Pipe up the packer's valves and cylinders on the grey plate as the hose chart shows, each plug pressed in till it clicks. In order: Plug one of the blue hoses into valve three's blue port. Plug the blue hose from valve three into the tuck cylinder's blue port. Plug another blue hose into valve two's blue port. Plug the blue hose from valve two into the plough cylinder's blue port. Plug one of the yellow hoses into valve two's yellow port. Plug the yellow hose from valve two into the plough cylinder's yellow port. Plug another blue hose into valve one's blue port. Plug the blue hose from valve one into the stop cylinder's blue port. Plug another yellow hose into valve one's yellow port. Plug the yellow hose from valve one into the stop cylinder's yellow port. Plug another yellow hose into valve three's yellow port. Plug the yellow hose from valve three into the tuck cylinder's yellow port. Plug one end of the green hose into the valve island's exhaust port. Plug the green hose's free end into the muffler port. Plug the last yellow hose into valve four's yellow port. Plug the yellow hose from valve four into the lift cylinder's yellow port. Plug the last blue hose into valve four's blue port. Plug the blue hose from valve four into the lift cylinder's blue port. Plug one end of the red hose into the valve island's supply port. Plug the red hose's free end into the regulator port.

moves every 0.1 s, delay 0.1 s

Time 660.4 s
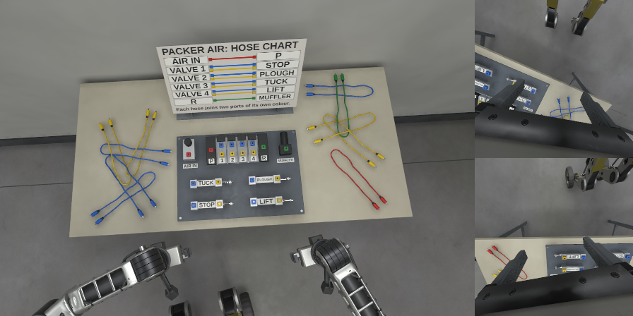C576 R557740236500600500404500471110e590695173 L452735229500600500404500471110e392698192

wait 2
R501501501501499500500
R502503503502497500500
R502505505503495499500
R503506507504492499500e500501499
R505507509505490498500e501501497
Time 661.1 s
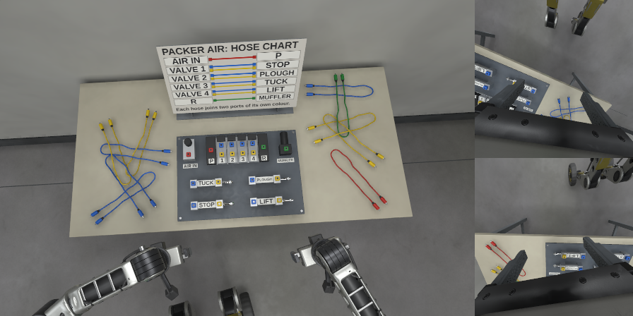C576 R558742238500600504407502464110e591696172 L452735229500600500404500471110e392698192

R506508511506489498500e501502498
R506510514507486497500e502503497
R507512516509483496500
R507512517510481495500
R507511519511479494500
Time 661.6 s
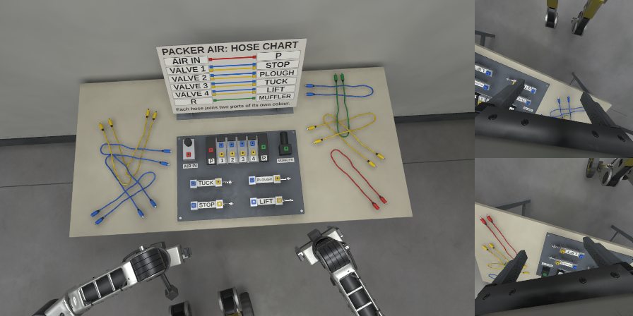C576 R561748246503598520421515440110e592698171 L452735229500600500404500471110e392698192

R506511522513477492500
R505510527516474490500e503509496
R503505532519472489500e504512496
R500499536522472488500e504511495
R497491538525475488500e503510496
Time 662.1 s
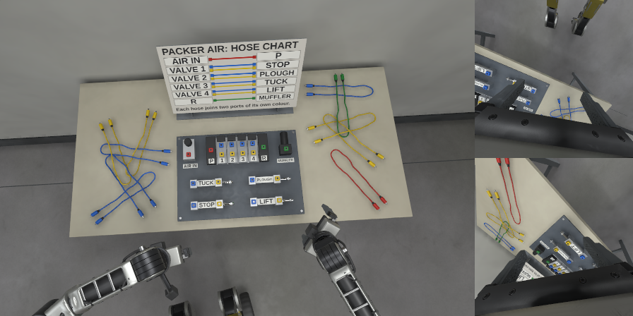C576 R563751262503585552464549421110e594703169 L452735229500600500404500471110e392698192

R493481539527478490500e503510496
R490472538529480492500e502510498
R487464534530482494500e502510498
R484458529531483496500e502510498
R480453523532483497500e502509498
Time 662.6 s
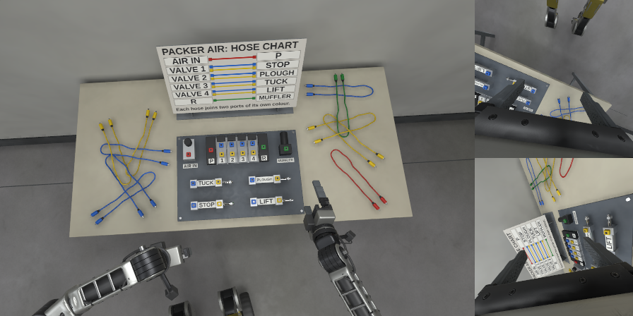C576 R556735281485546588498588453110e595709168 L452735229500600500404500471110e392698192

R476451515531482497500e502509498
R473451506530481497500
R470453497530480496500
R467457488528478495500
R465463480527476494500
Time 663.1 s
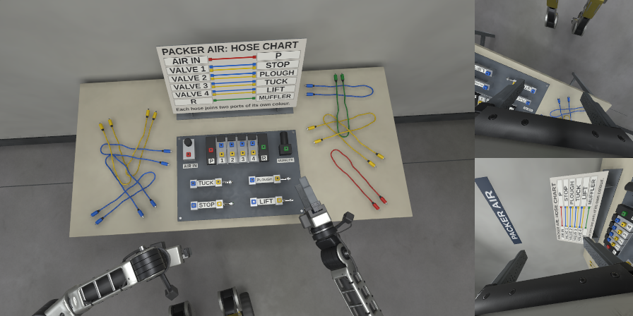C576 R541710282452496588511599511110e596714168 L452735229500600500404500471110e392698192

R465471472526476493500e501509502
R465479466525475491500e501512503
R465488462523474489500e500510507
R467500461522474487500e500509509
R469510461523474484500e500508512
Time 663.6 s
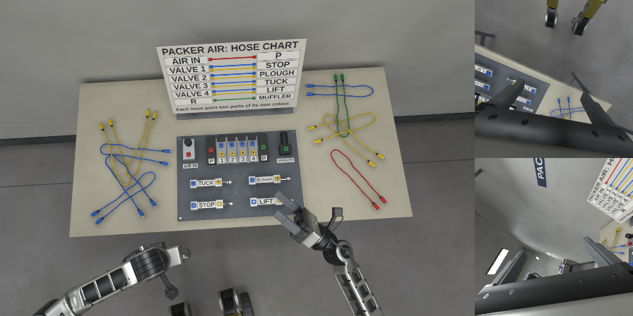C576 R522701263415476548510580559110e596719171 L452735229500600500404500471110e392698192

R472521462524475481500e499506515
R475532466524475478500e497505519
R479541473525476476500e495504524
R485545481524478475500
R491545487523480476500
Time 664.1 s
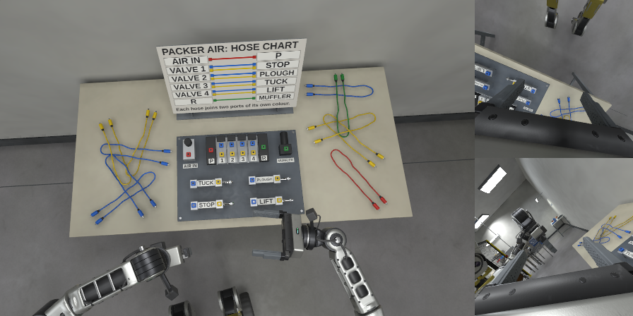C576 R510719247400505498500540591110e593721181 L452735229500600500404500471110e392698192

R496544492521481477500e492498524
R501541497519482477500e491493523 Le499498499
R506537501518483479500e490492521
R510536503518482478500e489491521
R512530505514485480500e490489517
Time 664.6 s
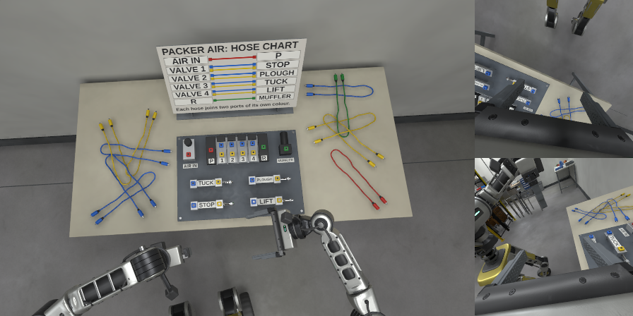C576 R511741245416548476477509597110e588719193 L452735229500600500404500471110e392697192

R513523505511487483500e492491514
R514518505509489485500e493491511
R514515505508491487500e494492509
R512510505506492490500e495493507
R510507504504494492500
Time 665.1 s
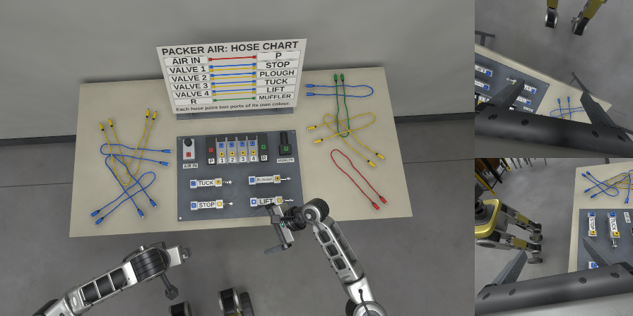C576 R519750248437572471459500591110e584714199 L452735229500600500404500471110e392698192

R507505503503496494500
R504503502502497496500
hold
hold
hold
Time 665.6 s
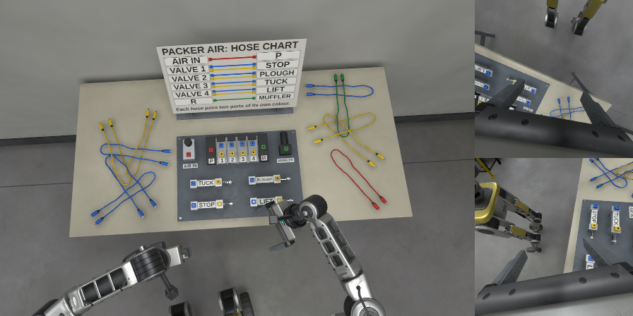C576 R521752249443577471454500589110e583713200 L452735229500600500404500471110e392698192

B504500494
B512500483
B521499468
R501502501 L501501502 B530499455
R502501500 B537498444
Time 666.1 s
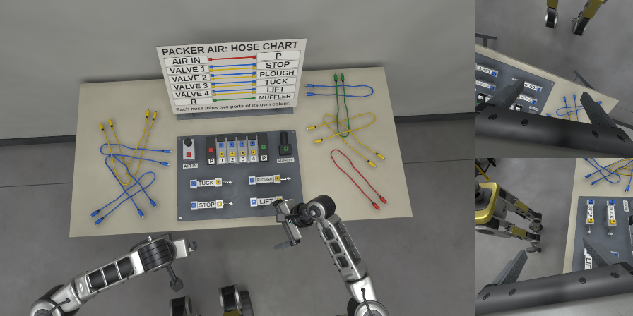C576 R529752252440577476463500593110e587713198 L458735238500600500402500480110e395697207

B542498437
B546497431
L501500500 B547497428
B547497429
B544497433
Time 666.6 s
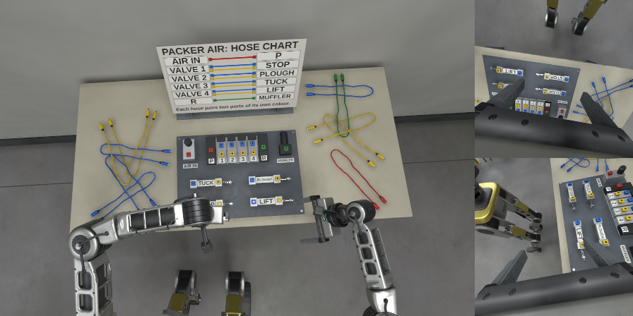C576 R555752258436577492488500599110e597713190 L483735263500600500400500506110e414697250

B539497440
B533498449
B526499461
B517500474
R499500500 L498500500 B507500488
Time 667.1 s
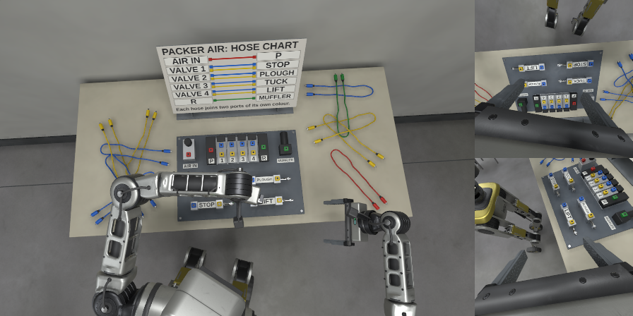C576 R573752258436577504506500600110e602713184 L503735276500600500403500523110e433697274

hold
R499499500
hold
hold
hold
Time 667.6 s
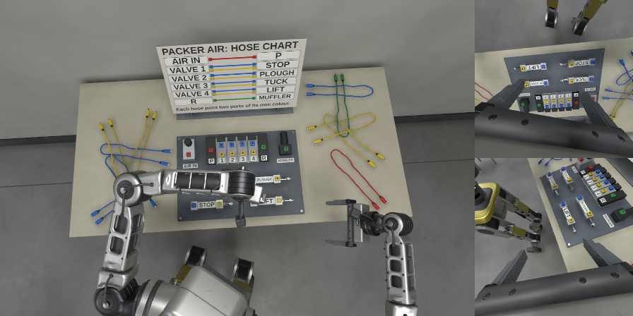C576 R573752258436577504506500600110e602713184 L503735275500600500403500524110e433698275

hold
L492502504500499500460
L482506509499498500460
L469510516495493501460e469500504
L459514521491486502460e461502504
L455516522489481501460e458513505
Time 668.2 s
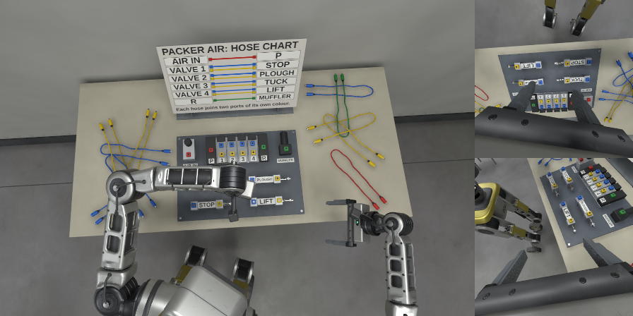C576 R573752258436577504506500600110e602713184 L493738281499600495401500516070e421699276

L455518522487479501460e459518503
L455518523486478500468
L456519523486478499500
L456521523487478497500
L456522523487477496500
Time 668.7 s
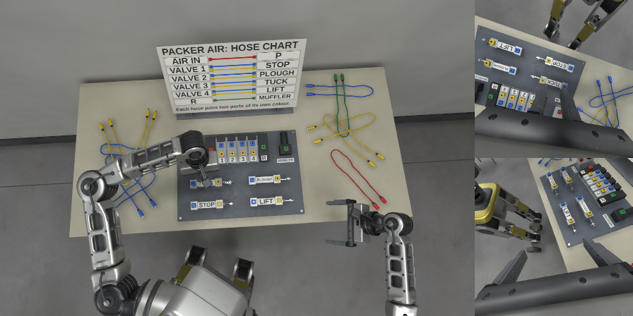C576 R573752258436577504506500600110e602713184 L468749292508595471403500475026e398710276

L457523522487477496500
L458525522488478495500e469517489
L459527522489478493500e470517487
L460529521489478492500e473519486
L462533520490478491500
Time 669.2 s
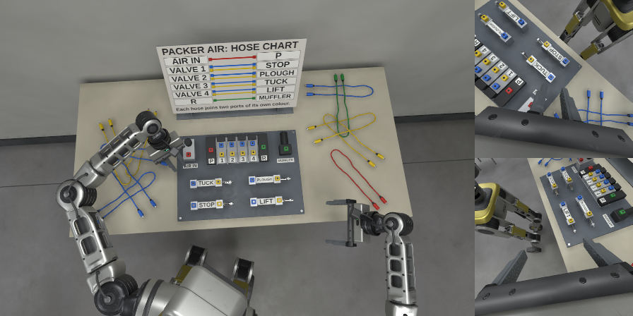C576 R573752258436577504506500600110e602713184 L444762304534584459423500436026e381721269

L465535520491478490500
L468538518492478490500
L471542516493477489500
L478543513494477489500
L485541509495479489500
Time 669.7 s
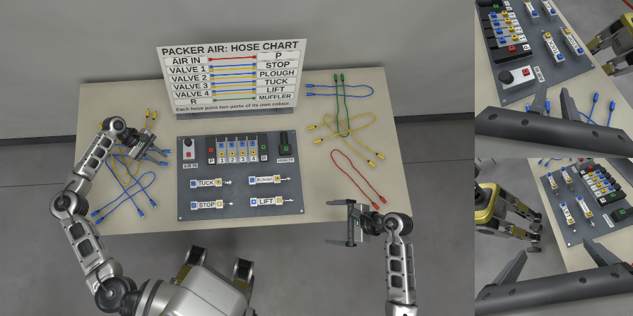C576 R573752258436577504506500600110e602713184 L426784314567568468457500410026e373734261

L493531505497484491500
L497519502498489494500
L499509501499494497500
hold
hold
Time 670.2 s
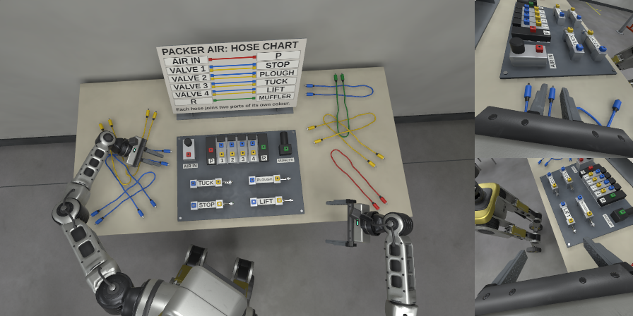C576 R573752258436577504506500600110e602713184 L423796316580557482478500402026e371740258

hold
hold
L503503499
L505507497
L506512497501500500500
L504516498
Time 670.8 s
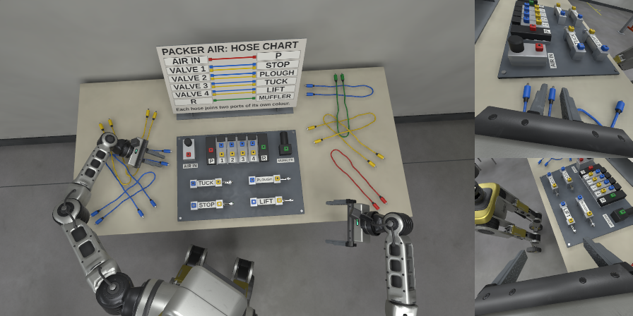C576 R573752258436577504506500600110e602713184 L425799315580557482478500402026e371741258

L502514499
L501509500
L500504500500499500500
L500501500
hold
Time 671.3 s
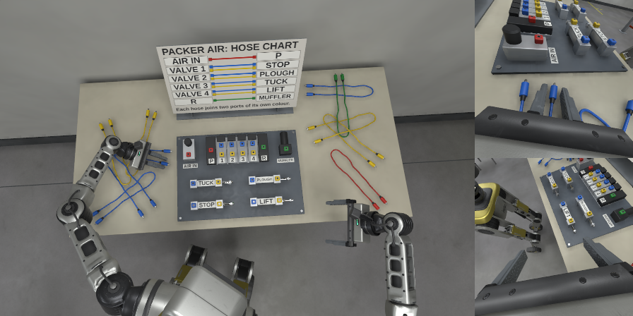C576 R573752258436577504506500600110e602713184 L426803315580557483479501402026e372743258

hold
L500500500500500500482
hold
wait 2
L500495500
L499485500
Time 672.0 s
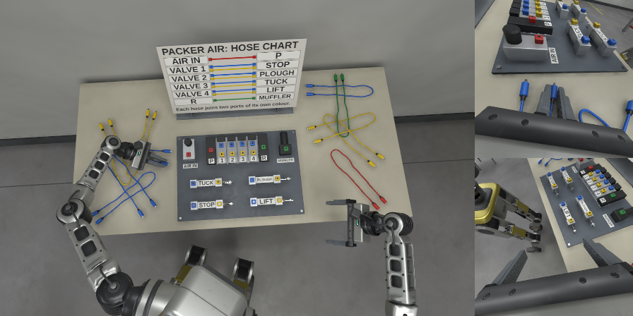C576 R573752258436577504506500600110e602713184 L426803314580557483479500402013e372743258

L496470502500498499500
L491455503500495496500
L486446504499492494500e479478485
L483443505499490493500e479477483
L481443506499489492500
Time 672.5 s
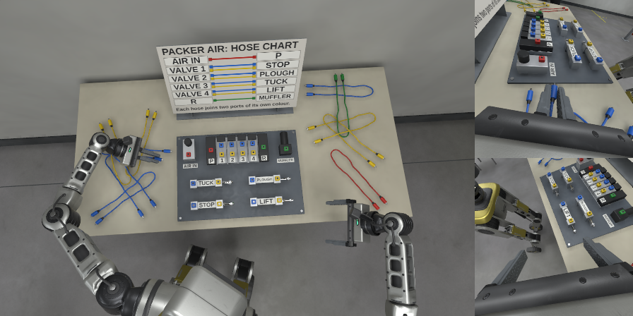C576 R573752258436577504506500600110e602713184 L421781316585552490488501401013e362733251

L480444507499488492500
L479445507499488492500
L478445507500489492500
L478445507501489492500
L477446507501489493500
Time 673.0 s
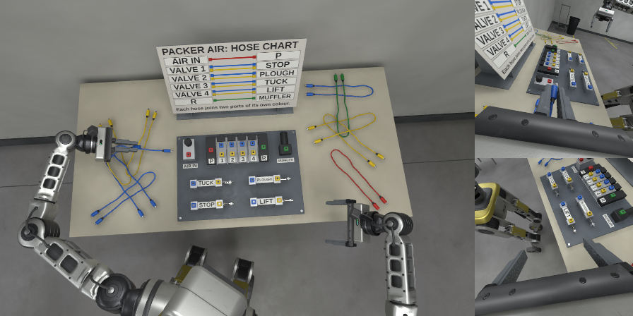C576 R573752258436577504506500600110e602713184 L409750319591539510510501401013e355726241

L476446508501488493500
L476447508501488492500
L476447508502489492500
L475446508502489493500
L475446508503488493500
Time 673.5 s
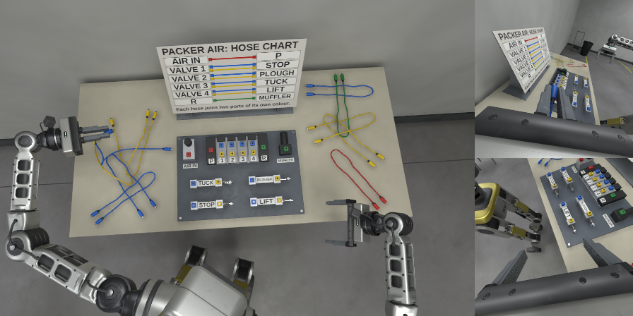C576 R573752258436577504506500600110e602713184 L396720323592526531532500405013e352722236

L475447508503488493500
L475449508503488493500
L477453507503488493500
L481462506503490494500
L487474504503493496500
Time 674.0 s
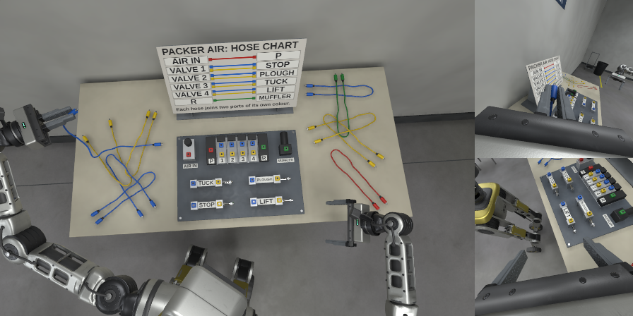C576 R573752258436577504506500600110e602713184 L382693327585512552552500415013e352719236

L493486503502496498500
L497495501501498499500
hold
hold
hold
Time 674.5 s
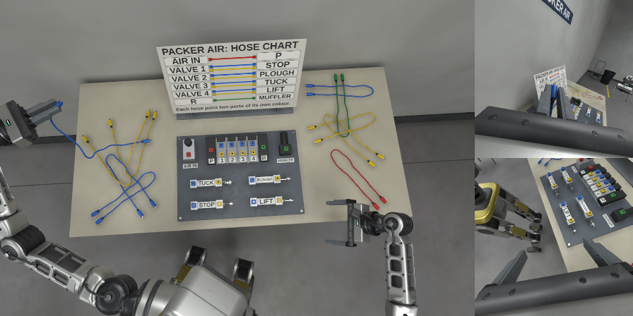C576 R573752258436577504506500600110e602713184 L379688328582508557557501418013e352719236

hold
L509505500499501501500
L520510501499502502500
Re499500500 L534517501496508506500e503498506
L546524501493514511500
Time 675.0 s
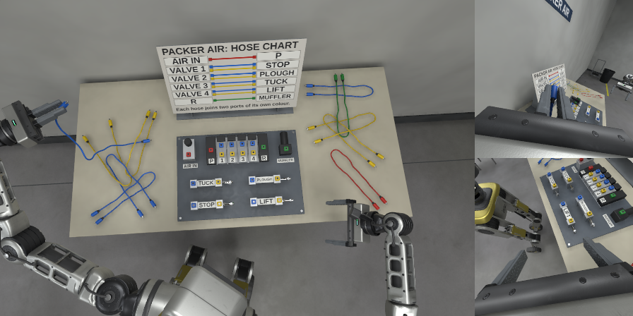C576 R573752258436577504506500600110e602713184 L385691328583511554555500416013e353718237

L552526501493518516500
L552529502493521520500
L551529501494523521500
L551529500495522522500
L551529500497522522500
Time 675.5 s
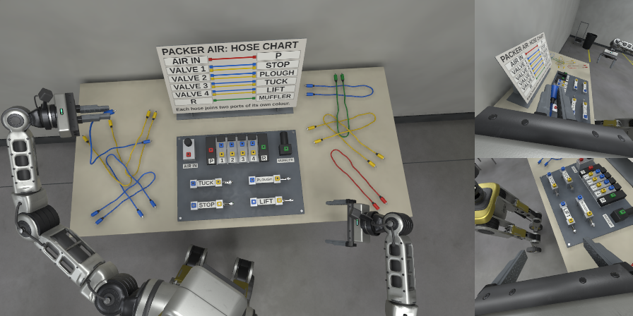C576 R573752258436577504506500600110e602713184 L413706329587546517519501402013e368714258

L551530500499522522500e545483533
L550531501501522522500
L549530501504522522500
L548531500505522522500
L548531500507522521500
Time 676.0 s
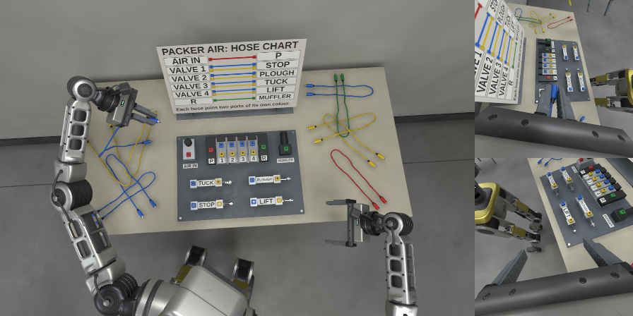C576 R573752258436577504506500600110e602713184 L441723330560578485476500403013e395706274

L548532501509522520500
L547533501510522519500
L546534501512522518500
L546534501514522517500
L545535501516522516500e542503498
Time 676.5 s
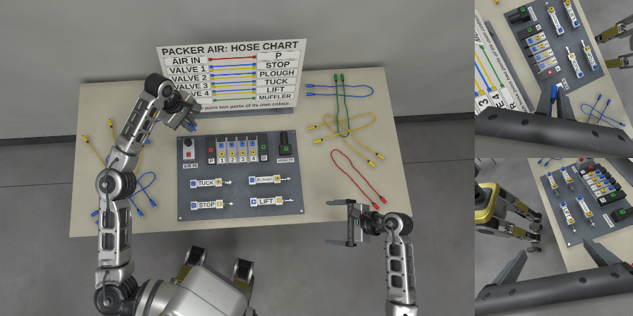C576 R573752258436577504506500600110e602713184 L467741331519597484438500422013e425706278

L544536502517522515500
L543537502518522513500
L542539502518522511500
L539541502519522509500
L537542503520522508500
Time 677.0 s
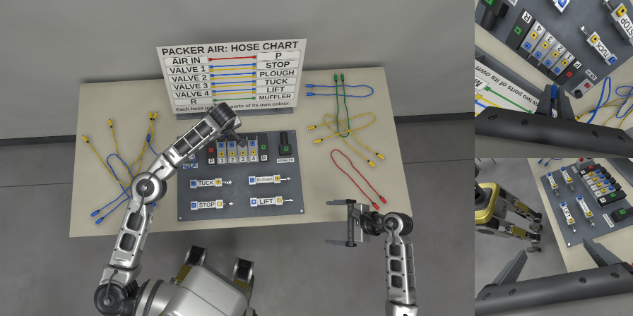C576 R573752258436577504506500600110e602713184 L491762332492599515411500454012e442713276

L530543503521522506500
L523541502521521504500e496512502
L512532501516516502500
L504520500510511501500
L501509500505505500500
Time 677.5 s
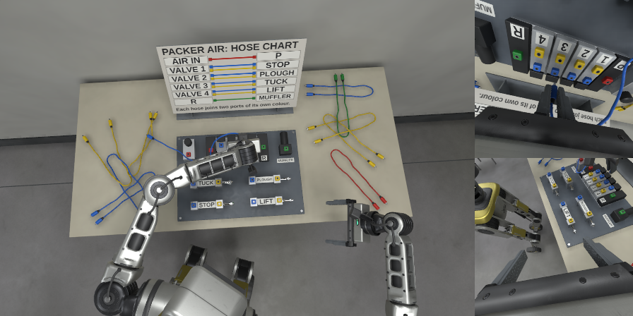C576 R573752258436577504506500600110e602713184 L503783334494586550401500489012e442719277

L500503500
hold
hold
hold
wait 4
L500503500
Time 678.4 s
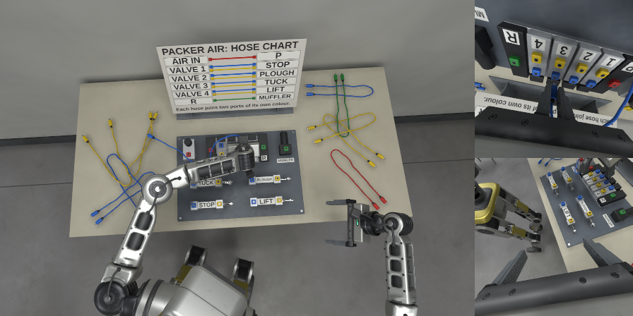C576 R573752258436577504506500600110e602713184 L503784334496585553400500492012e442720277

L500507500501500500500
L501509500
L501509499
L500509500
L500510500
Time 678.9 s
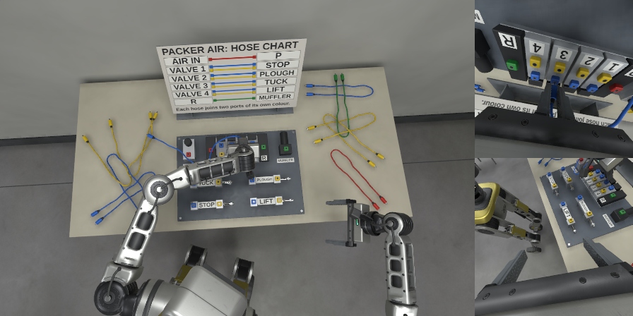C576 R573752258436577504506500600110e602713184 L504788334496584554400500492012e442722277

L500512500
L500514500
L500516500
L499517500
hold
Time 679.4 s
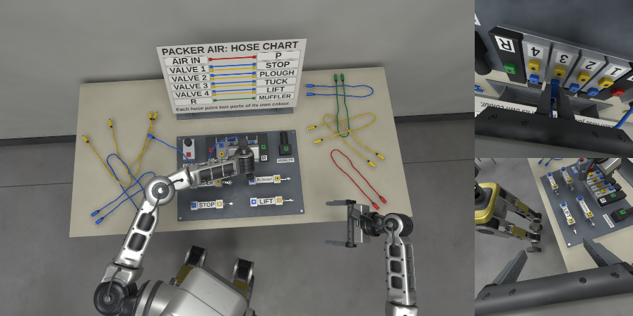C576 R573752257436577504506500600110e602713184 L504790334495583555400500492013e443724276

L500512500
L500507500
L500503500
L500500500
L500498500
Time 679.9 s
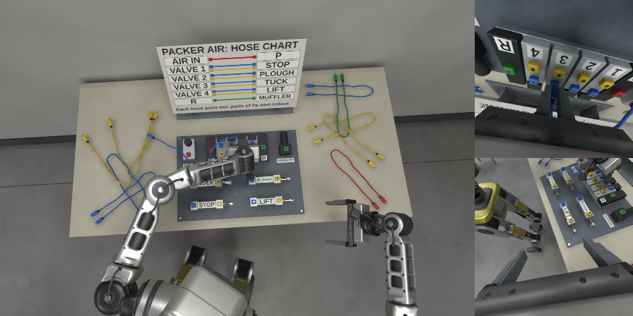C576 R573752258436577504506500600110e602713184 L504790334495584554400500492012e442723276

hold
hold
L500498500500500500510
hold
hold
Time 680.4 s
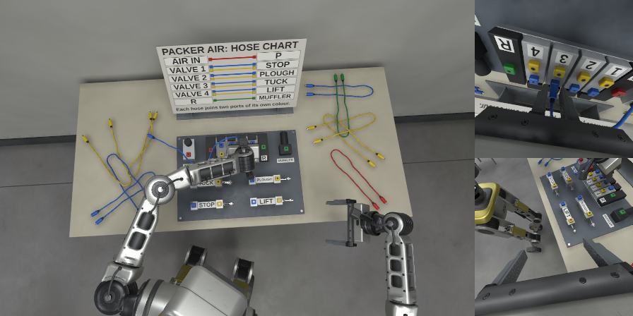C576 R573752258436577504506500600110e602713184 L504789334496584553400500492022e442723276

hold
L499497498
L499491495e495490502
L495481492500501500500e489483503
L488472490499502500500e479478505
L479468491496506500500e466476506
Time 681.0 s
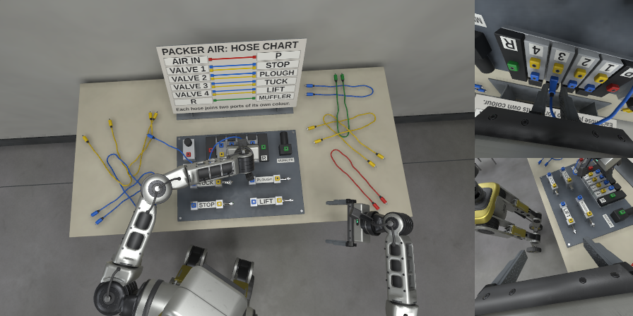C576 R573752258436577504506500600110e602713184 L502783331496584553400500493022e437716278

L471470493491514500500
L464475497487520501500
L460480500484524503500
L458484502483527504500
L456488504484527506500
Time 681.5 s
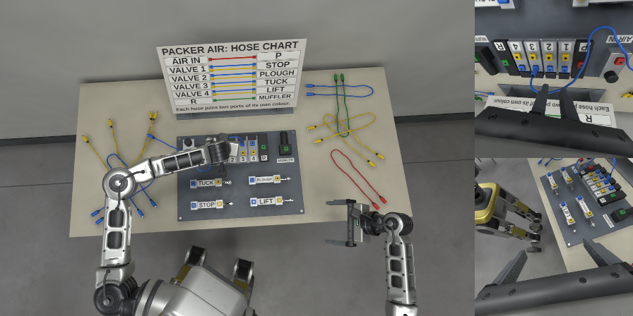C576 R573752258436577504506500600110e602713184 L484769328509594534403500526022e412710279

L455492506485526507500
L455495506485526509500
L455498507487527510500e500499501
L456500508488527512500e507498501
L456502510489527513500e511501501
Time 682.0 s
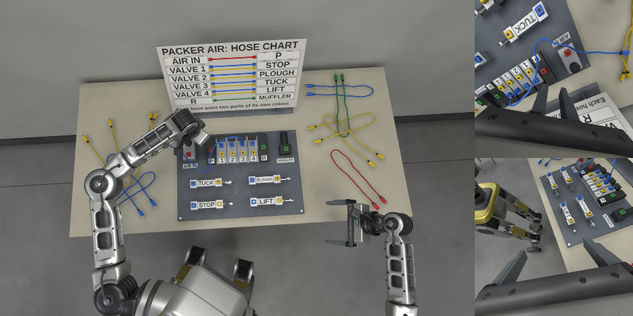C576 R573752258436577504506500600110e602713184 L459765331503600503428500570022e408711278

L456504510491527514500e512504503
L456507510493526515500e510503502
L457509510494526516500
L458511511495527516500
L459514511497527517500
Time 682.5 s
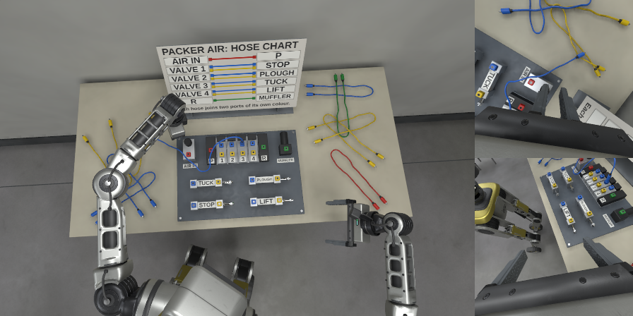C576 R573752258436577504506500600110e602713184 L435769336474596492471500596022e412713279

L460518512499527517500
L463522511500526517500
L467526511502526517500e483504497
L470529510504527516500e482503498
L477532508505526515500
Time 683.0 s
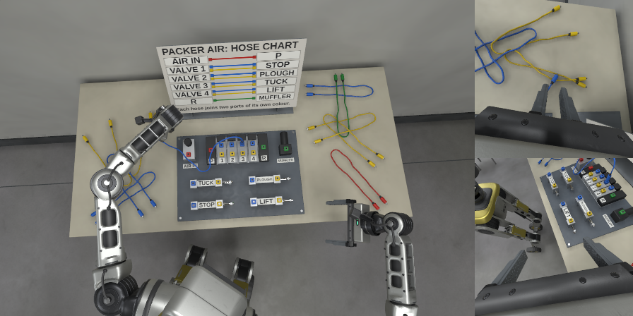C576 R573752258436577504506500600110e602713184 L414781342445583512522500598022e404716278

L484534505506526515500e483514497
L492529504506522512500e485516497
L497520502505516508500e489514496
L500511501504509505500e494510498
L500504500502504502500
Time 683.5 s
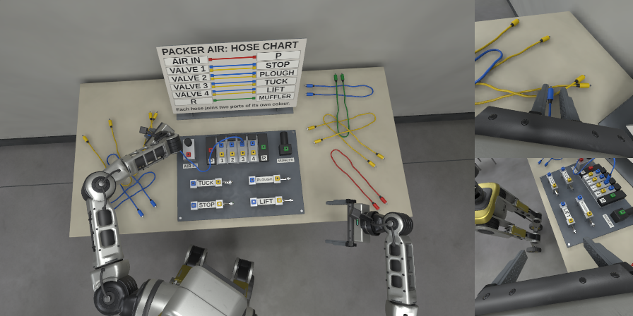C576 R573752258436577504506500600110e602713184 L408795344439567543558501582022e397723276

hold
hold
hold
L498504500499499498507
L496508500497499495500
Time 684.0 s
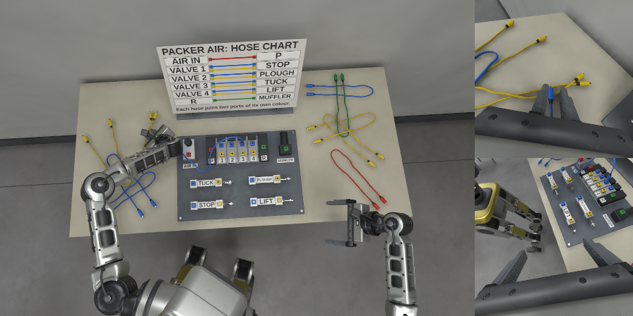C576 R573752258436577504506500600110e602713184 L408796344440567544559500581029e397723276

L496513500494499492500
L497516499493500491500
L499514499494500492500
L499508500496500494500
L500504500
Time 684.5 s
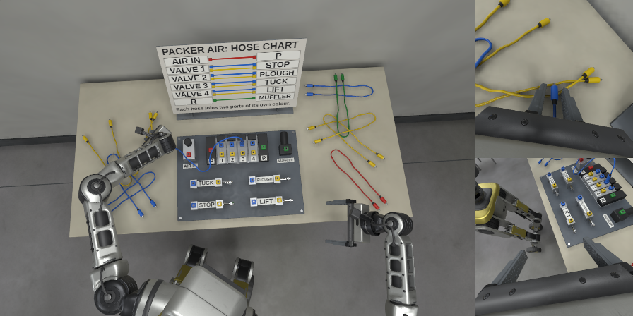C576 R573752258436577504506500600110e602713184 L407803344450578536558500581029e394726275

hold
hold
hold
L500500500500500500479
hold
hold
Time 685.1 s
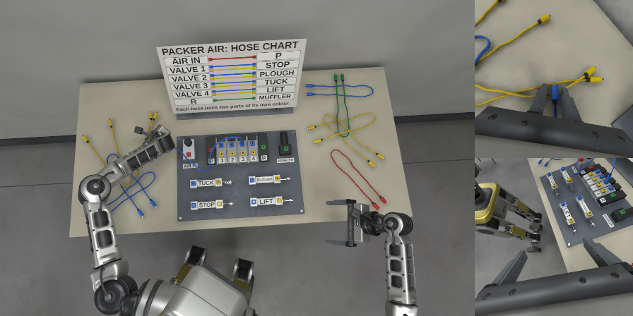C576 R573752258436577504506500600110e602713184 L407803344450579536558500581012e393726275

hold
L502495499
L506487496499500499490
L512475491496503495500
L519462486492509491500
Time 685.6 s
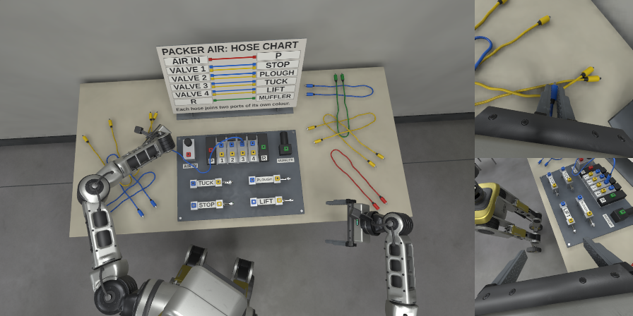C576 R573752258436577504506500600110e602713184 L409799343452580536559500581012e391722274

L525454482488514487500e478472489
L529453481484517485500
L532456478481518484500
L534459475480519485500
L536464471479519486500
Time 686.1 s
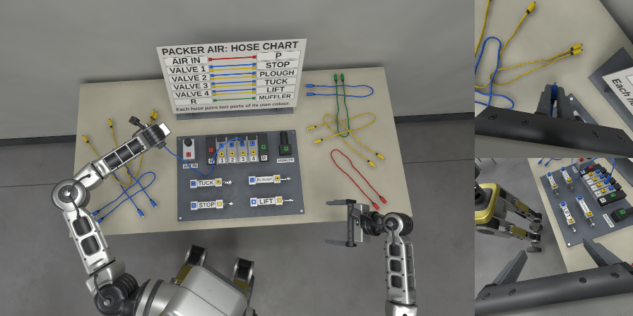C576 R573752258436577504506500600110e602713184 L424775332484596521579500561012e383711269

L539470466478519487500
L540481461477520489500e515495507
L539494456476520491500
L536508454476519493500
L532522455476519495500
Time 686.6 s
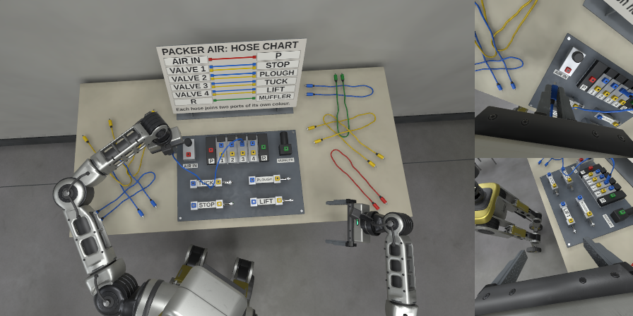C576 R573752258436577504506500600110e602713184 L445765312506598481596500528012e391711273

L526531459475519497500
L520536466475519498500
L513533477479516499500e533525508
L507525488486511500500e529518506
L503514495492506501500
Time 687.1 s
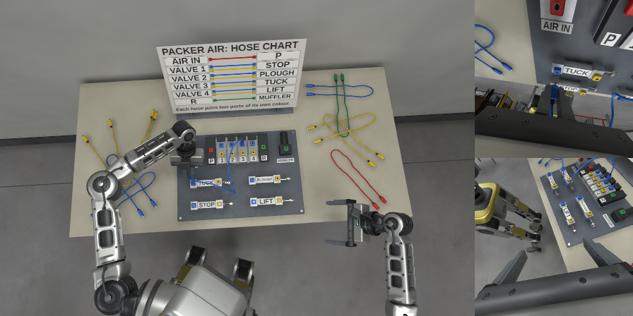C576 R573752258436577504506500600110e602713184 L457781294497581441600499494012e407724279

L500506498
L499501500500501500500
hold
hold
hold
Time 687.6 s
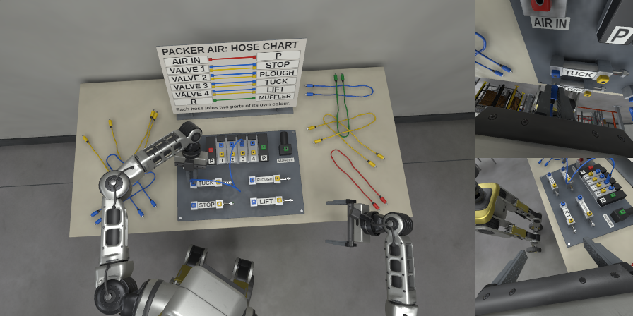C576 R573752258436577504506500600110e602713184 L457784293494578438600500490012e409726279

hold
hold
L500501500
L500505500498500500500
L499508499497500500500
L499510499
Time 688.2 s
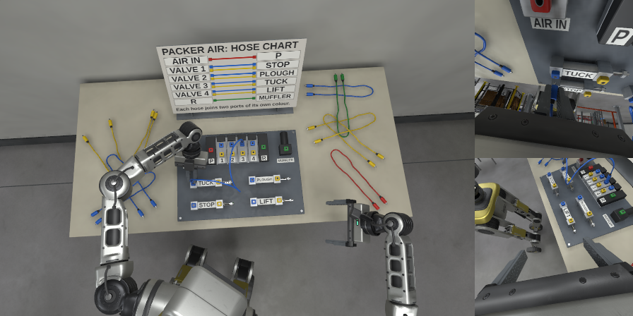C576 R573752258436577504506500600110e602713184 L457785293494577436600499490012e410728279

L500509500
L500509499
L500510500
L500513501
L500513501
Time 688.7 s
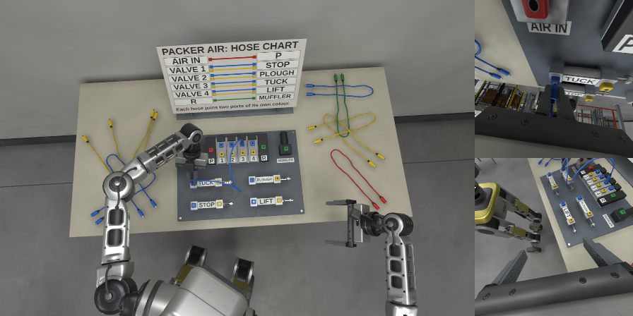C576 R573752258436577504506500600110e602713184 L457789293494575435600499490012e411730279

L500515501
L500514501
hold
L500512501
L500508501
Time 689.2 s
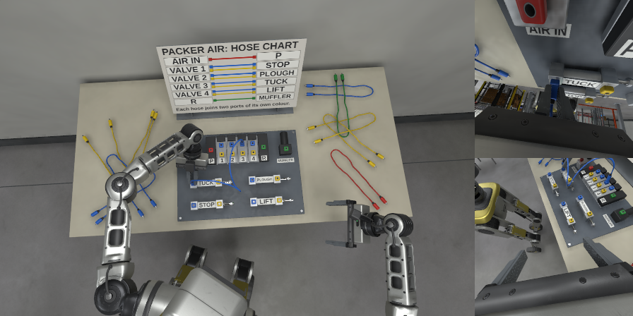C576 R573752257436577504506500600110e602713184 L457790293494575434600499490012e412731279

L500504501
L500501501
L500499501
L500498501
hold
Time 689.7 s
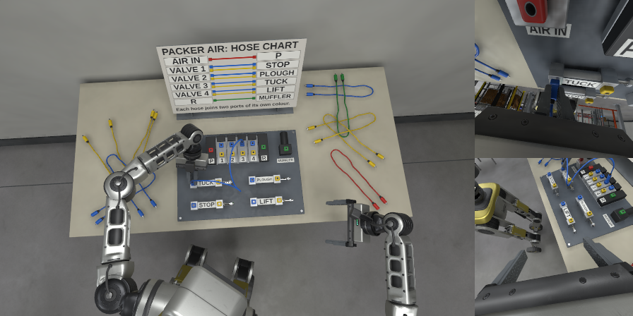C576 R573752258436577504506500600110e602713184 L457790293494576435600499490012e410730279

hold
L500500500
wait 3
L500500500500500500510
hold
hold
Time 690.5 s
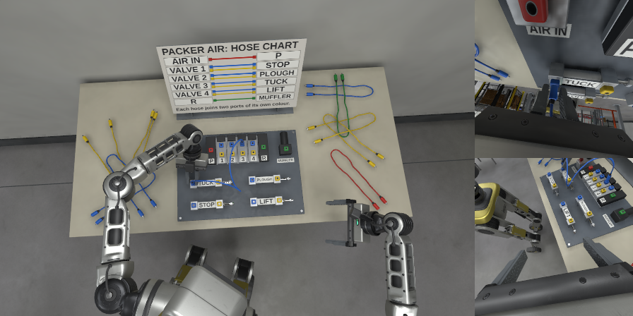C576 R573752258436577504506500600110e602713184 L457790293494576436600499491022e410730279

hold
L500497502
L501490506
L501480511
L501468517500501500500
L500458520502503500500
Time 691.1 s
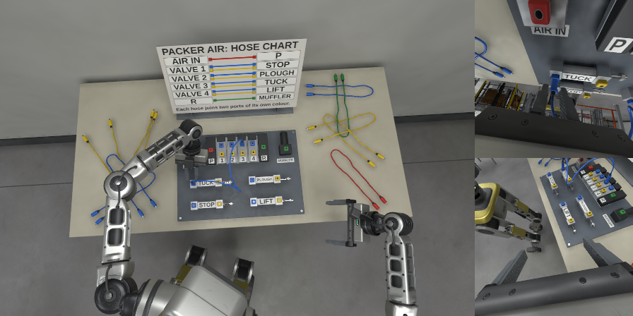C576 R573752258436577504506500600110e602713184 L457781298494576436599499490022e413727279

Re500500500 L498453518505507499500e510470501
L495451513507510499500e504461499
L490451506509512498500e491459496
L485454496510514497500e476460492
L479462483510514497500e463463488
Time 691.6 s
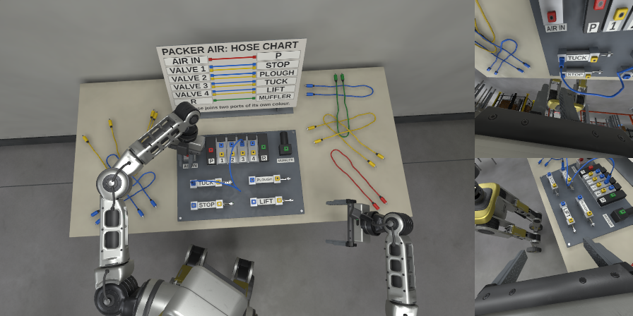C576 R573752258436577504506500600110e602713184 L452755302485585450596499471022e411707278

L475475472509514497500e454468482
L474493464509514496500e450481480
L476509463509513495500e452497482
L481523469508513495500e460506485
L488528479507512495500
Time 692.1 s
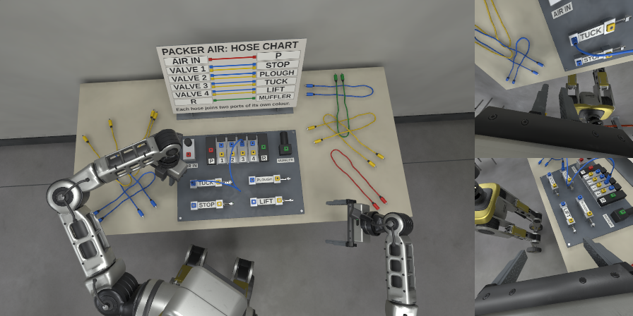C576 R573751258436577504506500600110e602713184 L440754285481594471585500447022e386699268

L495523489505509496500
L499515496503506497500
hold
L500502500
hold
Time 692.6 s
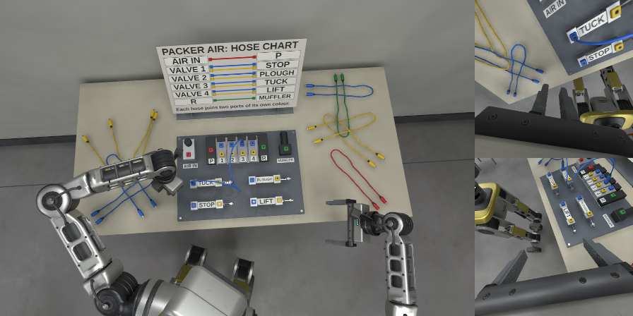C576 R573752258436577504506500600110e602713184 L439761282483596478579500439022e382702266

hold
hold
hold
L501500500
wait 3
B500500497
B500500485
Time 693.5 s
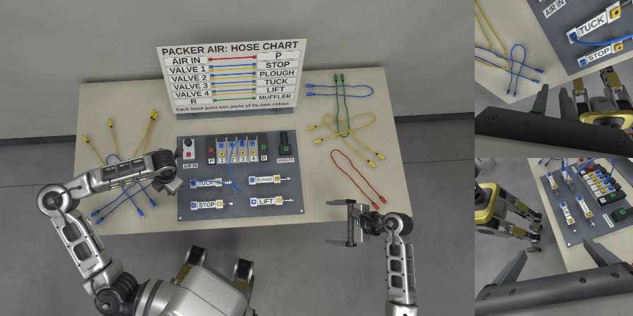C576 R573752258436577504507500600110e602713183 L439761282483596478579500438022e382702267

B500500467
R501500499 L501500500 B500500452
B500500442
R501500499 L501500500 B500500440
B500500446
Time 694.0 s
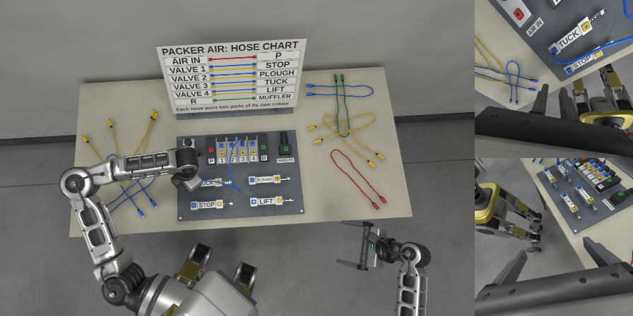C576 R586752238438577516524500597110e600713160 L458761286479596481566500425022e399702281

B500500459
R499500501 B500500476
L499500501
R499500502 L498500501
hold
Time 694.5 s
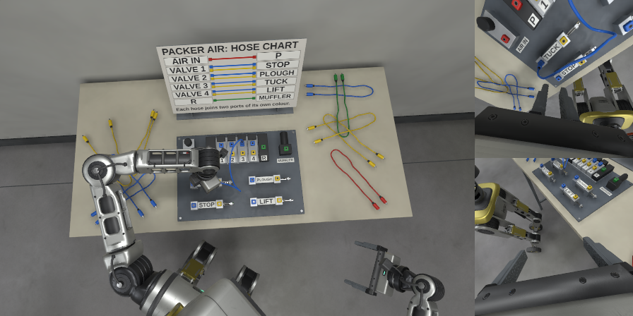C576 R590752228439577521532500595110e598713149 L467761287478596483560500420022e408702287

R500500500 L500500500
hold
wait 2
L498498499500499500503
L495495499500497499500
L490494498502490498500
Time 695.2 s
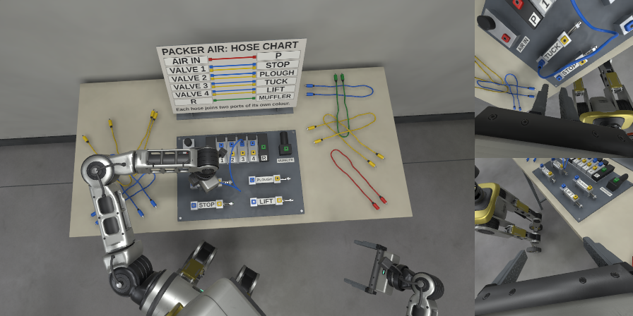C576 R590752228439577521532500595110e598713149 L466760287478596483561500421025e406702286

L485495496503481497500
L482496495504474496500
L481497496506471496500
L481499496506470497500e466505483
L481500495506469497500
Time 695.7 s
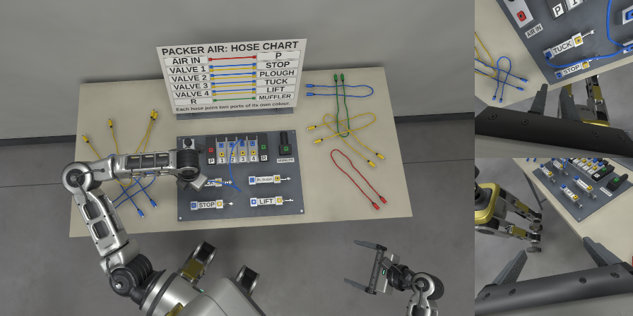C576 R590752228439577521532500595110e598713149 L457758284492598484588500453025e389705279

L481500495507469498500
L481500495507469499500
L481501496507469500500
L480502496507469501500
L480503495507470502500
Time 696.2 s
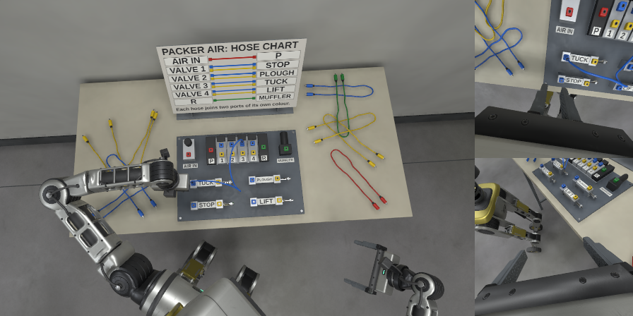C576 R590752228439577521532500595110e598713149 L447758282501600496599500511025e375712269

L481503494507470502500
L481503494507469503500
L480504495506469504500
L480504495505469505500
L481504494505469506500
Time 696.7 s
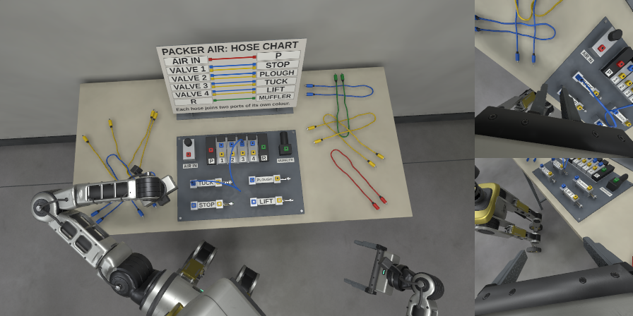C576 R590752228439577521532500595110e598713149 L436760278494599508576500564025e369717262

L482505494505469506500
L482506494504469507500
L482507493503469507500
L482507493502469507500
L482507494501469507500
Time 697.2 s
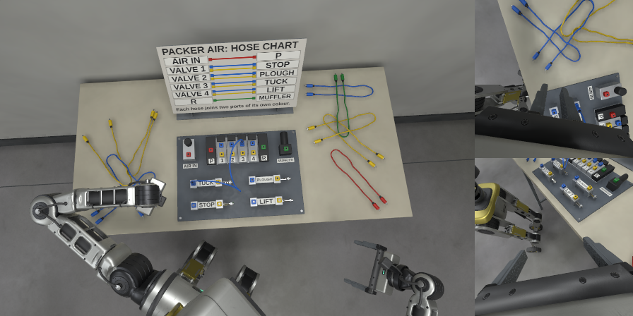C576 R590752228439577521532500595110e598713149 L426763275477597507527500596025e367719261

L483508494500469508500
L484509494500469508500
L485509494499469508500
L485510493498469507500
L485510494497470507500
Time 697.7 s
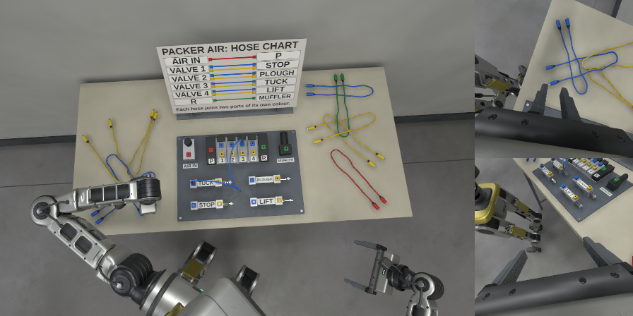C576 R590752228439577521532500595110e598713149 L417768271464593488468500595025e366721259

L486511494496470507500
L487512494496469506500
L489513495496469505500
L489514495495469505500
L490515496494470505500
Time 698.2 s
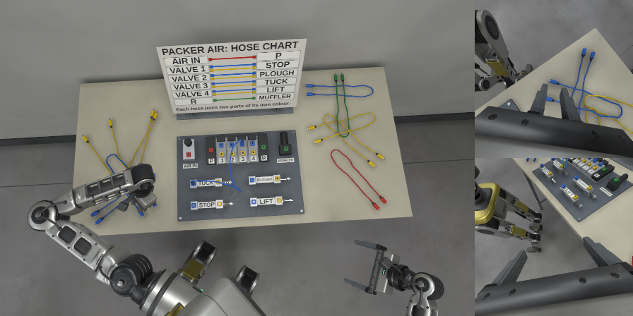C576 R590752228439577521532500595110e598713149 L410775268470587460421500561025e363724254

L491515496493470503500
L492515496493469502500
L494516497494469502500
L495517498493470501500
L496518499493470500500
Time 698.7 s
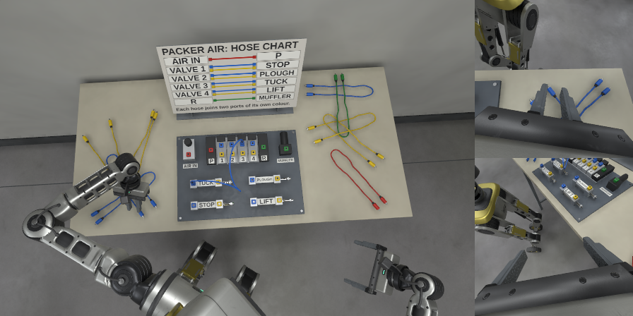C576 R590752228439577521532500595110e598713149 L406783266496578438400500506025e360725247

L497518499493469499500
L498518499493469499500e494505483
L499517500494470498500
L500515501495472497500
L500511500496478497500
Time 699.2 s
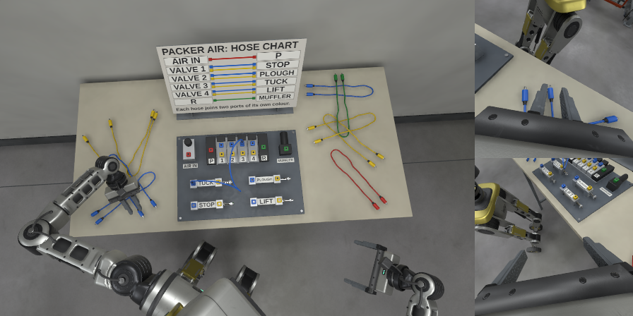C576 R590752228439577521532500595110e598713149 L404793265536569437413500450025e357727238

L500507500497485498500
L500503501499492499500
hold
hold
hold
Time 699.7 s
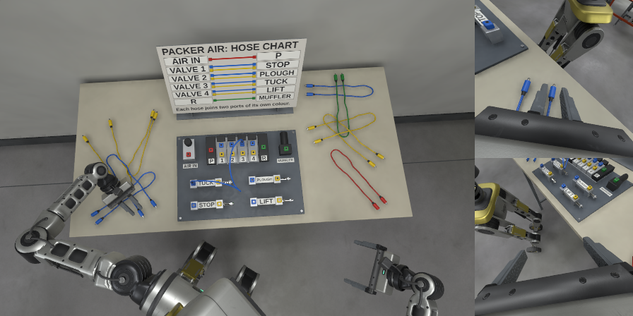C576 R590752228439577521532500595110e598713149 L404796266550566444425500434025e356727235

L502503498500501500500
L503507495500502500500
L503513495500503500500
L502517497500503500500e504494515
L501514499500502500500
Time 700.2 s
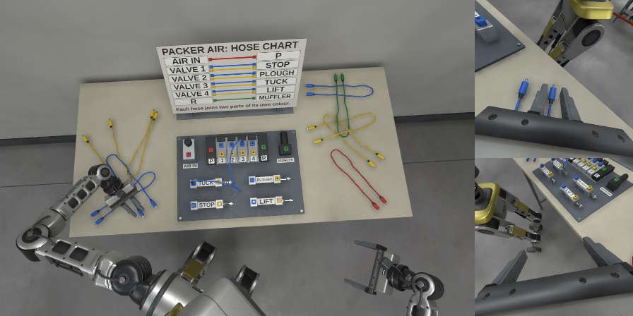C576 R590752228439577521532500595110e598713149 L406801264548566442423500437025e357726239

L500509499
L500504500500501500500
L500501500
hold
hold
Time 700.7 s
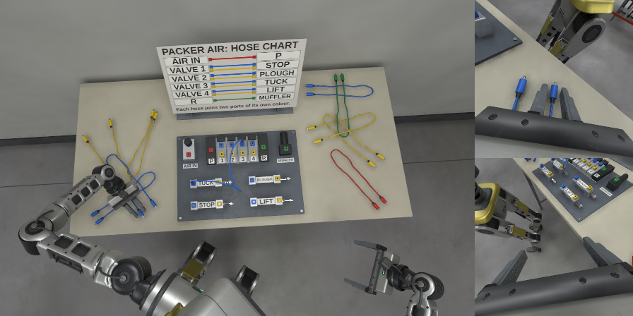C576 R590752228439577521532500595110e598713149 L406803264547565441422500438025e358725242

L500500500500500500483
hold
hold
hold
L500498500
L499490500501500500490
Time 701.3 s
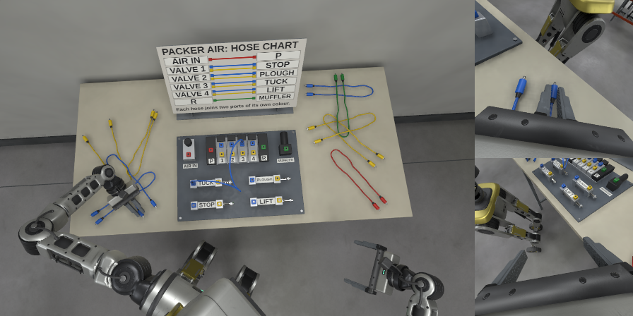C576 R590752228439577521532500595110e598713149 L406803264547566441422500438012e358725241

L498479501502501501500
L496464504507502505500
L492452506512503509500
L488446508517504512500
L485446510519505514500
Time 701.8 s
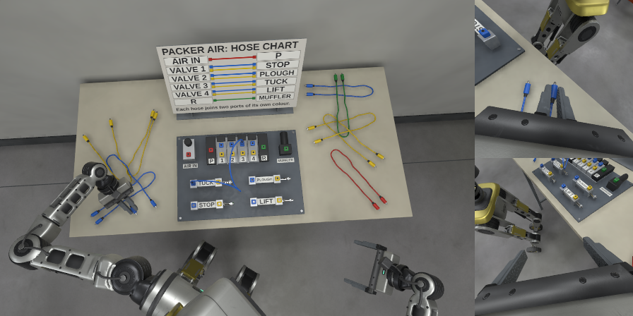C576 R590752228439577521532500595110e598713149 L402782266535581453419501441012e355724227

L483446511520505514500e497491481
Re500499500 L483447512521505514500e499479484
L482447513522505514500e500470484
L482447513522505513500e502468482
L482447514522505512500e504466479
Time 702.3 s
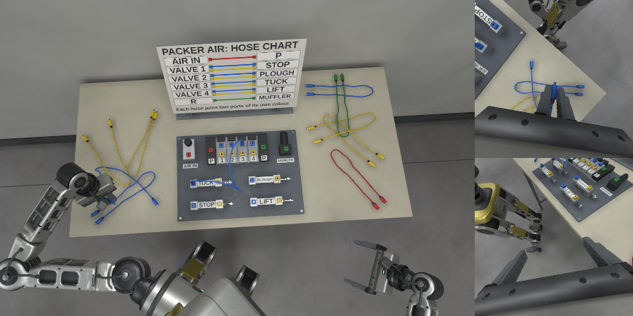C576 R590752228439577521532500595110e598713149 L392753273507599488414500449012e354713217

L481447515523505512500e506469477
L481447515523505512500e505481480
L480447516523505512500
L479448517524505511500
L479448516524505511500
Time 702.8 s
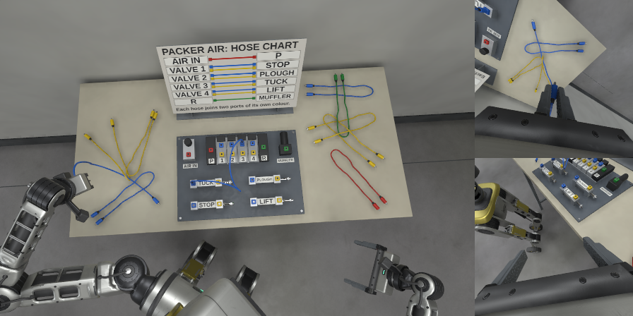C576 R590752228439577521532500595110e598713149 L381723281485594531410500457012e357704208

L479447516524505510500
L479448517524505510500
L480451516524504509500
L482456514523504508500e496516501
L487468510518503507500e496516504
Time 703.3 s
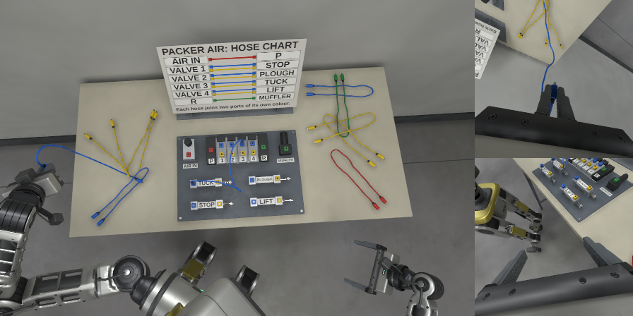C576 R590752228439577521532500595110e598713149 L370696289474567569406500465012e356708205

L492481507513502505500
L497491504
hold
L500500500
L500501500501500500500
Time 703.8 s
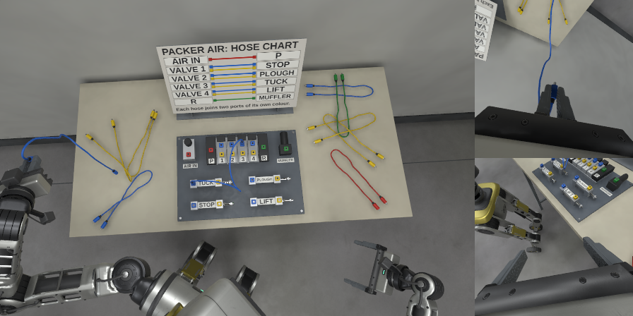C576 R590752228439577521532500595110e598713149 L368691291473558577406500467012e356711206

hold
hold
hold
hold
hold
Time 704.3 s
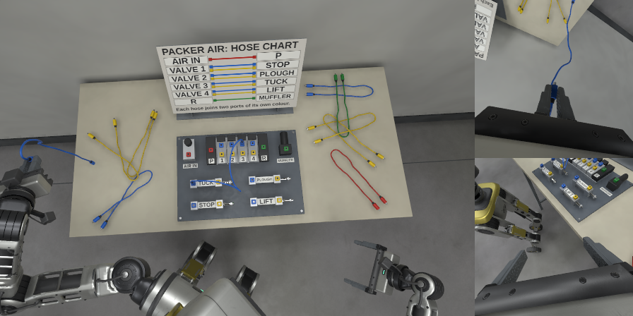C576 R590752228439577521532500595110e598713149 L368691291473557577406500467012e356711205

hold
hold
L509504502500501500500
L520509506499503500500
L534516511498508500500
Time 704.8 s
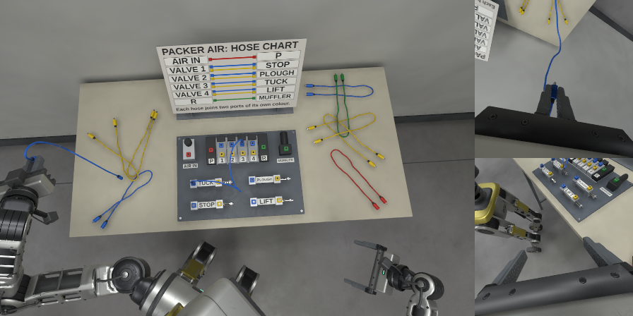C576 R590752228439577521532500595110e598713149 L372693292474557578405500468012e356711207

L545523515498514499500
L550526516498518499500
L551526515497521499500
L551527515496523500500
L551527516497523500500
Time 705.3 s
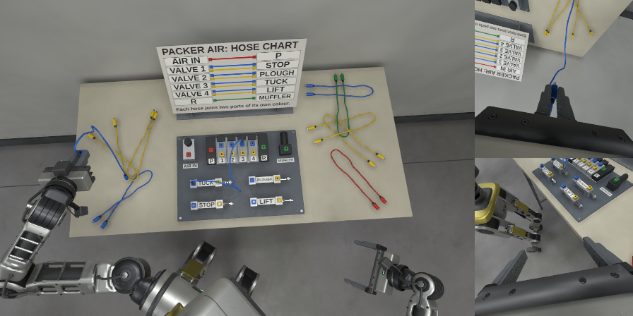C576 R590752228439577521532500595110e598713149 L398707301502562579400500502012e354714217

L551528516497523500500
L550528515497523500500
L550528515497523501500
L549529515497522501500
L549529516497522501500
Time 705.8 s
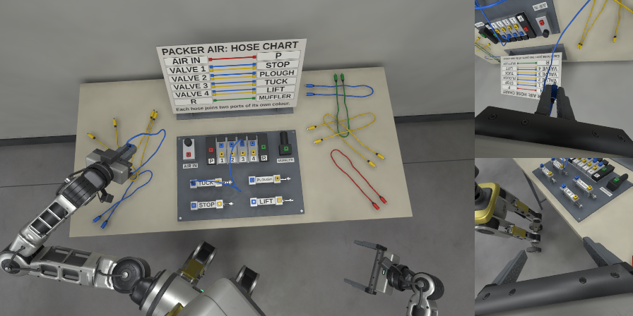C576 R590752228439577521532500595110e598713149 L426722310533567567410500544012e356715233

L549530516497522501500
L548531516497522502500
L547531515498523502500
L547532515498523502500
L547533515499522503500
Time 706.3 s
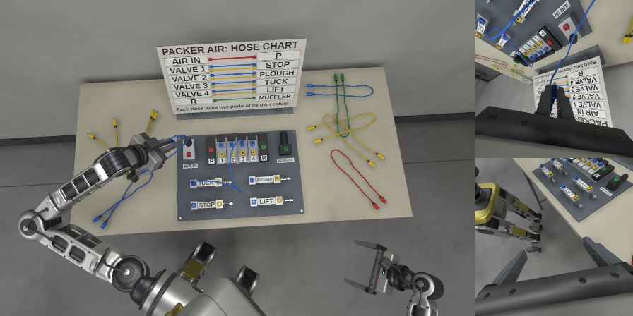C576 R590752228439577521532500595110e598713149 L452740319555571543437501578012e364719256

L546534516499522503500
L545535515499522503500
L544536515499522503500
L543538514499522503500
L541541513499522503500e544518528
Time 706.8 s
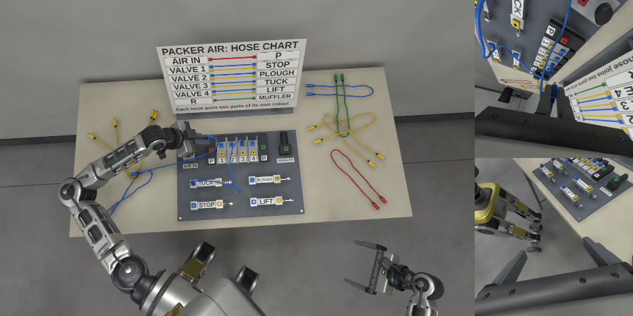C576 R590752228439577521532500595110e598713149 L477759327564576515476501597012e385731277

L537543513500522503500
L531543511501521503500
L523543508501520503500
L513532505501516503500
L505520502500511502500
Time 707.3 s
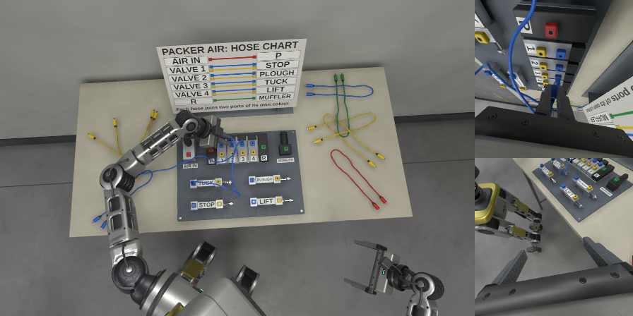C576 R590752228439577521532500595110e598713149 L493781332560579491514501599012e407740287

L501509501
L500503500
hold
hold
hold
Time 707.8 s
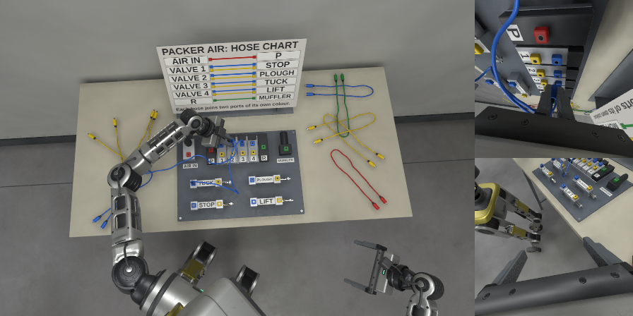C576 R590752228439577521532500595110e598713149 L493784333559580489518501598012e409741287

hold
hold
L499502502
L499505503
L500505502
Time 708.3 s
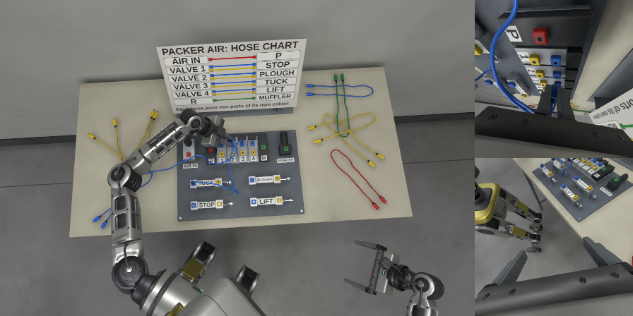C576 R590752228439577521532500595110e598713149 L493785333559580488518501598012e410741287

L501504501
L500506500
L500509499
L500510500
L499511500
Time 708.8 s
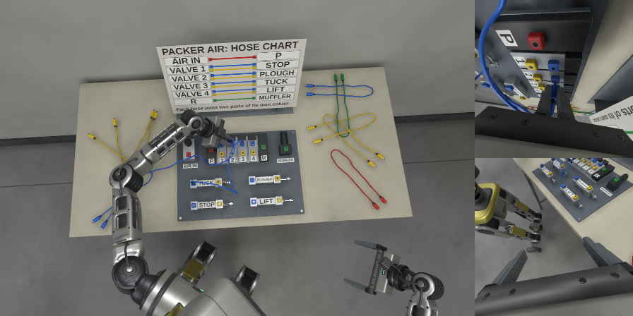C576 R590752228439577521532500595110e598713149 L493788333560579489518500598012e410742287

L500513500501500501500
L500515500
L500516500
L500518500
hold
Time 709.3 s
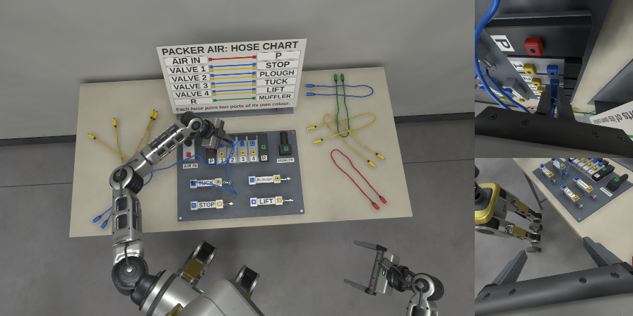C576 R590752228439577521532500595110e598713149 L493790333561578489518499598012e410744287

L500512500
L500508500
L500504500
L500501500
L500499500
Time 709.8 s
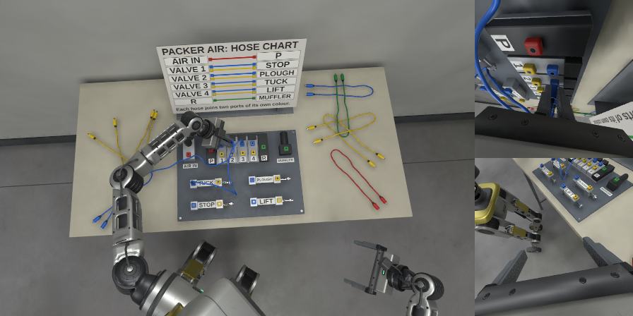C576 R590752228439577521532500595110e598713149 L493790333560579489518500598012e410743287

L500498500
hold
hold
hold
L500498500500500500510
hold
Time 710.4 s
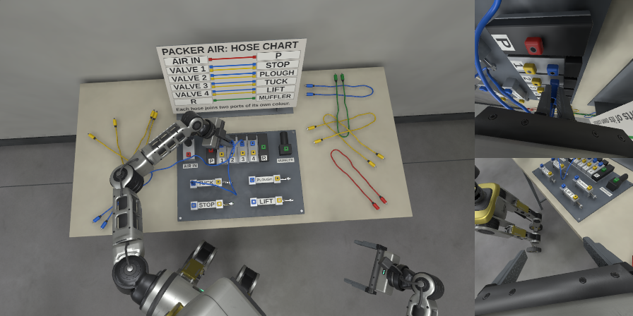C576 R590752228439577521532500595110e598713149 L493789333559580489518500598022e410743287

hold
hold
L497497501
L492490501
L483480500e485487500
L471471499500501501500
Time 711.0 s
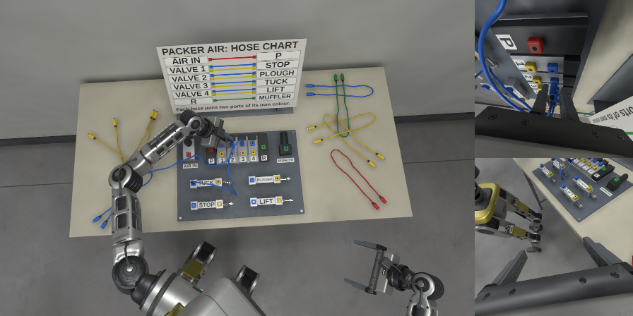C576 R590752228439577521532500595110e598713149 L490786333559580489518500598022e407740287

L462467496501500505500
L456470493502500511500
L453475491503499516500
L450480489504499520500
L449484486504499521500
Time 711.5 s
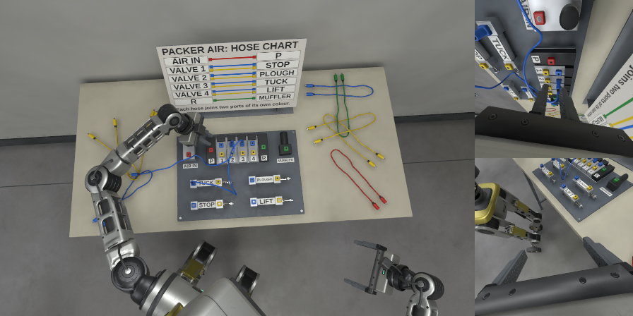C576 R590752228439577521532500595110e598713149 L468770330544590493517499598022e392730282

L448488485503499521500
L447493485503499522500
L447496484503499522500
L447499483503499522500
L447503483504499522500
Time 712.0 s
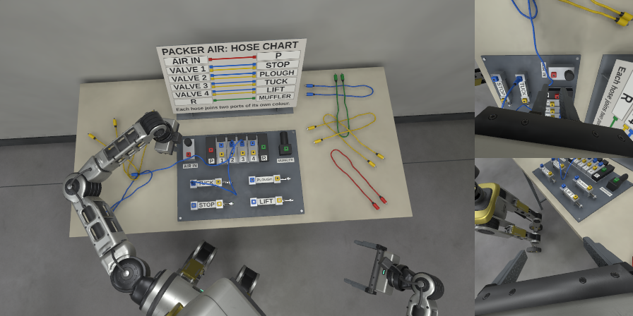C576 R590752228439577521532500595110e598713149 L439765321505600500515499599022e381725275

L448507482504499522500
L449511482503499522500
L451516483502499521500
L453521483503498521500
L457527484503498522500
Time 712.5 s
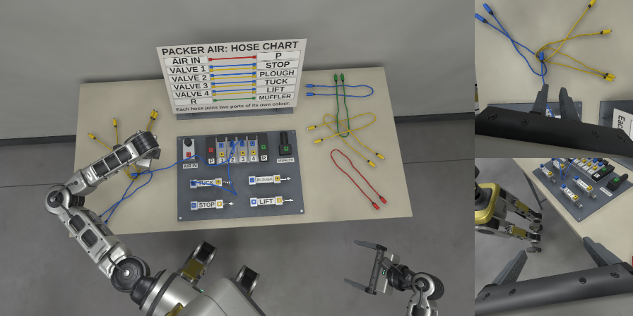C576 R590752228439577521532500595110e598713149 L411771311466594505513499599022e371724265

L462533485502499522500
L470538488502499521500
L479541492503499520500
L488535496503499517500
L496524498502499513500e516513515
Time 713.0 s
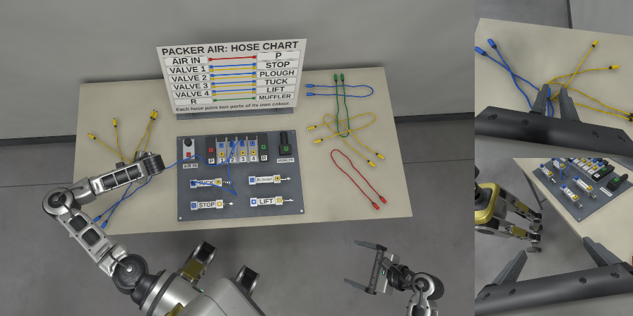C576 R590752228439577521532500595110e598713149 L395791304432573508511500599022e373730267

L499513499501500508500e511507510
Le505503504
hold
hold
L502503500500500498500
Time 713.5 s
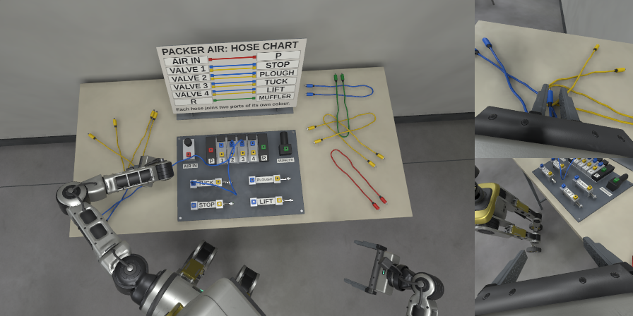C576 R590752228439577521532500595110e598713149 L394796303425565508511500599022e376731270

L503507499499499495500
L502512499499499492500
L502514499499500490500
L502511499499500491500
L501507501499500494500
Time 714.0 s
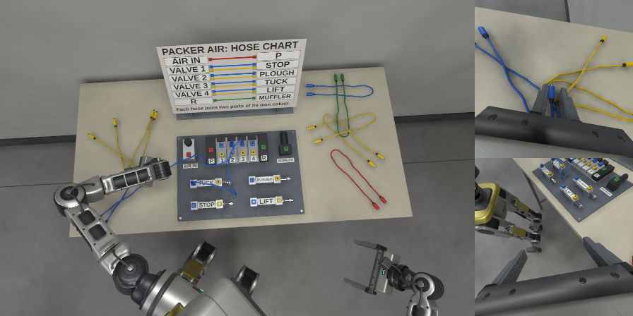C576 R590752228439577521532500595110e598713149 L395801303433574507510500600022e374731267

L501504507
L501502512500500499497
L501504510
L501505504
L500504501
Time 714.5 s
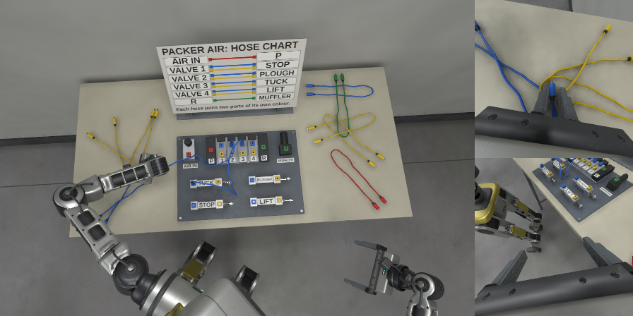C576 R590752228439577521532500595110e598713149 L396802306436577506510500600019e374731268

hold
hold
L501503501499500499503
hold
hold
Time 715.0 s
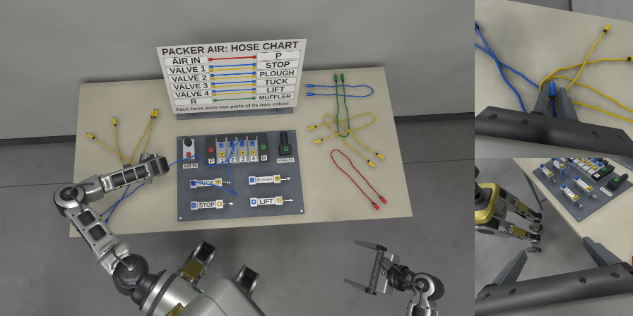C576 R590752228439577521532500595110e598713149 L396802306436577506509500600021e375731268

hold
L500501500
L500499501
L498499504500500500500
L496500507
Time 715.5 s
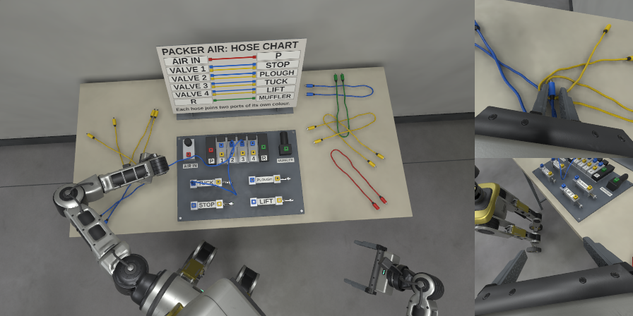C576 R590752228439577521532500595110e598713149 L396802307437577506509500600022e374731268

L496503506
L498505502
L500505500500500500497
hold
hold
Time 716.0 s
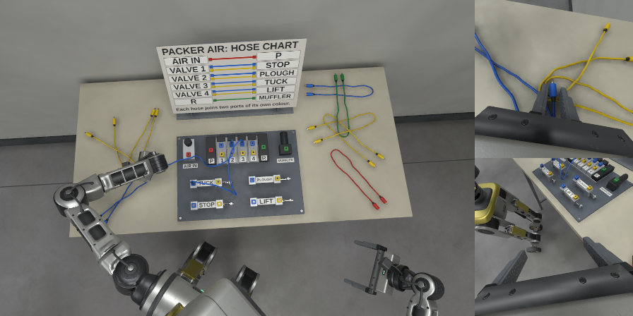C576 R590752228439577521532500595110e598713149 L394803308436577506509500600019e375731268

hold
hold
L500503499500500500490
hold
L500503499499500499500
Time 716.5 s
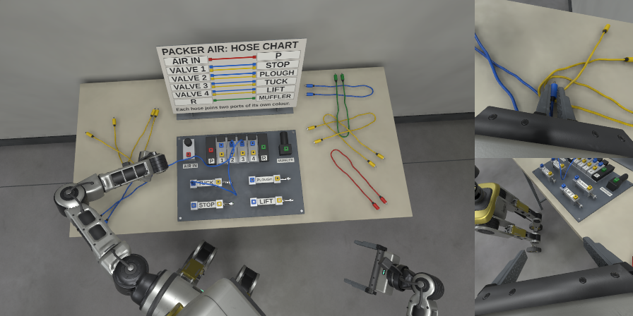C576 R590752228439577521532500595110e598713149 L394803309436576506509499600013e375731268

hold
hold
L500503499499500500490
hold
hold
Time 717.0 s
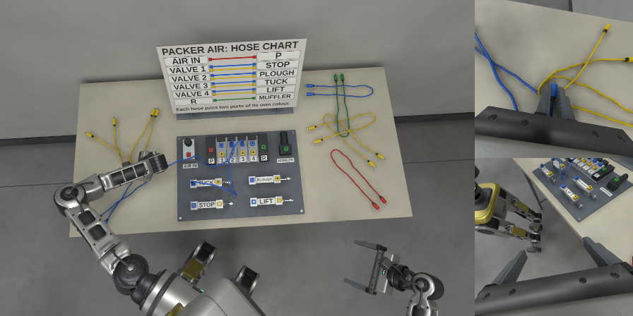C576 R590752228439577521532500595110e598713149 L394803309436577506509500600013e375731268

L502498499
L507488500499500499500
L516475502500500496500
L525463503500500492500
L532458504498500488500
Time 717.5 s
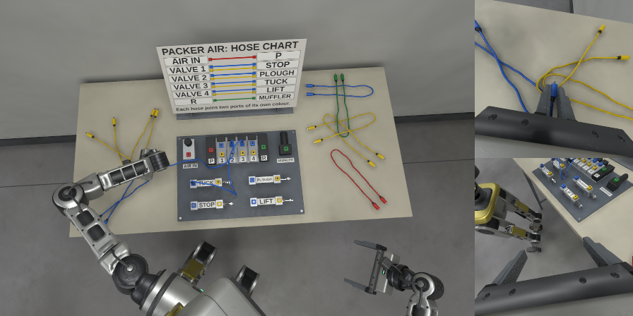C576 R590752228439577521532500595110e598713149 L401793309442581506509499600013e375729269

L536459505498500486500
L540462505498500484500
L544465504498500484500e510491511
L547468502498500484500e514493513
L549472501498499483500
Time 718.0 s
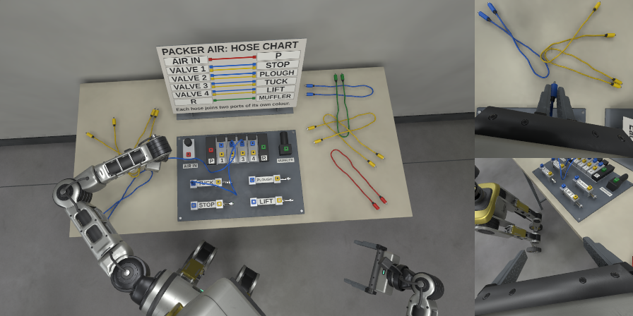C576 R590752228439577521532500595110e598713149 L424772312468595503509500600013e379725274

L551477499498499483500
L553481498498500484500
L555485496498500483500
L555489493498500483500
L556493491498500483500
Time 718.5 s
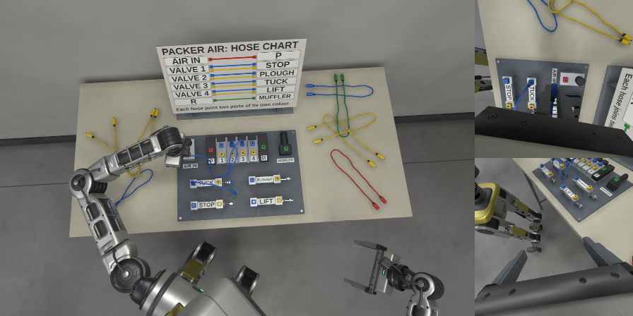C576 R590752228439577521532500595110e598713149 L453762311499600500509500600013e391726282

L556496490499500483500e520502510
L556499489499500483500e518505508
L556502488498500483500e520507508
L556507488498500483500
L555511488498500483500
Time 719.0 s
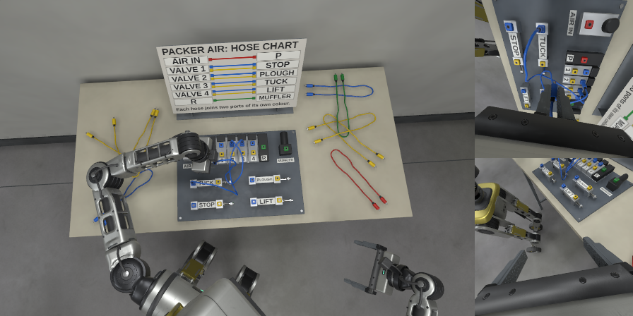C576 R590752228439577521532500595110e598713149 L485762305530595497509500600013e402729287

L553516487498500483500
L551522487499500483500
L545528489499500483500
L535535491499500483500
L522534494499500485500
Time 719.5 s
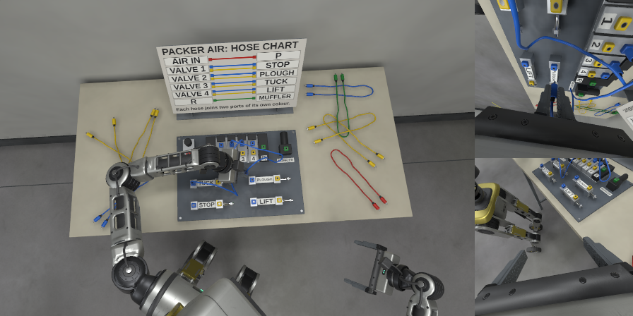C576 R590752228439577521532500595110e598713149 L511775299558581494509500600013e409742287

L509525497499500489500
L502515500500500494500
hold
hold
hold
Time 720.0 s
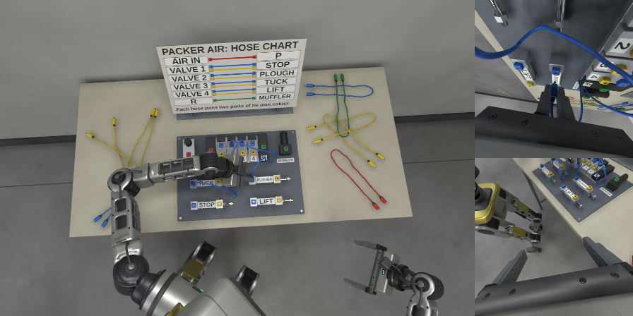C576 R590752228439577521532500595110e598713149 L513782298566575494509500600013e407748284

hold
L499504499501500504500
L498508499501500507500
L499507499501500506500
L499505500e502496502
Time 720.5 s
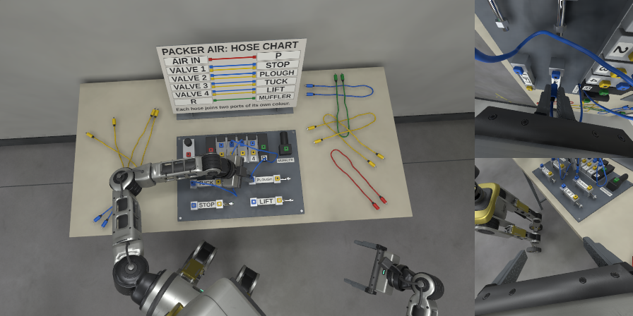C576 R590752228439577521532500595110e598713149 L513785298561579495509500600013e409747285

L500506500
L500508500
L500510499
L500510500
L499512500499500501500
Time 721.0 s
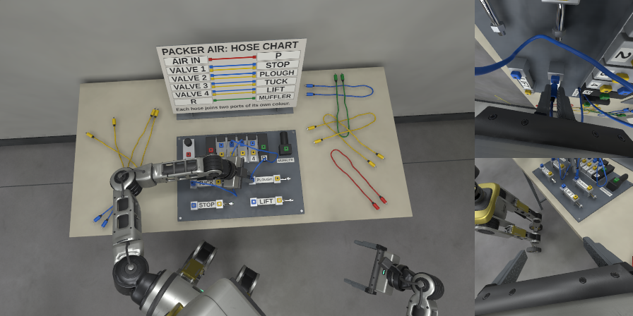C576 R590752228439577521532500595110e598713149 L513787298562579495509499600013e409747285

L499514500
L499516500
L499518500
hold
L499516500
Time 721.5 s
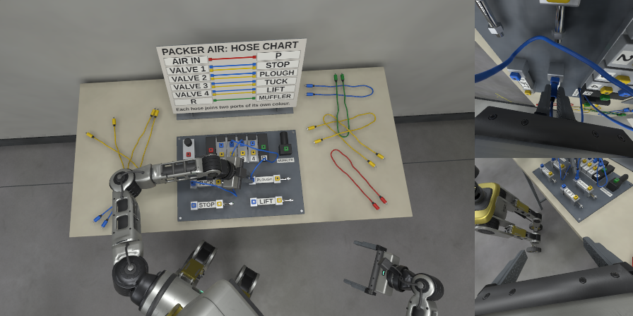C576 R590751228439577521532500595110e598713149 L513788298563577495509499600013e408748285

L499511500
L499507500
L499504500
L499502500
hold
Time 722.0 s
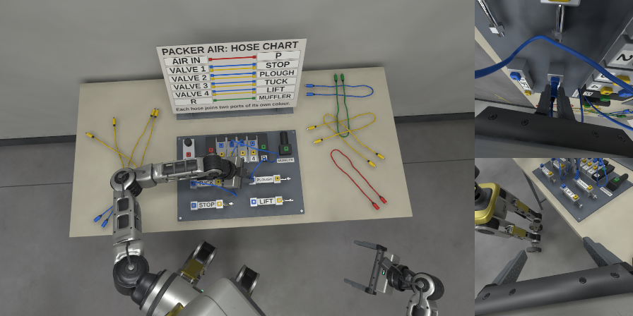C576 R590752228439577521532500595110e598713149 L513788298561579494509500600013e409748285

hold
L499497500
L499492500
L499488500
L499489499
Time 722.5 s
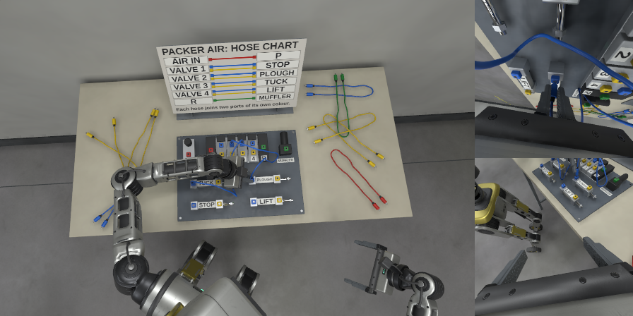C576 R590752228439577521532500595110e598713149 L513785298560580495509500600013e409747285

hold
hold
hold
L501500501501500503500
L501500501501500506500
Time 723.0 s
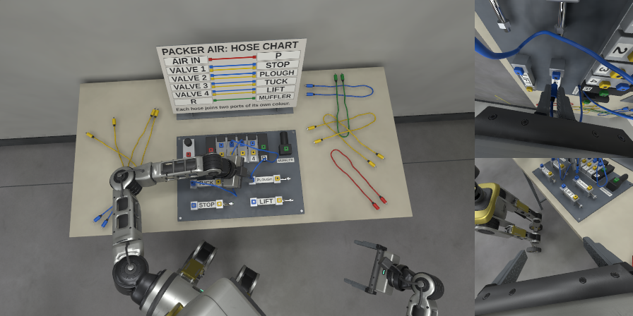C576 R590752228439577521532500595110e598713149 L513784298559580495509500600013e410746286

L501501501
L500504500500500502500
L500507500
L500508500
L500509500
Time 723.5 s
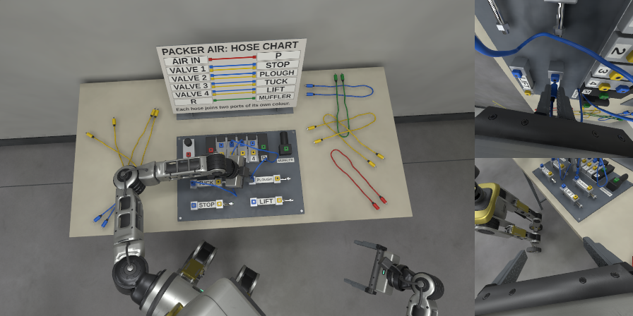C576 R590752228439577521532500595110e598713149 L513786298556583495509500600013e412746286

L500510500
L499513500
L499516500
L499517500
L499518500
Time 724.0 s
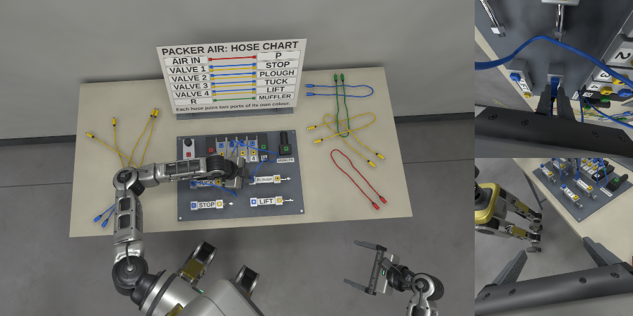C576 R590752228439577521532500595110e598713149 L513789298557582495509499600013e411748286

hold
L499513501
L499508500
L499502500
L499499500
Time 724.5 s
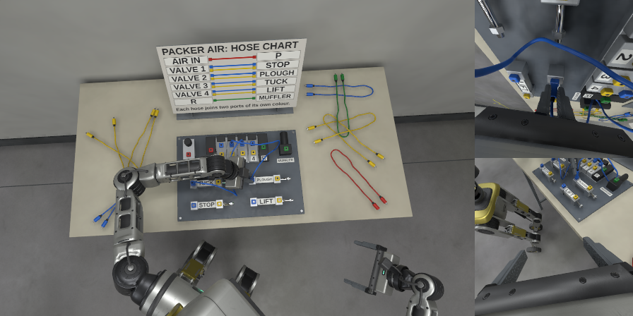C576 R590752228439577521532500595110e598713149 L514789298556582495509500600013e412748286

L499497500
hold
hold
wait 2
L498501500
L498505500
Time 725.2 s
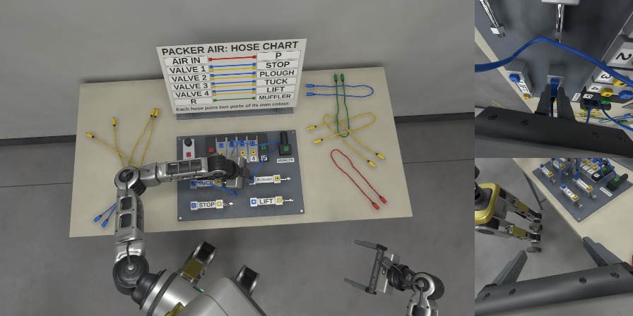C576 R590752228439577521532500595110e598713149 L514789298556583495509500600013e412747286

hold
hold
L498504500
L498502500
hold
hold
L500500500500500500500
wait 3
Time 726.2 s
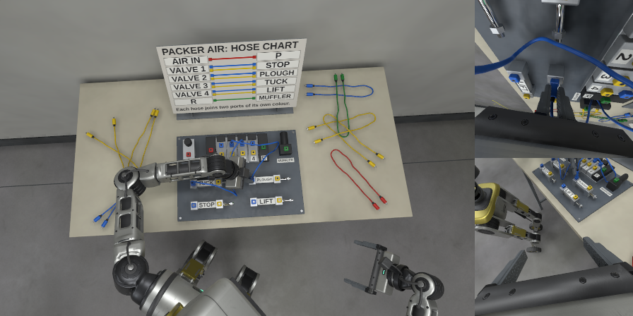C576 R590752228439577521532500595110e598713149 L514789298556582495509500600013e412748286

L500500500500500500510
hold
L499499500
L495493501
L490485503
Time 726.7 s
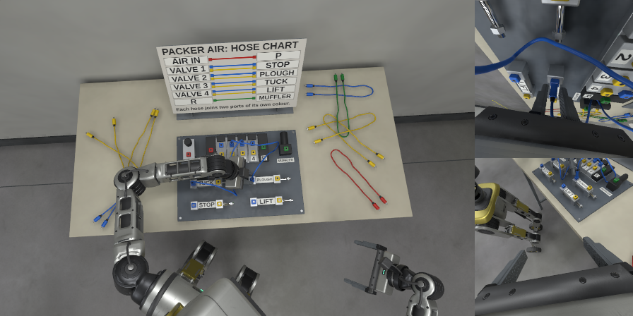C576 R590752228439577521532500595110e598713149 L513788298556582495509500600023e411747286

L477475507
L464469512500501501500
L455470516501505505500
L450475518502509510500
L448479520503511514500
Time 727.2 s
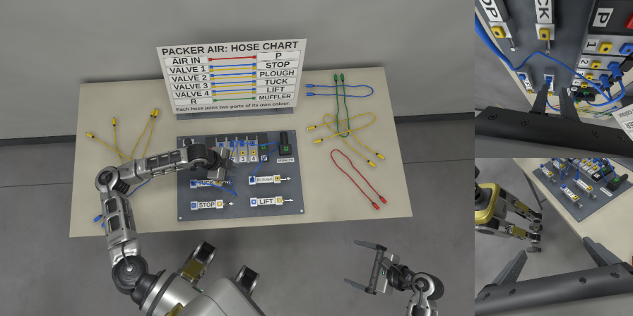C576 R590752228439577521532500595110e598713149 L492773305550587493516499599023e398738284

L447483521503513516500
L446486523504514516500
L445489524505514516500
L444491524506514516500e490485497
L444494524507514516500e489485496
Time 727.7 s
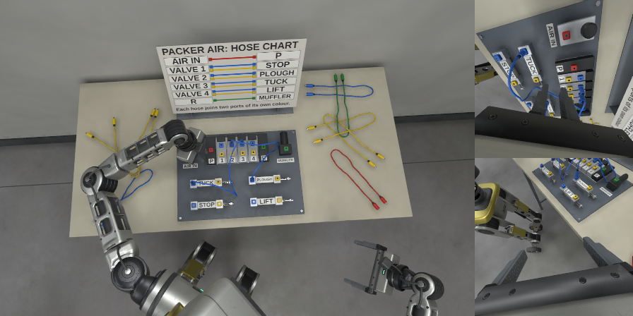C576 R590752228439577521532500595110e598713149 L462766316520598492540499592023e392730282

L444496524508514516500
L445497525509514515500
L445499525510513514500
L445501525511513514500
L446503525511514514500
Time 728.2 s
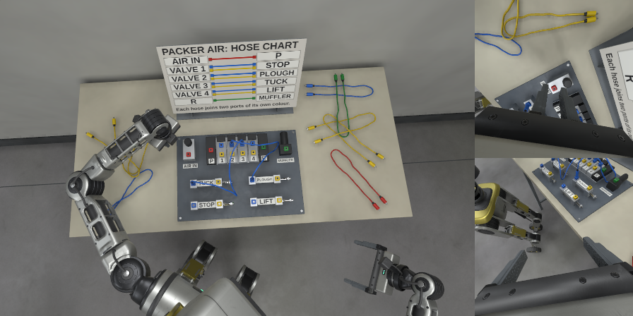C576 R590752228439577521532500595110e598713149 L432765329493599507563499578023e384726277

L446504525512514513500
L446506525513513512500
L447508525513513511500
L448511525513514510500
L448513525514514510500
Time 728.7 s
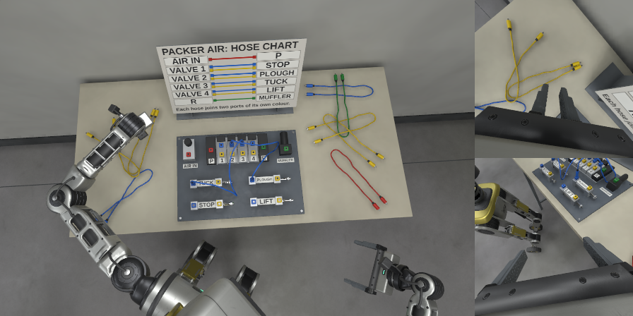C576 R590752228439577521532500595110e598713149 L402768342476591534581499559023e372724266

L449516524515513509500
L451520524515513508500
L454526523516514507500
L457531521516514506500
L464536517517513505500
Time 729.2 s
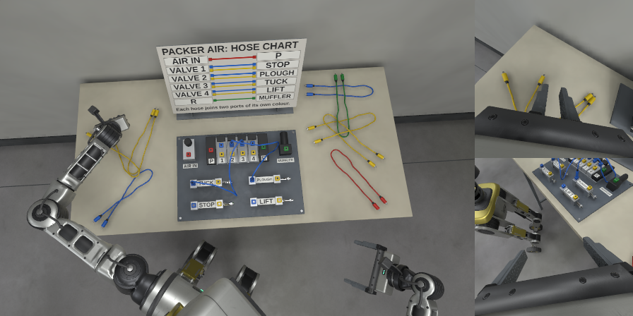C576 R590752228439577521532500595110e598713149 L375781354475573563593500536023e364721255

L474539513517513504500
L487534507513511503500
L497524502508508501500
L501513500505504500500
hold
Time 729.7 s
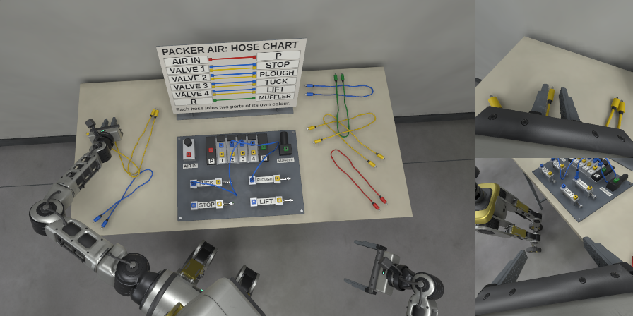C576 R590752228439577521532500595110e598713149 L368796358484557580598500520023e364723255

hold
hold
L500503503500501500503
L499507505
L499513504499501500500
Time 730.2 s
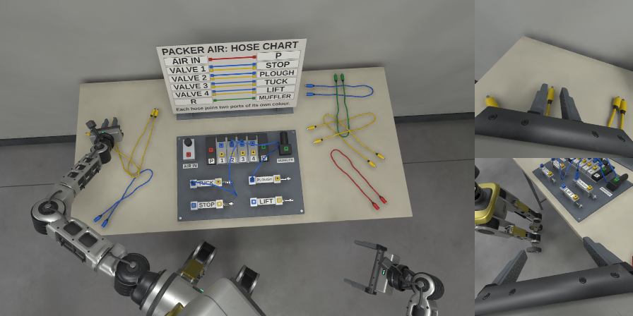C576 R590752228439577521532500595110e598713149 L368797359485557581598500519026e365724257

L499516503499502500500
L500513502
L500508500500501500500
L500504500
hold
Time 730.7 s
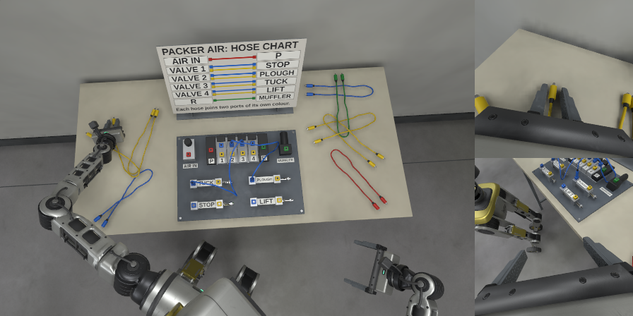C576 R590752228439577521532500595110e598713149 L367803360487558581599500517026e367727259

hold
hold
L500500500500500500483
hold
hold
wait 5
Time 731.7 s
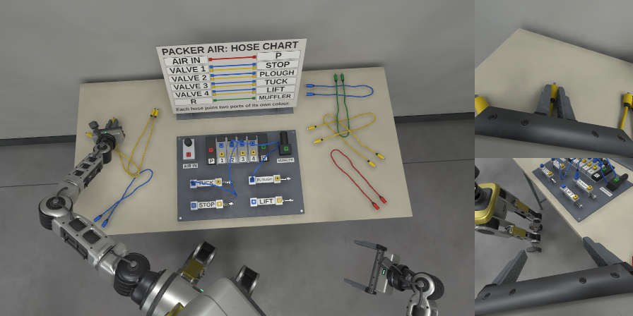C576 R590752228439577521532500595110e598713149 L367803360487558581599500517013e367727259

L503496498
L508489494499499500490
L514479487497496499500
L521471477493493498500
L526468469489489497500
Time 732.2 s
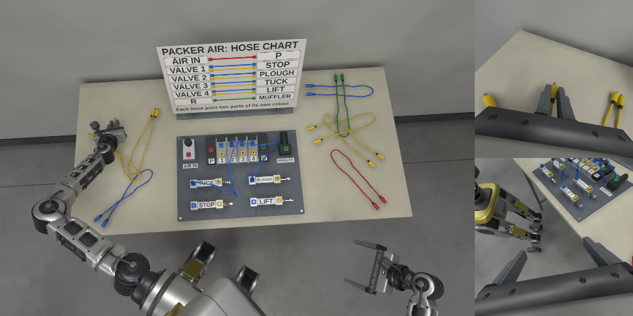C576 R590752228439577521532500595110e598713149 L373795354483562577597499522013e363722254

L529470464486486497500e491492487
L530473461485485496500
L531476459485485494500
L532478458485485493500
L533480459485484493500
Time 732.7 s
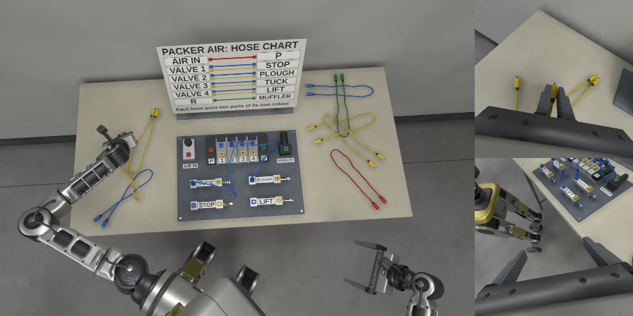C576 R590752228439577521532500595110e598713149 L391780333473581552588499548013e361719250

L535482460486484492500
L537484461487484491500
L540485463487483490500
L543486466488483490500
L546488470489484489500
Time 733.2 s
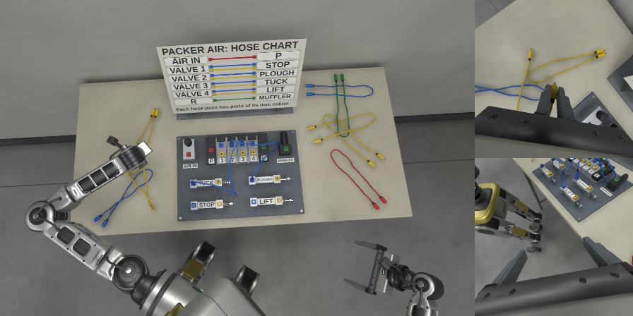C576 R590752228439577521532500595110e598713149 L412771312477595523570499572013e366722258

L550490474489484488500
L553492480490483487500e523505529
L555494487490483487500e524504527
L557496494491484486500e528504527
L557498501493484486500
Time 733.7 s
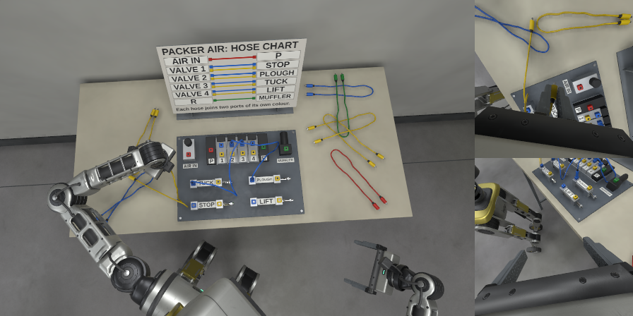C576 R590752228439577521532500595110e598713149 L441767303498600501545500589013e378725273

L556499508494484486500
L555501513495485485500
L554504518496485485500
L553506521497484484500
L552510523498484484500
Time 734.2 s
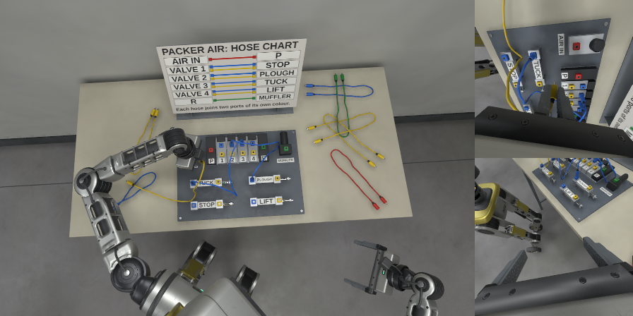C576 R590752228439577521532500595110e598713149 L471768312526596495517501599013e393729283

L550515524499484484500
L544522523500485484500
L535529521501485484500
L523529515501486487500
L511522508502490491500
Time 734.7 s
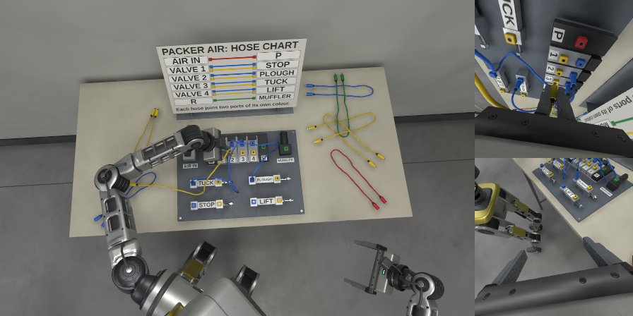C576 R590752228439577521532500595110e598713149 L492780323552585505488501599013e401739285

L503513503502495494500
L500506501501498497500
hold
hold
hold
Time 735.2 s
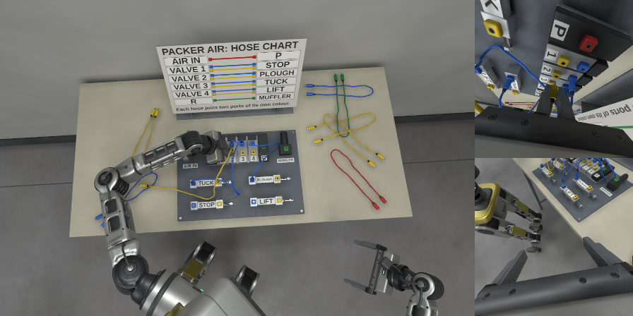C576 R590752228439577521532500595110e598713149 L493783324556582509484500599013e399741284

L499505500
L499510501
L499511501500500499500
L500510500e499501499
L500509500e500499500
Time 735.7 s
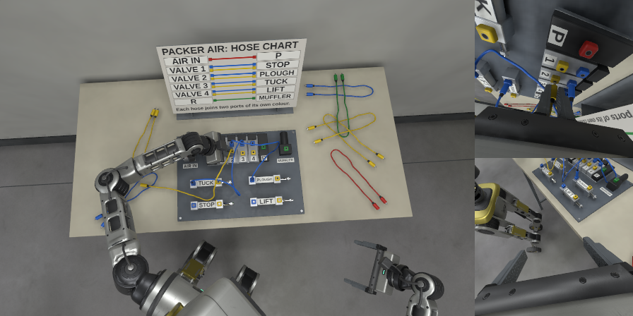C576 R590752228439577521532500595110e598713149 L493787324557581509484500599013e399742283

L500511500
L499513500
L499515500
L500517500
L500519500
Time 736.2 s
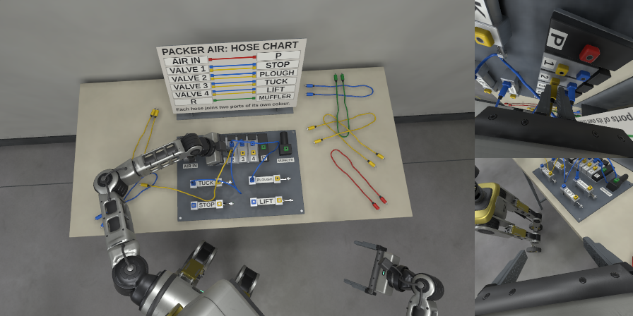C576 R590752228439577521532500595110e598713149 L493789324558581510484500599013e399743283

hold
L499513500
L500509500
L500505500
L500502500
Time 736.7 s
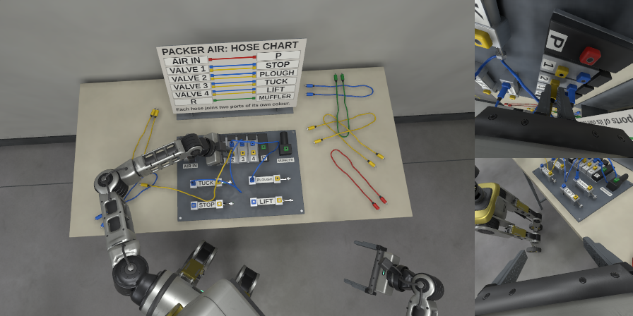C576 R590752228439577521532500595110e598713149 L493789324558581509484500599013e399743283

L500500500500500502500
L500499500
hold
hold
L500499500500500500510
hold
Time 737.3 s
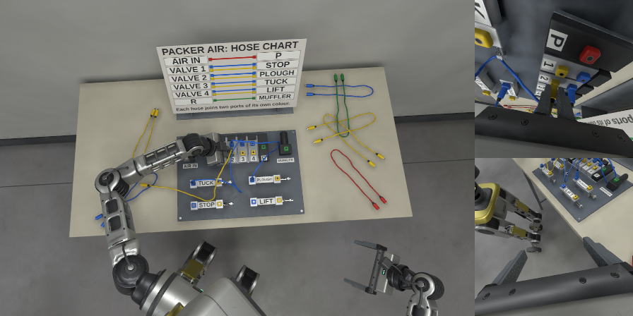C576 R590752228439577521532500595110e598713149 L493789324557582509484500599013e399743283

hold
hold
L498497500
L495491499
L490480499500500501500
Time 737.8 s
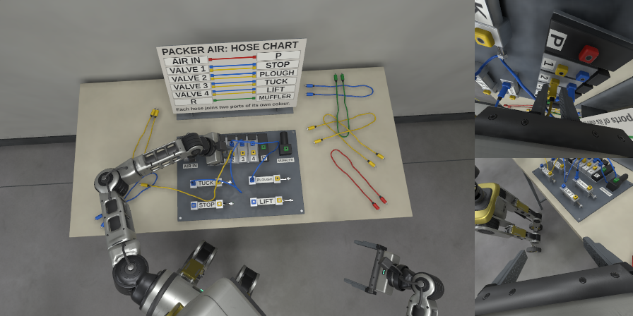C576 R590752228439577521532500595110e598713149 L492787324557582509484500599023e398742283

L486469500500501502500
L486461502499503506500
L487458504498506512500
L491459507498509517500
L495462511499511521500
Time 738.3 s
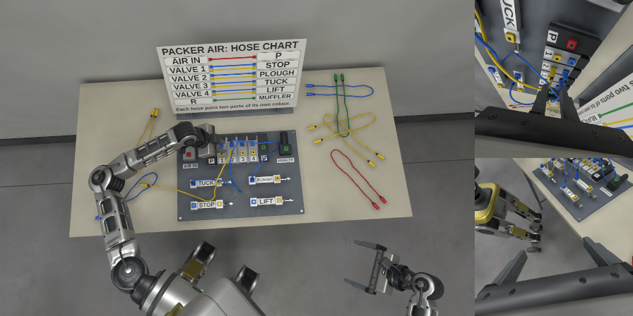C576 R590752228439577521532500595110e598713149 L485767325543590504492500600023e401732286

L498473511500510520500
L501490508500507515500
L501501505500504509500
hold
hold
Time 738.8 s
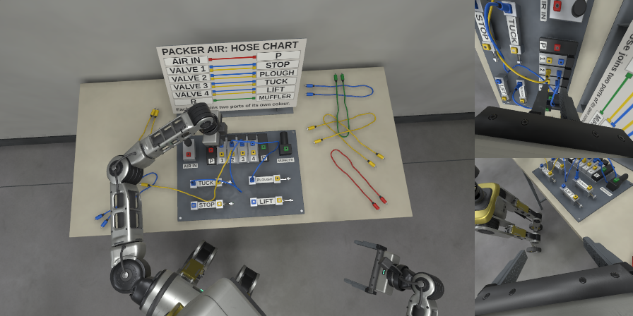C576 R590752228439577521532500595110e598713149 L485761329521598499504500600023e415726291

hold
hold
hold
B500500502
B500500508
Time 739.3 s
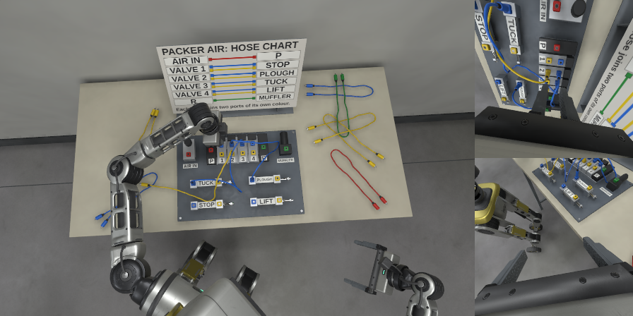C576 R590752229439577521532500595110e598713150 L485761329521598499503500600023e415726291

B500500516
B500500524
R499500501 B500500531
L499500500 B500500538
B500500545
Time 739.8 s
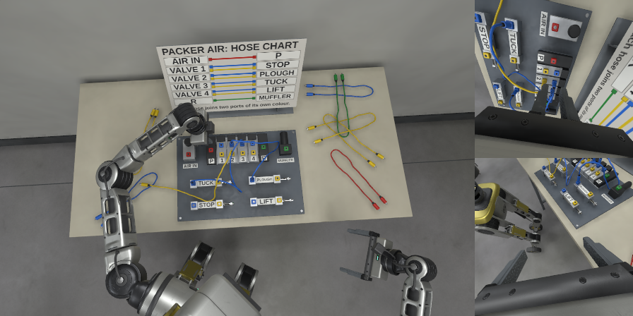C576 R584752240437577514522500597110e601713163 L470761330521598502493500600023e404726285

B500500551
B500500557
R500500501 L499500500 B500500563
B500500568
B500500572
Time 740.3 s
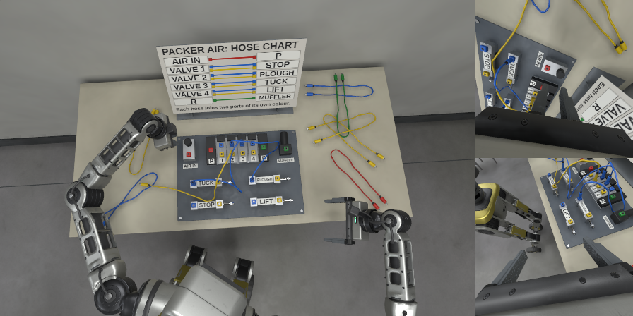C576 R568752265436577500500500600110e601713193 L435761325520598506471500596023e381726266

B500500575
B500500578
B500500580
B500500581
B500500582
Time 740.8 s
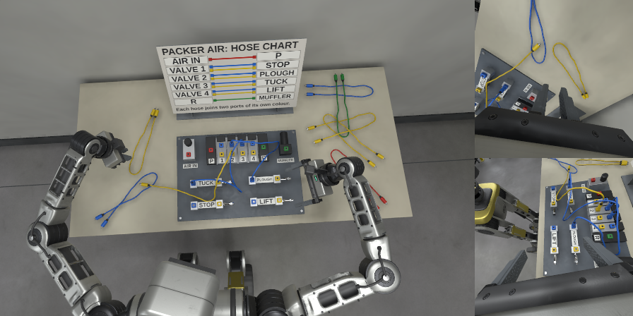C576 R538752290439577480470500595110e592713231 L394761308518598512444500583023e360726236

B500500582
B500500580
B500500578
L500500500 B500500576
B500500573
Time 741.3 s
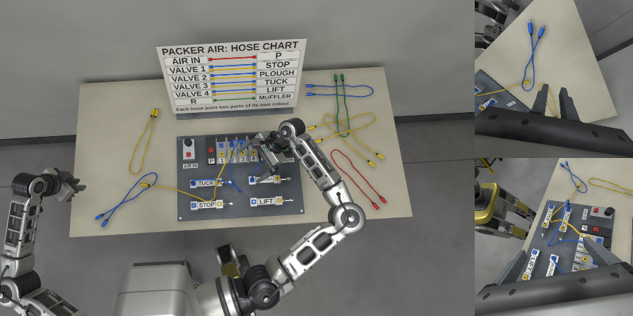C576 R502752305448577463442500582110e570713265 L359761279513598517421500562023e348726199

B500500569
B500500565
B500500560
B500500554
B500500547
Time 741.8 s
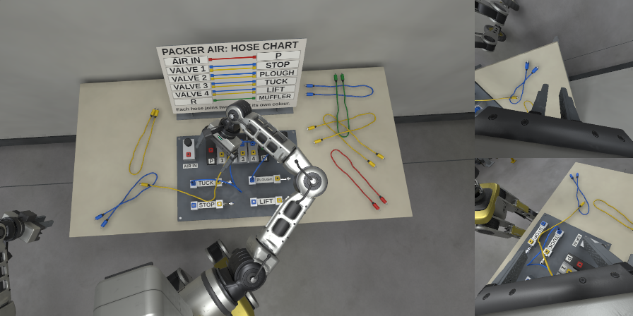C576 R471752308458577451424500565110e547713287 L338761248509598520409500541023e347726169

R501500500 L501500501 B500500540
B500500534
B500500527
B500500519
R501500500 L500500501 B500500511
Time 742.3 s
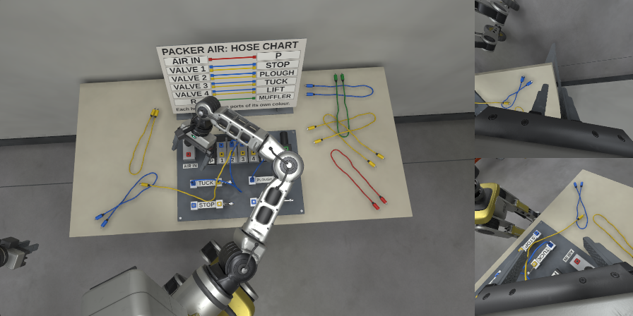C576 R455752307464577447417500556110e534713295 L331761232506598521405500530023e349726155

B498500504
B489500500
B474500499
B460500500
B450500501
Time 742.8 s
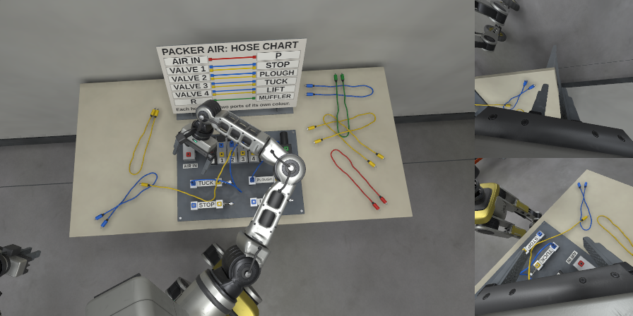C576 R462752301465577446417500555110e541713288 L338761225506598520404500529023e357726147

B446500501
B448500501
B455500501
B467500501
B482500500
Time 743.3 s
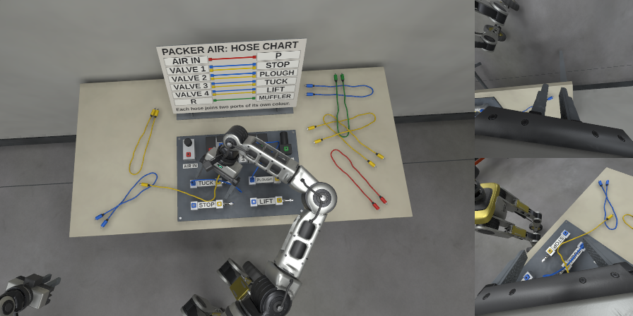C576 R481751282464577447417500555110e559713270 L357760206506598521404500529023e376726129

B496500497
B502500489
B502500478
R502500500 L501499501 B500500467
L502499501 B499500456
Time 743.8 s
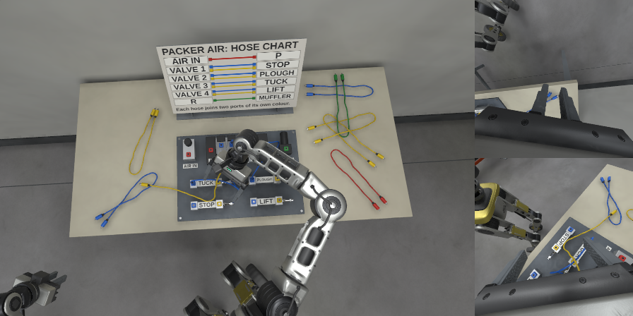C576 R489752282461577449420500560110e567713266 L361761214508598520406500535023e375726136

B499500447
R501500500 B500500439
B500500432
L500500501 B500500427
L501500501500501500500 B500500425
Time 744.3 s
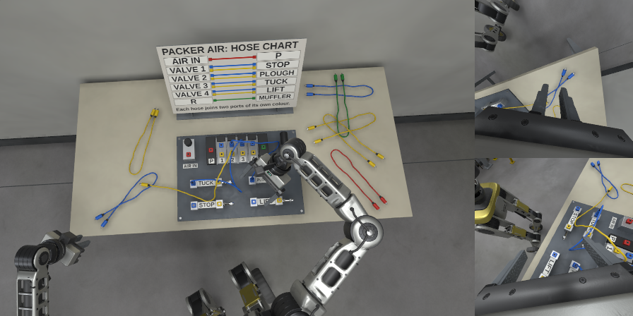C576 R521752281450577459437500578110e592713246 L379761246512598518417500556023e374726166

B500500424
R500500500 B500500424
B500500426
B500500431
B500500437
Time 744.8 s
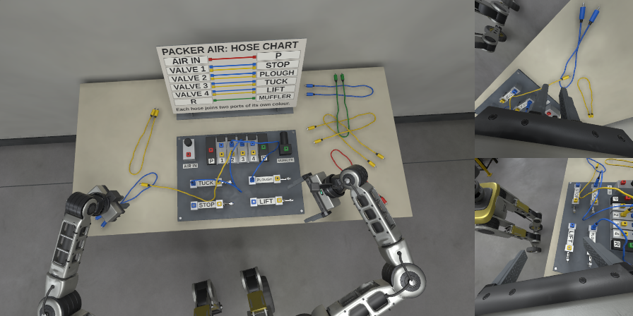C576 R556752269441577475462500592110e614713215 L410761276517598513437500578023e383726201

L499500500 B500500444
B500500453
R499500500 L499500499 B500500463
B500500473
R499500501 L499500500500499500500 B500500485
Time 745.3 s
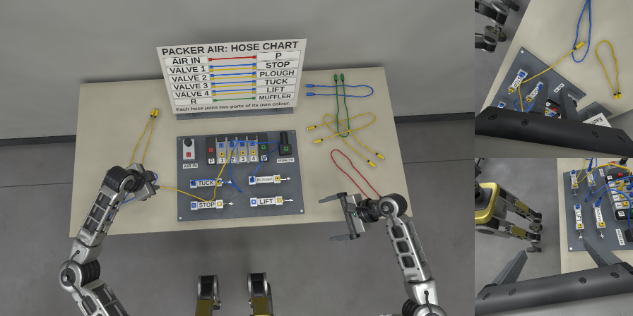C576 R574752258437577486478500597110e622713195 L431761288519598510451500587023e392726219

R499500501 L498500500
hold
hold
R500500500
L501500500
hold
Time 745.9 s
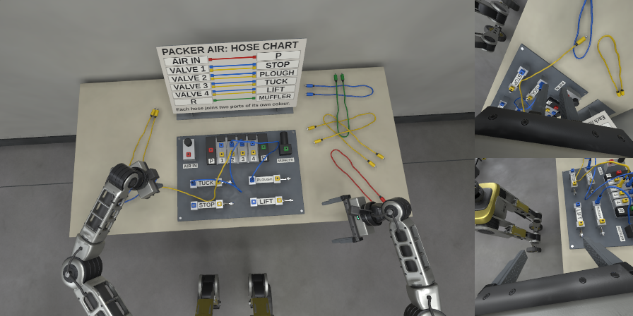C576 R574752258437577486478500598110e622713195 L432761289519598510451500587023e392726220

hold
L495504501500500501495
L488509502499502502500
L480515503496506508500
L475521504493509515500
L473524504492513521500
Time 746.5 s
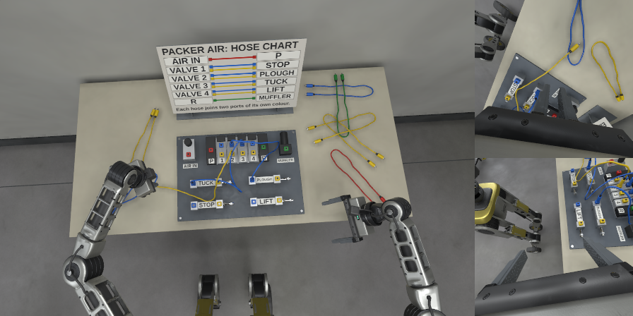C576 R574752258437577486478500598110e622713195 L424767290507600503458500591018e395726222

L473525504492515524500
L475526505492516526500
L477528505494516527500
L480531504496516528500
L483532503498516528500
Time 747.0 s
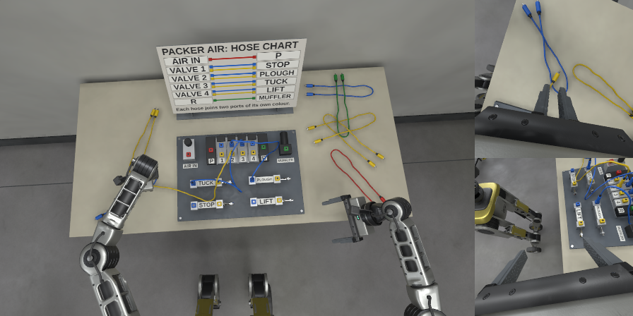C576 R574752258437577486478500598110e622713195 L411782292459591495487500599018e405729229

L488531503499516527500
L493528502500515525500e512512503
L496521502502512520500e510509503
L498513501502508513500
L500506500501504506500
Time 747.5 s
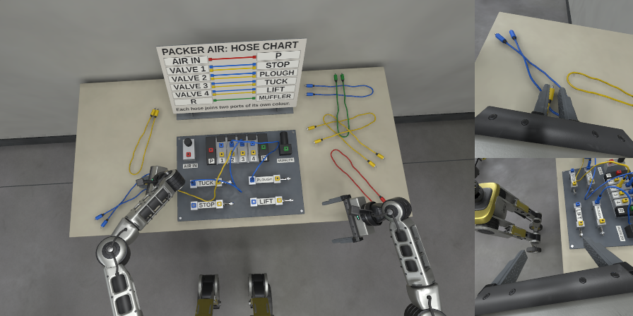C576 R574752258437577486478500598110e622713195 L407795293426567508511500599018e411735231

hold
hold
L499503500
L498507500
L498511500500501500500
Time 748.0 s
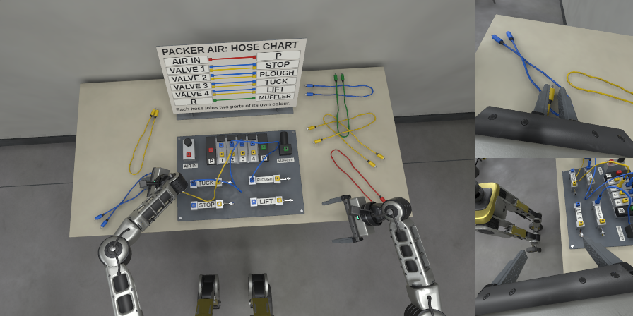C576 R574752258437577486478500598110e622713195 L406797293425566509512500599018e411736231

L498513500500502500500
L499511500
L500508500
L501504503
L501501506
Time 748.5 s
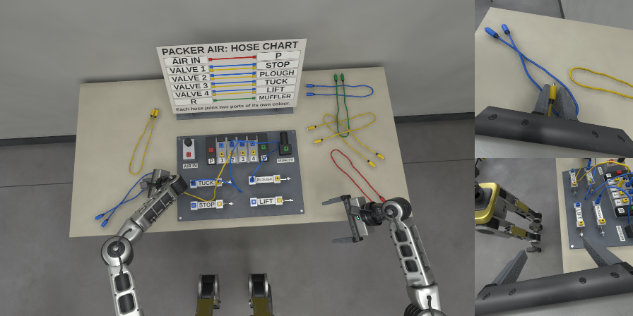C576 R574752258437577486478500598110e622713195 L406802293425566511514500599018e412739231

L501502504
L500503501
L500502500
L500501500
hold
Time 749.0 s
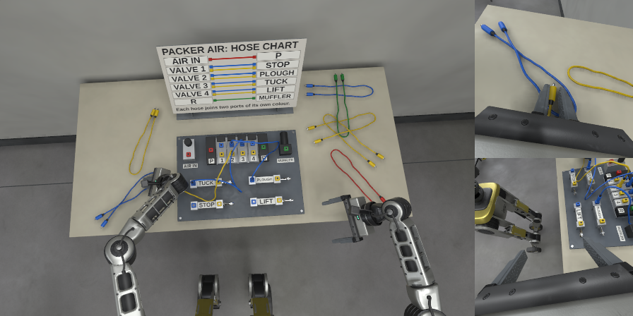C576 R574752258437577486478500598110e622713195 L406803295425566511514500599018e413739231

hold
L500500500500500500491
hold
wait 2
L500498500
L500490500
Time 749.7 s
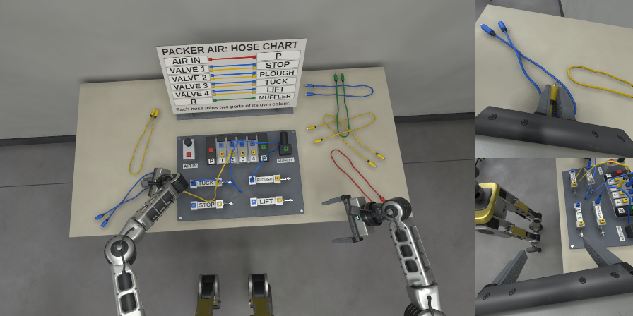C576 R574752258437577486478500598110e622713195 L406803295425566511514500599013e413739231

L500479500500500499490
L499464501499498496500
L498451501499496493500
L497445501499495490500
L497444501498495489500e489469497
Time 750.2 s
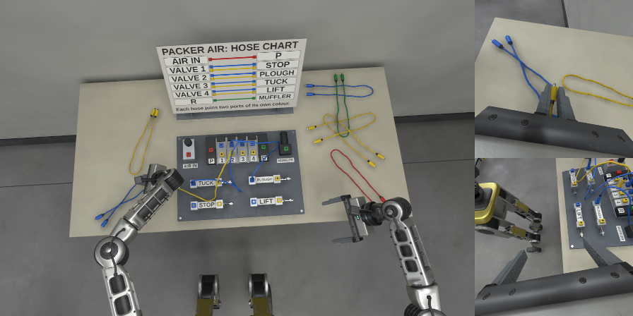C576 R574752258437577486478500598110e622713195 L405785295430571508511499599013e407728230

L498444501498495488500e493470499
L499444501499494488500e497471498
L502445502499494488500
L506445502499495489500
L514446502500495489500
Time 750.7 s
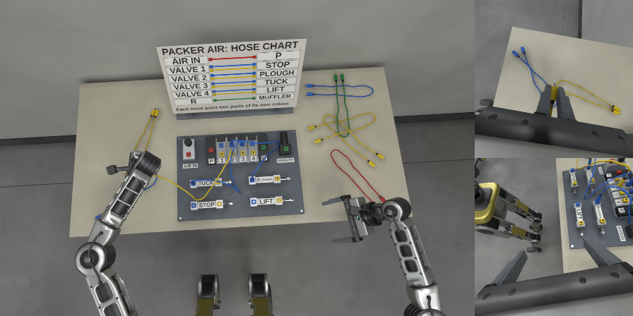C576 R574752258437577486478500598110e622713195 L405754296448586500500500600013e407713230

L520449501500495489500
L531456501500495488500e527471505
L541464502501494488500e532474505
L548474502501494489500e535481504
L553484501501495489500e534487504
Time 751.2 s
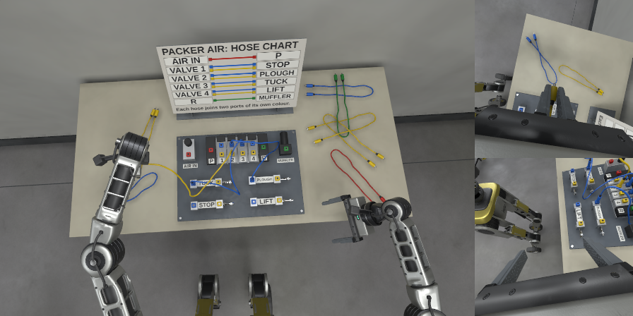C576 R574752258437577486478500598110e622713195 L422730297469595497490500599013e422699233

L555491501502495488500e529493505
L557497501502495488500e527498504
L557503501502495488500
L557507500502495488500
L556510500502495488500
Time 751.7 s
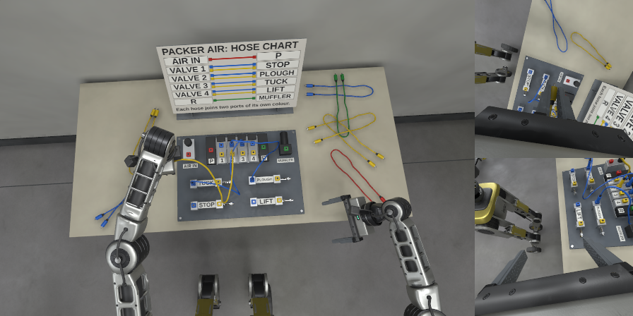C576 R574752258437577486478500598110e622713195 L453727298491600499480499598013e436699235

L556512501502494488500
L555515501502494488500
L554517500503495488500
L554520500504495488500e504513503
L553522500504495488500
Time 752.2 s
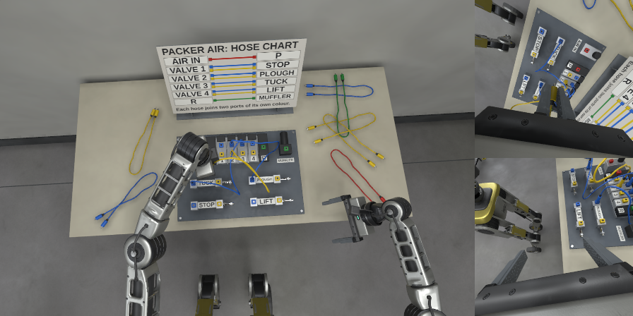C576 R574752258437577486478500598110e622713195 L483735298513599504470500595013e443705237

L552524500504495489500
L551526501504495489500
L549529501504495488500
L548531500505495488500
L546534501505494489500
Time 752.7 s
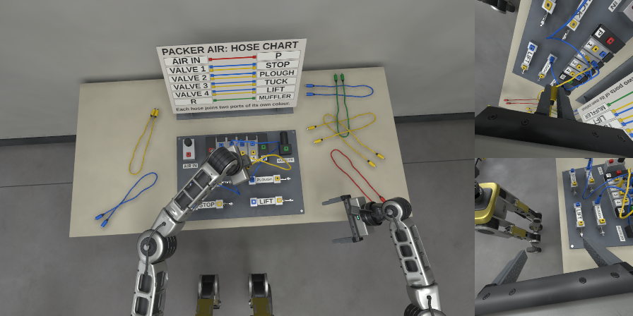C576 R574752258437577486478500598110e622713195 L512750299533594514461500592013e448717239

L544537501505495489500
L540541501506495489500
L535544501506495489500
L527545500506495490500
L519543500506495491500
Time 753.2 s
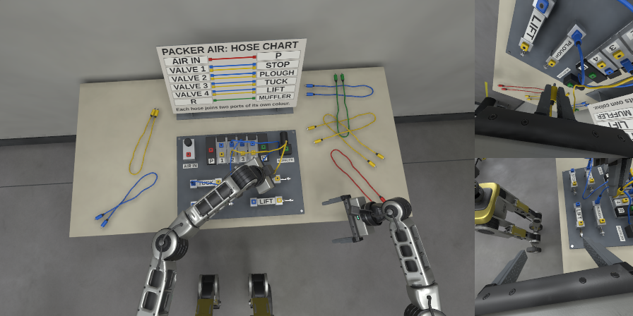C576 R574752258437577486478500598110e622713195 L534772300549583526452501588013e453734237

L509533501505496492500
L503521501503498495500
L500510500502499498500
hold
hold
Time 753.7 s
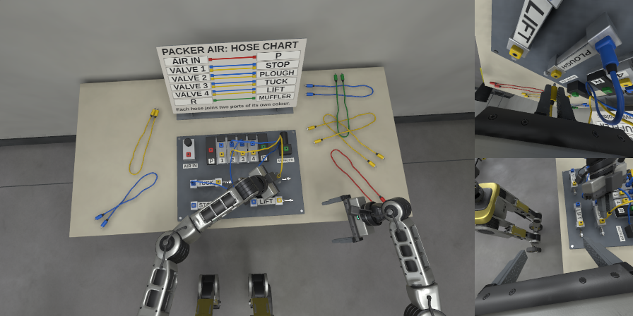C576 R574752258437577486478500598110e622713195 L538784300555576534447500585013e451742236

hold
hold
L500505500500500499500
L501509500
L500510501
L500509500
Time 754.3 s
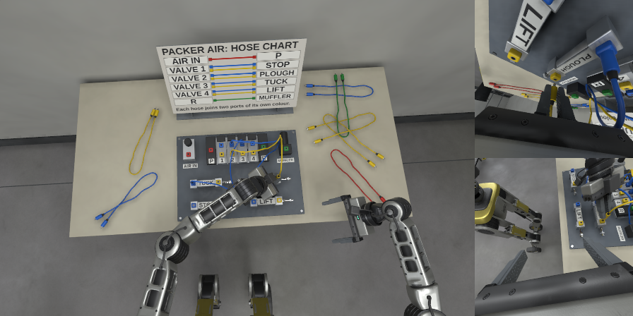C576 R574752258437577486478500598110e622713195 L538787300556575534447500585013e451744235

L500510499
L500511500
L500513500
L500515500e502503499
L500517500
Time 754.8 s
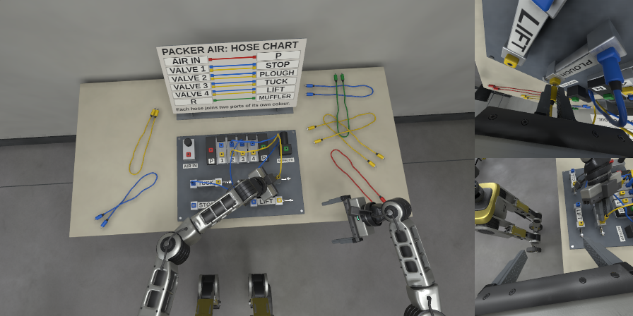C576 R574751257437577486478500598110e622713195 L538789300557575535448499585013e452745235

L500518500
hold
L500512500
L500508500
L500504500
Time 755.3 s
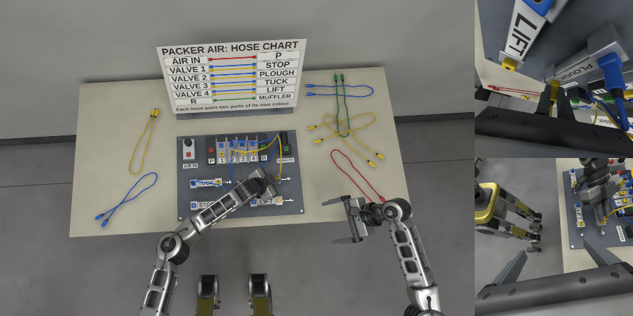C576 R574752257437577486478500598110e622713195 L538790300557574535448500585013e452745235

L500501500
L500499500
hold
hold
L500499500500499499510
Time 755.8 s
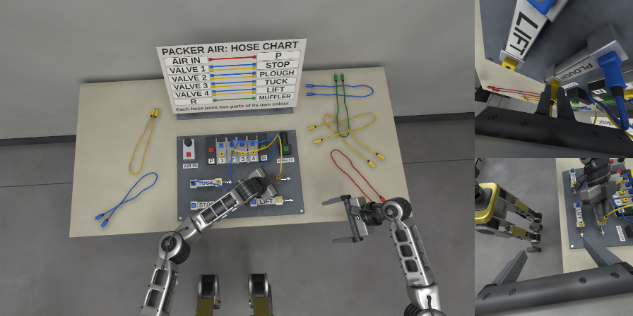C576 R574752258437577486478500598110e622713195 L538790300556576534448500585013e452745235

hold
hold
L499500500500500500500
L497497499
L493490497
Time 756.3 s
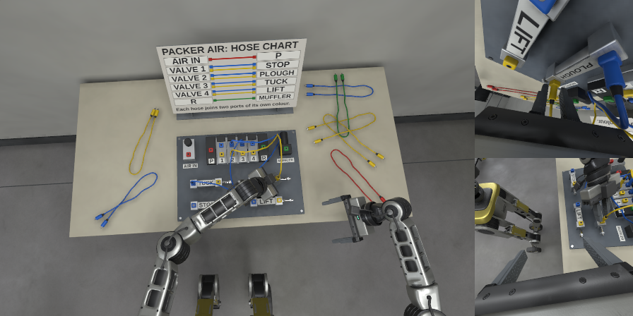C576 R574752258437577486478500598110e622713195 L538790300556575535447500585023e451744235

L485479493500500500500
L474466489499500501500
L465461486498500503500
L461462485496499506500e464476504
L457466484494498509500e469472503
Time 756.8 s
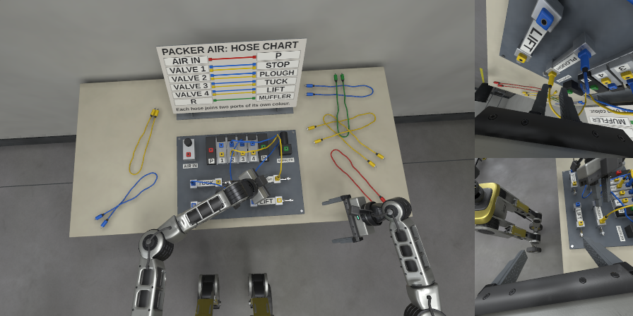C576 R574752258437577486478500598110e622713195 L525774294553578534447500585023e433737237

L454469485493498512500
L452472485492498512500
L450475485491498512500
L448478485491498513500
L447480485491498513500
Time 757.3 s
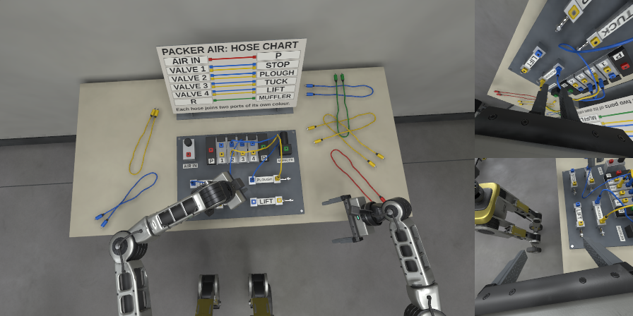C576 R574752258437577486478500598110e622713195 L499759285534591524443500582023e419724235

L446483486491498512500e477481492
L445485486491498512500e476482490
L444488486491498512500e478486490
L444490487491498512500e480490490
L444492487491498512500e480490489
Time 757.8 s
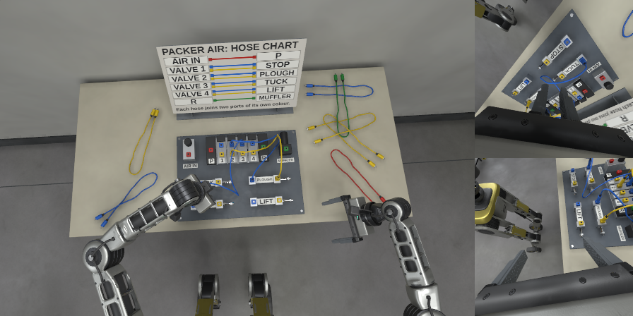C576 R574752258437577486478500598110e622713195 L469751277512599509439500580023e406716230

L444495487490498512500e479483486
L443498487490498512500e479475483
L443499488491498512500e480474481
L444501488491497512500e484476482
L444504488491497511500e487479484
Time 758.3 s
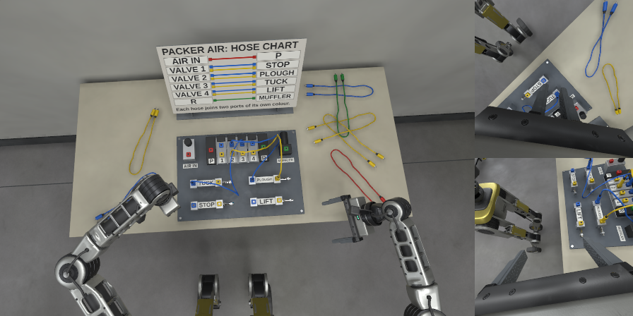C576 R574752258437577486478500598110e622713195 L438749269490599492436500577023e395705220

L444507489490498511500e489482484
L445510489490498511500e492485487
L446513489491498511500e492494490
L447516489491498511500
L448520490490497512500
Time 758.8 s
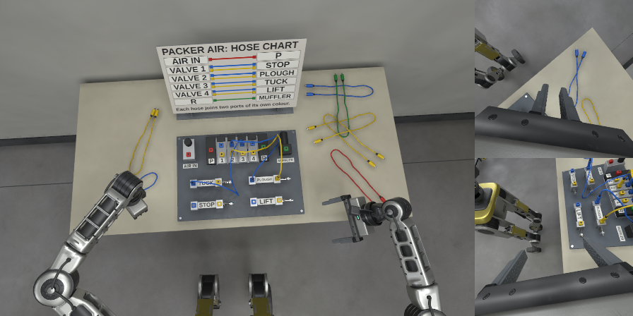C576 R574752258437577486478500598110e622713195 L408754262472592473433501574023e389700213

L450525491490497511500
L453529491491498511500
L456534492491498511500e501514506
L461539494490498511500e506519511
L468544495490498511500e509529515
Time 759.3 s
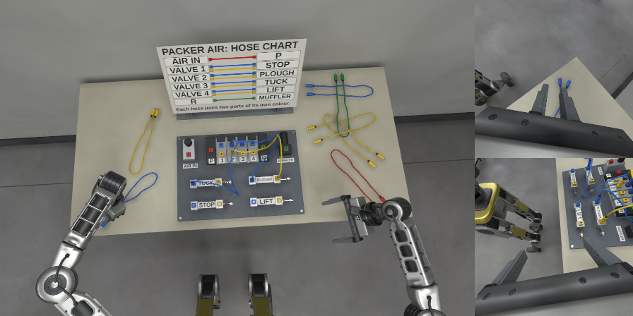C576 R574752258437577486478500598110e622713195 L382770257456578455429501570023e389709215

L476547496491498510500e514533519
L484547497491498510500
L492539498492499509500
L497527500494499506500
L500514500497500503500
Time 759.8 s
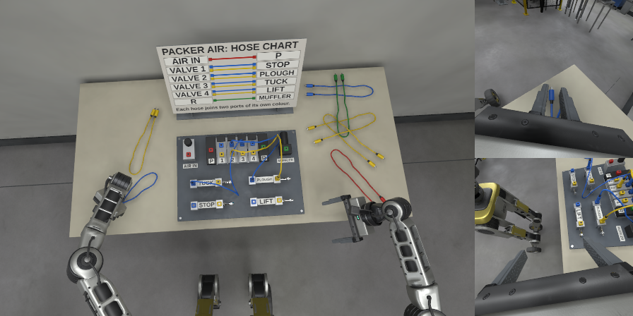C576 R574752258437577486478500598110e622713195 L372793255446559440426501567023e398727225

L501506500
L500502500500500501500
hold
hold
L498502499
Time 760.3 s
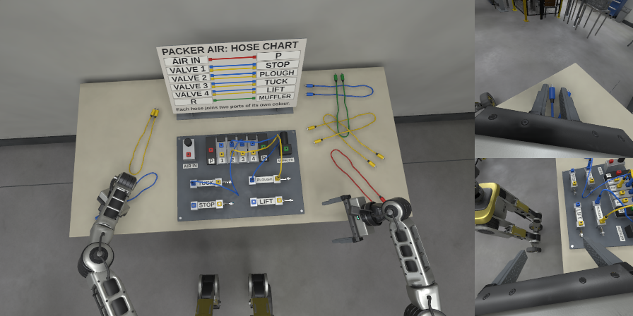C576 R574752258437577486478500598110e622713195 L372796255445557439426500567023e400729226

L496506497
L496512496
L496516497
L498514499
L499509500
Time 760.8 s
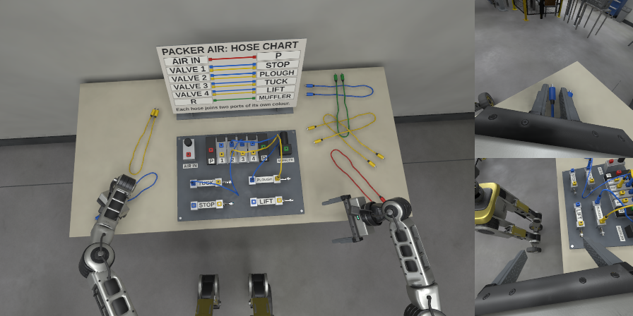C576 R574752258437577486478500598110e622713195 L370801253445557439425500567023e400733225

L500504500
hold
hold
L500500500500500500486
hold
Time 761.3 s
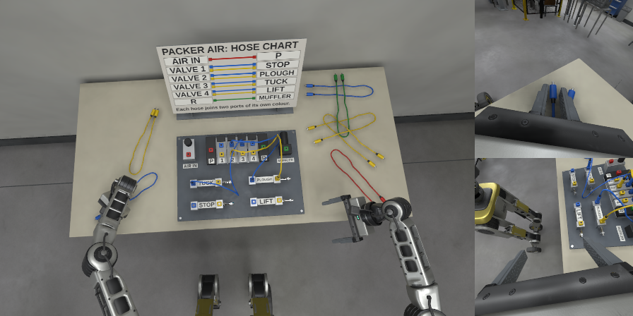C576 R574752258437577486478500598110e622713195 L370803253445557439426500567017e401733225

hold
hold
L501495500
L501486501501500499500
L504472504503500498490
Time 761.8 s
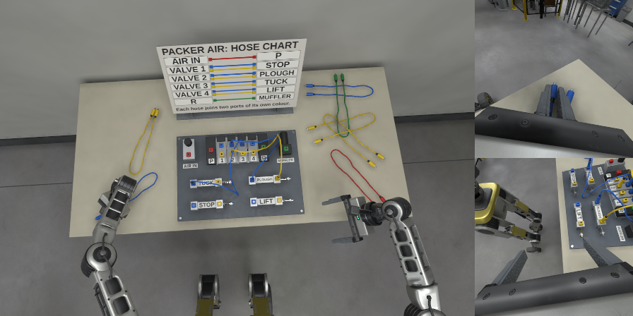C576 R574752258437577486478500598110e622713195 L370800253445558439426500567013e399731225

L510459507505499495500e486467493
L518454511508498492500e488463492
L525456516510498490500
L531461520511498489500
L535465523512498489500
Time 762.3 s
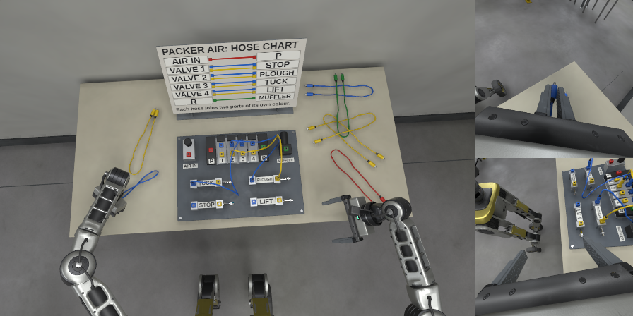C576 R574752258437577486478500598110e622713195 L381777261456574449424500565012e394714221

L539471526512498489500
L541475528512498489500
L542479529512498490500e514489507
L544483529512498490500e517489509
L545486530513498489500
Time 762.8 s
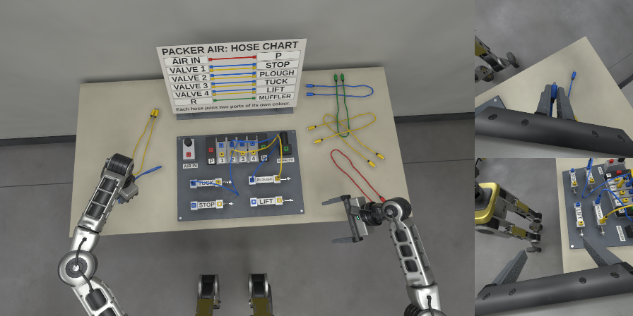C576 R574752258437577486478500598110e622713195 L403764277474591467422500562012e400708225

L546488531513498489500
L546492531513498490500
L546494531513499490500
L546496531513499490500
L546498531513498490500e520500509
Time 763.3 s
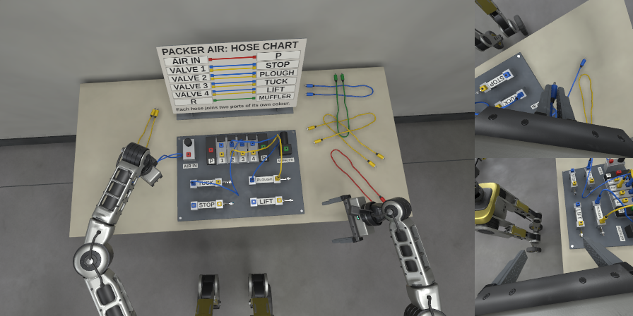C576 R574752258437577486478500598110e622713195 L428759294493599491420500560012e410707230

L547500532513498490500e522502509
L547502532514498490500e520504508
L547505531514498490500e520507509
L546507532514498490500e522510509
L545511532514499490500e523511508
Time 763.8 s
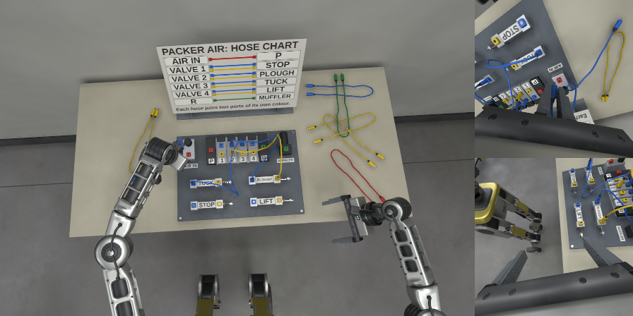C576 R574752258437577486478500598110e622713195 L454761312511598516418500557012e423710236

L545514531514499491500
L544518530514498491500
L542523529514498491500
L536529526514498491500
L529535521514498491500
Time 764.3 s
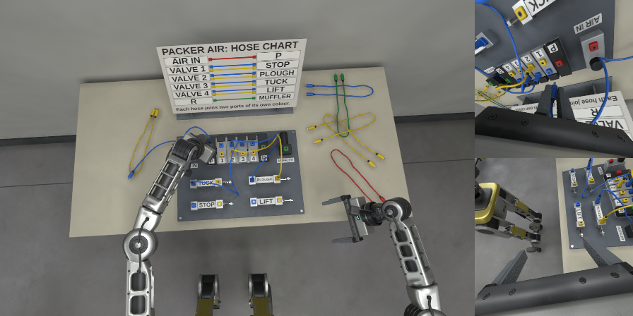C576 R574752258437577486478500598110e622713195 L477772328526588540416500554012e436721239

L519533514512499492500
L509524507509500495500
L501514503506499497500
L500506500
hold
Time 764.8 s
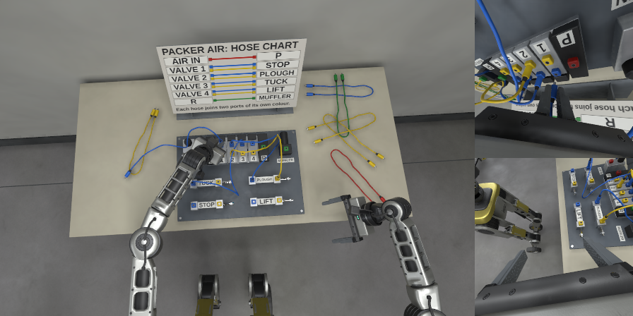C576 R574752258437577486478500598110e622713195 L483783332533578553415500553012e435729238

hold
hold
hold
L499500500
hold
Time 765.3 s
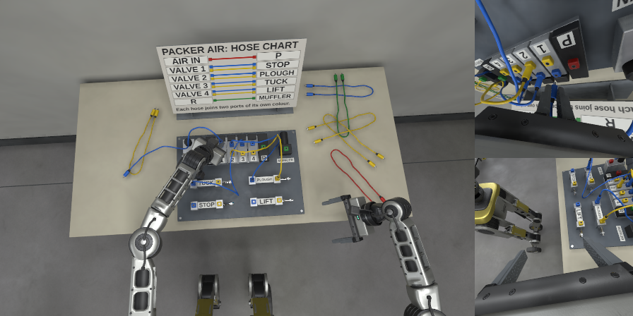C576 R574752258437577486478500598110e622713195 L482783332533578553415500553012e435729238

L499500500
hold
hold
hold
hold
L501505500498500501500
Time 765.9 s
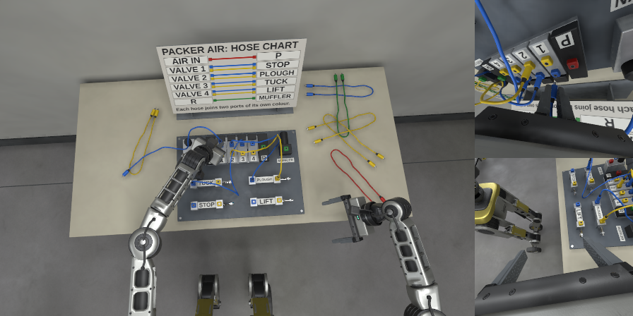C576 R574752258437577486478500598110e622713195 L482783332533578553415500553012e434729238

L501510499497500502500
L501511499
L500510500
L500510500
L501512500
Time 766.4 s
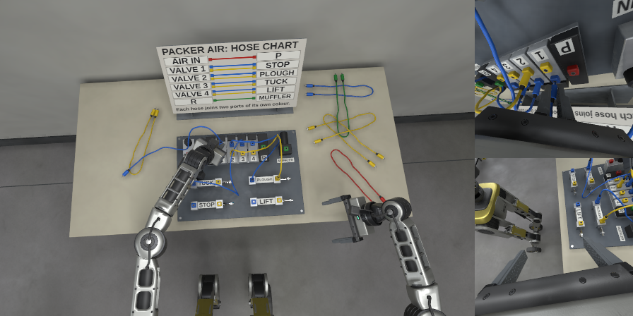C576 R574752257437577486478500598110e622713195 L482787332532580551415500553012e438732238

L501513500
L500515500
L500517500
L500519500
hold
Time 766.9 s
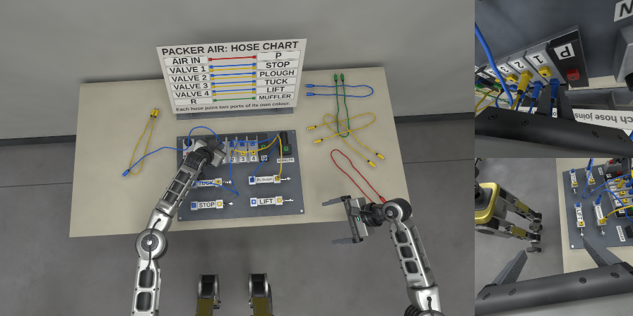C576 R574751257437577486478500598110e622713195 L482789332532579552415500553012e438733238

L501513500
L501509500
L501504500
L501502500
L501499500
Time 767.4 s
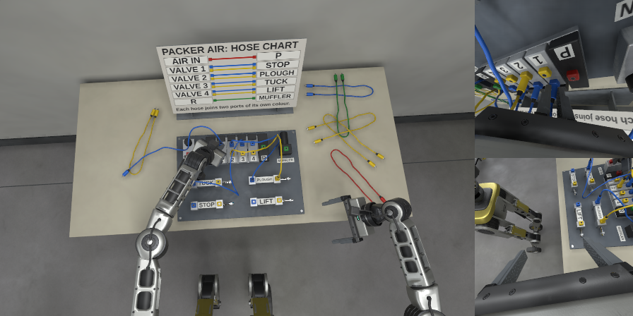C576 R574752258437577486478500598110e622713195 L482789332532580551415500553012e438733238

hold
hold
hold
L501499500500501500510
hold
L500499500500500500500
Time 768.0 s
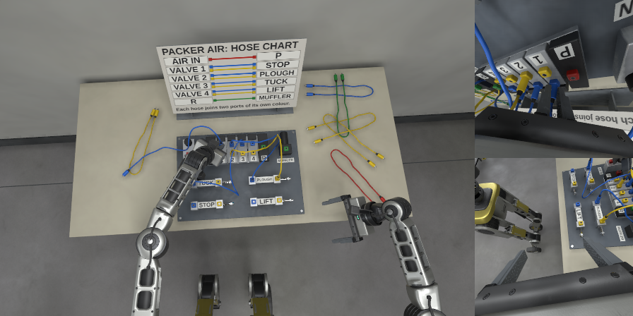C576 R574752258437577486478500598110e622713195 L483789332532580551415500553022e439733238

hold
L498497498e494494501
L497491496e487489501
L495480493e478483500
L493469490e472477498
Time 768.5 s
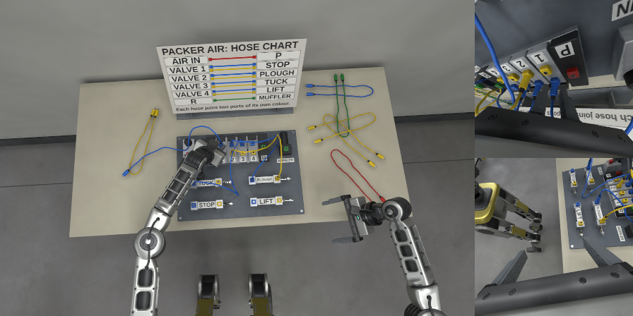C576 R574752258437577486478500598110e622713195 L482786331531580551415500553022e433728238

L493460491e476474499
L496456495e487476498
L501458501e500479499
L506463508
L508476511
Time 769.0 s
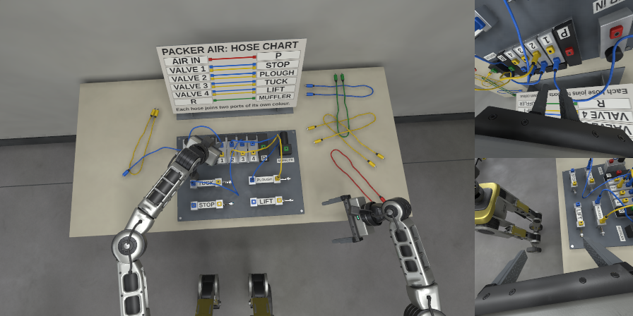C576 R574752258437577486478500598110e622713195 L480764329531580551415500553022e429716238

L507493509
L504503506
hold
hold
hold
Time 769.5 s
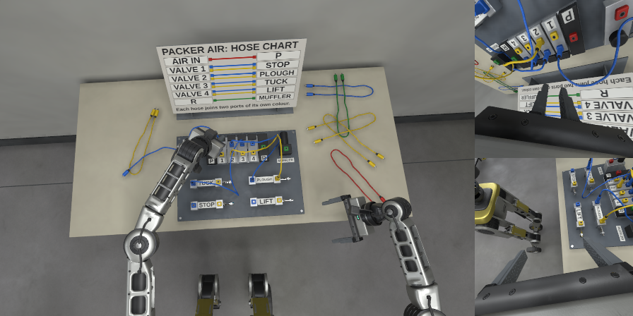C576 R574752258437577486478500598110e622713195 L483761332531580551415500553022e435717239

B503500495
B512500482
L501501501 B524499465
L502502502 B534498450
R502501501 L503502501 B539498442
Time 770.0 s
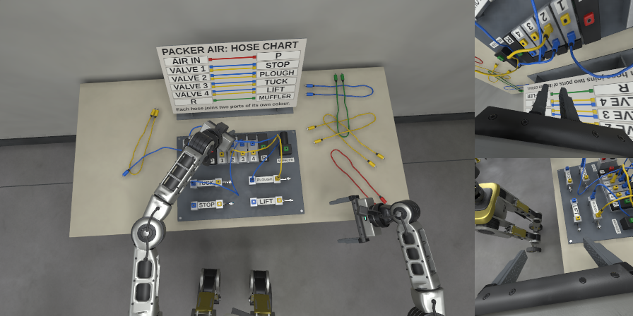C576 R584752259436577492488500599110e626713192 L500761342536580548421500561022e444717253

B538498441
R500500499 B533499448
B525499462
B513499480
R499499500 L498499500
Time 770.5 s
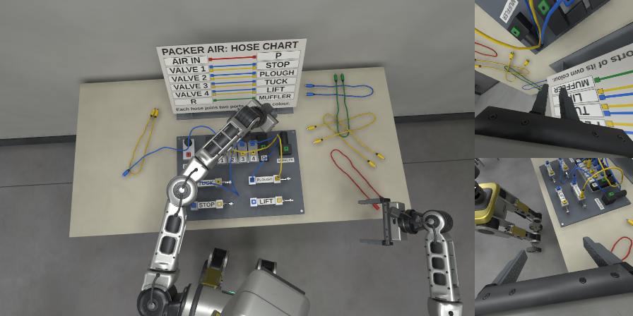C576 R601752259436577503504500600110e631713185 L532761355543581540432500573022e462717277

L497498499
R499499500
hold
hold
hold
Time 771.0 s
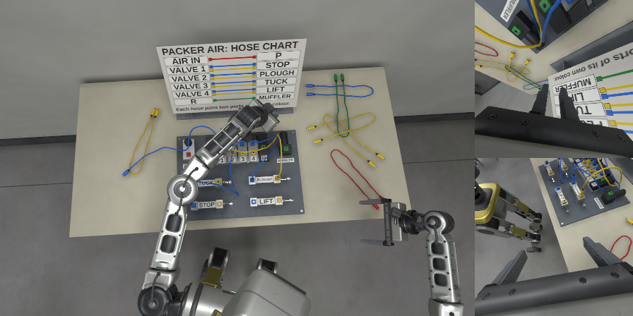C576 R601752259436577503504500600110e631713186 L531761355543580541432500573022e461717276

hold
L499500500500500500508
L492497497
L482493494499500501500
L466493490496500504500
L454495485493501507500
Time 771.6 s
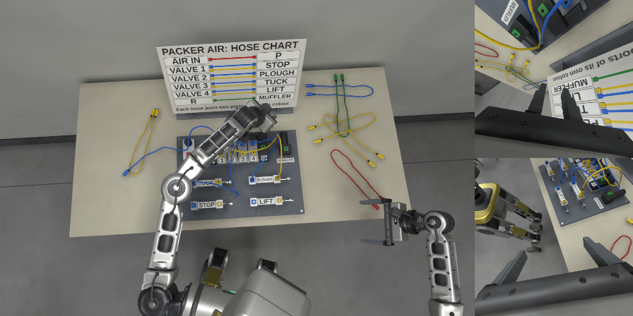C576 R601752259436577503504500600110e631713186 L526759353542581540432500573030e452714277

L448497483491502510500
L446498482490502511500e469486497
L446500482489501512500
L446501482489501513500
L446502482489502513500
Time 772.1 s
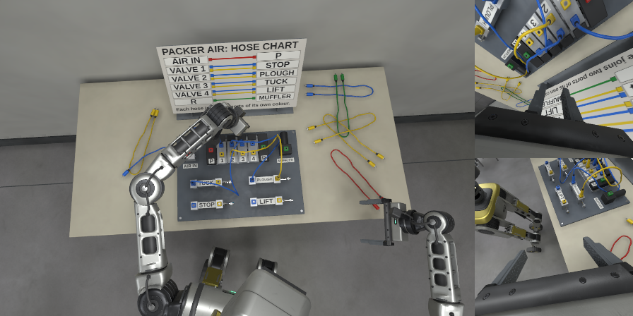C576 R601752259436577503504500600110e631713186 L497758343526594524433500574030e434708275

L446502482489502513500
L446503482489501513500
L446504483489501512500e482495494
L446505483489501512500e483496494
L446505482489501513500e484498494
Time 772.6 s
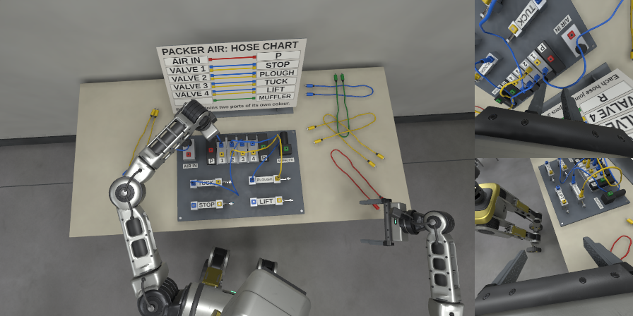C576 R601752259436577503504500600110e631713186 L468760333504600504435500576030e422706271

L447506482489502513500e485499494
L447507483490502513500e485500494
L447509483490501513500e486501494
L447510483490501513500
L448511484490501513500
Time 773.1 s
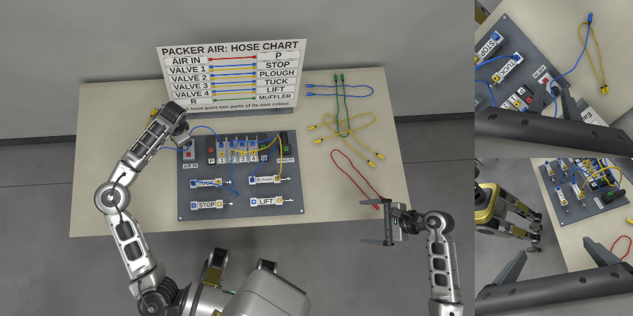C576 R601752259436577503504500600110e631713186 L439764322481597484437500578030e414707267

L448512484490501513500
L449514484490501513500
L450517483490501513500
L451520484490502513500e493507497
L452522485491502513500
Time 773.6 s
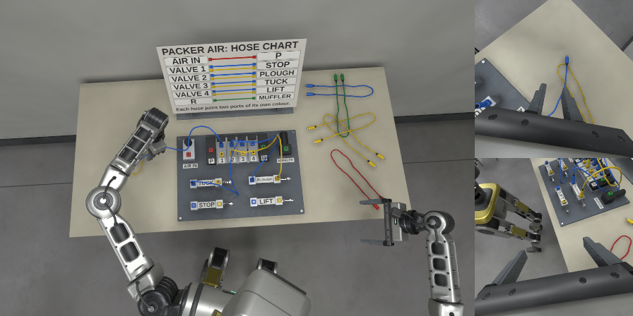C576 R601752259436577503504500600110e631713186 L410772313459585467439500579030e408711265

L455526486491501513500
L459532487491501513500
L468536490491501513500
L478537493492501512500
L489529497494502510500
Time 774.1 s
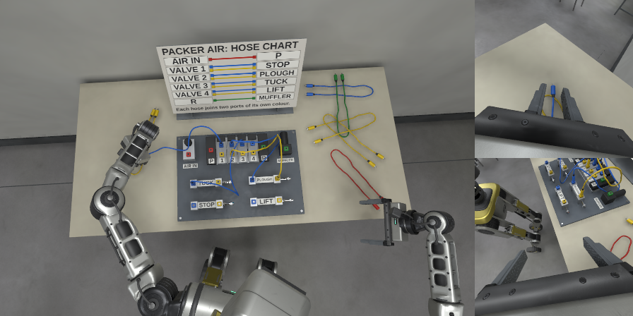C576 R601752259436577503504500600110e631713186 L389789306440565454440501580030e411723267

L496519499496501507500
L499509500
hold
hold
hold
hold
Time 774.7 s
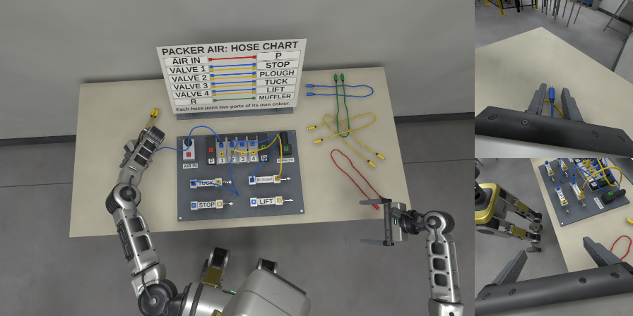C576 R601752259436577503504500600110e631713186 L387796305434558452441500581030e415728269

hold
L501500499
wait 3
L498503499500500499500
L495507498501500498500
L495513498503500496500
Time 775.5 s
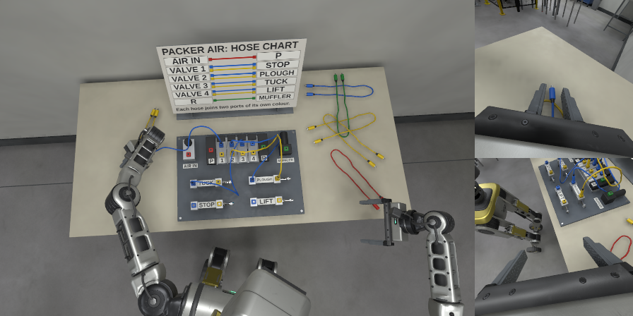C576 R601752259436577503504500600110e631713186 L387797304435558452441500581030e413728269

L496516499504501495500
L498513499503500496500
L500508500502500497500
L500504500
hold
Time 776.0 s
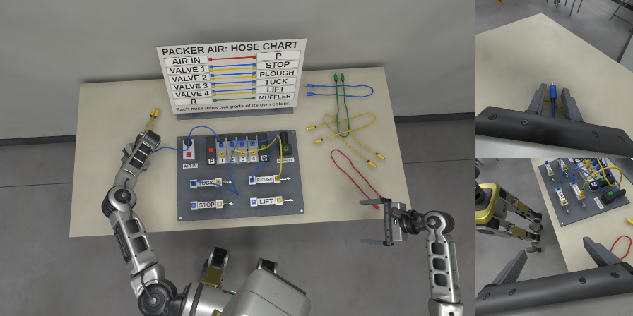C576 R601752259436577503504500600110e631713186 L385803304439565455441500581030e411730267

hold
L500500500
L500500500500500500478
hold
hold
hold
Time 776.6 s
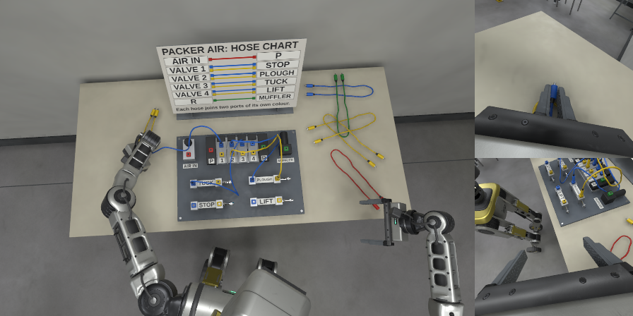C576 R601752259436577503504500600110e631713186 L385803304439565456441500581013e411730267

L501499500
L505492500
L511483500501502498500
L520473500504506494500
L529465501506511489500
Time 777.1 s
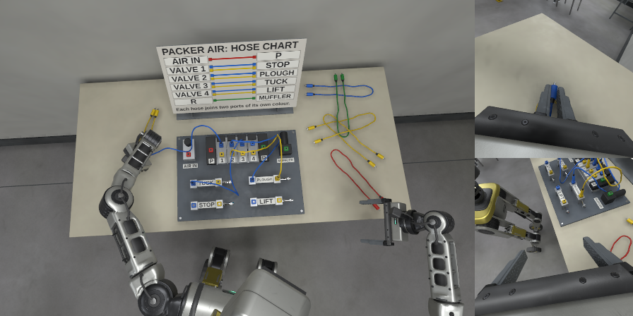C576 R601752259436577503504500600110e631713186 L389798304439567458444500583013e406724265

L535462503508514484500
L537463504508516482500
L539466503507517481500
L542468503506517480500
L544470501504517479500
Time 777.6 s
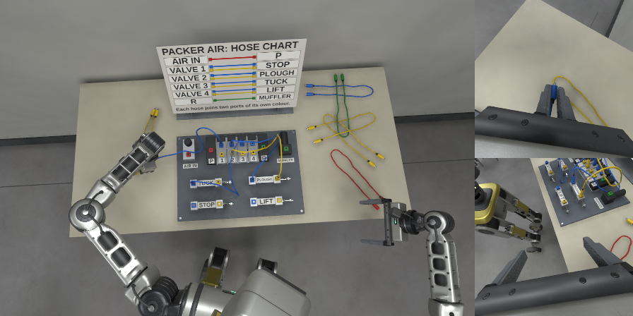C576 R601752259436577503504500600110e631713186 L409778306455588486470500595013e394713253

L545472498503517478500
L546476494502517478500
L547481489501517479500
L547488481499517479500e493498491
L545495474497517478500
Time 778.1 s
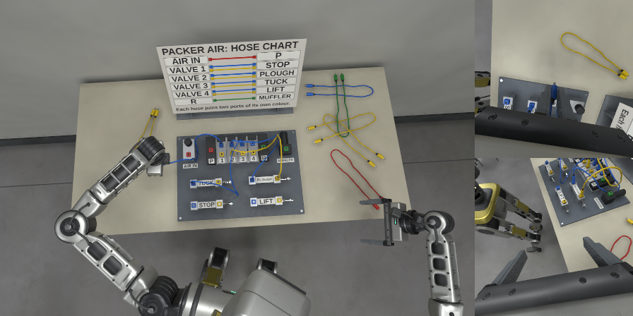C576 R601752259436577503504500600110e631713186 L434765303492600500503500600013e390711248

L539503466496517478500
L533512460495517479500
L527520458493517479500
L522526459492517479500
L517531464491517480500
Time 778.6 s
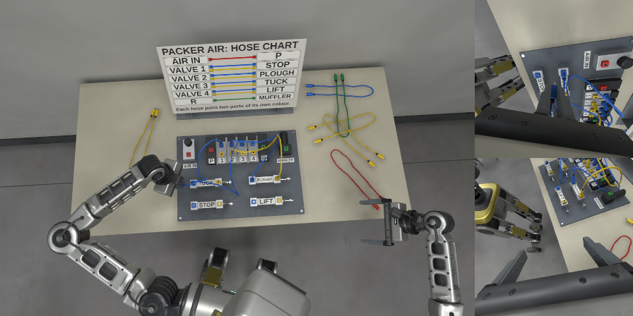C576 R601752259436577503504500600110e631713186 L453770283530595489535500594013e383718239

L512532471490516482500
L506527483492512487500
L502519492495508491500
L501509497497504496500
L500503500499501499500
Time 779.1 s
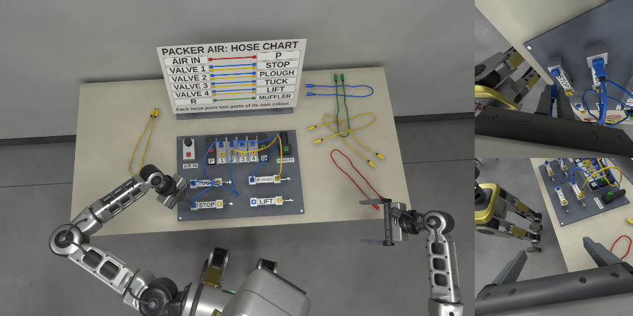C576 R601752259436577503504500600110e631713186 L458783272548582468556500583013e383722239

hold
hold
L499504500
L499509500
L499510500
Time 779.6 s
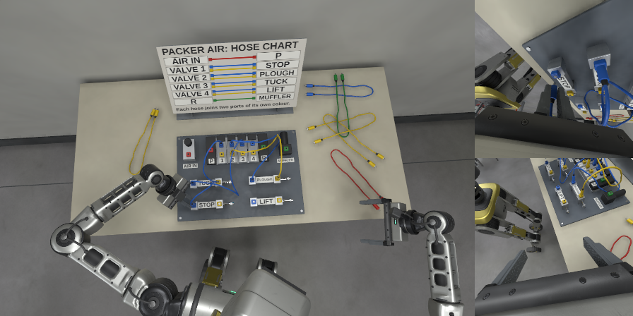C576 R601752259436577503504500600110e631713186 L458785272548581467556500583013e383723239

L500509500
L500510500
L499511500e502499505
L499512500
L499513500
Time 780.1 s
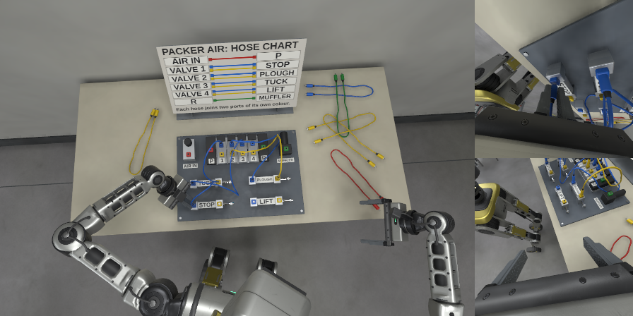C576 R601751259436577503504500600110e631713186 L458789272549581467556500583013e384723240

L499514500
L499514500
hold
L499512500
L499508500
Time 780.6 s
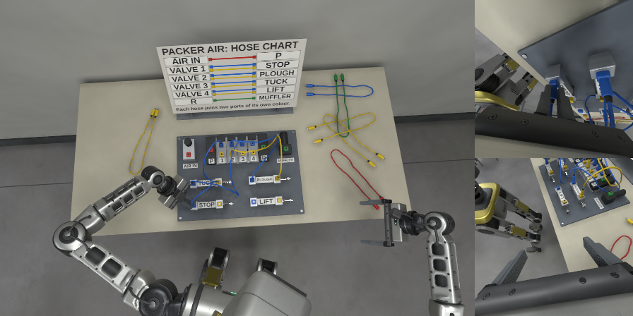C576 R601752258436577503504500600110e631713186 L458790272550580467556500583013e384723241

L499503500
L499501500
L500499500
L500498500
hold
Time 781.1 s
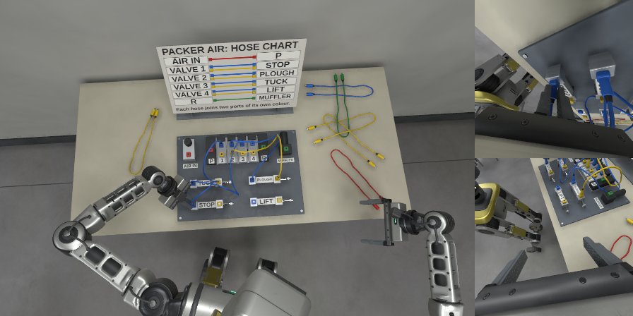C576 R601752259436577503504500600110e631713186 L458790272548581467556500583013e384723240

hold
L500500500
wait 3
L500500500500500500510
hold
hold
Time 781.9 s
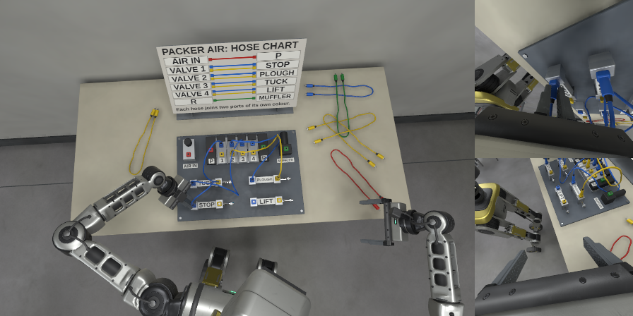C576 R601752259436577503504500600110e631713186 L458790272548581467556500583023e384723241

hold
L498497501
L495489504
L490479510
L483469520501501501500
L478464529502503504500
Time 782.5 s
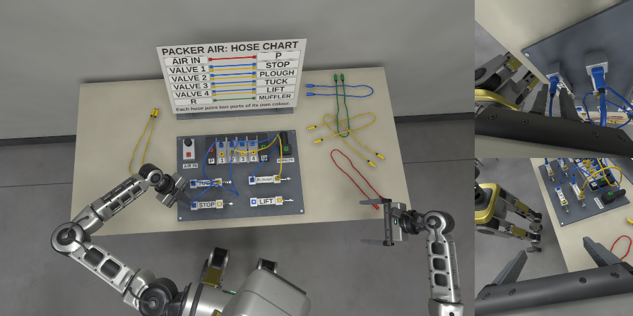C576 R601752259436577503504500600110e631713186 L454783276548582468556500583023e383721239

L476466537506507508500
L475471542509510512500
L475477546512513514500
L476482549514514515500e521482524
L476486551516514515500
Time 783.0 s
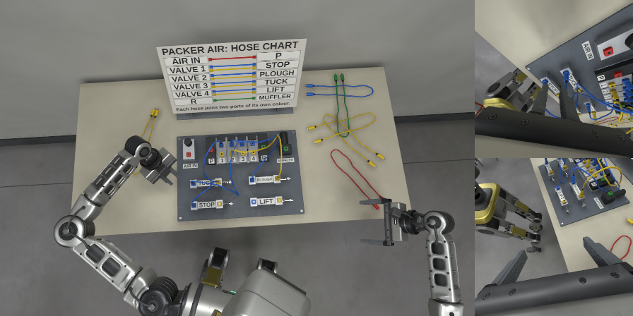C576 R601752259436577503504500600110e631713186 L441767297526593475569500572023e391714250

L476489553517515514500
L477495554517515513500
L478500555518514512500
L478504555519514512500
L479507554520515511500e512500511
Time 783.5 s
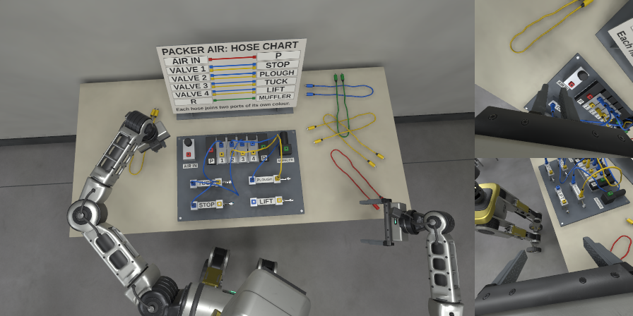C576 R601752259436577503504500600110e631713186 L427763326499600502586500551023e400711259

L480512554520515509500e509504508
L481517553521515508500e506508506
L482524550521515507500
L484529547521515506500
L486536542522514505500
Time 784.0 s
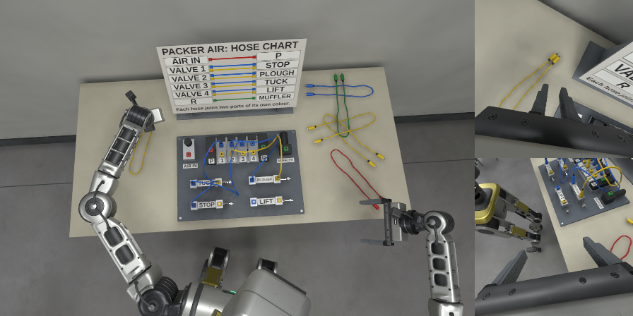C576 R601752259436577503504500600110e631713186 L416772354490591539597500526023e404717263

L489541535522514503500
L492544525522515502500
L495540516520514501500
L498529508515510500500
L500517503510506500500
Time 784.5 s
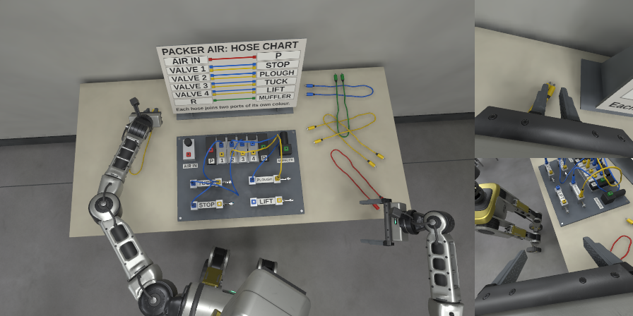C576 R601752259436577503504500600110e631713186 L411792368500570571600500501023e403731261

L501508500
hold
hold
hold
L500501500
L500502499500501500506
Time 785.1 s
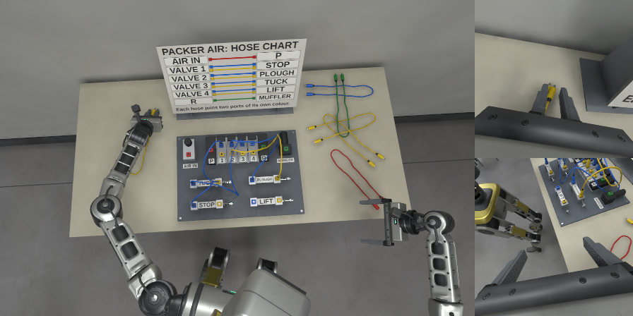C576 R601752259436577503504500600110e631713186 L412795369502566575600500497023e402732261

L502504496
L503508493
L504514492
L503517493e501503501
L502514496
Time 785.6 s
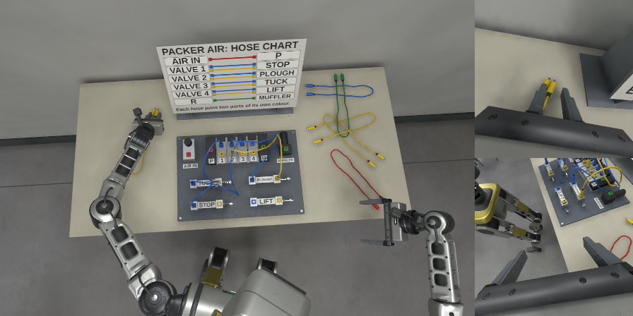C576 R601752259436577503504500600110e631713186 L413800366503566575600500496029e401733260

L504507499501500500500
L510504499
L513501500
L504500501
L496501505
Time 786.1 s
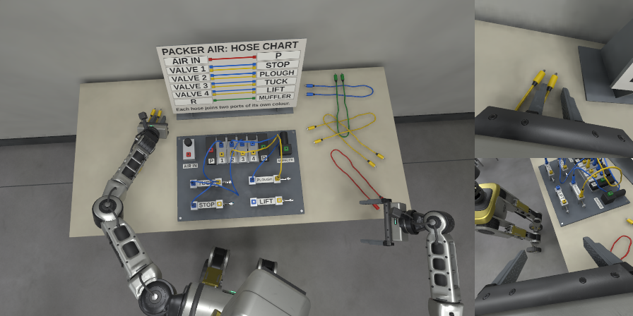C576 R601752259436577503504500600110e631713186 L417803365503565576600500496029e402735260

L497501511
L502500513
L499501502
L500501501
hold
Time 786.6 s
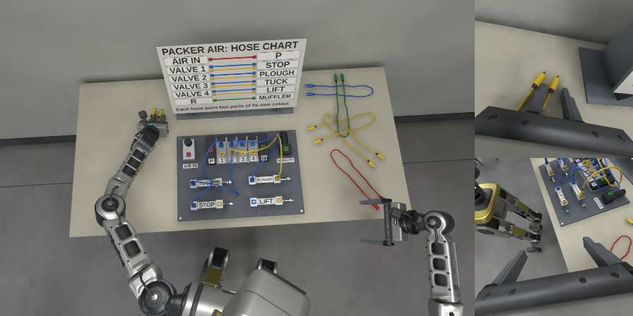C576 R601752259436577503504500600110e631713186 L416803367503565576600500496029e404735261

hold
hold
L500496499500500500497
L500491498
L499486497
L500484495
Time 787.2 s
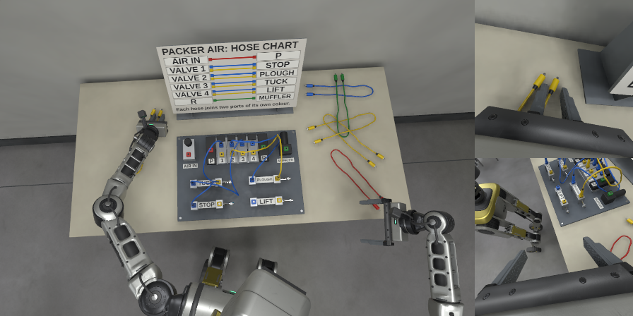C576 R601752259436577503504500600110e631713186 L415800366503565576600500496026e402733260

L500487496
L500492498
L500497499
hold
hold
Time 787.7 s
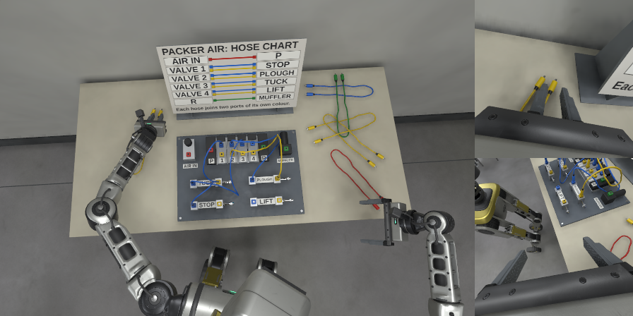C576 R601752259436577503504500600110e631713186 L416796365503565576600500496026e399731258

L500492501
L500486503501498500500
L500491507504495499500
L500501511506492499500
L500508509506492500500
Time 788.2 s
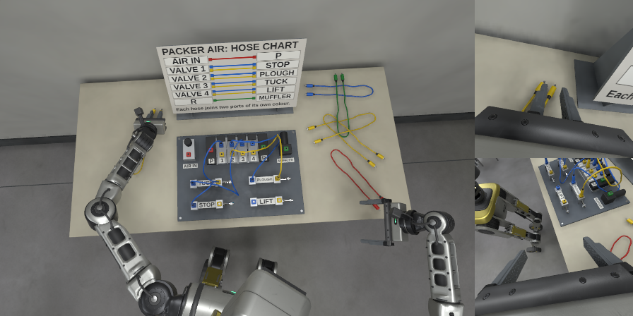C576 R601752259436577503504500600110e631713186 L415793367498561579600499503026e400732259

L500510504505493501500
L500507501503496500500
hold
hold
hold
L500504502
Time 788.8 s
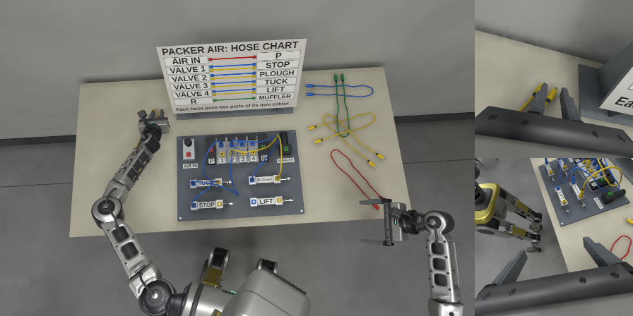C576 R601752259436577503504500600110e631713186 L415796369492557582600499510026e402736260

L500508504
L501513504
L501516503
L500514502500500501500
L500509501
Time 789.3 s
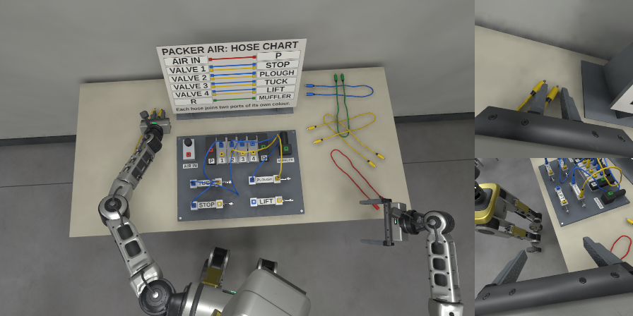C576 R601752259436577503504500600110e631713186 L415802370492558581600500510026e406740262

L500503500
hold
hold
L500500500500500500482
hold
hold
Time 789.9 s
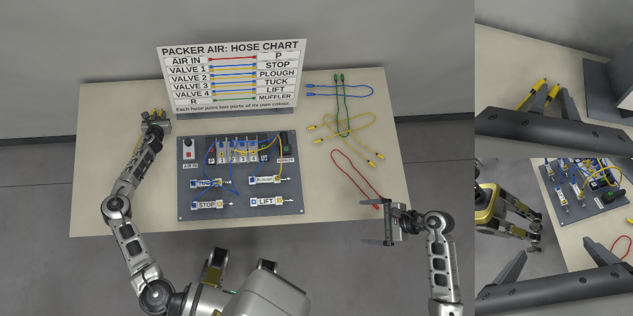C576 R601752259436577503504500600110e631713186 L415803370492557581600500510013e406740262

hold
L500499499
L502493493
L504484486498499500500
L505475473494495499500
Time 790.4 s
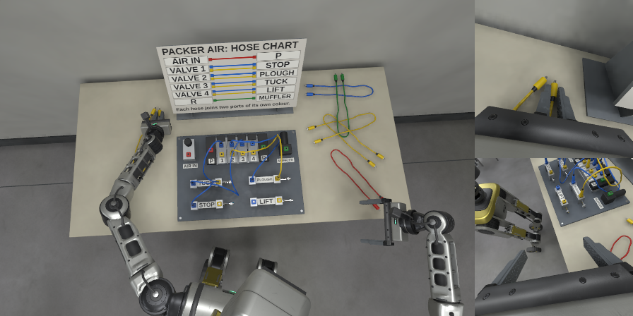C576 R601752259436577503504500600110e631713186 L416801368492558581599500510013e402738260

L506470461489491498500
L506469453485488497500
L506472450482487497500
L506476448481486496500
L507478446481485494500e489484489
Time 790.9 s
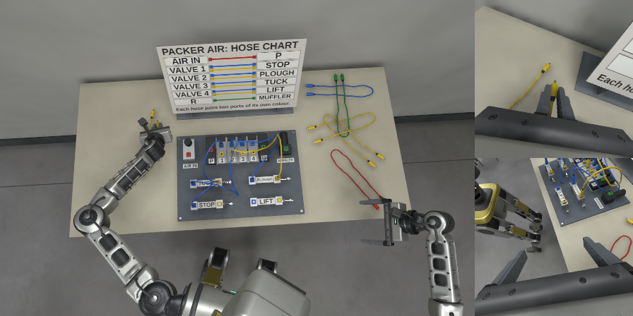C576 R601752259436577503504500600110e631713186 L420785345481576562596500529013e391727251

L508479445482485493500e490485490
L509480445482485492500
L511481446482485491500
L514482446483486491500
L521483448484486490500
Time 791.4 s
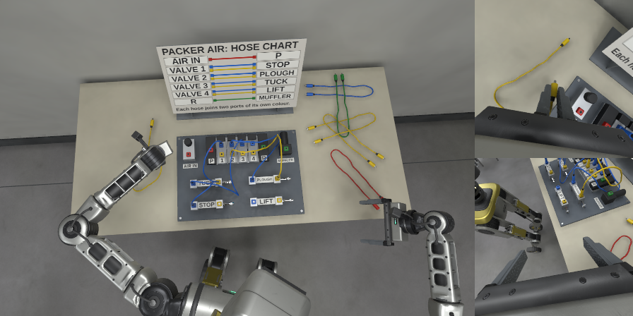C576 R601752259436577503504500600110e631713186 L425774316481594530584499554013e387721245

L528484452484485489500
L539486463485485488500
L548490478485485487500
L553496498486486486500e525495529
L555501516487486486500
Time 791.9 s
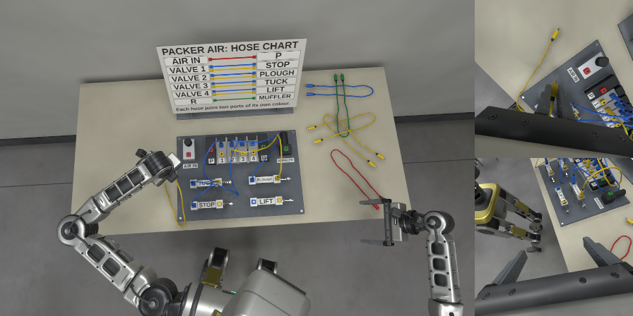C576 R601752259436577503504500600110e631713186 L446767297499600501566500575013e393719252

L552504527489485485500
L549508531490485484500
L546513534491485484500
L543518535492486484500
L536524532494486483500
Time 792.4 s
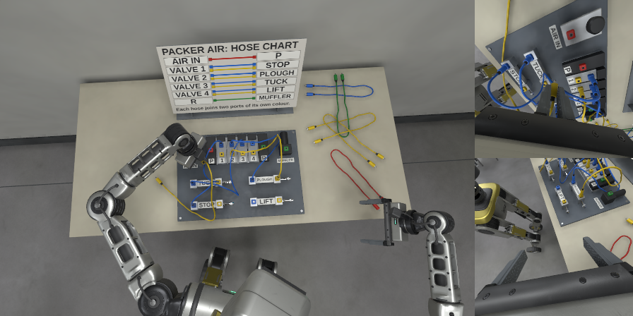C576 R601752259436577503504500600110e631713186 L472771313530594484544501590013e411725268

L528529526495486483500
L517526517496488487500e508518502
L507519508498492491500e500511499
L502509503
hold
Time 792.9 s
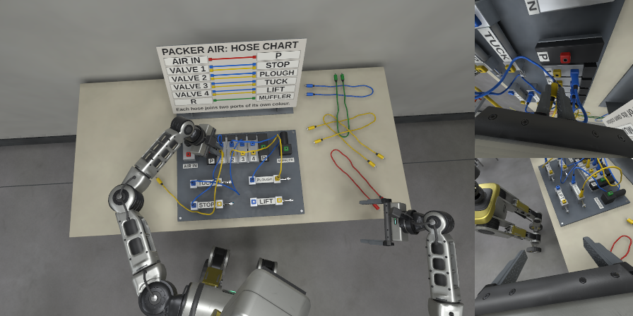C576 R601751259436577503504500600110e631713186 L483783323554583486525500597013e415733269

hold
hold
hold
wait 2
L500501500498500494500
L500503501497500488500
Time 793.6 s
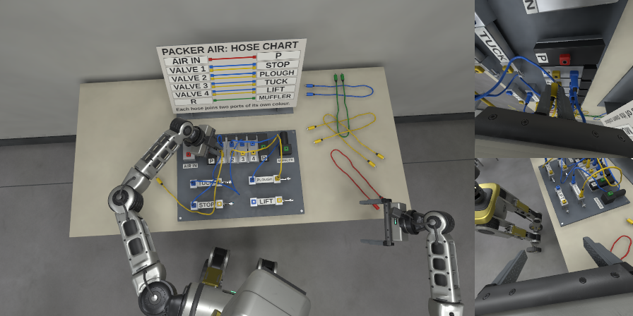C576 R601752259436577503504500600110e631713186 L483783323557581485525500597013e415734269

L500504501497500491500
L500504500
L501506500
L500508500
L500510500
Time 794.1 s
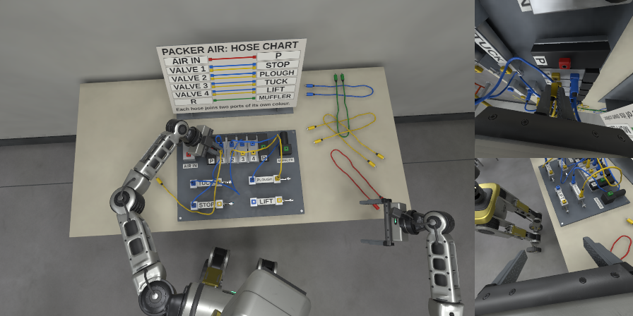C576 R601752259436577503504500600110e631713186 L483786323563575483525500597013e415737268

L500511500
L499513500
L499514500
L499516500
L499518500
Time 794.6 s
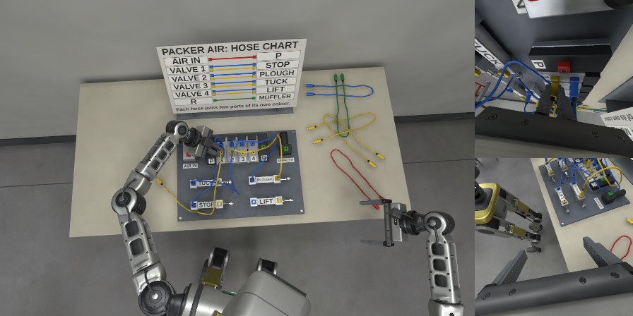C576 R601752259436577503504500600110e631713186 L483789323565574483525499597013e416739268

hold
L499512500
L499508500
L499504500
L499501500
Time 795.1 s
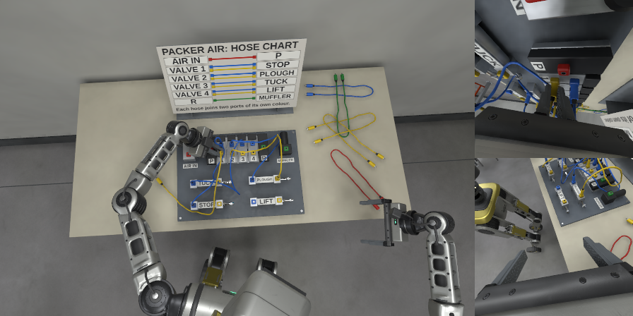C576 R601752259436577503504500600110e631713186 L483789323564575483525500597013e416739268

L499499500
L499498500
hold
hold
L500500500
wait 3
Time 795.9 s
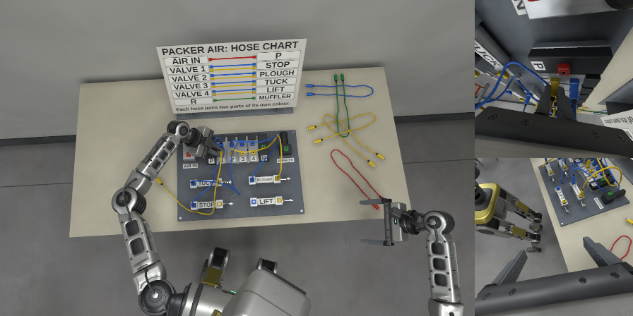C576 R601752259436577503504500600110e631713186 L483789323563576483525500597013e416738268

L500500500500500500510
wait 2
L500500500
L498498500
L494492501
L488483502
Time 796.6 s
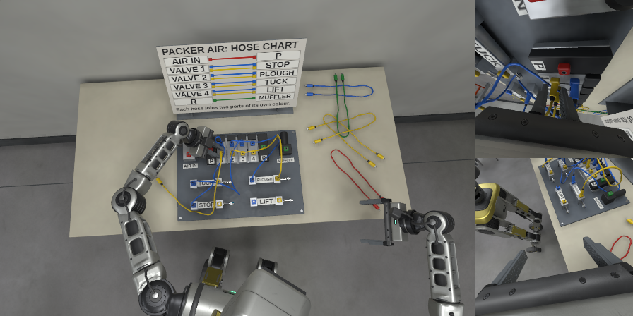C576 R601752259436577503504500600110e631713186 L482788323563576483525500597023e415738268

L480473502500500501500
L472467499501502505500
L467467496504506512500
L464470493506510518500
L462475489508512522500
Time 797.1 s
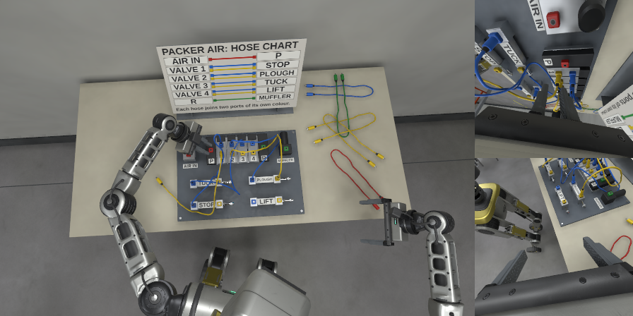C576 R601752259436577503504500600110e631713186 L468772322552584483531500595023e408728266

L460480485510512524500e483475491
L458485482511512524500
L457490480512513524500
L458497479514513523500
L460504478515513522500
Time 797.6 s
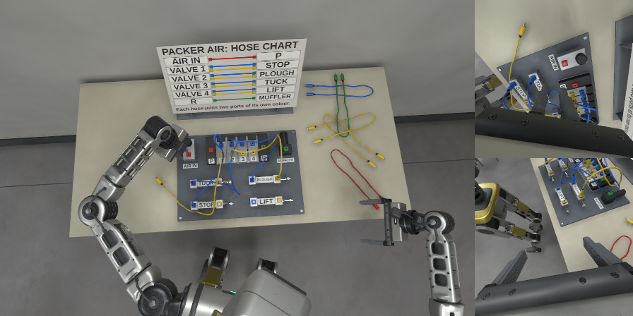C576 R601752259436577503504500600110e631713186 L446763313507600496552500585023e397719257

L462512477515513521500
L465519478516512521500
L469527480518512520500
L474533482519512519500
L480538486519513518500
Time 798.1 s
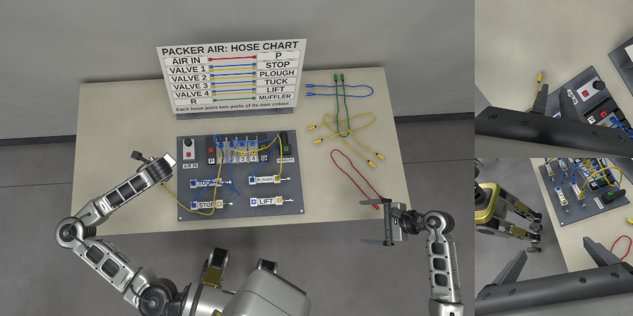C576 R601752259436577503504500600110e631713186 L427774301471591530571500571023e384722240

L486539490520513517500
L491538494521512515500
L496533496519511513500
L500523499515509509500
L501512500510506505500
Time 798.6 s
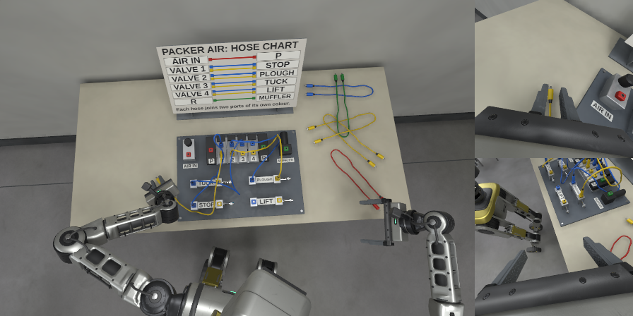C576 R601752259436577503504500600110e631713186 L422794296458563565585501553023e383730237

L500505500
L500501501501501501500
L500500501
hold
L499501501500500500508
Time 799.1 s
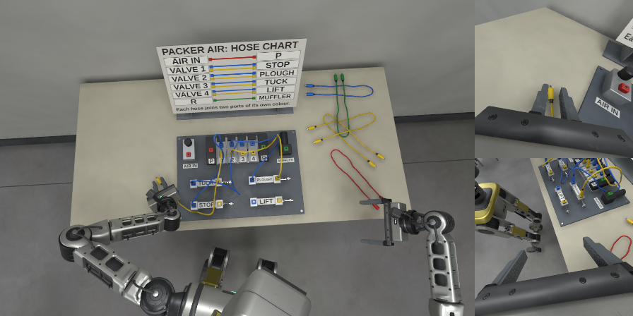C576 R601752259436577503504500600110e631713186 L422796296459558571587500550023e383731237

L498504503
L497508504
L498513504
L499516503e505504508
L499513501e505502508
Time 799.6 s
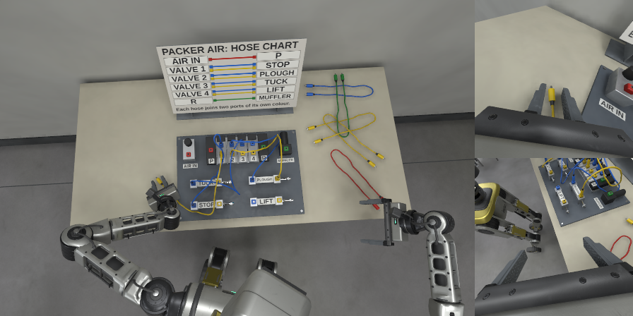C576 R601752259436577503504500600110e631713186 L421800297459558571587500550031e384732239

L500506501e503502504
hold
L500501500
hold
hold
L500500499500499500477
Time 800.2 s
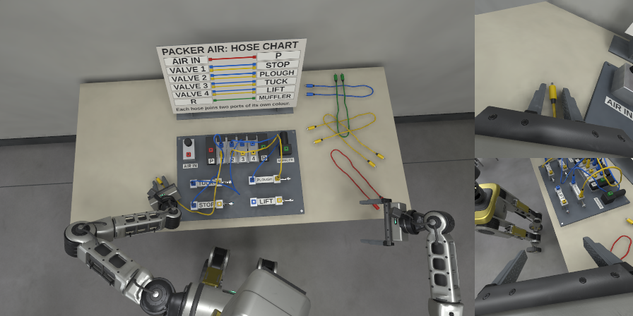C576 R601752259436577503504500600110e631714186 L420803298459558571587500550031e385733240

hold
L500500500
hold
L500496500
L500487500
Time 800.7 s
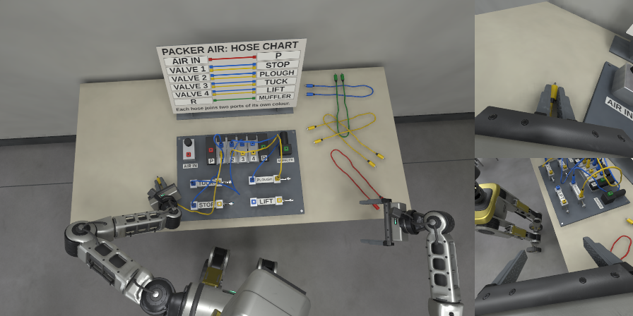C576 R601752259436577503504500600110e631714186 L420802298459558570586500551012e385733240

L501475500497499498500
L503461500492496495500
L507452498487493492500
L512449495484491490500
L517450493483490488500
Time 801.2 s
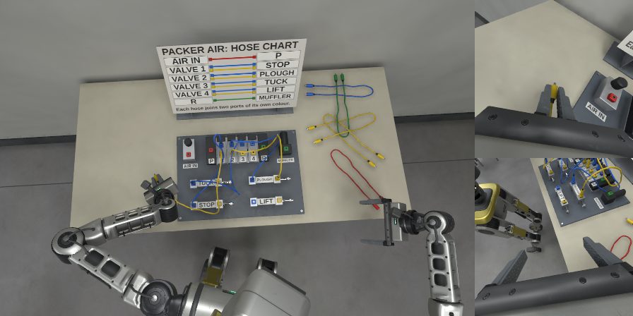C576 R601752259436577503504500600110e631714186 L423781297460573555581500559013e382725236

L522453491482490487500
L528457489482490486500
L535461487483490485500e517483525
L540467485484490485500e519484526
L545475483484490484500e519487524
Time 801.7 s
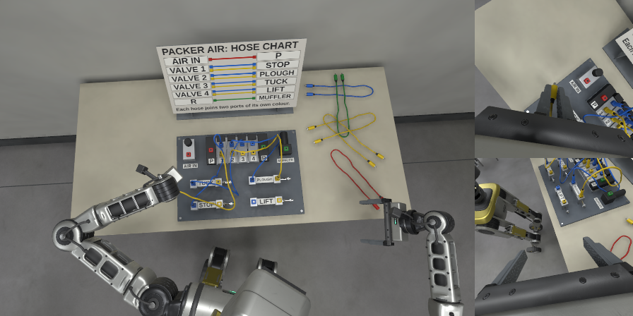C576 R601752259436577503504500600110e631713186 L440758290477595523569499572013e388717247

L548485481484490484500
L550494480485490483500
L551505480486490482500
L549517482487489482500
L545528483488489481500
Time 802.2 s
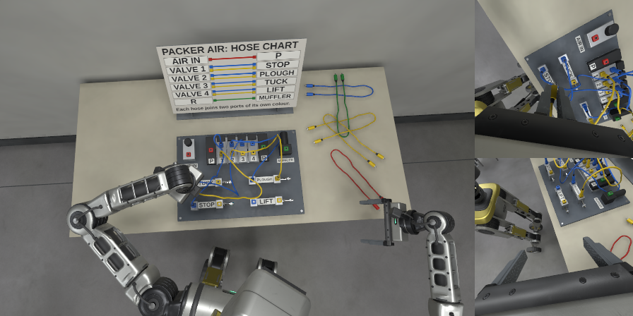C576 R601752259436577503504500600110e631714186 L467757280507600495554500584013e397717257

L538538486488490480500e496519498
L529544488489490480500
L519547492490489480500
L511543496492490482500
L505531499495493486500
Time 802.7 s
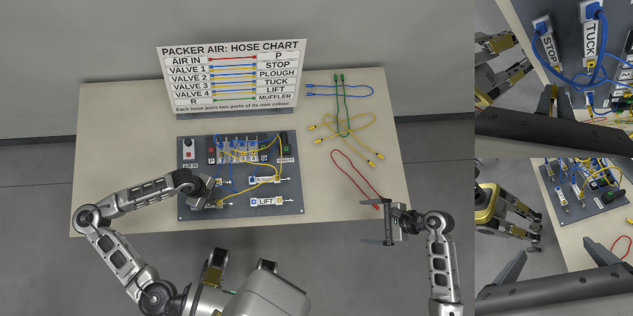C576 R601752259436577503504500600110e631713186 L482779275545588481538501593013e393729252

L501518499497496492500
L499508500499498497500
L499503500500499499500
hold
hold
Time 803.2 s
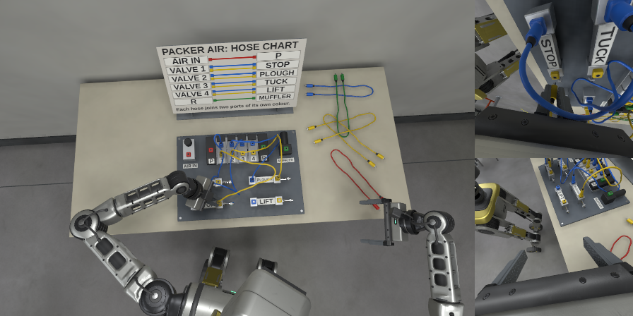C576 R601752259436577503504500600110e631713186 L482784275552583481534500594013e391731249

hold
hold
hold
hold
L501504499499500498500
L501508499499500497500
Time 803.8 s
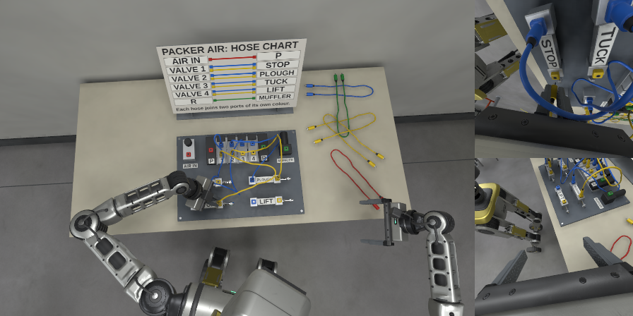C576 R601752259436577503504500600110e631713186 L482784274553583481534500594013e391731249

L500509500499500498500
L500509500
L500510499500500499500
L500511500
L500512500
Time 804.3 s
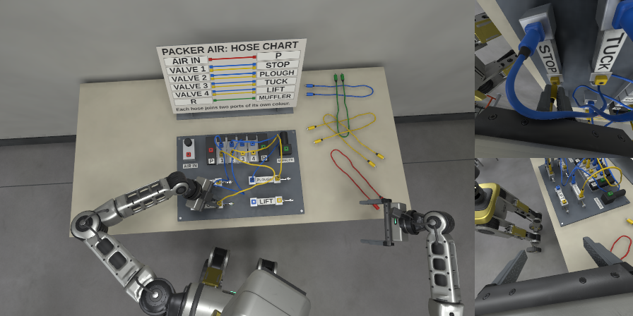C576 R601751259436577503504500600110e631713186 L482788274556581480534500594013e390733249

L500514500
L500515499
L500514499
hold
L500512499
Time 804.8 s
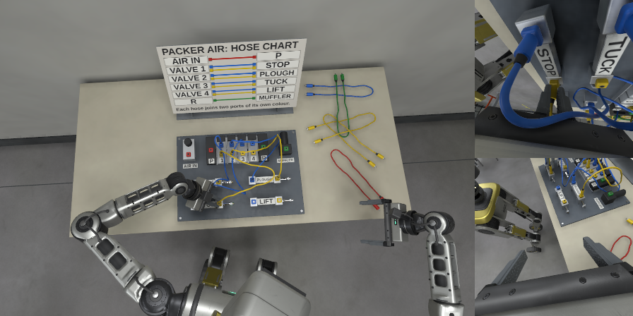C576 R601751258436577503504500600110e631713186 L482790274557580480534499594013e390733248

L500508499
L500504499
L500501500
L500499500
L500498500
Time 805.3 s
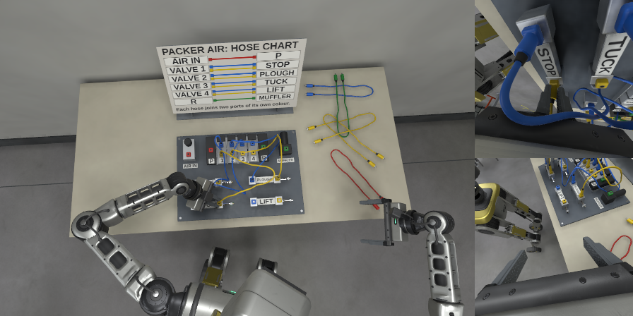C576 R601752259436577503504500600110e631713186 L482790274555581480534500594013e391733249

hold
hold
hold
L500500500
hold
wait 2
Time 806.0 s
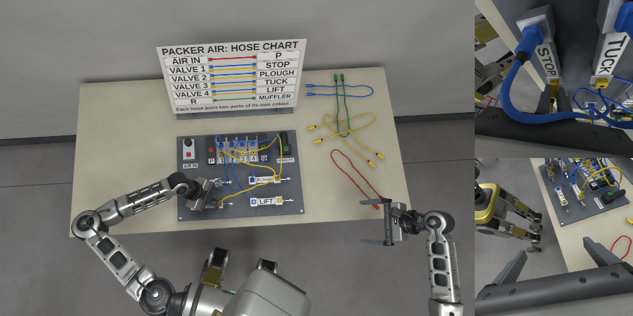C576 R601751259436577503504500600110e631713186 L482790274555581480534500594013e391733249

hold
L500500500500500500510
hold
hold
hold
L498496500
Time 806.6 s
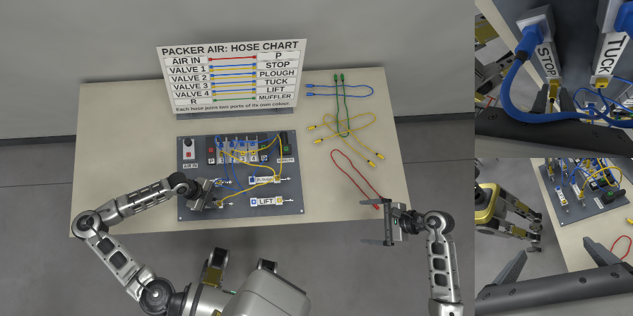C576 R601752259436577503504500600110e631713186 L482789274555581480534500594023e391733249

L494490502
L487480504
L479469507500501501500
L472464508502505505500
L467465509504511510500
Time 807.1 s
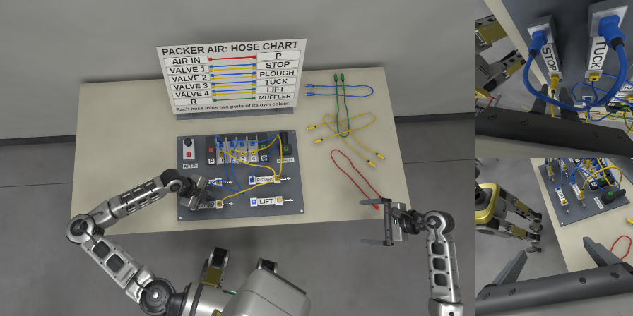C576 R601752259436577503504500600110e631713186 L475779276553582480535500594023e387728245

L464468509507515514500
L461471509509518516500
L457475510511519517500
L455479510512519517500
L454483509514519516500
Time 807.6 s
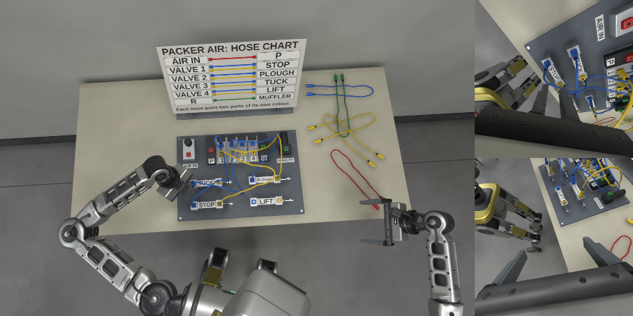C576 R601752259436577503504500600110e631713186 L453763281522596483562499578023e386723244

L452487508515520514500
L451492508516520513500
L451497508516519513500
L454503508517519511500
L459510507518519509500
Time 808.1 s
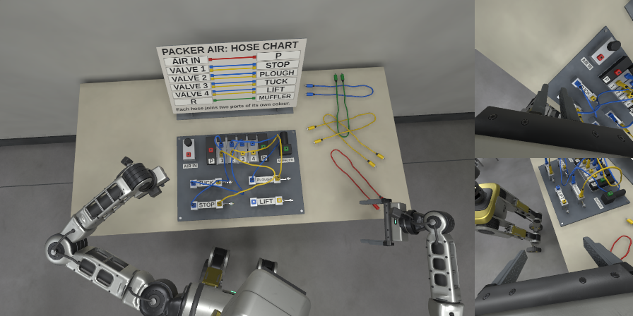C576 R601752259436577503504500600110e631713186 L427758285495599509586500551023e378721229

L469514504516516507500
L484513502512512505500
L495509501507507503500
L499504500e498502494
Le499503499
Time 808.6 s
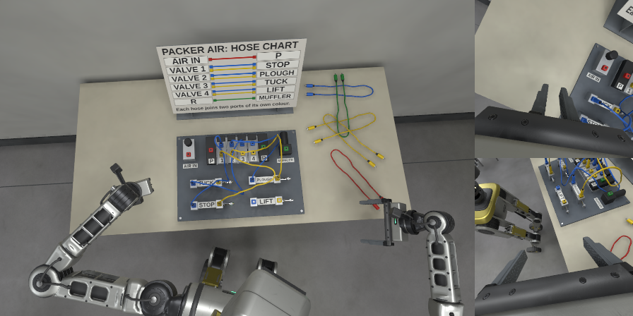C576 R601752259436577503504500600110e631713186 L416764286490594532595500530023e375720214

hold
hold
hold
B501500503
B504500513
B509500528
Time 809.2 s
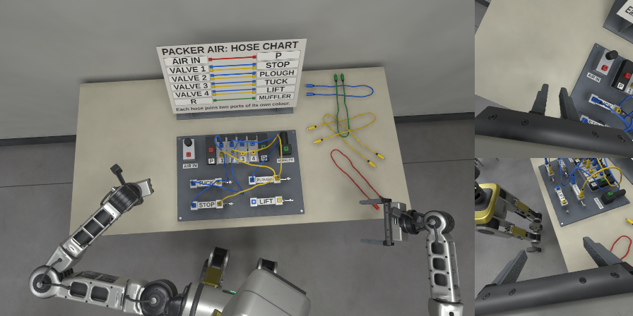C576 R600752260436577502504500600110e631713188 L415763286489594532595500531023e374721213

R499500501 L499501500 B514500542
R499500502 B518501554
B521501563
R499500501 L499500500 B523502568
B523502571
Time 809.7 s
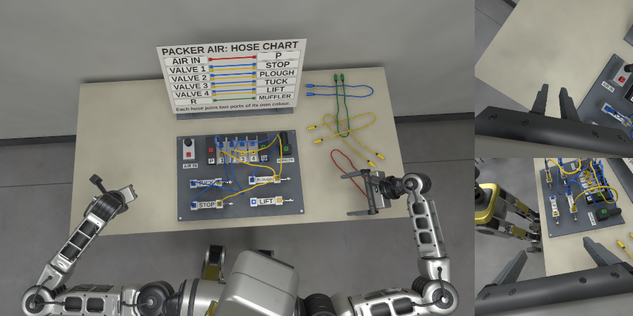C576 R584751287437577490484500599110e627713226 L397764276483594530587500548023e371721195

B523502571
B522501568
B520501561
B517501552
B513501540
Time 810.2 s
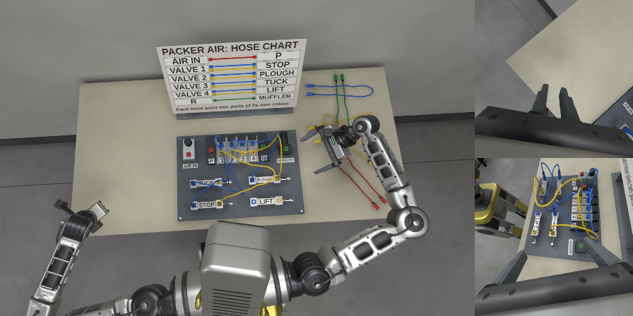C576 R555752317441577474460500592110e613713267 L377764259477594524572500569023e372721175

R501500499 L500500500 B508500526
B504500512
R502500499 L501500501
L501500501
hold
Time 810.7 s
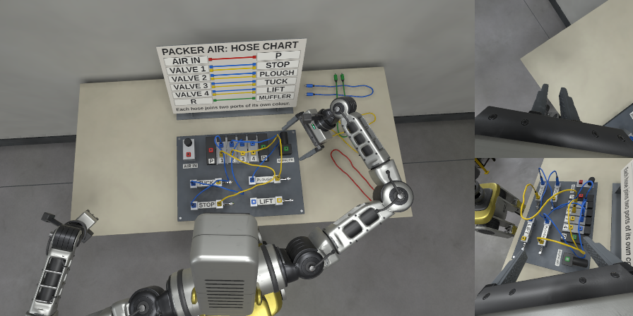C576 R546752323443577470454500589110e609713274 L372764254475594523568500574023e373721171

hold
hold
R507496504500500500460
R517494508500501500460
R531500516499503501460
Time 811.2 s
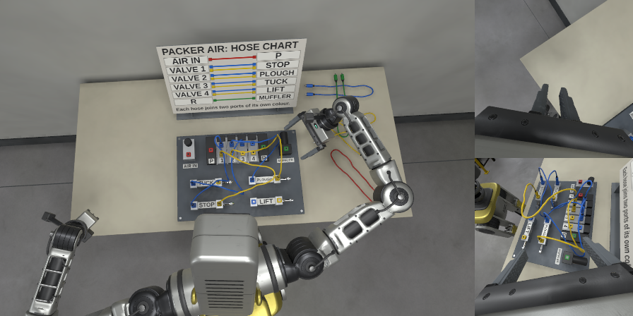C576 R550750325443577471454500589077e609713274 L372764254475594523568500574023e373721171

R543510522499506502460
R546522523499508503462
R543530522499509504500
R538538520498509504500
R533545517499509503500
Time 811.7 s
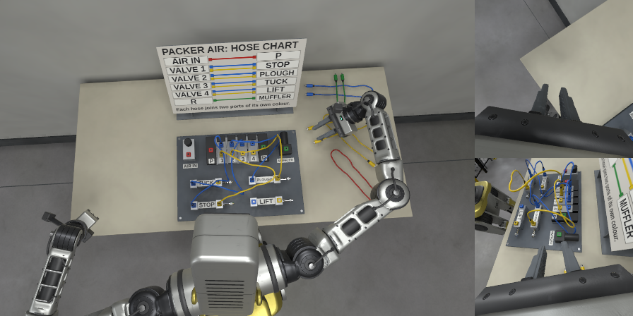C576 R572763337434572477468500595030e607717278 L372764254475594523568500574023e373721171

R527550514499509503500
R521552511499510503500e488517516
R514552508500510503500
R508548505500509503500
R504536502500507502500
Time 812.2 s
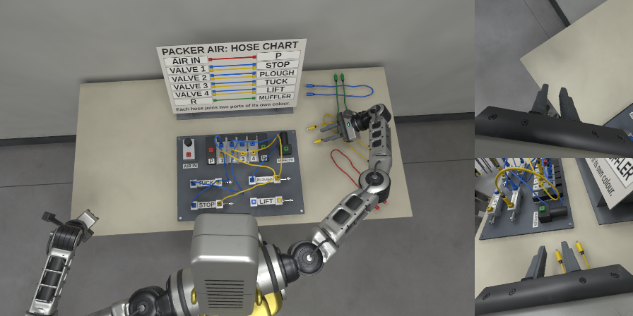C576 R582790342426567488485500599030e601729285 L372764254475594523568500574023e373720171

R502521501500505501500
R501509500
hold
R500500501500500500500
hold
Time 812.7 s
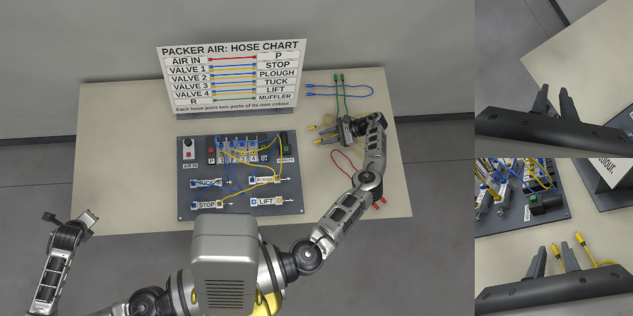C576 R583796343425566492489500599030e599732285 L372764254475594523568500574023e373720171

hold
R497504499500500498500
R495508499501500497500
R496512499501500494500
R497516500500500492500
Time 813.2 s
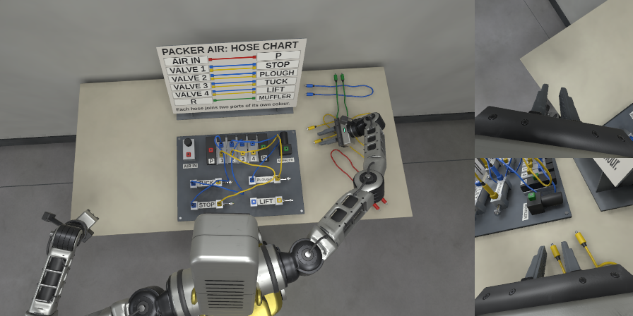C576 R581799343429570492489500599030e601731284 L372764254475594523568500574023e373720171

R498514500500500493500
R499509500501500495500
R500504500
hold
hold
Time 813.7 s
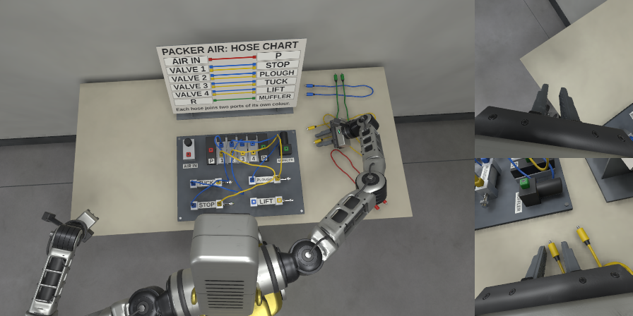C576 R581803343434575493489500599030e602731283 L372764254475594523568500574023e373720171

hold
R500500500500500500478
hold
hold
hold
R498495499
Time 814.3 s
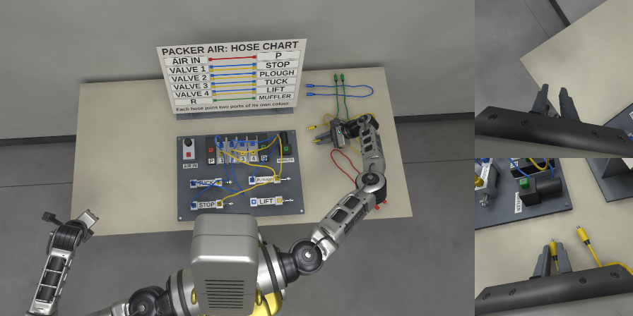C576 R581803343434575493489500599013e602731283 L372764254475594523568500574023e373720171

R495488496500500499500
R491477490501497496500
R487465483501493491500
R483458478502489485500
R480458475503486482500
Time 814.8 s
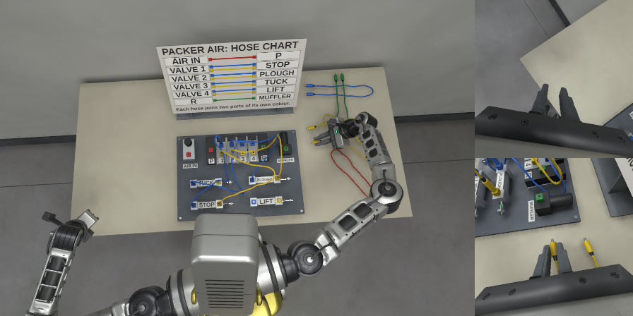C576 R575789336446583489479499598013e611722273 L372764254475594523568500574023e373720171

R476460474505485481500
R473463475506485481500
R468467477507485481500
R462471479507485481500
R456477484508485481500e484478523
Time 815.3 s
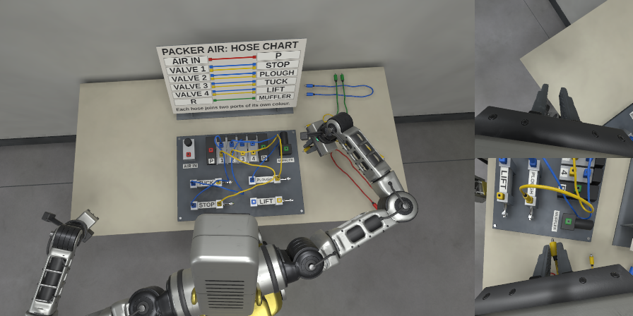C576 R559769322483598492453499588013e612717270 L372764254475594523568500574023e373720171

R452485490510485482500
R449491496511485483500
R448498500512485484500
R448503504513485485500
R448508507514485486500
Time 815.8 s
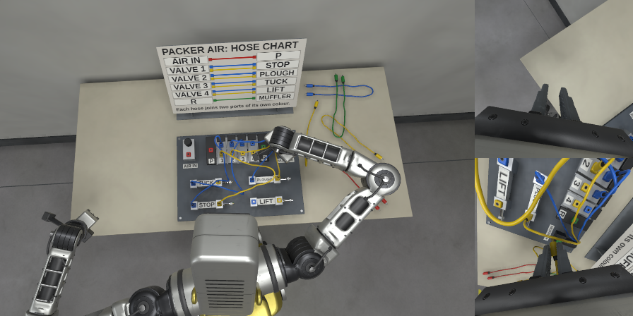C576 R531766320515598514430500571013e591703290 L372764254475594523568500574023e373721171

R449513509515485487500
R452519510516485488500e436492527
R458524509516485489500
R466530509517486490500
R477529507515487492500
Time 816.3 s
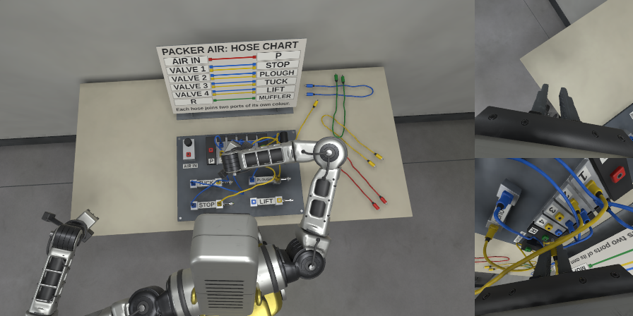C576 R507777324527583549413500549013e557701303 L372764254475594523568500574023e373721171

R489522504511490494500
R497513501506495497500
R499506500502498499500
hold
hold
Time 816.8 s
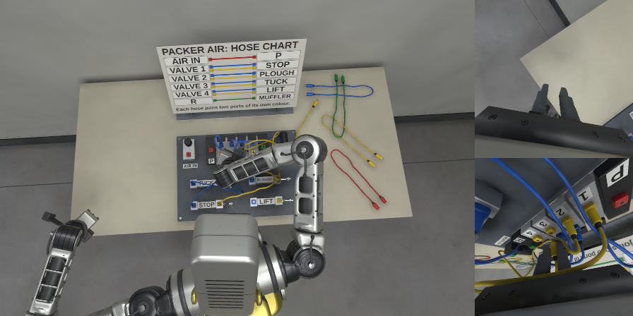C576 R504783325526576560408500540013e549704304 L372764254475594523568500574023e373721171

hold
hold
hold
hold
R501505501502500499500
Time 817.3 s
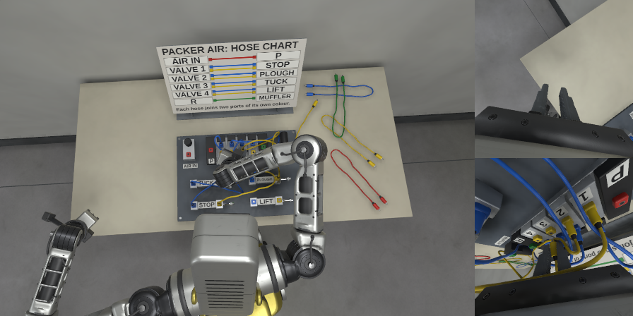C576 R504783325526576560408500540013e550704304 L372764254475594523568500574023e373721171

R501509501504500498500
R500510501
R500510501
R500510501
R500511500
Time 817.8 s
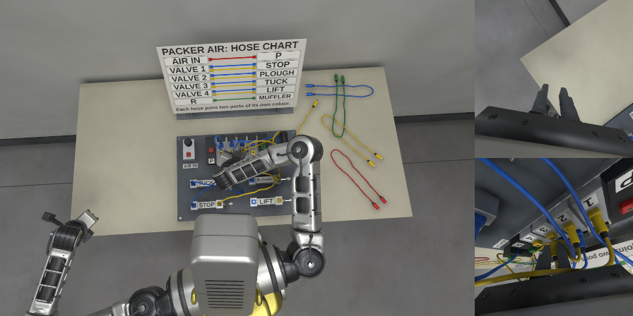C576 R504788325527573563408500540013e547707305 L372763254475594523568500574023e373721171

R500513501500500500500
R500515501
R501516501
R501515501
hold
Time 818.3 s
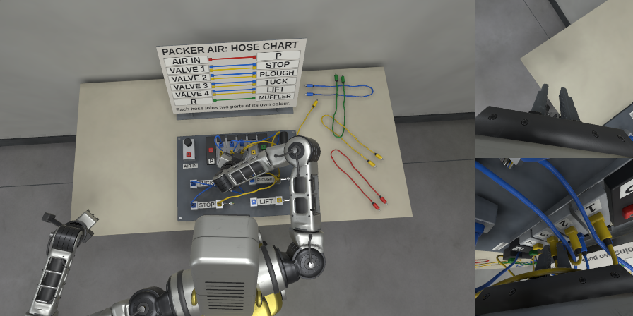C576 R504789325528571565409499540013e545709305 L372763254475594523568500574023e373721171

R501513501
R501509501
R501504501
R500501501
R500499501
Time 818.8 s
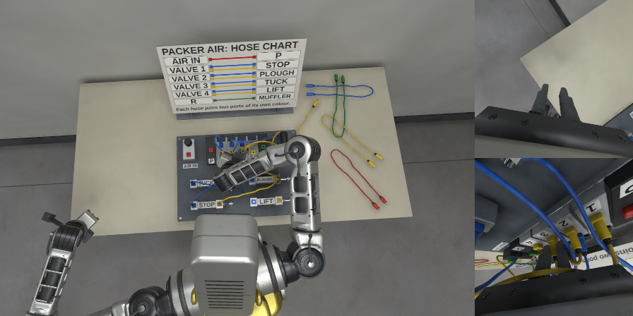C576 R504789325527572563408499540013e546708305 L372764254475594523568500574023e373721171

hold
hold
hold
R500499501500500499510
hold
hold
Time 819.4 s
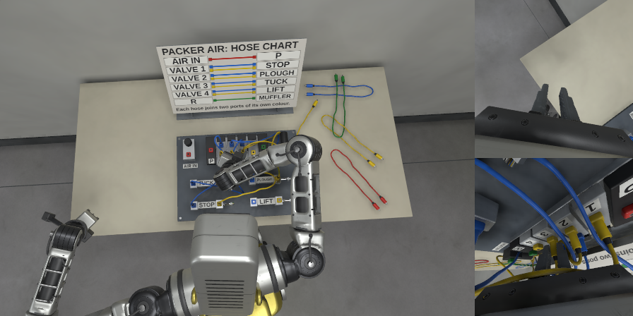C576 R504789325527573563408500540022e547708305 L372763254475594523568500574023e373721171

hold
R499499499
R498493495500501500500
R499484491
R502473488499502500500
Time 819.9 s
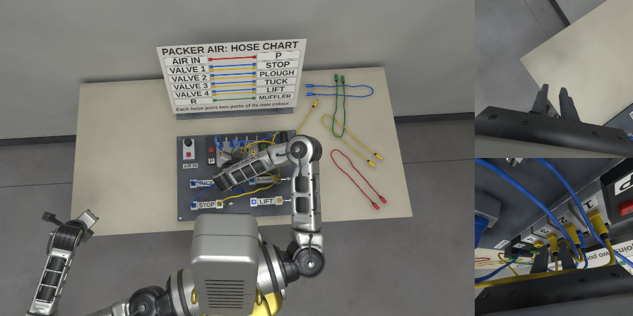C576 R504785323528573563409500541023e547706305 L372764254475594523568500574023e373721171

R509466489497507502500
R517466493493515504500
R525471499490522507500
R531476506488527509500
R534482510489528511500e540496489
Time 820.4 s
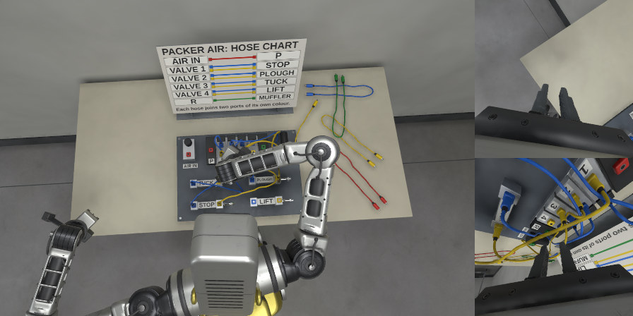C576 R514768321536584541426499567023e562698301 L372764254475594523568500574023e373721171

R535486513490528512500
R535490516491528513500
R536494518493528514500
R536497520495528514500
R535499521496528515500
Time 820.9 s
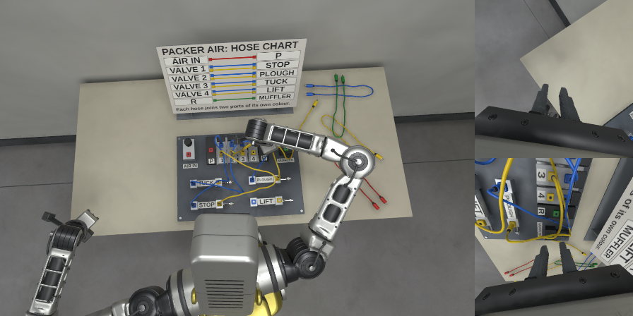C576 R534763331526596509471499596023e584702294 L372764254475594523568500574023e373721171

R534501522498528516500
R534502523500528515500
R533504524501528515500
R532507524503528515500
R532509525505528515500e519509484
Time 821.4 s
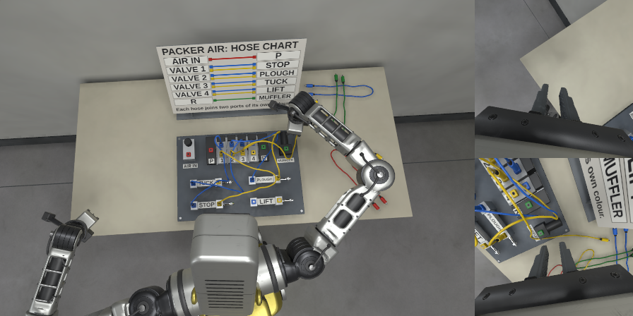C576 R552765344497600501525499597023e597709286 L372764254475594523568500574023e373721171

R531510526507528515500
R530512527508528514500
R528514528509528513500
R527516528511528511500
R525518528513528510500
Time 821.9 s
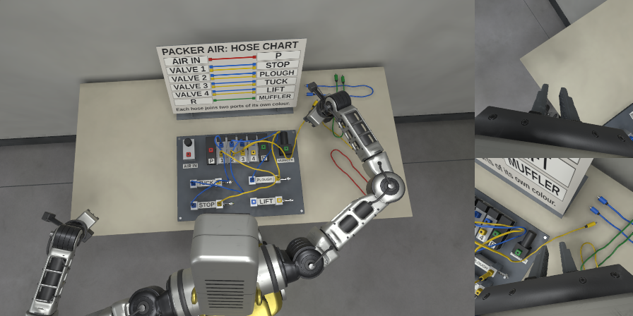C576 R568772359478595523572500569023e606715279 L372764254475594523568500574023e373721171

R523520528514528509500
R520523528514528508500
R518526528515528506500
R515527528516528504500
R509526525515526502500
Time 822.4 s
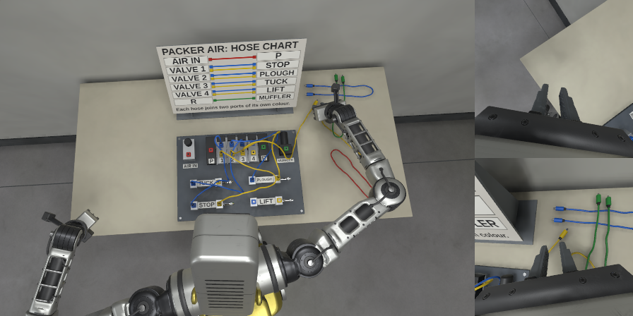C576 R579785375488581558598500522023e607721277 L372764254475594523568500574023e373721171

R504524520514524501500e491514512 Le499500500
R501521517513521500500e490520511 Le499500500
R500516512511517500500e491520509
R499510508508512499500
R499505504505507499500
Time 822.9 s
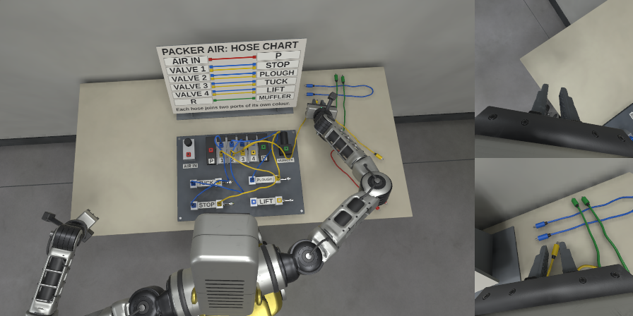C576 R581795383511567574599500486023e602729283 L372764254475594523568500574023e373721171

hold
R499500500
hold
R499501501500500500512
R499504502
R500508503
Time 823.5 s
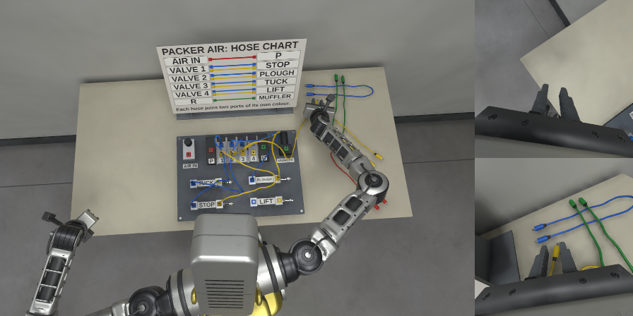C576 R581796384513565575599500483035e601730284 L372764254475594523568500574023e373721171

R500513503499499500500
R500516503
R499514501
R499509500
R500504500
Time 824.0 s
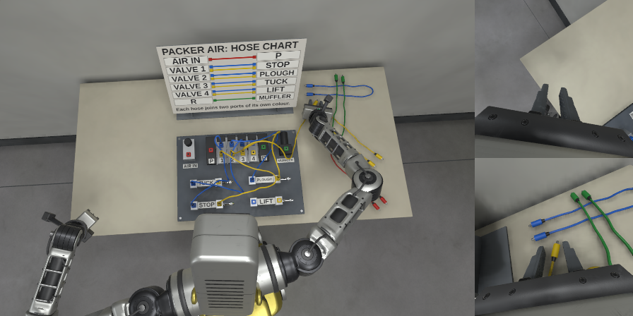C576 R580803385512566574599500484035e599733286 L372764254475594523568500574023e373721171

hold
hold
R500500500500500500473
hold
hold
hold
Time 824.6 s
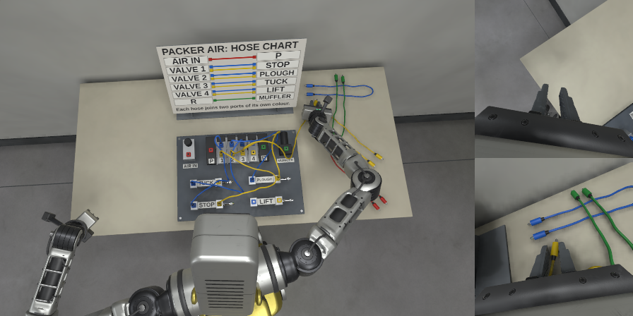C576 R580803385512566574599500484013e599733286 L372764254475594523568500574023e373721171

R500499499
R498492495499500500500
R496483489498501500500
R494472477495503501500
R492465467491505502500
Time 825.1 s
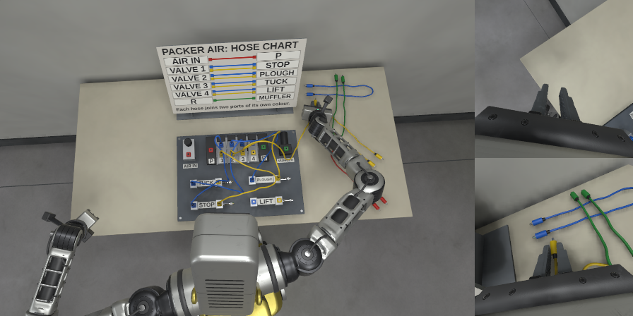C576 R579798381513568573599500483013e603730282 L372764254475594523568500574023e373721171

R492464460488507503500
R491466456485508504500
R490469454484509504500
R488471452485509505500
R486474451485509506500
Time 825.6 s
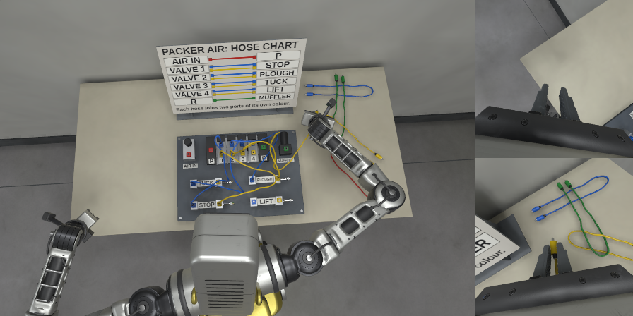C576 R575779358517584552595500469013e610723273 L372764254475594523568500574023e373721171

R483476451485509506500
R478478452485509506500
R474481454485509507500e498492502
R469484456485509507500e495492507
R463486458485509508500e492493512
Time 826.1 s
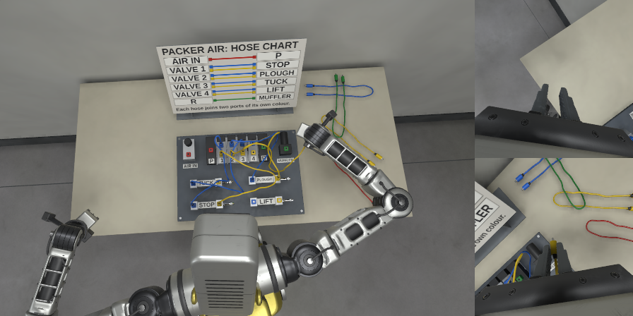C576 R564767332513596526589500454013e611719272 L372763254475594523568500574023e373720171

R458488463486509508500e488492517
R454490467486509509500
R450494470486509509500
R447496474487509510500
R446498478488509510500
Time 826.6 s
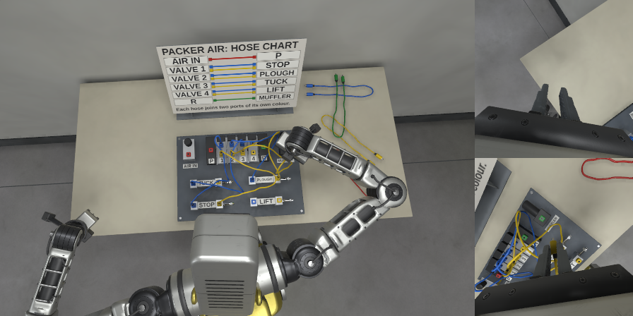C576 R540762313500600499580499440013e603716283 L372764254475594523568500574023e373721171

R445500480488509511500
R444503482488509512500e477500521
R444506484489509512500e475500520
R444509485489509512500
R444512487490509512500
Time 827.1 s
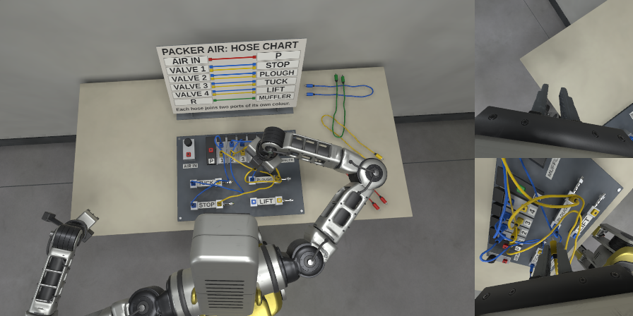C576 R510763302479596479569499428013e589716294 L372764254475594523568500574023e373721171

R446518489490509513500
R449524491491509513500
R458531494491509513500
R468535496492509513500
R482530498494507511500
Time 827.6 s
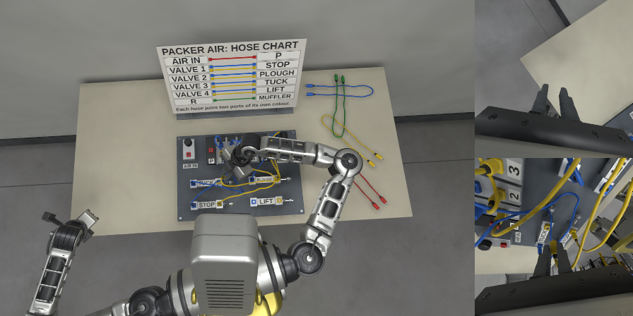C576 R484776296455583468557499418013e579728299 L372764254475594523568500574023e373721171

R493521499497505507500
R498510500499503504500
hold
hold
R500501500
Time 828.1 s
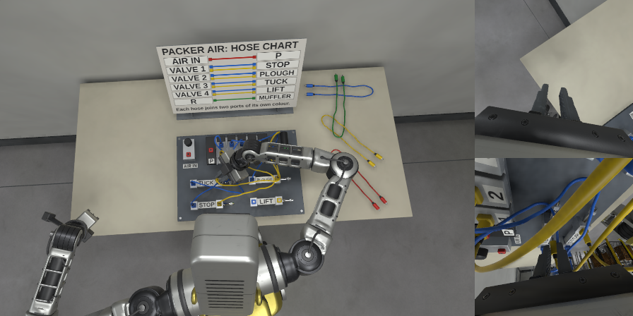C576 R481783296445577467551500414013e581733298 L372764254475594523568500574023e373721171

hold
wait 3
R500499500500496499500
R500497500500491499500
R499497500500486500500
R500498501500482500500
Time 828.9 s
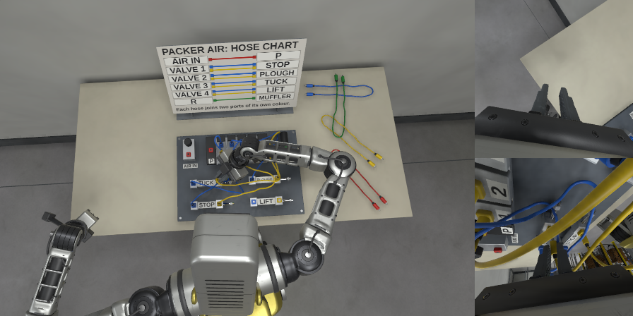C576 R481782296450577461562500422013e578733300 L372764254475594523568500574023e373721171

R500500500499484500500
R500501500500489500500
R500502500500494500500
hold
hold
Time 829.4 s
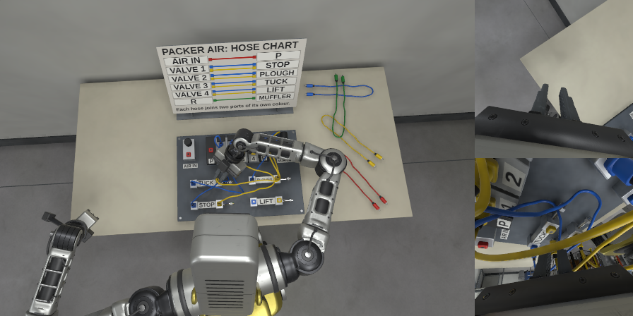C576 R481783296458577452575499434013e573734301 L372764254475594523568500574023e373721171

hold
R500504500
R501508501499500501500
R501509501
R500509500
R499510500
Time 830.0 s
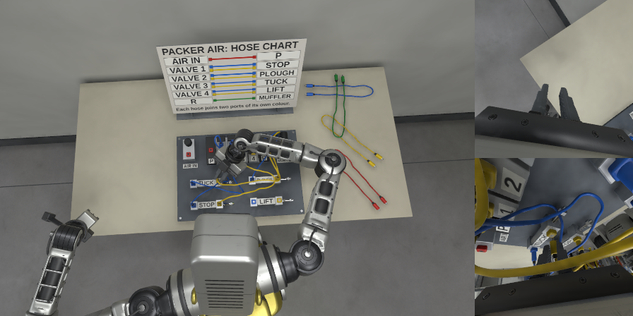C576 R481786296458576451575500434013e573736301 L372764254475594523568500574023e373721171

R500511500
R500512500
R500514500
R500515500
R500514500
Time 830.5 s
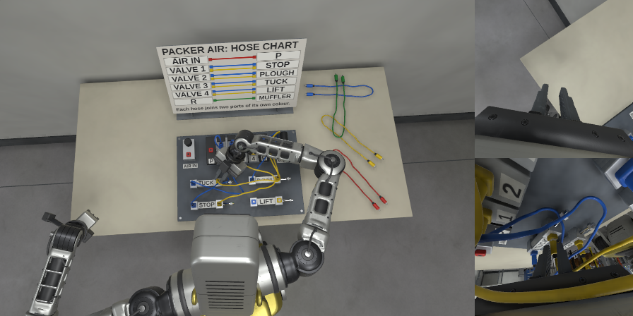C576 R481788296457575450576500434013e572738301 L372764254475594523568500574023e373721171

R500513500
R500512500
R500507500
R500503500
R500500500
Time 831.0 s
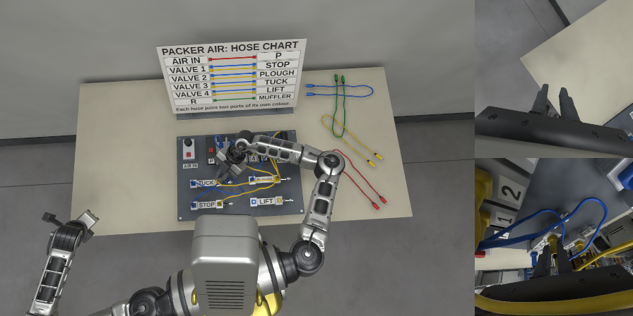C576 R481789296457575450576500434013e572738301 L372764254475594523568500574023e373721171

R500498500
hold
R500498500501500500500
hold
hold
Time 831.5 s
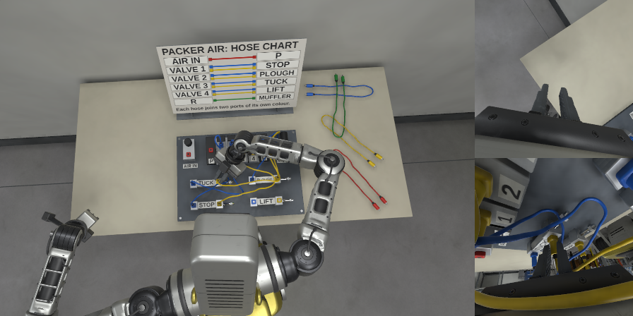C576 R481788296458577452575500434013e572737301 L372764254475594523568500574023e373721171

R500500500
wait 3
R500500500500500500510
hold
hold
R503494503
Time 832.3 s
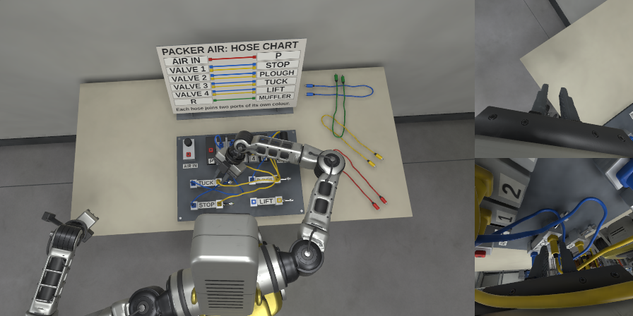C576 R481788296458576452575500434023e572737301 L372764254475594523568500574023e373721171

R507485507
R513472513501500499500
R519461519
R523457524504498496500
R526458526508496493500
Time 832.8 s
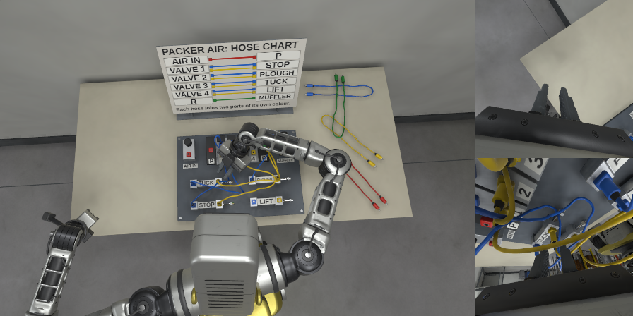C576 R488774303459578453575500434023e577729301 L372764254475594523568500574023e373721171

R529461527511495491500
R533466529512494489500
R535478530512494489500
R534492529512495490500
R525504521511496492500
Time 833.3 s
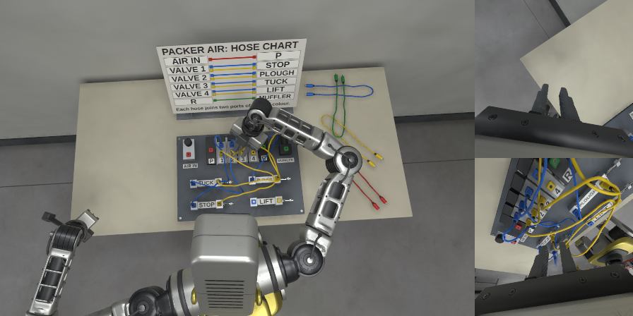C576 R505757319477592468582500442023e579717300 L372764254475594523568500574023e373721171

R512511510508497494500
R504510503504498497500
hold
hold
hold
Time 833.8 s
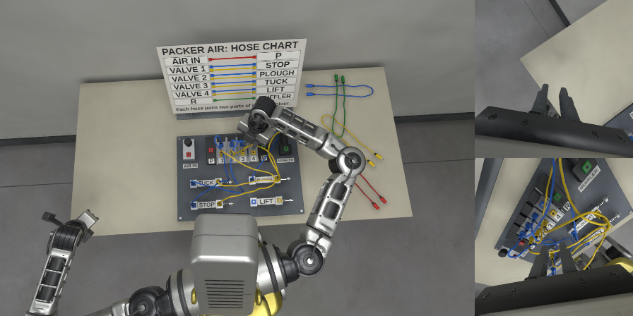C576 R510760323485596477584500445023e580717299 L372764254475594523568500574023e373721171

B499500502
B497500509
B494500519
R499499499 B489500531
L499500499 B485499542
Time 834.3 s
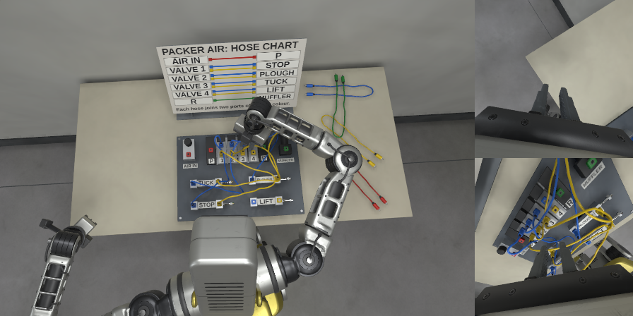C576 R504761321486596476587500450023e575717301 L371764245474594521563500577023e376721162

R499499499 L500500498 B482499551
B480499559
L500500499 B477499566
R499500500 B475498572
B474498575
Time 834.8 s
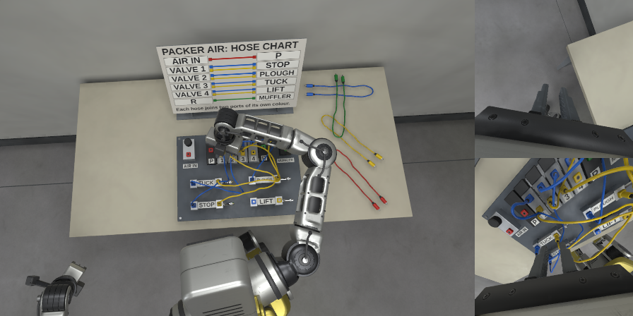C576 R481760308492596473596500472023e554717306 L369764202469594515544500590023e394721123

B474498577
L500500500 B474498577
B474498575
B475499571
B477499566
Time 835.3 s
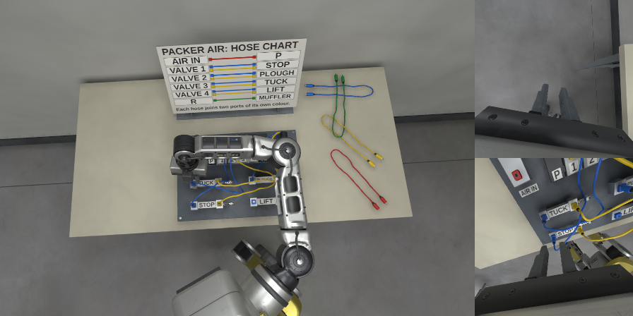C576 R458760285500596472600500500023e529717304 L381764152466594505516500599023e428721083

B480499559
B483499550
L500500501 B486499541
R501500501 L499500501 B490499531
L499500501 B493500520
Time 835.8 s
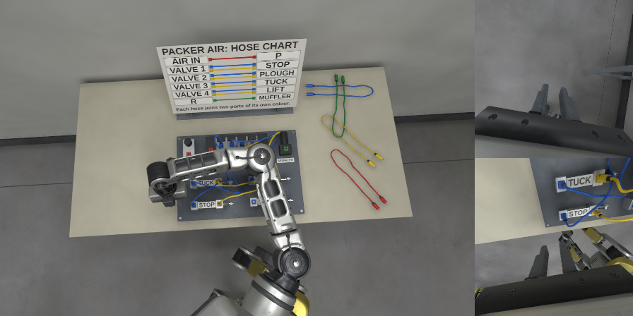C576 R447760268505596473598500518023e514717300 L396764124466594499498500600023e454721064

hold
L500500501 B500500497
R500501501 B501500487
B500500478
R501500500 L500500501 B499500469
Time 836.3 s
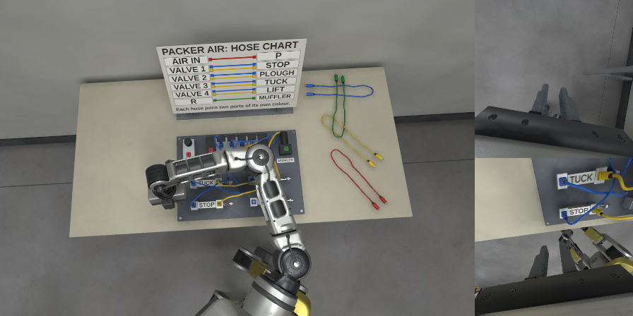C576 R450761270504596473599500516023e517717300 L395764127466594500500500600023e452721066

B500500461
R501500501 B500500453
B500500445
L500500500 B500500438
L500500501 B500500433
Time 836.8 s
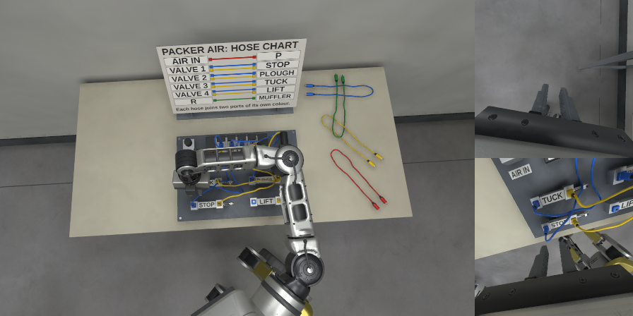C576 R470760282499596472600500497023e542717299 L388764152467594506519500598023e432721081

B500500428
B500500424
R501500500 B500500422
B500500421
B500500420
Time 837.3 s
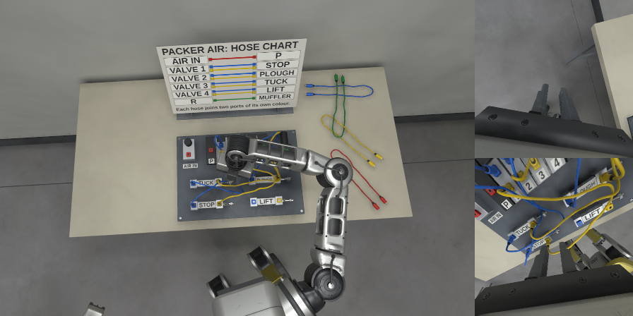C576 R503760293491596474595500468023e577717288 L388764192470594516547500588023e409721112

B500500421
B500500423
B500500426
B500500431
B500500436
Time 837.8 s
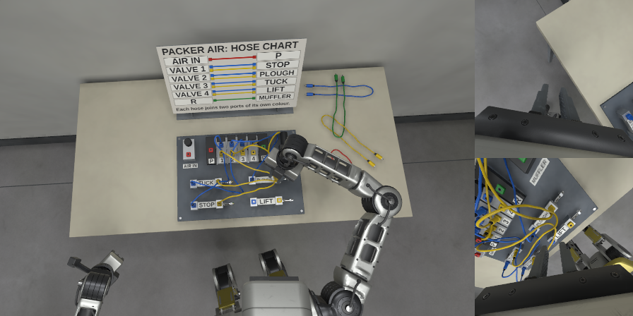C576 R538760294484596477582500442023e607717267 L398764230476594523570500571023e396721147

B500500442
B500500449
R499500500 B500500457
L499500499 B500500465
B500500473
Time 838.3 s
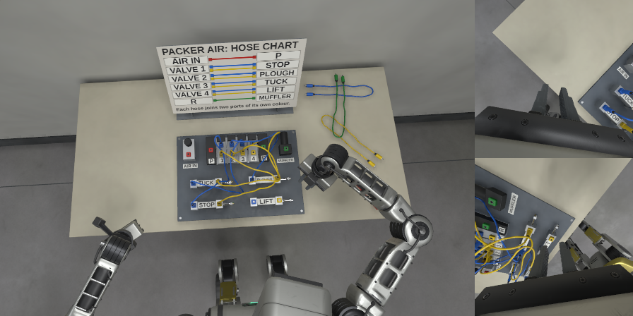C576 R560760289480596481570500428023e623717250 L411764252480594528582500557023e393721171

B500500483
R499500501 L499500499 B500500492
B507500499
B520500501
B536500500
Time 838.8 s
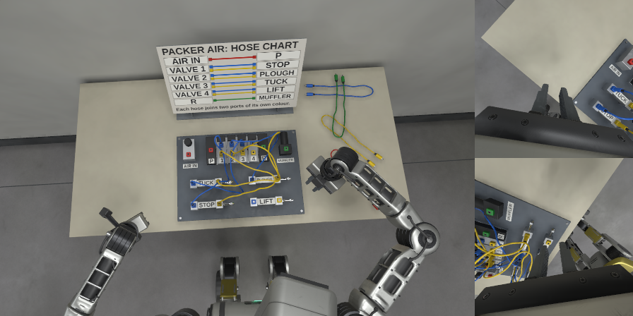C576 R563760291479596482567500426023e625717251 L413763258481594529584500555023e393721178

B547500500
B552500500
B550500500
B542500500
B529500500
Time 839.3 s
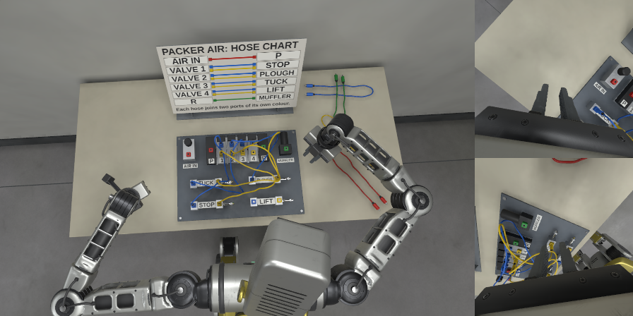C576 R562761318479596481567500426023e623717277 L411764285481594528584500554023e391721204

B512500501
B501500509
B498500524
B499500541
R498500501 L499501500 B500500555
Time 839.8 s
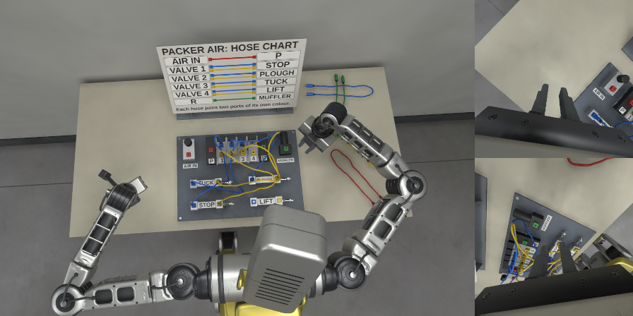C576 R554761323481596480572500431023e618717287 L406764280479594527580500560023e391721198

B500500562
B500500561
B501500555
B501500543
B500500527
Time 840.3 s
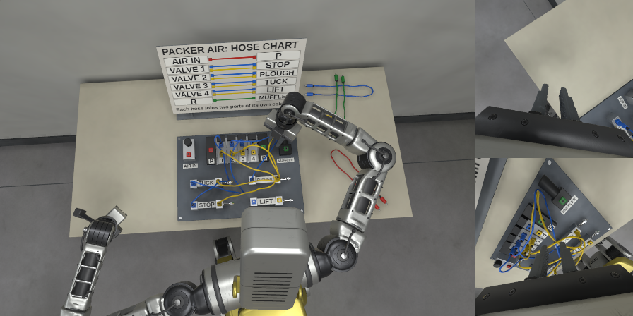C576 R528760327486596476585500448023e598717306 L393764254474594522565500576023e396721171

R501500500 L501500501
R502500500
hold
hold
hold
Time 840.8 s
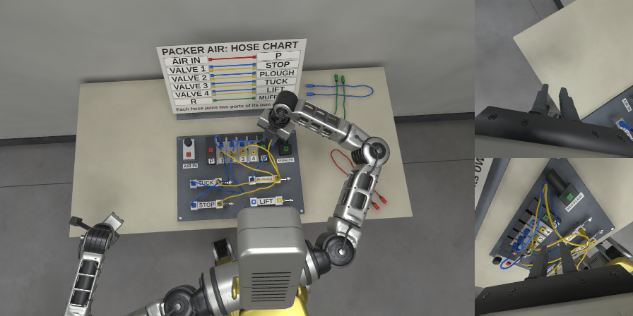C576 R526760327486596476586500449023e597717307 L392764252474594522564500577023e397721169

R507495504500500500504
R516490510501500499500
R529490519505499497500
R540493527509498495500
R546496532511498493500
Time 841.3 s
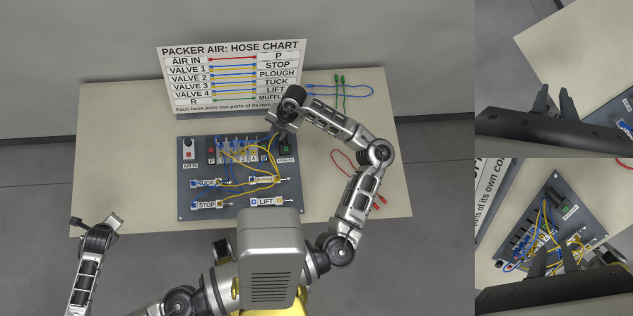C576 R538757335490598483587500451027e602715305 L392764252474594522564500577023e397721169

R547499534513497492500
R547502535514497492500
R546503535514497492500
R545506535514497492500
R544508536515497492500
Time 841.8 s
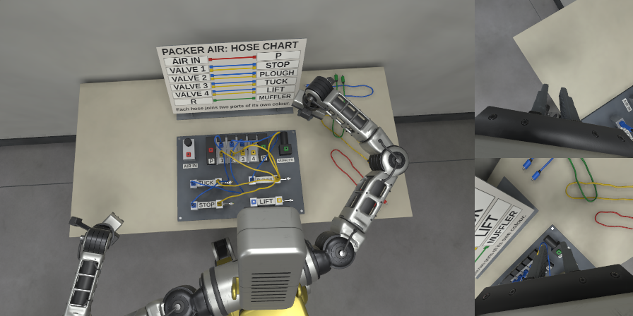C576 R563758355504600508589500455027e610715300 L392764252474594522564500577023e397721169

R543511537515497492500
R541512538515497493500e510504493
R540515539515497493500e509504493
R538517539515497493500e507505494
R536520539515497493500
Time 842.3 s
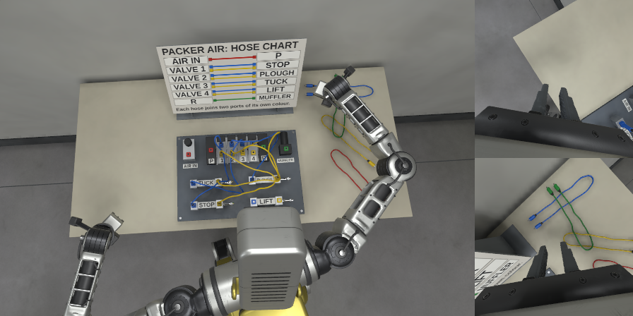C576 R585765376516592536592500460027e616718296 L392764252474594522564500577023e397721169

R533522540515497494500
R530526541515497494500
R526529541516496494500
R522533541516496494500
R517536540516497494500
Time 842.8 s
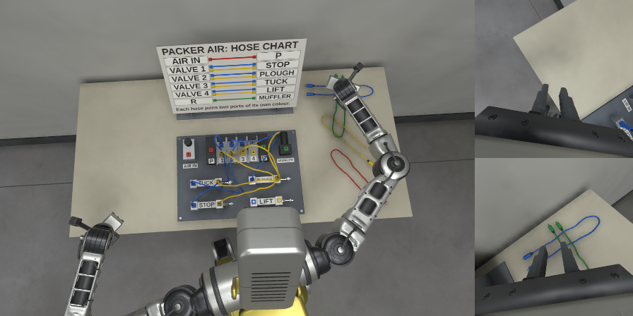C576 R602779399522576561594500466027e613726298 L392764252474594522564500577023e397721169

R511537537516497495500
R505535532515497495500
R500526522512497496500
R497517513508498498500
R498508506504499500500
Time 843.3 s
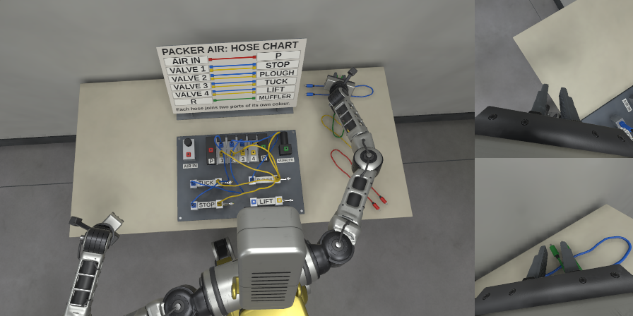C576 R605795413525558577595499470027e601737304 L392764252474594522564500577023e397721169

hold
R499501500501500500500
R499501500
hold
hold
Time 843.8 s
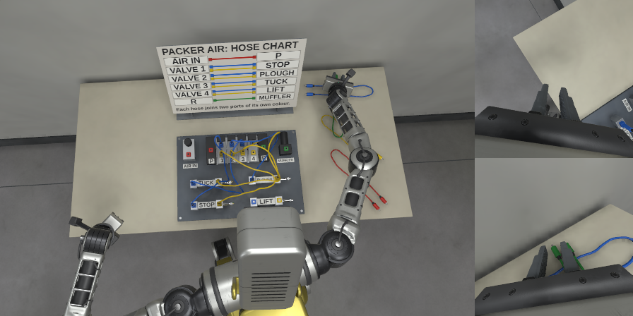C576 R604796414524557578595500470027e600738304 L392764252474594522564500577023e397721169

hold
R501503503
R502507505
R501513505
R501516504
R501514502
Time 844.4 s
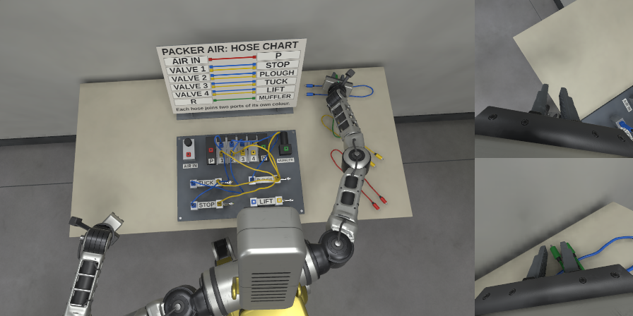C576 R605801416524557578595500470027e593743306 L392764252474594522564500577023e397721169

R501509501
R500504500
hold
hold
hold
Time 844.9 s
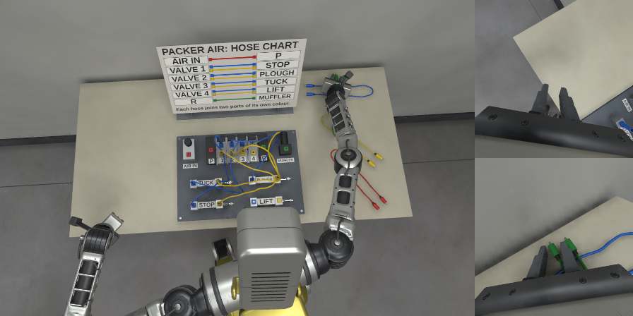C576 R605803416524557578595500470027e590745306 L392764252474594522564500577023e397721169

R500500500
R500500500500500500481
hold
hold
hold
R500495498
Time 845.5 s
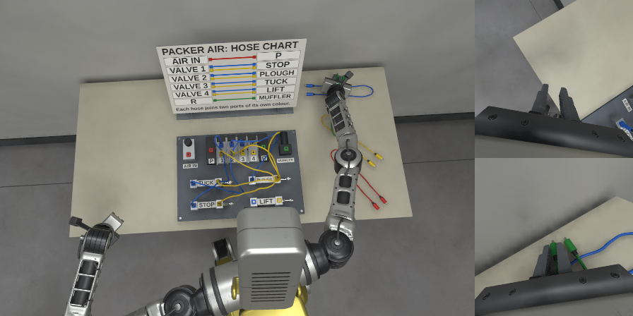C576 R605803416524557578595500470013e590745306 L392764252474594522564500577023e397721169

R500487494
R501477487498501501500
R500468479496502502500e540470488
R499463473495503502500e539468483
R499462466493505503500
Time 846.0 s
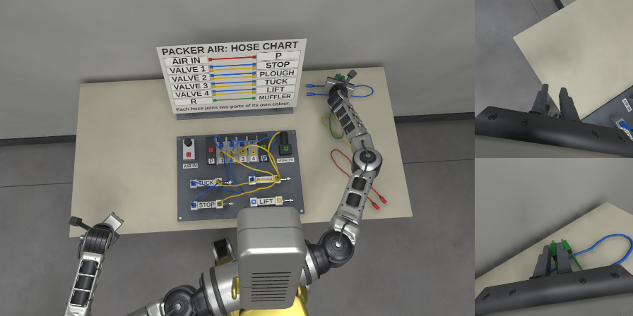C576 R605791409525560576595500468013e609732301 L392764252474594522564500577023e397721169

R498461461491505503500
R498461459490505504500
R499462458490506504500
R500462458490506504500
R501460459491505504500
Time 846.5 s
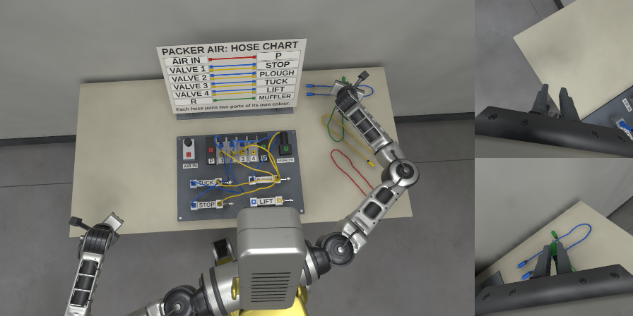C576 R605770387528573563591500459013e624722288 L392764252474594522564500577023e397721169

R503458461491505505500
R504457463490506505500
R506456466490506505500
R507454468491505505500
R509452471491505505500
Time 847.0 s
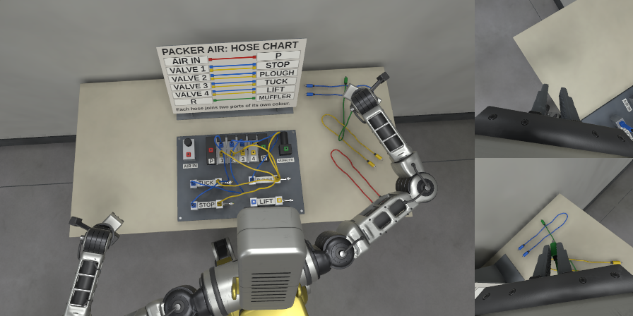C576 R608746367527584547586500449013e630717281 L392764252474594522564500577023e397721169

R510450474491505505500
R510448477491505506500e494482505
R510450480492505506500
R508458485494505505500
R506468489495503503500e493475501
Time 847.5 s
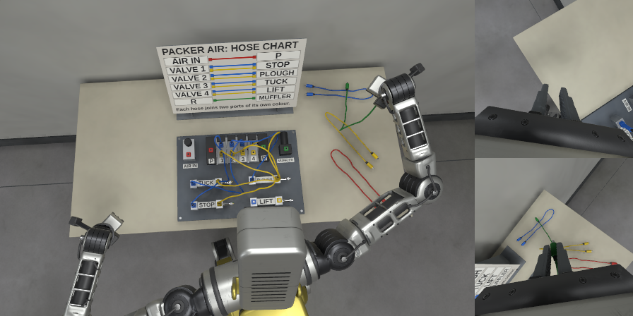C576 R614719354522592532581501441013e626709284 L392764252474594522564500577023e397720169

R505471490495503503500e495467492
R506468489496503504500e493462491
R506463488495503504500e488457490
R504460486494504504500e481451489
R493464483494505505500e478455488
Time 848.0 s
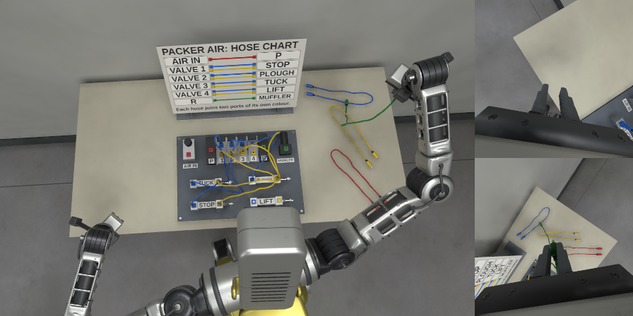C576 R617701348517596521577500437013e621687279 L392764252474594522564500577023e397720169

R480474482494506506500e479464489
R468500487493506506500e490484495
R461526493493506507500e503506504
R459540497493505507500e509521511
R459542498493505508500e509523513
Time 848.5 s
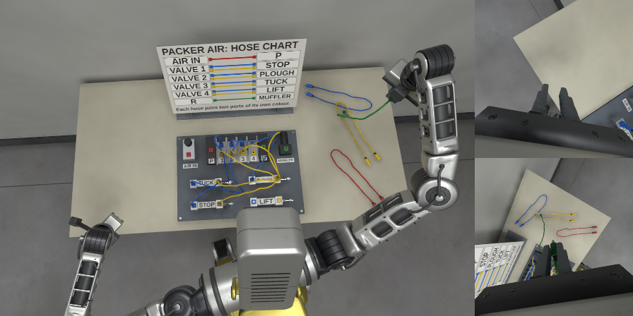C576 R602700341508599508570500429013e617682278 L392764252474594522564500577023e397721169

R458541497493505508500
R457540496494505508500
R457540496494506508500
R456539495494506508500
R456539495495505509500
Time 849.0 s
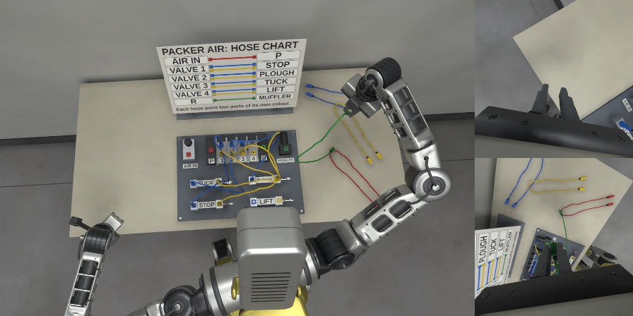C576 R579722339495600495562499422013e618689284 L392764252474594522564500577023e397720169

R455538495495505509500
R455538496495505509500e494513514
R455538496495505509500e493514515
R455538496495506509500e493518516
R456538496496506509500e492518516
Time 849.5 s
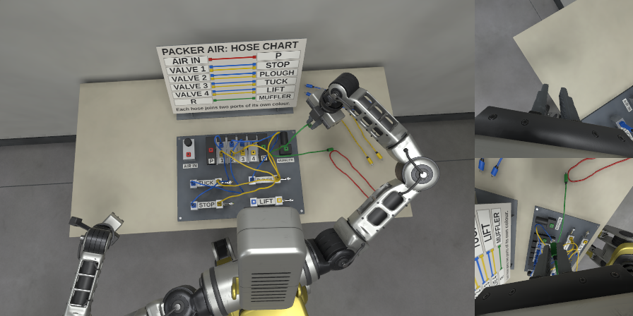C576 R555742335479597486554499416013e614696291 L392764252474594522564500577023e397721169

R457540496496505509500
R458541496496505509500
R462544497496506509500
R465546497496506509500
R472547497497505510500
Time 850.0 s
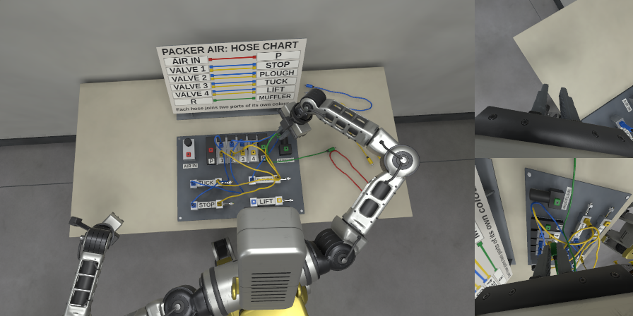C576 R533765333463591480545499411013e607705299 L392764252474594522564500577023e397721169

R480545498498505509500
R489535499498504507500
R495522500499503505500
R498511500500502503500
hold
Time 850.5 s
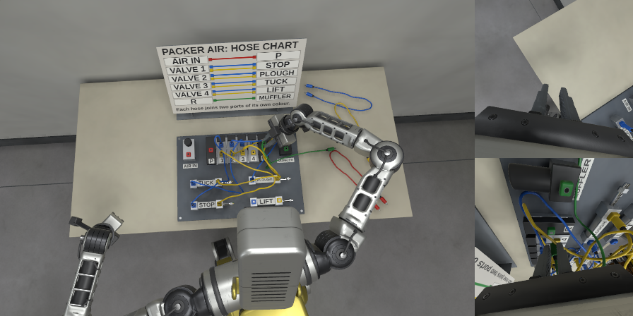C576 R525783332450584479538500408013e607713302 L392764252474594522564500577023e397721169

hold
hold
hold
R501504501499500502500
R502508501
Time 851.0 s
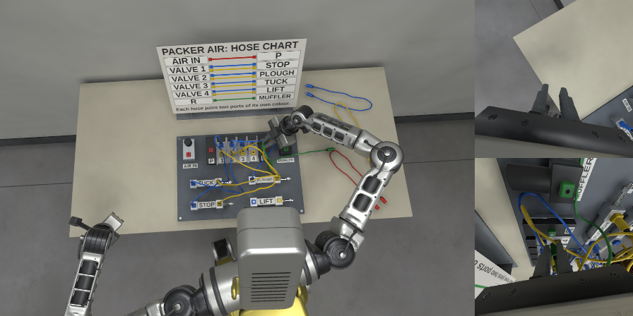C576 R525784332449584479538500408013e607714302 L392764252474594522564500577023e397721169

R502509501499500502500
R500508501
R500510500500500500500
R500511500
R500512500
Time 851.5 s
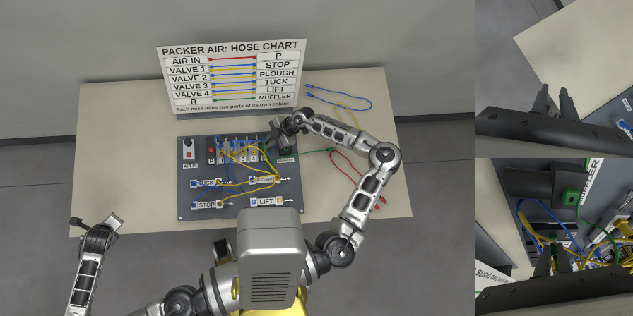C576 R525788332447582478538500408013e607717302 L392764252474594522564500577023e397721169

R500514500
R500516500
R500516500
hold
R501512500
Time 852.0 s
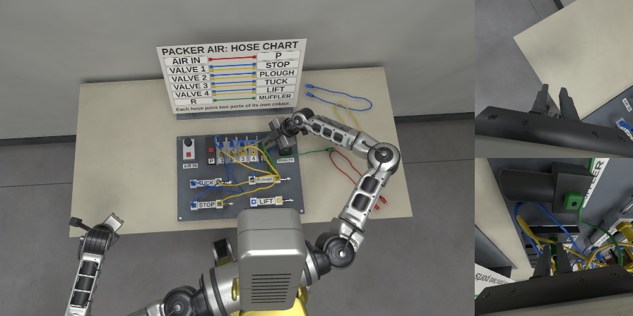C576 R525789332446581478538500408013e606718302 L392764251474594522564500577023e397721169

R501508500e496495502
R501503500e498495501
R500500500e498497501
R500498500
hold
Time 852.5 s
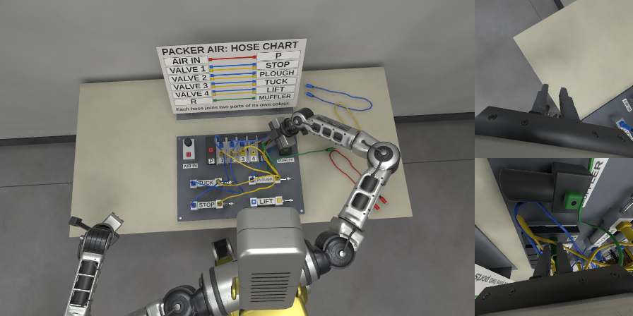C576 R525789332447582478538500408013e606716303 L392764252474594522564500577023e397721169

hold
hold
hold
R500500500
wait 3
R500500500500500500510
hold
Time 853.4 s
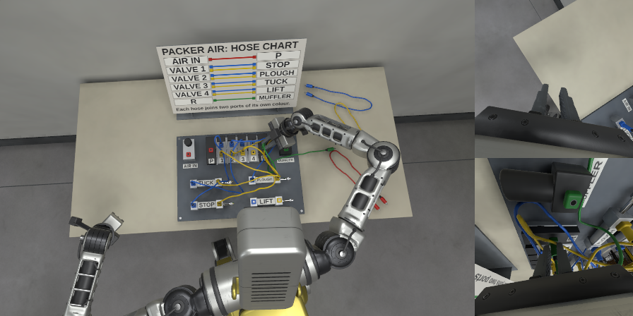C576 R525789332448582478538500408018e606716303 L392764252474594522564500577023e397721169

hold
hold
R502497500
R506490502
R512480504
R521468505500500499500
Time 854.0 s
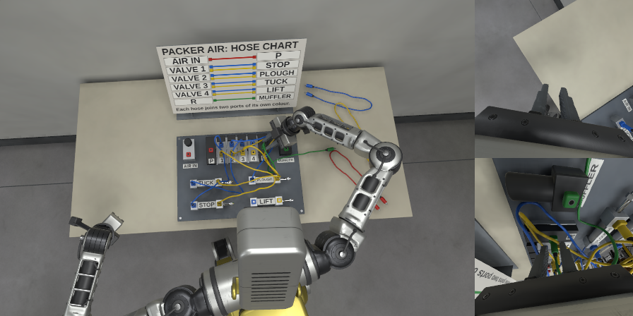C576 R528784333448582478538500408023e608715301 L392764252474594522564500577023e397721169

R530461505502500495500
R537462505505501487500
R542466504507503480500
R546471502508503476500
R550478501508504474500e510489487
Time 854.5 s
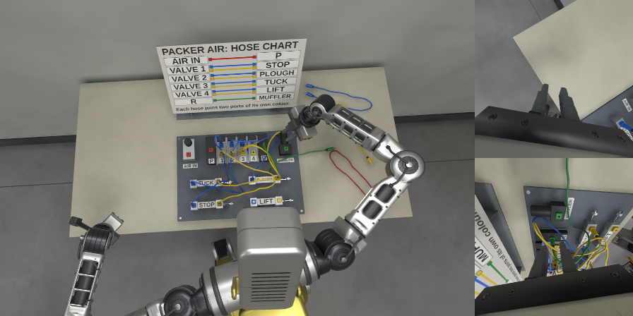C576 R549765336471595489535500406023e617705292 L392764252474594522564500577023e397721169

R553486500509504473500e510496489
R555496498509504472500e510501490
R554506497508504472500e509504492
R551517496507504472500
R545527496507503471500e503512501
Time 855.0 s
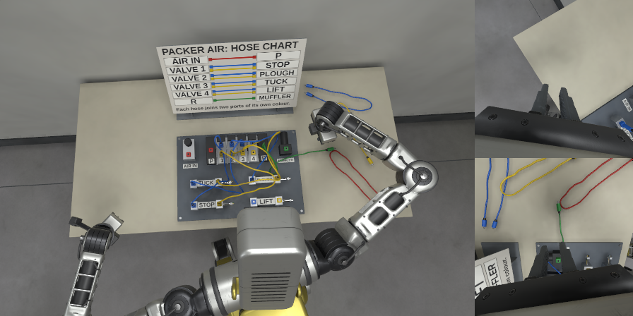C576 R577765335520598506528500404023e623706287 L392764252474594522564500577023e397721169

R538536496507503471500
R530543496506504472500e486514518
R522546497506504472500e477514526
R514545498506503472500e466520533
R507539499505503476500e463525531
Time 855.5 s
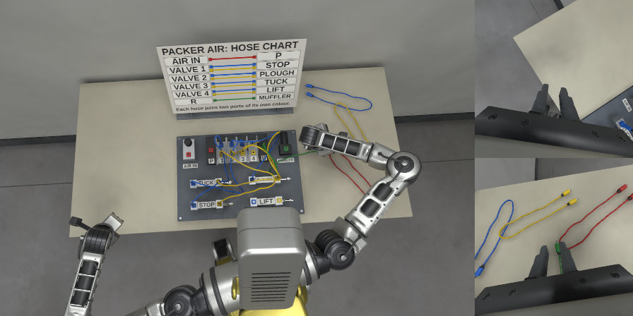C576 R593787334568572515521500402023e613714298 L392764252474594522564500577023e397721169

R502528498503502483500e470522522
R500515499502501489500
R499506500
R500502500500500499500
hold
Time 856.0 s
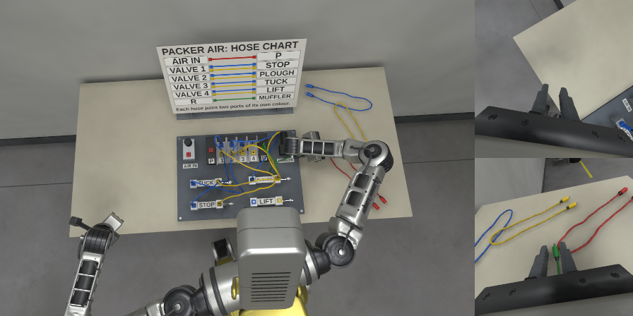C576 R593796333580557515519500402023e603721304 L392764252474594522564500577023e397721169

hold
R501502501500500500495
R503506501500499500500
R504511501500498500500
R503514501500498500500e501510499
R501511501e501512499
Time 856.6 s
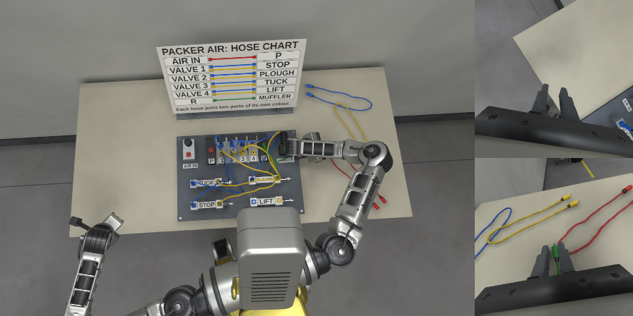C576 R594800334580557517521500402018e603724304 L392764252474594522564500577023e397721169

R500507501500499500500e501508499
R499504504e500503500
R498502507
R499502506
R500503502
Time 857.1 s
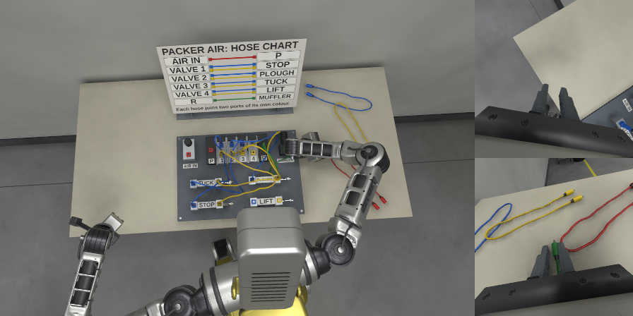C576 R594802336580557518522500402018e602726305 L392764252474594522564500577023e397721169

hold
hold
hold
R500500500500500500490
hold
hold
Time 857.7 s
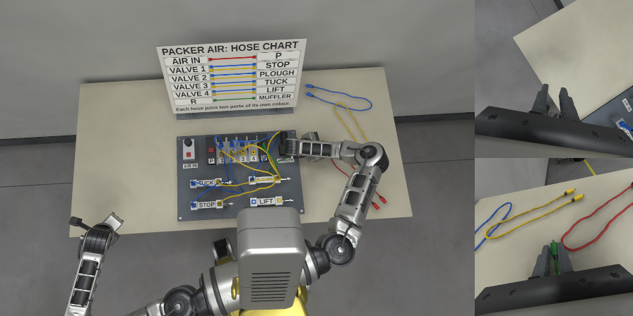C576 R594803336580557518522500402012e602726305 L392764252474594522564500577023e397721169

hold
R498496499
R495488497500500501500
R489477494499498506500
R482467489497496513500
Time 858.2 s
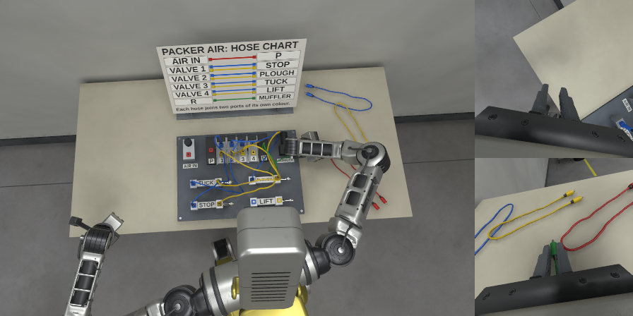C576 R591798335577561519523500403012e605724304 L392764252474594522564500577023e397721169

R477461486495493520500
R475461484493492524500
R473462483491491526500
R471463483490491527500
R468464483489491527500
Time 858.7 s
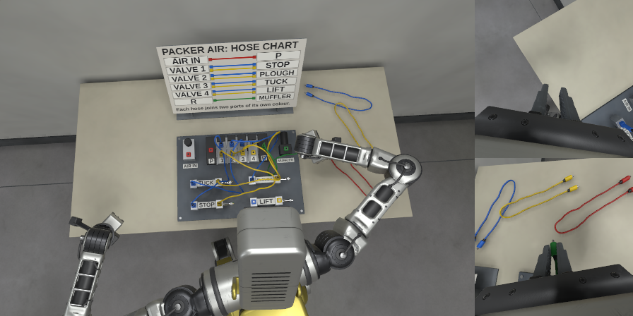C576 R577776326540590517538500407012e622715291 L392764252474594522564500577023e397721169

R465466484488490526500
R461473489487490526500e505493493
R456483496486491526500
R457499506485491526500
R465519518484490525500
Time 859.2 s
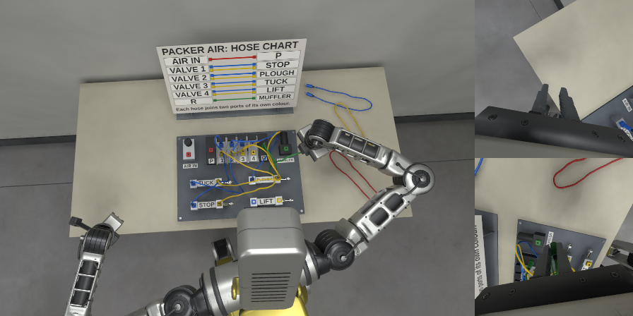C576 R556765321492600495554500416012e623713289 L392764252474594522564500577023e397721169

R476533524484490524500
R484539523483491524500
R491535516485493520500
R496526509490495514500
R498515503495497508500
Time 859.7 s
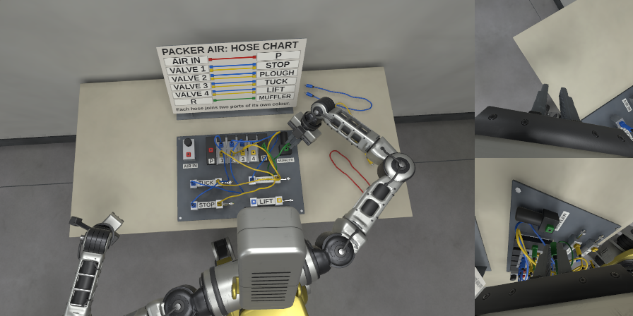C576 R548782331460584464567500426012e615722296 L392764252474594522564500577023e397721169

R499506500498499503500
hold
hold
R501505501499500500500
R502509501499500501500
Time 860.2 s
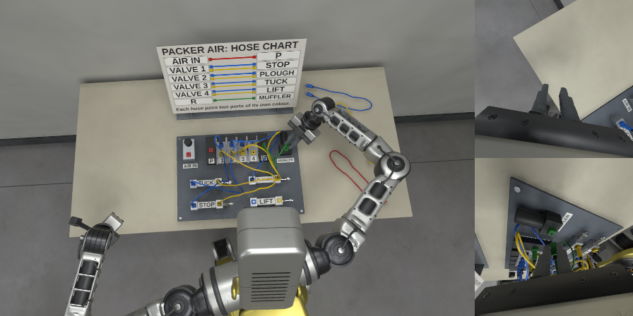C576 R547784331458582462567500426012e615724297 L392764252474594522564500577023e397721169

R501510501499500501500
R500509500
R500510500
R500511500
R500512500
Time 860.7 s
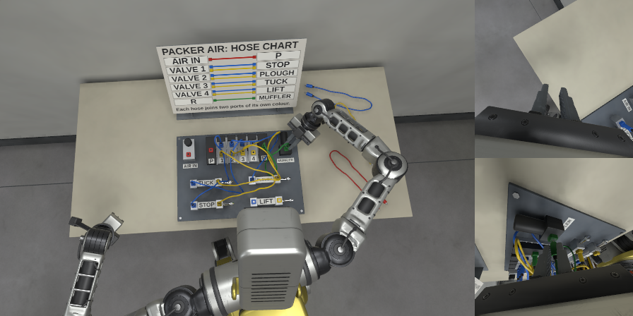C576 R548788331456581461568500426012e614725298 L392764252474594522564500577023e397721169

R500514500
R500516499
R501514499
hold
R501512500
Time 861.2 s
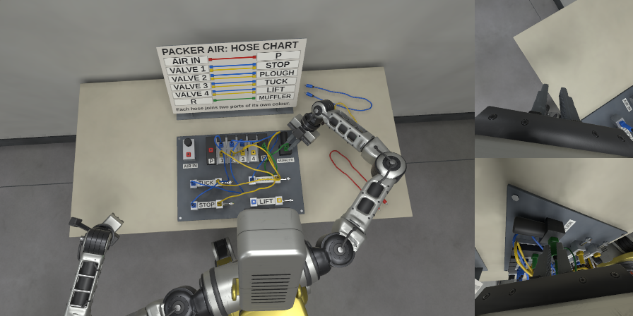C576 R548789331456580460568501426013e614726298 L392764252474594522564500577023e397721169

R501508500
R500503500
R500501500
R500499500
R501498500500500499500
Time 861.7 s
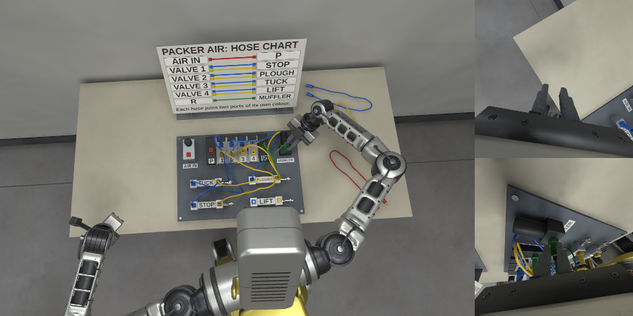C576 R548789331457581461568500426012e614726298 L392764252474594522564500577023e397721169

hold
hold
R500500500
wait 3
R500500500500500500510
hold
hold
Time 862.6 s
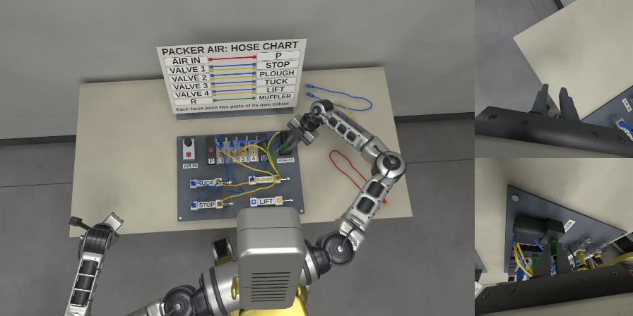C576 R548789331457581460568500426022e614726298 L392764252474594522564500577023e397721169

hold
R501499500
R503494502
R507487505
R515476508500501499500
R523466509501502498500
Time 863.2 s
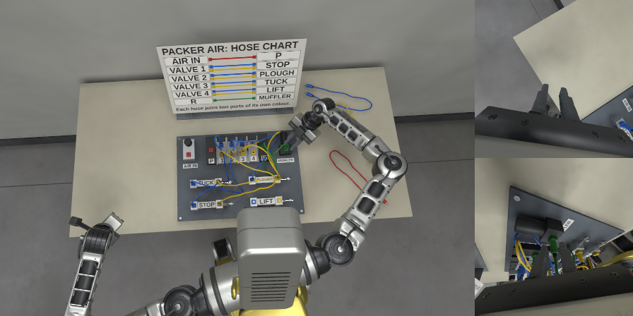C576 R550785333457581461567499426022e615724297 L392764252474594522564500577023e397721169

R531463508504507494500
R537466506508514489500
R542470502510518485500
R545475500510521482500
R547481498509522480500
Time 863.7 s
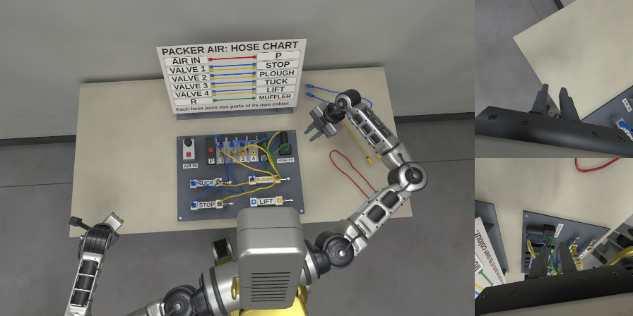C576 R570767336467592481548499412022e628718284 L392764252474594522564500577023e397721169

R549485495507522478500
R550491493505523478500
R551496491504523478500
R551501490501522477500
R550506489499522477500
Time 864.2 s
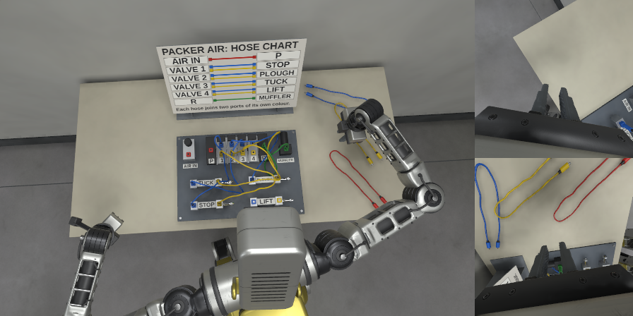C576 R597761333503600500506500400022e635720274 L392764252474594522564500577023e397721169

R548513488497522477500
R546518487495522477500
R542524488493522478500
R538530488492523479500
R532536490490522479500
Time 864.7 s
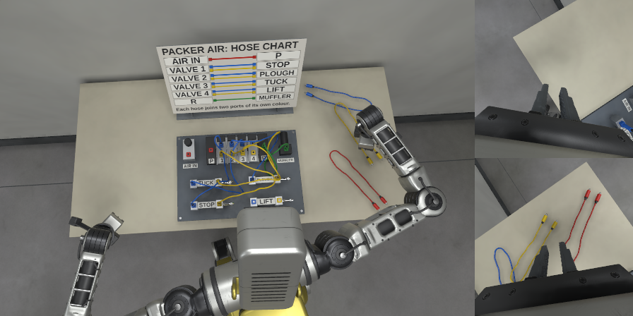C576 R622770327541589483463499407022e634722274 L392764252474594522564500577023e397721169

R526540491488522480500e483501529 Le501500500
R518541493487522482500e475504537
R510539496487521484500
R504531497489517487500
R501520499492512492500
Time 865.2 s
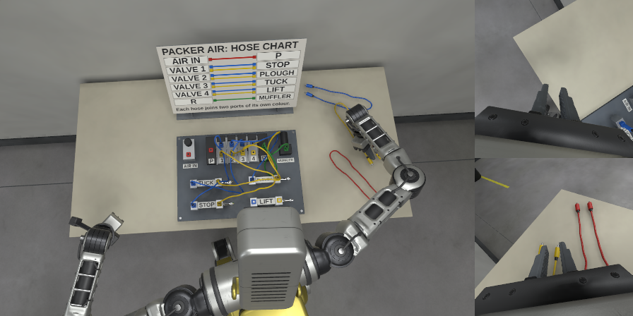C576 R633792323554563444429499430022e620727293 L392764252474594522564500577023e397721169

R500510500496506496500
hold
hold
R502503498501500501507
R503508497502500502500
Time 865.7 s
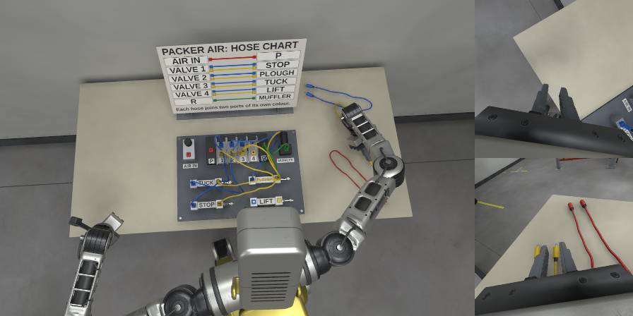C576 R633796323553557437423500436025e616729296 L392764252474594522564500577023e397721169

R503514497503500504500
R502517498505500504500
R501513499504500503500
R501508500503500503500
R500504500
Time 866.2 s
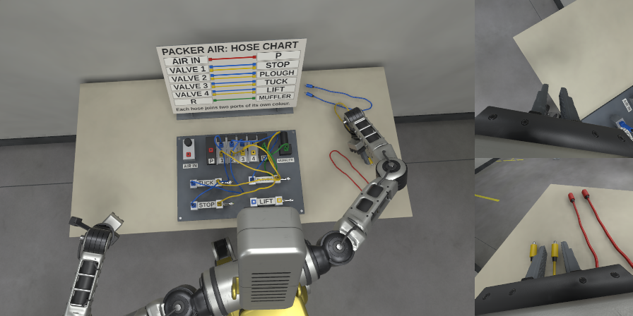C576 R634802322549564440423500436029e618730293 L392764252474594522564500577023e397721169

R500502500
hold
hold
R500499500500500500479
hold
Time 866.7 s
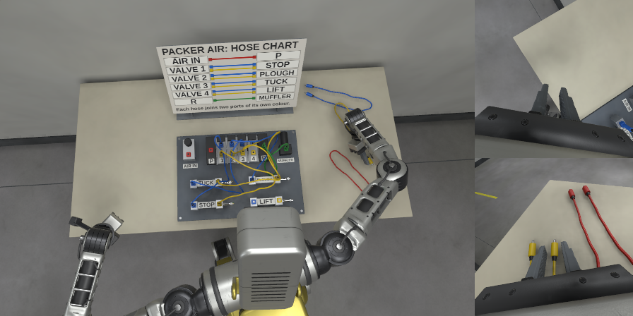C576 R635803322548565441423499436028e618731293 L392764252474594522564500577023e397721169

R500500500
hold
R499499500
R495494500500499500500
R489486499501497502490
R480476499504491505500
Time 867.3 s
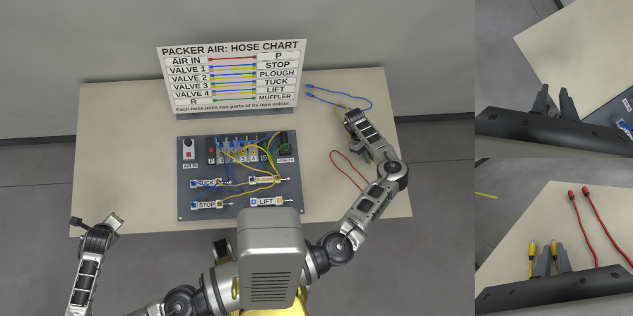C576 R633801322549565442424499435013e620729292 L392764252474594522564500577023e397721169

R472468498507485507500
R467466498509479510500
R464468498509476512500
R462470498508475514500
R460473498507474515500
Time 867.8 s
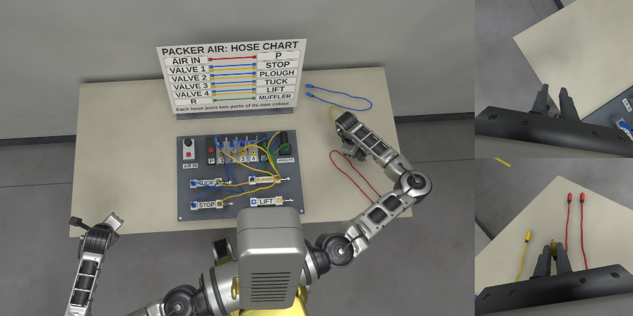C576 R616784321551581471452499412013e631722280 L392764252474594522564500577023e397721169

R457476499506474516500
R455478499504474516500
R454481500502474517500
R453484500500474517500
R451487501499474517500
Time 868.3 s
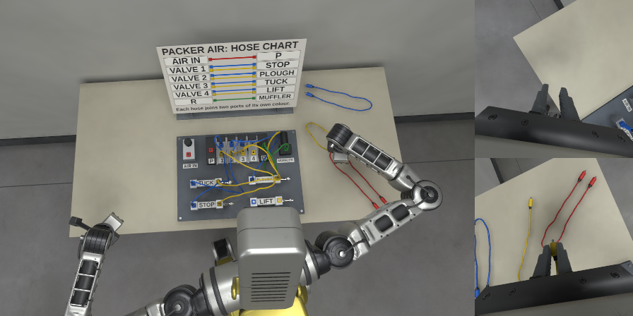C576 R592772320530595500500500400013e633720277 L392764252474594522564500577023e397721169

R450489502498474517500e493492510
R450491503496474517500e490490514
R450493504494474516500
R449497505492474516500
R449499505491474515500
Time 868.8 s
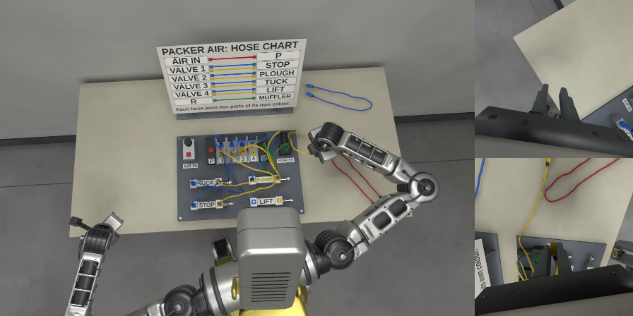C576 R565766320500600499548499412013e626716286 L392764252474594522564500577023e397721169

R449501506490474514500
R449503507489474513500
R449506507488474512500
R450508507487474510500
R452512507486474508500
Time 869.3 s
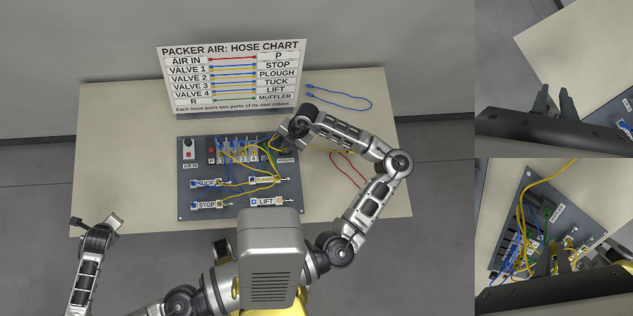C576 R536768323483594472585500447013e604717303 L392764252474594522564500577023e397721169

R454517507486475507500
R461524506486475506500
R471528505486476504500
R483524503488481503500
R493517500493487501500
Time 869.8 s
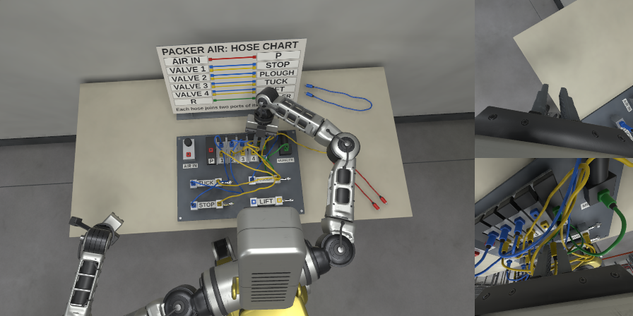C576 R515779326495580440600500491013e571728312 L392764252474594522564500577023e397721169

R498509500497494500500
hold
hold
hold
hold
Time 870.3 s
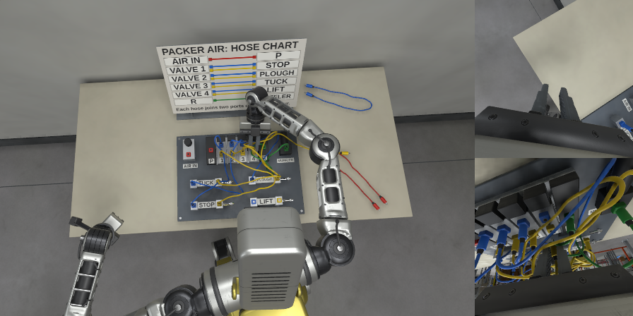C576 R514782326499577436600501500013e567729312 L392764252474594522564500577023e397721169

hold
R501500501501504500500
R501499501501509500500
R502500502501516500500
R502501502501520499500
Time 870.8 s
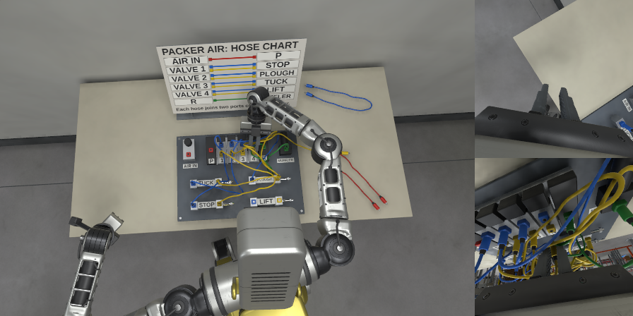C576 R514782326494577437600501491013e572729312 L392764252474594522564500577023e397721169

R502502502500517499500
R501503501500511500500e513498499
R501502501500506500500
R501501501
hold
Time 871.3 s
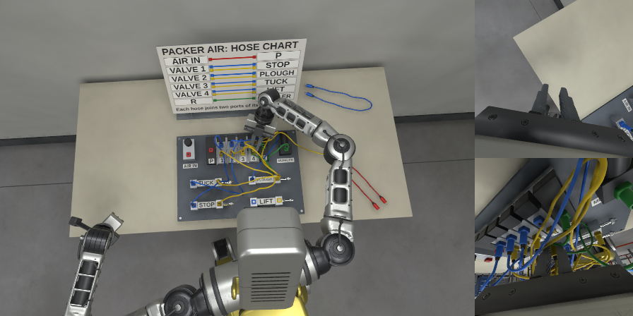C576 R515782326480578440595500468013e579729312 L392764252474594522564500577023e397721169

hold
R501500500500504500500
R501500500500510500500
R501499499500517500500
R500498499500523500500
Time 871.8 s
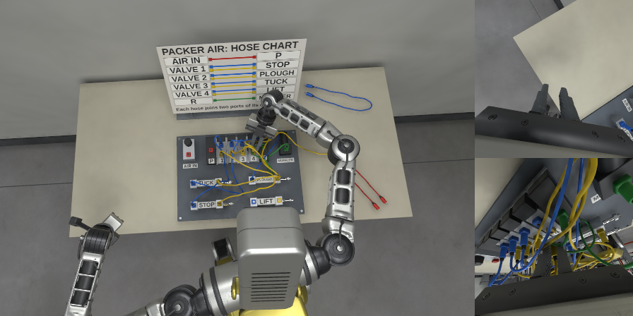C576 R515782326472578444589500455013e585729311 L392764252474594522564500577023e397721169

R500499499500526501500
R500502500500525501500
R500503500500520500500
R500502500500513500500
R500501500500506500500
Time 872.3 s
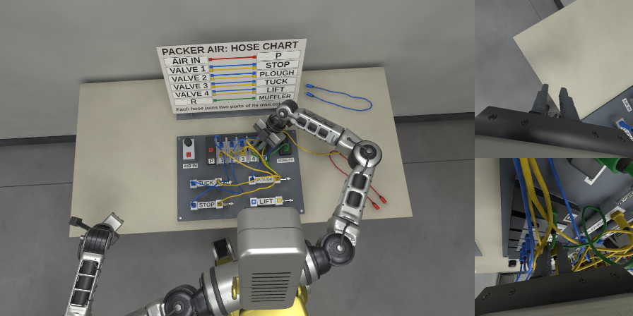C576 R515783326452578460564500424013e599729306 L392764252474594522564500577023e397721169

hold
hold
hold
hold
hold
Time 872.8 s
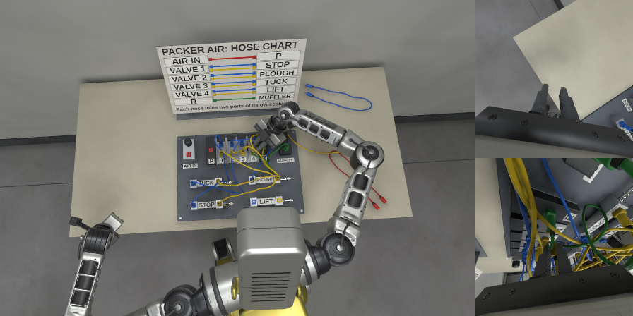C576 R515783326451578460563500423013e599729306 L392764252474594522564500577023e397721169

R500505500500500501500
R499511500499500501500
R499512501
R499511500
R500511500
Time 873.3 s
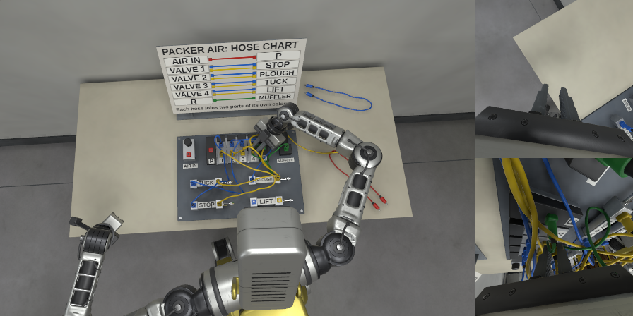C576 R514787326450577459564500423013e598731306 L392764252474594522564500577023e397721169

R500512500
R500515500
R500516500
R500517500
R500519500
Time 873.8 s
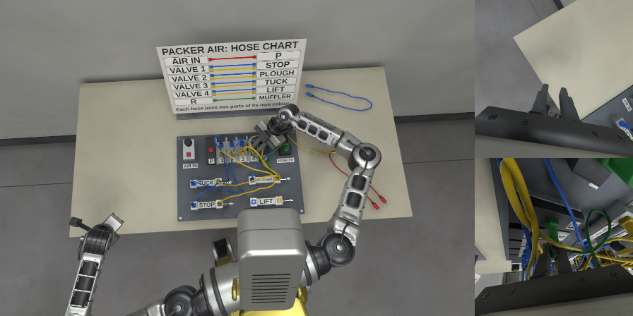C576 R515788326449575459564501423013e598732306 L392764251474594522564500577023e397721169

hold
R500517500
R500513500
R500509500
R500506500
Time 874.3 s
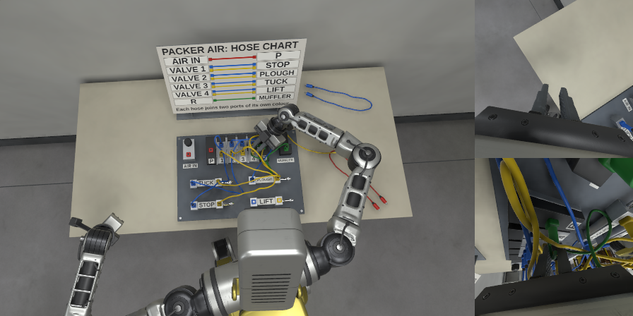C576 R515788326449576459564500423013e598732306 L392764252474594522564500577023e397721169

R500504500
R500503500
hold
hold
R500499500
R500494500
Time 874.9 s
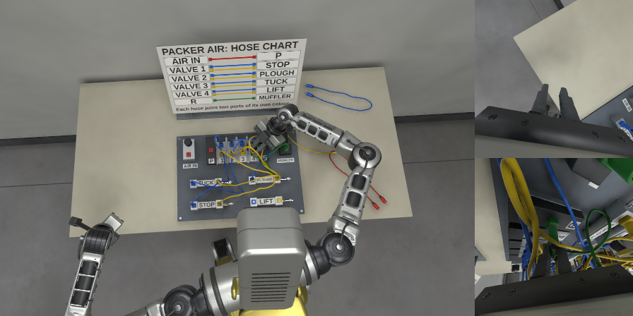C576 R514788326450576459564500423013e598731306 L392764252474594522564500577023e397721169

R500491500
R500491500
R500495500
hold
hold
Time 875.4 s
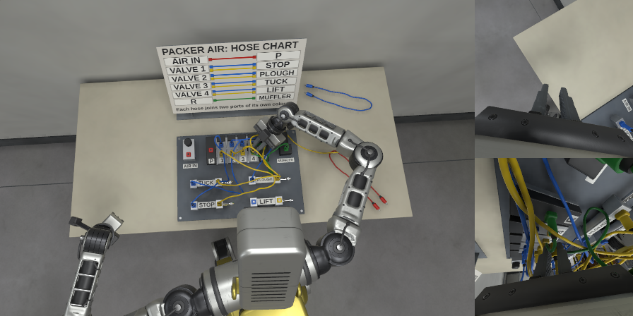C576 R514785326451577459563500423013e599730306 L392764252474594522564500577023e397721169

R500498500
R500495500
R500491500500499500500
R500488500500496500500
R500486500501487499500
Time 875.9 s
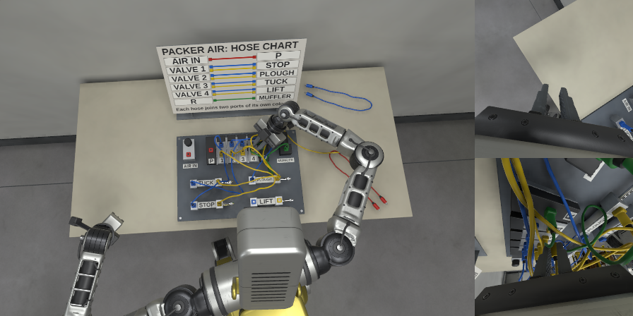C576 R515781326452577458565500424013e598728306 L392764252474594522564500577023e397721169

R500486500502479498500
R499487500502473498500
R499486500502469499500
R500486499502468499500
R500487499502468499500
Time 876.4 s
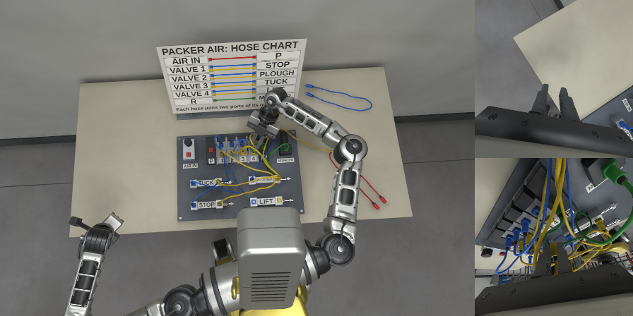C576 R515773326479580443594501466013e582725312 L392764252474594522564500577023e397721169

R500488498502468499500
R499489499503470499500
R499491499502476499500e476489500
R500495499501484500500e485490500
R500498500501492500500e494493499
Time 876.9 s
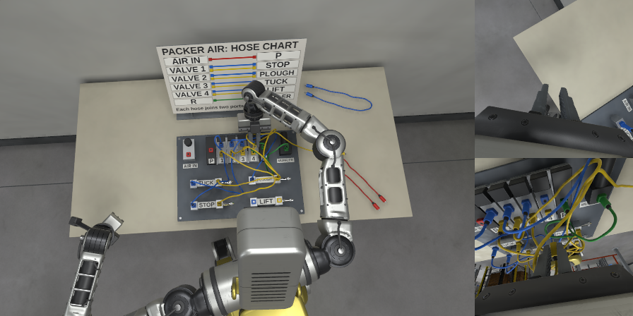C576 R514768325508582443599500514013e567720313 L392764252474594522564500577023e397721169

hold
hold
R500500500
hold
hold
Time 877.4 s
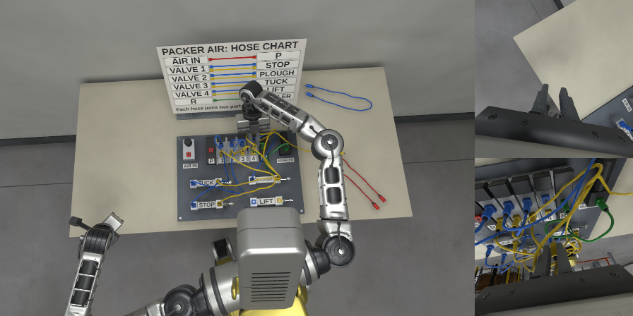C576 R514768325510582444599500516013e566719312 L392764252474594522564500577023e397721169

hold
hold
R500505500499500500500
R500511501497500500500
R499519502495499499500
R499525502494498499500
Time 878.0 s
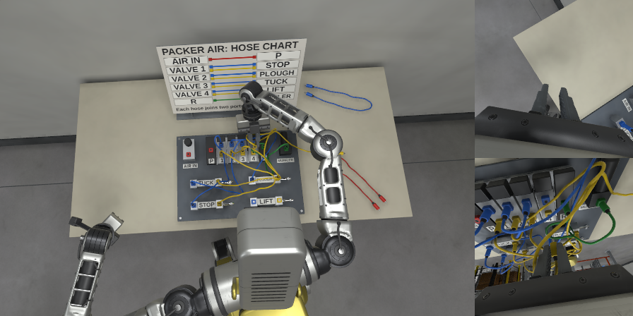C576 R514771326510580441599500516013e564722312 L392764252474594522564500577023e397721169

R499527502493498499500
R500524502493499499500
R500518501495499499500
R499511500497499499500
R499505500
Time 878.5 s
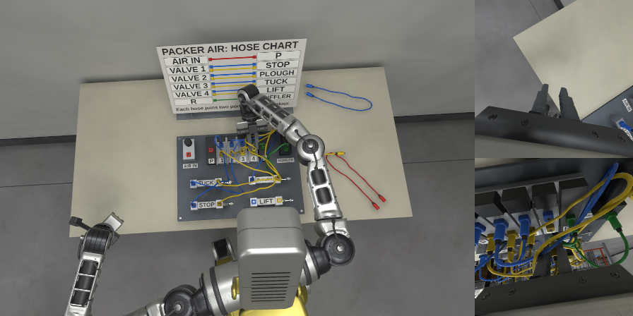C576 R514783326513572432598500519013e554730311 L392764252474594522564500577023e397721169

hold
R500501500
hold
hold
hold
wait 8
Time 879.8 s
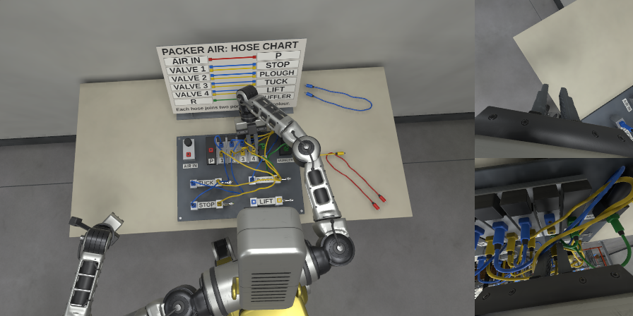C576 R514783326514572432598500520013e553731310 L392764252474594522564500577023e397721169

hold
hold
hold
hold
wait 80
R500491500500503500500
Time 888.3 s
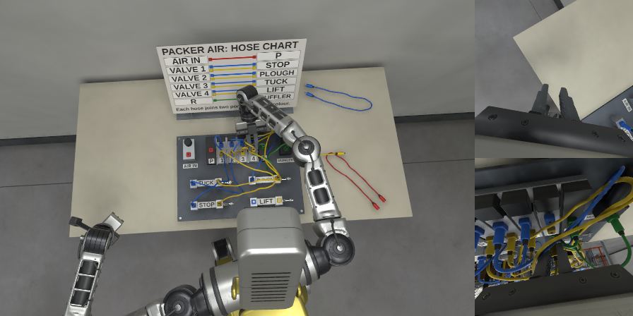C576 R514783326514572432598500520013e553731310 L392764252474594522564500577023e397721169

R500481501501506500500
R501474501502510501500
R500472501502513501500
R500475504502515500500
R499480508502515500500
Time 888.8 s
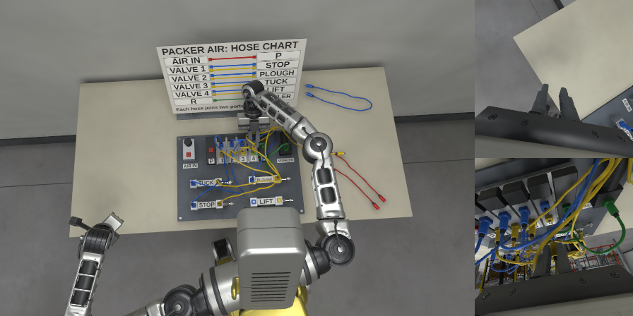C576 R514772327502574433600500503013e564724312 L392764252474594522564500577023e397721169

R498490512503515500500
R498500515503513500500
R499510513502510500500
R499518509501506500500
R500522504
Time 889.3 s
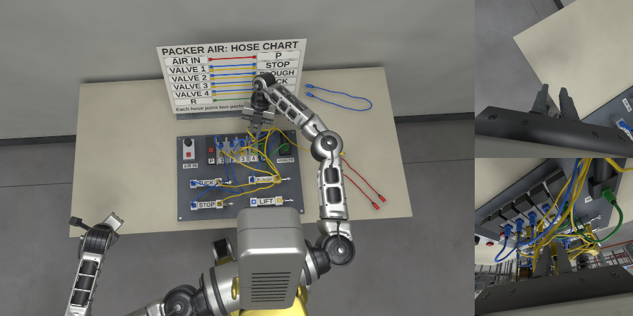C576 R513771333486577437598500479013e567725313 L392764252474594522564500577023e397721169

R500521500
R500516495499498500500
R502509490498496500500
R503505484498494500500
R505501479497492501500
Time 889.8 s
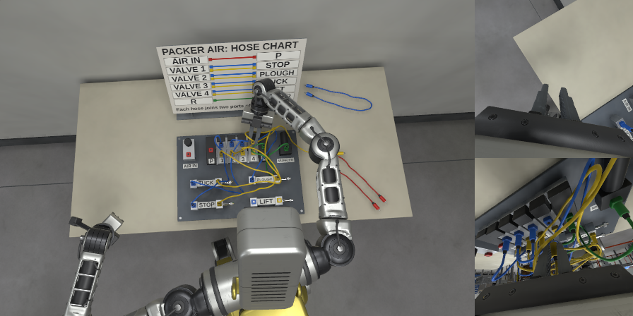C576 R514779331488576436598500482013e568728312 L392764252474594522564500577023e397721169

R506499477496491501500e511498500
R505499476496491500500
R504499479497492500500
R504499483498493500500
R503499491499495500500
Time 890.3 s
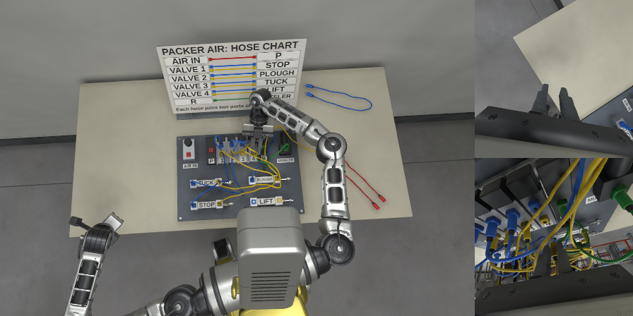C576 R516779319498572431600501498013e573728312 L392764252474594522564500577023e397721169

R500500500500496500500
R497501508
R496502513
R496504516
R496506515
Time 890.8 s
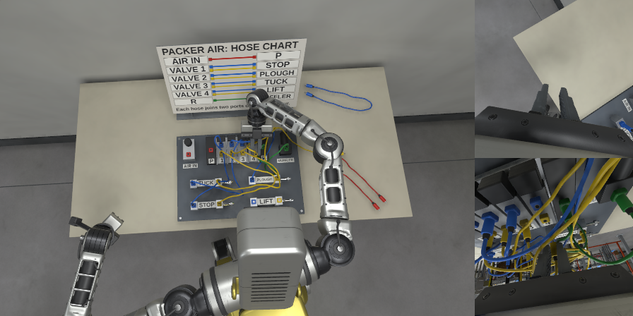C576 R516780322501572430600501503013e566729312 L392764252474594522564500577023e397721169

R497508511
R498509507
R499507504
R500505501
hold
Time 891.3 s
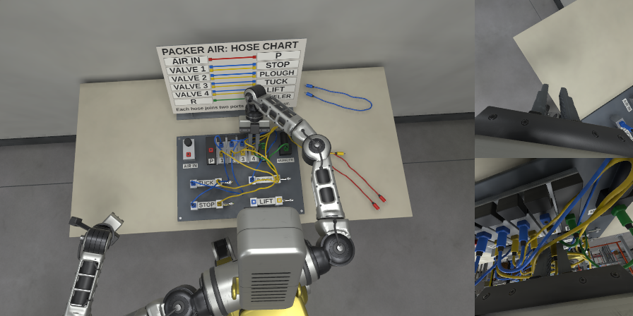C576 R514783326501572431600500502013e561731312 L392764252474594522564500577023e397721169

R500501501
hold
hold
hold
R500502500
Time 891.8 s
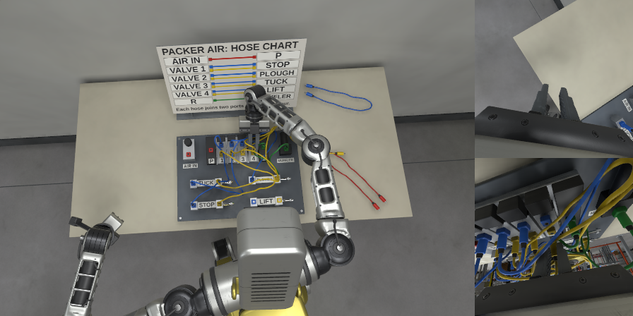C576 R514784327501572431600500502013e560731312 L392764252474594522564500577023e397721169

R501504500
R501507500
R501508500
R502506499
R505503499
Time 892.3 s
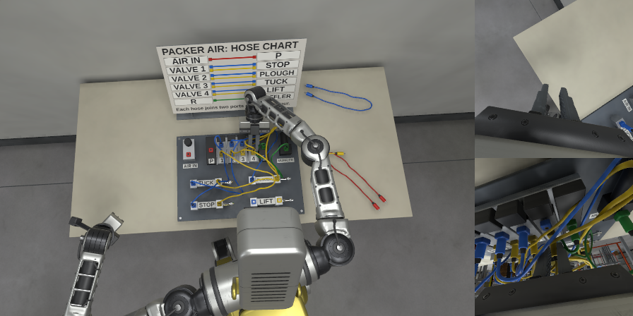C576 R515786326501572431600501503013e561732312 L392764252474594522564500577023e397721169

R507501498
R507500498
R505500499
R501500500
R495499502
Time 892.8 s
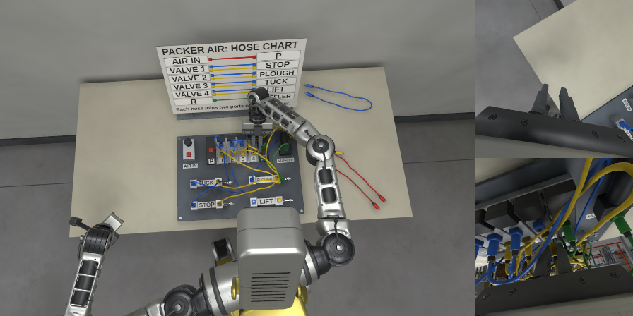C576 R517786326501572431600500502013e564732312 L392764252474594522564500577023e397721169

R491499503
R493500502
R497501500
R499503500
R499506500
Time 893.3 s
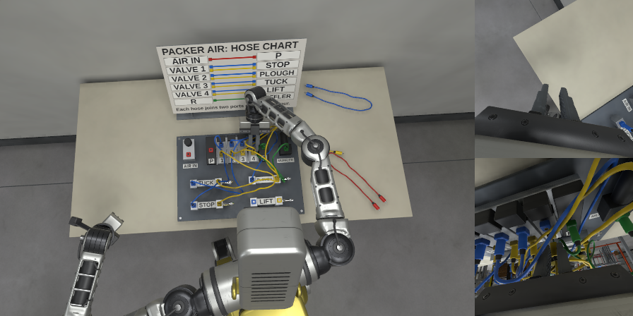C576 R514787326501572431600500502013e560732311 L392764252474594522564500577023e397721169

R500508500
R500511501
R500513501
R500515500501500499500
R500517500
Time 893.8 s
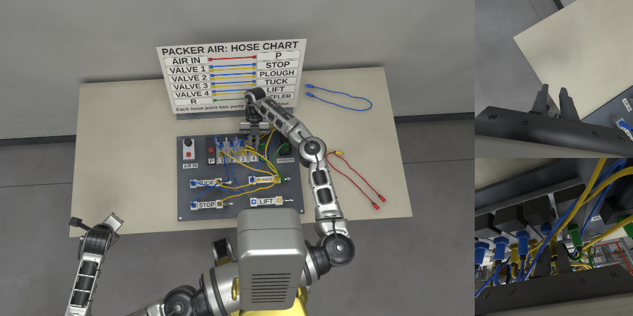C576 R514789326501571430600500503013e558734311 L392764252474594522564500577023e397721169

R500515500
hold
R500513500
R500509500
R500504500
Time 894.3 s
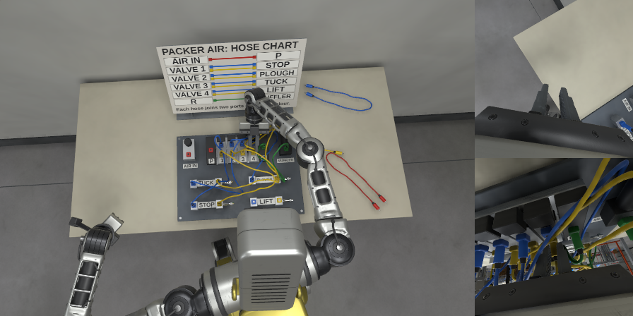C576 R514789326502571429600500503013e557734311 L392764252474594522564500577023e397721169

R500501500
R500499500
hold
hold
hold
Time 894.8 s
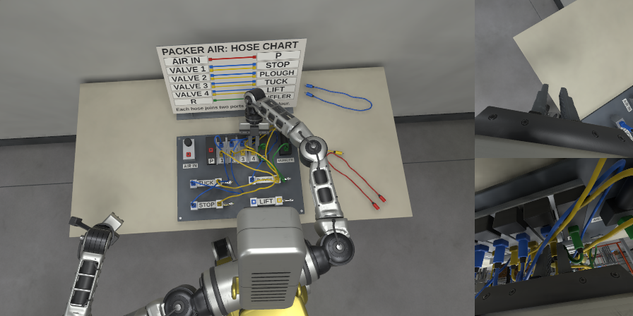C576 R514789326502572431600500502013e559734311 L392764252474594522564500577023e397721169

R500499501500500500510
hold
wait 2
R500499500
R500493503502500500500
R500485507505500500500
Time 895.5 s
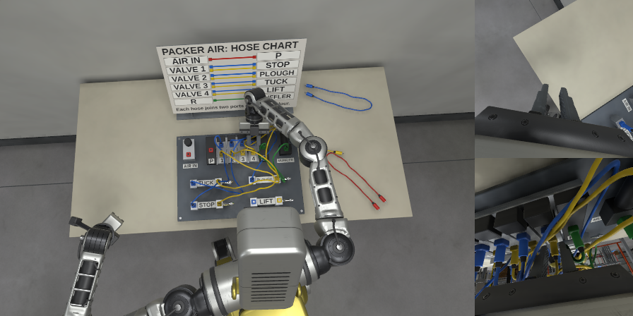C576 R514789327502572431600500502022e559733311 L392764252474594522564500577023e397721169

R501472511511500500500
R501463513516500500500
R502465509512501500500
R503472503506502500500
R511468500507508499500
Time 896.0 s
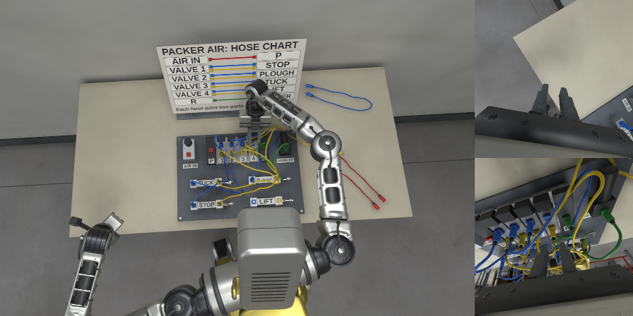C576 R515773332500584446600500501023e568720313 L392764252474594522564500577023e397721169

R521459499511514499500
R533458499516519498500e557470487
R541465500518522496500e560473480
R548474499518523494500e558480475
R552481499517523493500
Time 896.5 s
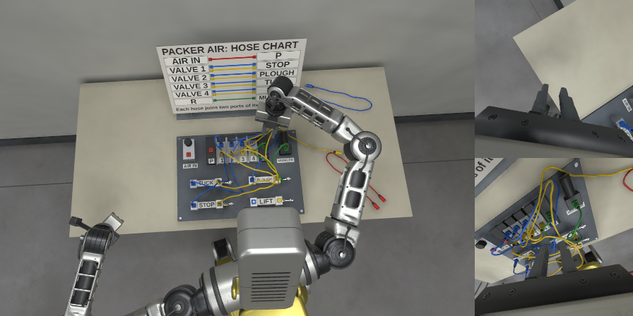C576 R531753332491596473595500469023e598706305 L392764252474594522564500577023e397721169

R554489499517523491500
R555495499516523489500
R556502498515523487500
R556508498514523486500
R554514498512523485500
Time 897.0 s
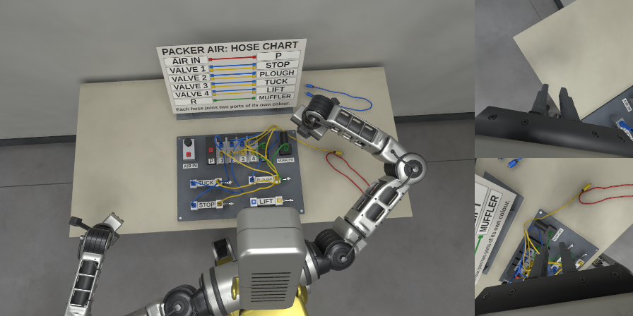C576 R561750332505600506572501431023e621708290 L392764252474594522564500577023e397721169

R552519498511524484500
R549525498510524482500
R545531498508523481500
R540537498506523481500e499506502
R535541498505523481500
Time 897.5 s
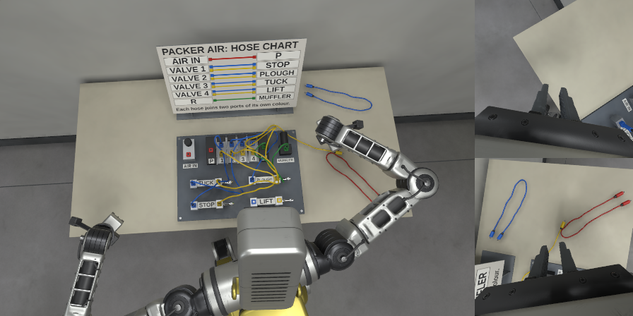C576 R588763331541590515535500406023e626714285 L392764252474594522564500577023e397721169

R528545498504523480500
R521548498502523480500
R514547498500523480500
R508543498499522482500
R503532499499516486500
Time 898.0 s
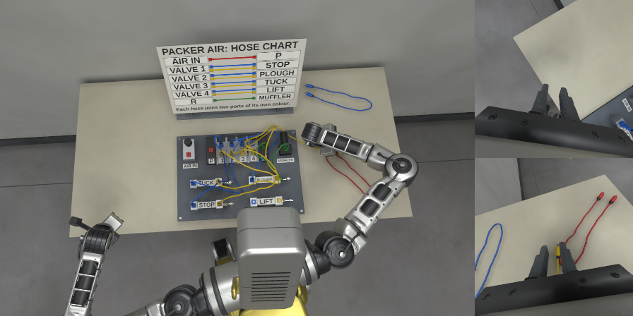C576 R601788330574567493491499400023e611721299 L392764252474594522564500577023e397721169

R500520499499511491500
R500509499
R500502500500501499500
R500500500500500500500
hold
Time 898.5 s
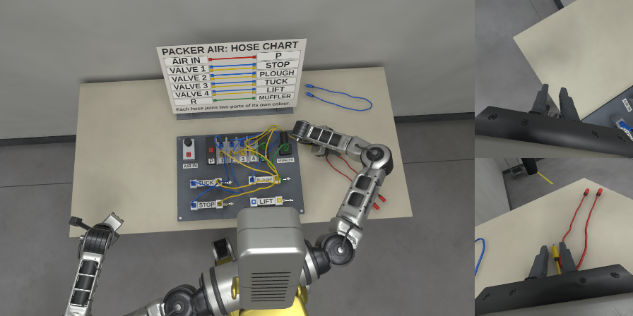C576 R601796330580557481477500403023e605726303 L392764252474594522564500577023e397721169

R500500500500500501503
R502502499500499500500
R503506498
R504511498500498500500
R504513498500497501500
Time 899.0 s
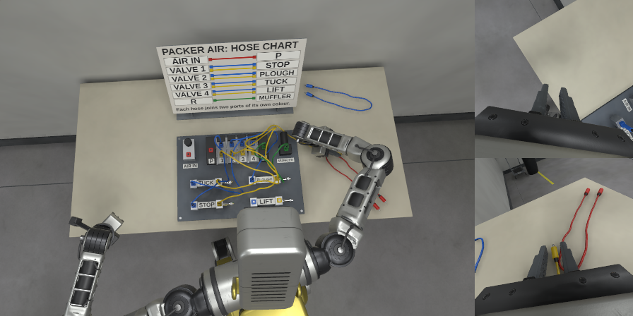C576 R602798329580557482478500402026e606727303 L392764252474594522564500577023e397721169

R502511499
R500507499500499500500
R499504498500499500500
R499502497
R500502498
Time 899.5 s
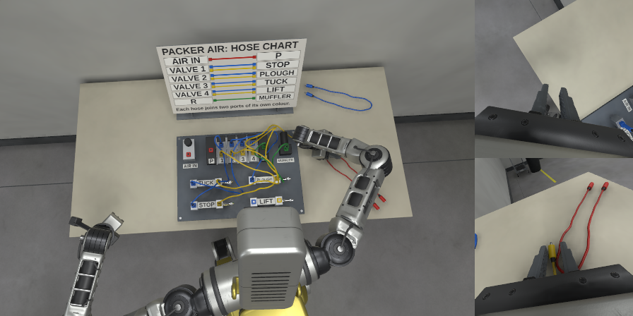C576 R603802328580558484481500402026e606728303 L392764252474594522564500577023e397721169

R500504499
Re497498502
hold
hold
hold
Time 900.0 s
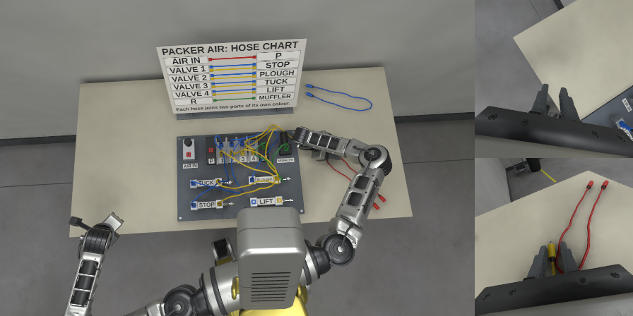C576 R603803328580558484481500402026e605728303 L392764252474594522564500577023e397721169

hold
R500500500500500500483
hold
hold
hold
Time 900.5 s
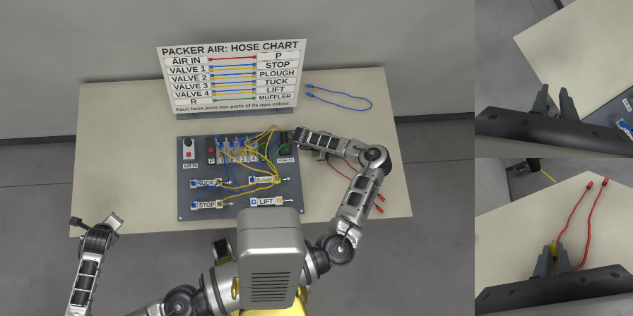C576 R603803328580558484481500402013e605728303 L392764252474594522564500577023e397721169

R500499500
R500491501500499501500
R501480503500498502500
R503466509501495505500
R504456516501490509500
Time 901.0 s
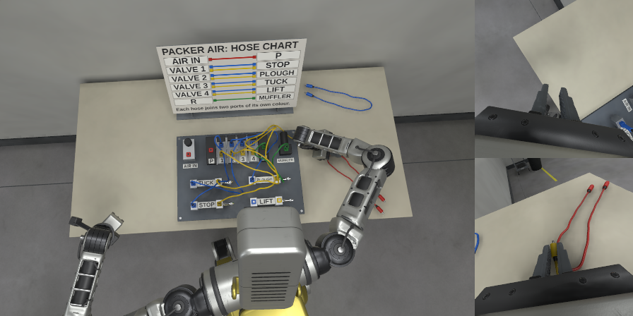C576 R603797329579560487483500401013e610723301 L392764252474594522564500577023e397721169

R506452523501486512500
R508453528501484513490
R509456531500484514500
R509457533499484514500
R509459535498483514500
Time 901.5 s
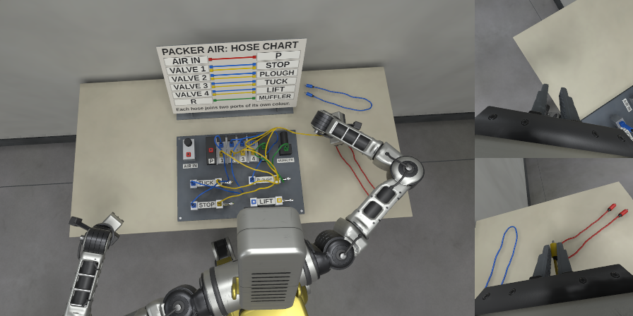C576 R606771344562578507511500401013e623714289 L392764252474594522564500577023e397721169

R509460536497483514500
R509461538496483514500e497487500
R509462538496483513500e490484507
R509465537495483513500
R508470533495483512500
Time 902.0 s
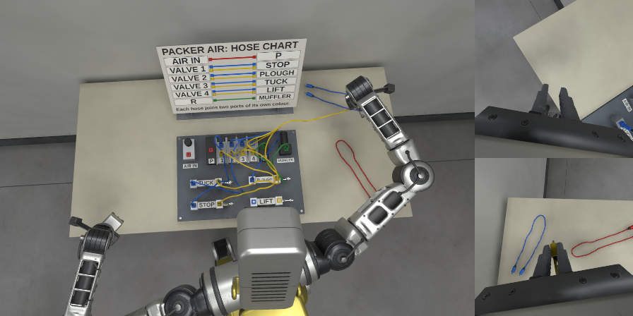C576 R611750364535592515541499409013e619707291 L392764252474594522564500577023e397721169

R505479524496487509500
R503488515497492506500
R501495507498496502500
R500498502
R500500500
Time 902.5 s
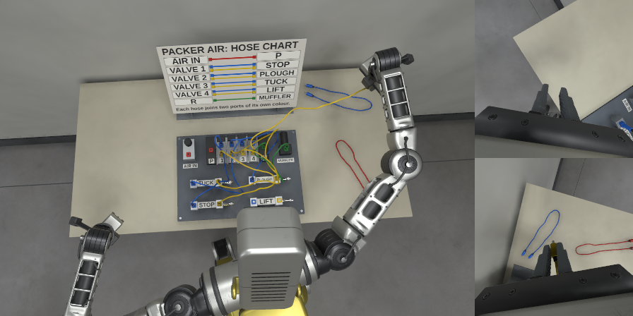C576 R613741374521597514557500418013e612704296 L392764252474594522564500577023e397721169

hold
hold
hold
R495497493500500501500
R488493484500499501500
R477493471498498503500
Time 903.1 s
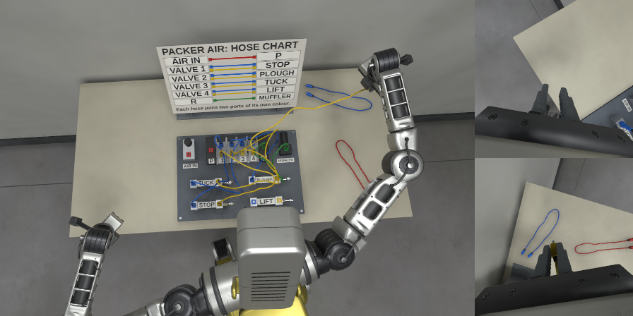C576 R610740370521597515557500418013e615704294 L392764252474594522564500577023e397721169

R468496460496497506500
R464500455494496508500
R463502453493496509500
R462504453492496509500
R462506453492496509500e511505488
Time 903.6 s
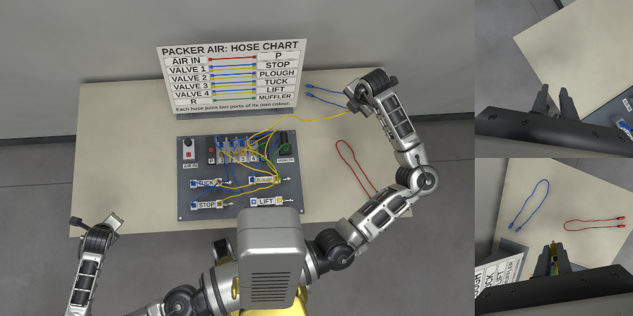C576 R592740346507600506563500422013e625708285 L392764252474594522564500577023e397721169

R462508454492496510500e510506489
R462508454492495510500e509506490
R463511454492495509500
R463512454492495509500
R463514454491495509500
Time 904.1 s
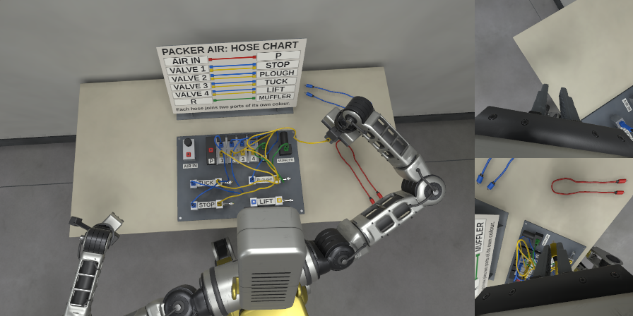C576 R572745321491599492569501428013e630712280 L392764252474594522564500577023e397721169

R463516455491496509500
R463519456492496508500
R464522456492495508500
R465526458491495509500
R467530460491496509500
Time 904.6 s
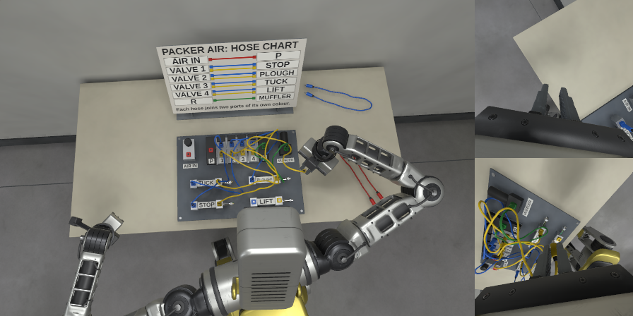C576 R553756296479595476575500434013e630715280 L392764252474594522564500577023e397721169

R470535463491496508500
R473540467491495508500e493504510
R479544475491495508500
R486543484492496507500
R492534491494497505500
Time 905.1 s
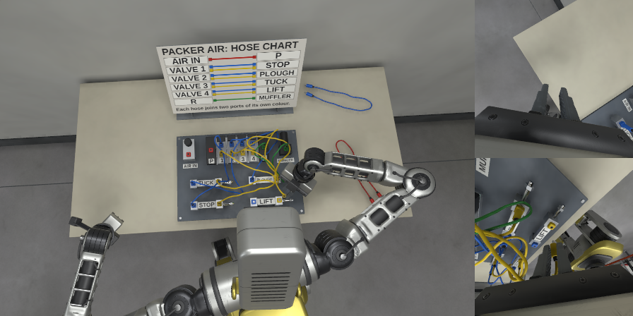C576 R541778280470586458581500441013e626719286 L392764252474594522564500577023e397721169

R497522497496498504500
R499511499
hold
hold
hold
R501503501
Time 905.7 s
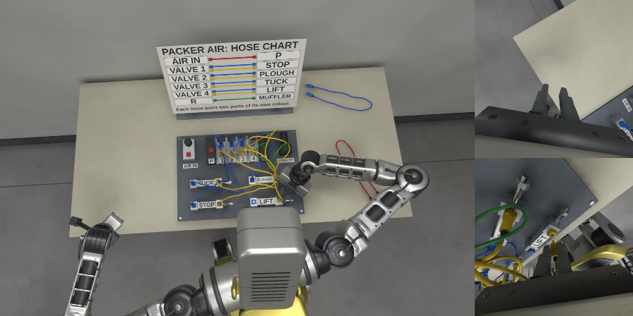C576 R540784279467583455582501442013e625721287 L392764252474594522564500577023e397721169

R501507501499500501500
R500509500
R500509500
R500510501
R500511500
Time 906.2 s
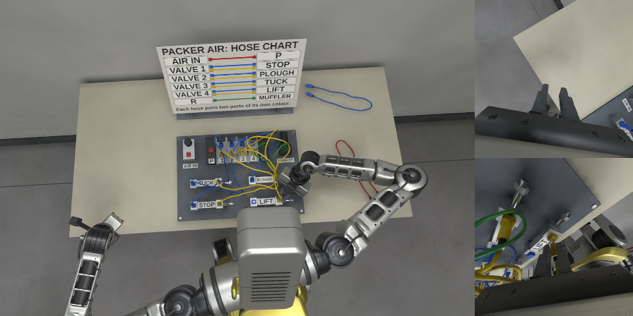C576 R540788280467582454582501442013e625722287 L392764252474594522564500577023e397721169

R500512500
R500513500
R500512500
R500514500
hold
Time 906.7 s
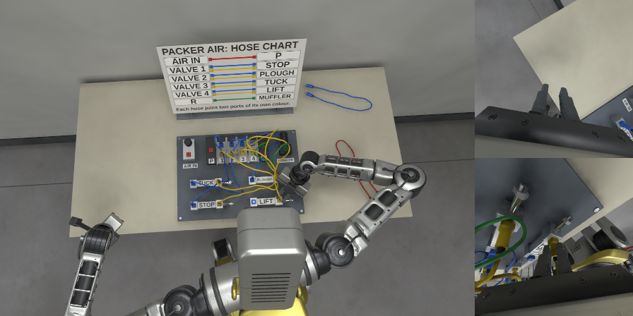C576 R540790280466581453582501442013e625723288 L392764252474594522564500577023e397721169

R500512500
R500507500
R500502500
R500500500501500498500
R500498500
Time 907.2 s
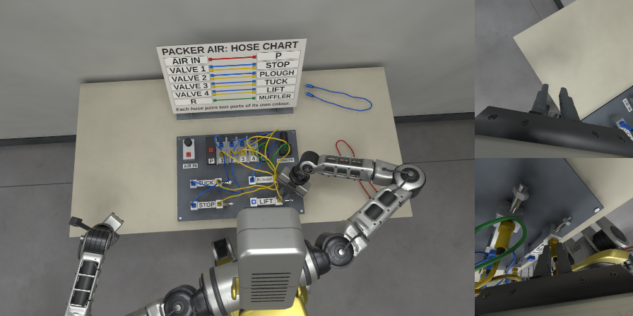C576 R540790280466582453582501442013e625723288 L392764252474594522564500577023e397721169

R500497500
hold
hold
R500502500500500500500
R500505500
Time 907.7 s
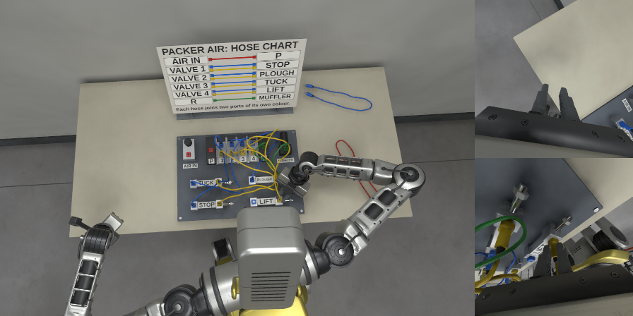C576 R540790280467582454582500442013e624722288 L392764252474594522564500577023e397721169

R500506500
R500505500
R500504500
R500502500
hold
hold
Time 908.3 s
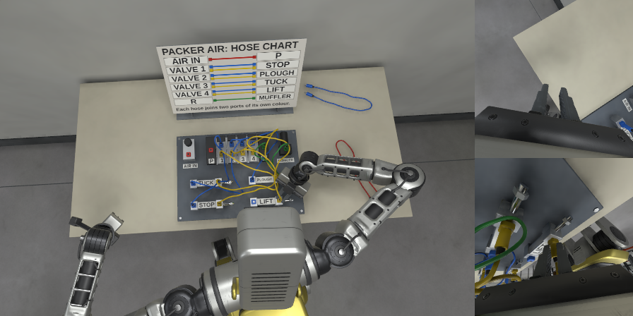C576 R540790280467582453582500442013e625723288 L392764252474594522564500577023e397721169

R500502500500500500510
hold
hold
hold
R502495502
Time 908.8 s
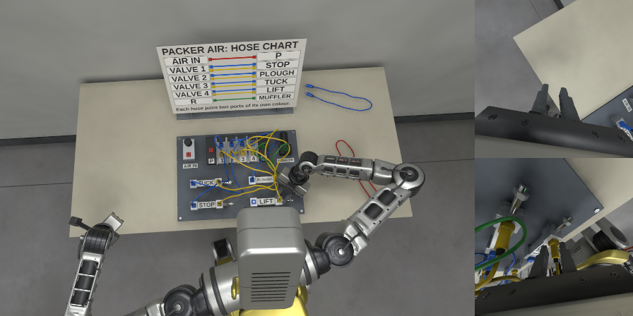C576 R540790280467582453582500442023e624723288 L392764252474594522564500577023e397721169

R504485506
R508473513
R513462521501499499500e506488491
R517456528504496497500
R518456532508492494500
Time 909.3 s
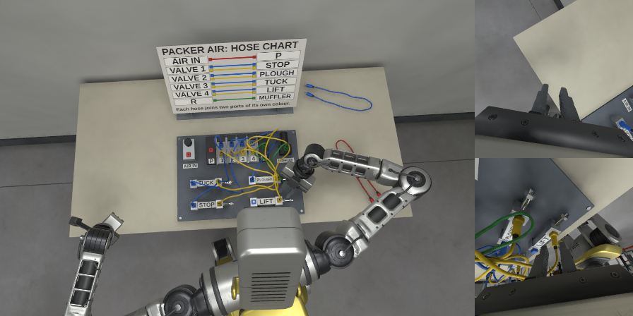C576 R545777287469583454582500443023e627718284 L392764252474594522564500577023e397721169

R519459536512488492500
R520462540514485492500
R521466543516484492500
R521470546517484492500
R520475550517484493500e489485508
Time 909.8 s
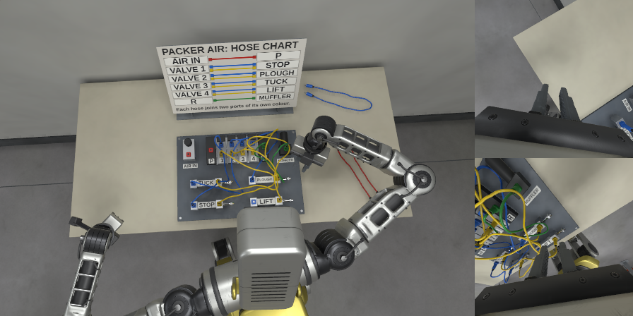C576 R555755308489596473594501465023e623710288 L392764252474594522564500577023e397721169

R520481553518484494500e491488506
R521487555518484495500e494492504
R520493556519483497500e497496502
R519500556519483498500
R518507556519484499500
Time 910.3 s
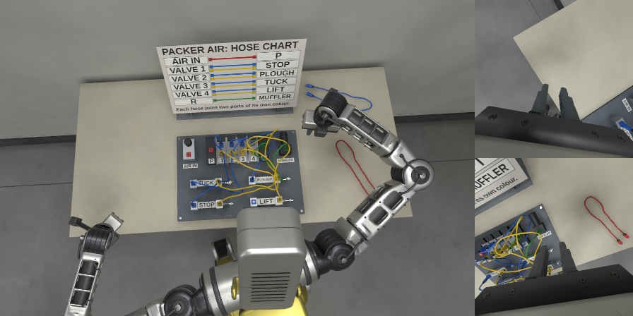C576 R565747338499600504600501495023e620707290 L392764252474594522564500577023e397721169

R517514556519484500500
R516519555519484501500
R514525552519484502500
R512531549519484503500
R510536545519484505500
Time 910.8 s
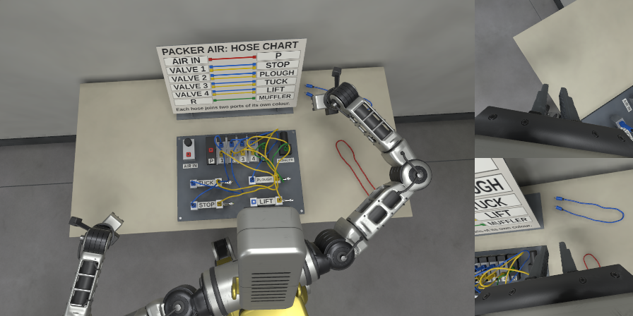C576 R573757367490593536597500525023e622714290 L392764252474594522564500577023e397721169

R508541542519484506500
R506545537518484507500
R503546532517484508500
R502544527516485508500
R502540521514487508500
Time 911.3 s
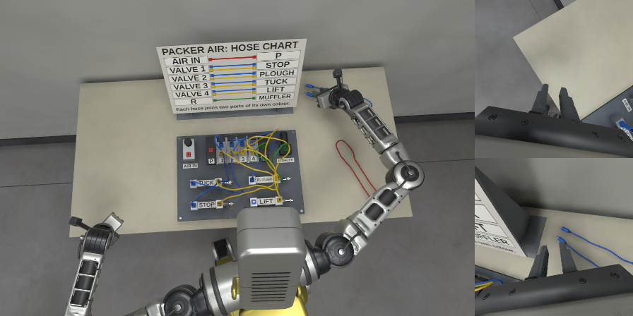C576 R575779387465575556585501552023e621725291 L392764252474594522564500577023e397721169

R502535516512488507500
R501529512510490506500
R500522508508493505500
R500513504505496504500
hold
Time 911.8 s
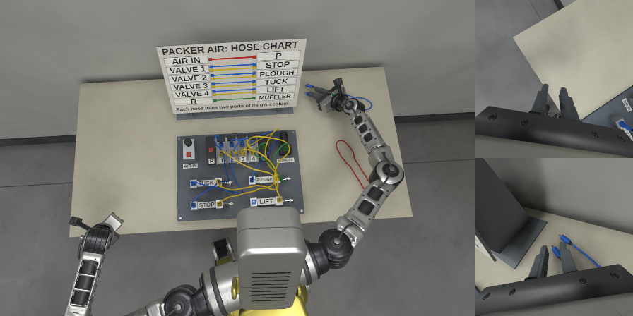C576 R576795394446558560574500567023e616740294 L392764252474594522564500577023e397721169

hold
hold
R499504502500500499512
R497509503500499500500
R497515503500499500500
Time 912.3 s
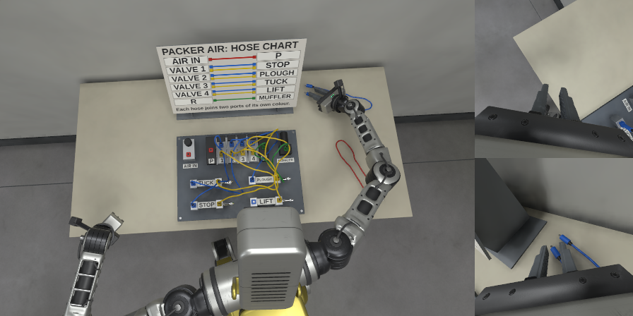C576 R575796395445558560573500568035e614742294 L392764252474594522564500577023e397721169

R498518503500499500500
R499515502
R499510501500499500500
hold
R500501500
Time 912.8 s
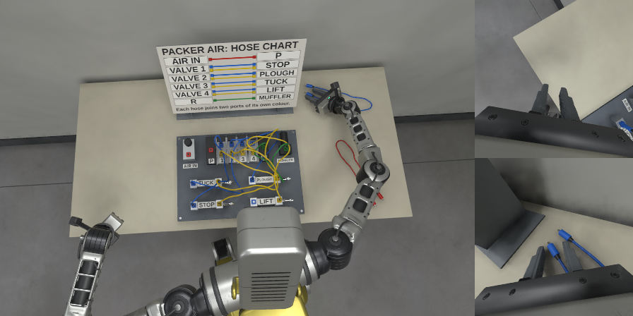C576 R574803396443557559572500569035e609746296 L392764252474594522564500577023e397721169

hold
hold
R500500500500500500474
hold
hold
R500500500500500500495
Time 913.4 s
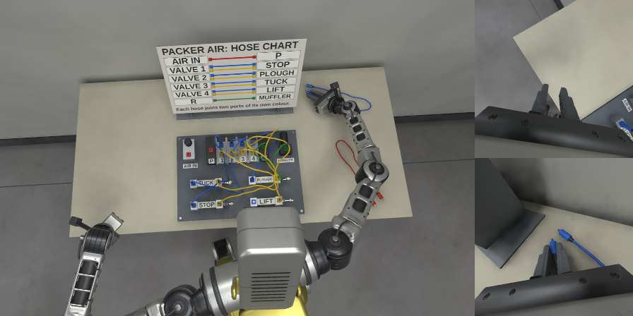C576 R575803396443557559572500569012e610746296 L392764252474594522564500577023e397721169

R500499499
R499493494500500499500
R499486487499501498500
R498478478497504497500
R497474470495506496500
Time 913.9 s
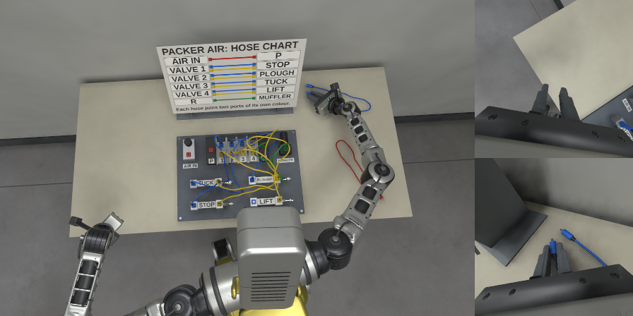C576 R574799392446559559573499568012e618739292 L392764252474594522564500577023e397721169

R498476467493507495500e525459483
R498480467492508495500
R498483469491509495500
R499484466490510495500
R499481459488512494500
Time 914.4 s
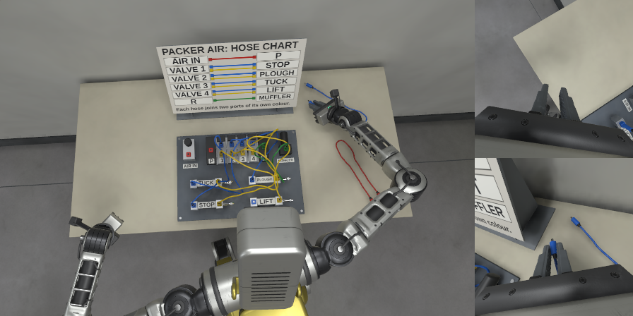C576 R574787374461572558583500556012e629723282 L392764252474594522564500577023e397721169

R499478452487513493500
R499478450486514493500
R498480449485514493500
R496481449485514494500
R494481448484514495500
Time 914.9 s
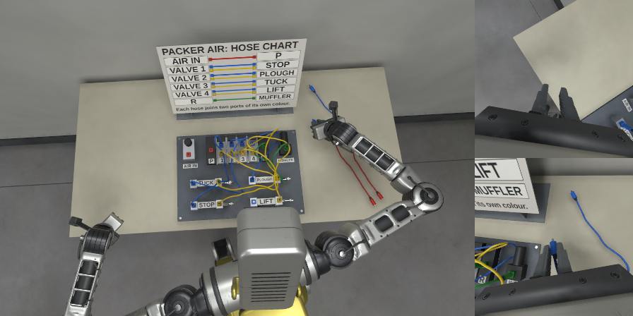C576 R573776347484588545594500534012e635722273 L392764252474594522564500577023e397721169

R492482448484514496500
R487482449484514497500
R480481452483514498500
R471480460483514498500e481480529
R461481475483514499500
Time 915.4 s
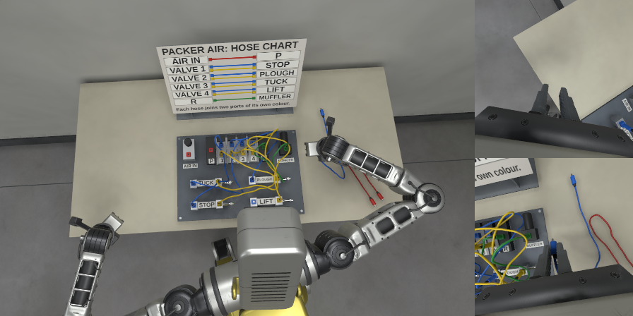C576 R566766320498598521600501508012e631717280 L392764252474594522564500577023e397721169

R453483491483514500500
R449488507483514501500
R449492519484513502500
R450497524485513504500
R451503525486514505500
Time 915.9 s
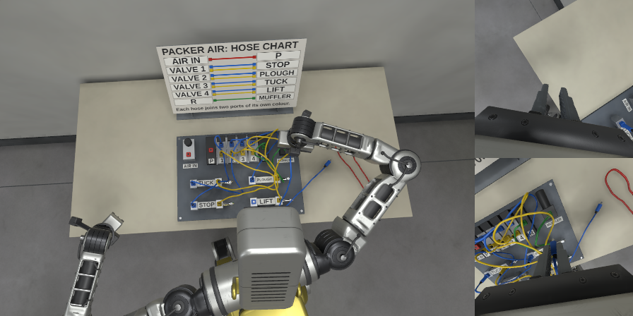C576 R540759321499600491598499482012e605708302 L392764252474594522564500577023e397721169

R451509525486514505500
R453517522486514506500
R459528516486514507500
R470538511487514508500
R486543508488513508500
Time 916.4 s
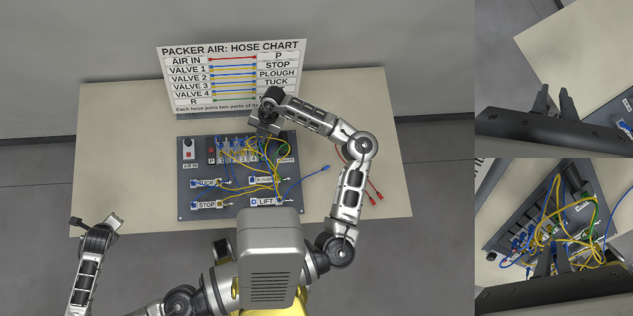C576 R515769331484593466590499456013e584717311 L392764252474594522564500577023e397721169

R498540508489512508500
R502528508492510506500
R502515507495506504500
R501506503
R501502501
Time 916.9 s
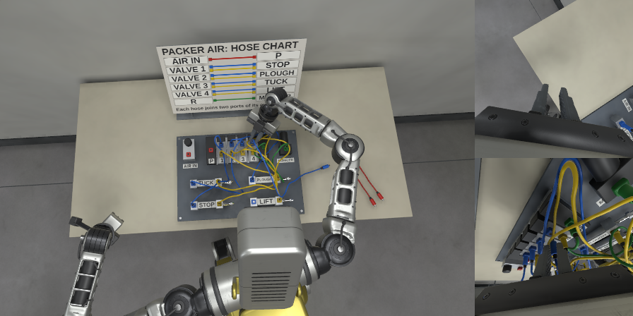C576 R514784335468584456581500441013e584727311 L392764252474594522564500577023e397721169

hold
hold
R500500500
hold
hold
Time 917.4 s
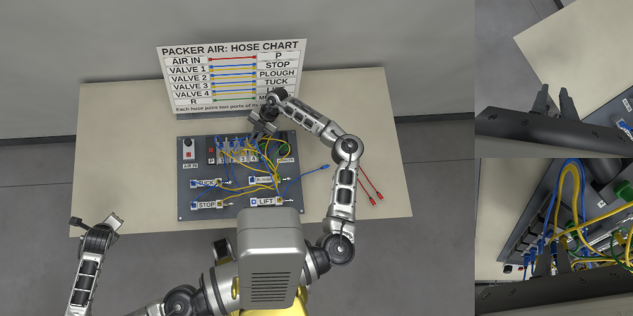C576 R514784335468584456581500442013e584727311 L392764252474594522564500577023e397721169

hold
hold
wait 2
R498500504497500503500
R497500508494500505500
R497503506495500503500
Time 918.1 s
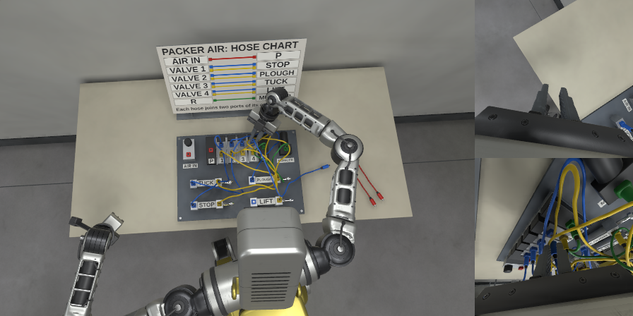C576 R514784336466581453581500442013e581728311 L392764252474594522564500577023e397721169

R499506501
R501505496
R504502493
R505501492
R505500491
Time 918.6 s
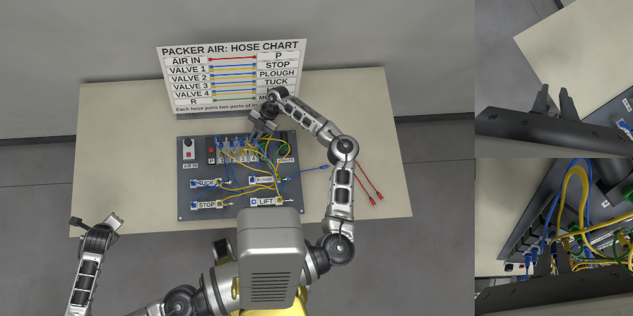C576 R514786335464580451581500441013e583729311 L392764252474594522564500577023e397721169

R503500494
R501500499
R498499504
R495499508
R496499507
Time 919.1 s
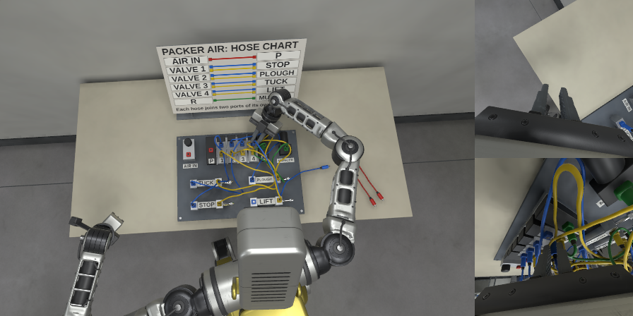C576 R515786335465579451581500442013e583729311 L392764252474594522564500577023e397721169

R499501503
R500503501
R500506501
R500508500
R500511501
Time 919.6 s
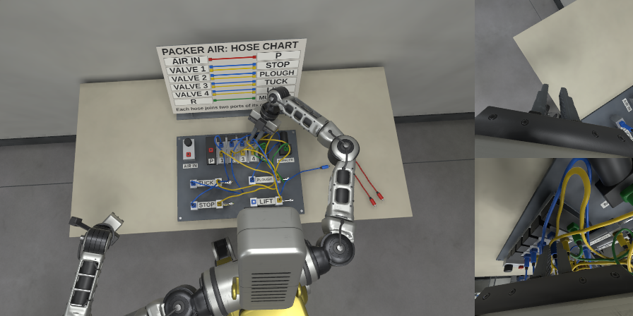C576 R514787336465579450581500442013e581730311 L392764252474594522564500577023e397721169

R500512501
R500514501
R500516501
R500518500
hold
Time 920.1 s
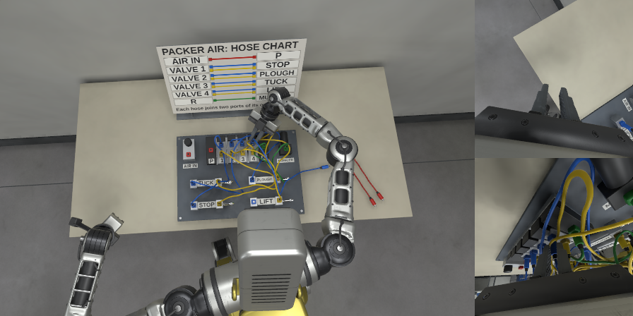C576 R514788336463578449581500442013e581731311 L392764251474594522564500577023e397721169

R500515500
R500511500
R500506500e502496500
R500504500
R500502500
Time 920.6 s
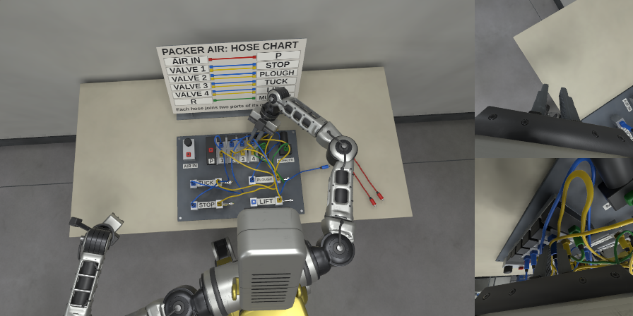C576 R514788336464579450581500442013e581730311 L392764252474594522564500577023e397721169

R500501500
hold
hold
R500498500
R501493500
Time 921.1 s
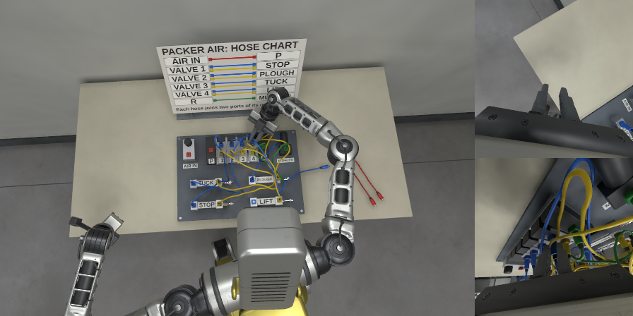C576 R514787336465579451581500442013e581729311 L392764252474594522564500577023e397721169

R500490500
R500491500
R500495500
hold
hold
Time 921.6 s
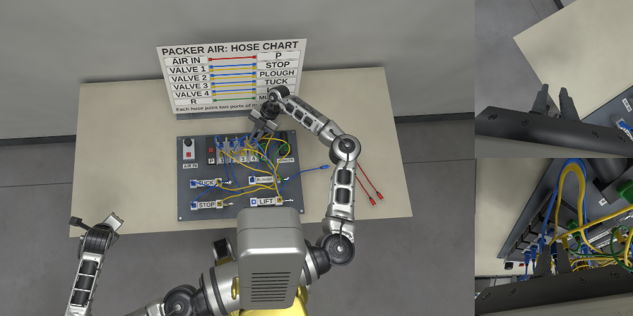C576 R514784336465580451581500441013e582728311 L392764252474594522564500577023e397721169

R498501502500498500500
R497503504500496500500
R498505503500494500500
R500505500500493500500
R501503496501492500500
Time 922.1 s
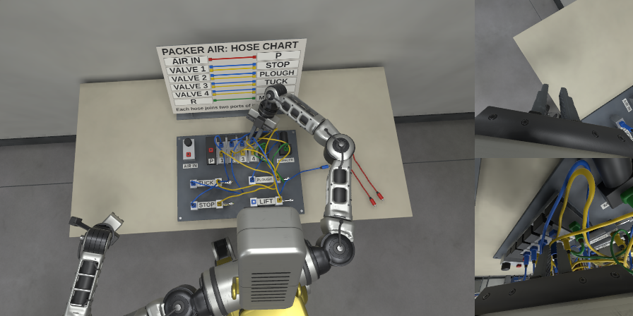C576 R513785337469579448586500449013e577729312 L392764252474594522564500577023e397721169

R503502491501492499500
R503501489500492500500
R503501489500493500500
R502503492
R501505495
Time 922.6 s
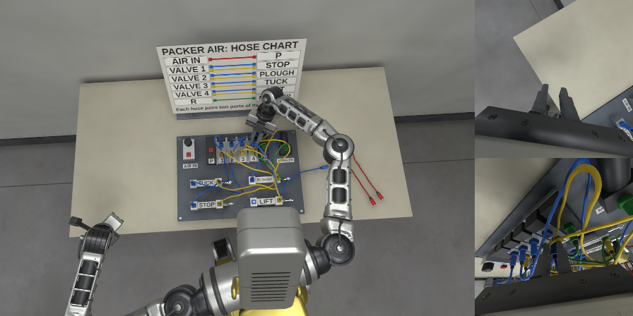C576 R515786332476580445592500460013e578729312 L392764252474594522564500577023e397721169

R500505498
hold
R500497500
R500493501500502500500
R499492506500505500500
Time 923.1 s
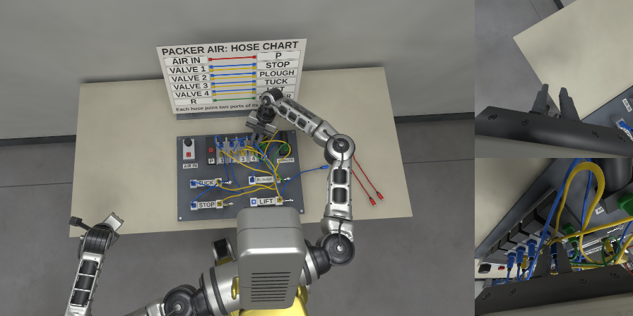C576 R515786331475580445591500459013e579729312 L392764252474594522564500577023e397721169

R498494509500508500500
R498495510500508500500
R498495509500507500500
hold
hold
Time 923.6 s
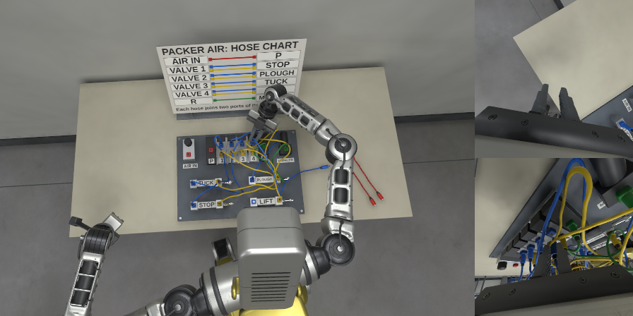C576 R514783336469580449585500448013e579728312 L392764252474594522564500577023e397721169

hold
R500503501
R500506501
R500508500
R500509500
R500510500
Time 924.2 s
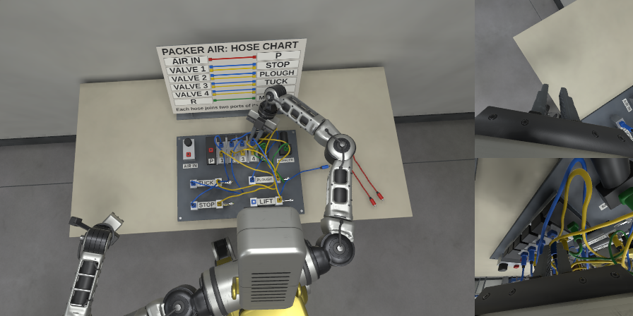C576 R514786336469580449585500448013e579729312 L392764252474594522564500577023e397721169

R500511500500501500500
R500513500
R500515500
R500517500
R500515500
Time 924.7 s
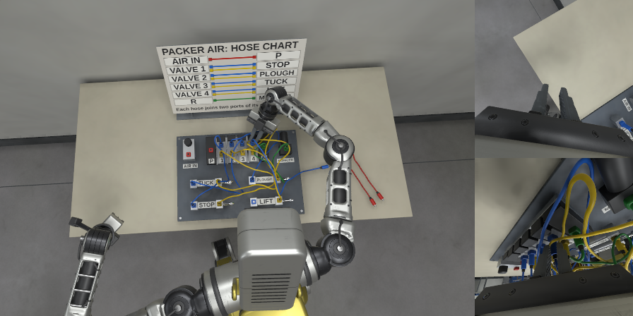C576 R514789336468579448585500447013e578731312 L392764252474594522564500577023e397721169

hold
R500513500
R500509500
R500504500
R500501500
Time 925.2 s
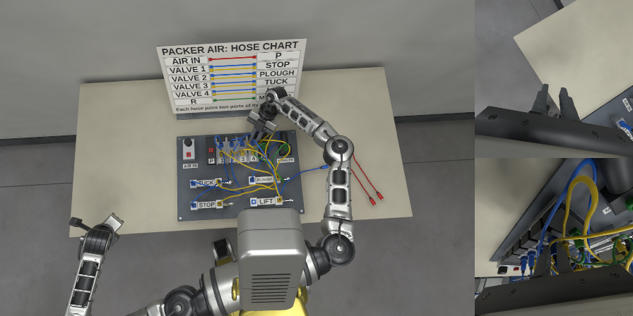C576 R514789336468579448585500448013e578731312 L392764252474594522564500577023e397721169

R500499500
R500498500
hold
hold
R500498500500500500510
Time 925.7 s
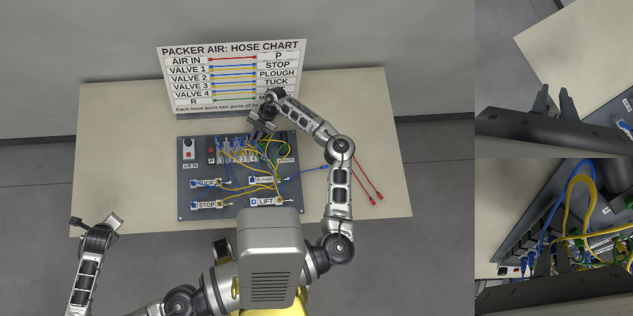C576 R514789336469580449585500447013e579730312 L392764252474594522564500577023e397721169

hold
hold
hold
R501498502
R504491505
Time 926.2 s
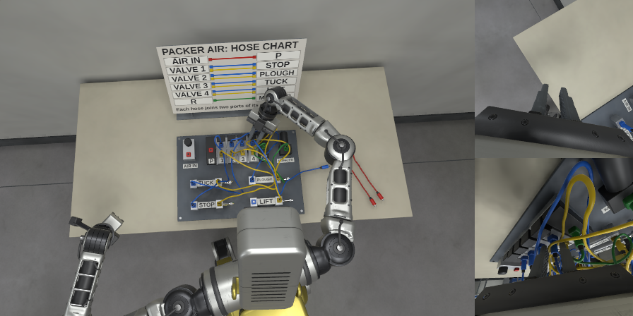C576 R514788336469580449585500447023e579730312 L392764252474594522564500577023e397721169

R509478510500501500500
R516464514
R523456513504502497497
R529455509510504493500
R534458504513506490500
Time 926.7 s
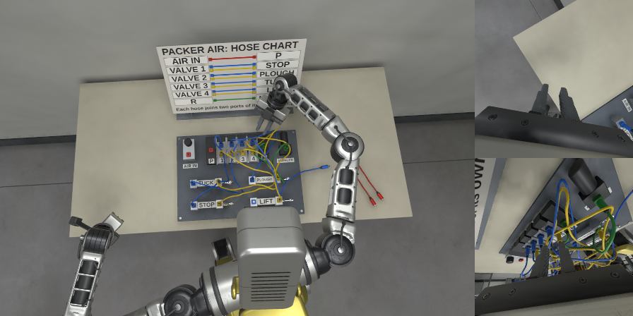C576 R524769342471585456583500444020e586719311 L392764252474594522564500577023e397721169

R539462499515507489500
R543469493516507487500e542471478
R546475487516507486500e541477475
R548483482515507486503
R549492479514507485500
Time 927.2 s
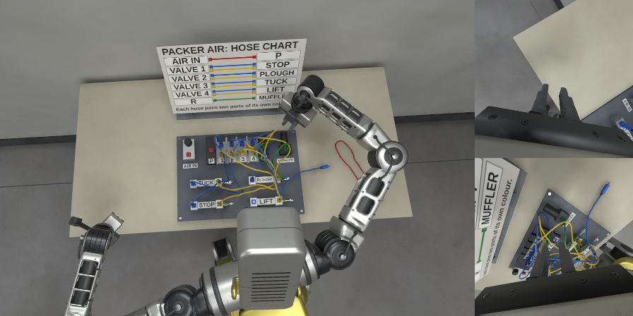C576 R548753338489599488574500433023e609707299 L392764252474594522564500577023e397721169

R548501476514507485500
R547510473514507484500
R544519473513507483500
R540526474513508483500
R535533476512508483500
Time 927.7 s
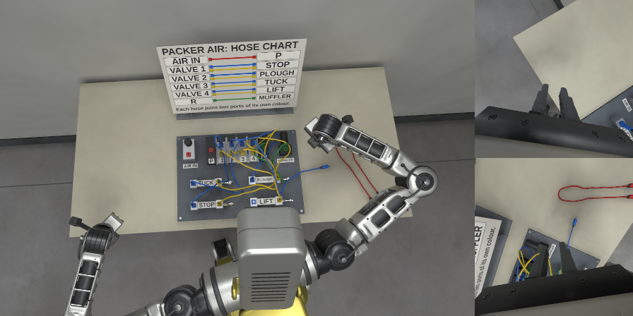C576 R573759324518597515564500423023e627713284 L392764252474594522564500577023e397721169

R530540479512507483500
R524544482512507482500
R518547485511507482500e490507514
R513547489510507482500
R508545494510507482500
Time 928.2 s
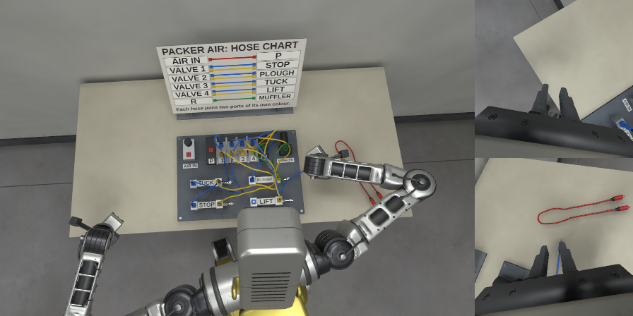C576 R586784315551580531553499415023e626719287 L392764252474594522564500577023e397722169

R504538496509506485500
R501526498506505489500
R500513499504503494500
R500505500
R500501500500500500500
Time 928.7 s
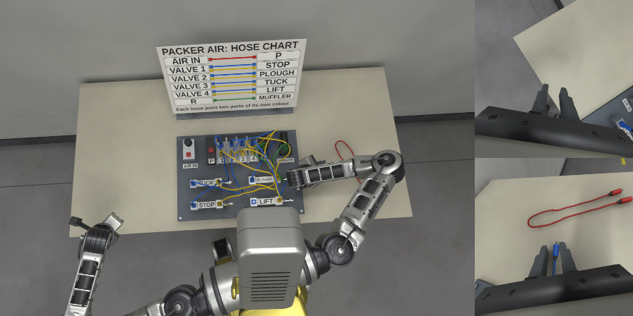C576 R587796314567566535546500411023e613725298 L392764252474594522564500577023e397722169

hold
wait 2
R502503501500500500509
R504507503
R505513503
R503516502
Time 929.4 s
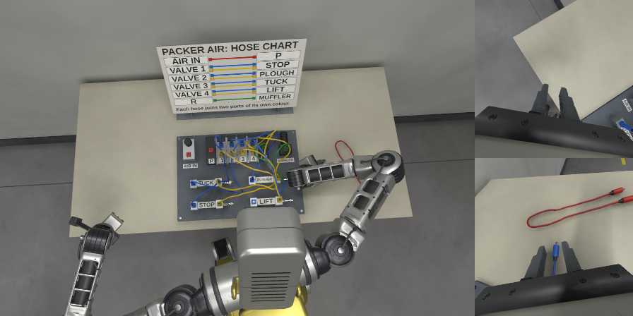C576 R588798315567566535546500411032e613726298 L392764252474594522564500577023e397722169

R501513501
R500508500
R501504500
hold
R500500500
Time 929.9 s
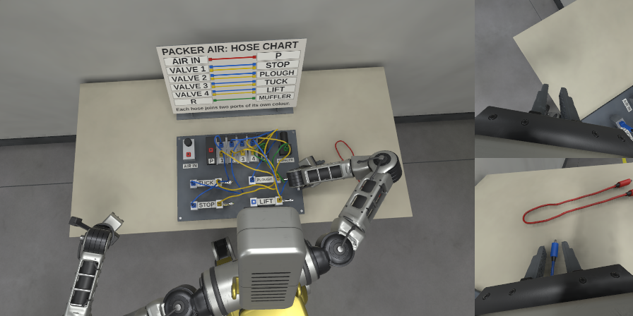C576 R589803316567566535546500411032e612728299 L392764252474594522564500577023e397722169

hold
R499500500500500500476
hold
R500500500
hold
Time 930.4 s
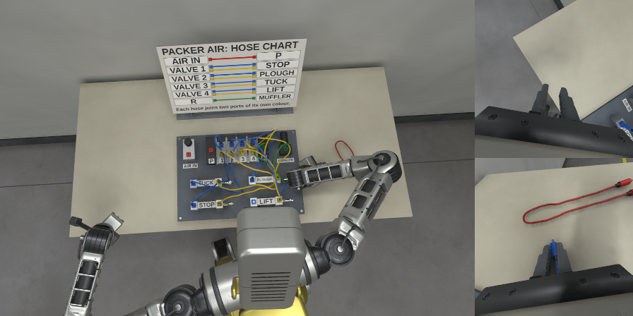C576 R588803316567566535546500411012e612728299 L392764252474594522564500577023e397722169

R500498500
R498491499499499500500
R494482498499498502500
R487470498497494506500
R480459498493488511500
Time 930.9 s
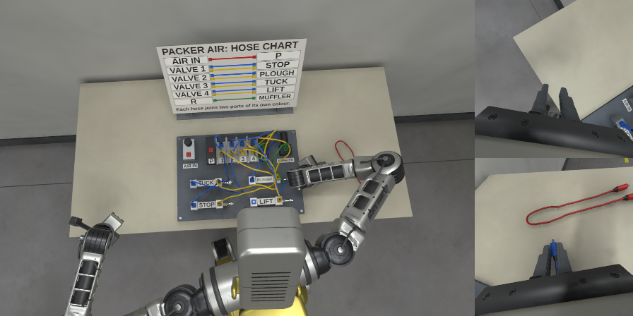C576 R585795315562570536550500414012e615724296 L392764252474594522564500577023e397722169

R475455497490484515500
R473456495488482516500
R469459494486480516500
R465463491484480515500
R461468488483480514500e498484499
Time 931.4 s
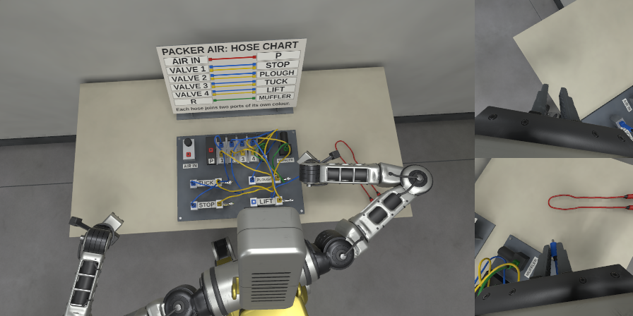C576 R569772311526591531577499436012e626716286 L392764252474594522564500577023e397722169

R458474485482481513500e492483507
R455482480481481512500e485486514
R453489476480480510500e479488520
R453497474479480509500e474491523
R453503472478481507500e468496527
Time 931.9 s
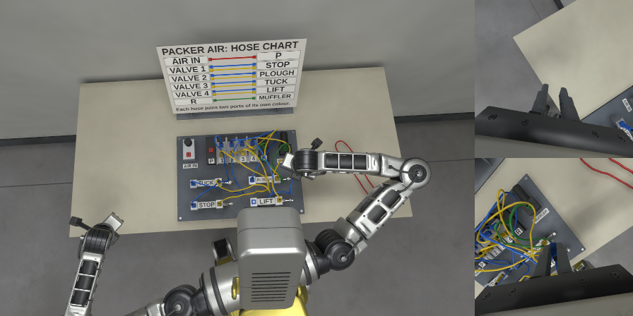C576 R545763299501600500595499470012e617708294 L392764252474594522564500577023e397721169

R454509471478481505500e462499529
R456515471478481504500
R458521471478481503500
R461527473478481501500
R468532477478481499500
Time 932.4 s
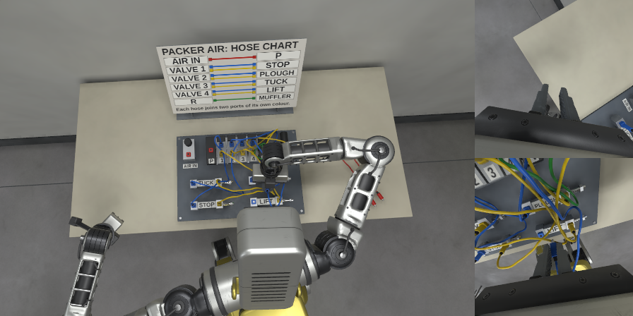C576 R522771283503591460600500507012e592713308 L392764252474594522564500577023e397721169

R477534482479482498500
R487529489484486497500
R495520495490490498500
R499510498495495499500
hold
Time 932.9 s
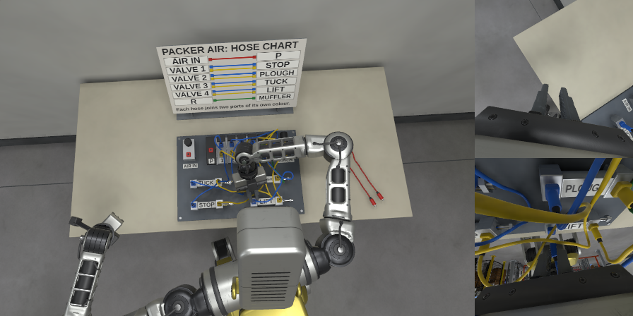C576 R515784277519577440595501530012e575725312 L392764252474594522564500577023e397721169

hold
hold
R501505500499500499500
R501509499498500499500
R501510499
R500510500
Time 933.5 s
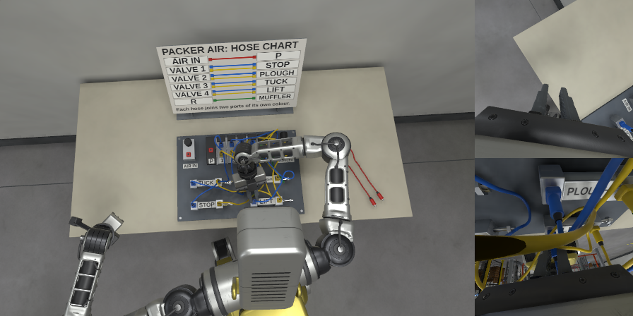C576 R515786277520576438595500530012e575728312 L392764252474594522564500577023e397721169

R500510500
R500511500
R500513500
R501514500
R501514500
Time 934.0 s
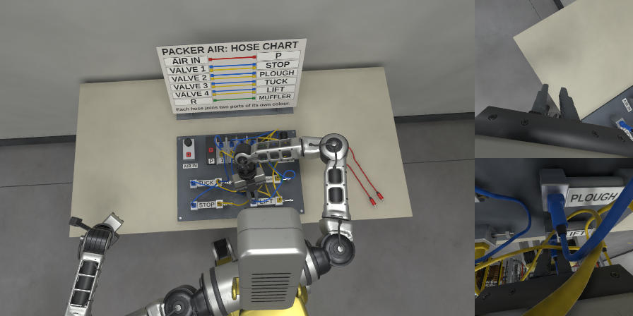C576 R515790277520575437595500530012e574729312 L392764252474594522564500577023e397721169

R501514499
R501513499
R501511499
R501506499
R501502499
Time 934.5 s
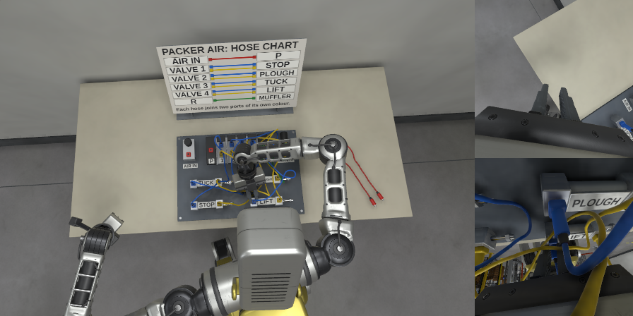C576 R515790277520575437595500530012e574730312 L392764252474594522564500577023e397721169

R501499499
R501497499
hold
R501496499499500499500
hold
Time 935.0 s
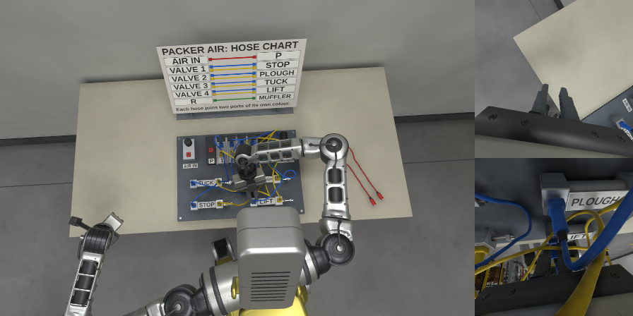C576 R515790277519576438596500530012e574729312 L392764252474594522564500577023e397721169

hold
R501502499
R501506499
hold
hold
R501504499
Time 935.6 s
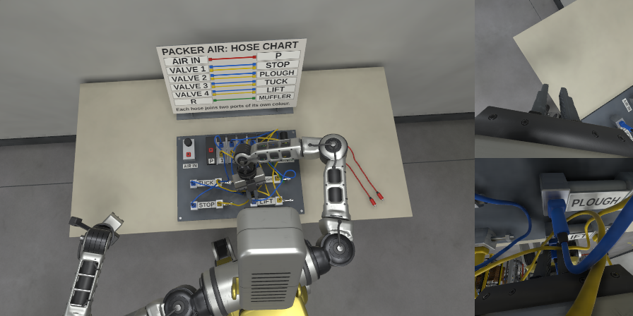C576 R515790277520575437595500530012e574730312 L392764252474594522564500577023e397721169

R501502499
hold
hold
R500500500500500500500
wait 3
R500500500500500500510
hold
hold
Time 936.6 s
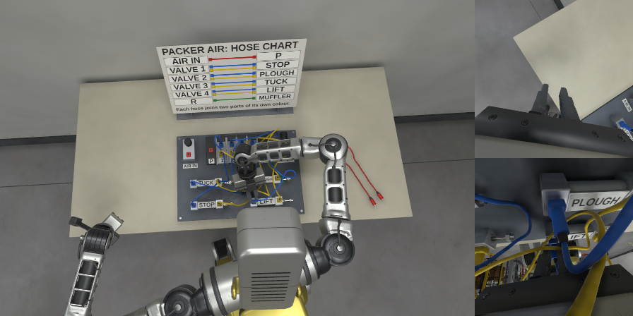C576 R515790277520575437595500530022e574730312 L392764252474594522564500577023e397721169

hold
R500497502
R499491506501500500500
R500481511
R504469517501499500500
R511462520503494501500
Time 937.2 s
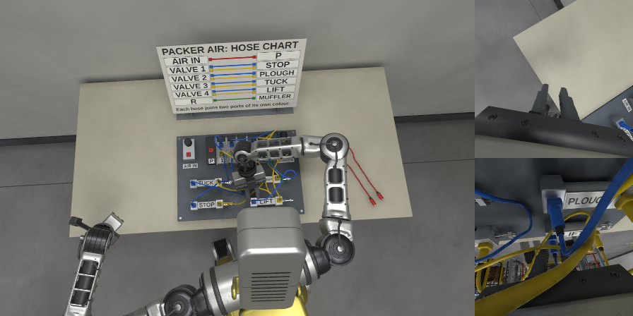C576 R515784281520576438595500530022e575725312 L392764252474594522564500577023e397721169

R520461518506486502500
R528464515509479504500
R535469512511474506500
R540474509512472507500e530469489
R543479506511471508500e537472485
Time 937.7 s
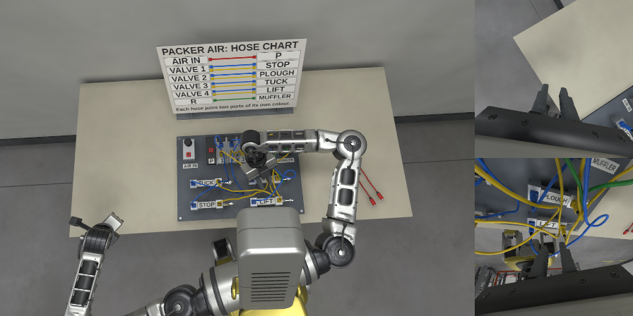C576 R529765290531586460579500561022e587711309 L392764252474594522564500577023e397721169

R545483503509470509500e545478479
R546487501508471511500e553488472
R547490499507471512500e560502465
R548493497505471512500e563514457
R548495497504471513500
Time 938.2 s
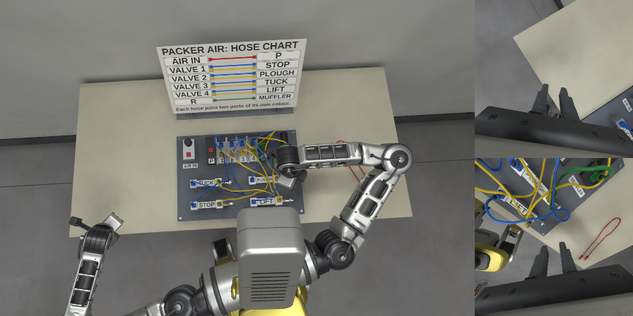C576 R555757291524597492535499594022e617708293 L392764252474594522564500577023e397722169

R548498496502471514500
R549501494501471513500
R549503493499471513500
R548506493497470513500
R548508493496470513500e510528428
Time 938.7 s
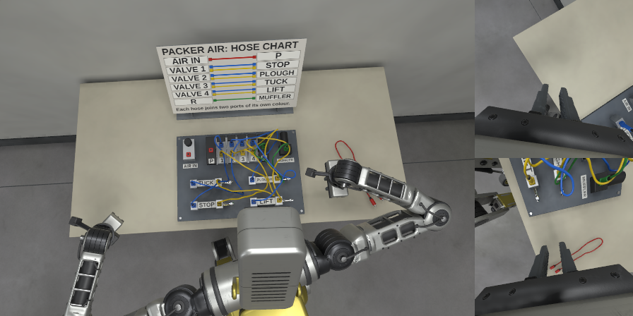C576 R582757289499600500480500598022e642729252 L392764252474594522564500577023e397721169

R548511493494471513500e503513440
R548514492493471513500e499497454
R547517492492471512500e499484468
R545520492490471510500e501475484
R544524493489471509500e501472501
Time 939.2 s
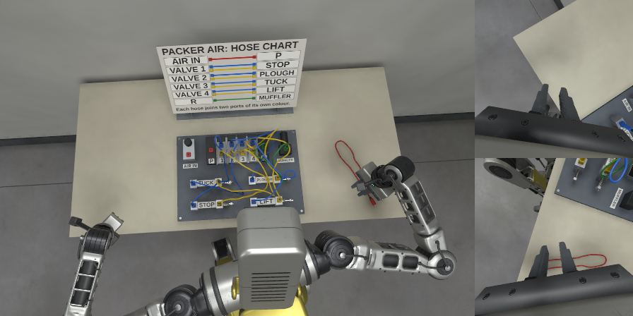C576 R608764285479596481431499573022e643726229 L392764252474594522564500577023e397722169

R541528494488470508500e502473513
R538532494487470507500e501472526
R533538494486471505500e501482533
R527541496486471503500e500497539
R520541498486471502500
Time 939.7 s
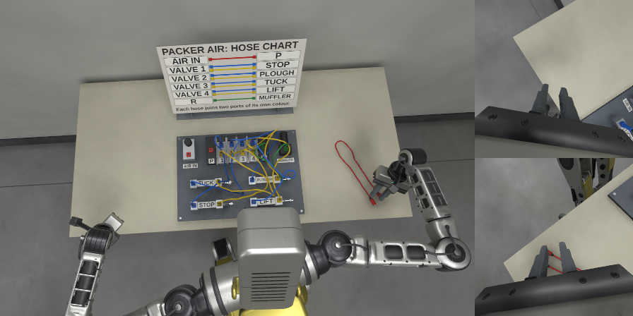C576 R628781282486585448403500525022e643716243 L392763252474594522564500577023e397721169

R512537498487474501500
R506526500491481500500
R502516500494488499500
R500507500
hold
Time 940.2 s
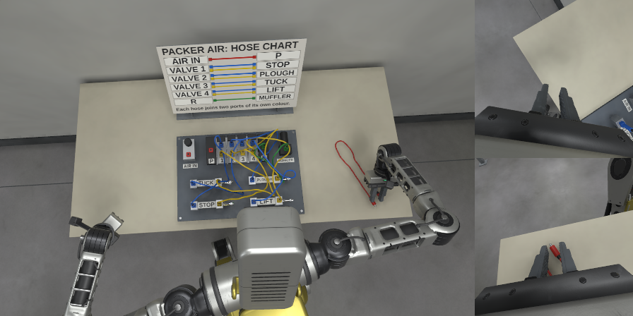C576 R633796281508573432401500489022e641720257 L392764252474594522564500577023e397721169

R500500500500500500500
hold
hold
R501504499502500500512
R501509498503499500500
R501514498505499500500
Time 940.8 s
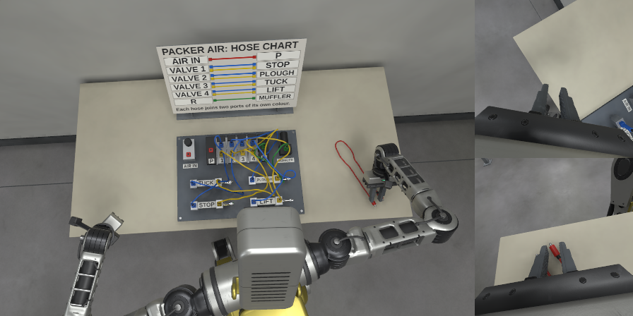C576 R633797281508574434401500488034e641720256 L392764252474594522564500577023e397721169

R500517499506499501500
R500514499505500501500
R500509500504500500500
hold
hold
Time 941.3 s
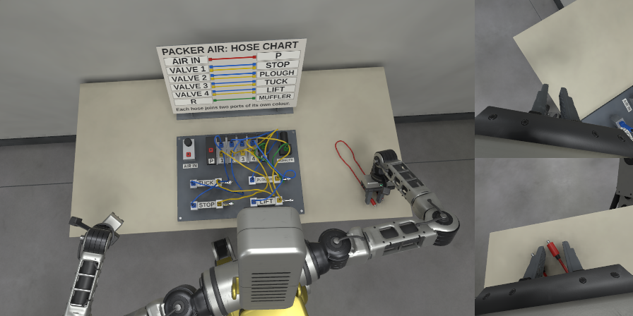C576 R633804280508580440401501487034e642719255 L392764252474594522564500577023e397721169

hold
R500500500500500501474
hold
hold
hold
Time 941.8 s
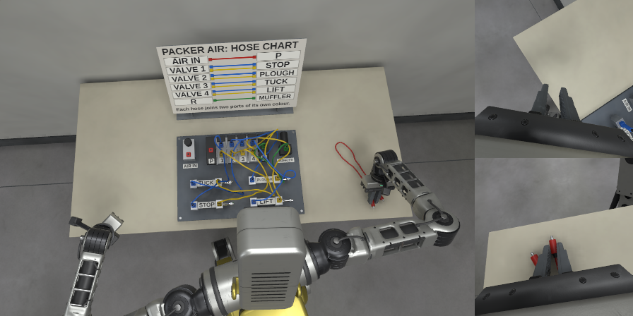C576 R633803280507580440401500487013e642719255 L392764252474594522564500577023e397721169

R500496500501500499500
R499486501
R494472502503500500500
R487458504506500501500e503495476
R479452507509500501500
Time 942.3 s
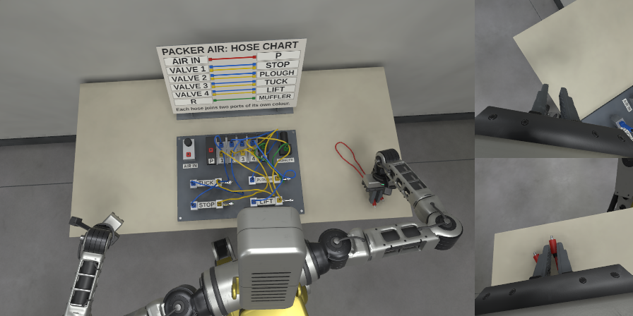C576 R631795281508582444401501487013e643717248 L392764252474594522564500577023e397721169

R470454509511500501500
R463459511512500502500
R457464513512501502500
R453469514512501502500
R450473516513500502500
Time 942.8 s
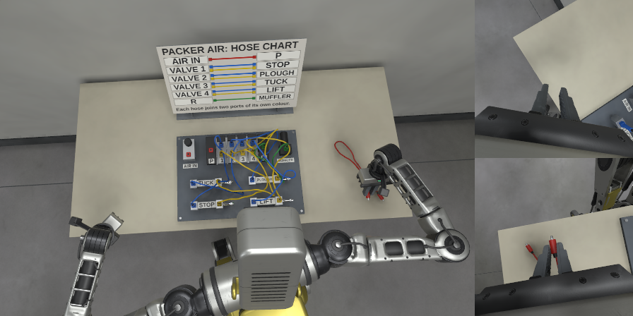C576 R612772286506593463401501488013e643717244 L392764252474594522564500577023e397721169

R448477517513500502500
R447480517513500502500
R446483517513500502500
R445486517513500502500
R445489517513500502500
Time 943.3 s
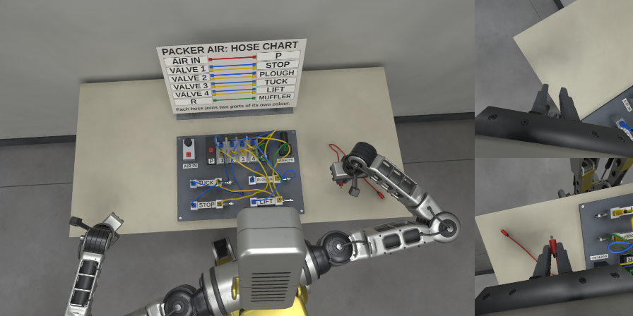C576 R583760295503599488401501488013e639721264 L392764252474594522564500577023e397721169

R444491518513500502500
R444492518513499503500e468502554 Le501500500
R444494517513499502500e463499551
R445496517513500502500
R444498518513500502500
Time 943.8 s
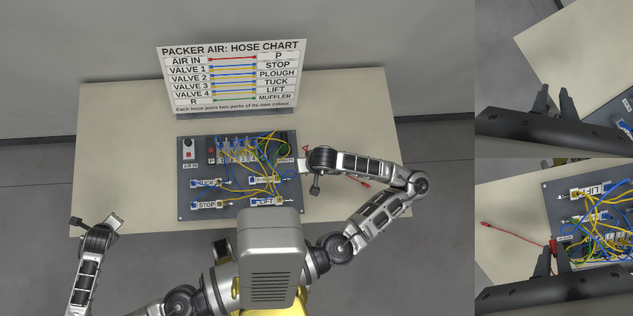C576 R552756304500599512401501487013e619722294 L392764252474594522564500577023e397722169

R444500518513500502500e452492537
R444502518514500502500e450489531
R444503518514500502500e450486525
R445506518513500502500e449485519
R446508519513500502500
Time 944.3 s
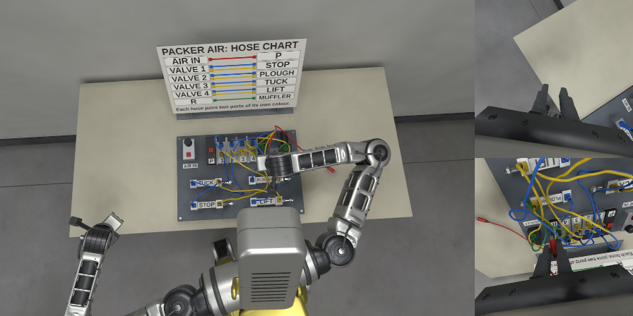C576 R521757313496593536401501488013e590716309 L392764252474594521564500577023e397722169

R445509519513499502500
R446513518514499502500
R447517518514500502500
R449521518513500502500
R451526518513500501500
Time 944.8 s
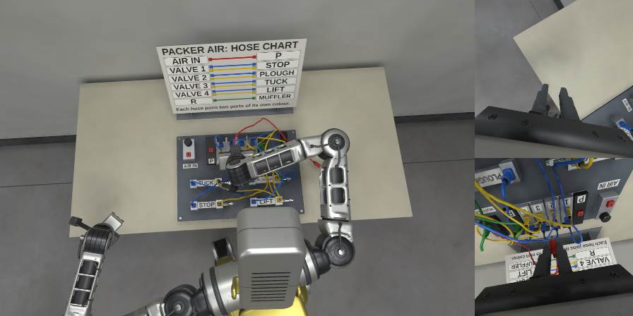C576 R491763321493581558401500488013e561718312 L392764252474594522564500577023e397722169

R457532516514499501500
R467537512514499501500
R479535508511499502500
R491526505508499501500
R498516503505500500500
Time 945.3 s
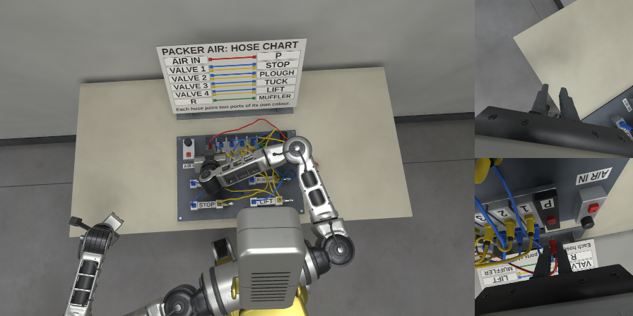C576 R472780327490566575401500487013e544727308 L392764252474594522564500577023e397722169

hold
R501502501
hold
hold
R501503500504500500500
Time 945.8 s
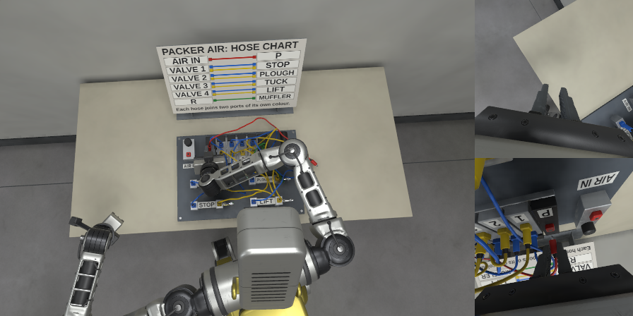C576 R472783327490564577401500487013e543728308 L392764252474594522564500577023e397722169

R501505499507500501500e494498498
R501505499505500501500e494496498
R500503500e497496499
R500505500e497499499
R500508500
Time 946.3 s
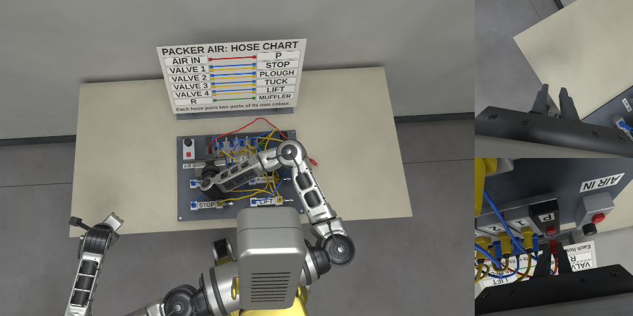C576 R472785327490559580401500488013e541727307 L392764252474594522564500577023e397721169

R500510501
R501511501
R501513501
R501515501499500499500
R501517500
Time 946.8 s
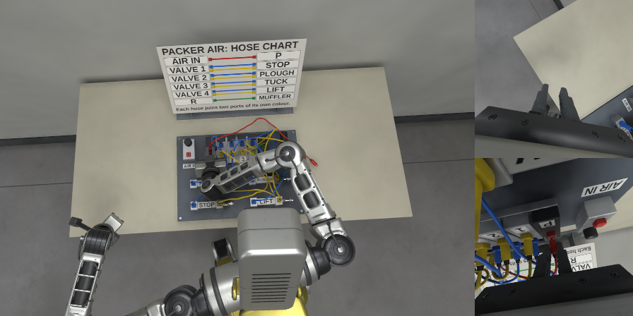C576 R472787327489557582401499488013e540729306 L392764252474594522564500577023e397721169

R501515500
hold
R501513500
R501508500
R501504500
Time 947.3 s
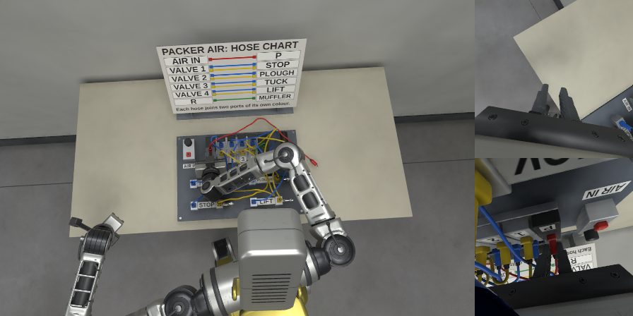C576 R472789327490556582401500488013e540729306 L392764252474594522564500577023e397722169

R501501500
R501499500
R501498500
hold
hold
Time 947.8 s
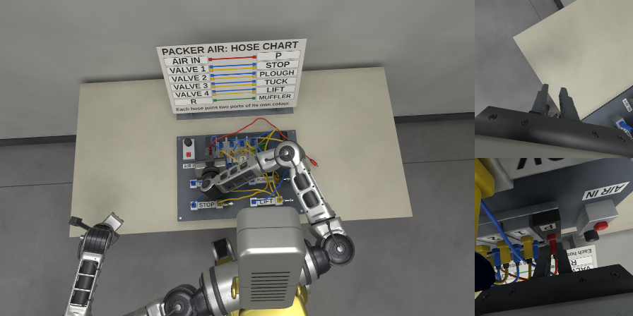C576 R472789327490559580401500487013e540729307 L392764252474594521564500577023e397722169

R501503500
R501507500
hold
hold
R501505500
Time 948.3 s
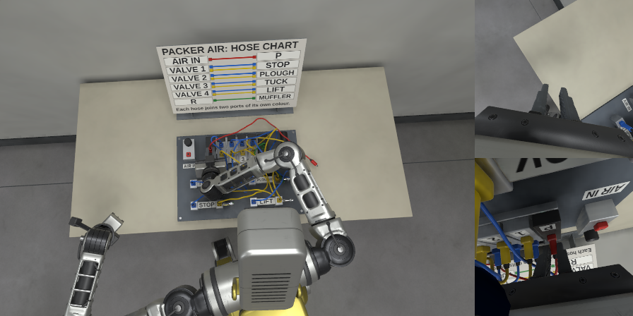C576 R472789327490557581401500488013e540729306 L392764252474594522564500577023e397721169

R501504500
hold
R501503500
hold
hold
R500500500500500500500
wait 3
R500500500500500500510
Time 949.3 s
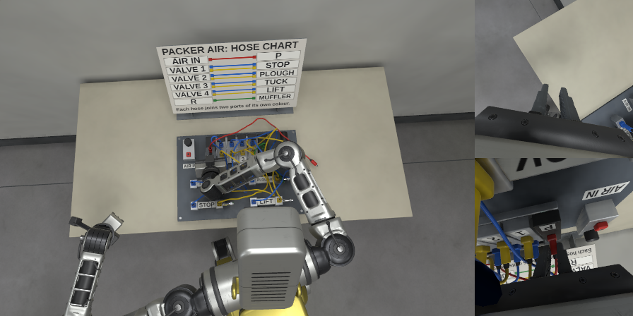C576 R472789327490558581401500488013e540729306 L392764252474594522564500577023e397722169

R500500500500500500509
hold
hold
R501498498
R502492493
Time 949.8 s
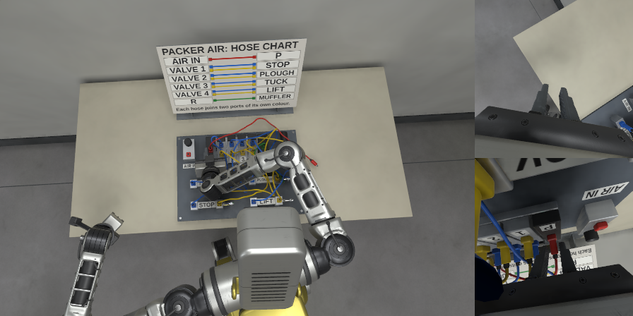C576 R472788327490558581401500488022e540729307 L392764252474594522564500577023e397722169

R505482485e500485501
R510471475499500500500e499471500 Le500501500
R516463470496500499500e504457500
R523461471491499499500e516459502
R530463474486498498500
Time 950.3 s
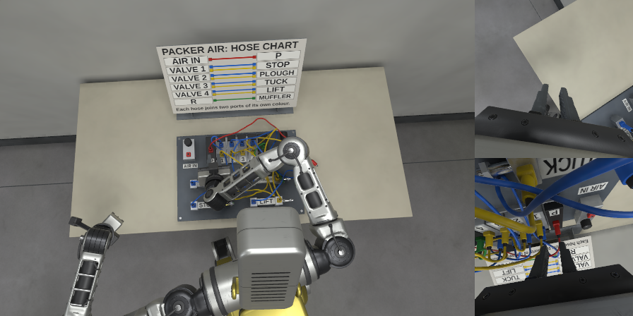C576 R480772314489563577401499486022e543712307 L392764252474594522564500577023e397722169

R537466479482497497500
R543469483481497497500
R548473488480497497500
R551478492480497496500
R553483496480497496500
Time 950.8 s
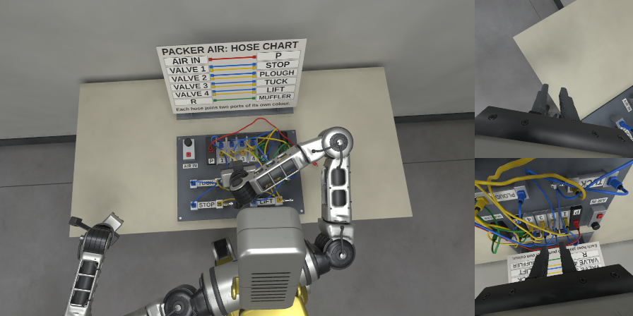C576 R504756306490586550402500480022e574704310 L392764252474594522564500577023e397722169

R554488500480496496500
R555492503480496495500
R556497505480497495500
R556503507480497495500
R555508509480497494500
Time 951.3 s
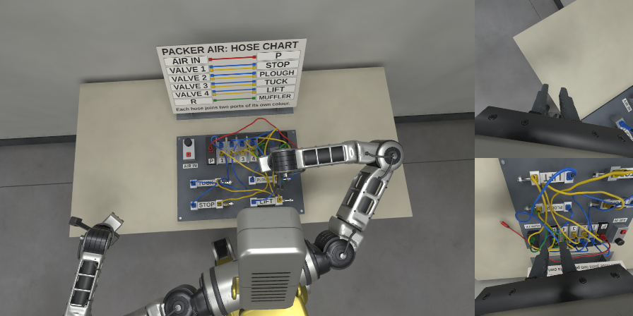C576 R534753308496599514404500474022e608710301 L392764252474594522564500577023e397722169

R554512510480497494500
R552517511481496494500
R549524511481496494500
R545529511481497494500e509509492
R541535511481497493500
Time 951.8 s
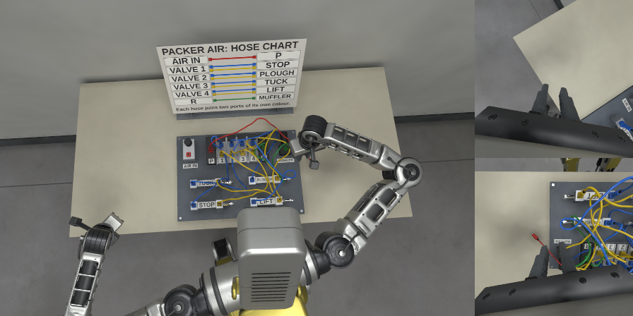C576 R561764315507597478406499467022e620718292 L392764252474594522564500577023e397722169

R536540510482496493500
R529546509482496493500
R522548507482496492500
R514547504482496492500
R508541503484497493500
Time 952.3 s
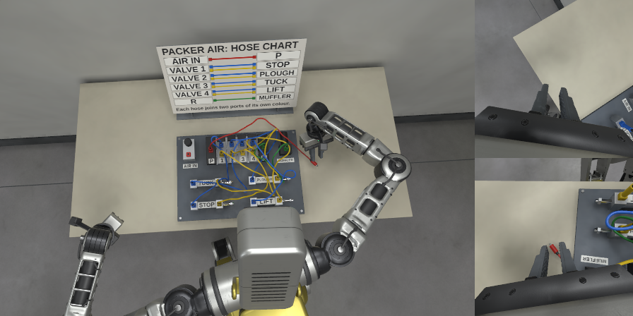C576 R576788319522581446408499461022e613727298 L392764252474594522564500577023e397722169

R504529502489498494500
R501517501494498496500
R500507500
R500502500500500500500
hold
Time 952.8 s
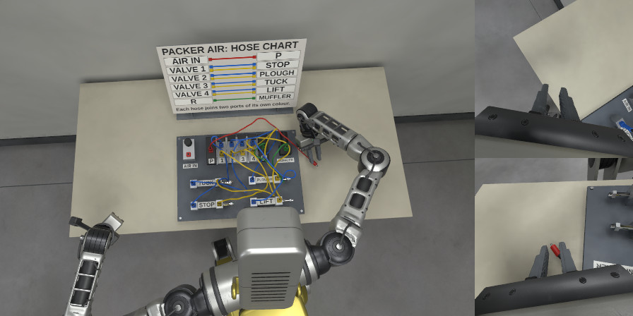C576 R577796319528573438409500458022e606732302 L392764252474594522564500577023e397722169

hold
R499503499502499501513
R499507497505498502500
R500512497508497503500
R500515498509496504500
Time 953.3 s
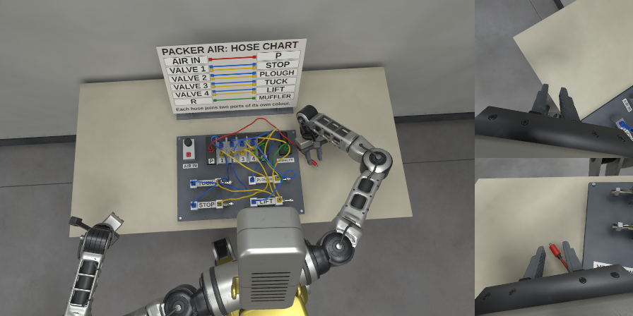C576 R576799319528578444410500456035e608732301 L392764252474594522564500577023e397722169

R500512499508497504500
R500508500506498503500
hold
hold
R500500500
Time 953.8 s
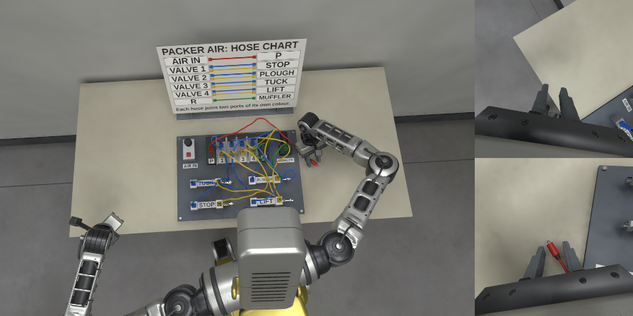C576 R576803318526584452412500453035e611732299 L392764252474594522564500577023e397722169

hold
R500500500500500500473
hold
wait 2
R499499500
R497491500
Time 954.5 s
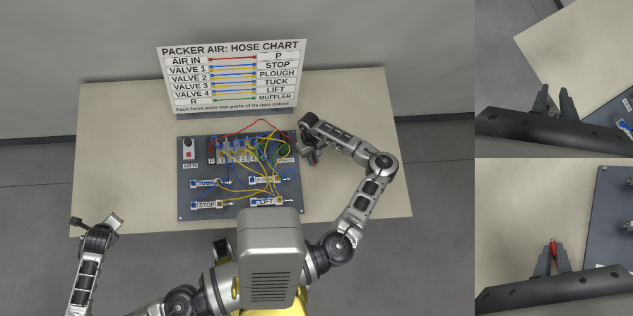C576 R576803318526584452412500453013e611732299 L392764252474594522564500577023e397722169

R494480500501500500500e503489499
R489465501505500502500
R485454501508500504500
R480450501509500505500
R476451502510500506500
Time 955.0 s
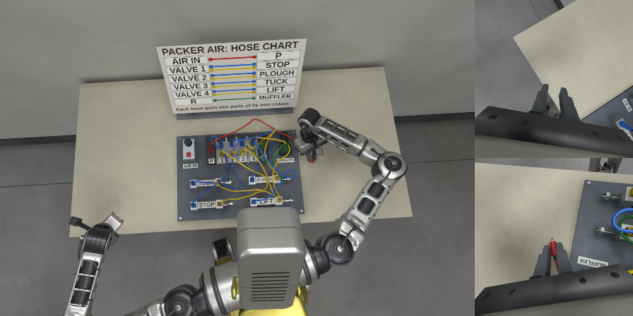C576 R569783319521590462412501453013e615724297 L392764252474594522564500577023e397722169

R471454502511500506500
R468457502512501506500
R462462502512500506500e488482508
R456467502512500506500
R452473503511500506500
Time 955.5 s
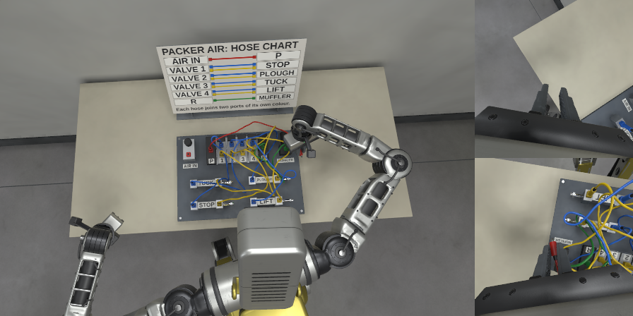C576 R550761319510598483412501453013e610715300 L392764252474594522564500577023e397721169

R449479503511500507500
R447484503512500507500
R446488503513500507500
R445492503512500507500e465488512
R444495504512500506500
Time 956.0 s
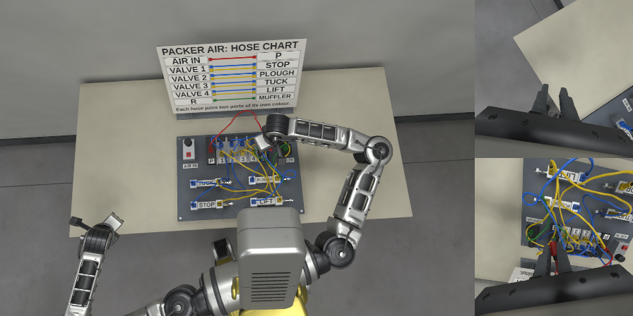C576 R521752320498600505412500453013e592709308 L392764252474594521564500577023e397722169

R444499504512500506500
R444501503512500507500
R445505503513500507500
R445508504513499507500
R445512504512499507500
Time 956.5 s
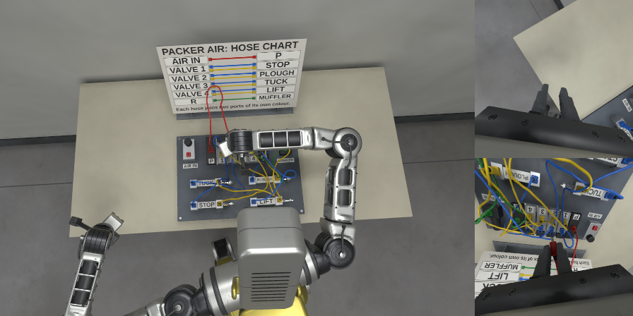C576 R490754321486595527412500453013e569707311 L392764252474594522564500577023e397722169

R446516504512500506500
R448519504513500506500
R450523504513500507500
R453529504512500507500
R458534504512499506500
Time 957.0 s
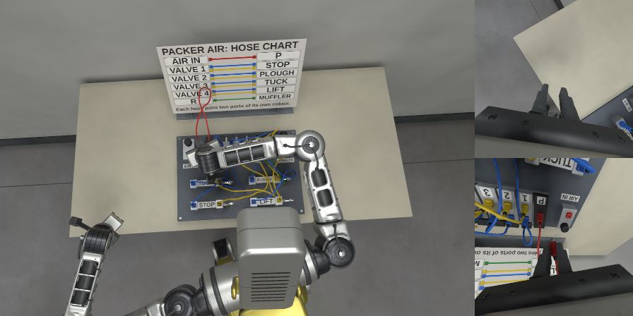C576 R461765322475584548411500454013e546713308 L392764252474594522564500577023e397722169

R467539503513499506500
R477540502512500506500
R488532502509500505500
R496521502506500503500
R500511501503500502500
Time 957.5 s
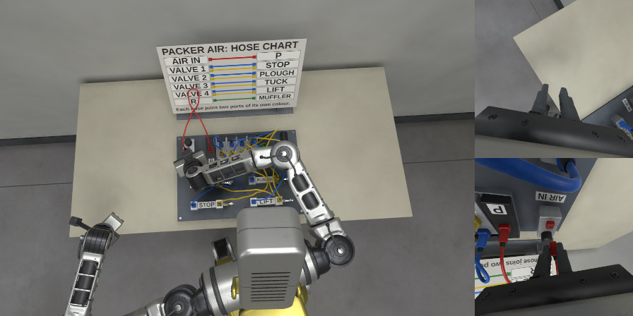C576 R450782323467572562412500453013e535723305 L392764252474594522564500577023e397722169

hold
hold
hold
hold
hold
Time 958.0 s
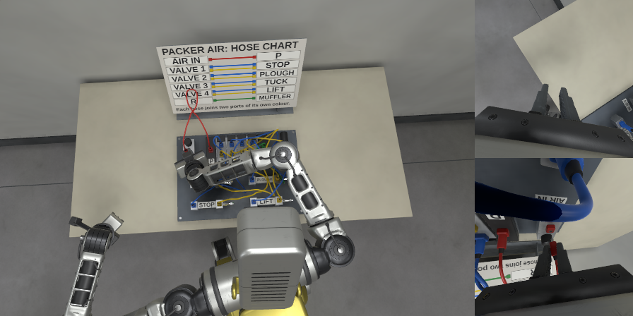C576 R450783323467571562412500453013e536724305 L392764252474594522564500577023e397722169

R501504500503500501500
R501507499506500502500
R500506498
R500504499
R500506500
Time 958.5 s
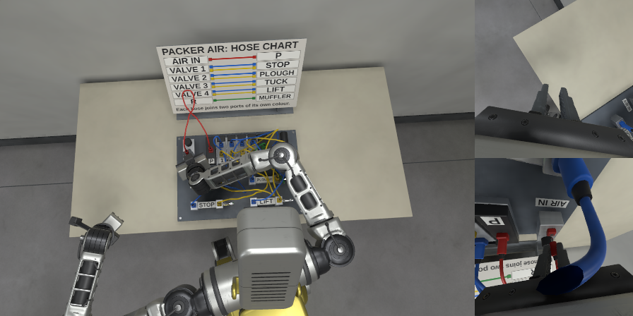C576 R450786323465567566412500453013e535726304 L392764252474594522564500577023e397722169

R500508500
R500509500
R500511500
R500513500
R501515500
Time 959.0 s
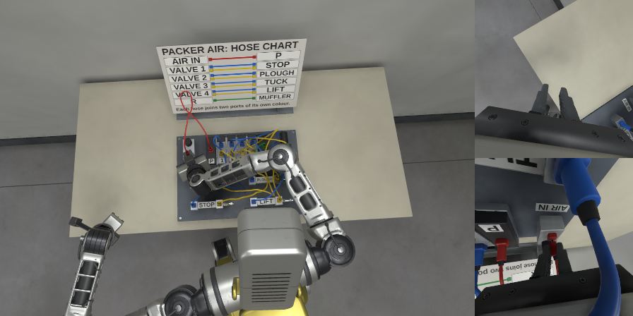C576 R450788323465565567412500453013e534728304 L393763252474594522564500577023e397722169

R501516500
R500515501
hold
R500513501
R500509501
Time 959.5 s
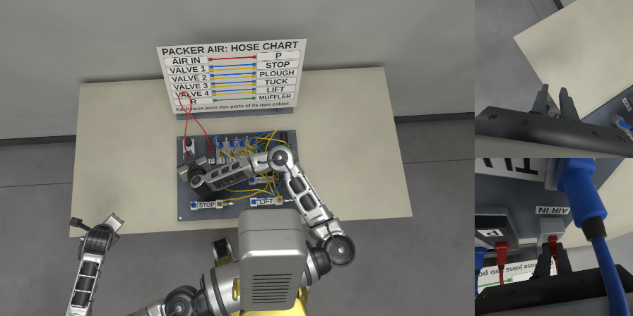C576 R450789323464564568412500453013e534729304 L393764252474594522564500577023e397722169

R500504500
R500502500
R500500500
R500499500
hold
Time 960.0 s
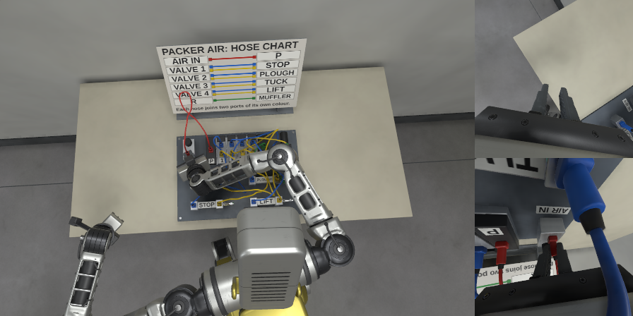C576 R450789323465567566412500453013e534728304 L392764252474594522564500577023e397722169

hold
hold
R500499500501500500510
hold
R501500500500500500500
hold
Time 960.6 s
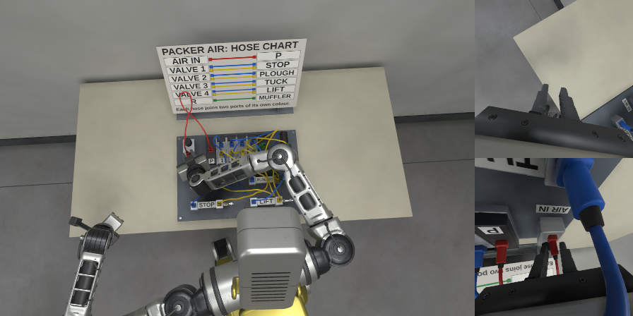C576 R450789323465566566412501453023e535728304 L392764252474594522564500577023e397722169

R501499499
R503493495
R508485490500500499500
R519475485499501499500
R530467481498503499500
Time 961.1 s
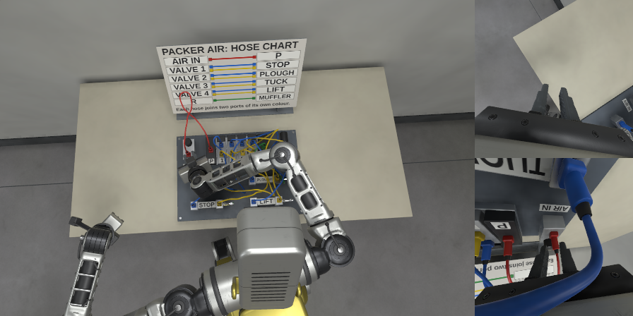C576 R454782319466567566411501453023e538723306 L392764252474594522564500577023e397722169

R539467482495508498500
R545470486491513497500
R549474490489517496500
R551477492487520496500
R553480494486521496500
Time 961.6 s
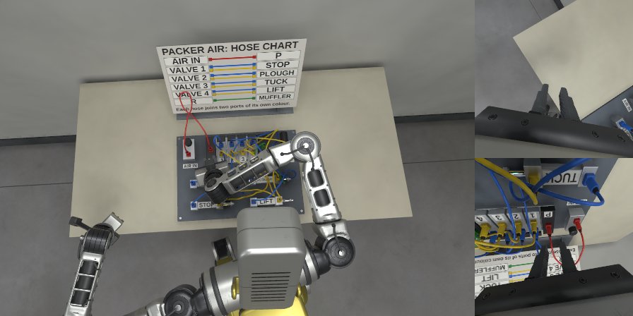C576 R479767312486579560403500477023e551713310 L392764252474594522564500577023e397722169

R554483497486520497500
R555485499486520499500e541489502
R556487500486521500500e546486499
R556489500486521501500e550491496
R556490501486521502500
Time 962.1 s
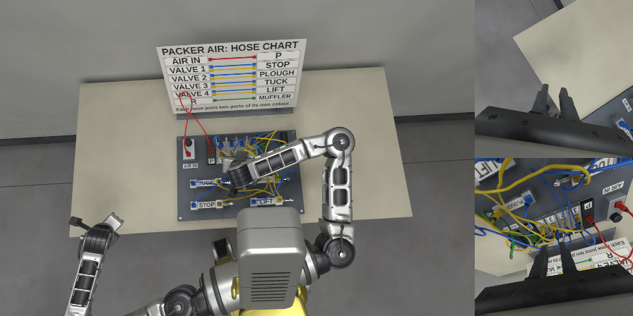C576 R509758311506592539401500514023e575707311 L392764252474594522564500577023e397722169

R556492503486521503500
R556493504486520504500
R556495505487520505500
R556496505488521506500
R555497506488520507500
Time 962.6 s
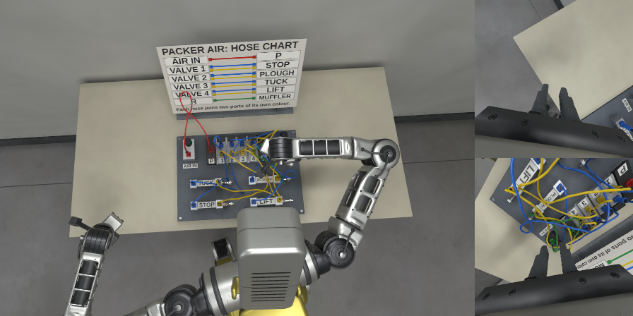C576 R540755314507599512414500550023e607712301 L392764252474594522564500577023e397722169

R555499507488520508500
R555501507489520508500
R555502508491520509500
R554504508492519510500
R553507508492519511500
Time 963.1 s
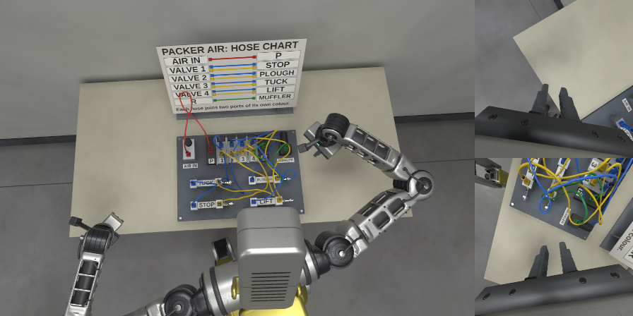C576 R570755319490599492438500579023e631719280 L392764252474594522564500577023e397722169

R549511509493520511500
R542514508494519511500
R528515505496514508500
R514514503498509505500
R504508502499505502500
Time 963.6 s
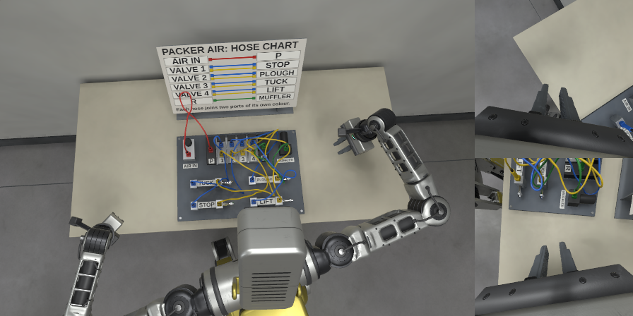C576 R589762323469594488464500593023e638722266 L392764252474594522564500577023e397722169

hold
R499500500500500500500
hold
hold
hold
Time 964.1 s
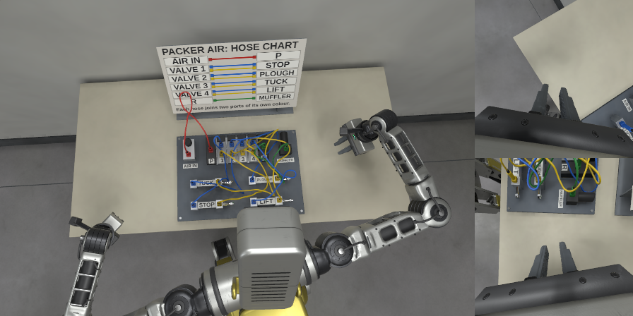C576 R589763323469594488466500594023e638722266 L392764252474594522564500577023e397722169

hold
hold
hold
hold
hold
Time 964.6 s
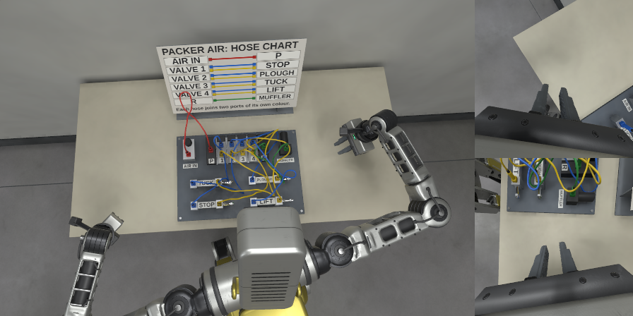C576 R589763323469594488466500594023e638722266 L392764252474594522564500577023e397722169

done
